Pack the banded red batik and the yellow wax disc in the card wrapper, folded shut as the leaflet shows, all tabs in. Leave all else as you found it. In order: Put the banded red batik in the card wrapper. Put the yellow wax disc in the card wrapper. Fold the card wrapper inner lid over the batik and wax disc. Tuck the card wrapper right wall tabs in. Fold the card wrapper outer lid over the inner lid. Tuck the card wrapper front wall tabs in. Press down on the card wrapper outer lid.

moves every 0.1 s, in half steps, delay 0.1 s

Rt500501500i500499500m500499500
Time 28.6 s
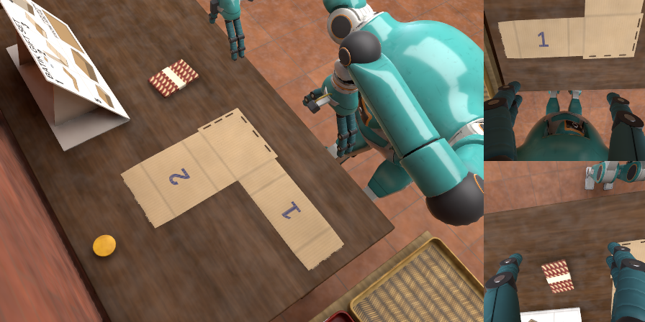C560 R508713469500600500550500414126t500425646i512574647m488574647e555650527 L565692385500600500449500586126t500575645i512426647m488426647e604650323

R484504495500498500500t500505500i500495500m500495500
R460508486500492500500
R442512479500490500500t500504500i500496500m500496500
R435512476500488500500t500503501i500498501m500498501e467484445
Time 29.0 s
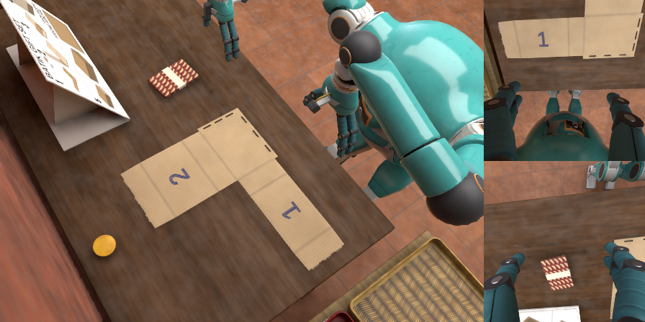C560 R500714467500600500554500416121t500430646i512568647m488568647e549652523 L565692385500600500449500586126t500575645i512426647m488426647e604650323

R432512473500488500500t500512503i500491502m500491502
R428514471499488502500t500502501i500498501m500498501
R417520469499484502500t500509502i500493501m500493501
R408524468499482502500t500495499i500503499m500503499
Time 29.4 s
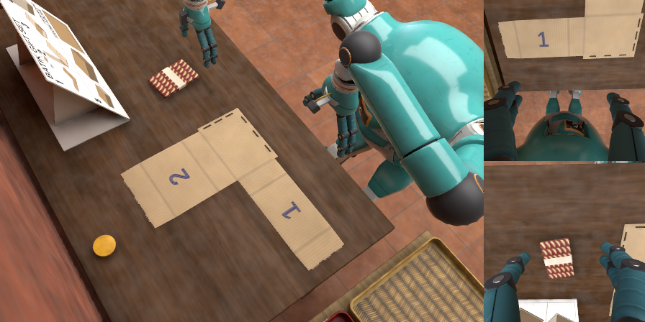C560 R484717461501600500563500422111t500436648i512564648m488564648e541648507 L566692385500600500449500586126t500575645i512426647m488426647e604650323

R426528471499486502500t500503500i500498500m500498500e458520433
R449530480500490503500t500494497i500505498m500505498e466528463
R475520493t500496498
hold
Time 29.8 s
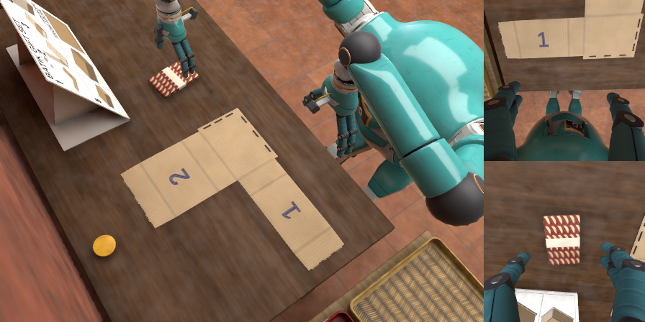C560 R472723456500600501569500427115t500434646i512566647m488566647e533653496 L565692385500600500449500586126t500575645i512426647m488426647e604650323

R500500500
hold
R500502500
R499514502e495510506
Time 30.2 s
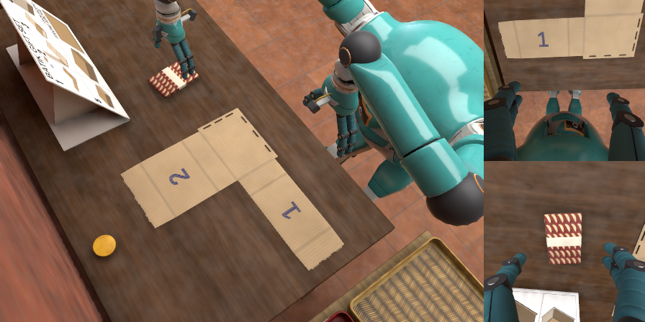C560 R472723456500600500569500427119t500432646i512567647m488567647e533653496 L565692385500600500449500586126t500575645i512426647m488426647e604650323

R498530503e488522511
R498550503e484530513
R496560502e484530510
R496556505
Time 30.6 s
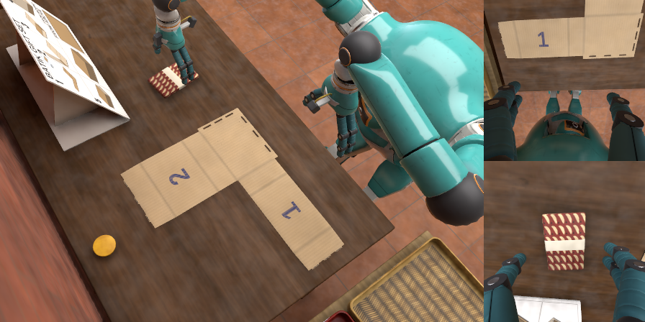C560 R471733457500600500569500427119t500432646i512567647m488567647e531658499 L565692385500600500449500586126t500575645i512426647m488426647e604650323

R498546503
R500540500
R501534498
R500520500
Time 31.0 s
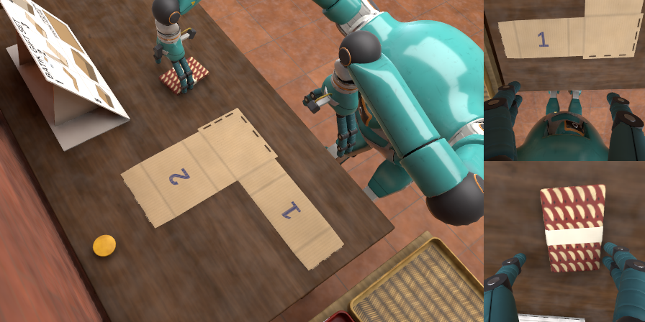C560 R471741457500600500569500427119t500432646i512567646m488567646e529660498 L565692385500600500449500586126t500575645i512426647m488426647e604650323

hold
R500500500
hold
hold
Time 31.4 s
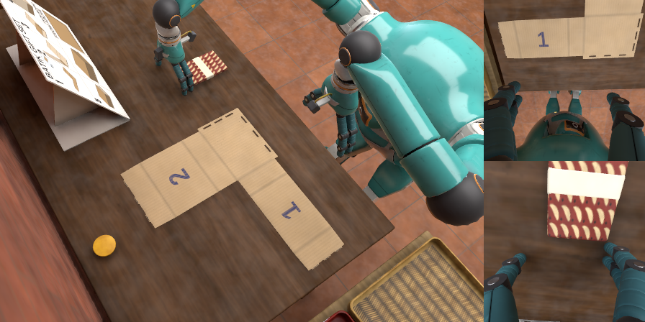C560 R471743457500600500569500427119t500432646i512567646m488567646e529661498 L565692385500600500449500586126t500575645i512426647m488426647e604650323

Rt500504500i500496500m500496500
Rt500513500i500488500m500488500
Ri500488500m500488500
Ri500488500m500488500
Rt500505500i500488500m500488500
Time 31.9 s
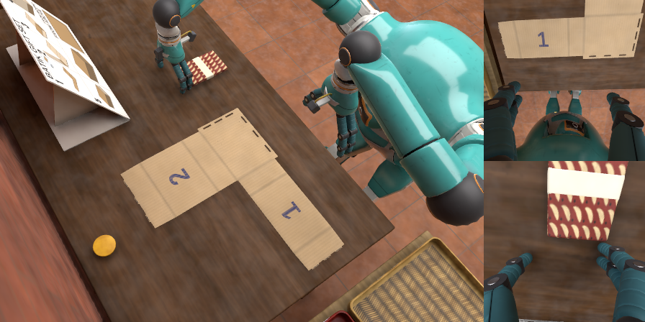C560 R471743457500600500569500427095t500444646i512555647m488555647e529661498 L565692385500600500449500586126t500575645i512426647m488426647e604650323

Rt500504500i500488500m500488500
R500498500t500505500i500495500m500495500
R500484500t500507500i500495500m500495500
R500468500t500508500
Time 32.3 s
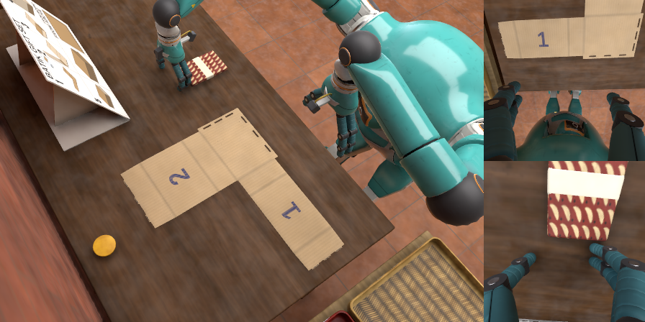C560 R471742457500600500569500427081t500448646i512546647m488546647e529661498 L565692385500600500449500586126t500575645i512426647m488426647e604650323

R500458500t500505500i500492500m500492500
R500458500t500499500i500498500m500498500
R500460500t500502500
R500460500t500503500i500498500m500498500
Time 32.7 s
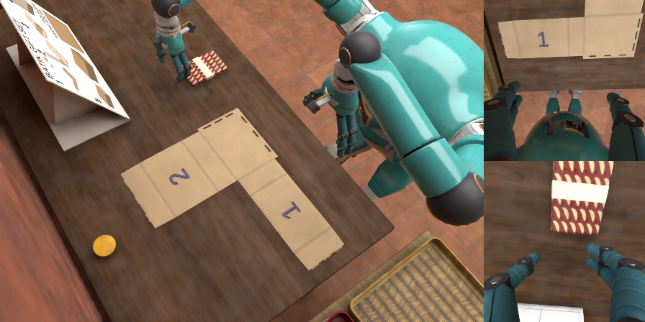C560 R471732457500600500569500427072t500453646i512541647m488541647e531658499 L565692385500600500449500586126t500575645i512426647m488426647e604650323

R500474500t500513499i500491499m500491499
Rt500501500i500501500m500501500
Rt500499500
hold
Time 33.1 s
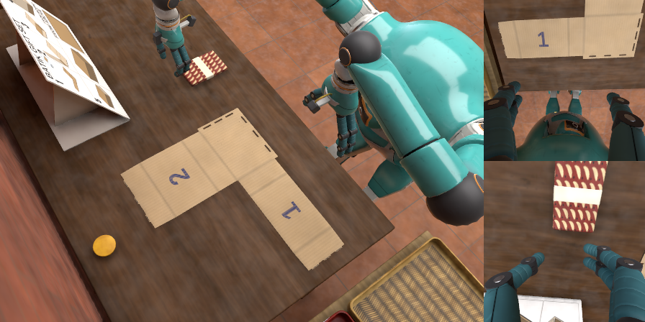C560 R471729457500600500569500427062t500459646i512538646m488538646e531657499 L565692385500600500449500586126t500575645i512426647m488426647e604650323

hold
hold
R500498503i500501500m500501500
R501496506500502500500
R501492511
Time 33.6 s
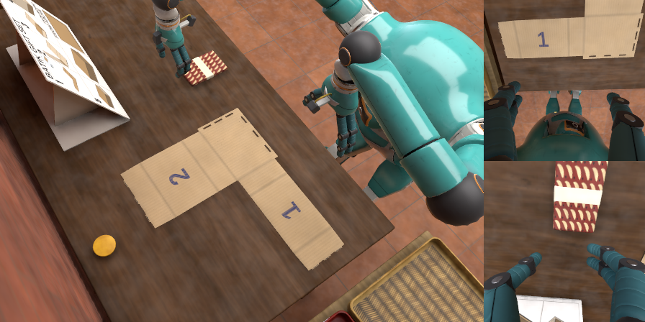C560 R471729458500600500568500427069t500456646i512542647m488542647e531657499 L565692385500600500449500586126t500575645i512426647m488426647e604650323

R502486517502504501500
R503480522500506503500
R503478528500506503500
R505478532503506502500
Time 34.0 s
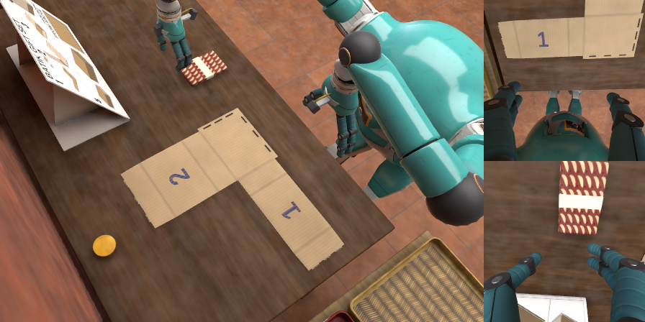C560 R471725462498600500566501425069t500456646i512543647m488543647e533656502 L565692385500600500449500586126t500575645i512426647m488426647e604650323

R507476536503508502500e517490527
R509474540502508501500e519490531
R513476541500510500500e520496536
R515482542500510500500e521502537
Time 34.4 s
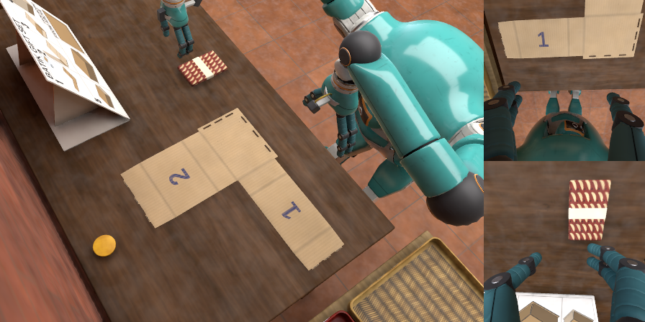C560 R474719471497600502560503420069t500456646i512543647m488543647e537655511 L565692385500600500449500586126t500575645i512426647m488426647e604650323

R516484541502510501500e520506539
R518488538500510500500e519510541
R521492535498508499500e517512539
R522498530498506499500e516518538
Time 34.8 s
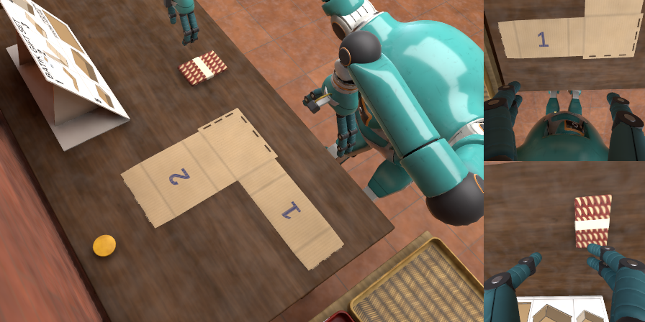C560 R478717480496600501555503416069t500456646i512543647m488543647e542657520 L565692385500600500449500586126t500575645i512426647m488426647e604650323

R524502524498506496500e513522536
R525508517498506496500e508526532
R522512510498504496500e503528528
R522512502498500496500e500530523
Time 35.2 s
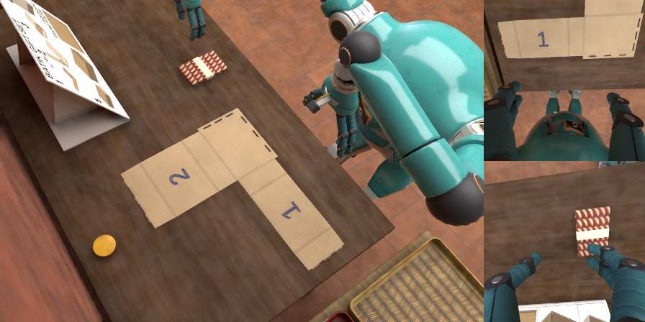C560 R482718483498600500551501414069t500456646i512543647m488543647e543661526 L565692385500600500449500586126t500575645i512426647m488426647e604650323

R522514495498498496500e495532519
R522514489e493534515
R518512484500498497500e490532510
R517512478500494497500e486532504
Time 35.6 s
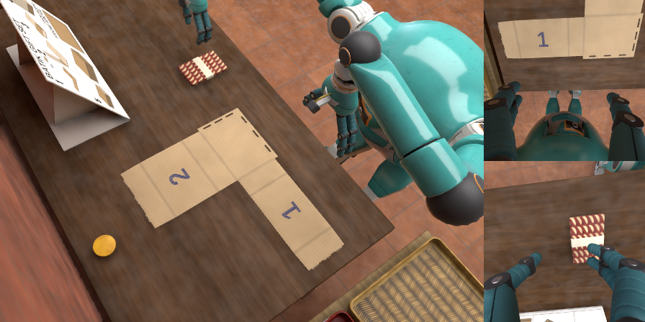C560 R487720482500600499552499415069t500456646i512543647m488543647e543668531 L565692385500600500449500586126t500575645i512426647m488426647e604650323

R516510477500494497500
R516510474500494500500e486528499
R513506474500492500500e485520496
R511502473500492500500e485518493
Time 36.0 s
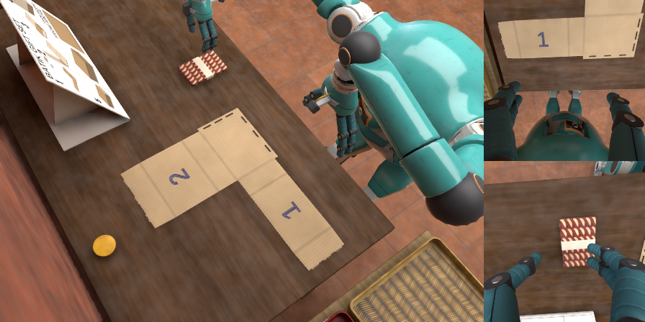C560 R490723476501600499557498418069t500456646i512543647m488543647e539676531 L565692385500600500449500586126t500575645i512426647m488426647e604650323

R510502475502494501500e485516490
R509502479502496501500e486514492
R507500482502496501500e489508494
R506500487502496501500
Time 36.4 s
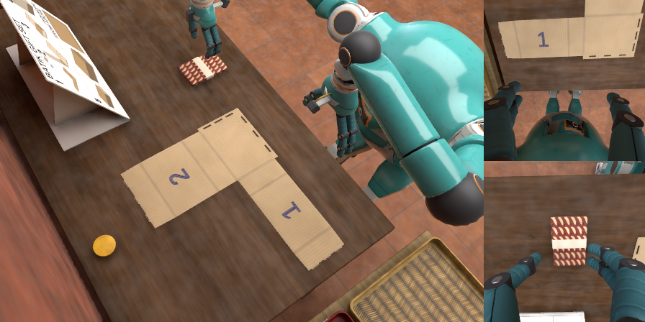C560 R492723471501600500560499420069t500456646i512543647m488543647e537679530 L565692385500600500449500586126t500575645i512426647m488426647e604650323

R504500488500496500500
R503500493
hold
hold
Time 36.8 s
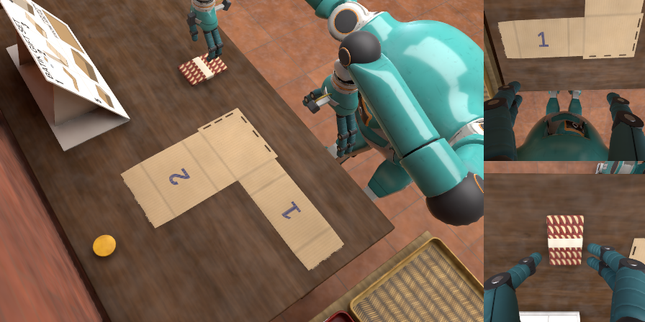C560 R493723469500600500562500421069t500456646i512543647m488543647e535680529 L565692385500600500449500586126t500575645i512426647m488426647e604650323

R500524497500502500500t500498500i500502500m500502500
R498548496500504500500t500490500i500510500m500510500
R498554496500504500500t500483500i500518500m500518500
R498548496t500477500i500522500m500522500
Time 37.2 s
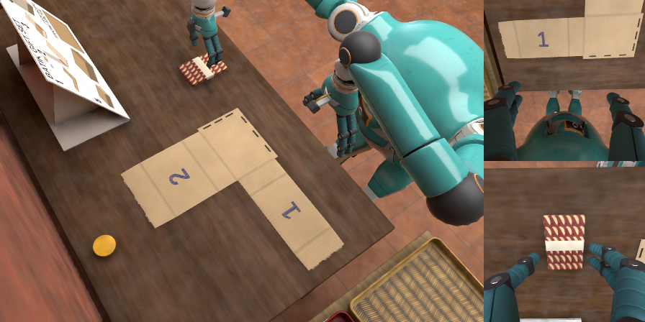C560 R493729469500600500560500420079t500451646i512547647m488547647e535681529 L565692385500600500449500586126t500575645i512426647m488426647e604650323

R500544497499502502500t500484500
R500540500
R499538502t500497500
R500536500500500500500
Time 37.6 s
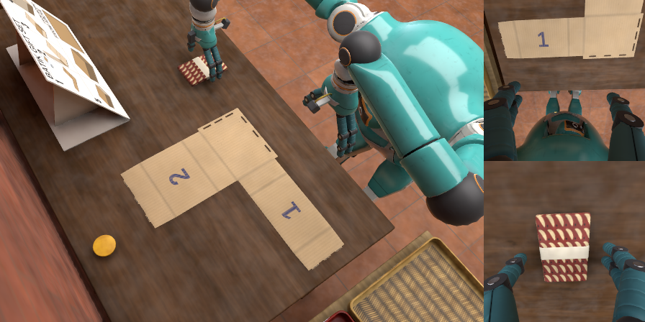C560 R493739468500600500559500419117t500432646i512566647m488566647e535682529 L565692385500600500449500586126t500575645i512426647m488426647e604650323

R500522500i500501500m500501500
R500506500
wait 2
Rt500504500i500496500m500496500
Rt500512499i500488500m500488500
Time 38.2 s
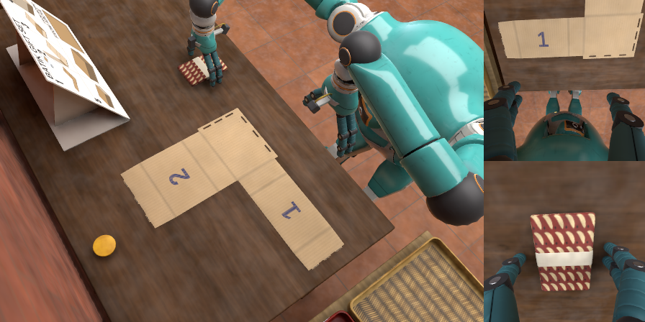C560 R493743468500600500559500419119t500431646i512567647m488567647e535683530 L565692385500600500449500586126t500575645i512426647m488426647e604650323

hold
Rt500509500i500489500m500489500
Rt500505500i500488500m500488500
Rt500504500i500488500m500488500
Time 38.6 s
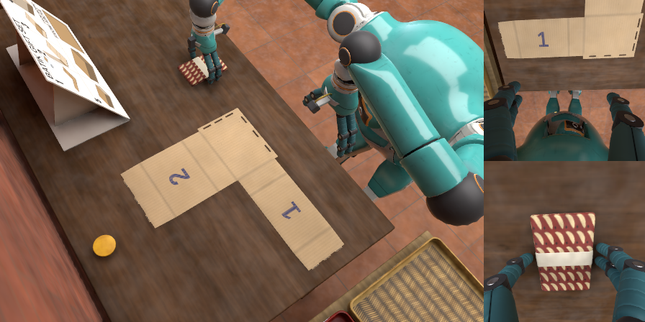C560 R493743468500600500559500419094t500443646i512555647m488555647e535683530 L565692385500600500449500586126t500575645i512426647m488426647e604650323

R500498500t500506500i500490500m500490500
R500482500t500507500i500495500m500495500
R500466500t500501500
R500460500t500512500i500490499m500490499
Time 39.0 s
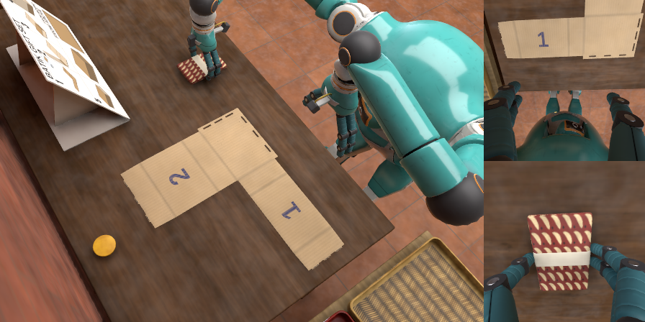C560 R493740468500600500559500419082t500447646i512546647m488546647e535682530 L565692385500600500449500586126t500575645i512426647m488426647e604650323

R500458500t500523499i500481498m500482498
R500458500t500527499i500479498m500479498
R500462500t500530497i500475497m500475497
R500476500
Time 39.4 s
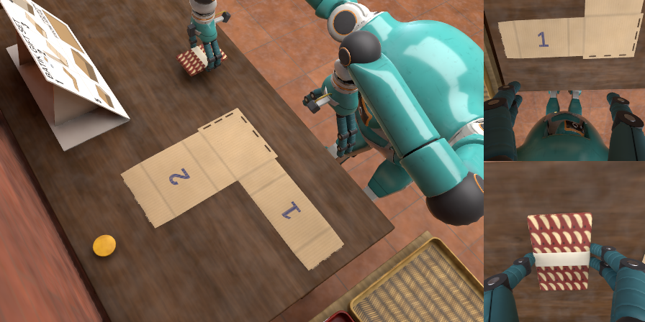C560 R493731468500600500559500419079t500448646i512544646m488544646e535681529 L565692385500600500449500586126t500575645i512426647m488426647e604650323

Ri500477497m500477497
Rt500528497i500478497m500478497
Rt500527497m500479497
R501500496500498500500i500479497
R509500479500486500500t500526498
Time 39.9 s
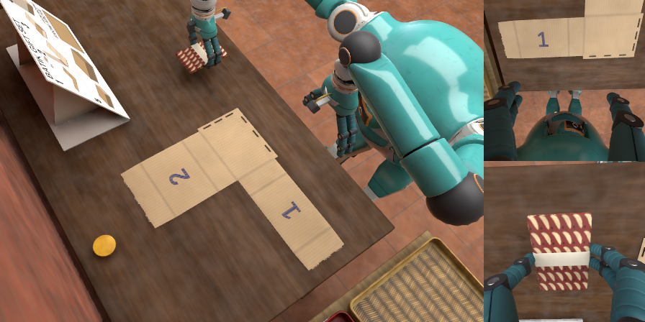C560 R493729468500600500559500419079t500448645i512544646m488543647e535681529 L565692385500600500449500586126t500575645i512426647m488426647e604650323

R517500460500472500500m500480498
R527500437502456501500e462538464
R535500418502444501500e451544446
R537500409500438500500e449540436
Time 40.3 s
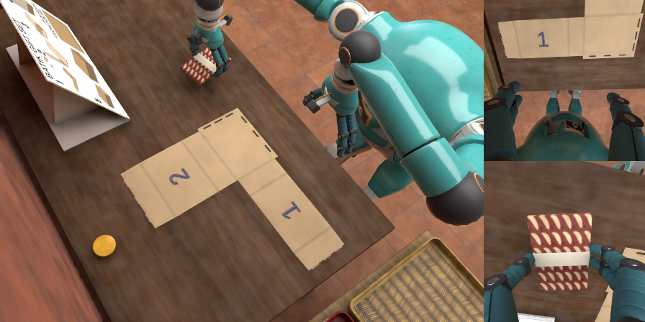C560 R497729457499600500578501438079t500448645i512544646m488544647e530687524 L565692385500600500449500586126t500575645i512426647m488426647e604650323

R539500406498436499500e454518430
R540500409500438500500e461498430
R540500412500438500500e465496426
R541500407498436499500e468492421
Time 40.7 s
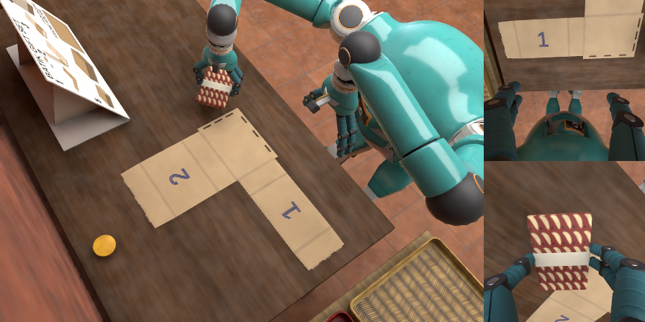C560 R507729435499600500599501487079t500448645i512544646m488544647e518691505 L565692385500600500449500586126t500575645i512426647m488426647e604651323

R541500407498436499500e472488419
R540500409500438500500e478484416
R540502412500438500500e482486417
R537506415497442500500e488494419
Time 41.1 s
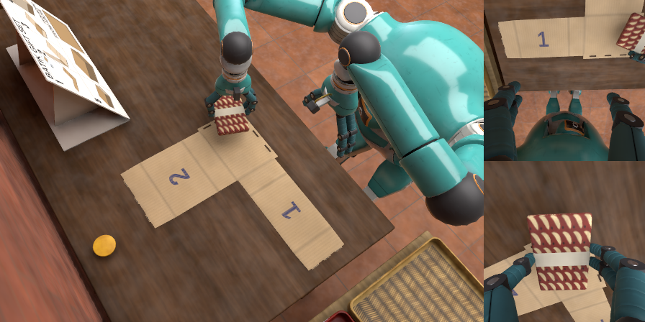C560 R515729414500600500594500535079t500448645i512544646m488543647e512688486 L565692385500600500449500586126t500575645i512426647m488426647e604650323

R533518427500448500500e492510427
R519534454500468500500
R509554482498488499500
R502552497
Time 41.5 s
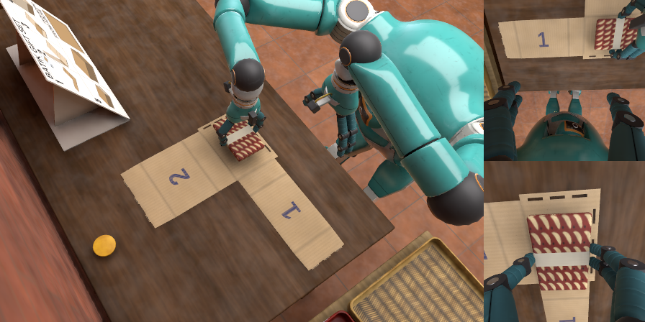C560 R520735403500600501582500558079t500448645i512544646m488543647e511690476 L566692385500600500449500586126t500575645i512426647m488426647e604650323

R500536500
R500520500
hold
hold
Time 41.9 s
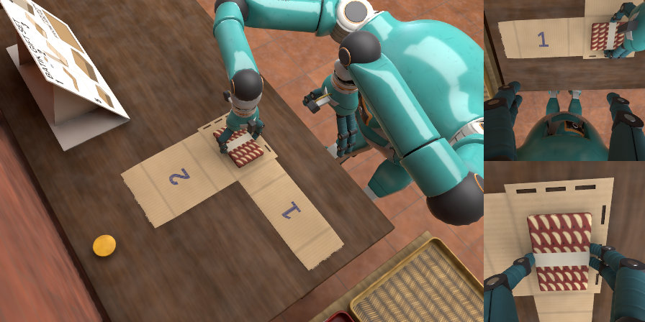C560 R520742403500600500581500558079t500448645i512544646m488543647e511694476 L565692385500600500449500586126t500575645i512426647m488426647e604650323

Rt500519500i500485499m500485499
R500498500t500506500i500495500m500495500
Rt500499500i500501500m500501500
R500492500t500498500i500502500m500502500
R500472500t500497500i500503500m500503500
R496452499502496501500t500496500i500504500m500504500
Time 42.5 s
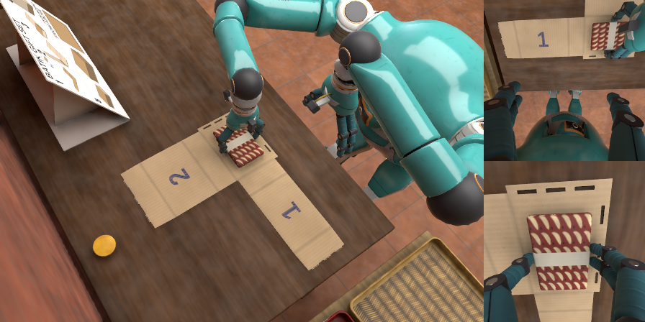C560 R520741403500600500582500558083t500445645i512546647m488546647e511694476 L565692385500600500449500586126t500575645i512426647m488426647e604650323

R483446496502484501500t500493500i500511500m500511500
R468452495500470500500t500497500i500509500m500509500e502464494
R449466493500456500500t500501500e502464497
R435480492500444500500e502482491
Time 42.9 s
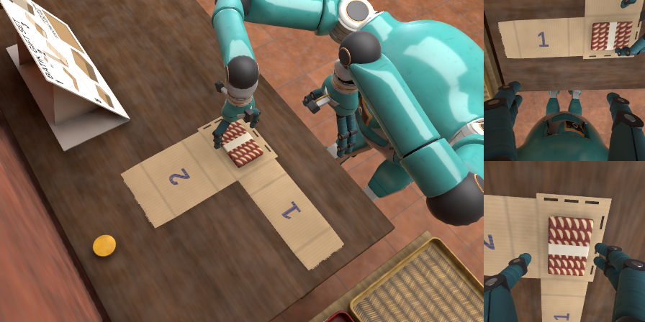C560 R513729402500600500567500574097t500441645i512555647m488555647e511686475 L565692385500600500449500586126t500575645i512426647m488426647e604650323

R428488488500438500500e501492486
R429490487500438500500e501498480
R430492488500438500500
R432492489499440502500
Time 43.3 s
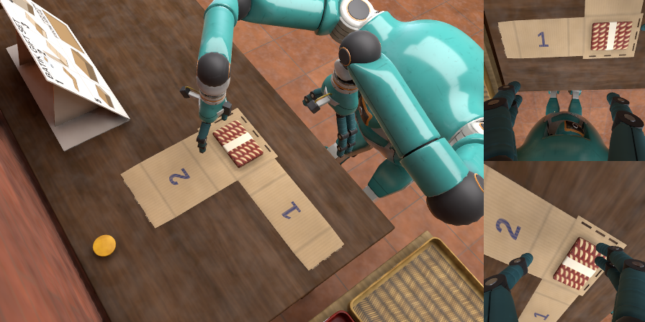C560 R499727400501600500532499595096t500442645i512556647m488555647e511685472 L565692385500600500449500586126t500575645i512426647m488426647e604650323

R445490492499450502500
R461492494500466503500
R480496497500482503500
hold
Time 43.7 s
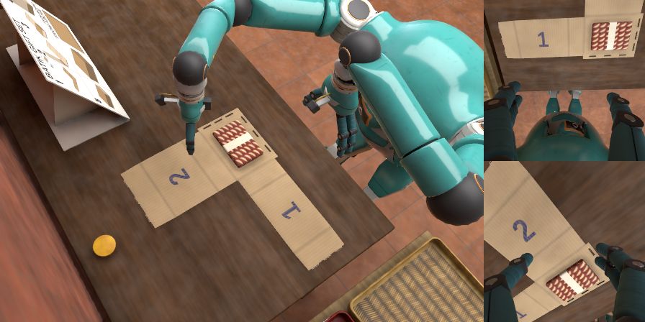C560 R488725398500600500500500600096t500442645i512556647m488555647e512685467 L565692385500600500449500586126t500575645i512426647m488426647e604650323

hold
hold
R500500500
R499488502e500494500 L500490500e488510498
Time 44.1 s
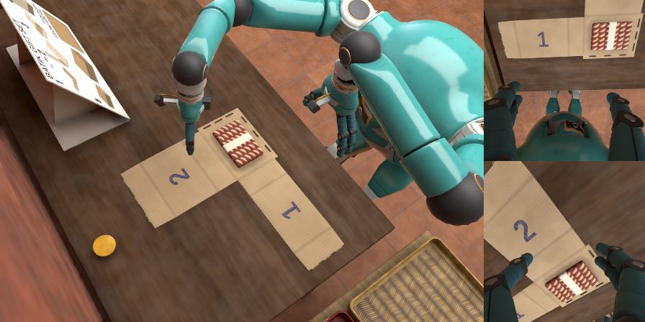C560 R488725398500600500499500600096t500442645i512556647m488555647e512685467 L565692385500600500449500586126t500575645i512426647m488426647e604650323

R499470502e504480498 L502474501e480510499
R498456499499500502500e505466497 L502458501499500502500e480498502
R501446498e507458495 L502448501e482488506
R503446500e508456496 L502448501e487482507
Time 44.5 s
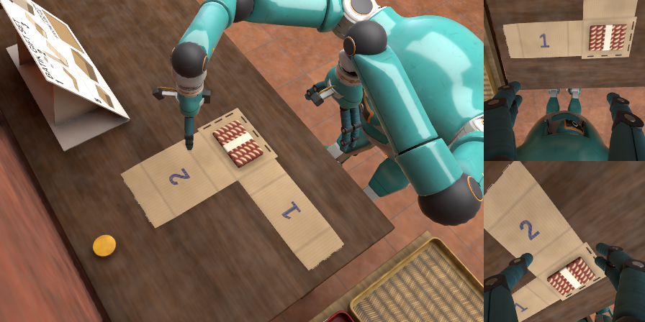C560 R488716398499600500499500600096t500442645i512556647m488555647e513678466 L566683385499600500449499586126t500575645i512426647m488426647e600650323

R500452500e508458496 L500454500e492478507
R500464500e507462498 L500462500e496476505
R500466500e507464498 L500466500e496478505
R498466499e507464498 L498466499e496480505
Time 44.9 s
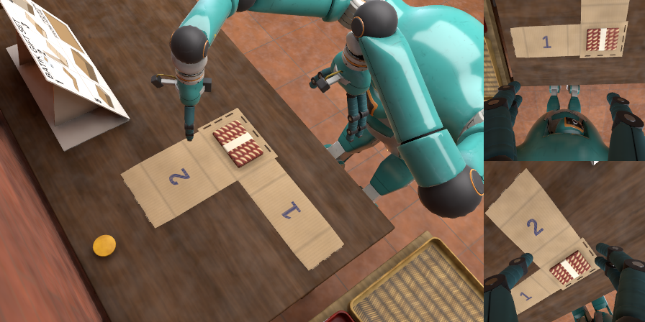C560 R488706398499600500499500600096t500442645i512556647m488555647e514669465 L566674385499600500449500586126t500575645i512426647m488426647e599645325

R500478500e507472498 L498476499e495488503
R500496500501500498500e506482499 L498490499501500498500e493498499
L498502499
R500506500
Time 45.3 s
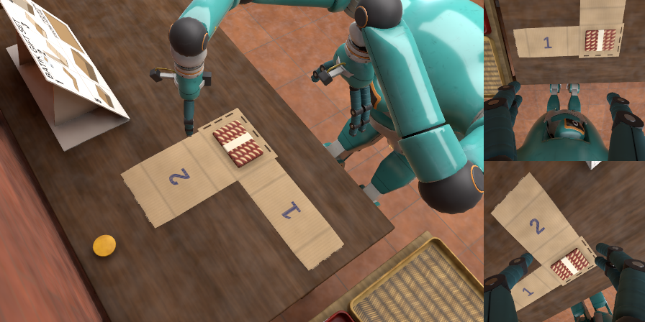C560 R488704398499600500499500600096t500442645i512556647m488555647e516665465 L566671385499600500449499586126t500575645i512426647m488426647e598643325

hold
hold
hold
B500498503
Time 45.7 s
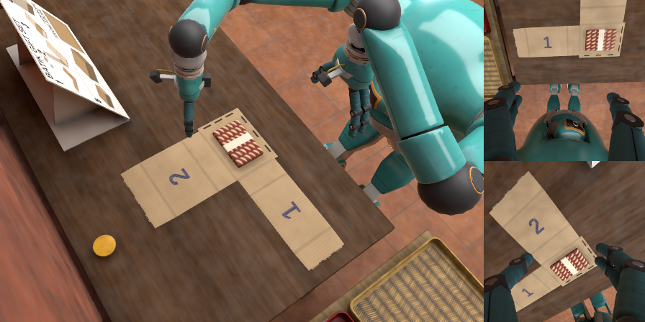C560 R488704398499600500499500600096t500442645i512556647m488555647e516665465 L566671385500600500449500586126t500575645i512426647m488426647e598644325

B501494509
B502490517
B503485524
B504481531
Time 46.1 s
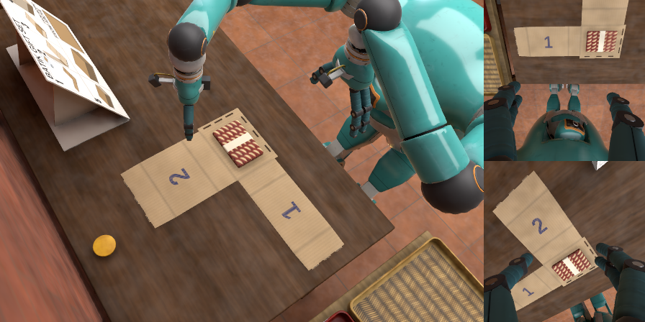C560 R487704394499600500494500600096t500442645i512556647m488555647e512665462 L565671384499600500445499584126t500575645i512426647m488426647e601644326

B505477537
B506474543
B507470548
B507468552
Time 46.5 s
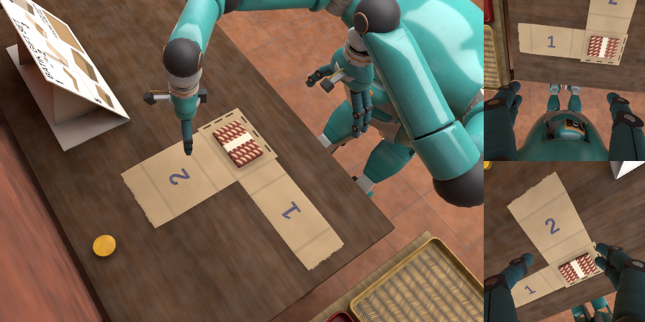C560 R486704382499600500481500598096t500442645i512556647m488555647e501665453 L565671383499600500435499576126t500575645i512426647m488426647e607644329

B508467555
B508465558
R498500499 L498500499 B508464559
B509464560
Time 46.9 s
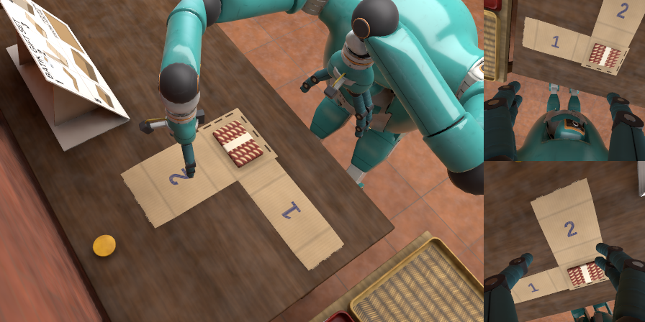C560 R486704369499600500467500594096t500442645i512556647m488555647e492665443 L564671381499600500424499565126t500575645i512426647m488426647e613644334

B509464559
B508465558
B508466555
B507468551
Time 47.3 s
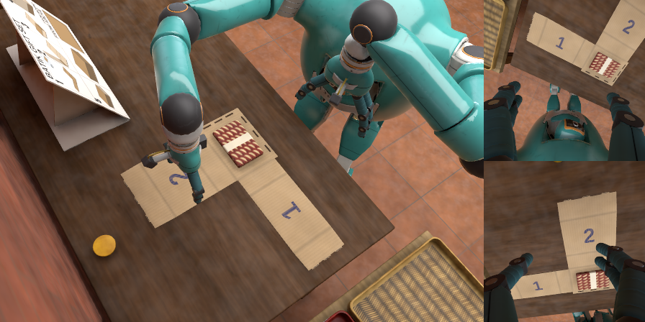C560 R489704351499600500448500586096t500442645i512556647m488555647e479665422 L563671379499600500412499548126t500575645i512426647m488426647e621644343

B506471547
B506474543
B505478538
B504482531
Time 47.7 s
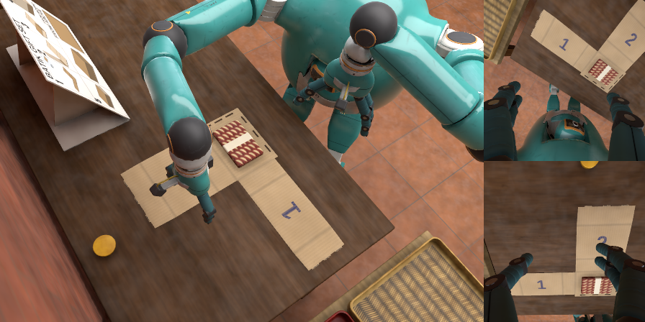C560 R493704341500600500438500579096t500442645i512556647m488555647e475665412 L563671377499600500407499537126t500575645i512426647m488426647e625644349

B503485524
B502489516
B501494509
hold
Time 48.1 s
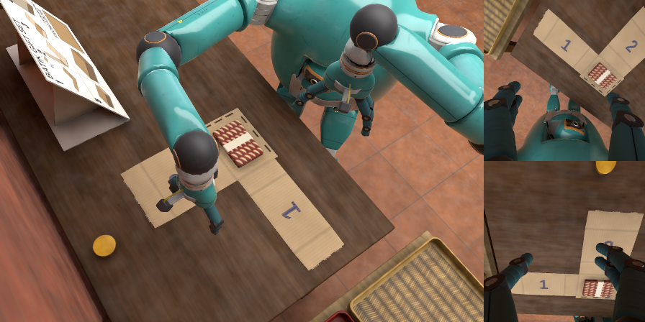C560 R495704335500600500433500575096t500442645i512556647m488555647e473665404 L563671376499600500405500531126t500575645i512426647m488426647e627644353

hold
hold
hold
hold
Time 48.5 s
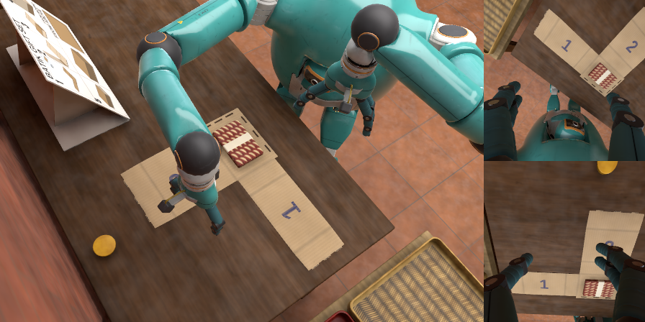C560 R496704335499600500433500574096t500442645i512556647m488555647e473665404 L563671376499600500405499531126t500575645i512426647m488426647e627644353

R487506497498518499500t500506500i500495500m500496500e494490508
R473510496498542499500e488488511
R455516495498564496500m500496500e484498513
R442526492497582495500t500503500i500499500m500499500
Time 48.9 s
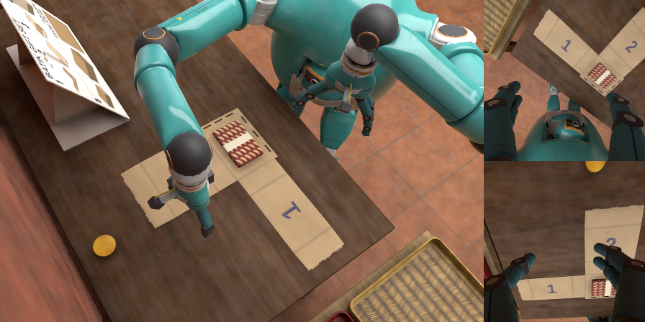C560 R490707335501600499457501590087t500448645i512552647m488552647e471664406 L563672376500600500405500531126t500575645i512426647m488426647e627644353

R438520488494588495500t500511500i500493500m500493500
R438528491497590495500t500499500i500498500m500498500
R439524493497590495500t500508500i500490500m500491500
R441522491495590496500t500495500i500502500m500502500
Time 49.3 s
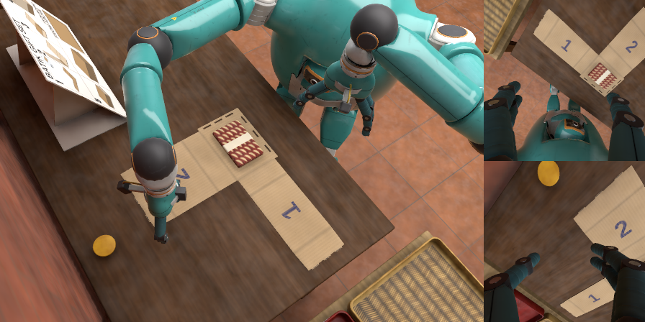C560 R477712333503600494524505597079t500452645i512547647m488548647e467667409 L563671376499600500405499531126t500575645i512426647m488426647e627644353

R438522491495590496500i500503500
R441522491497588495500
R441524491497590495500
R439524490495590496500
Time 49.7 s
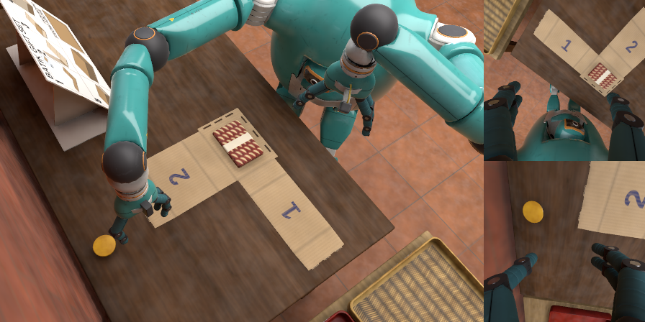C560 R465716331502600491575505566083t500449645i512549647m488550647e466668410 L563671376499600500405500531126t500575645i512426647m488426647e627644353

R439522490495590496500
R442524489495590496500
R442526489495590496500
R443524491497586495500
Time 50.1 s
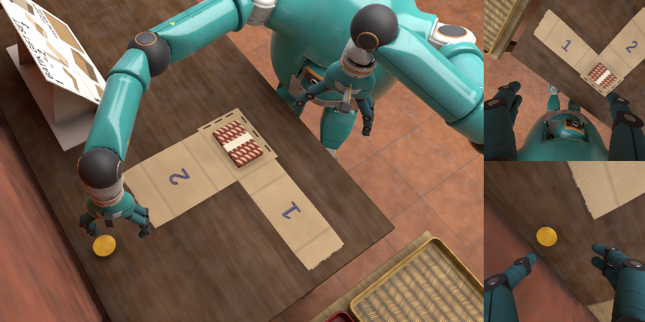C560 R450722329497599488600503494084t500449645i512550647m488550647e467671408 L563671376499600500405500531126t500575645i512426647m488426647e627644353

R452520493495570496500
R467514494497550498500
R481506498498528499500
hold
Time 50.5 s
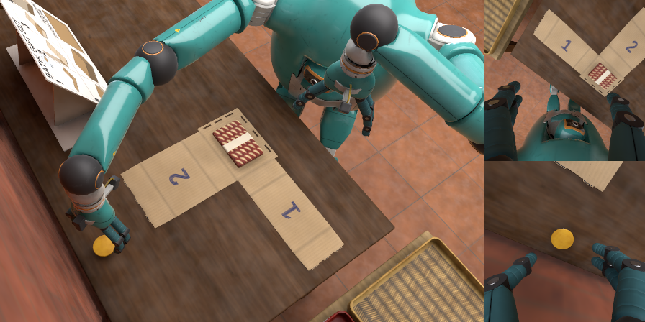C560 R443725327495599488590499456084t500449645i512550647m488550647e471672405 L563671376499600500405500531126t500575645i512426647m488426647e627644353

hold
hold
R498514499
R497530500
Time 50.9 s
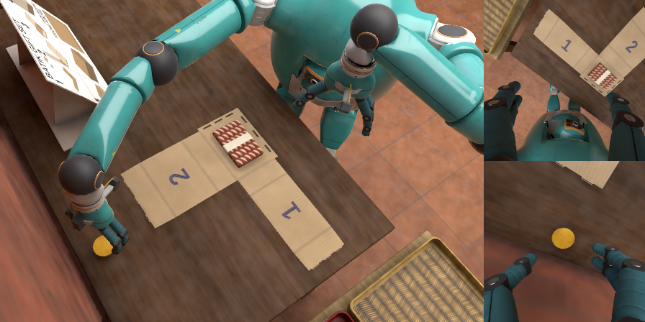C560 R442725327494599487590500455084t500449645i512550647m488550647e471672405 L563671376499600500405500531126t500575645i512426647m488426647e627644353

R497544500
R496550499
R497548500
R500542500
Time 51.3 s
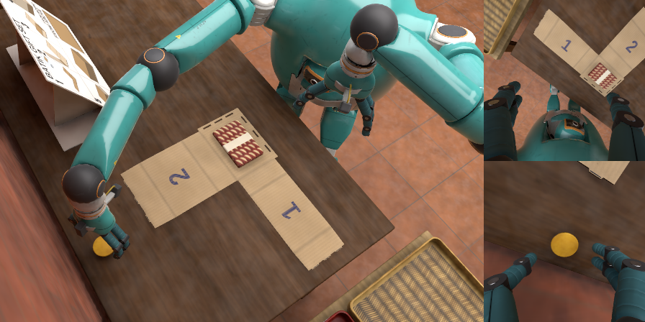C560 R441736328494599488590500456084t500449645i512550647m488550647e471678405 L563671376499600500405500531126t500575645i512426647m488426647e627644353

R500536500
R498530499
R498518499
R500506500
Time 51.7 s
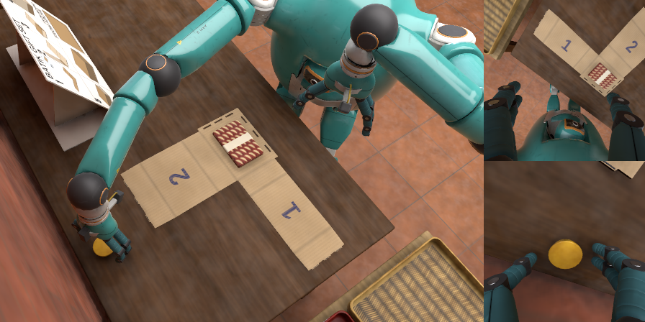C560 R441742327494599488590499456084t500449645i512550647m488550647e472681404 L563671376499600500405500531126t500575645i512426647m488426647e627644353

hold
hold
Rt500510500i500492500m500492500
Rt500514500i500488500m500488500
Rt500512500i500488500
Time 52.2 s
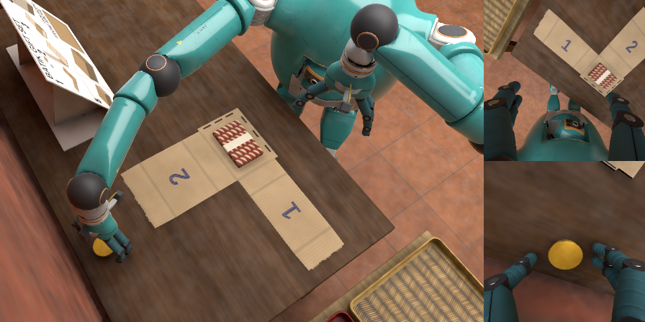C560 R441742327495599487590499456082t500450645i512550646m488549647e472681404 L563671376499600500405500531126t500575645i512426647m488426647e627644353

Ri500488500m500488500
Rt500507500i500488500m500488500
Rt500510500i500488500m500489500
Rt500506500i500488500m500495500
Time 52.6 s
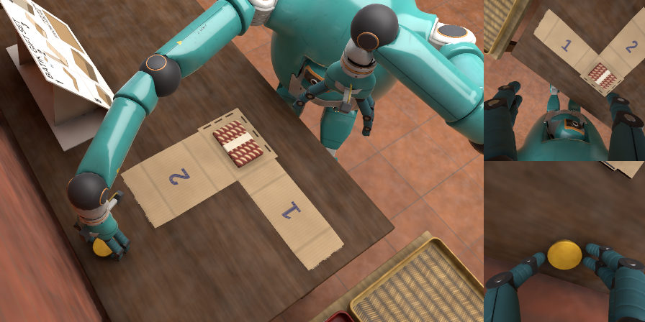C560 R442742327495599487590499456057t500462646i512539646m488535647e472681404 L563671376499600500405499531126t500575645i512426647m488426647e627644353

Rt500501500i500495500m500499500
Ri500495500
Rt500506499i500497500m500495499
Rt500517496i500489498m500487497
Rt500526492i500482496m500480495
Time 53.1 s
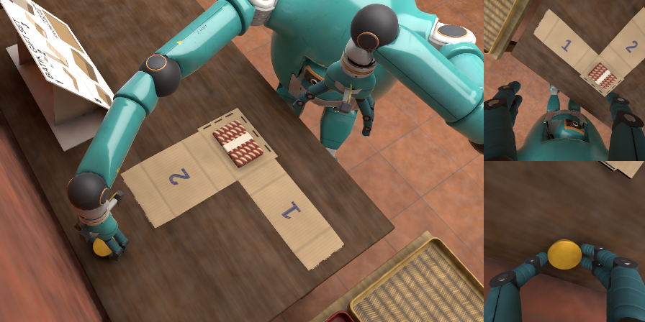C560 R442742327495599487590499456048t500466646i512532646m488531647e472681404 L563671376499600500405499531126t500575645i512426647m488426647e627644353

R499494502t500527491i500479495m500478494
R499480502i500479494m500477493
R502464501i500480495
R505456507t500524492m500478494
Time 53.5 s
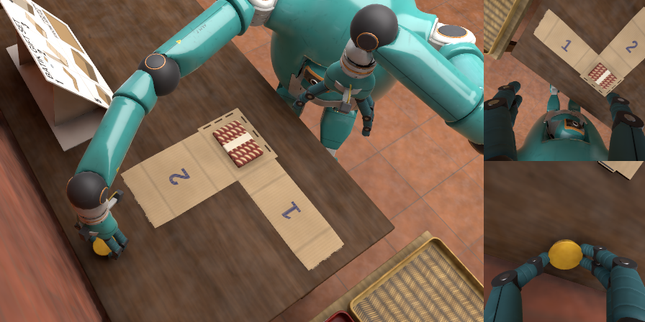C560 R441740328494599487590499456043t500470645i512531646m488530647e471679405 L563671376499600500405500531126t500575645i512426647m488426647e627644353

R510454510i500481495m500479494
R512456514
R508466512t500523492
Ri500482496
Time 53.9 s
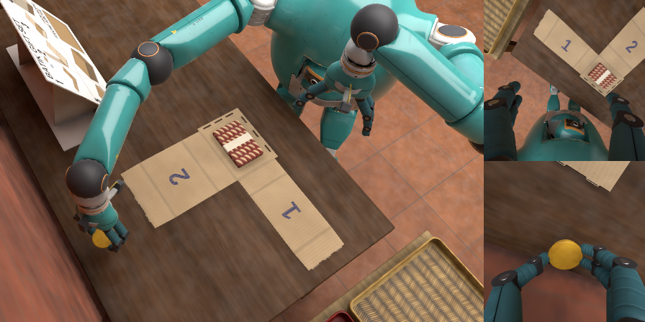C560 R443730330494599487590500456043t500470645i512531646m488530647e466675410 L563671376499600500405499531126t500575645i512426647m488426647e627644353

hold
R501500498
hold
hold
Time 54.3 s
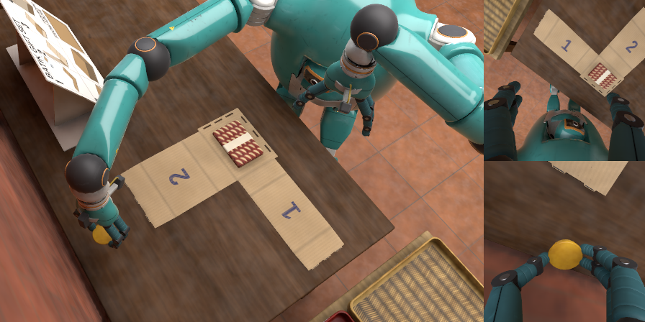C560 R444729330494599487590500456043t500470645i512531646m488530647e466675410 L563671376499600500405500531126t500575645i512426647m488426647e627644353

R516500515500482500500 L499512489500504500500t500496500i500504500m500504500e511498499
R535500533500462500500 L499526476502508501500t500488500i500512500m500512500e522500497
R552500554500444500500 L499538466503512502500t500488500i500512500m500512500e530500498
R567502566500432500500 L497548459503516502500t500490500i500511500m500511500e530500498
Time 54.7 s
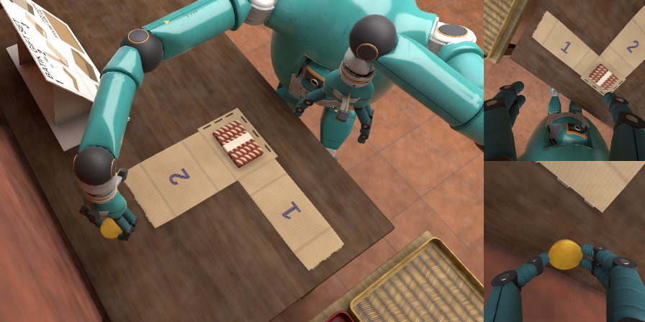C560 R451729337497599486598500480043t500470645i512531646m488530647e458675419 L563676372499600501407498536112t500565646i512436647m488436647e631644352

R575496573500424500500 L496550453502518504500t500493500i500511500m500511500e528504497
R578498575501420498500 L496554451502518504500t500494500i500511500m500511500e522520492
R578502575501420498500 L497558449502518504500t500494500i500511500m500511500e514542486
R578496572501418498500 L497556449502518504500t500494500i500511500m500511500e511544486
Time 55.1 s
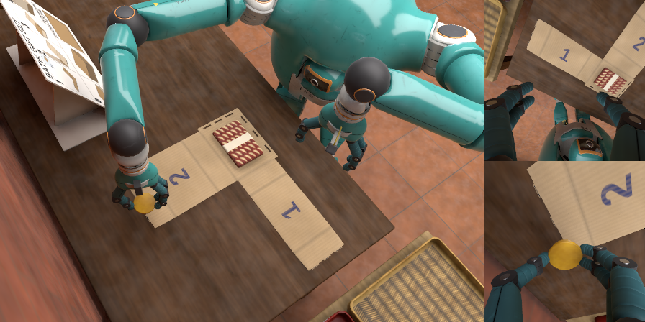C560 R468729353505599486593501538043t500470645i512531646m488530647e450673434 L562688361497600503413495549092t500557646i512448647m488448647e635648351

R579498574501418498500 L497558449502518504500t500493500i500511500m500511500e510542488
R576496571501420498500 L497556449502518504500t500492500i500511500m500511500
R577500574503420500500 L497558449502520504500t500491500i500505500m500505500
R578498572501418498500 L496556448502520504500t500491500i500504500m500504500
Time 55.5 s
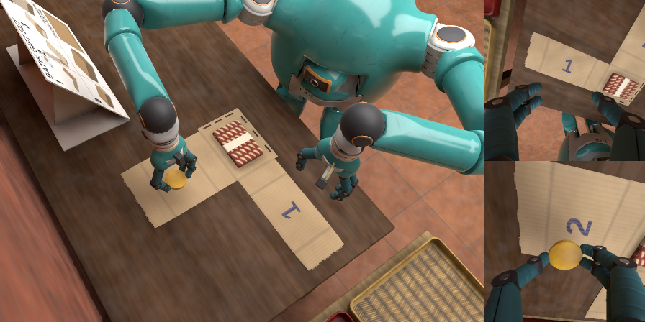C560 R483729367510599491560501580043t500470645i512531646m488530647e448672440 L561699351495600506420492559073t500550646i512459647m488459647e637655349

R579500571501418498500e497492513 L496556448500518503500t500491500
R579500571501420498500e500492503 L496556448500518503500t500502500i500502500m500502500
R578498570501422498500 L496556448502518504500t500493499i500509499m500509499
R575502573503420500500 L496560448503518502500t500499500i500501500m500501500
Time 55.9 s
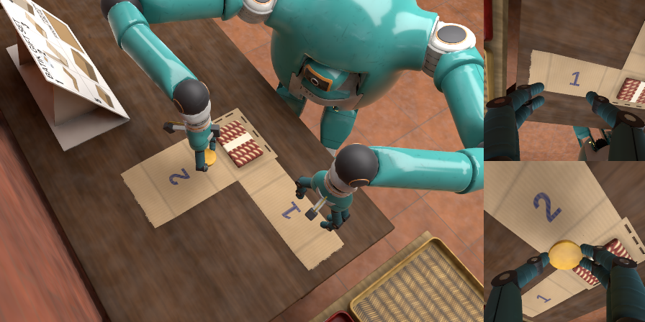C560 R500729383513599499502501600043t500470645i512531646m488530647e447670443 L560712340494599509430489570065t500544646i512462647m488462647e637662347

R576496568501420498500 L493554448502520504500t500489498i500506499m500506499
R574504567501426498500 L496556451502520504500t500499500i500497500m500497500
R554524548500448500500 L497556452502518504500i500497500m500497500
R528544525500474500500t500522493m500480494 L496550453500516503500
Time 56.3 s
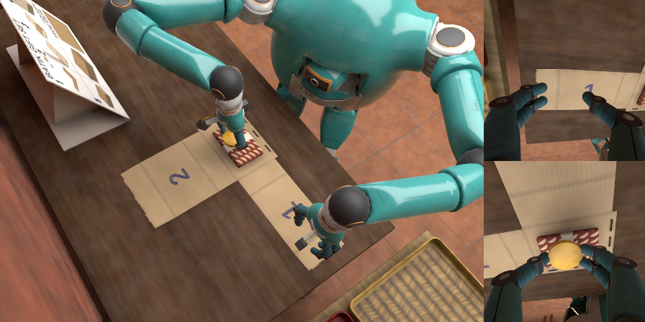C560 R517730399511599507445500583043t500470645i512531646m488530647e449674437 L559726327492599513442485580056t500538645i512464646m488464646e633673347

R508546509501490498500 L494542462500514503500t500501500
R500538503 L494532472500510503500
R500520500 L498518483
R500506500
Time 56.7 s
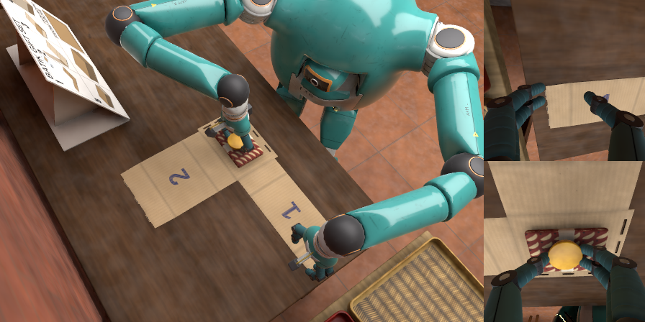C560 R518738400511599508441500581043t500470645i512531646m488530647e450678436 L558733321492599514449484584059t500539645i512463647m488463647e629676347

hold
L500500500500502500500
L500500500
L500500500500500500500
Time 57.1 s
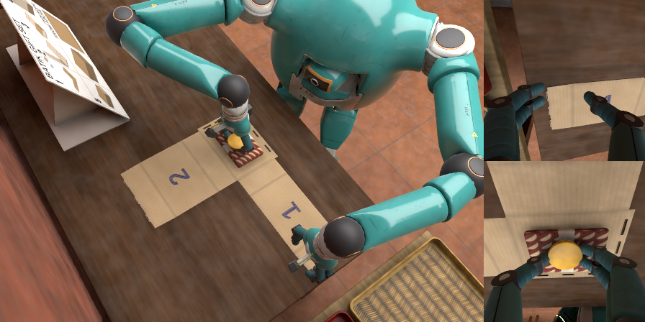C560 R518738400511599508441500581043t500470645i512531646m488530647e450678436 L558733321492599514450484585059t500539645i512463647m488463647e629676347

Rt500518495i500485497m500484496
Rt500507499i500494499m500494499
R501500498t500499500i500501500m500501500
R500498500t500498500i500502500m500502500
R500494500t500498500i500503500m500503500
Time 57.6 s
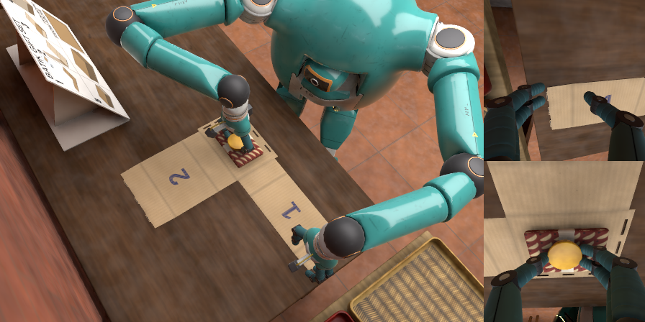C560 R519738400511599508441500581045t500468646i512531646m488531647e450678436 L558733321492599514449484585059t500539645i512463647m488463647e629676347

R500480500t500497500i500504500m500504500
R500466497t500492500i500508500m500508500e498474499
R503458493497492500500t500493500m500506500
R509458482491482498500t500495500i500503500
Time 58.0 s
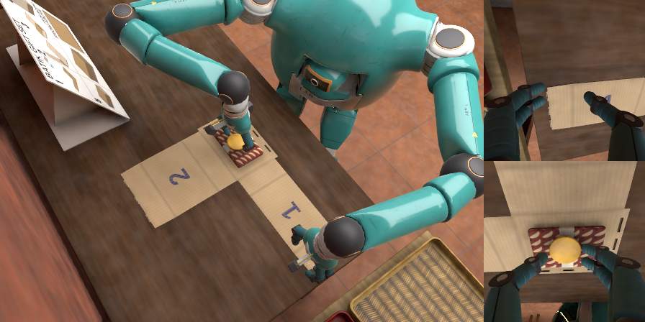C560 R519734400511599508441500581054t500465645i512536646m488535647e449676436 L558733321492599514449484585059t500539645i512463647m488463647e629677347

R522474463481462495500
R532494444475442493500
R537500435471432492500
R538502433468430492500
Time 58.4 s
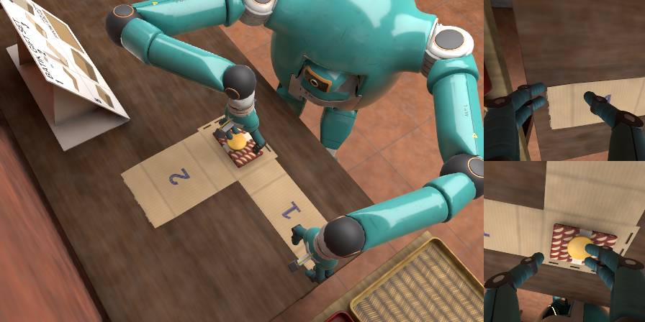C560 R524728390514599497418514555062t500460645i512539646m488539647e452677429 L558733321492599514449484585059t500539645i512463647m488463647e629677347

R537504435466432491500
R537504435466432491500e512518482
R537504435468432492500
R538504433467432494500 L500500500
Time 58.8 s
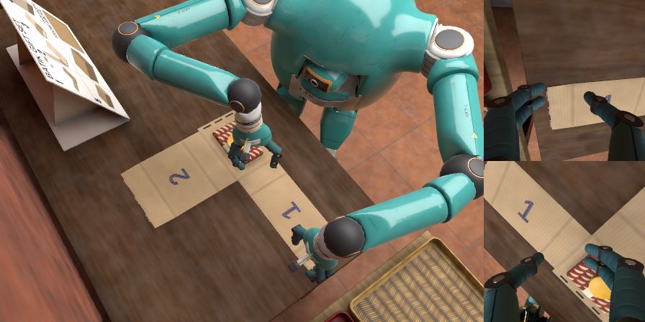C560 R532729377524596485404526508062t500460645i512539646m488539647e455680425 L558733321492599514449484585059t500539645i512463647m488463647e629677347

R537512435466434491500
R534518438468436492500
R528528446472442493500
R523532455477454494500
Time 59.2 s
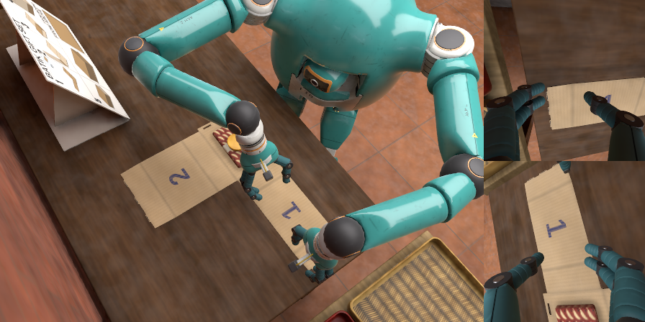C560 R540731362539589478415526455062t500460645i512539646m488539647e458687420 L558733321492599514449484585059t500539645i512463647m488463647e629677347

R513524474485472496500
R505508491
hold
hold
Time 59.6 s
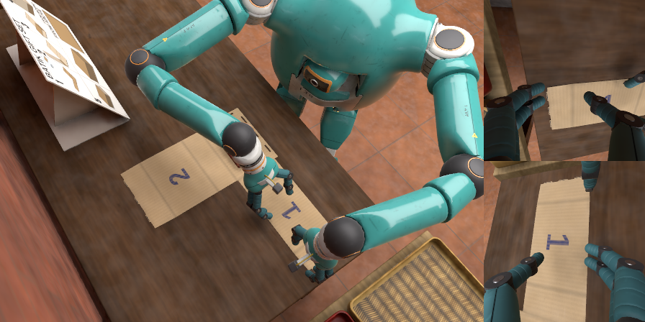C560 R544736356547586479429523434062t500460645i512539646m488539647e461692418 L558733321492599514449484585059t500539645i512463647m488463647e629677347

Rt500503500i500497500m500497500 L500510500
R499502502t500512500i500488500m500488500 L500518500
Rt500512500 L500520500
Rt500512500i500488500m500488500 L498518499
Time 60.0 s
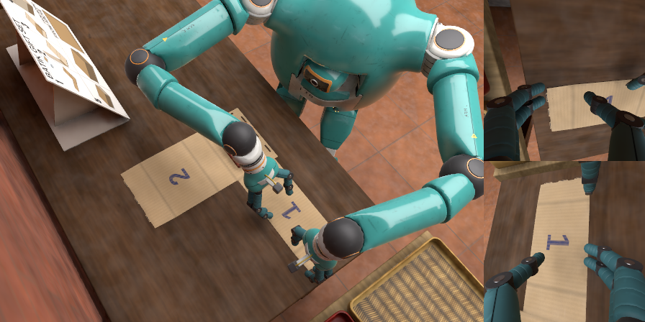C560 R544736356547586478428522434056t500463646i512536646m488536647e461692418 L558735321492599514449484585059t500539645i512463647m488463647e629678347

Rt500512500i500488500m500488500 L498518499
R498500499t500512500i500488500m500487500 L500518500
Rt500512500i500489500m500487500 L500516500
R500504500t500503500i500499500m500498500 L500514500
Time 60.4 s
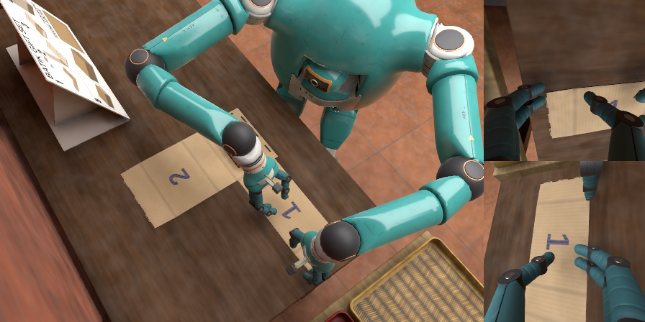C560 R543736356547586478428522434026t500478646i512521646m488521647e461692419 L558739321492599514449484585059t500539645i512463647m488463647e629680347

R500516500t500508498i500495499m500494498 L500510500
R500526500t500504500i500497500m500496500 L500508500
R500530500i500496500 L499506502
R499530502i500496501 L499506502
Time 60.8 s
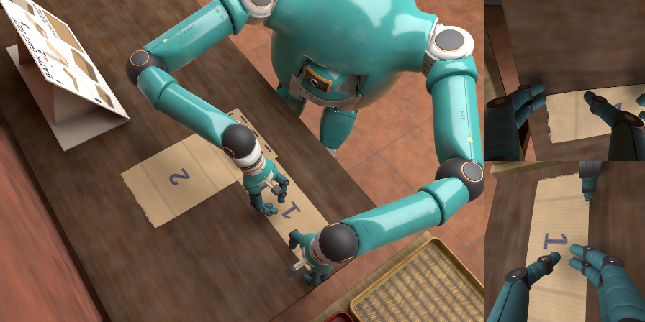C560 R543739356547586478428522434010t500487645i512515646m488514646e461694419 L558741321492599514449484585059t500539645i512463647m488463647e629681347

R500528503t500507498i500495499m500496499 L495506506
R502534504t500514493i500489496m500492497 L493504509
R502538507t500499500i500499500m500505503 L491504511
R501534506m500513508 L491504511
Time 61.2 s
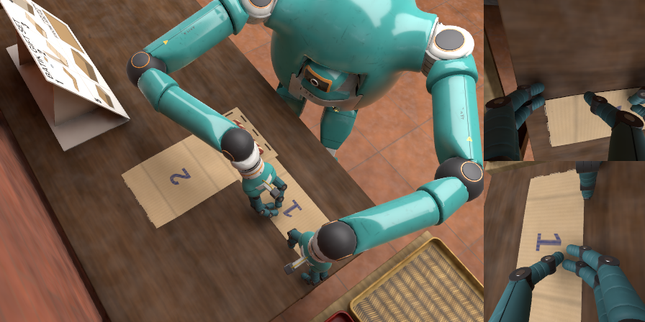C560 R543742355547585477428521434000t500494643i512507645m488500639e461696420 L557741322492599513449485585060t500539645i512462646m488462646e628681347

Rm500517509 L491504511
Rm500520511 L493504509
Rt500497501m500523511 L494504508m500501500
Rm500526512 L494504508i500501500
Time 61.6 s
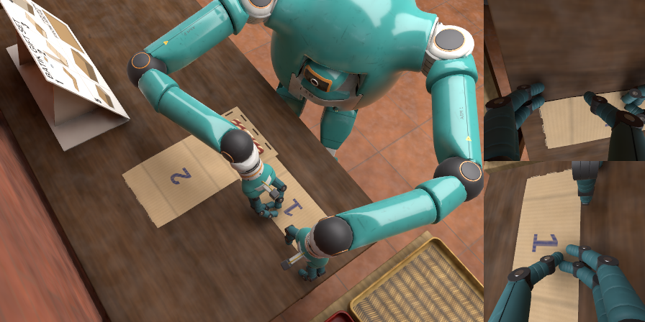C560 R543743355547585477428521434000t500489644i512511646m488499639e461696419 L555741324492599513449485585060t500539645i512462646m488461646e628681347

Rt500497501m500527512 L492504507
Rt500499501m500530513 L493504505m500502500
Rm500532513 L495504506m500502501
Rt500501500m500535513 L495504506i500501501
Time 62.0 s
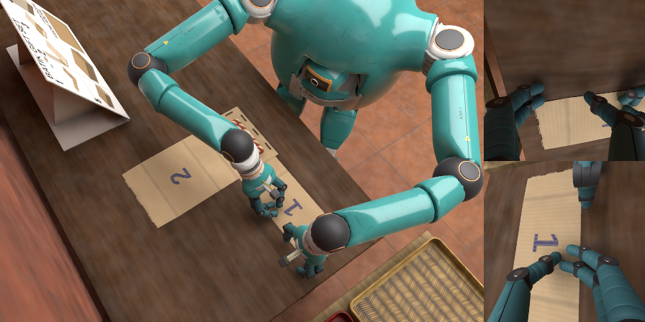C560 R543742355547585477428521434001t500487646i512511647m488500640e461696419 L554741325492599513449485585060t500539645i512462646m488462646e627681347

Rm500537513 L495504506
Rm500538513 L492506507
Rm500539513 L492506507
Rm500540513 L493506505i500501500
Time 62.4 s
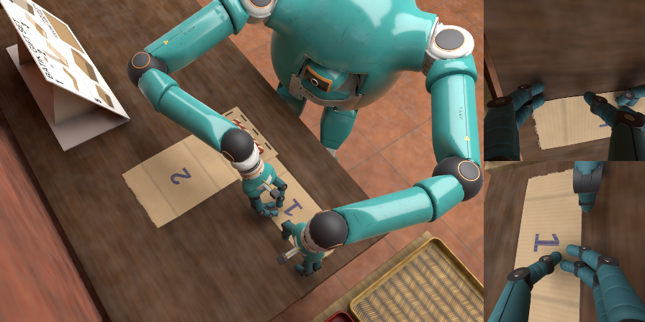C560 R543742355547585477428522434001t500487646i512511647m488501640e461696419 L553741327492599513449485585060t500539645i512462647m488462647e627681347

Rm500541512 L498504503
Rm500542512 L499502502m500501500
Rm500543512 L498500499
Rm500544511 L498498499i500501499
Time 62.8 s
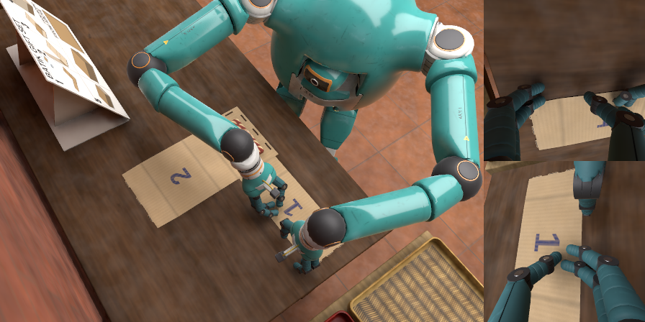C560 R543742355547585477428522434002t500487646i512511647m488501641e461696419 L553741328492599513449485585059t500539645i512462647m488463647e627681347

Rm500545511 L498496499
Rm500546511 L500494497i500499500m500499500
Rm500547511 L500494497i500499500
Rm500547510 L500494497
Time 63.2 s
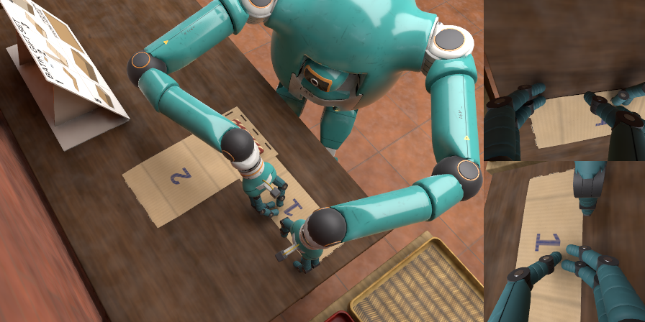C560 R543742355547585477429522434002t500487646i512511647m488503641e461696419 L553740328492599514449484585058t500539645i512463646m488463647e627681347

Rm500548510 L497494498
Rm500549510 L497494498
Rm500549510 L497494500
Rm500550510 L497492500
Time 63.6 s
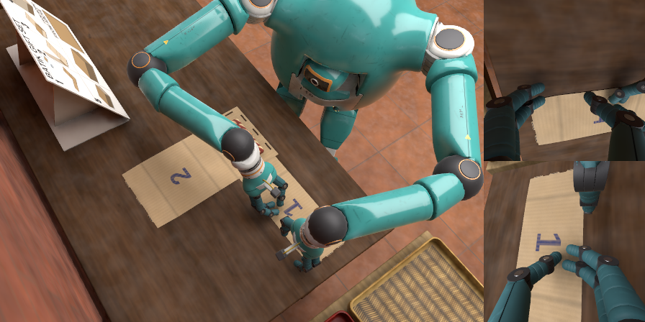C560 R544742356547585477429522434003t500487646i512511647m488504641e461696419 L553739328492599514449484585059t500539645i512462646m488462647e627680347

L497492500
Rm500550509 L497492500
Rm500551509 L497490500
L497488500
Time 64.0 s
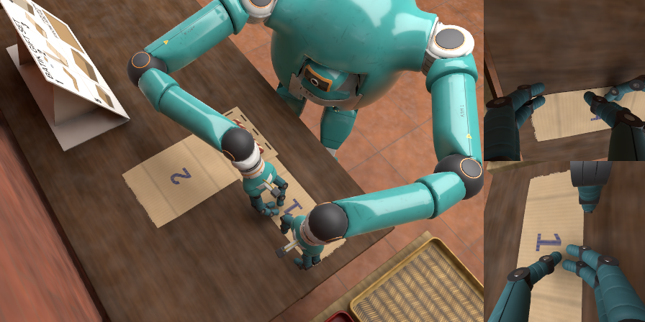C560 R544742356547585477429522434003t500487646i512511647m488504641e461696419 L552736329492599514449484585059t500539645i512462646m488462647e627679347

Rm500551509 L496486502
L494484501
L496482499507500503500
L497478498514500508500
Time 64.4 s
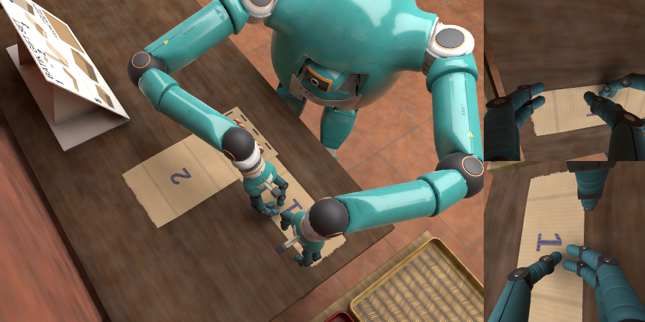C560 R544742356547585478429522434003t500487646i512511647m488505641e461696419 L552733330492599513449484585059t500539645i512462646m488462647e626677347

L502468491520500511500
L510460488521500512500
L538474484514496508500
L562496486505492504500
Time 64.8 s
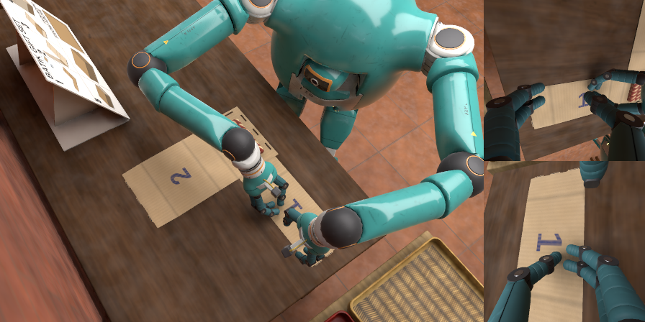C560 R544742356547585477429522434003t500487646i512511647m488505641e461696419 L552725329484595526451470582059t500539645i512462646m488462647e628676347

L547506492
Rm500550509 L514504496
L498502496501500498500
hold
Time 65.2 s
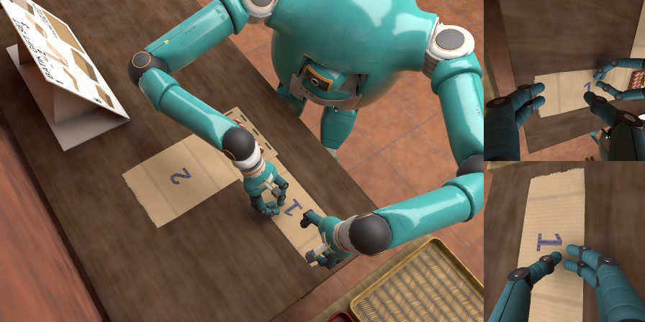C560 R544742356547585477429522434004t500487646i512511647m488505641e461696419 L561724328482594527449467579059t500539645i512462646m488462647e637677346

L498506496
L497516490494500495500
L497528482488500493500
Rm500549509 L493542477483502489500
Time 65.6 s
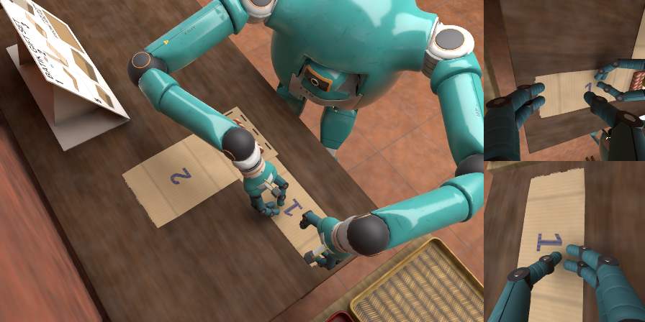C560 R544742356547585477429522434004t500487646i512511647m488505641e461696419 L561726327483595526448470580059t500539645i512462646m488462647e637677346

L493556477480502487500
L492558484485502490500
L496550492
L497538498
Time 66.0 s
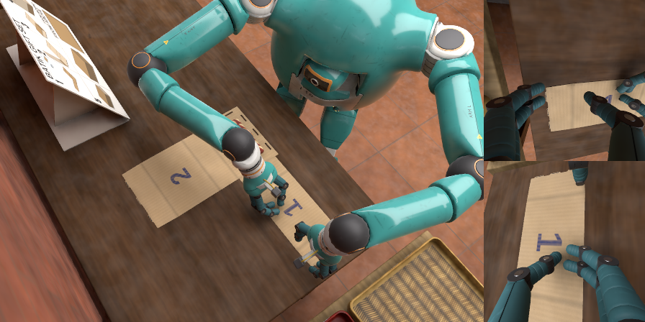C560 R544742356547585477429522434003t500487646i512511647m488505641e461696419 L560736323491599514447484584059t500539645i512462646m488462647e633679347

Rm500548510 L496526499
Rm500550510 L496514499
Rm500548510
L500506497
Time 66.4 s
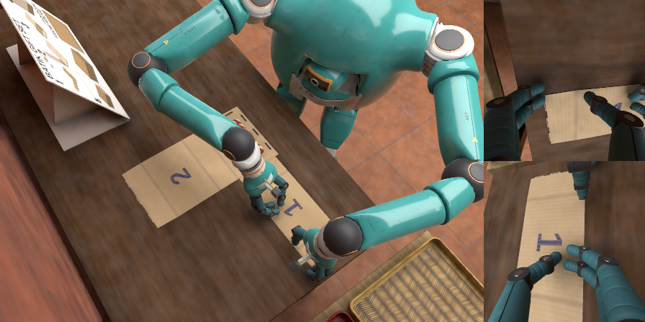C560 R544742356547585477429522434004t500487646i512511647m488505641e461696419 L560741324491599513447484584059t500539645i512462646m488462647e632682347

hold
hold
L494506498
L491506498m500500499
L492506501
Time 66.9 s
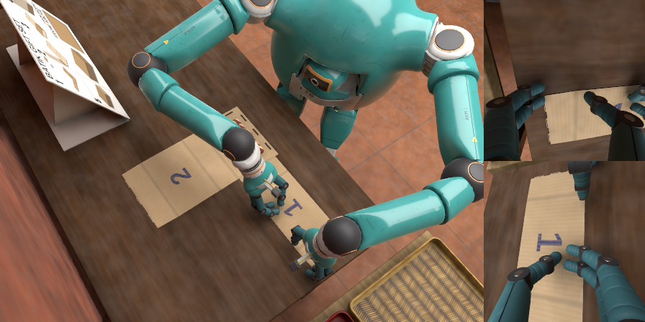C560 R544742356547585477429522434004t500487646i512511647m488505641e461696419 L559741324492599513447485584059t500539645i512462646m488462647e632682347

Rm500547510 L492504504
L491504505
L491504508m500500501
L491504508m500502501
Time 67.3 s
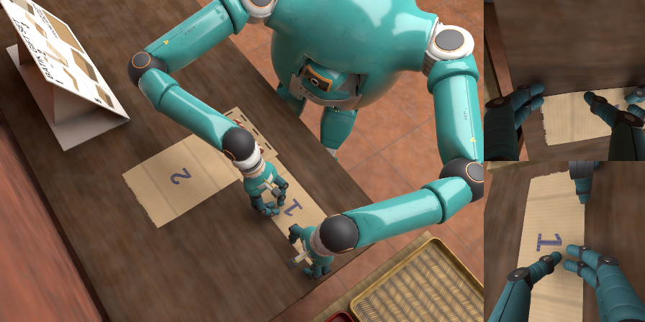C560 R544742356547585477429522434003t500487646i512511647m488505641e461696419 L558741325492599513447485584061t500539645i512462646m488459646e631682347

L491506508
L491508505m500507500
L491508505m500508500
L491508508m500510500
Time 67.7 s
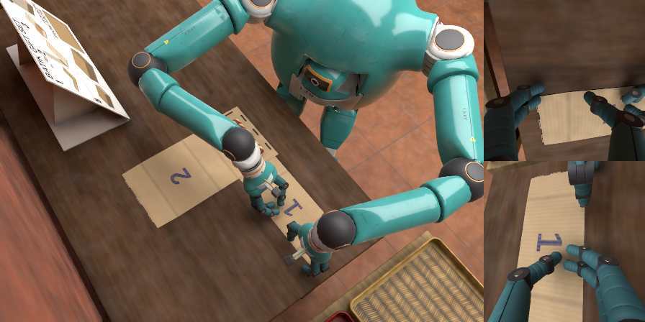C560 R544742356547585477429522434004t500487646i512511647m488505641e461696419 L557741326492599512447486584063t500539645i512462646m488455646e631682347

L491508508m500513500
Rm500546510 L489508507m500515500
L488508508m500518500
L487508510m500520499
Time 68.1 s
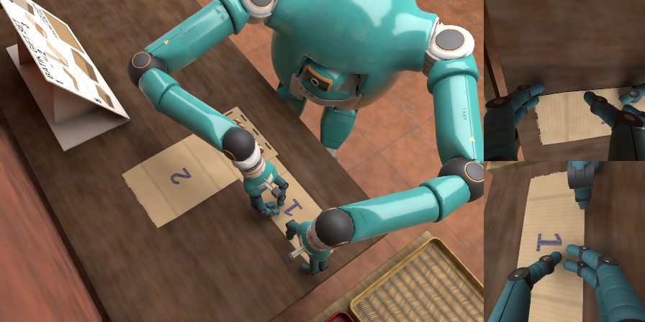C560 R544742356547585477429522434004t500487646i512511647m488505641e461696419 L556741327492599512447486584064t500539645i512462646m488452647e630682347

L487510513m500523499
L486510512m500526498
L486508512m500529498
L486506512m500532497
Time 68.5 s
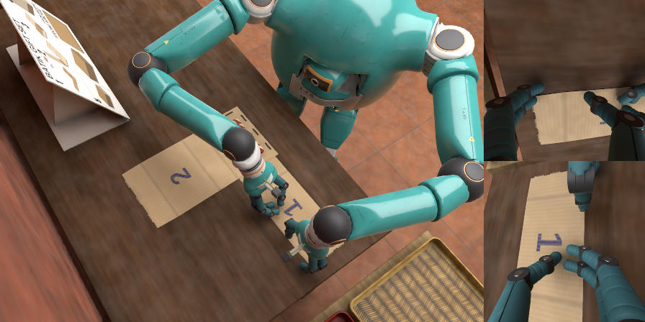C560 R544742356547585478429522434003t500487646i512511647m488505641e461696419 L556741328493599511447487584066t500539645i512462646m488449647e630681347

L487504510m500535496
Rm500546510 L487502510m500537495
L487500510m500539494
Rm500545510 L487498510m500542493
L486498512m500544492
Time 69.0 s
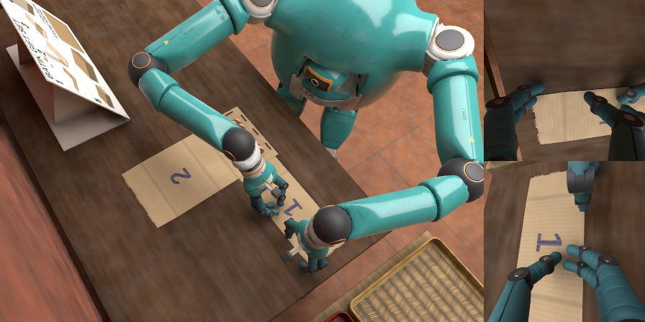C560 R544742356547585478428522434003t500487646i512511647m488505640e461696419 L556741328493599511447487584066t500539645i512462646m488449647e630681347

L486496512m500546490
L486494514m500547489
Rm500545511 L485492516m500549488
L483492515m500550487
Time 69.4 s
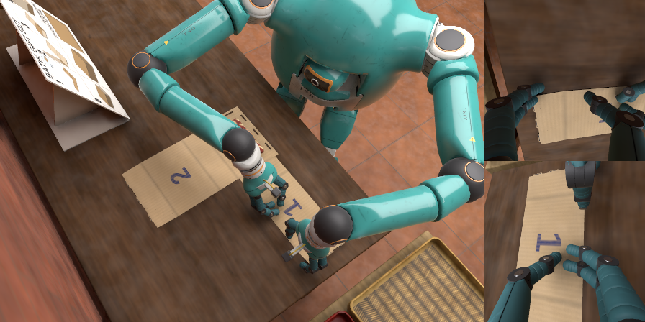C560 R544742356547585478428522434003t500487646i512511647m488505640e461696419 L556740327493599511447487584065t500539645i512462646m488451647e630681347

L483494518m500551487
L481494521
Rm500544511 L481494521e493492499
L480492522
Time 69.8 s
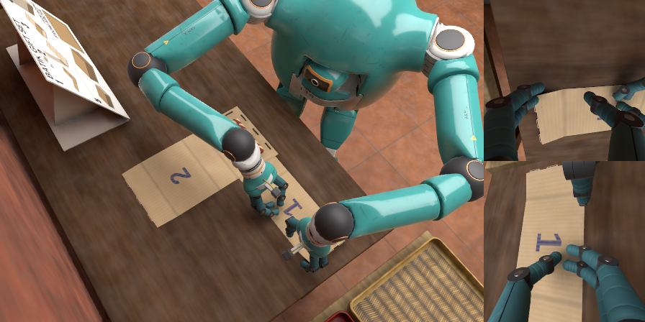C560 R544742356547586478428522434003t500487646i512511647m488505640e461696419 L556737328493599510447487584064t500539645i512462646m488452647e630678347

L481492521
L481494521
L481492521
L481492521509502505500
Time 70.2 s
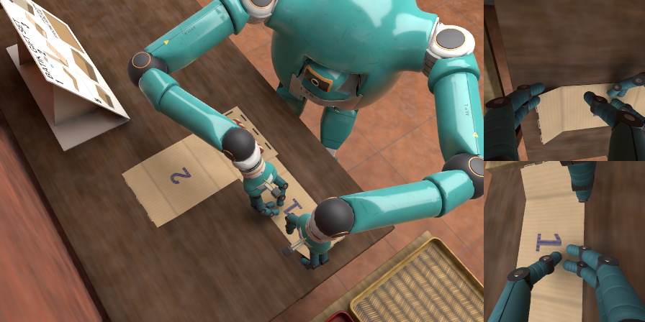C560 R544742356547585478428522434003t500487646i512511647m488505640e461696419 L555734328493599510447488584063t500539645i512462646m488455647e629677347

L483494522514502508500
L486498517521502512500m500531490
L501470493524498514500m500484506
L513458487524498514500m500474509
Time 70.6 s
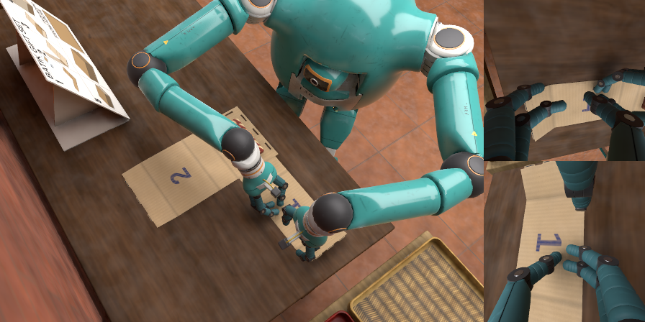C560 R544742356547585477428522434003t500487646i512511647m488505640e461696419 L552729332488597519449477583041t500539645i512462646m488499635e629676347

L540474486515496510500m500471509
Rm500543511 L561496487505492504500m500478504
L545504492m500486502
L517504495
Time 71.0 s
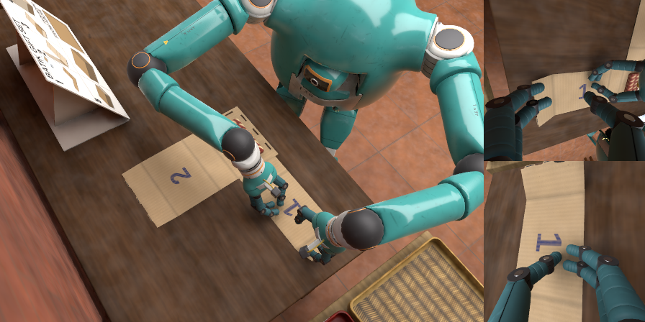C560 R544742356547585477428522434003t500487646i512511647m488505640e461696419 L560724330481595527447467578055t500539645i512462646m488471645e638676346

hold
hold
hold
hold
L497504495
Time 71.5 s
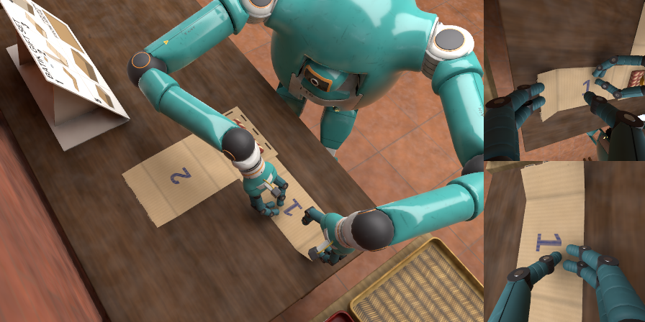C560 R544742356547585477428522434003t500487646i512511647m488505640e461696419 L563724330481594527447467578059t500539645i512462646m488463646e640676347

L496506492
hold
Rm500542511
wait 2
R497524500t500505500i500495500m500522510 L511510493500498500500t500494500i500506500m500506500
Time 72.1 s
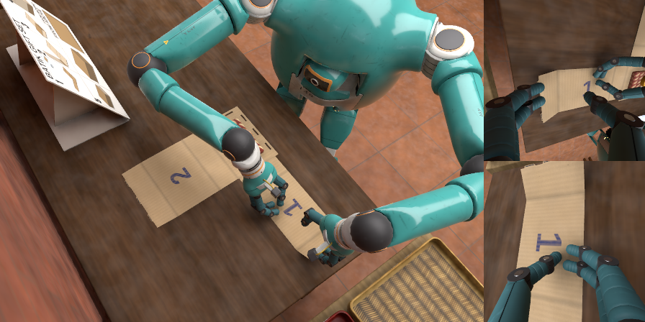C560 R544742356547585477428522434003t500487646i512511647m488505640e461696419 L562725329481595527447467578059t500539645i512462646m488463646e640677347

R497510500m500511508 L524518489500496500500t500488500i500512500m500512500
R496494499t500505500i500495500m500507506 L528520487t500488500i500512500
R492480504t500504500i500496500m500505505e492480504 L526518490500498500500i500507500m500507500
R463478527t500503500m500501503 L525520492501498498500t500493498i500505499m500505499
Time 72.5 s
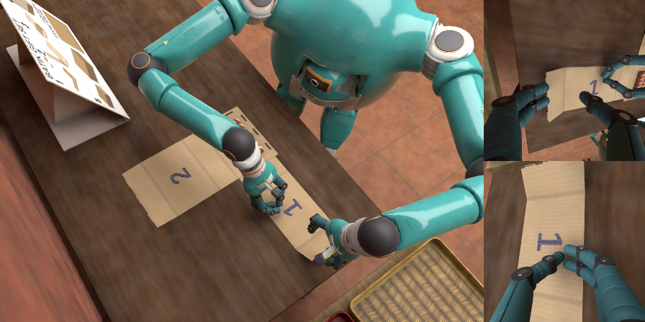C560 R543741356547586479428522434000t500492646i512507647m488506644e461695419 L567728327481595526445467577041t500530646i512471646m488471646e644678347

R433484552m500496501 L526522493501496498500t500497500i500503500m500502500
R420492562m500495500 L525520494t500495499i500504500m500503500
R417492562500498500500t500502499i500498499m500499499 L523520493500498500500t500487496i500510498m500510498
R417492562t500506497i500494498m500496498 L517524495t500498500i500501500m500501500
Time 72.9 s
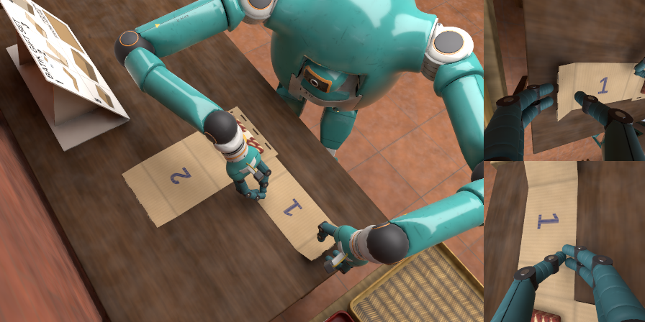C560 R531737365547586478428522434000t500494646i512505647m488507647e452689432 L572732326481595526444467576031t500524645i512476646m488475646e648680347

R420492562t500513493i500489495m500492496 L507526498t500491497i500507498m500507498
R419494563501498498500t500523486i500481490m500483491 L503528500t500507503i500497502m500497502
R421496560t500522486 L502526501
R442514543502498501500t500520488 L497518507
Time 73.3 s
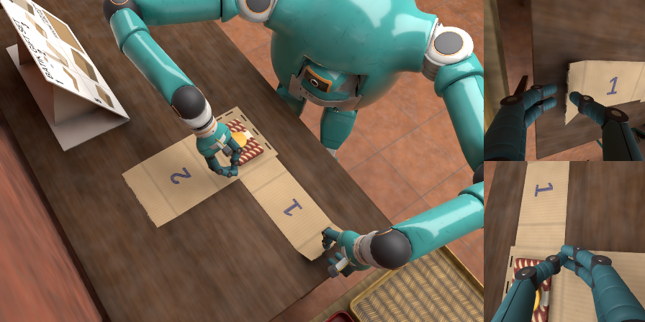C560 R513735379547586478429522433000t500498644i512503646m488504645e445678454 L574737325481595526443467575018t500516643i512481645m488481645e650682348

R467534525t500518489i500484491m500487493 L492510514i500498500
R484540510t500518489 L492508514
R493534502t500517489 L490506512
R500526497e499508494 L494504508
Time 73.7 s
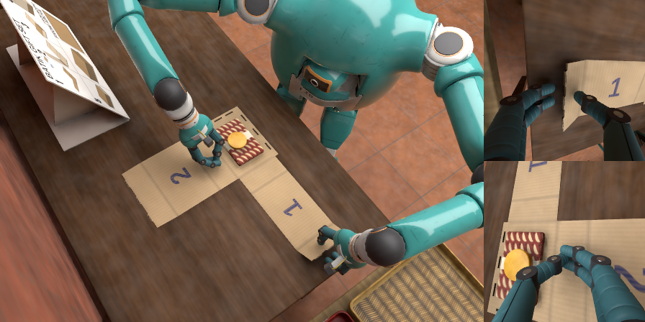C560 R504740386547586479429522433000t500500643i512502646m488503645e444674463 L573739327481595526443467576028t500523646i512478647m488478647e650683348

R500524500t500519488i500483491m500487494
R503522502m500489496
R503522505
hold
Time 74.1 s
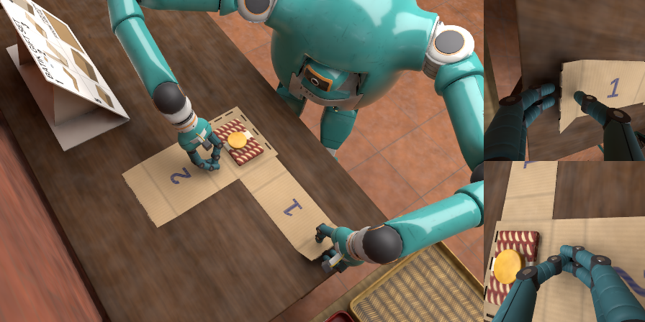C560 R504742385547586478429521433000t500500643i512502646m488499641e444674462 L572740328481595526443467576028t500523646i512477647m488478647e650683348

hold
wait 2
L499498502
hold
L500498500
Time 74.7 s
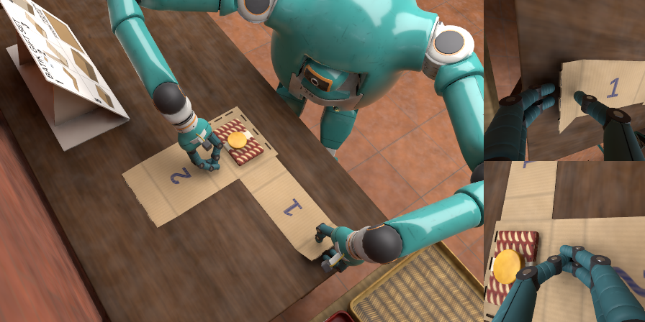C560 R504742385546586478429521433000t500500643i512502646m488498641e444674462 L572740329481595526443467576028t500523646i512477646m488478647e650683348

hold
hold
L493494509t500496500i500503500m500504500
L488488516t500495500i500505500m500506500
L488486511t500495500
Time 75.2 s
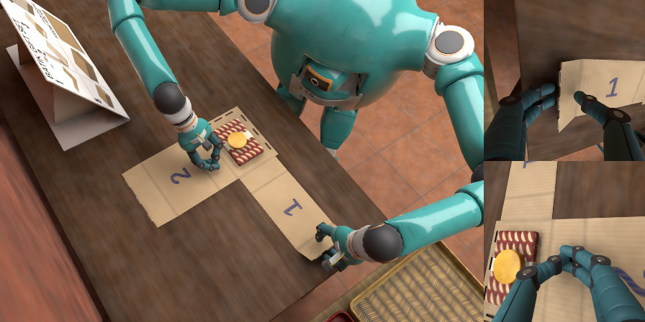C560 R504742384546586478429521433000t500500643i512502646m488498641e444674462 L572739329481595526443467576028t500523646i512478646m488478647e650683348

L493486505t500495500i500505500m500506500
L496482505t500495500i500505500m500506500
L498480503t500495500i500505500m500506500
L496478502t500495500i500505500m500507499
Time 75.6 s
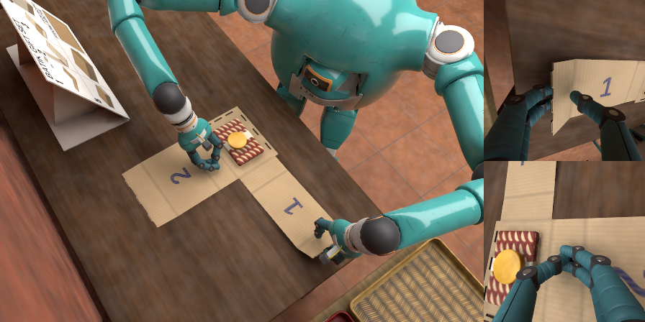C560 R504742385546586478429521433000t500500643i512502646m488498641e444674462 L570735332481595526443467576014t500516646i512484647m488485647e649681348

L495476503t500495500i500505500m500507499
L494464508497500498500t500495500i500505500m500507499
L490452512492500494500t500495500i500505500m500501500
L488446516491500493500t500499500i500505500m500499500
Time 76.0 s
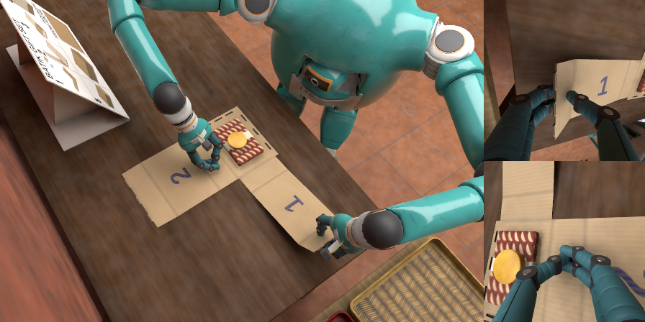C560 R504742384546586478429521433000t500500643i512502646m488498641e444674462 L570729333481595525443468576004t500511646i512489647m488491647e649678348

L485446519491500493500i500503500
L478434528486500489500t500490495i500507497m500510496
L469422539480500484500t500481490i500514493m500516493
L460420550477500481500t500475485i500519489m500521490
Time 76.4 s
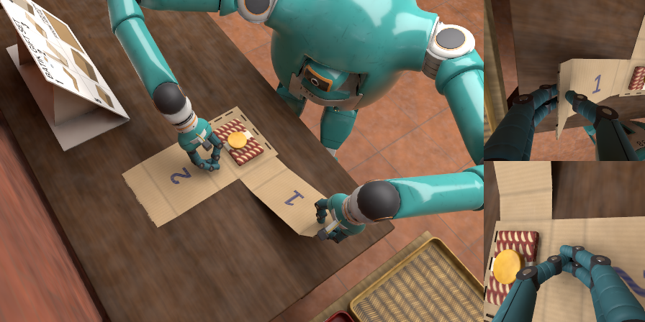C560 R504742385546586478429521433000t500500643i512502646m488498641e444674462 L566714338489598514441482579000t500508645i512492647m488492646e642667347

L455426556477500481500t500477486i500518490
L450432562477500481500t500478487e419430515
Re499510502 L445440569477500481500e415410529
L439448577475500480500i500517491e407398546
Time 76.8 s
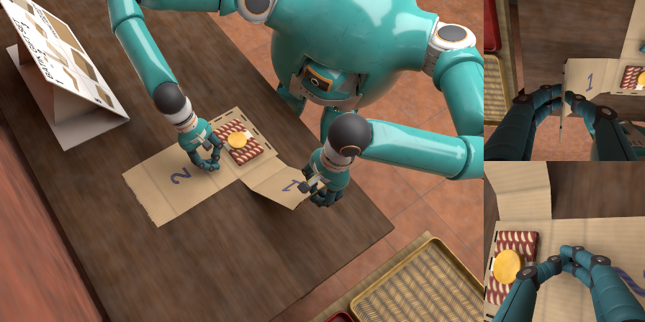C560 R504742385546586478429521433000t500500643i512502646m488498640e444674462 L558700348501600498440502580000t500507644i512493646m488493646e630656349

L434456580474500482500e397402561
L434468583475500480500e392418575
L433478584475500480500e389430591
L431490586474500482500e386454598
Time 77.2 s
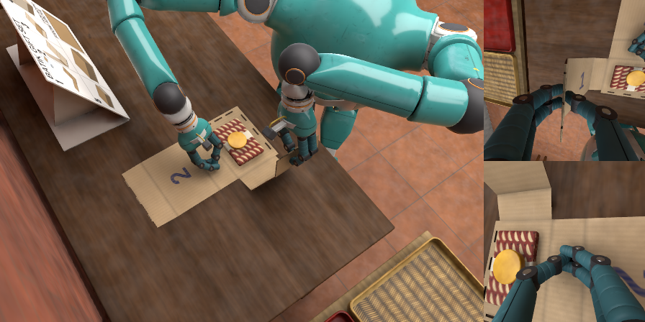C560 R504742385546586478429521433000t500500643i512501646m488498640e444675462 L543689368519595476443530576000t500507645i512493646m488493646e601631367

L430498587474500482500
L433512587474500482500
L434522586474502482500
L437532582474502482500
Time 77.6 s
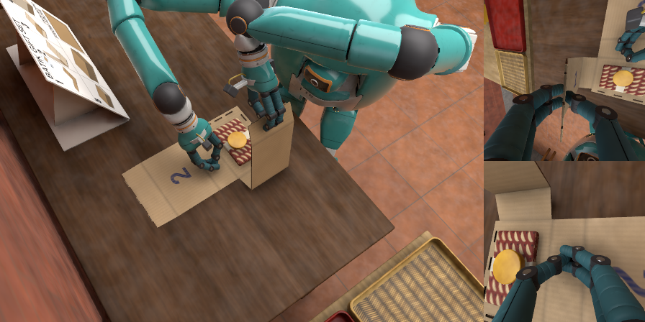C560 R504742385546586478429521433000t500500643i512501646m488498640e444675462 L530689385530586460448550569000t500507645i512493646m488493646e583630384

L443536575478500483500
L468514541486500489500
L495484506
L506470489497502500500
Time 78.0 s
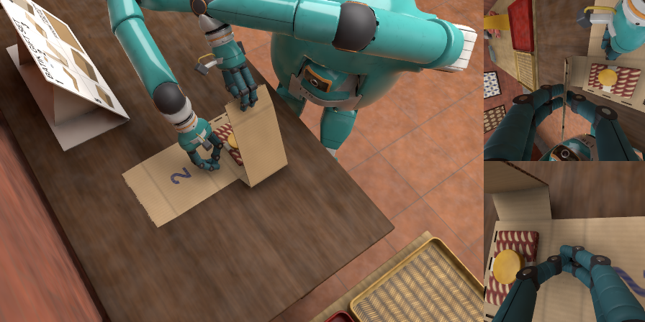C560 R504742385547586478429521433000t500500643i512501646m488498641e444675462 L520694399541574447455567559000t500507645i512493646m488493646e566639406

L507470488
L508472486
L511474483503500502500
L512476482505500504500
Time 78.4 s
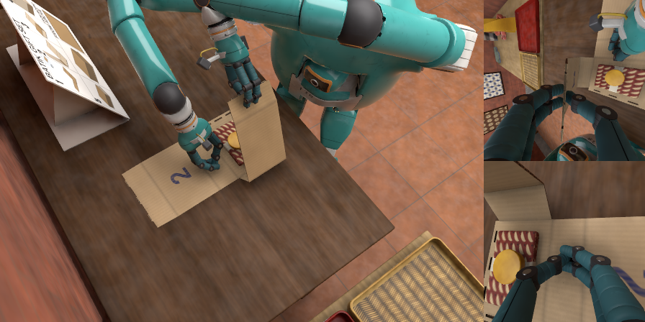C560 R504742385546586478429521433000t500500643i512501646m488498640e444675462 L521688396540574446456568559000t500507645i512493646m488493646e568635405

L511478483
L507486491502500501500
Li500516493
L498498499
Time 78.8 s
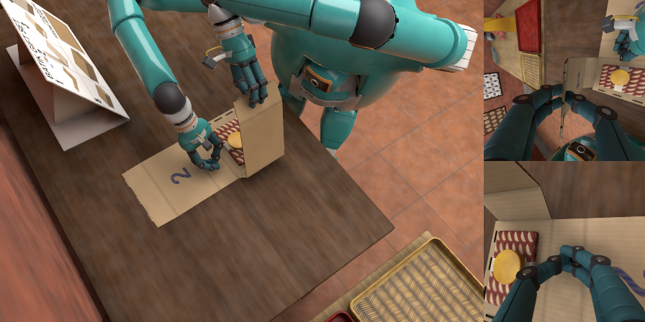C560 R504742385546586478429521433000t500500643i512501646m488498640e444675462 L524684393539576447454565561000t500507645i512493646m488493646e572632401

hold
Lt500483491i500512494m500514493
L496498502t500494497i500504498m500505498
L495494503t500501500i500499500m500499500e497494513
L496488505t500502500i500498500m500498500e499490517
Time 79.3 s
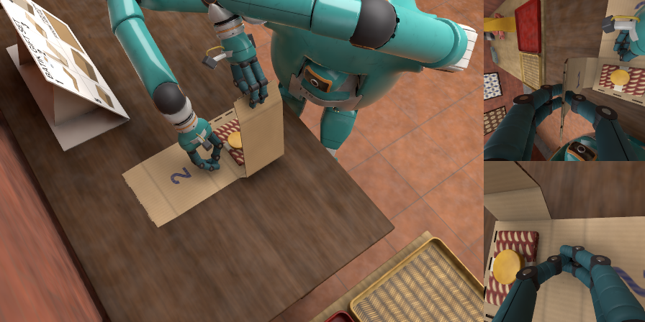C560 R504742385546586478429521433000t500500643i512501646m488498640e444675462 L524683393539576447454565561000t500508645i512493646m488493646e571632401

L499482502t500503500i500497500m500497500e501488511
L509480489507500503500t500503500i500496500m500496500e518480484
L522480472515500510500t500512500i500488500m500488500
L539474452525498517500t500520500i500480500m500480500
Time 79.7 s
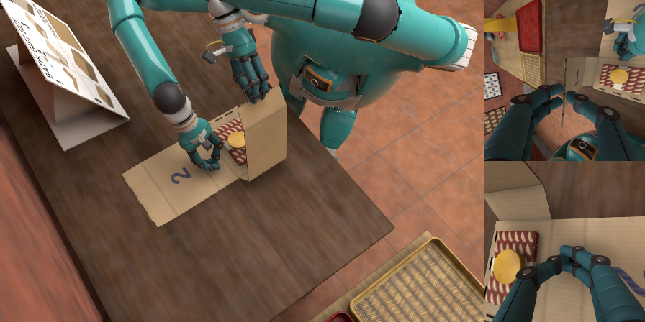C560 R504742385547586478429521433000t500500643i512501646m488498641e444675462 L524680393538577449454564562004t500511645i512490646m488490646e573628402

L550466438531498522500t500526500i500477500m500474500
L555464431533500526500t500522500i500477500m500477500
L559472427534500527500i500485500
L565492422534500525500m500493500
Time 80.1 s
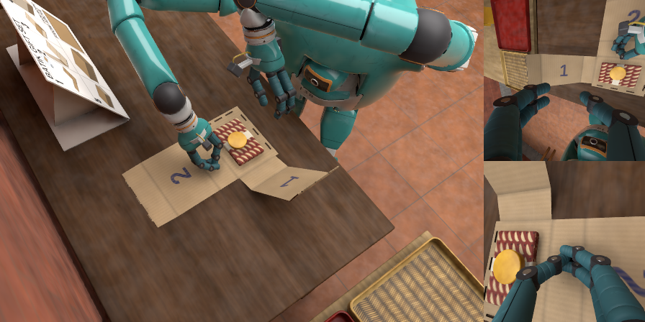C560 R504742385547586478429521433000t500500643i512501646m488498640e444675462 L534673381524591467445541573052t500536646i512468647m488466647e592622382

L569512414531500522500
L570526410529500521500e617540427
L570534410529500521500e614546440
L568536411529500521500
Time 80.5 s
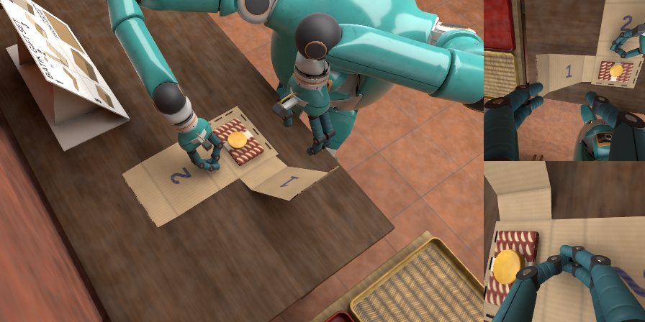C560 R504742385547586478429521433000t500500643i512501646m488498640e444675463 L548675363507599490440512579065t500542645i512460646m488460647e618628363

L566536414528500520500
L555532431522500515500
L539522452514500511500
L518512474508500506500
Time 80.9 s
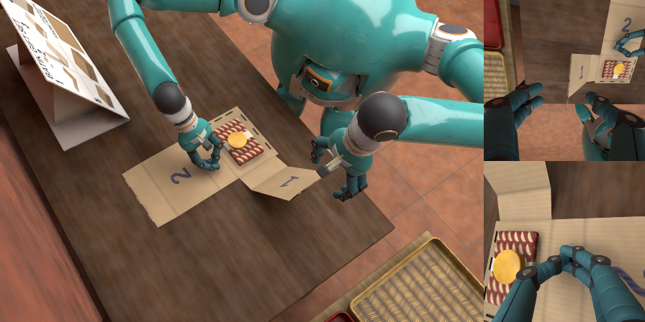C560 R504742385546586478429521433000t500500643i512501646m488498640e444675463 L563683345491599512441485579065t500542645i512460646m488459647e641641353

L505504491
hold
hold
L517532473511500509500
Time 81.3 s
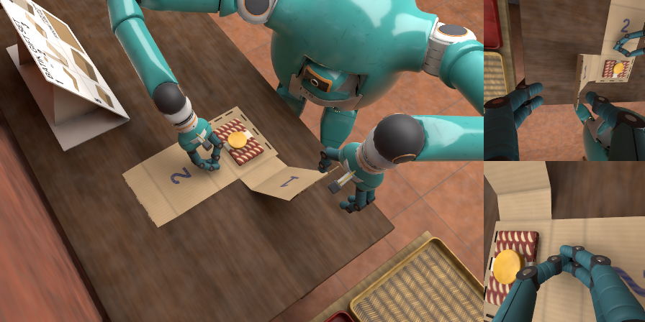C560 R504742385546586478429521433000t500500643i512501646m488498640e444675462 L565683343489598514441482579065t500542645i512460646m488459647e642642353

L533568452525500517500
L526600464531500522500e549574483
L506616492531500525500e540580486
L483610522531500525500e523580487
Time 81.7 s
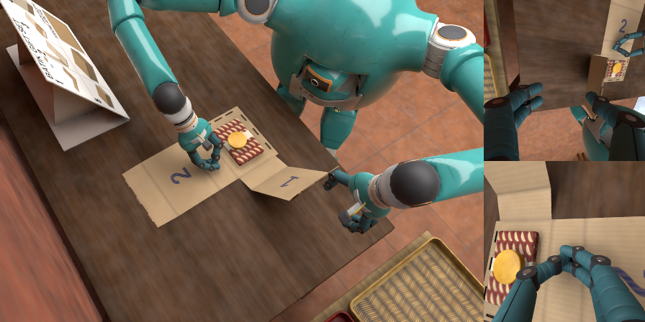C560 R504742385546586478429521433000t500500643i512501646m488498641e444675463 L569699337476592531445461574065t500542645i512459646m488459647e651657350

L468596543531500522500e512576492
L455572556525498520500
L450566565522498515500
L448556568514500511500
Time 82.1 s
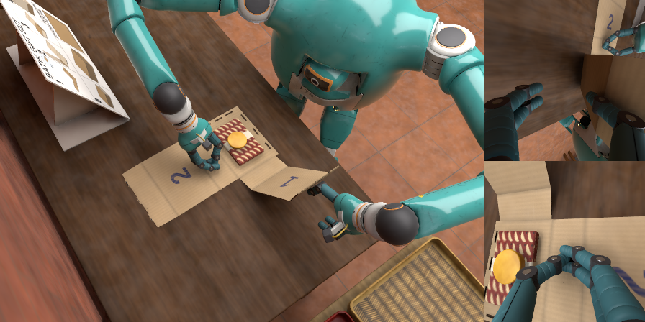C560 R504742385546586478429521433000t500500643i512501646m488498640e444674462 L563717346464580548452440564065t500542645i512459646m488459647e652669348

L448552568509500507500
L449550567508500506500
L449548567506500505500
L450538562505500504500e467520497
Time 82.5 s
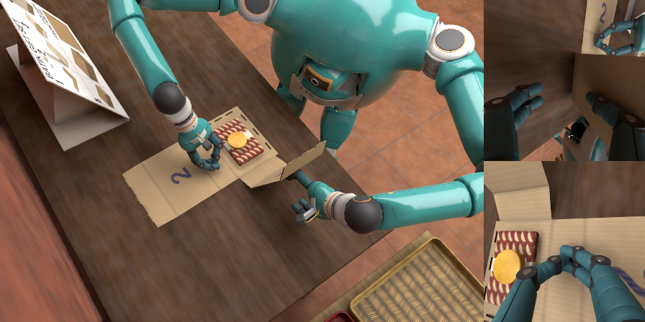C560 R504742385546586478429521433000t500500643i512501646m488498640e444674462 L551729361459573555456431558065t500542645i512459646m488459647e647679347

L453526559
L456514555
L458506553
L465490544494498495500
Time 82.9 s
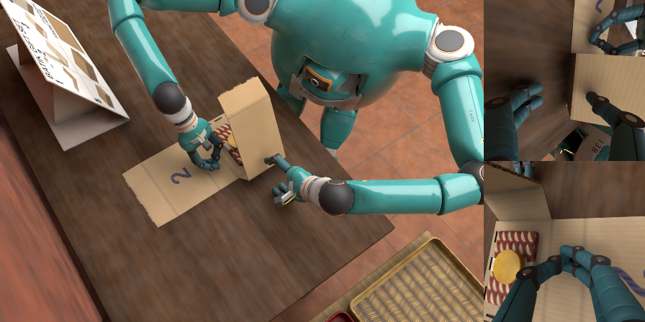C560 R504742385546586478429521433000t500500643i512501646m488498640e444675462 L541735375458571557457429557065t500542645i512459646m488459647e639682347

L471474536488498490500
L474472533478500485500
L475480531474500482500t500501500
L476486530475500480500
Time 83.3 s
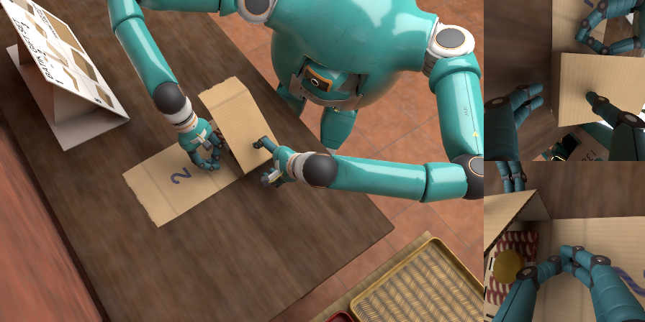C560 R504742385546586478429521433000t500500643i512501646m488498640e444675462 L535731383462578549453438562065t500542645i512459646m488459647e630674347

L478492528478500483500
L479494527483500486500
L481498523486500489500
L485502516491500493500
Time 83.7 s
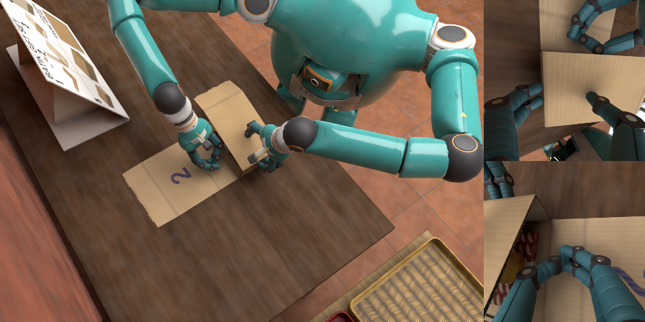C560 R504742385547586478429521433000t500500643i512501646m488498640e444675462 L530729390474590534445457572066t500542645i512459646m488459647e614661351

L488504511494500495500
L492502507
R503518505 L496500502
R503510505 L503500493503500502500
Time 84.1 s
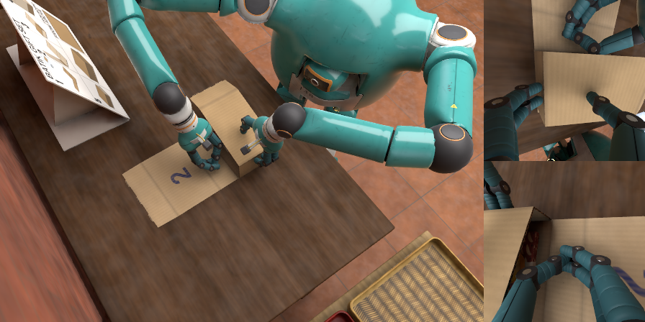C560 R504742385547586478429521433000t500500643i512501646m488498640e444675462 L528729392477593530444462574067t500543645i512459646m488459647e611660352

R503498505 L507502488506500505500t500499500
R503488505 L507502491
R502478501t500516490i500485492m500492496 L504502495
R500466500t500513492i500487493m500494497 L501504498
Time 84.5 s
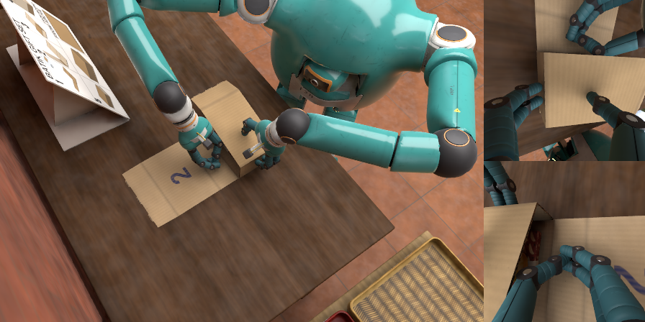C560 R504741385547586479429522433000t500501643i512502646m488499643e444674463 L529729391475591533445459573067t500543645i512459646m488459647e614661351

R493464505501500498500 L501506498497500498500
R458472533513498500500 L500506500
R420482562523496500500m500493497 L499502502497500498500e491486505
R402486575527494501500 L499502502495500496500e491486505
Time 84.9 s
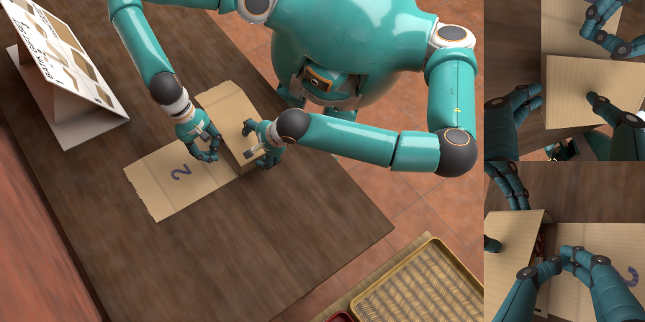C560 R500734388547587483430525433000t500500643i512502646m488500643e445668466 L529730390476592532445460573067t500543645i512459646m488459647e613661351

R400486577527494501500 L499502502495500496500e492492504
R402484578530494501500m500494497 Lt500499500e493498502
R409484581530496501500i500487493 L499502502
R449484590527496501500
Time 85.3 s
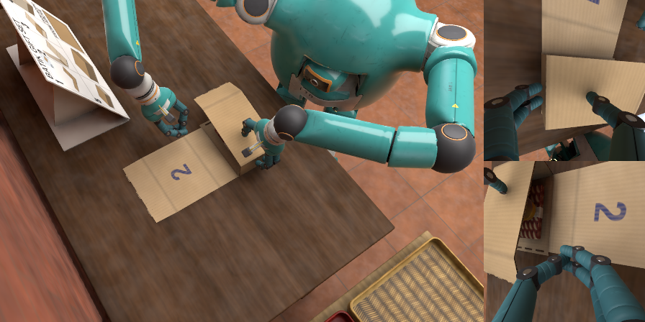C560 R479731406547588502432538437000t500500643i512502646m488500643e448656476 L529730391478593529444463574066t500542645i512459646m488459647e612659352

R491486601523494503500
R531490599519496502500
R557494589513498500500m500493497e535442536
R570500569508498499500
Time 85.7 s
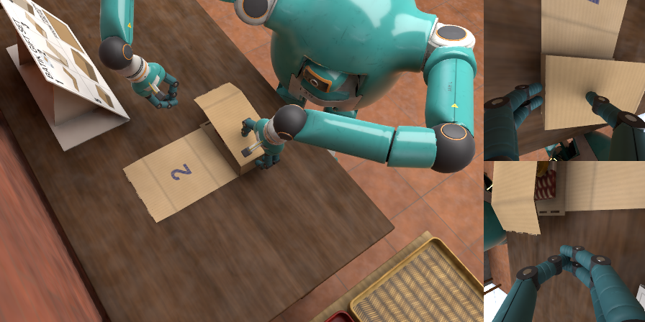C560 R475728427546587518433547442000t500500643i512502646m488500643e454643483 L529730391478593529444463574066t500542645i512459646m488459647e611659352

R575506550506498499500
R575510534t500513492m500494497
R572512525
R548518507
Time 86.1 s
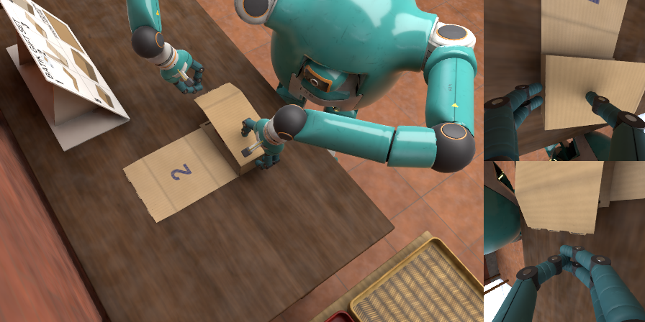C560 R494729440545586523434550443000t500500643i512502646m488500643e459636487 L529730391478593530444463574066t500542645i512459646m488459647e611659352

R523524493
R511528486 Lt500500501
R510526485
R511522483
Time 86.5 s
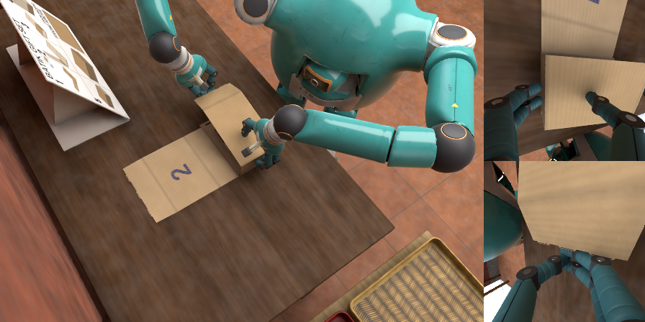C560 R499734439546586523434550444000t500500643i512502646m488500643e454642484 L529730391478593529444463574065t500541646i512459646m488459647e611659352

R512520482 Lt500501500
R513514480
R513506480 Lt500502500
R515500478 Lt500502500
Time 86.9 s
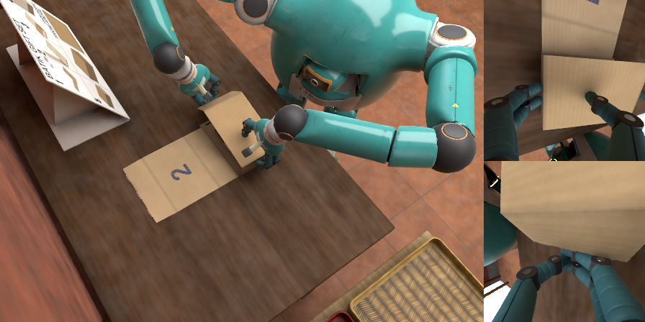C560 R502738435546586523434550444000t500500643i512502646m488500643e451647481 L529730391478593530444463574065t500541646i512459646m488458647e612659352

R516498477
R516500480 Lt500502500
R516500480 Lm500502500
R512498484t500514492m500493497 Lt500501500
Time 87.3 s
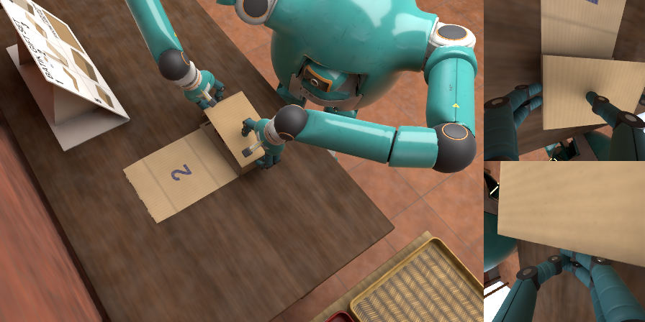C560 R505738431546586523434550444000t500500643i512502646m488500643e448654477 L529729391477593530444463574067t500542646i512459646m488458647e612659352

R507498488 Lm500501500
hold
Rt500512493i500488494m500495497
Rt500511494i500489495m500495498
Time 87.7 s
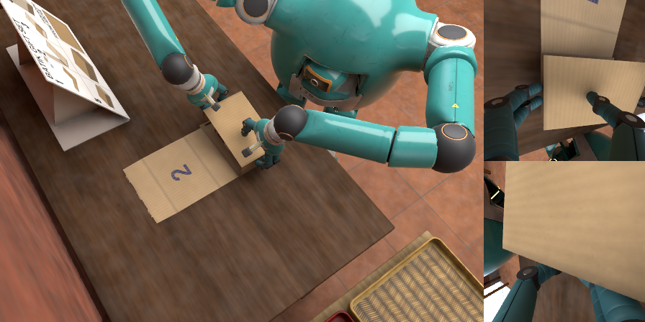C560 R507738428546586523434550444000t500500643i512502646m488500643e447658475 L529730391478593530444463574067t500543646i512459646m488459647e612659352

hold
Rt500512493i500488494
Rt500509495i500490495m500497499
Ri500491495
Lt500499500
Rt500509495
Ri500490495m500496498
Rt500510494
hold
Ri500489495
Rt500511494m500495498
hold
Rt500510494i500490495m500496498 Lm500501500
Rt500509495i500491495m500497499
hold
Ri500490495m500496498 Lt500499500
Rt500510494
hold
Rt500511494i500489495 Lt500498500
Rt500511493i500489494m500495497
Rm500495498
hold
Rt500514492i500486493m500493497
Rt500514491m500492496
Rt500513492i500487494m500493497 Lm500502500
Ri500488494m500494497
hold
Rt500512493
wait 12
Li500501501
Lm500503500
Li500501500
hold
hold
hold
hold
hold
hold
hold
hold
hold
hold
hold
Lt500498500
hold
hold
hold
hold
hold
hold
hold
hold
hold
Li500501499
hold
hold
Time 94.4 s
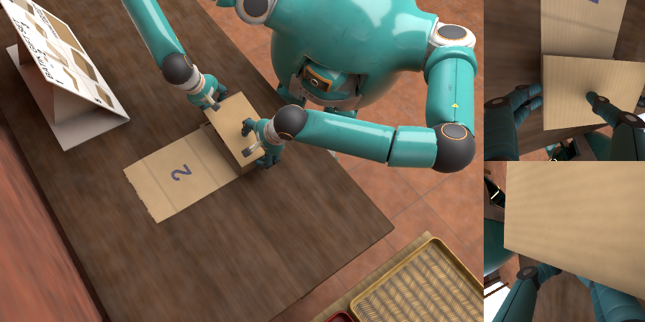C560 R507738428546586523434550444000t500500643i512502646m488500643e447658475 L529730391478593530444463574066t500542645i512459647m488459647e612659352

hold
Li500501500
hold
hold
Li500501501
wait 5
Lm500502499
hold
hold
Lm500502500
hold
hold
Li500501500
Li500501500
Li500500499
Lm500502501
hold
hold
Li500500501
hold
hold
R501504498500504500500 L499504502495504496500
R502508497500506500500 L499504502492506494500m500503500
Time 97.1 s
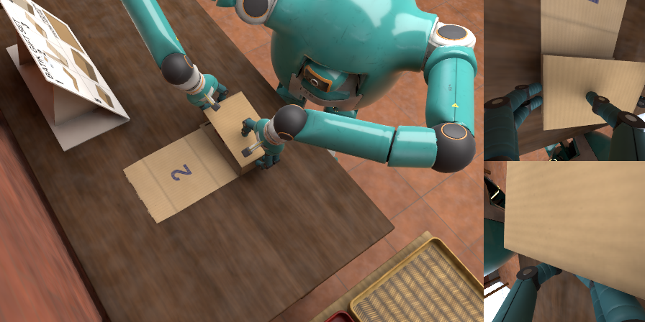C560 R507738428546586523434550444000t500500643i512502646m488500643e447658475 L529730391478593530444463574066t500542645i512458647m488459647e611659352

R501508498500504500500 L498506503489504491500
R500506500 L499506504486502492500
R500504500 L498504503488500493500
L499504502492500494500t500499500m500502499
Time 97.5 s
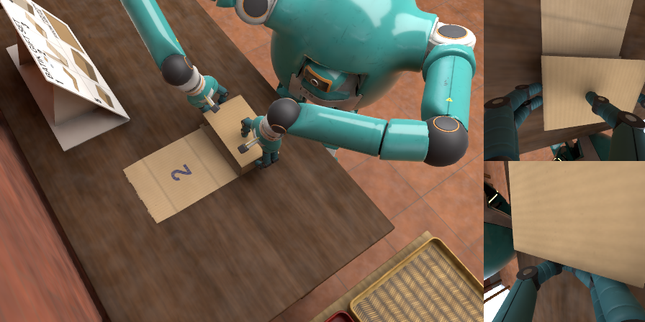C560 R507739428546586522433550446000t500500643i512502646m488500643e447658475 L529731391484596523444472578065t500541645i512458647m488459647e607656354

L499504502494500495500
R500498500 L499504502
R499498502 Lt500500501
R499498502 Lt500501501m500502500
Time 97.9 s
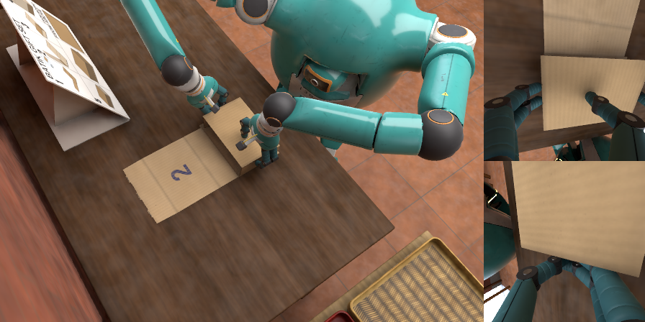C560 R507739428546586522432550446000t500500643i512502646m488500643e447658475 L528731391487597519443477579065t500541645i512458647m488459646e604654356

R499500502
R498500503
Lt500501500
R499500502 Lm500501500
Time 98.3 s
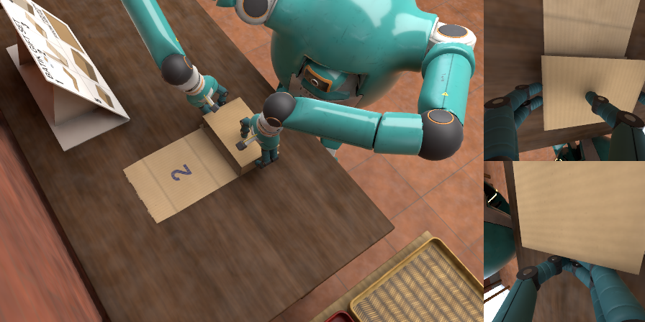C560 R507739429546586521433550446000t500500643i512502646m488500643e447657476 L528731391487597519443477579065t500542646i512459647m488460646e604654356

R499500502
R498500503 Lt500501500
L499504502495500496500m500500501
R498500503 L499504502492500494500m500499500
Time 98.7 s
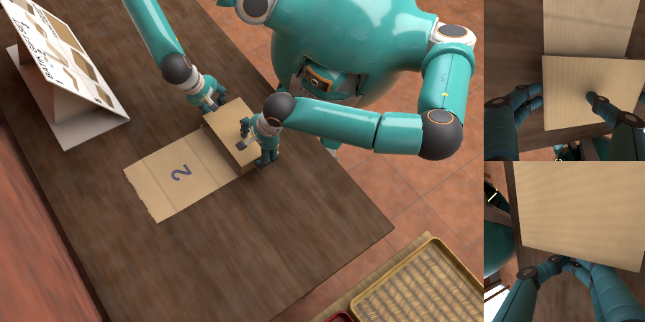C560 R506739429546586522433550446000t500500643i512502646m488500643e447656476 L528731391487597519443477579066t500542646i512459647m488460646e603654356

R496500505 L499506502492500494500
R495502506 L499508502494500495500t500499500
R490500512 L500510500495500496500
R488500516
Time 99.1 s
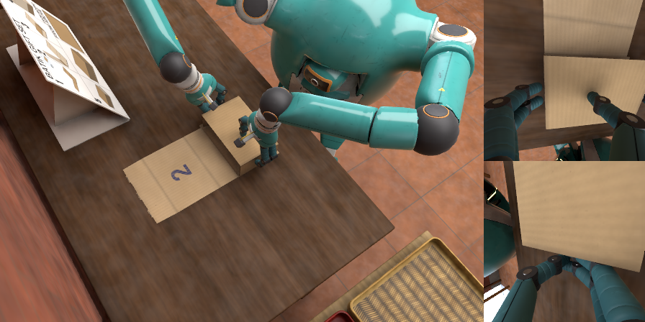C560 R506739430546586521432550446000t500500643i512502646m488500643e448655477 L528731392489598515443481580068t500544645i512459647m488459646e602653358

R491500511 Lt500497500
Lt500496500
R500500500
Lt500495500
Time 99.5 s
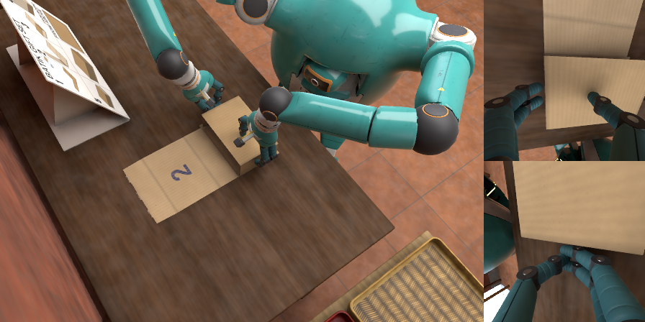C560 R504739432546586521432550446000t500500643i512502646m488500643e449652479 L528731392489598515443482580069t500544645i512459647m488459646e601653358

Lt500495501
Lt500495501
Lt500494501
hold
hold
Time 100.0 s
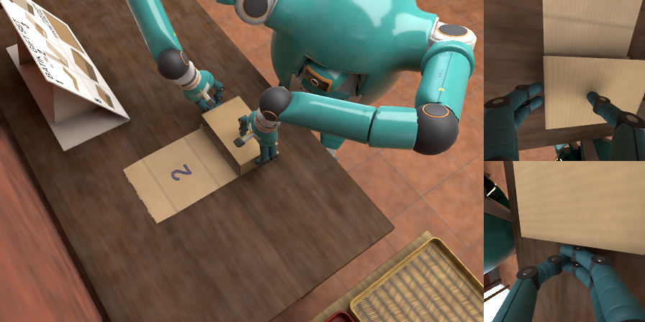C560 R504739432546586522433550446000t500500643i512502646m488500643e449652479 L528731392489598515443481580067t500543646i512459647m488459646e601653358

hold
Lt500495500
hold
Lt500495500
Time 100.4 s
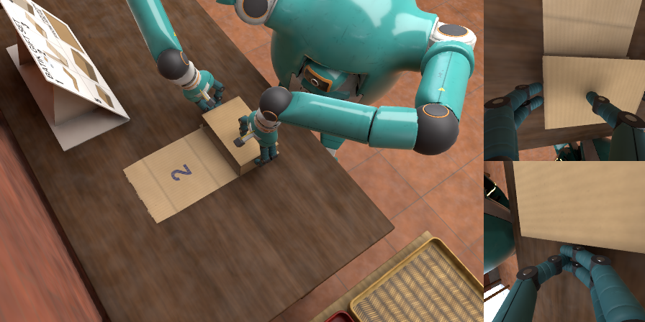C560 R504739432546586522433550446000t500500643i512502646m488500643e449652479 L528731392489598515443481580066t500542645i512459647m488459646e602653358

hold
hold
hold
hold
Lt500496501
hold
hold
hold
Lt500497500
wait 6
Lt500498500
hold
hold
Lt500498501
L501510498
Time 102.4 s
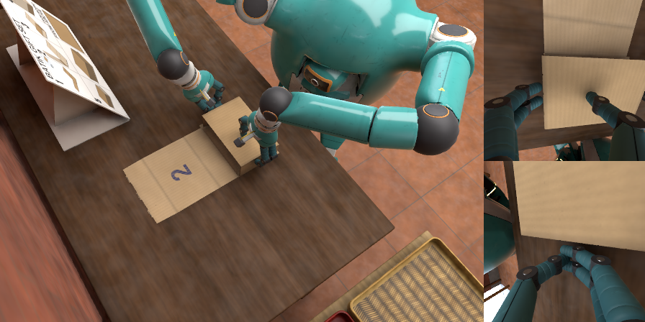C560 R504739432546586522433550446000t500500643i512502646m488500643e449652479 L528731392489598515443481580066t500542646i512459647m488459646e602653358

hold
hold
hold
hold
hold
hold
hold
Lt500497500
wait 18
Lt500497500
hold
R501500496
R506500489
R510500485 L501510498498500499500t500497501
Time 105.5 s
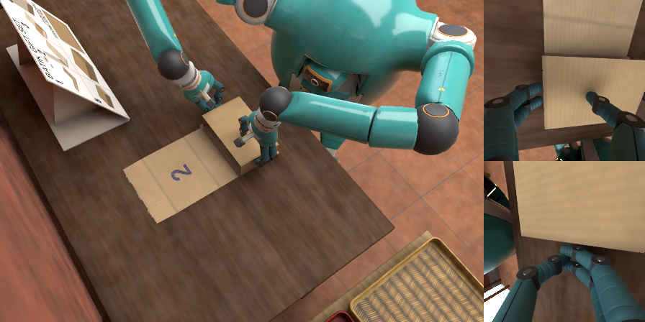C560 R505739431546586522433550446000t500500643i512502646m488500643e449653478 L528731392489598515443482580066t500542645i512459647m488459646e602653358

R508502486 L502508497502500501500
R507502491 L502508497503500502500
R505500494 L502506497503500502500
L501504498503500500500
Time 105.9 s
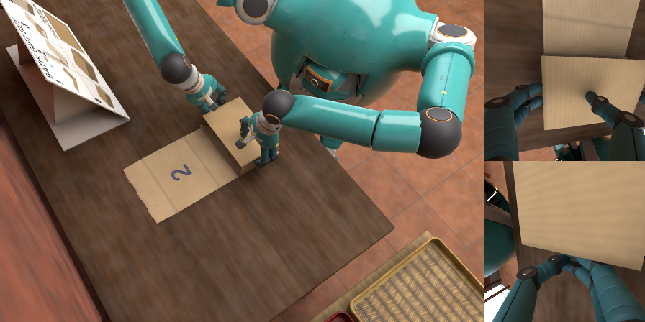C560 R506739429546586522433550446000t500500643i512502646m488500643e448656476 L528731391487598518444478580065t500541646i512459647m488459646e603654356

hold
R499500502 Lt500499500
hold
R499500502
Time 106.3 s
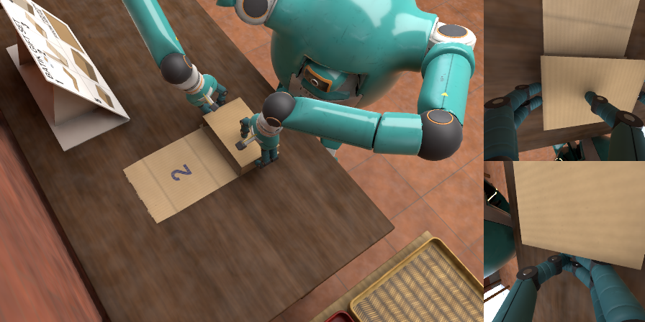C560 R506739429546586522433550446000t500500643i512502646m488500643e447656476 L528731391487597519444477579065t500540646i512458647m488459646e604654356

R498500503 Lt500500499
Li500501499
R499500502 Lt500500499
Lt500501500
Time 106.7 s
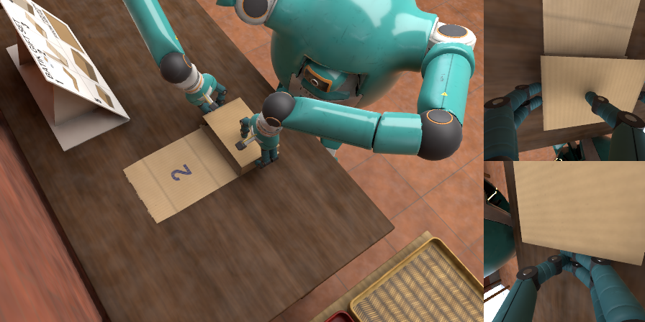C560 R506739430546586521433550446000t500500643i512502646m488500643e448656477 L528731391487597519444477579065t500541645i512459646m488459646e604654356

L499504502494500498500
R499500502 L499504502493500497500
L499506502492500494500
R499502502 L500508500
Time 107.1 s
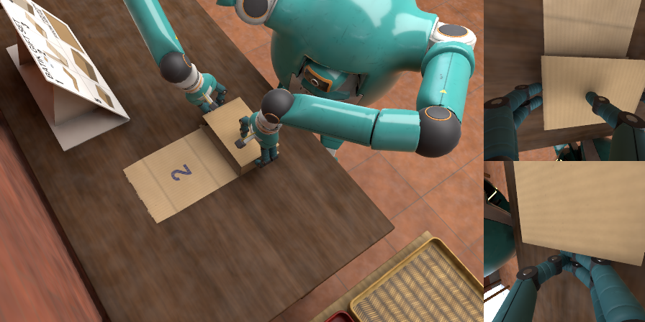C560 R506739430546586521433550446000t500500643i512502646m488500643e448655477 L528731391488598516443480580066t500542645i512459646m488459646e603653357

R496502505 L500510500495500496500t500500501i500500501
R495500506 Lt500500501
hold
hold
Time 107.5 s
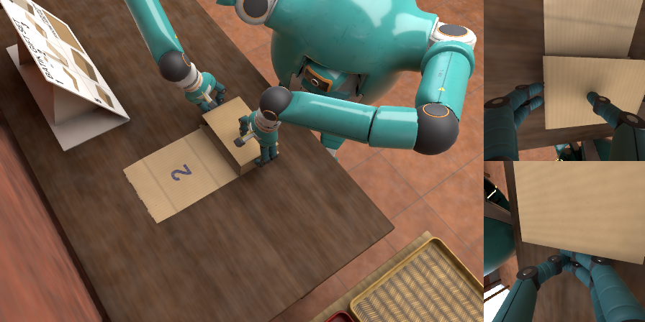C560 R505739431546586521432550446000t500500643i512502646m488500643e448654477 L528731392489598514443482580068t500544645i512459647m488459646e601653358

hold
Lt500497501
hold
hold
Lt500496500
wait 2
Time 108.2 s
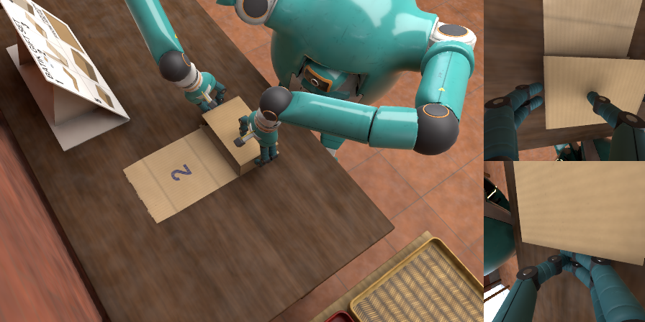C560 R505739431546586522433550446000t500500643i512502646m488500643e448654477 L528731392489598515443482580067t500543646i512459647m488459646e602653358

R498500499 Lt500496500
hold
Lt500496501
hold
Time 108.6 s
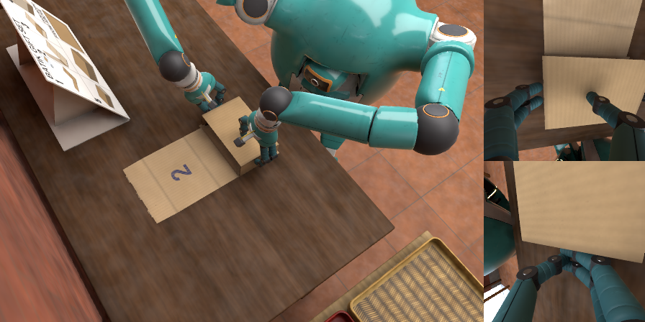C560 R505739431546586522433550446000t500500643i512502646m488500643e448654477 L528730392489598515443482580066t500542646i512459647m488459646e602653358

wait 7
Lt500497500
hold
R502502497 L501512498498500499500
R505502494 L501510498t500497500
R502500494 L501510498500498497500
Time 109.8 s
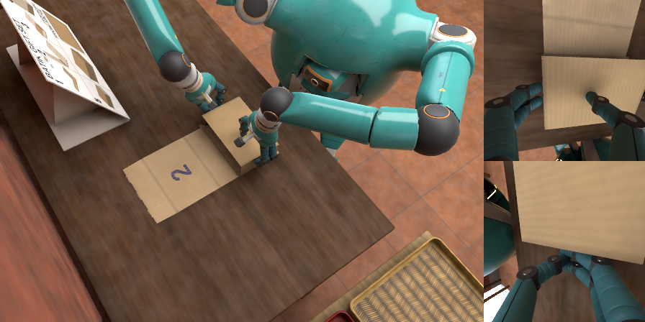C560 R506740430546586522433550446000t500500643i512502646m488500643e448654477 L528731392488598515444481580066t500542646i512459647m488459646e602653357

R500500497 L501508498500498497500
R500500497 L501508498498500499500
hold
R502500497 Lt500498500
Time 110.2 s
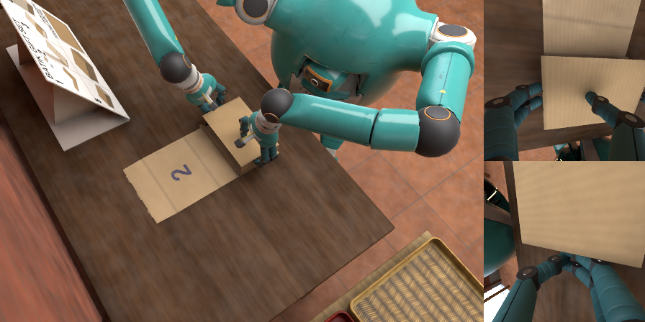C560 R506739430546586522433550446000t500500643i512502646m488500643e448656477 L528731392488598516443480580065t500541645i512459647m488459646e602653357

Li500500499
L501508498t500499500
hold
R502500497 L500508500497500498500i500501500
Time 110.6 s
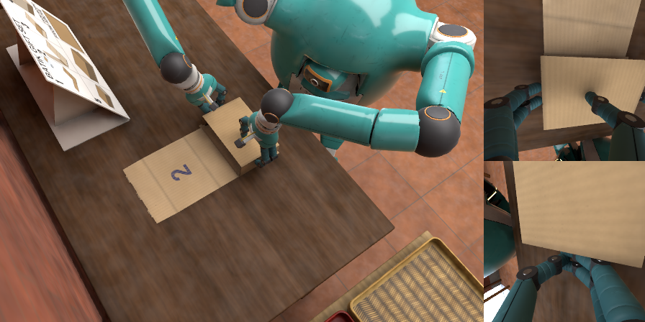C560 R506739430546586522433550446000t500500643i512502646m488500643e448656476 L528731392488598516443480580065t500541645i512458646m488458646e603653357

L500508500t500500501
L500510500495500496500
L500510500494500495500t500501501m500501500
hold
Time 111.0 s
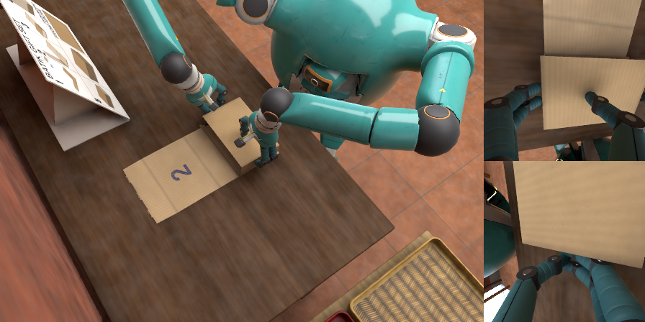C560 R506739430546586522432550446000t500500643i512502646m488500643e448656476 L528730392489598515443482580065t500541645i512458646m488458646e602653357

R498500499 Lt500501501
R498500503 Lt500502501
R496500505
R496500505
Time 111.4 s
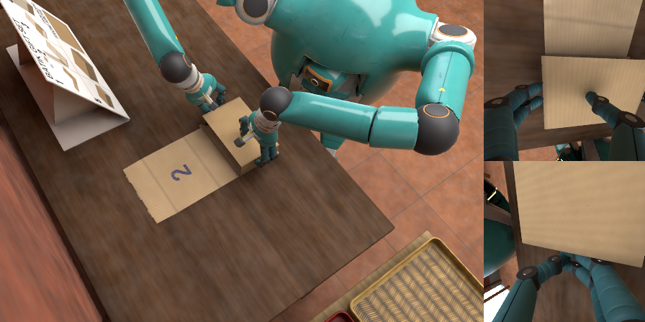C560 R506739430546586521432550446000t500500643i512502646m488500643e448655477 L528730392489598515443482580066t500542646i512459646m488459646e602653357

hold
hold
hold
Lt500497500
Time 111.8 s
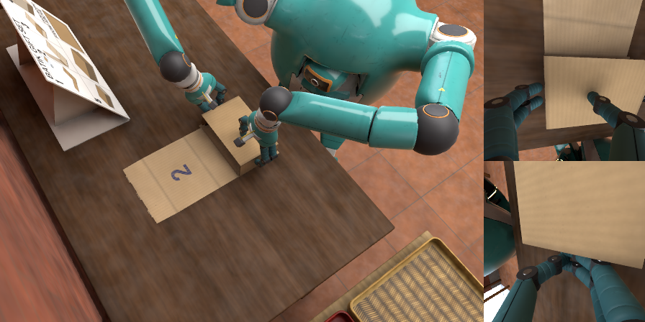C560 R505739431546586522433550446000t500500643i512502646m488500643e448655477 L528731392489598515443482580068t500544645i512459646m488459646e602653358

hold
hold
Lt500496500
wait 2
Lt500496500
Lt500496501
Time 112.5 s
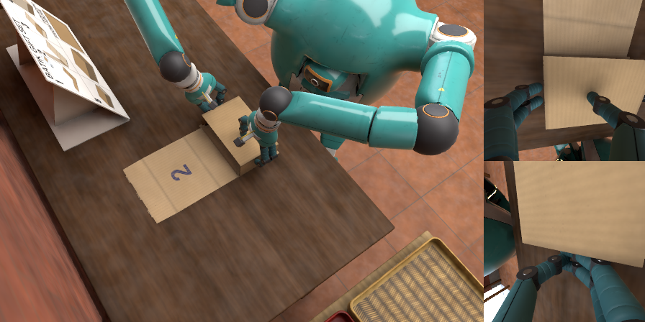C560 R505739431546586522433550446000t500500643i512502646m488500643e448655477 L528731392489598515443482580067t500543645i512459646m488459646e601653358

Lt500496501
Lt500496501
hold
Lt500495500
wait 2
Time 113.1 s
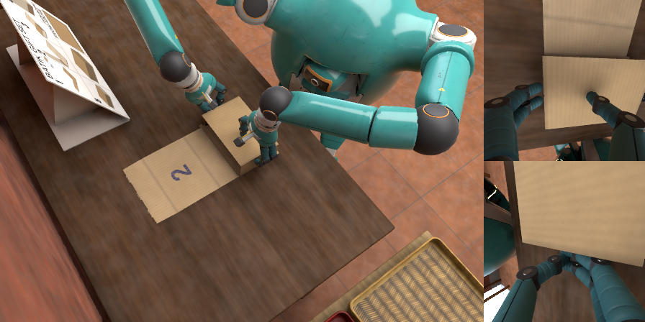C560 R505739431546586522433550446000t500500643i512502646m488500643e448655477 L528731392489598515443482580066t500542646i512459646m488459646e602653358

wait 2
Lt500497501
hold
R500502497
R501502496 L501510498500498497500
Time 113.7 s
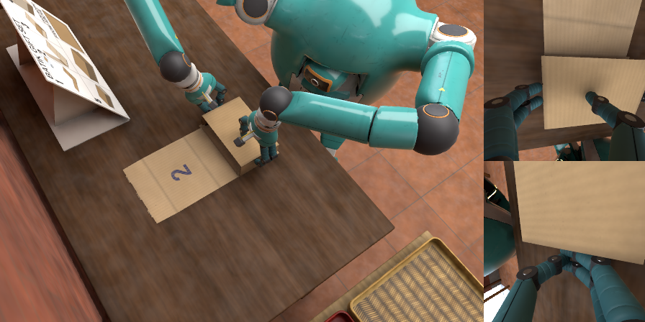C560 R506739430546586522433550446000t500500643i512502646m488500643e448655477 L528730392489598515443482580065t500541646i512459646m488459646e602653358

R501500496 L501510498503498500500
R501500496 L502510497502500501500t500498500
R502500497 L502508497502500501500
hold
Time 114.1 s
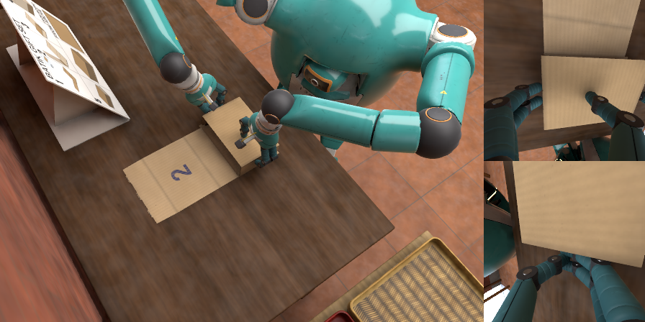C560 R506739430546586522433550446000t500500643i512502646m488500643e448656477 L528731391487598517443479580065t500541646i512459646m488459646e603654357

R501500498 Lt500499500
L500504500498500499500
Lt500500501
R501500498 Lt500501500
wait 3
L499504502t500501500
hold
hold
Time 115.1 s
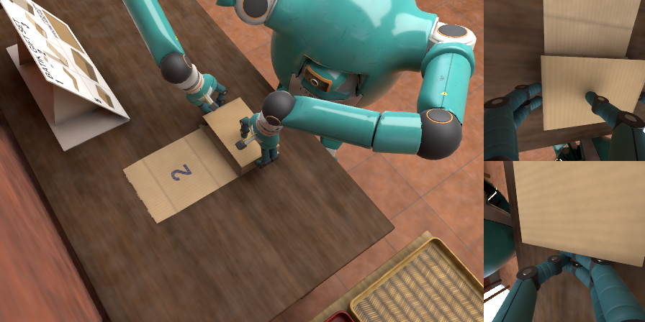C560 R506739430546586522432550446000t500500643i512502646m488500643e448656476 L528731391487598518443478579065t500541645i512459646m488459646e604654356

Lt500502500
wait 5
Lt500502501
hold
hold
hold
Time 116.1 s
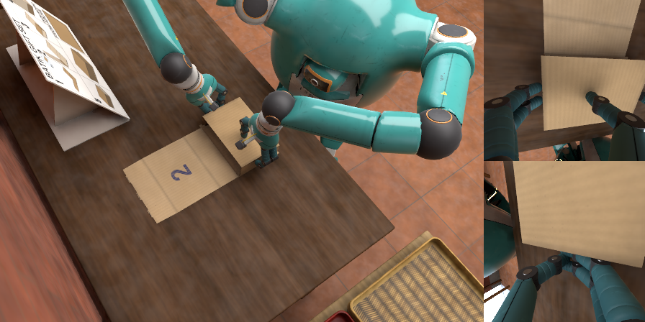C560 R506739430546586522432550446000t500500643i512502646m488500643e448656476 L528731391487598518443478579066t500542645i512459646m488459646e604654356

Lt500503500
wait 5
Lt500501500
hold
hold
Lt500500501
hold
hold
L500504500
hold
hold
hold
Lt500499500
hold
hold
hold
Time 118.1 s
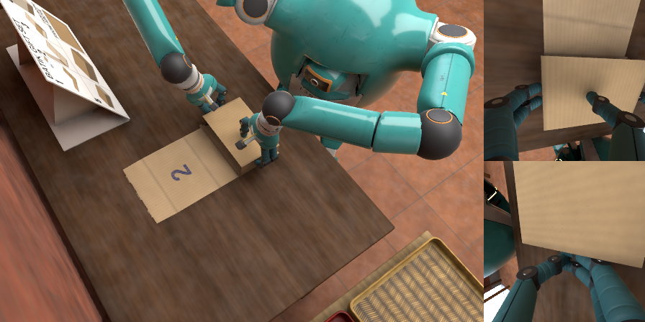C560 R506739430546586522432550446000t500500643i512502646m488500643e448656476 L528731391487598518443478579067t500542646i512459646m488459646e604654356

R500500497 Lt500499499
hold
R501500496
hold
hold
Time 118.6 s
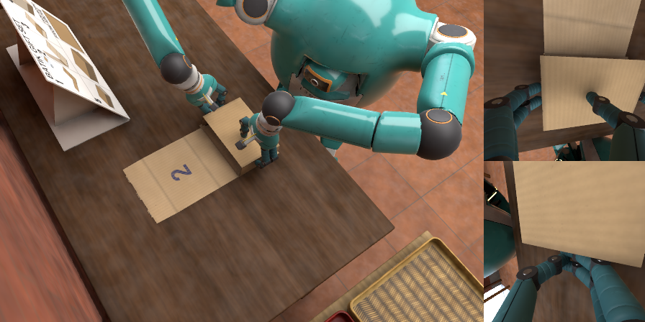C560 R506739429546586522433550446000t500500643i512502646m488500643e447657476 L528731391487598518443478579066t500542645i512458646m488458646e604654356

Lt500500501
R500500500
Lm500501501
hold
Li500502501
Lm500502500
hold
Li500502500
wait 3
Lm500502499
Li500502499
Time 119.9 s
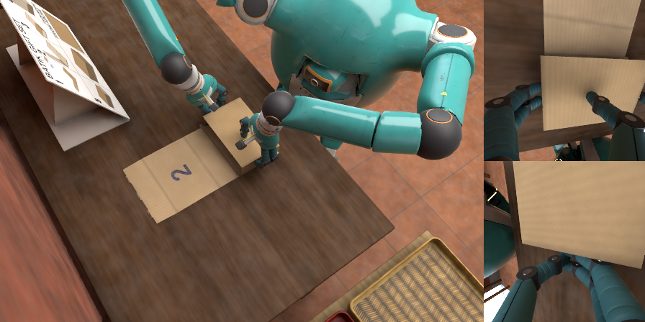C560 R506739429546586522433550446000t500500643i512502646m488500643e447656476 L528731391487598518443478579066t500542646i512459646m488459646e604654356

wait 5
Lt500499500
Lm500502500
hold
hold
L499506502
hold
L500508500
hold
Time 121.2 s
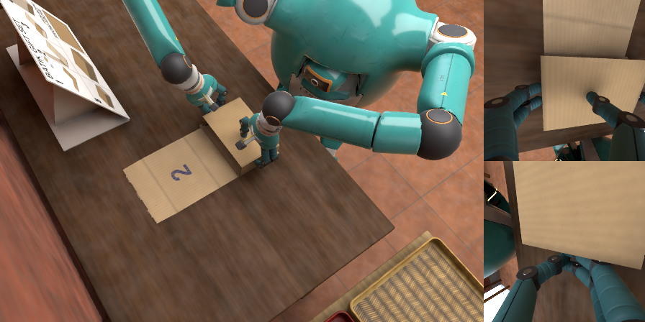C560 R506739429546586522432550446000t500500643i512502646m488500643e447656476 L528731391487597518443478579066t500543645i512459646m488459646e604654356

R500500500 L500510500m500502501
hold
L499512502t500498501i500501501
Lm500501500
hold
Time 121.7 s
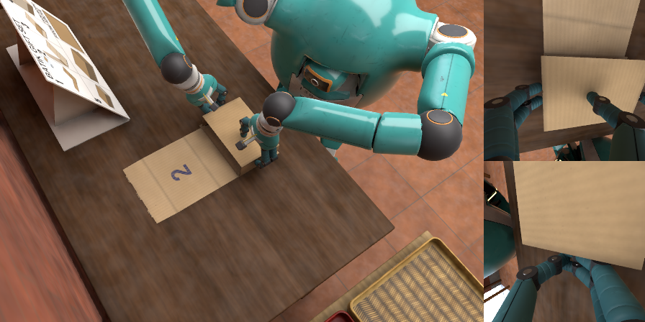C560 R506739429546586522432550446000t500500643i512502646m488500643e448656476 L528731391486597518444477579067t500543645i512459647m488459647e604655356

Lt500497501
Li500501500
hold
Lt500496500
hold
Li500501499
Lt500496500m500501499
hold
hold
Lt500496500i500501500m500501500
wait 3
Lt500496501
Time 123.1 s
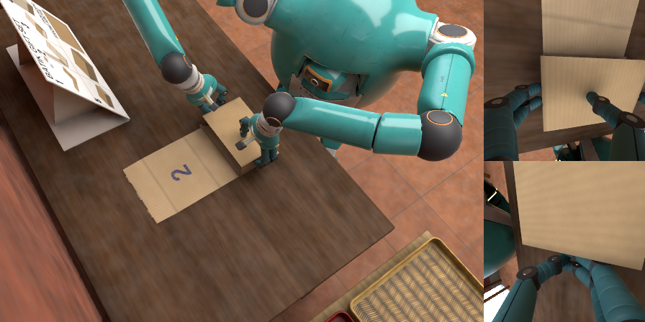C560 R506739429546586522432550446000t500500643i512502646m488500643e448656476 L528731392486597519444477579067t500542645i512459646m488459646e604655356

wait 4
Li500502500
Lt500496500
hold
hold
L500510500
L500508500m500502501
L500506500
L500504500
Lm500503500
L500504500
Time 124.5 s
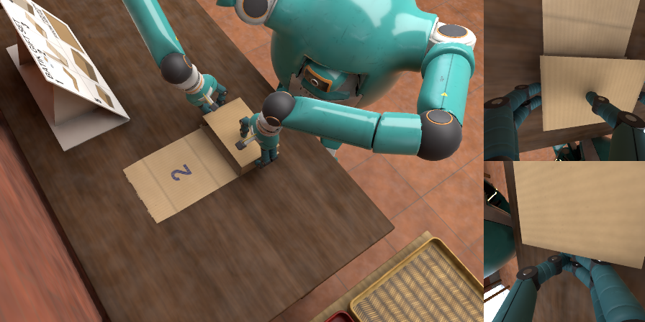C560 R506739429546586522433550446000t500500643i512502646m488500643e448656476 L528731391487597518443477579066t500542645i512458646m488458647e604655356

Li500503501
hold
Lm500503499
Lt500497501i500503500
Lm500503499
Li500503499
Lt500497500
Li500503499m500503500
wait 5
Lt500498500
hold
hold
hold
Lt500498500
Lt500498499
hold
Li500503500
hold
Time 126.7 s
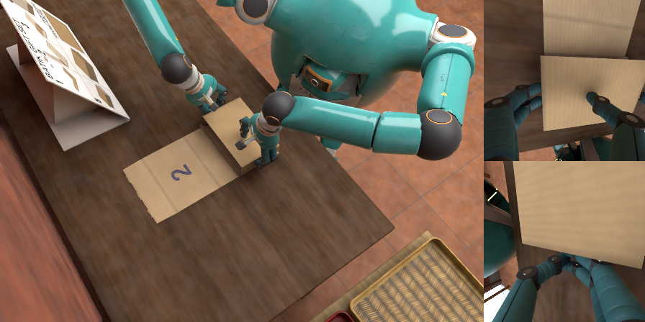C560 R506739429546586522433550446000t500500643i512502646m488500643e448656476 L528731391487598518443478579066t500542645i512459647m488459647e604654356

hold
hold
hold
Lt500497501
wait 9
R498502499
hold
R499502502
R499504502i500489494
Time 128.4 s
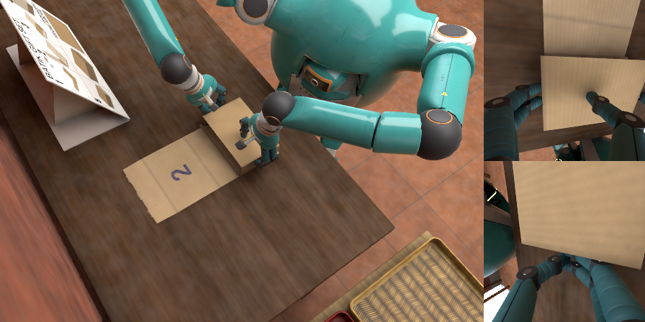C560 R506740429546586522433550446000t500500643i512502646m488500643e447656476 L528731391487597518443478579066t500542646i512459647m488459647e604654356

hold
Lm500502500
hold
hold
hold
hold
Lt500497500
hold
hold
hold
hold
Li500502500
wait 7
Li500502499
hold
hold
hold
Li500502500
hold
hold
hold
Li500502501
hold
hold
hold
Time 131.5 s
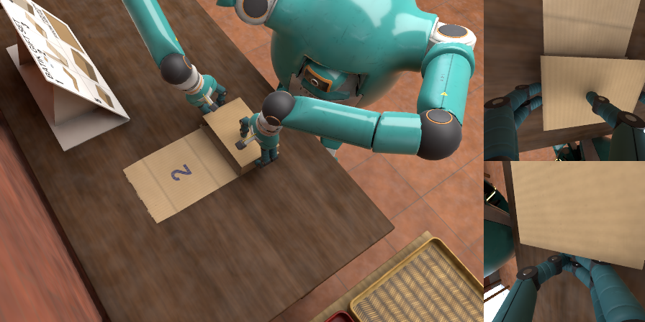C560 R506740429546586522433550446000t500500643i512502646m488500643e447656476 L528731391487598518443478579066t500542646i512459647m488459647e604654356

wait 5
Lm500501500
Li500503499
hold
Lt500498499
hold
Li500502500
Lt500497500
hold
hold
Lt500497501
hold
hold
Lm500502500
R501500498
hold
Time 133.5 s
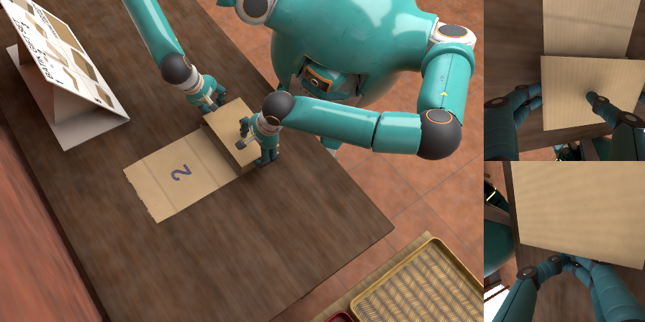C560 R506740429546586522433550446000t500500643i512502646m488500643e447656476 L528731391487598518443478579066t500542646i512459646m488459647e604654356

R500500497
L500506500
R501500498
Li500502500
Li500502500
R501500496i500488494 Li500502501
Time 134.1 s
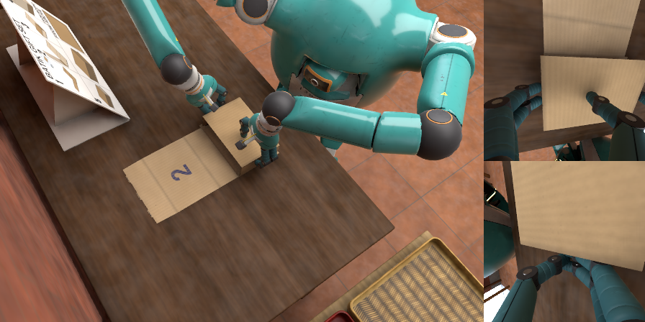C560 R506740429546586522432550446000t500500643i512502646m488500643e447657476 L528731391487597518443478579066t500542646i512459646m488459647e604654356

L500508500
hold
R500500500i500489494 L500510500
hold
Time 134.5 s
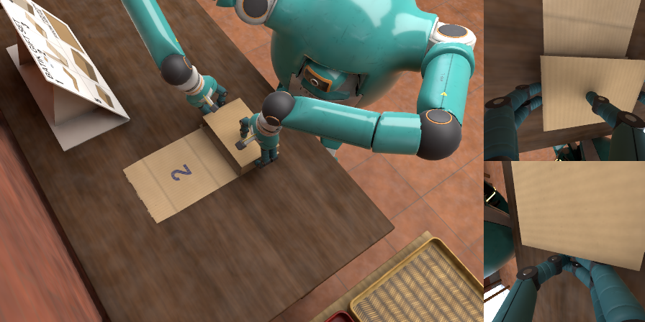C560 R506740429546586522432550446000t500500643i512502646m488500643e447657476 L528731391487597518443478579066t500542646i512459647m488459647e604655356

L500512500
Ri500488494
hold
Li500502499
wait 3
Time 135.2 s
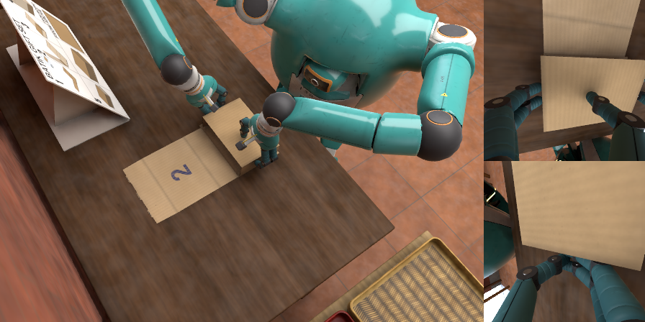C560 R506740429546586522432550446000t500500643i512502646m488500643e447657476 L528731391486597519444477579066t500542646i512459646m488459647e604655356

hold
hold
hold
hold
hold
hold
hold
hold
Li500502500
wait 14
Lt500498501
hold
hold
hold
Lt500498500
hold
Lm500501500
hold
hold
R495494506
R491486511 Li500501501
R497464498
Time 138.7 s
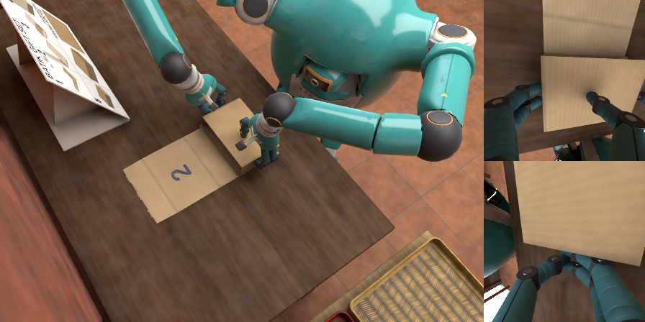C560 R506739430546586521432550446000t500500643i512502646m488500643e448656476 L528731391486597519444477579066t500542645i512459646m488459647e604655356

R505442478
R511438468
R514444463
R520468459
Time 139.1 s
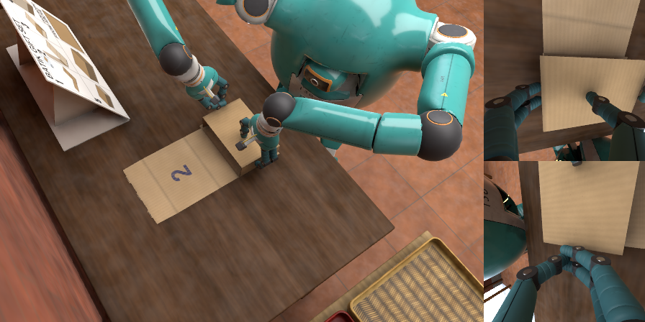C560 R507726424546586521432550446000t500500643i512502646m488500643e448654476 L528731391486597518444477579067t500542645i512458647m488458647e604655356

R522494463 Li500502499
R514514476
R507522488i500489494 Li500502499
R502522497
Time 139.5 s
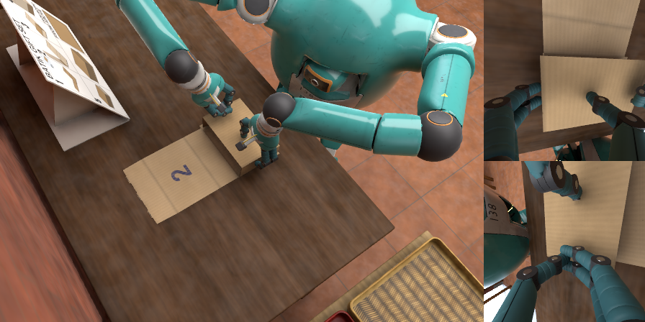C560 R511727419546586522433550446000t500500643i512502646m488500643e445663470 L528731391486597519444477579067t500542645i512458647m488458647e604655356

R500516500 Li500503500
R500512500i500488494
R500508500 Lm500502501
Rt500518489i500484492m500491495
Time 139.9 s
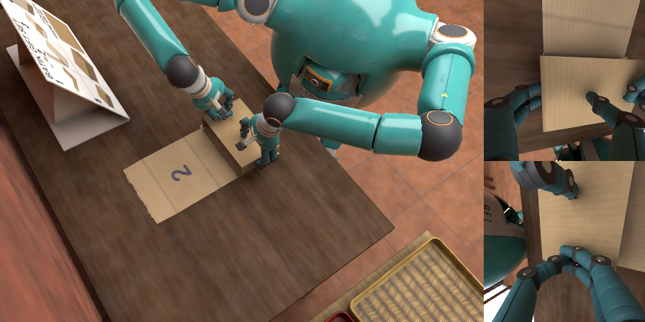C560 R511729419546586522433550446000t500500643i512501645m488500643e445665469 L528731391486597519443477579067t500542645i512459647m488458647e604655356

Rt500514492i500487494m500494497 Lm500503500
Rt500510495i500490496m500497499
Rt500506497i500494497m500500501 Li500503499
R500504500t500504498i500496498m500502501 L502510501t500495501i500501500m500501500
R500494500t500494501i500506501m500510503 L503506500t500488500
R497478498t500476503i500522502m500525504 L505502494i500499500m500500499
R479456491499500502500t500465502i500534500m500529503 L510492488
R456444478499500504500i500530500m500532502 L510482478497496498500t500488500
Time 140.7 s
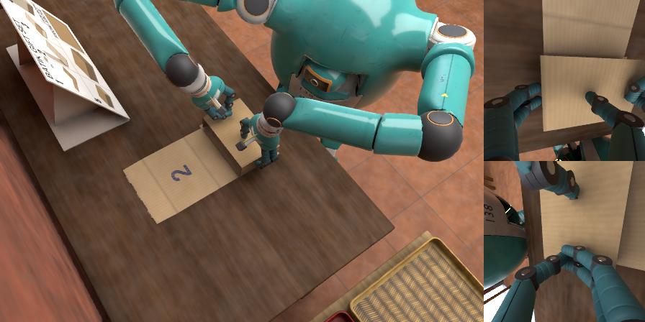C560 R511727418546586522433550446000t500495644i512506646m488505644e445664469 L528731391487597519444477579064t500540646i512458647m488459647e604655356

R431460452498498509500t500480499i500520499 L494480457501476506500t500488500m500499500
R413484430494496513500 L476482437506456512500t500488500e530490491
R406498419493496515500i500504500m500505500e495534455 L469486429509448515500t500487500
R404502415493496518500e497534443 L465486431509446515500t500493499i500501500m500501500
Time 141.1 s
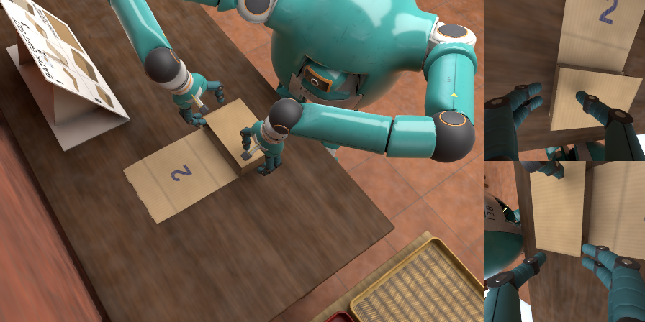C560 R494719407539590519430543443057t500462645i512536646m488536647e445666464 L526727380478596517429472564047t500522646i512458647m488459646e611653354

R417504408493496518500 L458496446509450515500t500492496i500510499m500510499
R433506401493498518500 L449508464507456513500t500496500i500503500m500503500
R461512392493498518500 L444524483504464511500t500497501i500510500m500510500
R487510388493498515500 L443526498503470510500i500512501m500512501
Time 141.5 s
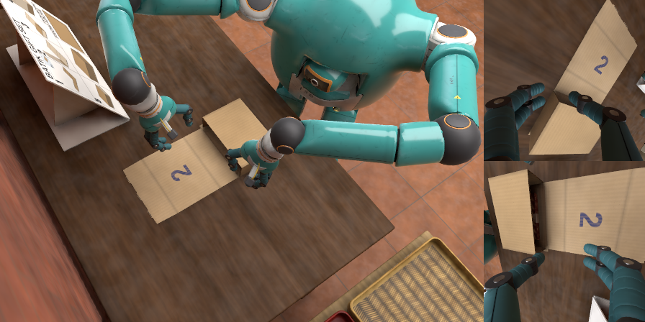C560 R477719386528595516427532440059t500461645i512537647m488537647e446675447 L516727370463592512414461533033t500514644i512463646m488464646e608655354

R506510387494498513500e535518395 L446528503504474508500t500498500i500512500
R511514386494496513500e543500398 L447528506504476508500t500499500i500512500m500512500
R511520391494496513500e546500407 L444528506504476508500i500512500m500512500
R506532403494498513500 L448528504502478507500i500512500m500512500
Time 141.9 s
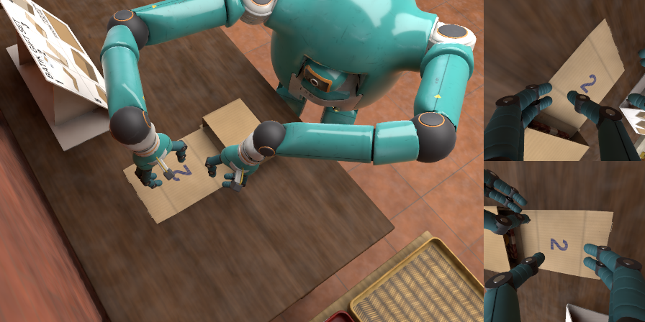C560 R477721364520597513426524438059t500461645i512537647m488537647e452678429 L505732370456590507412456517021t500513645i512475647m488475647e601657357

R497552423494498511500 L466516504502486504500t500497499i500503499m500503499
R491560447494498508500 Lt500487495i500508497m500508497
R492546471 Lt500500501i500504500m500504500
R497516490498500503500 Lt500497499i500504499m500504499
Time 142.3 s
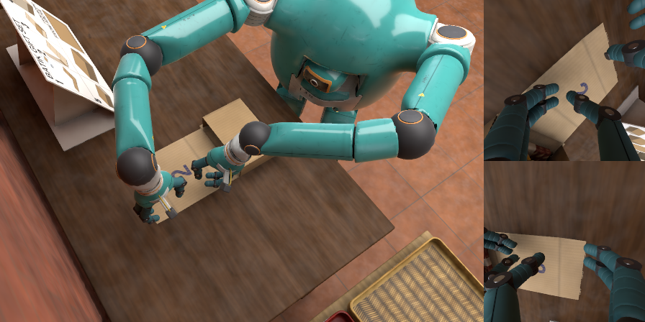C560 R476731348513599511425517436059t500461645i512537647m488537647e461681415 L497736371453588504412453507008t500509644i512484646m488485646e595660359

Lt500493496i500509497m500509497
Lt500503500i500499500m500499500
Lt500506502i500500502m500499502
hold
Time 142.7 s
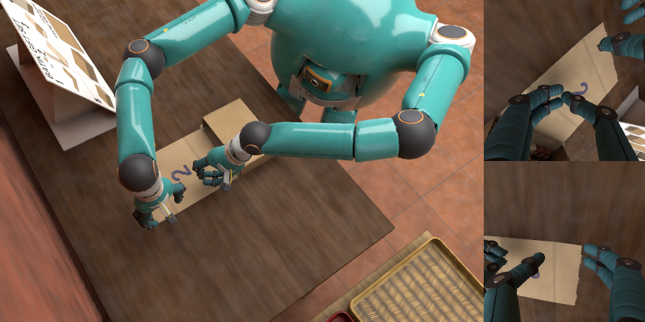C560 R476733346512599510425516436059t500461645i512537647m488537647e462682415 L498736371453588504412453507000t500503642i512491644m488492644e595660359

R500506500 L500510500
R500512500 L500526497t500502501
R500518497 L500534497
R500518497 L498530499
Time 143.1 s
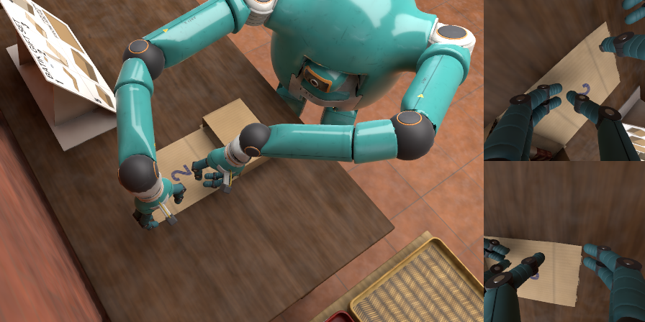C560 R476734346512599510425515436059t500461645i512537647m488537647e462682415 L498739371453588504412453507006t500512645i512489647m488488647e595662359

R501518498 L500524500
R500516500 L502524501
R498514499 L500526500i500497501
L499528502i500494503m500495503
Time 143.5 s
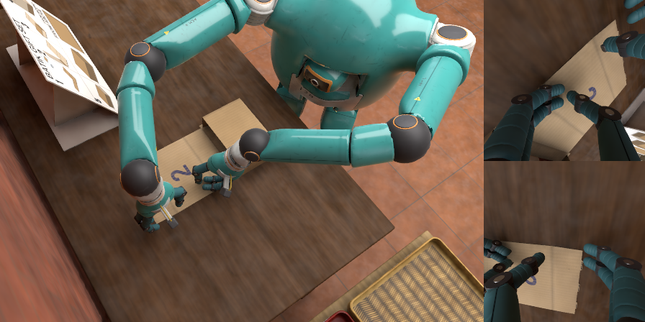C560 R476738346512599510425515436059t500461645i512537647m488537647e462684415 L498742370453588504412453507002t500512646i512493645m488493644e594664359

R498504499 L497528500i500492504m500492504
Li500489505m500489505
Li500487506m500487506
Li500485506m500486506
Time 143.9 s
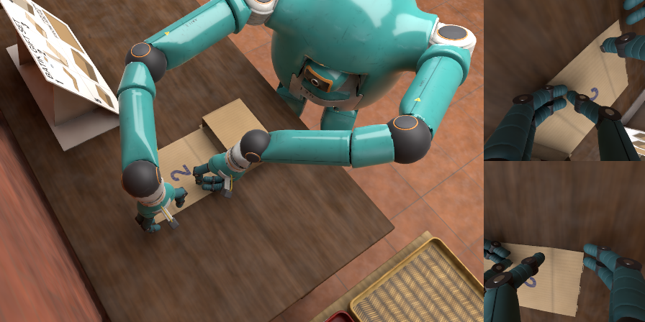C560 R476739346512599510425515436059t500461645i512537647m488537647e462685415 L498743370453588504412452507000t500512646i512496643m488496643e594665359

Li500484507m500484507
Li500483507m500483507
Li500481507m500482507
R494502495 Li500481507m500481507
Li500480507m500480507
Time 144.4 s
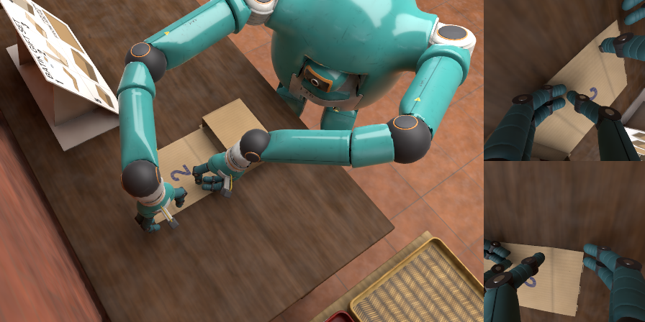C560 R476739346512599510425515436059t500461645i512537647m488537647e462685415 L498743370452588504412452507001t500512646i512494644m488495644e594664359

L499530502i500479507m500479507
Li500478507m500479507
Li500478507m500478507
R498504499 Li500477507m500477507
R500510500 Li500477507m500477507
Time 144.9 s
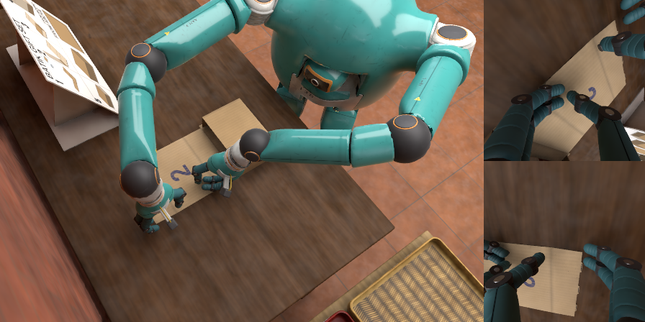C560 R476739346512599510425515436059t500461645i512537647m488537647e462684415 L497742370452588504413452507003t500512646i512492645m488492645e594664359

R500516500 Li500476507m500476507
R500514500
R500510500 Li500476506m500476506
R503506502 Li500475506m500475506
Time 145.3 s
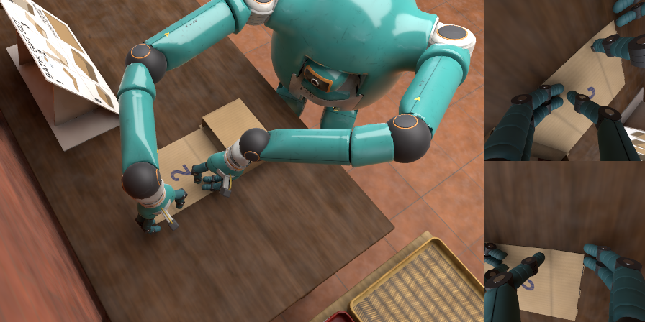C560 R476741346512599510425515436059t500461645i512537647m488537647e462686415 L497742370452588503413452507004t500512646i512491646m488491646e594664359

R508506506
R509504507 Li500475506m500475506
R508504506
R509506505m500497500 Li500475506m500475506
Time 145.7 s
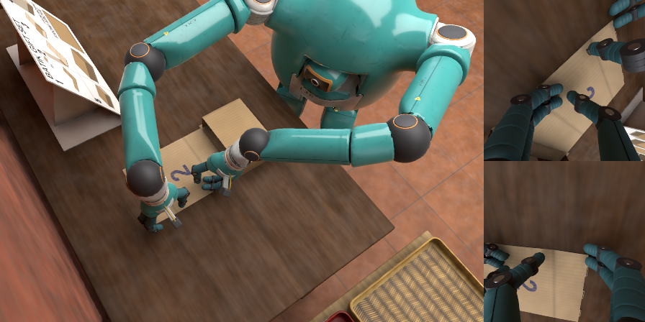C560 R478741348511599509425515436061t500461645i512537647m488541647e461686416 L497742370452587503413452507005t500512646i512490646m488490646e594664359

R509506505m500495500
R509508505m500493500 Li500475506m500474506
R507508503m500490500 Li500474506
R509508505502500497500m500488500
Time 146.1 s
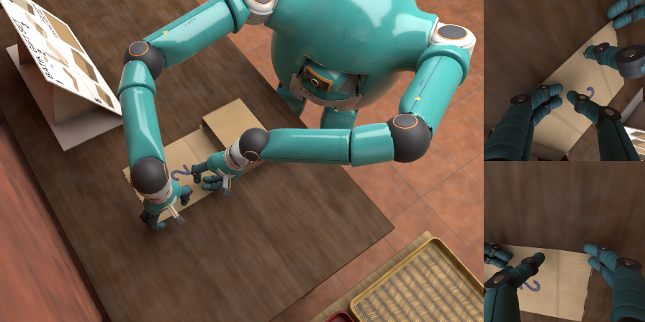C560 R479741349511599509424514436063t500461645i512537647m488545646e461686417 L497742370452587503413452507005t500512646i512490646m488490646e594664359

R511508506m500486500
R512508507m500483499
R512508507m500480499 Li500474505m500474505
R512508507m500476498
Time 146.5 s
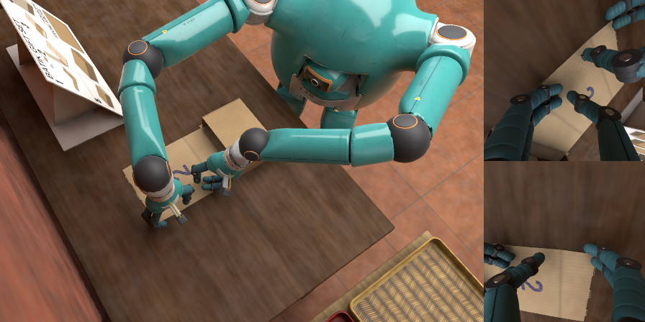C560 R480741349510599509424513436065t500461645i512537647m488550647e460686418 L497742370452587503413452507006t500512646i512489646m488489646e594664359

R512508507m500473498 Lm500474505
R514508508m500469497
R515508510m500466497
R517506508m500463496 Li500475506
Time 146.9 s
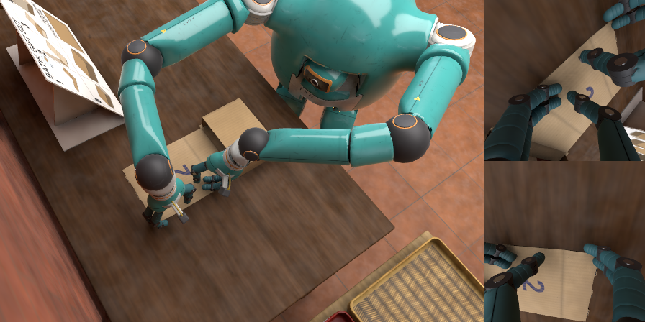C560 R481741350510599508424513436066t500461645i512537647m488553646e459686418 L497741370452587504413452507007t500512646i512488646m488488646e594664359

R515504507m500459495 Lm500475506
R512502507m500456493
R512500507m500453492
R512498507m500451491
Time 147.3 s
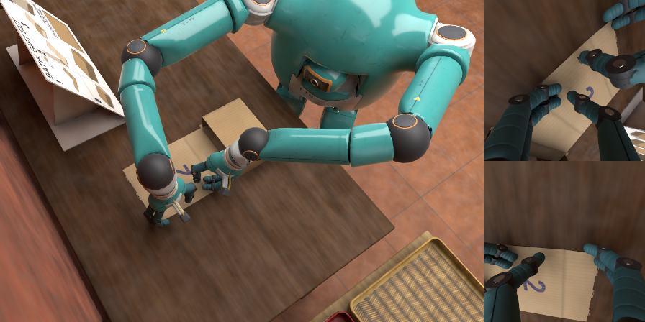C560 R481741350510599508424513436067t500461645i512537647m488554647e459686419 L497741371452588504413452507007t500512646i512488646m488488646e594664359

R513498506m500449489
R515498507m500447487
R515498507m500446487
R514498508
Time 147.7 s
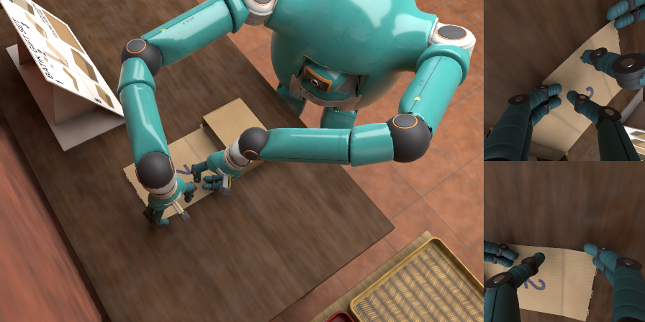C560 R481739350510599508424513436066t500461645i512537647m488552647e459685419 L497741371452588504413452507007t500512646i512488646m488488646e594664359

R515496510 Li500476507
R517496511
R518494512 Li500477507
R520494513 Lm500477506
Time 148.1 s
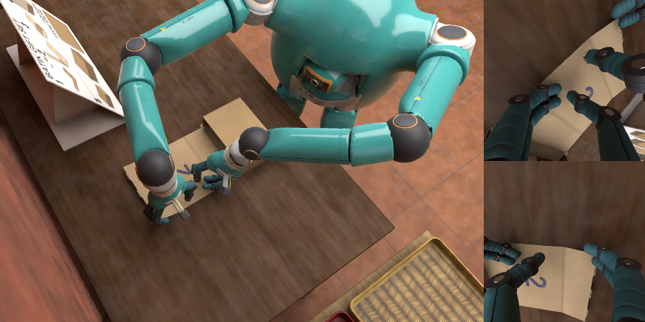C560 R481737350510599508424512436065t500461645i512537647m488550647e459684419 L497741371452588504413452507008t500512646i512487647m488487647e594664359

R521494512
R520496511
R517496511 Li500478506
R517492511 Lm500478506
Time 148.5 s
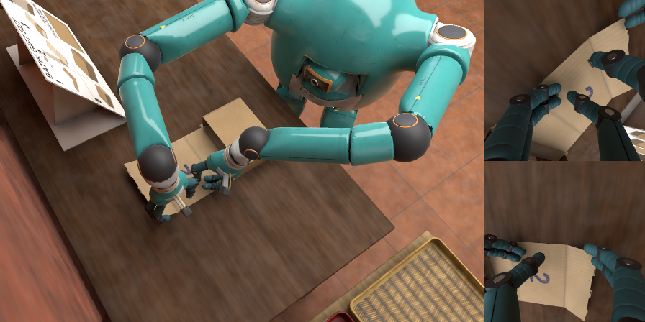C560 R482734351509599507424512436065t500461645i512537647m488549647e459683419 L497741371452588503413452507008t500512646i512488647m488488647e594663359

R518492512
R517494511513500487500 Li500478506
R512496510518500481500
R497478498519500479500m500503502e515486478
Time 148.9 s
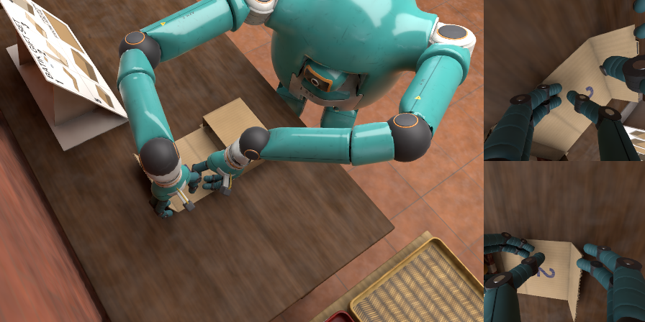C560 R485730353513598512425518437043t500461645i512537647m488507638e460682418 L497741371452588504413452507006t500512646i512489647m488489647e594664359

R486462489516500480500m500526510e520470472
R468476485509504489500m500530510e514476483 Li500478505m500477505
R454500484500508500500m500525506
R465508490m500515502 Li500478505
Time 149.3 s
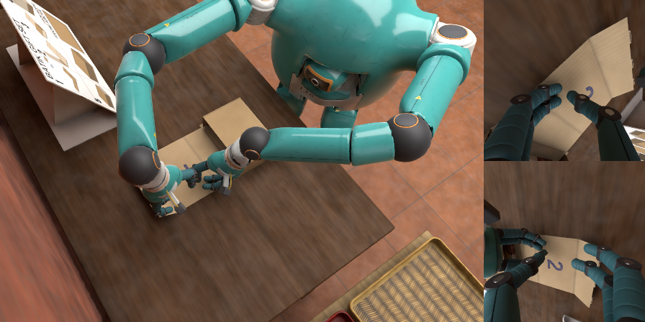C560 R482724352524595519427531439052t500461645i512537647m488523645e462677414 L497741371452588504413452507007t500512646i512488647m488489647e594664359

R487506494499504502500
R495504496
hold
Lm500477505
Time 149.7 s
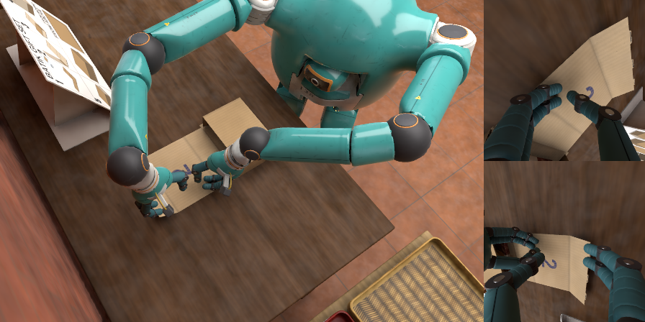C560 R478724350523596517424529442059t500461645i512537647m488537647e462677414 L497741371452588504413452507006t500512646i512489647m488489647e594664359

Li500478505
R498504496
R498506496
Li500478505m500477505
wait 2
R488512493499500502500t500508500i500492500m500491500 L502526497t500495500i500499502m500499502
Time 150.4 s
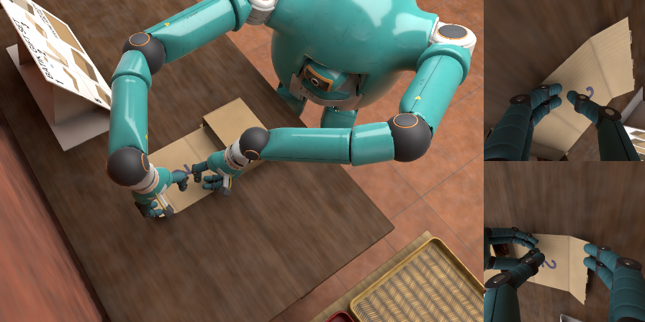C560 R478725350523596517424529442059t500461645i512537647m488537647e462677414 L497741371452588504413452507007t500512646i512489647m488489647e594664359

R480518489498502503500t500512500i500488500m500488500 L504512498i500504501m500504501
R479520488498502503500t500512500i500488500m500488500 L504494498t500495500i500505500m500505500
R480518489496502505500t500502500i500498500m500498500 L503470500499502502500t500496500i500505500m500505500
R483518492495502506500t500510498i500492498m500491498 L512440507499510504500t500493497i500506497m500506497
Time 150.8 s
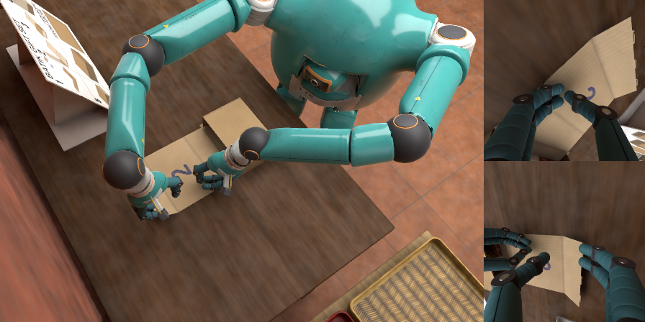C560 R475728349521596516423527442040t500471645i512528647m488528647e462678414 L498741371453588504412453507000t500508646i512492647m488492647e595663359

R484518495496502505500t500502500i500498500m500498500 L526422516499518507500t500485493i500511495m500512495
R483520492498502506500t500512497i500491498m500490498 L541426522498528512500t500478487i500517491m500517491
R483524492498502506500t500500501i500499501m500499501 L553440532499536514500t500478486i500518491m500518491
R489524494498502503500t500506499i500495499m500495499 L567466541501546518500i500517491e585504468
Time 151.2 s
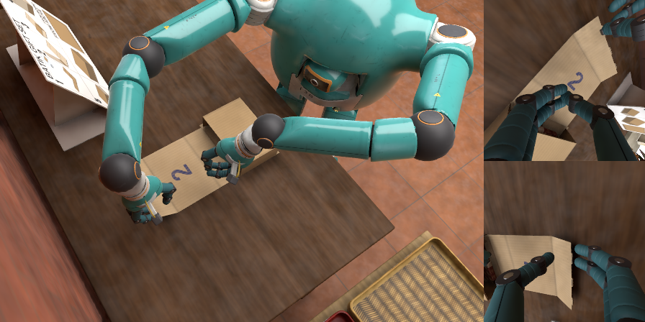C560 R471731347518598513421522443029t500477645i512523646m488523646e462679414 L503726374449586509416449519000t500502644i512497645m488497645e604656356

R491522498t500497502i500501501m500502501 L576492546500554523500t500481488i500515492m500516492
R496522499499500502500 L579504548500556523500i500515492
R498522499t500496501i500502501 L579506548498556522500
R500520500 L579504548498556522500t500482489i500514492m500514492
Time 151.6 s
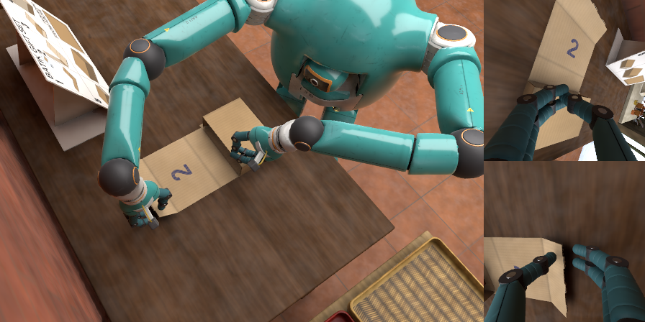C560 R469736346516598512420520443025t500478645i512521646m488521646e462681414 L519721384443577529438437547000t500501643i512498645m488498645e623660349

R503518502501500498500t500499500m500501500 L573508546499552520500
R508512506502500497500 L551524533500536516500
R509506507504500495500 L523538516501518508500m500515492
R509504507505502494500 L509540505i500515492
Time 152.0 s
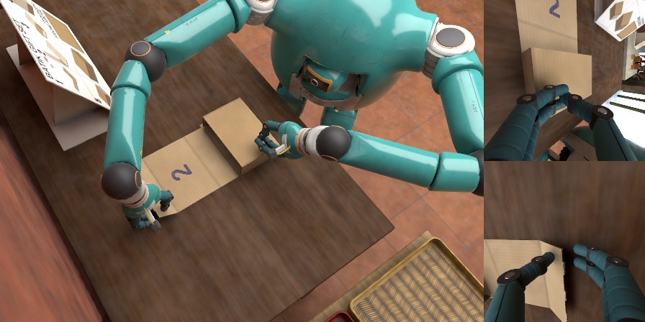C560 R470739347517598513421521443029t500476645i512522647m488522647e462682414 L535725394446569548470431566000t500501643i512498645m488498645e638675347

R511504506505500494500 L503534500
R507502503504500495500 L502526497i500514492m500514492
R503502502 L503530500t500484490i500513493m500510494
L500528503t500485492i500511495m500505497e496508499
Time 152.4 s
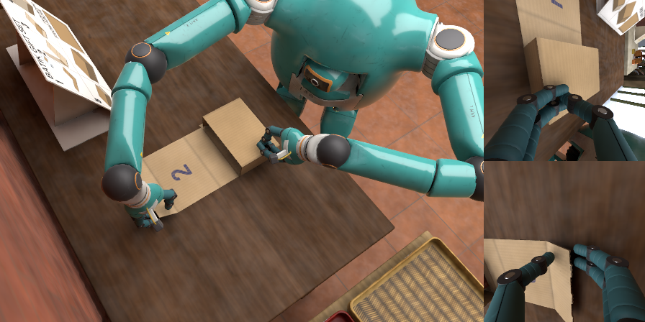C560 R472740348521597515421526444029t500476645i512522647m488522647e463683414 L535729393446569549471431566000t500501643i512499645m488505643e638677347

hold
Lt500485492m500503498
Lt500490495i500505497m500499500
Lt500492496i500504498m500497501
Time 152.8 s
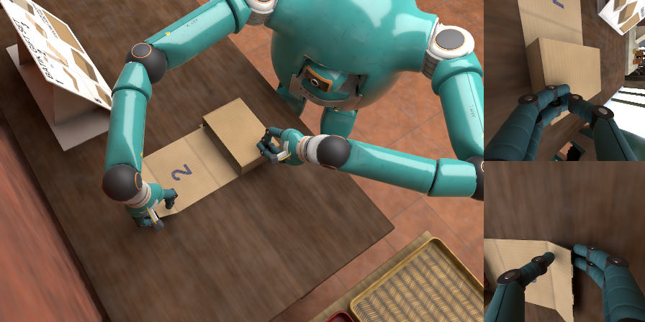C560 R472740348521597515421526444029t500476645i512522647m488522647e463683414 L535729393446569548471431567000t500503644i512500645m488507642e638676346

Lt500491496
R497500500 Lt500489495i500506497m500499500
R499498502
Lt500490496i500504498m500498501
Lt500491496i500503498m500497501
R498502499 Lt500493497i500502499m500495501
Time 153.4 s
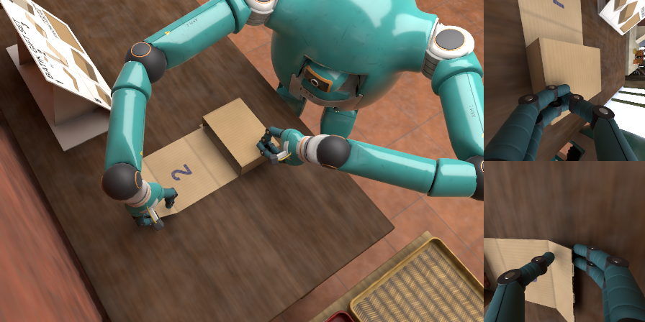C560 R472740348521597515421526444029t500476645i512522647m488522647e462683414 L535729393446569548471431567000t500504645i512500645m488507643e638676346

Lt500496498i500500499m500493502
Lt500495498i500501500m500494502
Lt500491496i500503498m500497501
Lt500488494i500506497m500499500
Lt500491496i500504498m500497501
Li500503498
Lt500491496i500503498
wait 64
R505496507t500505500i500495500m500495500
R513488513500498497500
R510486510t500505500i500495500m500495500
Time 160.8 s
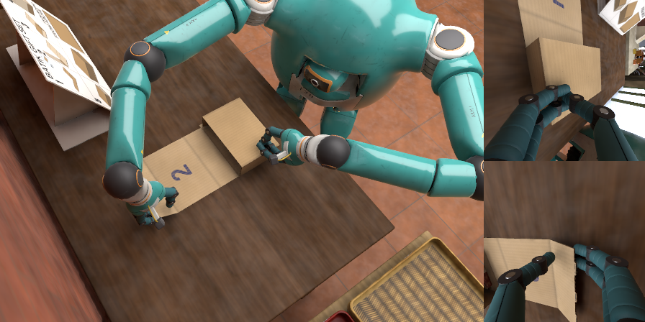C560 R474738350522596515422526444023t500480645i512519647m488520647e461683416 L535729393446569548471431567000t500504644i512500645m488507643e638676346

R505488504501500498500t500505500i500494500m500495500
R502486501502500497500t500505500i500499500m500494500
R502484501502500497500t500505500m500494500
R502484501t500505500m500500499
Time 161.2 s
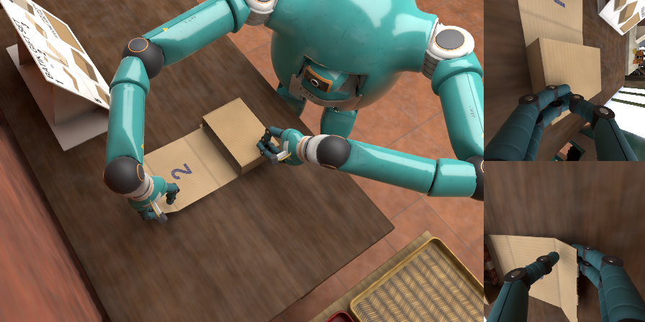C560 R475735351523596516422528444015t500484645i512517647m488516647e461682416 L535729393446569548471431567000t500504644i512500645m488507643e638676346

R503480502t500505500m500501499
R508470506499500502500t500505500
R511460509496500505500t500505500
R514454511495500506500t500505500
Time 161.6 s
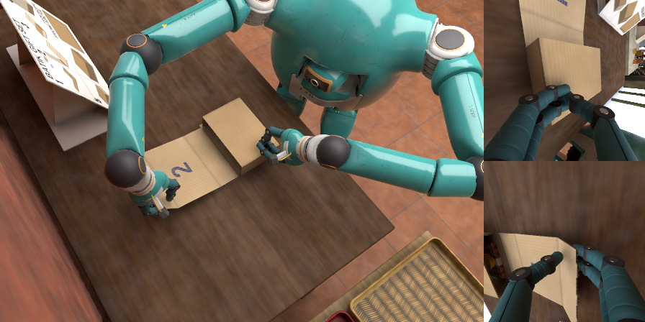C560 R476728352521597515422526444010t500491645i512518647m488518647e459679418 L535729393446569548471431567000t500504644i512500645m488507643e638676346

R520450513494500508500t500502499i500496499m500497499
R534438525488500518500t500508495i500490497m500491497
R551424538479500529500t500515490i500484494m500484494
R565426547475500534500t500520488i500481492m500481492
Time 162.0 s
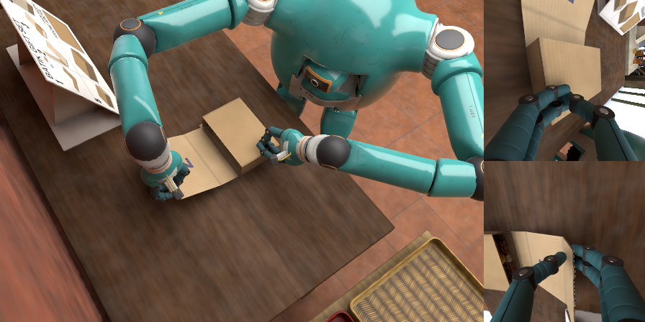C560 R482717356510599507419513442001t500496643i512514646m488515646e457674422 L535729393446569548471431567000t500504644i512501645m488507643e638676346

R574434554475500534500t500516490
R587448561475500534500t500516490i500484493m500484493e503446505
R596462569475500534500i500483493e517432488
R601480573475500534500e537422470 Le496514502
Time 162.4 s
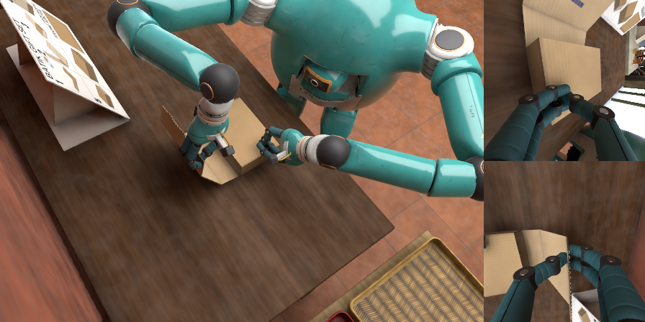C560 R502702370479597485421474444000t500498642i512513645m488513645e456659425 L535729393446569548471431567000t500504644i512501645m488507643e638676346

R599496569477500532500e557412451
R583508559482500526500e571422444
R568514546487500520500e574434446 Li500504498
R557522541490500515500e580444448
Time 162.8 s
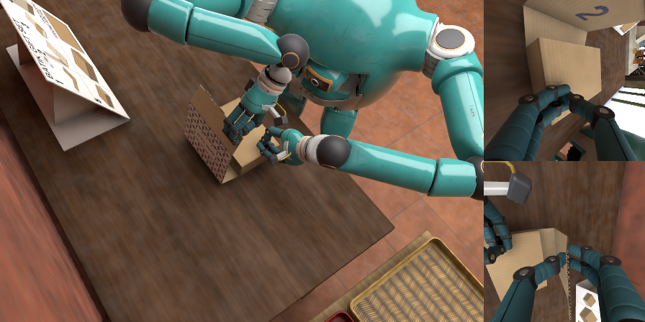C560 R518702382460587471429451449000t500498642i512512645m488512645e466646417 L535729393446569548471431567000t500504644i512501645m488507643e638676347

R551520536490500512500e585446455 Li500503498
R532502521e558448482 Lm500496501
R509482505500502500500e520456513
R497474498e498468524
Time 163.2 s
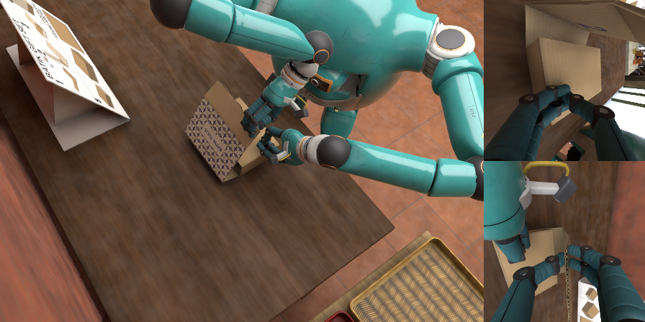C560 R526704388453581465434442453000t500497642i512512645m488512645e482634408 L535729393446569548471431567000t500504644i512500645m488507643e638676346

R497474495 Lt500490496i500504498m500497500
R493470492 Lt500490495
R490472490502500497500
R488476490 Lt500490496
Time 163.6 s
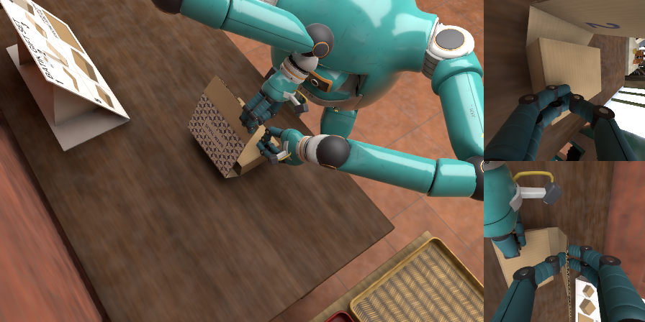C560 R525699387453582466433443453000t500498642i512512645m488512645e481629413 L535729393446569548471431567000t500504644i512501645m488507642e638676346

R488478490 Lt500489495i500505497m500498500
R493484492501500498500
Lt500490496i500504498m500497501
hold
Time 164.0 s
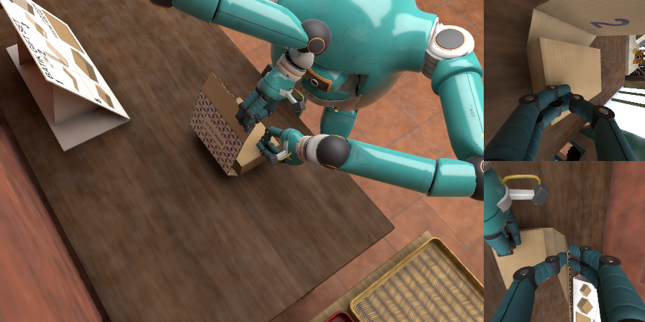C560 R523695386454583467433444452000t500498642i512512646m488512645e478629416 L535729393446569548471431567000t500504644i512501645m488507642e638676346

hold
Lt500494498i500500499m500494502
Lt500497499i500499500m500492503
hold
Lt500496498m500493502
Lt500495498i500500499m500494502
Lt500493497i500501499m500495501
Lt500490496i500504498m500497501
Lt500489495m500497500
Lt500490495
Lt500493497i500502499m500495501
Lt500491496i500503498m500496501
Lt500490495i500504497m500498500
hold
Lt500489494i500505497
Lt500486493i500507496m500500499
Lt500485492i500508496m500501498
Lt500484492m500502498
Lt500485493m500501499
Lt500486493i500507496
Lt500489495i500505498m500498500
Lt500492496i500503499m500496501
hold
Lt500493497i500502499m500495502
Rt500518489i500485493m500486494 Lt500492496i500502498m500496501
Lt500491496
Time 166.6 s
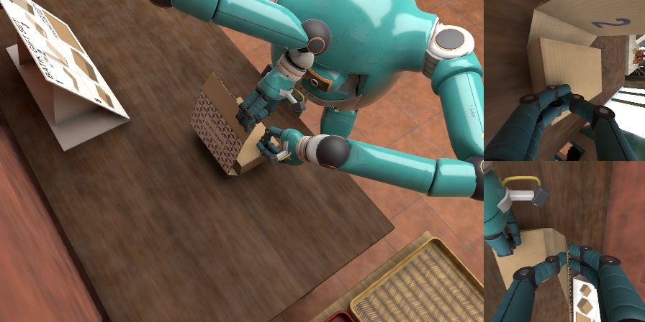C560 R523695385455583467432444452000t500498642i512512646m488512645e477629416 L535729393446569548471431567000t500505645i512501645m488507643e638676346

hold
Lt500488495i500505498m500498500
Lt500487494i500505497m500499499
Lt500488495m500498500
Lt500493497i500502499m500495502
Lt500492496m500496501
Lt500493497m500495501
Lt500493497i500501499m500495501
Lt500492496i500502498m500496501
Lt500491496i500503498
Lt500489495i500504498m500498500
Lt500487494i500506497m500499500
Lt500488494i500505497
Lt500490495i500504498m500497500
Lt500491496i500503499m500496501
Lt500490496m500497501
Li500504498
Lt500493497i500501499m500495502
Lt500498499i500498500m500491503
Li500497501
Rt500515491i500487494m500488495 Lt500495498i500499500m500493502
R502496501t500506497i500494498m500495498 Lt500489495i500504498m500497500
R503492502t500499500i500501500m500501500 Lt500488495m500498500
R504486501t500498500i500502500m500502500 Lt500489495
R504482501t500498500i500503500m500503500 Lt500491496i500503498m500496501
R492478494506500492500t500497500i500504500m500504500 Lt500492497i500502499
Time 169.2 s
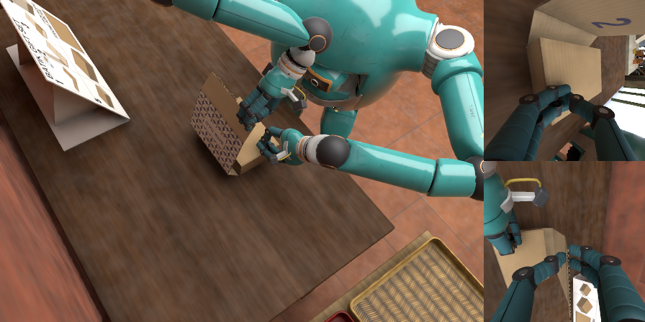C560 R524693386455583467432444452002t500495643i512514646m488514646e478627417 L535729393446569548471431567000t500504644i512501645m488507642e638676347

R476472486512500484500t500484501i500511500m500511500 L503522502
R456464475520500472500t500475502i500518501m500519501 L503512502
R440458463527500463500t500473502i500525501m500526501 L503496502504502498500t500494497i500500499m500494502
R426476451527500463500t500476501i500519500m500520501e445536553 L509486495517502498500t500496499i500499500m500493503
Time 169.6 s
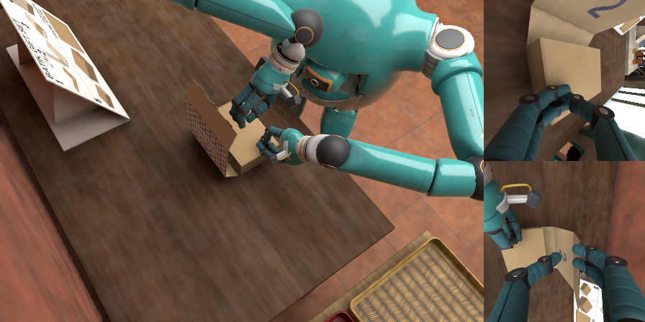C560 R519687383465590475426457448023t500482644i512523646m488523646e469630425 L535729393446569548471431566000t500504645i512500645m488506643e638676346

R417504444525498466500i500511500m500510500e458538536 L515480484532502498500t500496498i500502499m500497501
R414524441521498471500 L512482484542502498500t500492496i500506497m500502499
R409534440521500473500i500501500 L506490492544502499500t500496498i500504498m500499500
R408538439520500475500 L503506500531502499500t500495498i500505498m500500499
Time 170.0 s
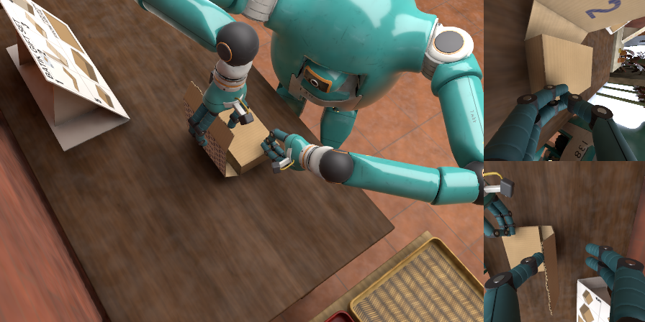C560 R502686372491599493419489442064t500459645i512540647m488541647e460639433 L538725392449559562471420552000t500501644i512498646m488502644e642684347

R413538443517500475500t500499500 L500516500t500495497i500505498m500501499
R428532453515500478500 L499520502t500494497i500506498m500502499
R445524463511500486500t500499500 L500524500i500507497
R471514479505498494500 L500522500t500493496m500503499
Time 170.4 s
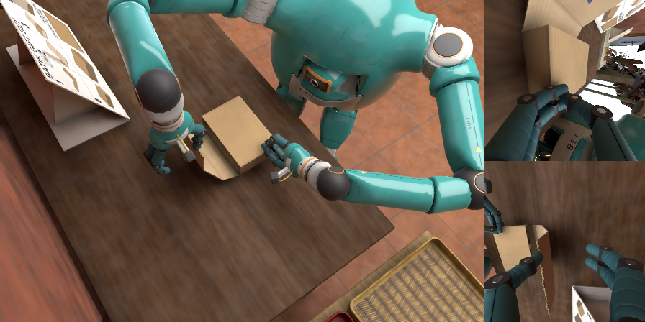C560 R482695359513599509419515443065t500458645i512541647m488541647e459648426 L538728392449550570471413540000t500501644i512498646m488502644e642692348

R491506493 L500520500t500495498i500503499m500501500
R498500499500500500500 L499518502t500495498m500499500
Lt500496498i500499500m500498501
L499516502t500499500i500496502m500495502
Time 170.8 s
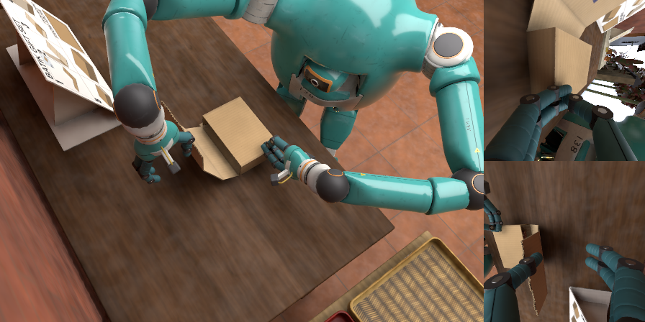C560 R480696358514598510420518442066t500458645i512541647m488541647e459649425 L538729391449550570471413540000t500503645i512503644m488503644e642693349

Lt500498499i500496501
Lt500495498i500498501m500497501
Lt500496498i500497501m500496501
Lt500494497i500499500m500498500
Lt500493497
Lt500489495i500502499m500501500
Lt500488494i500503498m500502499
Lt500489495i500502499
Lt500493497i500499500m500498500
hold
Lm500499500
R498502499 Lt500490496i500501499m500501500
Lt500490495i500502499
Lt500491496i500501500m500499500
Lt500496498i500497501m500496501
Lt500497499
Lt500496498
Lt500491496i500501499m500500499
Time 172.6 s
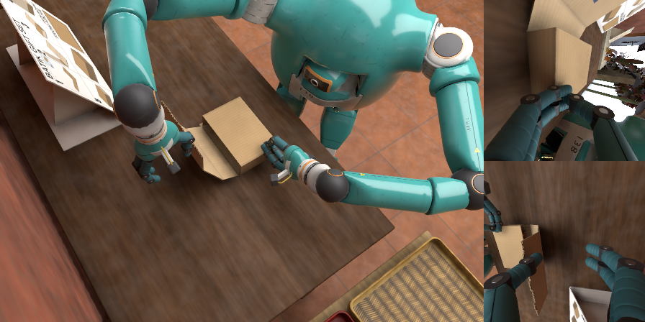C560 R480696358514598510420518443066t500458645i512541647m488541647e459649425 L538730391449550570471413541000t500504645i512503644m488504644e642693349

Lt500489495m500501499
Lt500488494i500503498m500502499
hold
Lt500490495i500502499m500501499
Li500501499
hold
hold
Lt500489495i500502499
Lm500502499
hold
Lt500491496i500501499m500501500
Lt500493497i500499500m500499501
Lt500494498m500498501
Lt500495498i500497501m500497501
Lt500497498i500496501m500496501
Lt500497499i500496502m500495502
Lt500493497i500499500m500498500
Lt500487494i500503498m500502498
Lt500490496i500501500m500500499
Lt500491496i500501500
Lt500492496i500500499m500499500
Lt500495497i500498500m500497501
Lt500494497m500498501
Lt500488494i500503498m500502499
Lt500484492i500506497m500505497
Lt500486493i500505498m500504498
Lt500489495i500503499m500502499
Lt500492496i500500499m500499500
Lt500494498i500498500m500498501
Lt500495498m500497501
Lt500491496i500501500m500500499
Lt500492496i500499500m500499500
Li500500499
Li500500499
Lt500490495i500502499m500501499
Lt500488494i500503498m500503498
hold
Lt500489495i500502499m500502499
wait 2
Lt500492496i500500499m500499500
Lt500494497i500499500m500498500
Lt500493497m500499500
Lt500489495i500502499m500502499
Lt500488494i500504498m500503499
Lt500489495i500502499m500502499
Lt500493497i500499500m500499500
Lt500494498i500498501m500498501
Lt500495498
Lm500498501
Lt500497499i500496502m500496502
Lt500498499m500495502
hold
Li500495502
Lt500495498i500497501m500497501
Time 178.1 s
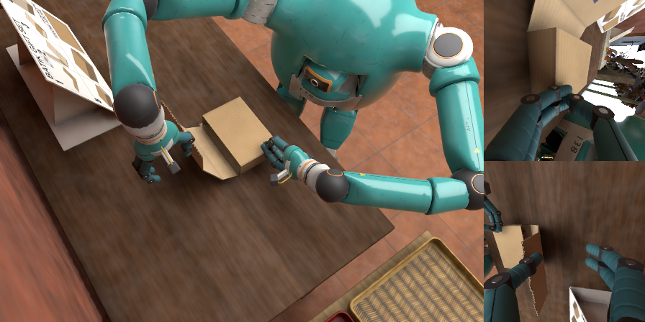C560 R480696358514598510420518443066t500458645i512541647m488541647e459649425 L538730391449550570471413541000t500503644i512504644m488504643e642693349

Lt500493497i500498500
Lm500498500
Lt500493497i500499500
Lt500491496i500501500m500500499
Lt500489495i500502499m500502499
hold
R497506500502500497500 Lt500492496i500500499m500499500
R493520499508502486500 Lt500494497i500498500m500498501
R492546501516502477500e502524481 Li500499500
R496582502519500477500e502540478 Lt500489495i500502499m500501499
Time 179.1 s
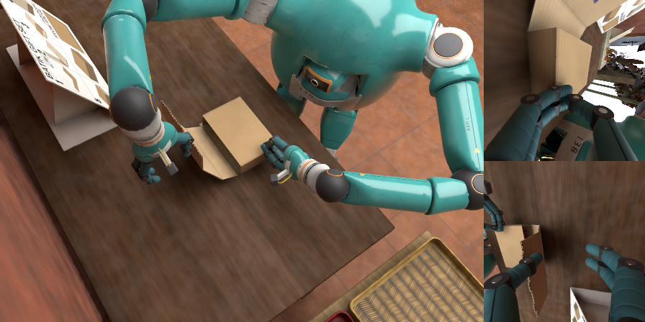C560 R480697358519597513421523444066t500458645i512541647m488541647e459650424 L538730391449550570471413541000t500503644i512504643m488504643e642693349

R506602505516500477500e499552479 Lt500488494i500503498m500502498e497510500
R523598516517500475500 Lt500489495i500502499m500501499
R538576526518500474500 Lt500490496i500501500
R546566532520500472500 Lt500490495i500502499
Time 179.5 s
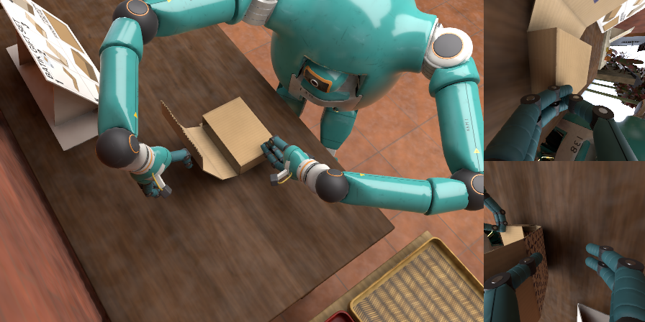C560 R483718361539588527428547449066t500458645i512541647m488541647e459663419 L538730391449550570471413541000t500503644i512504643m488504643e642693349

R548554533520500472500 Lt500492496i500500499m500499500
R547546535518500474500 Lt500496498i500497501m500497502
R547540535520500472500 Lt500493497i500499500m500498501
R545528533522500469500 Lt500490495i500502499m500501499
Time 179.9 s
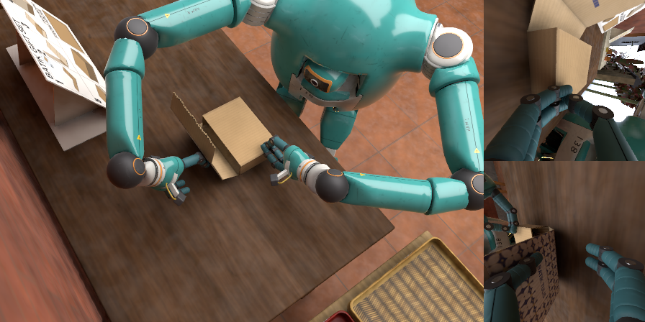C560 R493729368553575538438566456066t500458645i512541647m488541647e458670419 L538730391449550570471413540000t500503644i512504643m488504643e642693349

R545518533523500468500 Lt500491496i500501500m500500499
R545508533525500466500
R539500528520500472500e504524498
R528496520509500489500 Lt500492496i500500499m500499500
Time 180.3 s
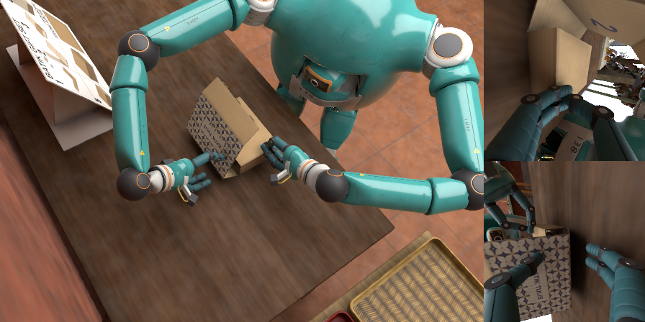C560 R503732375569553549457585470065t500459645i512541647m488541647e459680418 L538730391449550570471413540000t500503644i512504644m488504643e642693349

R522494515496500505500
R520492516490500512500
R522488517488500516500t500498501 Lt500488494i500503498m500502499
R523488516487500520500 Lt500487493i500504498m500504498
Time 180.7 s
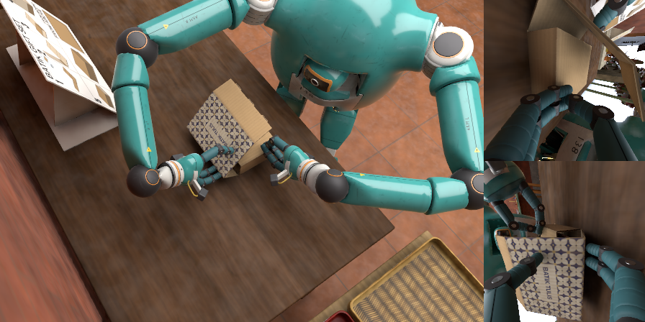C560 R509730380569553549457585469065t500458645i512541647m488541647e456676422 L538730391449550570471413540000t500503644i512504643m488504643e642693349

R525488517487500520500
R526490518484500520500t500499500 Lt500488494i500503498m500502499
R526492518483500522500i500499500m500499500 Lt500489495i500502499
R526494518485500522500t500504499i500496500m500496500 Lt500490495m500501499
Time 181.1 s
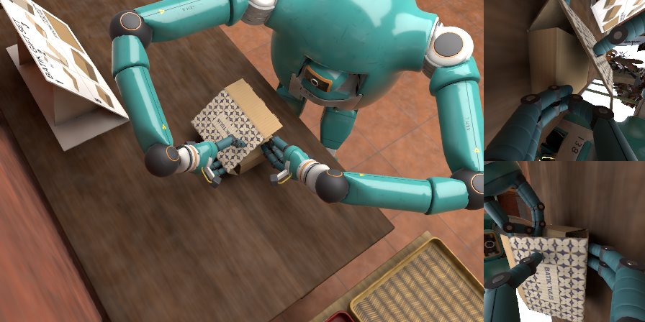C560 R514728383561567543446574461068t500457646i512543647m488543646e454670426 L538730391449550570471413540000t500503644i512504643m488505643e642693349

R526498518488500518500t500509499i500492500m500492500 Li500501499
R525500517489500517500t500514498i500488499m500488499 Lt500491496m500500499
R523504516489500514500t500510499i500490499m500490499 Lm500499500
R518506512491500511500t500504500i500494500m500493500 Lt500490495m500501499
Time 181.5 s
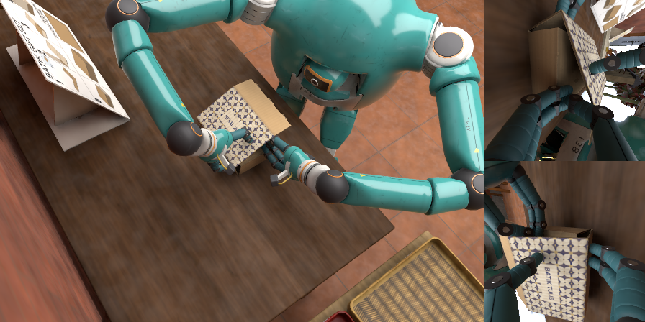C560 R518727386550579535435561454068t500459645i512544647m488544647e453665429 L538730391449549570472413540000t500502644i512504643m488504643e643693349

R509504505494500508500 Lt500478487i500511494m500511494
R500504497m500496500 Lt500480488i500511494m500511494
R497506495t500498501i500497500m500497500 Lt500484491i500508496m500508496
R495504496t500501500i500495500m500495500 Lt500488494i500504498m500504498
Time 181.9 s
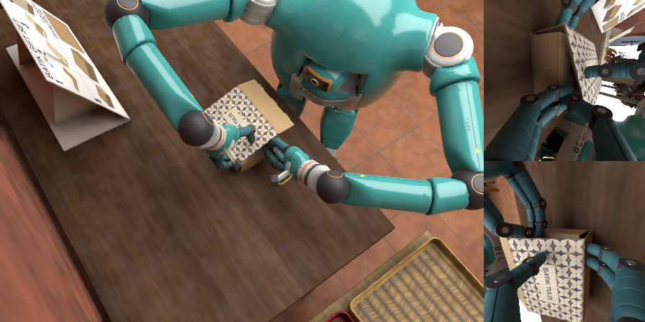C560 R520728387545584531432555452061t500462645i512540647m488540646e453664430 L538730391449549570471413540000t500501643i512504643m488504643e643694349

Lt500492497i500501500m500501500
Rt500501500i500498500m500497500 Lt500496498i500498501m500498501
Rm500498500 L498510503t500498500i500497502m500497502
Rt500501500m500499500 L498506503t500497499
R498504499499500502500 L495496503
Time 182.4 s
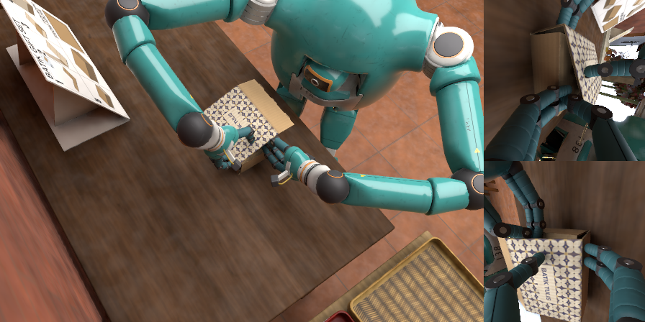C560 R519728387545584531432555452060t500461645i512538647m488538647e453664430 L538730391449549570471413540000t500501644i512503644m488503643e643694349

R498504499499500504500t500501500 L493486505t500504501i500493503m500493503
R500504500498500506500t500498500i500502500m500502500 L493480505500502500500
R503504500495500506500t500497500i500503500m500503500e501488498 L502480494i500497501
R504506501493500509500 L516486474t500503501m500496501e515486497
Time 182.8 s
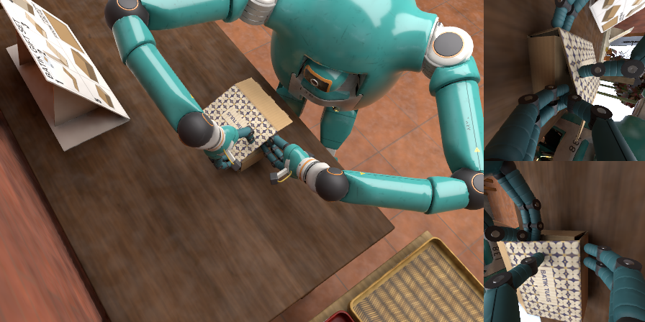C560 R519728387543585531431553451062t500459645i512538647m488538647e453662430 L538727392450549571471413540000t500501644i512499646m488500645e642692348

R506506502490500512500 L536494475497500498500t500502501i500499500m500497501
R507504503490500512500t500498501 L559500509490500497500t500501500i500499500m500498501
R506508505493502512500 L579512545484500495500t500499500i500501500m500498501
L583508556481500495500m500499501
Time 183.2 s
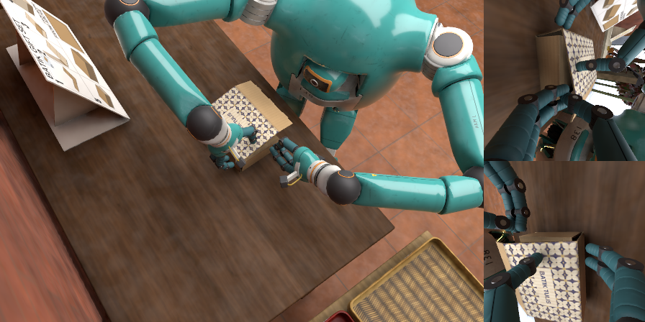C560 R520729387537589526427545448066t500457645i512540647m488540647e454660430 L545726390450552569470415543000t500502644i512499645m488501644e649689348

R500502500499500502500 L571508562484500495500t500498500i500501500
Rt500501500 L542508572487500494500t500501500i500499500m500497501
L515506581487500494500t500504501i500497501m500495502e478458493
L498506586487500494500
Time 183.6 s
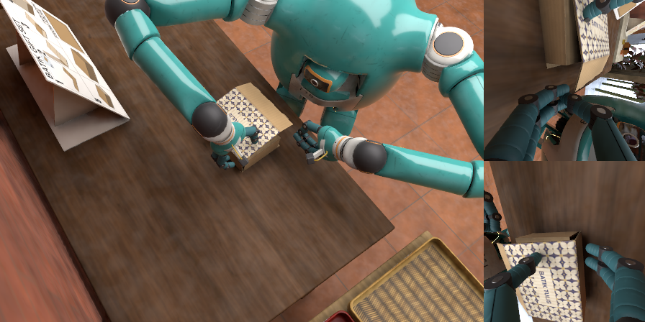C560 R520730387534591524426542448067t500456646i512540647m488540647e454660429 L560728403452563561467422554000t500501644i512499645m488501645e660681350

Rt500502499 L483506579488500496500t500499500i500501500m500499501
L465506559491500498500t500497498i500502499m500501500
Rt500503499 L458502536494498498500
R500500500t500503500 L476500517t500501500i500499500m500497501
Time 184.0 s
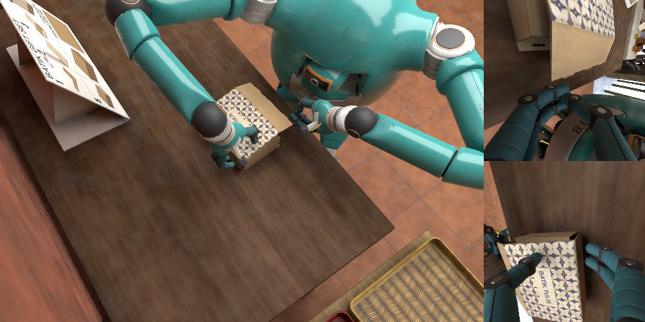C560 R520730387534591524426542448067t500456645i512540647m488540647e454659429 L557730419454569555465428560000t500501644i512499645m488501645e645674347

L493500502t500497499i500502500m500499500
Lt500495498i500503499m500501499
L500500500i500504498
Lt500499500i500501500m500499501
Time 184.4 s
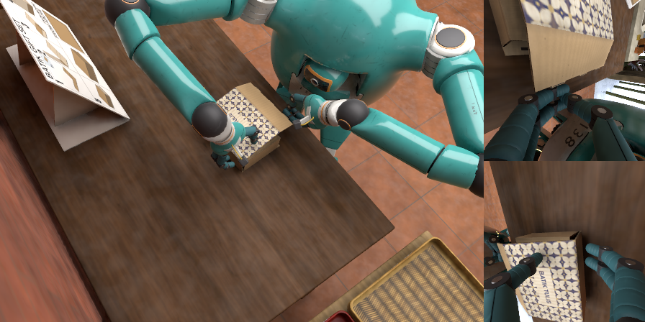C560 R520730387534591524426542448065t500458645i512540647m488540647e454659429 L554730422454570554464429561000t500501644i512499645m488501644e640674347

Lt500499499i500501500
hold
Lt500503501i500498501m500496502
Lt500500499i500499500m500498501
Lt500498499i500501499m500499500
Lt500497499i500502499
Lt500492496i500505497m500503498
Lt500493497i500505498
Lt500496498i500503499m500501500
Lt500495498i500504499m500502500
Rt500502501 Lt500497498i500502499m500500501
Lt500501500i500499500m500498501
Lt500505501i500496501m500495502
Lt500501500i500499500m500498501
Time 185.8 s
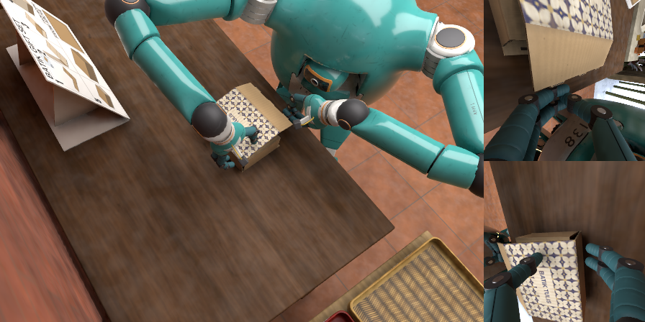C560 R520730387534591524426542448065t500458646i512540647m488540647e454659429 L554730422454570554464429561000t500501644i512499645m488501645e640674347

Lt500494497i500505498m500502499
Lt500489495i500508497m500506497
Rt500501499 Lt500492496i500506497m500504498
Lt500496498i500503499m500501500
Lt500501500i500499500m500497501
Lt500499500i500501500m500498501
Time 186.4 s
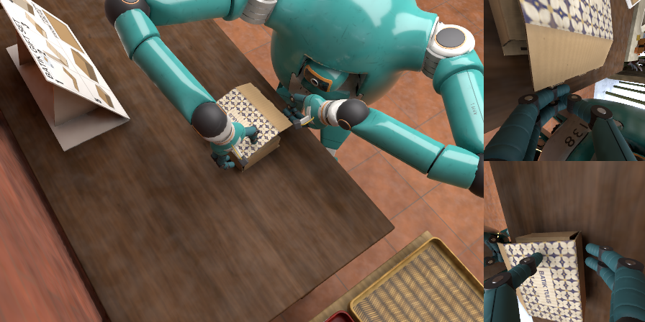C560 R520730387534591524426542448065t500458645i512540647m488540647e454659429 L554730422454570554464429561000t500500643i512500645m488501644e640674347

Lt500498499m500499500
Lt500495497i500504498m500501499
Lt500500499i500500499m500498501
Lt500498499i500502499m500499500
Lt500492496i500506497m500504498
Lt500488494i500509496m500507497
Lt500492496i500507497m500505498
Lt500495497i500504498m500502499
Lt500498499i500502499m500499500
Lm500500501
Lt500495497i500504498m500502499
hold
Lt500498499i500502499m500500499
Lt500495497i500504498m500502499
Lt500493497i500505498m500503499
Lt500492496i500506497m500504498
Lt500494497i500505498m500503499
Rt500501501 Lt500498499i500502499m500500501
Lm500500501
Lt500499499
Rt500501500 Lt500501500i500499500m500498501
Lm500497501
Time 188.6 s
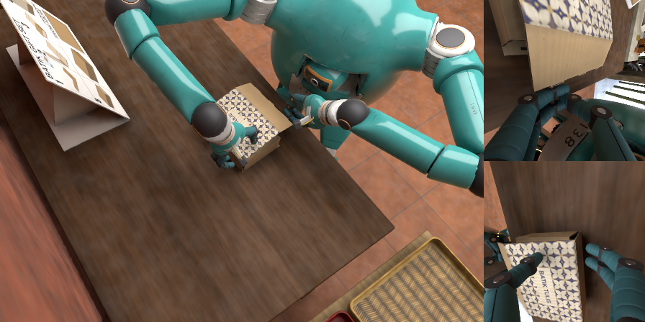C560 R520730387534591524426542448065t500458646i512540647m488540647e454659429 L554730422454570554464429561000t500501644i512499645m488501644e640674347

Lt500498499i500502500m500499500
Lt500495498i500504499m500502499
Lt500494497i500505498m500503499
Lt500499499i500501499m500499500
Rt500501499 Lt500502501i500499501m500497502
Lt500501500i500499500m500498501
Lt500496498i500503499m500501500
Lt500499500i500501500m500498501
Lt500498499i500502499m500499500
Lt500501500i500500499m500498501
Lt500503501i500498501m500496502
Lt500498499i500502499m500499500
Rt500501501 Lt500494497i500505498m500503499
Lt500496498i500504498m500501499
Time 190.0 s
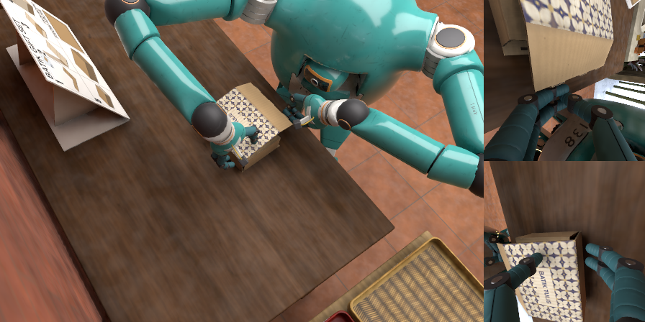C560 R520730387534591524426542448065t500458645i512540647m488540647e454659429 L554730422454570554464429561000t500501644i512499645m488501644e640674347

Li500503499
Lt500498499i500502499m500499500
L497506498t500496498i500503499m500501500
L492516494
L488524490
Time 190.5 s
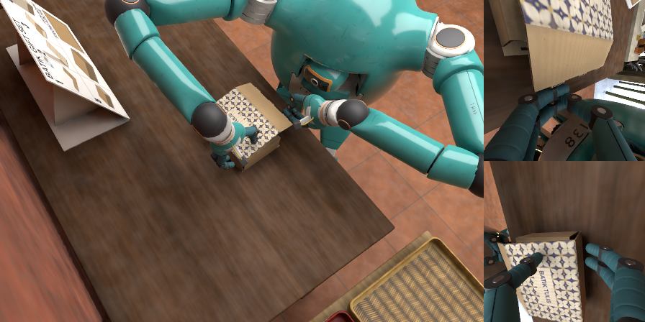C560 R520730387534591524426542448065t500458646i512540647m488540647e454659429 L553730421454570554464429561000t500501644i512499645m488501644e640674347

L485528490t500498499i500502499m500500501e488514498
L485526490t500499499i500501499m500499500
L484522488t500500499m500498501
L481514485t500499500
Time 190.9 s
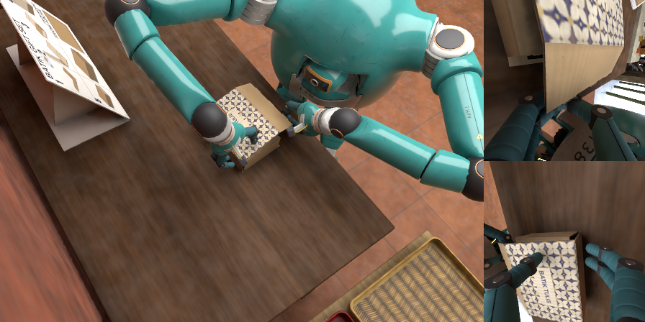C560 R520730387534591524426542448065t500458646i512540647m488540647e454659429 L550736419454570554464429561000t500501644i512499645m488501645e637677347

Rt500500499 L478510483t500493496i500506497m500504498
L475504483t500490495i500507496m500505497
L475500483t500495497i500504498m500502499
Rt500498500 L473498479t500494497i500505498m500503499
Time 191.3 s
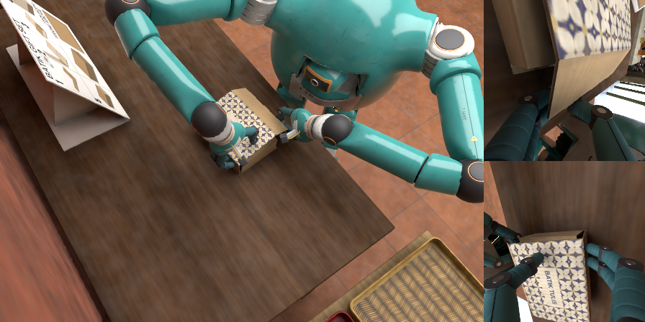C560 R520729387534591524426542448064t500460645i512541647m488542647e454659430 L546738417454570555464429561000t500500643i512500645m488502644e635680347

Rt500497501 L473496479499500502500t500493497
Rt500496501m500496500 L478496480t500479487i500516491m500514492
L481496485
Rm500495500 L486494489
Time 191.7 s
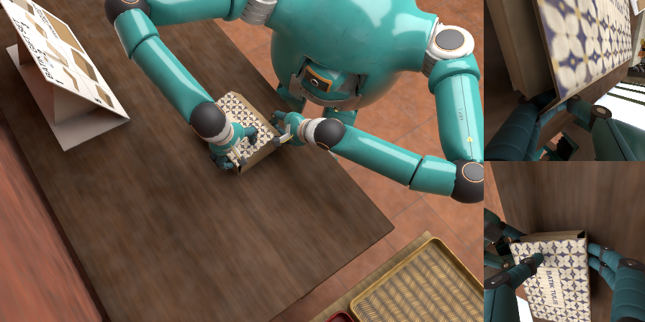C560 R520729386534591524426542448066t500460645i512542647m488544647e454659430 L542739414454570554464430561000t500499643i512500645m488502644e633681347

Rt500496502i500498500m500494500 L490494490
hold
Rt500496502m500494500 Li500515492
Rt500495501i500498499m500494499
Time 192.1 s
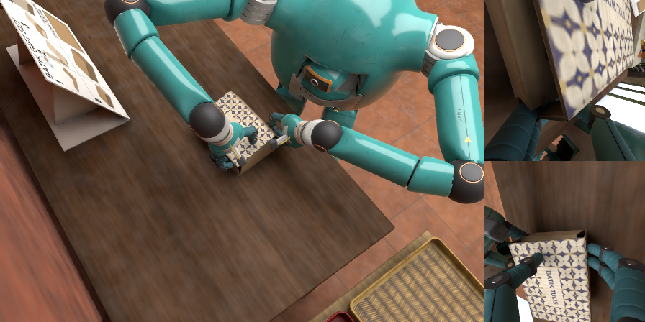C560 R520729386535591524426542448066t500459645i512542647m488543647e454659430 L541739413455570555464429561000t500498643i512500644m488502644e632681347

Ri500498499m500493499 L500492497
L512492507
L526492516
Ri500501501 L537492524e520482498
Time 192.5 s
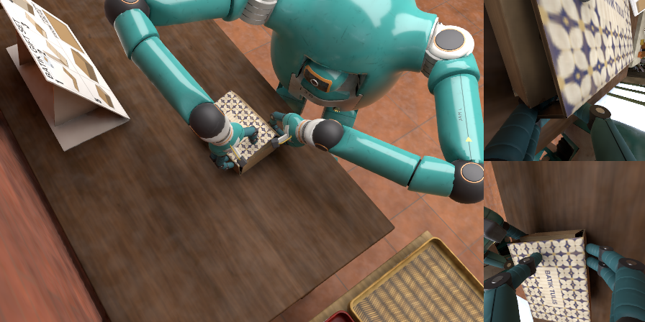C560 R520729386535591524426542448067t500456646i512540646m488540646e454659430 L543739414454570554464429561000t500498643i512500644m488502644e634680347

L542490528e520480498
Rt500502500 L540484527e521482499
Rm500501501 L532480528t500507502i500495502m500494503e513484500
Rt500503500m500502501 L521476532
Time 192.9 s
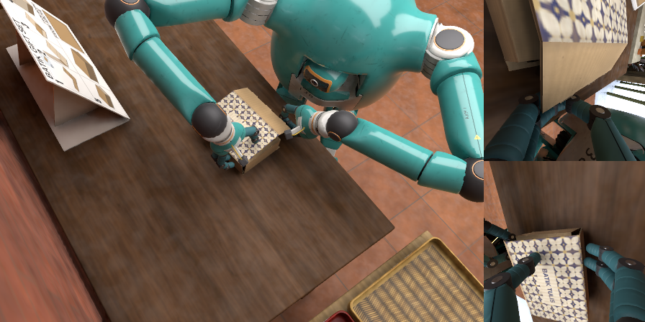C560 R520729387534591524426542448067t500455646i512541647m488537646e454659430 L551736420454570554464430561000t500498643i512500644m488502644e638676347

Rt500504499m500502501 L511478532t500505501i500497501m500495502
Rm500502500 L499482527t500494497i500506498m500503499
Rt500504499 L492490519t500490495i500509496m500506497
L494496511t500489495m500506497
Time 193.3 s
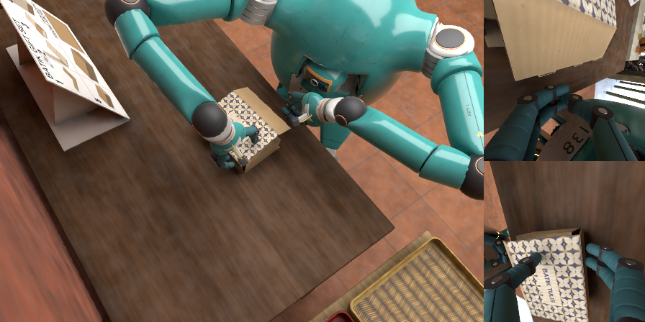C560 R520730387534591524426542448066t500457645i512541647m488540647e454659429 L553731426454570554464429561000t500501643i512499645m488501644e634675347

Rt500503500m500501500 Lt500496499i500503499m500501500
Rt500503500 Lt500498499i500501499m500499500
Lt500503501i500498501m500496502
Lt500505501i500497501m500495502
Lt500499499i500501499m500499500
Lt500496498i500504498m500502499
Lt500491495i500507496m500505497
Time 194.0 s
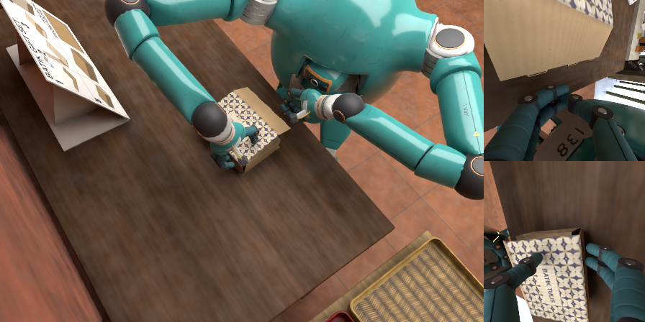C560 R520730387534591524426542448066t500458645i512541647m488541647e454659429 L552731427454570554464429561000t500501643i512499645m488501644e634675347

Lt500490495i500508496m500506497
Lt500492496i500507497m500504498
Lt500492496i500507497m500505498
Lt500493496i500506497m500504498
Lt500495497i500504498m500502499
hold
Lt500494497i500505498m500503499
Lt500493496i500506497
hold
Rt500503501 Lt500495497i500505498
hold
Lm500502499
Li500504498
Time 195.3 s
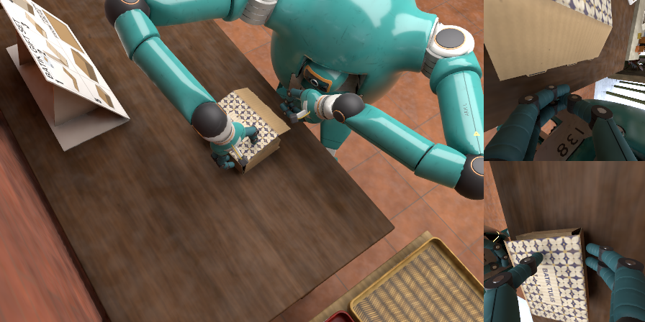C560 R520730387534591524426542448065t500458646i512541647m488541647e454659430 L552731427454570554464429561000t500501643i512500645m488502644e634675347

Lt500495497
hold
Lt500494497
Rt500502499 Lt500493497i500505498m500503499
hold
Rt500501499 Lt500495497i500504498m500501499
Lt500501500i500500499m500498501
Li500499500
Lt500494497i500505498m500503499
Lt500491495i500507496m500505497
Lt500493496i500506497m500504498
Lt500495497i500504498m500502499
Lt500492496i500506497m500504498
Rt500500501
Rt500500501
Lt500494497i500505498m500503499
Lt500495497
Rt500500499 Li500504498m500502499
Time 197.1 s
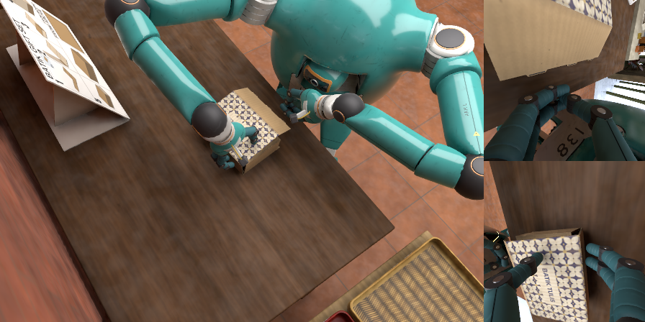C560 R520730387534591524426542448065t500458646i512541647m488541647e454659430 L552731427454570554464429561000t500500643i512499645m488501644e634675347

Lt500496498i500503498m500501499
Li500504498m500502499
Lt500494497i500505498m500503499
Lt500493496i500506497m500504498
Lt500494497m500503499
Lt500495497i500504498m500502499
Rt500500501 Li500505498m500503499
Lt500494497
hold
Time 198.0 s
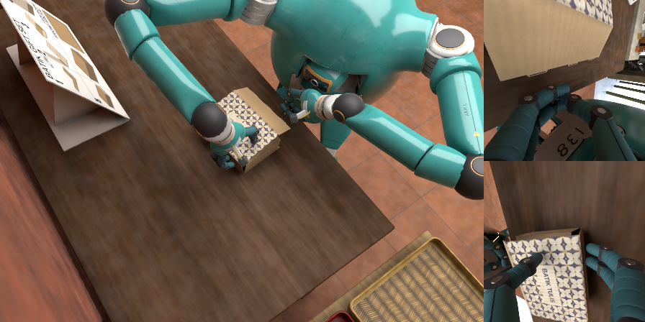C560 R520730387534591524426542448066t500458645i512541647m488541647e454659429 L552731427454570554464429561000t500500643i512499645m488501644e634675347

Lt500495497i500504498m500502499
Lt500497499i500503499m500501500
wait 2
Rt500499500 Lt500502500i500499500m500497501
Lt500504502i500497501m500495502
Lt500503501i500498501m500496502
Lt500495498i500504498m500502499
Lt500498499i500502499m500501500
Lt500500499i500501499m500499500
Lt500501500m500498501
Lt500498499i500502499m500499500
Lt500491495i500508496m500505497
L492500494500492500500t500491496i500507497m500505498
L480500487500480500500t500493496m500504498
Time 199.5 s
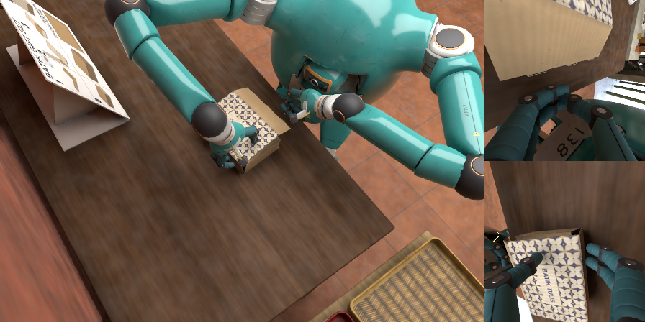C560 R520730387534591524426542448066t500458646i512541647m488541647e454659430 L552731427453570554464429561000t500500643i512499645m488501644e634675347

L477510484500482500500i500506497
L481524485t500497499i500503499m500501500e494516501
L484528485500498500500t500496498i500504498m500502500e494512501
Rt500500499 L484522485e494510501
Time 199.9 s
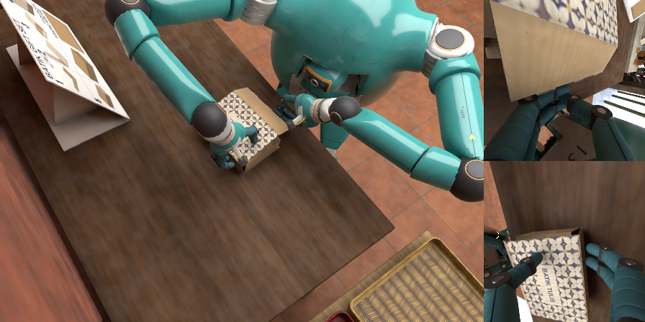C560 R520730387534591524426542448066t500458646i512541647m488541647e454659430 L547735423449570549458430557000t500500644i512499645m488501644e633678347

L482516483t500501500i500501500m500498501e492504501
L479510481i500499500m500497501e492498501
L477504481e490494500
L477500481t500497499i500502499m500501500e487492500
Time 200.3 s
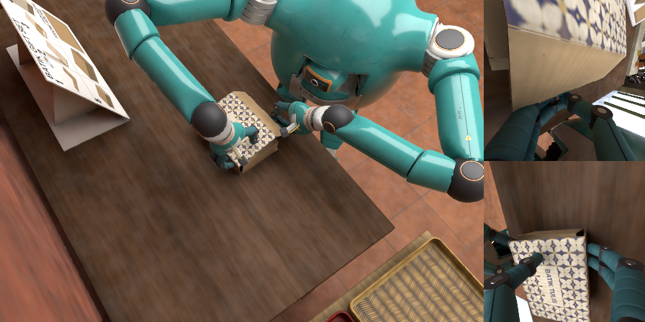C560 R520729387534591524426541448067t500459645i512542647m488544647e454659430 L544738420448570549457429557000t500501644i512498646m488501645e632680347

Rt500499501m500496500 L476498478t500493496i500507497m500504498e489490501
Rt500498501i500498499 L476494478t500479487i500518491m500515492e489488501
Rm500495499 L478494483e489490501
Rt500498502i500497499m500494499 L481494485i500517491e490492500
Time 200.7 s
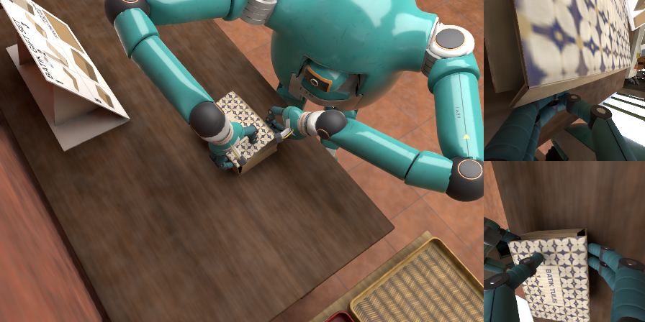C560 R520728386535590524426543448067t500459644i512542647m488544647e454659430 L539739416448570549457429556000t500498643i512499645m488502644e630679347

Rt500497502 L486490489
Ri500497500m500494500 Lt500505502i500498501m500496502
Ri500498500
Ri500500501m500495500 Li500499501
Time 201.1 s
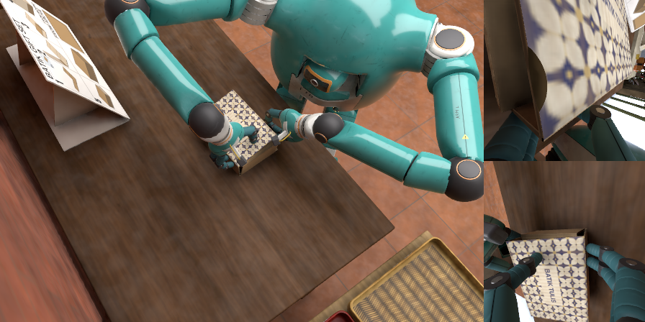C560 R520728386536590525426543448067t500457645i512540646m488541646e454659430 L538739415448570549457429555000t500500644i512497646m488500645e630679347

Lt500497498i500505498m500502499
Rt500500501i500501500 Lt500495497i500507497m500503498
hold
Rt500501501 Lt500492496i500509496m500505498
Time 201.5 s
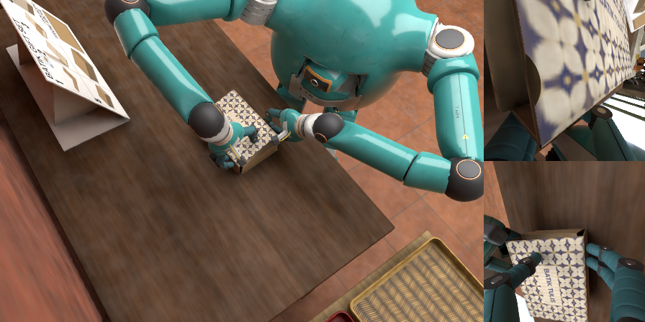C560 R520728386536590525426543448067t500456645i512541647m488541646e454659430 L538739415448570549457429555000t500500643i512497646m488501644e629679347

Lt500490494i500511495m500507497
Rt500502501 Lt500491495i500510496
Rm500497500 L495492496497502500500t500494496i500508497m500505498
Rt500503501 Lt500494497i500507497m500504498
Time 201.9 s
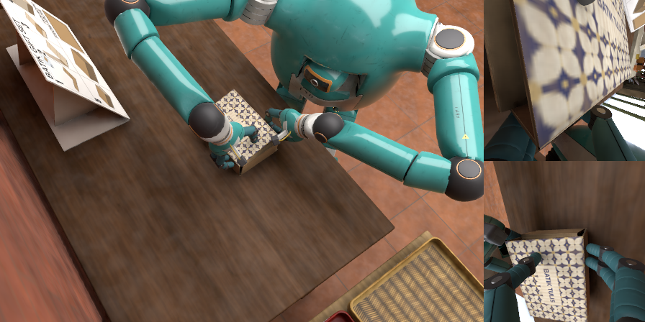C560 R520728386536590525426543448068t500456646i512541646m488540646e454659430 L538738415448570549457429555000t500499643i512498645m488501644e629679347

Lt500495497i500506497m500503499
Rt500504501 Lt500494497i500507497
Rm500498500 Lt500495497i500506497
hold
Rt500505500
Lt500494497i500507497m500504498
Lt500493496
Rt500505500
hold
Rt500506500 Lm500504498
Li500508497
hold
Rt500506500
Lt500494497i500507497m500503499
Rt500507500 Lt500495497i500506497
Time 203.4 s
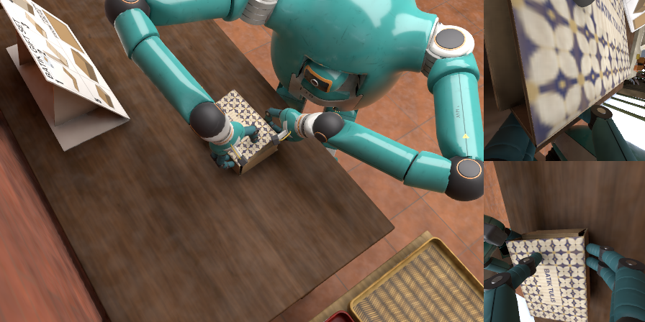C560 R520728387535590525426543448067t500457645i512541646m488541647e454659430 L538738415448570549457429556000t500500643i512498646m488500644e629679347

hold
Lt500496498m500503499
Lt500494497
Rt500507500 Li500507497m500504498
Lt500495498i500506498m500503499
Lt500496498i500505498m500502499
Rt500508500 Lt500497498i500504498m500501499
Lt500501500i500502499m500499501
Lt500498499i500504498m500501500
Lt500493496i500508496m500504498
Lt500494497i500507497m500504498
Rt500508500 Lt500495498i500506498m500503499
Rm500496500 Lt500494497i500507497m500504499
Lt500496498i500506498m500502499
Lt500501500i500502499m500499500
Rt500509500 Li500501500m500498501
Lt500499499i500504498m500501500
Lt500495497i500507497m500503499
hold
Lt500494497m500504498
Rm500495500 Li500507497
hold
Rt500509500 Lm500503499
Lt500495497i500506497
hold
Lt500496498m500503499
Lt500495497i500507497
Lt500494497m500504498
Rt500510500m500494500 Lt500495497i500506497m500503498
hold
Lt500494497i500507497m500504499
Lt500491495i500509496m500506497
hold
Lt500494497i500507497m500504498
hold
L497498500
L502502504
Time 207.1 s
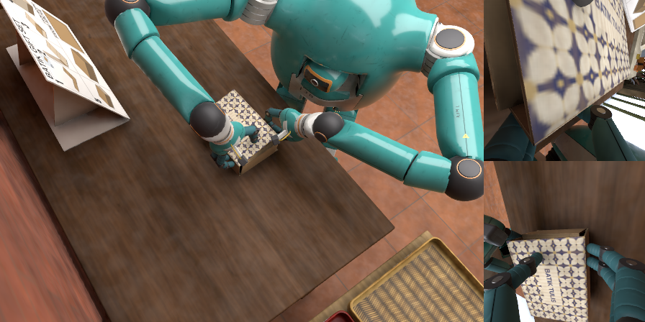C560 R520728387535590525426543448067t500458646i512541646m488542647e454659430 L538738415448570549457429556000t500500643i512498645m488501644e629679347

Rm500493499 L513502513t500495497m500503499
L525500523i500506497
Rt500505500 L535496530t500496498i500506498
Rt500501500m500496500 L538490533i500505498
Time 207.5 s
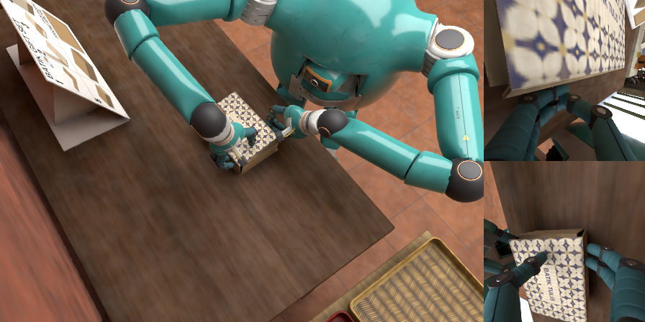C560 R520730387534591524426542448057t500466646i512541646m488538646e454660429 L543738420448570549458429557000t500500643i512499645m488501644e631680347

Rt500499500m500498501 L535480530
Rt500497500m500499501 L530468529t500498499i500502499m500500501e508482499
Rt500496500m500500501 L519460518t500499499
Rt500495500m500501500 L502456501i500501499m500499500
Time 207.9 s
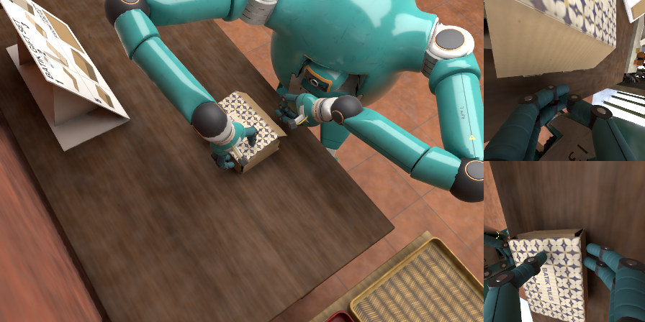C560 R520730387534591524426542448059t500463646i512541646m488537647e454659429 L550732425448570549458429557000t500501644i512498646m488501645e634677347

Rt500495500m500503500 L492466494t500501500m500498500
Rt500495500 L494482498t500498499i500503499m500500499
Rt500496500m500503500 L497496500t500492496i500507497m500505498
Rt500497500 Lt500490495i500509496m500506498
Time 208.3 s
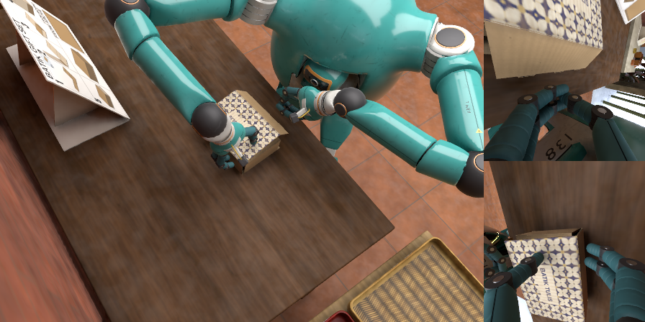C560 R520730387534591524426542448064t500459645i512541646m488539647e454659429 L548727425448570549457429557000t500501643i512498646m488501644e633673347

Lt500494497i500506497m500504499
Rt500498500 Lt500497499i500503499m500501500
Lt500499500i500501500m500499501
Rt500499500 L500502500t500501501i500500499m500498501
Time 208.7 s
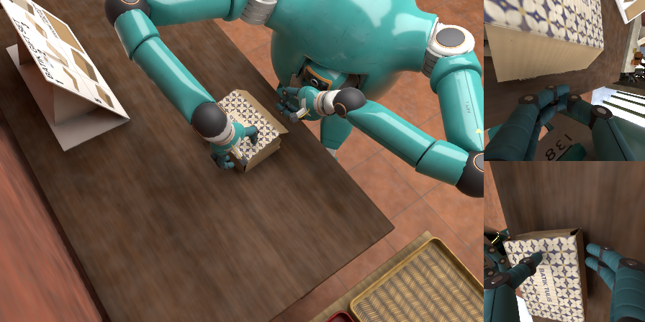C560 R520730387534591524426542448067t500457645i512541646m488541647e454659429 L548727425448570549458429557000t500500644i512499646m488501644e633673347

Lt500505502i500497501m500495502
hold
Lt500503501i500499500m500496501
Lt500501500i500501499m500498500
Rt500501500 Lt500499499i500502498m500499500
Lt500495497i500506497m500503499
Lt500491495i500509496m500506497
Lt500489494i500510495m500508496
Lt500491495i500508496m500506497
Lt500493496i500507497m500504498
hold
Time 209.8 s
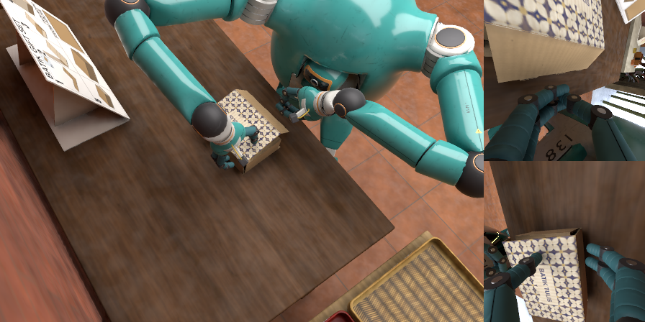C560 R520730387534591524426542448067t500457645i512541646m488541647e454659429 L548727425448570549458429557000t500500643i512499645m488501644e633673347

Rt500501501
Rt500502501 Lt500494497i500506497m500504499
Lm500503499
hold
Lt500497498i500504498m500501499
hold
Rt500501499 Lt500496498m500502499
Lt500492496i500507496m500504498
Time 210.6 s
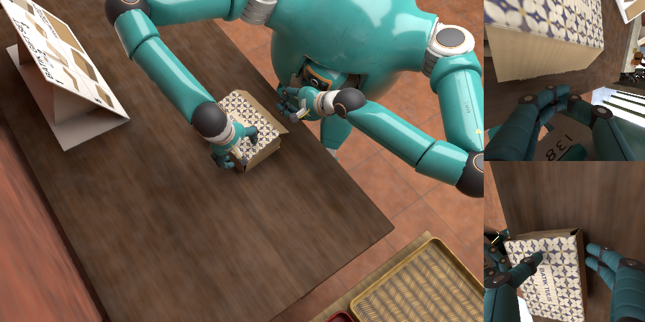C560 R520730387534591524426542448066t500458646i512541646m488541647e454659429 L548727425448570549458429557000t500500643i512499645m488501644e633673347

Li500508496m500505498
Li500507497m500504499
Lt500494497i500506497
Lt500495498i500505498m500502499
Lt500498499i500503499m500501500
Rt500502500 Lt500499499i500502499m500499500
Lt500501500i500501499m500498501
Lt500499500m500499501
Lt500495497i500505497m500503499
Lt500494497
Lt500498499i500503499m500501500
Lt500496498i500505498m500502499
hold
Lt500498499i500503499m500500499
hold
Lt500497499m500501500
Rt500502501 Lt500495497i500505497m500503499
Lt500496498m500502500
Lt500499500i500502499m500499501
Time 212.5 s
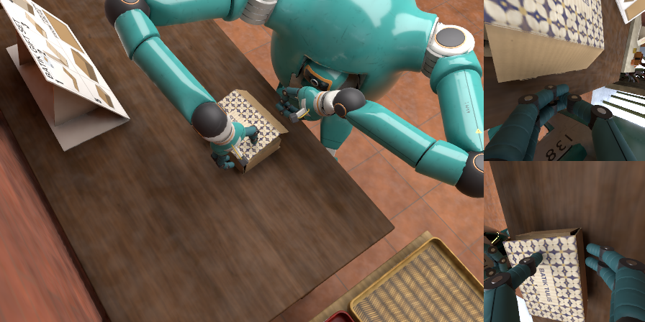C560 R520730387534591524426542448066t500458645i512541646m488541647e454659429 L548727425448570549458429557000t500500643i512498646m488501644e633673347

Lt500497498i500504498m500501499
Lt500498499i500503499m500501500
Lt500500499i500501500m500499501
Rt500501499 Lt500496498i500505498m500502499
Lt500497499i500503498m500501500
Li500504498
Lt500498499i500503498
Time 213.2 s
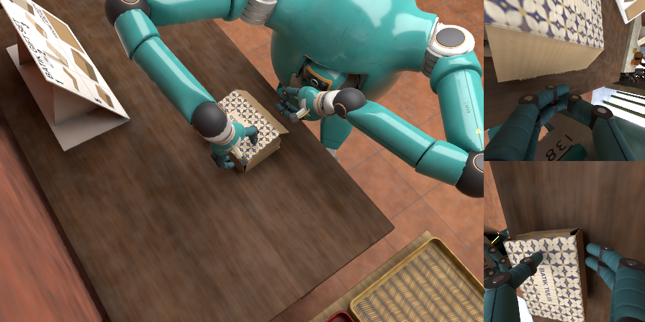C560 R520730387534591524426542448066t500458645i512541646m488541647e454659429 L548727425448570549458429557000t500500644i512499646m488501645e633673347

Lt500501501i500500499m500498501
Lt500502501i500499500m500497501
Lt500501500i500501500m500498501
Lt500500499i500502499m500499500
Lt500499499i500503499m500500499
Lt500496498i500505498m500502499
Lt500491495i500509495m500506497
Li500508496
Lt500494497i500506497m500504499
Lt500492496i500507496m500504498
Lt500493496i500507496
Lt500495498i500505498m500502499
Lt500494497i500506498m500503499
Li500506497
L500502497t500497499i500503498m500501500
Rt500501501 L493508489t500499500i500502499m500499501
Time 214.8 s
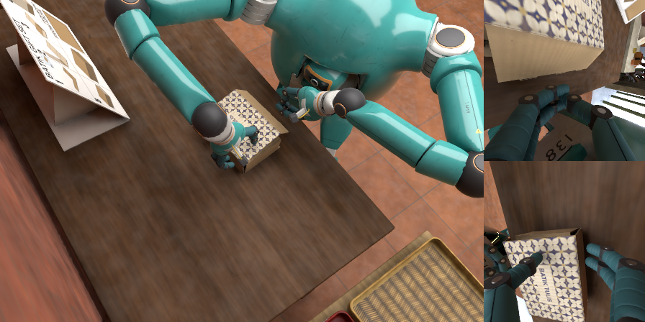C560 R520730387534591524426542448066t500458645i512541646m488541647e454659429 L548728424448570549458429557000t500500643i512499646m488501644e633673347

L487514484t500498499i500502499m500499500
L486516486t500501500i500501500m500498501
L487514487t500502501i500500499m500498501
R503502502500496500500 L490514490t500498499i500503498m500501500
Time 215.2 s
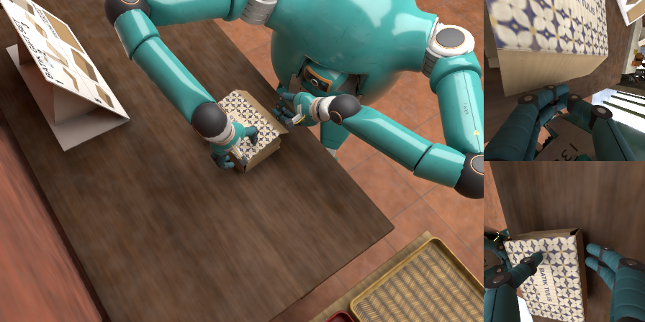C560 R520730387534591524426542448066t500458646i512541646m488541647e454659429 L546730422448570549458429557000t500501643i512498646m488500645e633674347

R506502505500494500500 L490516490e493502499
R507500503500492500500t500501499 L488516490t500496498i500504498m500502499
R507498503499492502500 L486514489t500497498m500501499
R507500503499492502500t500500499 L486510489
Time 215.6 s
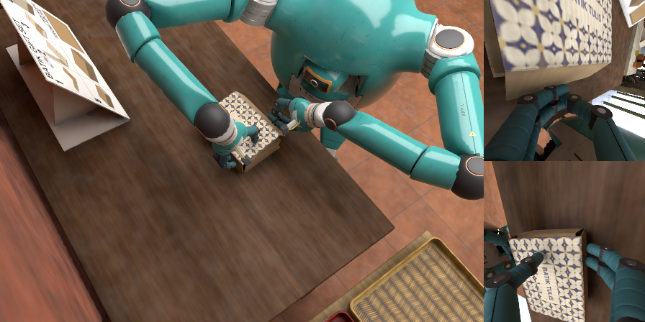C560 R521730388533591526428542444065t500459646i512541646m488541647e454660429 L543734419448570549458429557000t500500643i512498646m488501644e632675346

R509502505500492500500t500499500 L489510488t500496498i500505498m500502499
R509500505501494498500 L490506490t500492496i500507496m500505498
R507500503501496498500t500499500m500498500 L489504491i500507496
Ri500498501m500497500 L491502493t500494497i500506497m500504499
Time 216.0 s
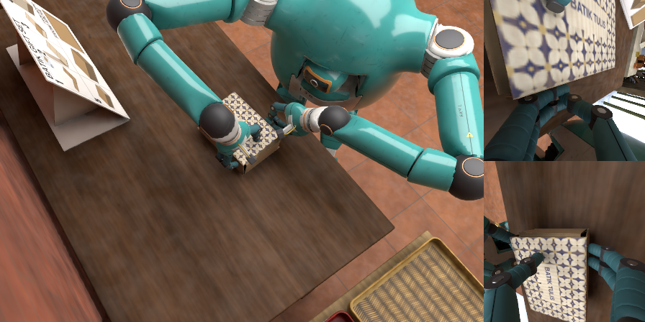C560 R523730388531591527431541441067t500459645i512543646m488543647e455660427 L541735417448570549458429557000t500500643i512499645m488501644e631676347

Lm500503499
Ri500497500m500496500 L497500495t500495498i500505498m500502499
Ri500496500m500495500 Lt500497498i500503498m500501499
Lt500498499i500502499m500500499
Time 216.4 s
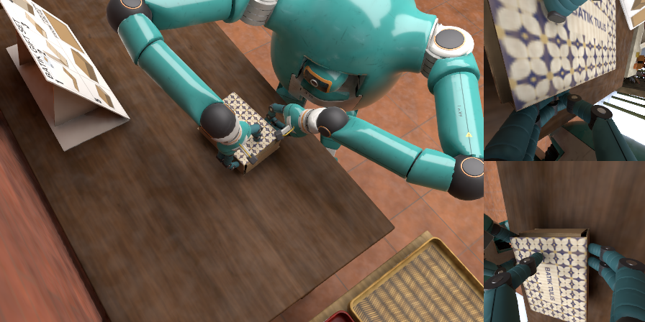C560 R523730388531591527431541440068t500458645i512543647m488543647e455660427 L540736417449570549458429557000t500500643i512499645m488501644e630677347

Ri500496500m500494500 Lm500500501
Ri500495500 Lt500493496i500506497m500504498
Rm500494500
Rm500493500 Lt500496498i500504498m500502499
Ri500495500 Lt500495497i500505497m500503499
Lt500494497
Lm500503499
Rm500493499
Ri500495499 Li500505498
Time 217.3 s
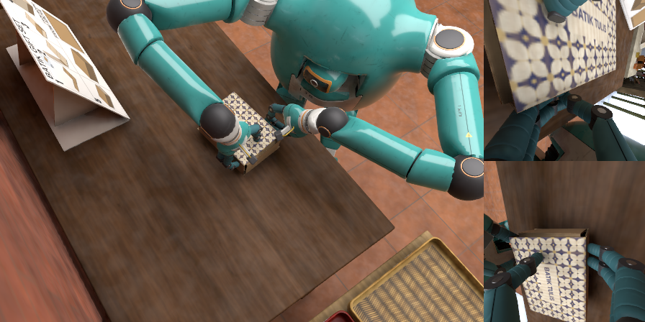C560 R523730388531591527431541440067t500458645i512542647m488542647e455660427 L540736417449570549457429557000t500500643i512499645m488501644e630677347

Lt500495498
hold
Rm500493500 Lt500497499i500503499m500501500
Ri500496500 Lt500501500i500500499m500498501
Lt500502501i500499500m500497501
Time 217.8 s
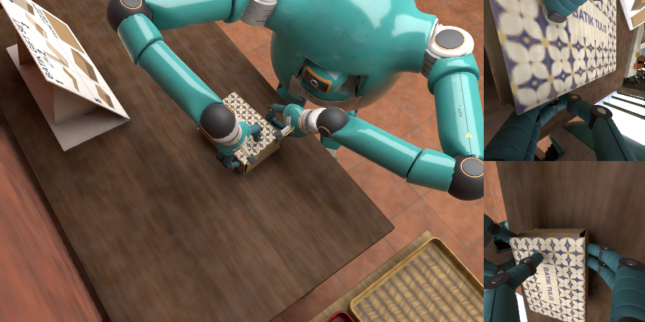C560 R523730388531591527431541440066t500458645i512541646m488541646e455660427 L540736417449570549457429556000t500501644i512499646m488501645e630677347

Lt500502501i500499500m500497501
Lt500496498i500504498m500501499
Li500504498
Lt500497498i500503498
Lt500496498i500504498m500502499
Ri500496501m500494500 Lt500495497i500505497m500503499
Lt500493497i500506497m500504499
hold
Ri500496500 Lt500494497
Lt500499500i500501500m500499501
Lt500502501i500499500m500498501
Ri500497500 Lt500502501i500499500m500497501
Lt500505502i500497501m500495502
Ri500497499 Lt500502501i500499500m500497501
Lt500501500i500501500m500498501
R503502505m500493500
R505502507 L495500493t500500499i500501499m500499500
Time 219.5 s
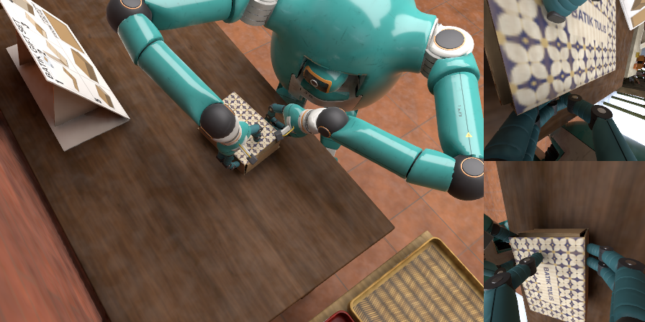C560 R523730388531591527431541440066t500458645i512541646m488541647e455660427 L540736417449570549457429557000t500501644i512499646m488500645e630677347

R507502508500500500500 L493502492t500499500i500501499
R507502508498500503500 L493504492t500497499i500503498m500501500
R507502508496500505500 L495506493t500492496i500507496m500505498
R505502507496500505500 L495508496t500497498i500503498m500502499
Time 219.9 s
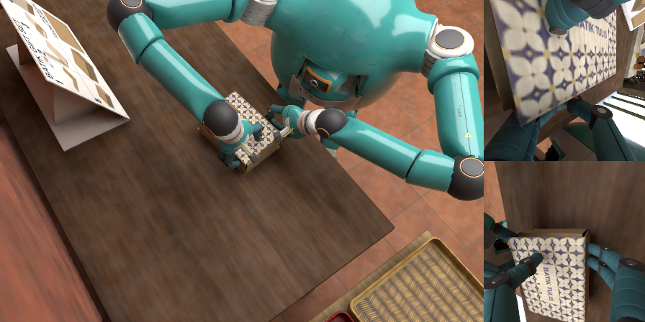C560 R524730389529592525431538439066t500458645i512541646m488542647e455660427 L539736416448570549457429556000t500500643i512499646m488501645e630677347

R506504505496500505500i500496500 L495508496t500500499i500501499m500499500
R506504505496500505500 L497508498t500498499i500503499m500501500
L497506498t500492496i500507497m500505498
Rt500499501m500492500 Lt500489494i500510495m500507496
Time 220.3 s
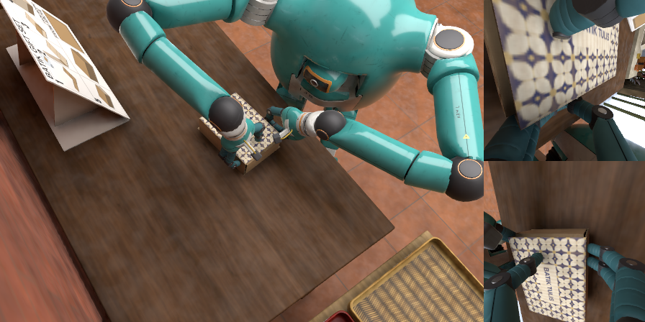C560 R524730389525594522429534438066t500458645i512542646m488542647e456659427 L539738416448570549457429556000t500501643i512499646m488501644e630678347

Lt500495498i500504498m500502499
Lt500497499i500503499m500501500
Ri500495500m500491499 Lt500496498i500504498m500501500
Lt500498499i500502499m500500501
Rt500499500 Lt500501501i500500499m500498501
hold
Lt500502501i500499500m500497501
hold
Li500501500m500498501
Lt500501500m500499500
hold
Rt500499499 Li500501499
Rm500491499 Lt500497499i500504498m500501500
Ri500495500 Lt500495497i500505497m500503499
Ri500495501 Li500505497
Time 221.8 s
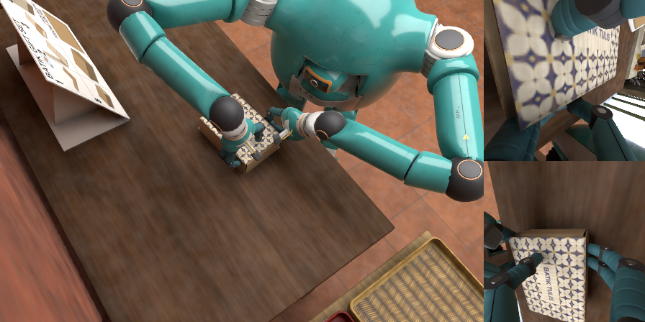C560 R524730389525594522429533438067t500457645i512541647m488541646e456659427 L539738416448570549457429556000t500500643i512499645m488501644e630679347

Lt500498499i500503499m500501500
Lt500495498i500505498m500503499
Lt500494497i500506497m500503498
Rt500501501i500495500 Lt500498499i500503499m500501500
Lt500501500i500501499m500499500
Lt500498499i500503499m500501500
Lm500501500
Ri500495499 Lt500495498i500505498m500502499
Lt500498499i500503498m500501500
Lt500500501i500501499m500499500
Lt500501500m500498500
Lt500500499
Lt500501500m500499501
Lt500492496i500508496m500505498
Lt500488493i500511494m500509496
R503502505500500500500t500501499 L498500499t500493496i500507496m500505498
R502502504499500502500 L500502500t500495498i500505498m500502499
R503502502499500502500 L502504501t500495498i500505498m500503499
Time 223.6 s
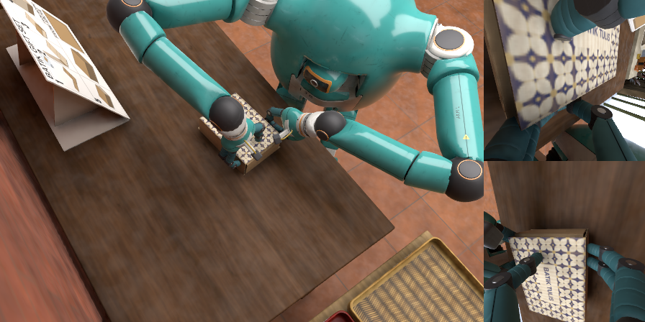C560 R524730389525594521429533438066t500458645i512541647m488541646e456659427 L539738416448570549457429556000t500500643i512499645m488501644e630679347

R503502502499500502500 L502504501
R503502502499500502500t500501500m500492500 L502504501t500499499i500502499m500500501
Lt500501501i500500499m500498501
Ri500497500m500493500 Lt500502501i500499500
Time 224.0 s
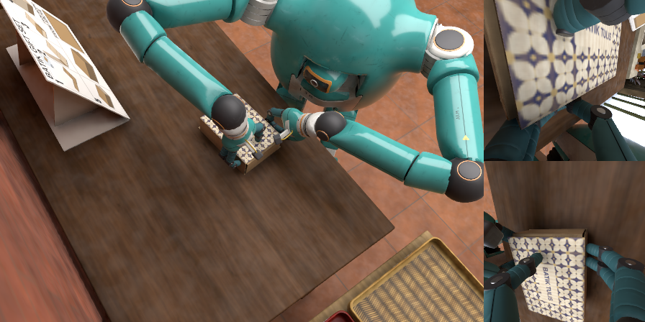C560 R524731389524595520428531437065t500458645i512540646m488540646e456659427 L540739416448570549457429556000t500500643i512499646m488501645e630680347

Rm500494500 L497498500500502500500t500499500i500501499m500499500
Rt500501501i500498500 Lt500500499
Rm500495500 L498500499t500499499i500502499
Lt500498499i500504499m500501500
Ri500499500 Lt500492496i500508496m500506497
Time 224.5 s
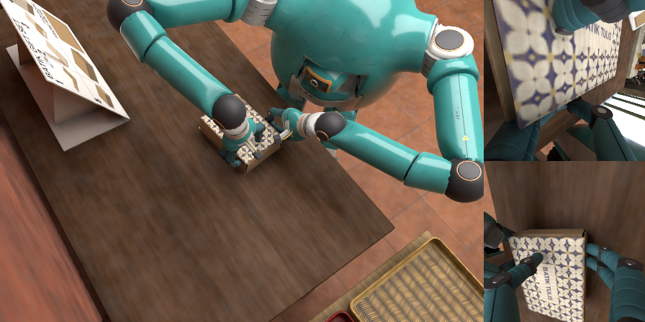C560 R524731389523595520428531437064t500459646i512540647m488540647e456659426 L540739416448570549457429556000t500500643i512499646m488501644e630680347

Rm500495500 Lt500493497i500507497m500505498
Lt500498499i500503498m500501500
Rt500499500i500499500m500496499
Lt500500499i500502499m500499500
Lt500499499m500501500
Ri500499500m500496500 Lt500496498i500505498m500502499
Lt500491495i500509496m500506497
Ri500499500m500497500 Lt500492497i500507497m500505498
Ri500499500 Lt500495498i500505498m500503499
Ri500499500 Lt500497498i500504498m500501499
Ri500500501 Lt500503501i500499500m500496501
Ri500501500m500497500 Lm500497501
Ri500500499 Lt500495497i500505497m500503499
Ri500499500m500497500 Lt500492496i500508496m500506498
Rt500499499i500499500
Rm500497500
Lt500496498i500504498m500502499
Lt500497498m500501499
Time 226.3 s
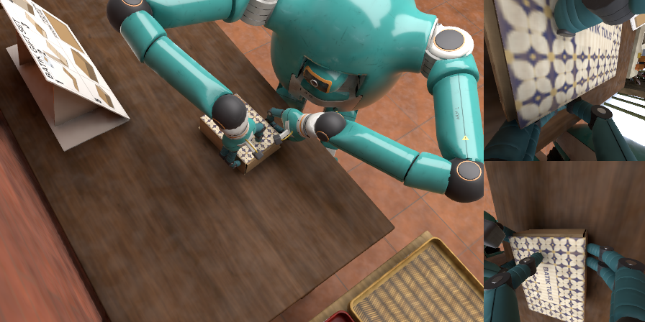C560 R524731389523595520428531437067t500457645i512541647m488541647e456659426 L540739416448570549457429556000t500500643i512499645m488501644e630680347

Rt500500501m500497500
Lt500495498i500505498m500503499
Lt500492496i500508497m500505498
Rt500501500
Lt500499499i500502499m500501500
Rm500497500 Lt500501501i500500499m500498501
hold
Lt500498499i500503499m500501500
Lt500499499i500502499m500500499
R500502503499500502500 L500500500t500501500m500499500
Ri500498500 L500500503t500499500m500499500
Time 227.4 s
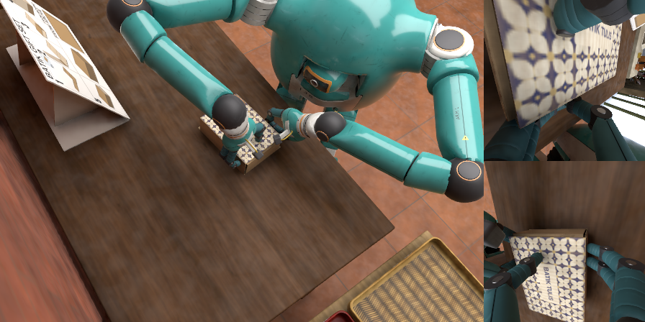C560 R524731389523595520428531437066t500458646i512541647m488541647e456659426 L540739416448570549457429557000t500500643i512498646m488500645e630680347

L500502503t500493496i500507496m500504498
R500502500502500501500 Lm500505498
R502502501500500503500 L502500501t500496498i500505498m500503499
R502502501 L502500501t500493497i500507497m500505498
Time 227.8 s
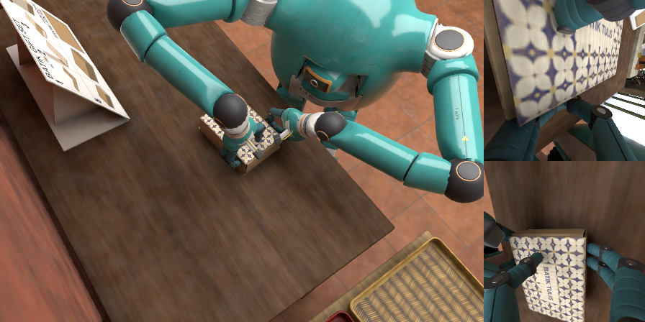C560 R524731389522596519428529437066t500458645i512541647m488541647e456658426 L540740416448570549458429557000t500499643i512499645m488501644e630680347

Lt500494497
Lt500497498i500504498m500502499
Lt500501500i500502499m500499501
Lt500499499m500501500
Lt500495497i500505497m500503498
Lm500503499
Rm500498499 Lt500494497i500506497m500504498
Lt500491495i500508496m500506497
Lt500492496
Rm500498500 Lm500505498
Li500507497
Lt500494497i500506497m500504498
Lt500495497m500503498
Lt500496498i500505498m500503499
Lt500494497i500506497
Ri500498499 Lm500504499
Lt500496498i500505498m500503499
Rm500497501 Lt500497498i500504498m500501499
Ri500499500 Lt500498499i500503499
hold
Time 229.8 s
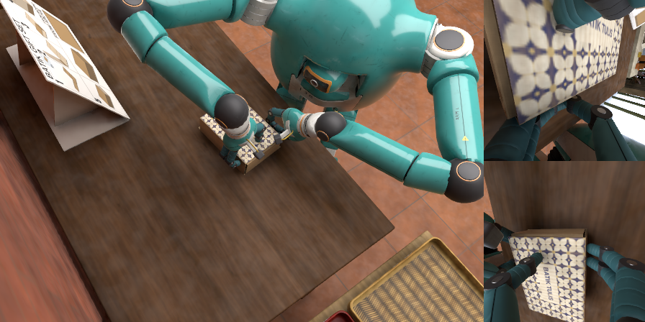C560 R524731389521596519428529437066t500458645i512541646m488541647e456658426 L540740417448570549458429557000t500500643i512499646m488501644e630680347

Rt500501500 Lt500494497i500506497m500503498
Rm500498500 Li500506497m500503499
Lt500495497
hold
Lt500496498i500505498
Ri500499501 Lt500495498
hold
Lt500497499i500504498m500501500
Ri500498500 Lt500501500i500501499m500499501
Lt500502501i500500499m500498501
Rm500498499 Lt500502501m500498501
Lt500498499i500503499m500501500
Lt500497498i500504498m500502499
hold
Rm500498500 Lt500499500i500503499m500501500
R500504500 L500502500t500495498i500505498m500503499
R500506500
R500508500 L500502500t500502501i500500499m500498501
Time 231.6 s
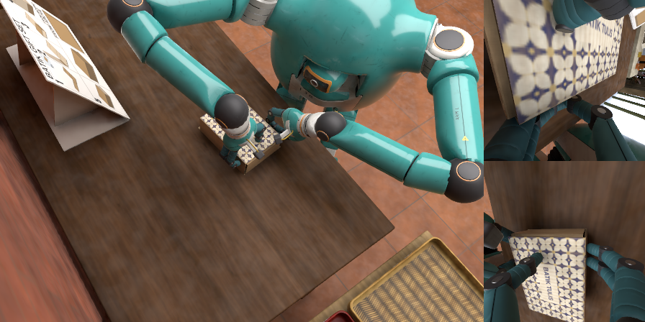C560 R524731389522596519428529437066t500458645i512541647m488541646e456658426 L540740417448570549458429557000t500500643i512499646m488501645e630680347

R499510502i500499500 Lt500504501i500499500m500496501
R500510503 L499502502
R502510501m500499501 Lt500498499i500503499m500501500
Rt500503501 Lt500491495i500509496m500507497
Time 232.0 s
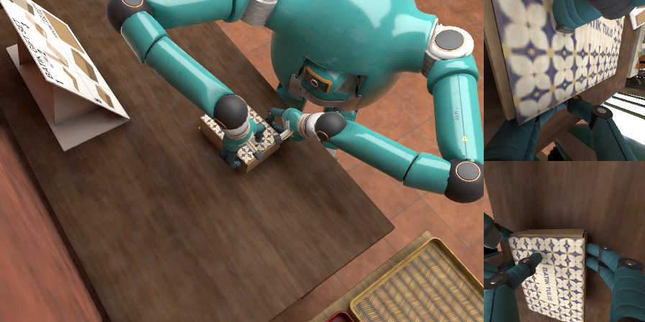C560 R524731389522596519428529437066t500457645i512540647m488540646e456659426 L540740417448570549458429557000t500501643i512498646m488500645e630681347

Lt500490494i500510495
Lt500496498i500505498m500502499
Li500504498
Ri500500499 Lt500496498m500502499
Rt500504501 Lt500496498m500502499
hold
Rt500504500m500499499
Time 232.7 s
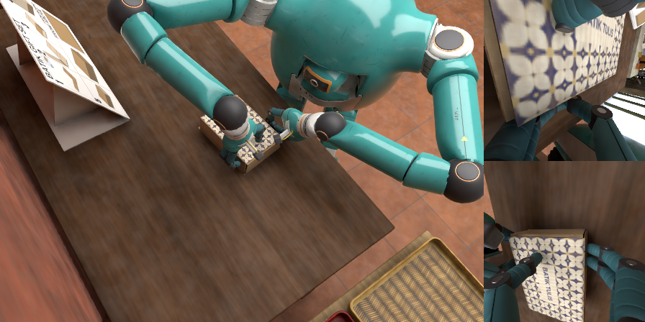C560 R524731389523595520429530437066t500457646i512541646m488541647e456659426 L540740417448570549458429557000t500500643i512499646m488501644e630681347

hold
Ri500500501
R499510502
hold
hold
Rt500504500
hold
hold
Rt500505501
Rm500498501
hold
Rt500505500
hold
hold
hold
hold
hold
Rt500506500m500498499
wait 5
Rm500498500
hold
hold
Rt500506500i500499499
hold
hold
Ri500499500
hold
hold
Ri500498500
Rm500497501
hold
Rt500507500i500498501
hold
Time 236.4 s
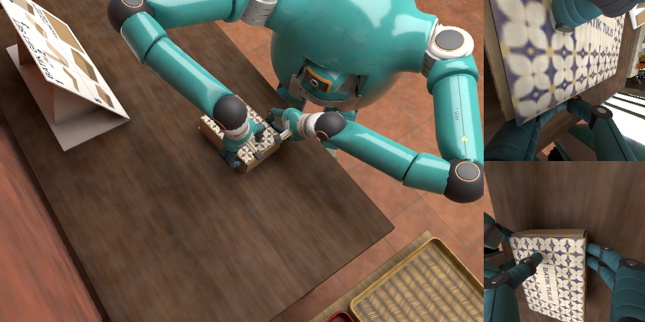C560 R524731389523595520428530437066t500458645i512541647m488541647e456659426 L540740417448570549458429557000t500500643i512499646m488501644e630681347

hold
hold
hold
Rm500497499
hold
hold
hold
Ri500499499
hold
hold
hold
Ri500498500
hold
hold
Rt500508500
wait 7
Ri500498501
hold
hold
hold
L506494505
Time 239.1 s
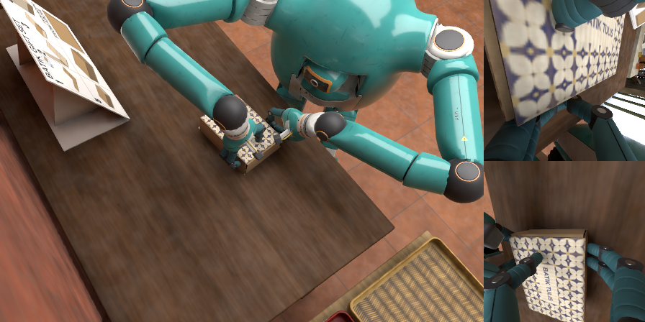C560 R524731389523595520428530437066t500458645i512541647m488541646e456659426 L540740417448570549458429557000t500500643i512499646m488501644e630681347

Ri500498500 L512482510
L511464506e506468499
Rm500497500 L506448499e507454501
Ri500498499 L501440496e507452501
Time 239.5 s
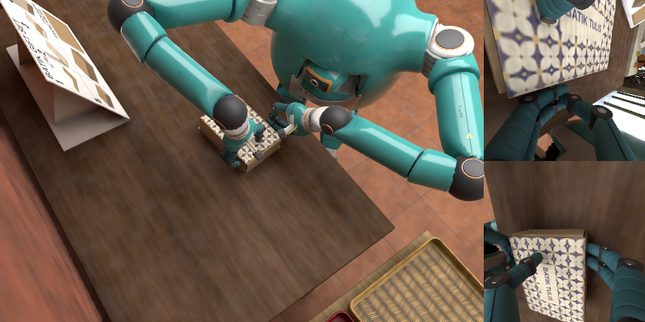C560 R524731389523595520428530437066t500458646i512541647m488541646e456659426 L542735418448570549458429557000t500500643i512499646m488501644e631677347

L499444494
L487466484
L473486476
Rt500509500 L477508481
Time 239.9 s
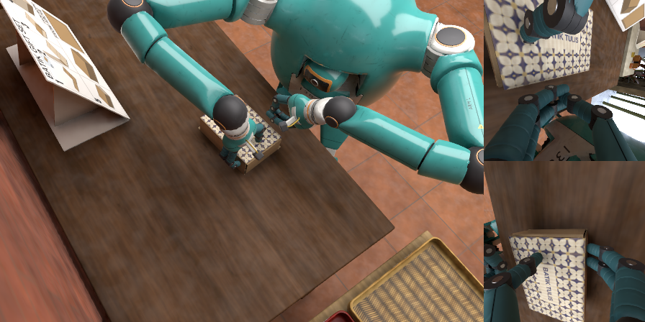C560 R524731389523595520428530437066t500458646i512541646m488541647e456659426 L540725415449570549458429557000t500500643i512499646m488501644e632669347

L488520490
L497520495
L500514497
L498512499
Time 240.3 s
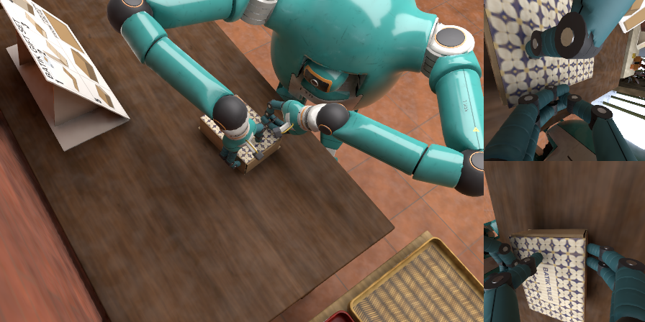C560 R524731389523595520428530437066t500458646i512541646m488541647e456659426 L538728414448570549458429557000t500500643i512500645m488501644e631672347

L498512499
Ri500498500
hold
hold
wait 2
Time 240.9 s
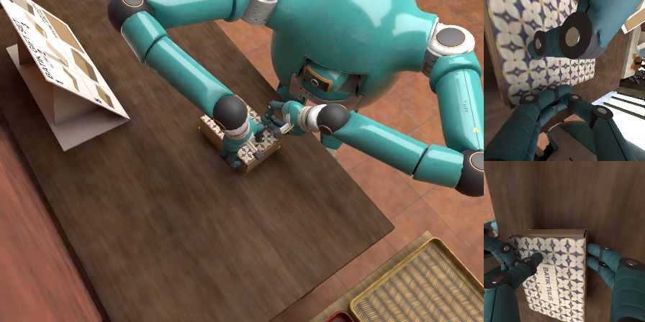C560 R524731389523595520428530437066t500458645i512541646m488541647e456659426 L538728413448570549458430557000t500501643i512501645m488501644e631672347

Rt500508499
hold
hold
Ri500498501
Rt500508500
hold
Ri500497500
Rm500496500
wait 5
Ri500497499
hold
hold
Rt500508501
hold
hold
hold
Rt500508500i500498500
hold
hold
hold
hold
Rt500508499
hold
hold
hold
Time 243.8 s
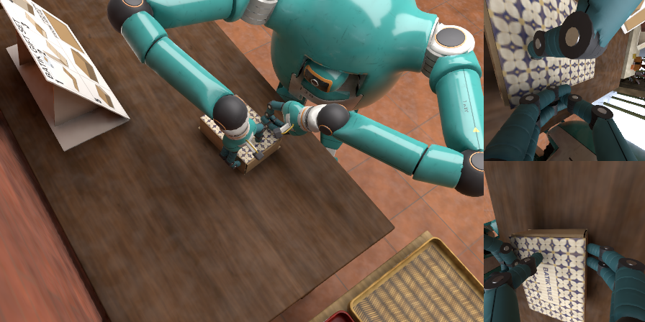C560 R524731389523595520428530437066t500458645i512541646m488541647e456659426 L538728413448570549458430557000t500501643i512501645m488501644e631672347

hold
hold
hold
Rm500495500
Ri500497500
hold
hold
hold
Rt500508500
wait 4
R498502499 L499498502
R495492496i500497501 L500484500
R488478493t500507500 L506468499
R482462491t500503500i500500501 L515454497m500502499e520466501
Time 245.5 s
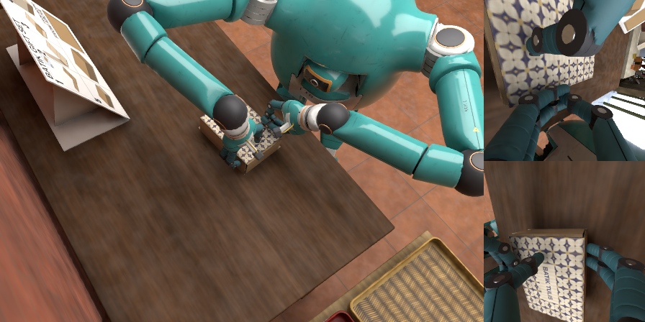C560 R523730389522595520428530437058t500464645i512539647m488538647e456658427 L538726413449570549458430557000t500500643i512499645m488501644e632670347

R478446490t500495500i500502500m500502500 L523446490
R475438493t500493500i500502499m500504500 L525444484
R485460496i500502499e499476514 L517464488
R496488499e501486506
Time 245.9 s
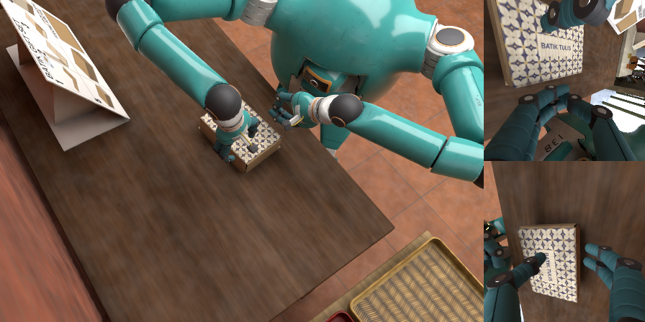C560 R518718387522596519428529437062t500460645i512540647m488539647e455653431 L543715411448570549458429557000t500500643i512499645m488501644e639664347

R498500499500500500500e500498500 L500500500
hold
hold
hold
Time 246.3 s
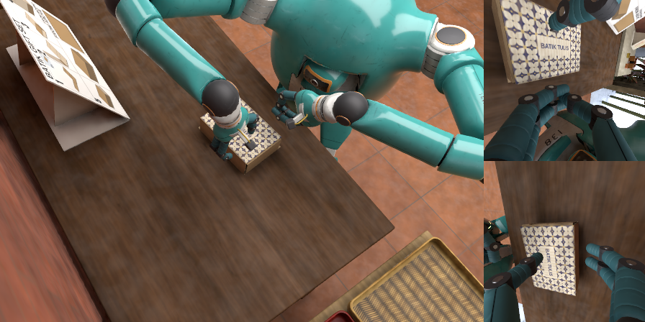C560 R518718387522596519428529437065t500459645i512541647m488540647e455653431 L543714411448570549458429557000t500500643i512499645m488501644e639663347

hold
R503500500
hold
hold
hold
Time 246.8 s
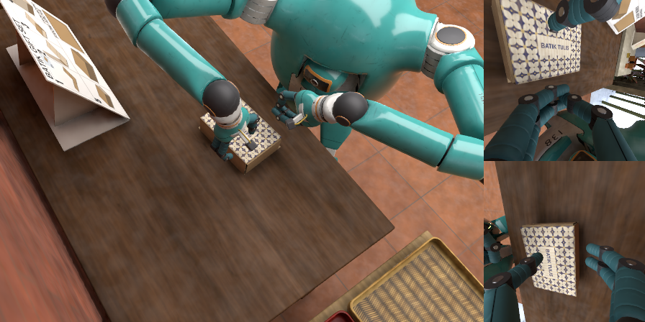C560 R518718387522596519428529437065t500458645i512541647m488540647e455653431 L543714411449570549458429557000t500500643i512499645m488501644e639664347

hold
R500500500
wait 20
R495488503t500491500i500508500m500508500 L507490491t500501500i500499500m500497501
R488474508t500486500i500513500m500514500 L516480480t500522505i500478504m500477505
R480458515 L528468468t500543505i500462504m500453504
R474448520 L536458462t500549504i500455502m500447502
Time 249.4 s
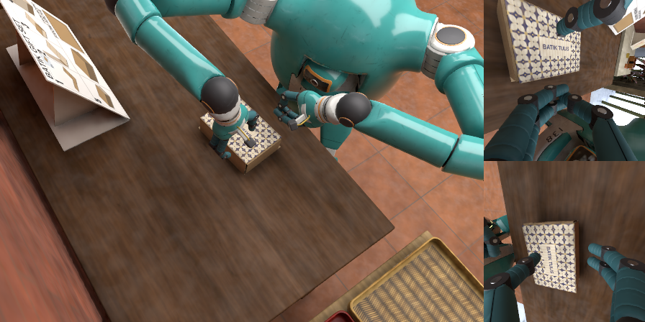C560 R517715388522596519428529437078t500452646i512547647m488546647e454652432 L545712409448570549458429557000t500501643i512497646m488499645e642663347

R471446520 L538454459
R472448519 L537456457t500521497i500477497
R478456515 L529466467
R484468510 L520476478
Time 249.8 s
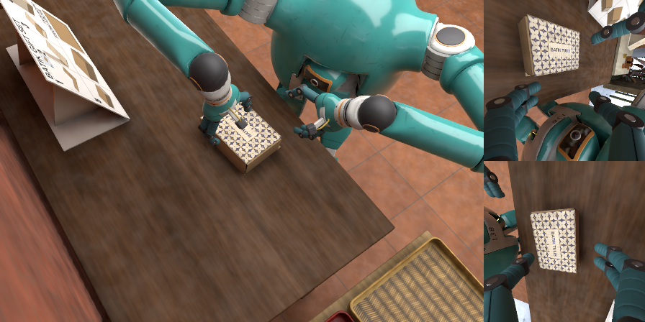C560 R511703393522596519428529437092t500445646i512554647m488554647e452648442 L554701399448570549458429557085t500551647i512451648m488448647e657661350

R492484507 L510486488
R498496503 Lm500499500
hold
R500500500
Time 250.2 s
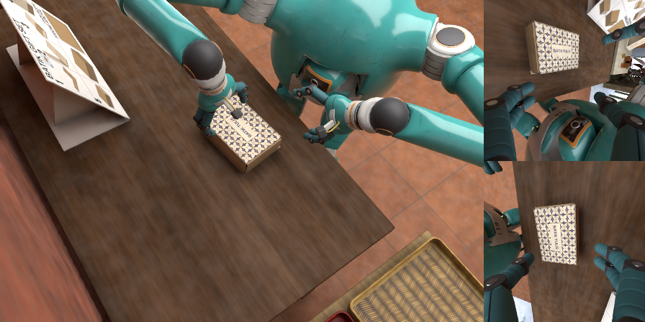C560 R509699394522596519428529437092t500445645i512554647m488554647e452648443 L556699396449570549458429557091t500555646i512447647m488446647e659661351

hold
hold
hold
hold
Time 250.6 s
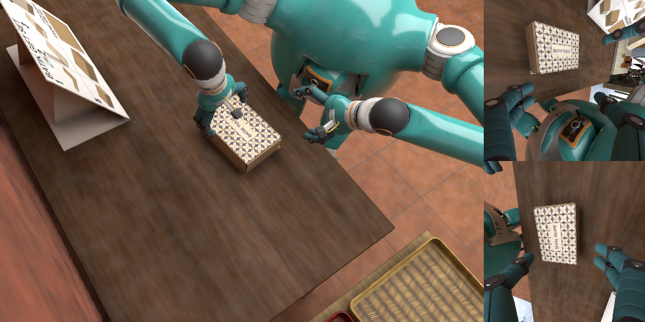C560 R509699394522596519428529437092t500445645i512554647m488554647e452648443 L556699397449570549458429557092t500555646i512447647m488446647e658661351

hold
hold
hold
hold
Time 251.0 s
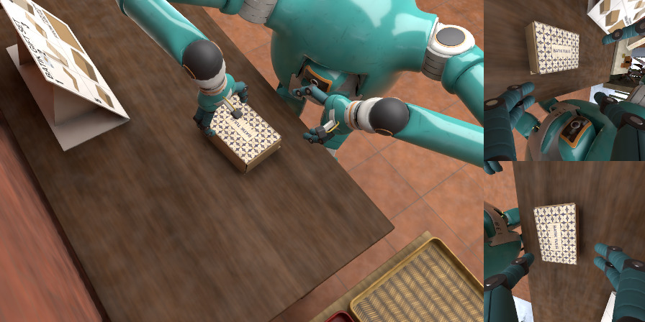C560 R509699394522596519428529437092t500445645i512554647m488554647e452648443 L556699397449570549458429557092t500555646i512447647m488446647e658661351

done
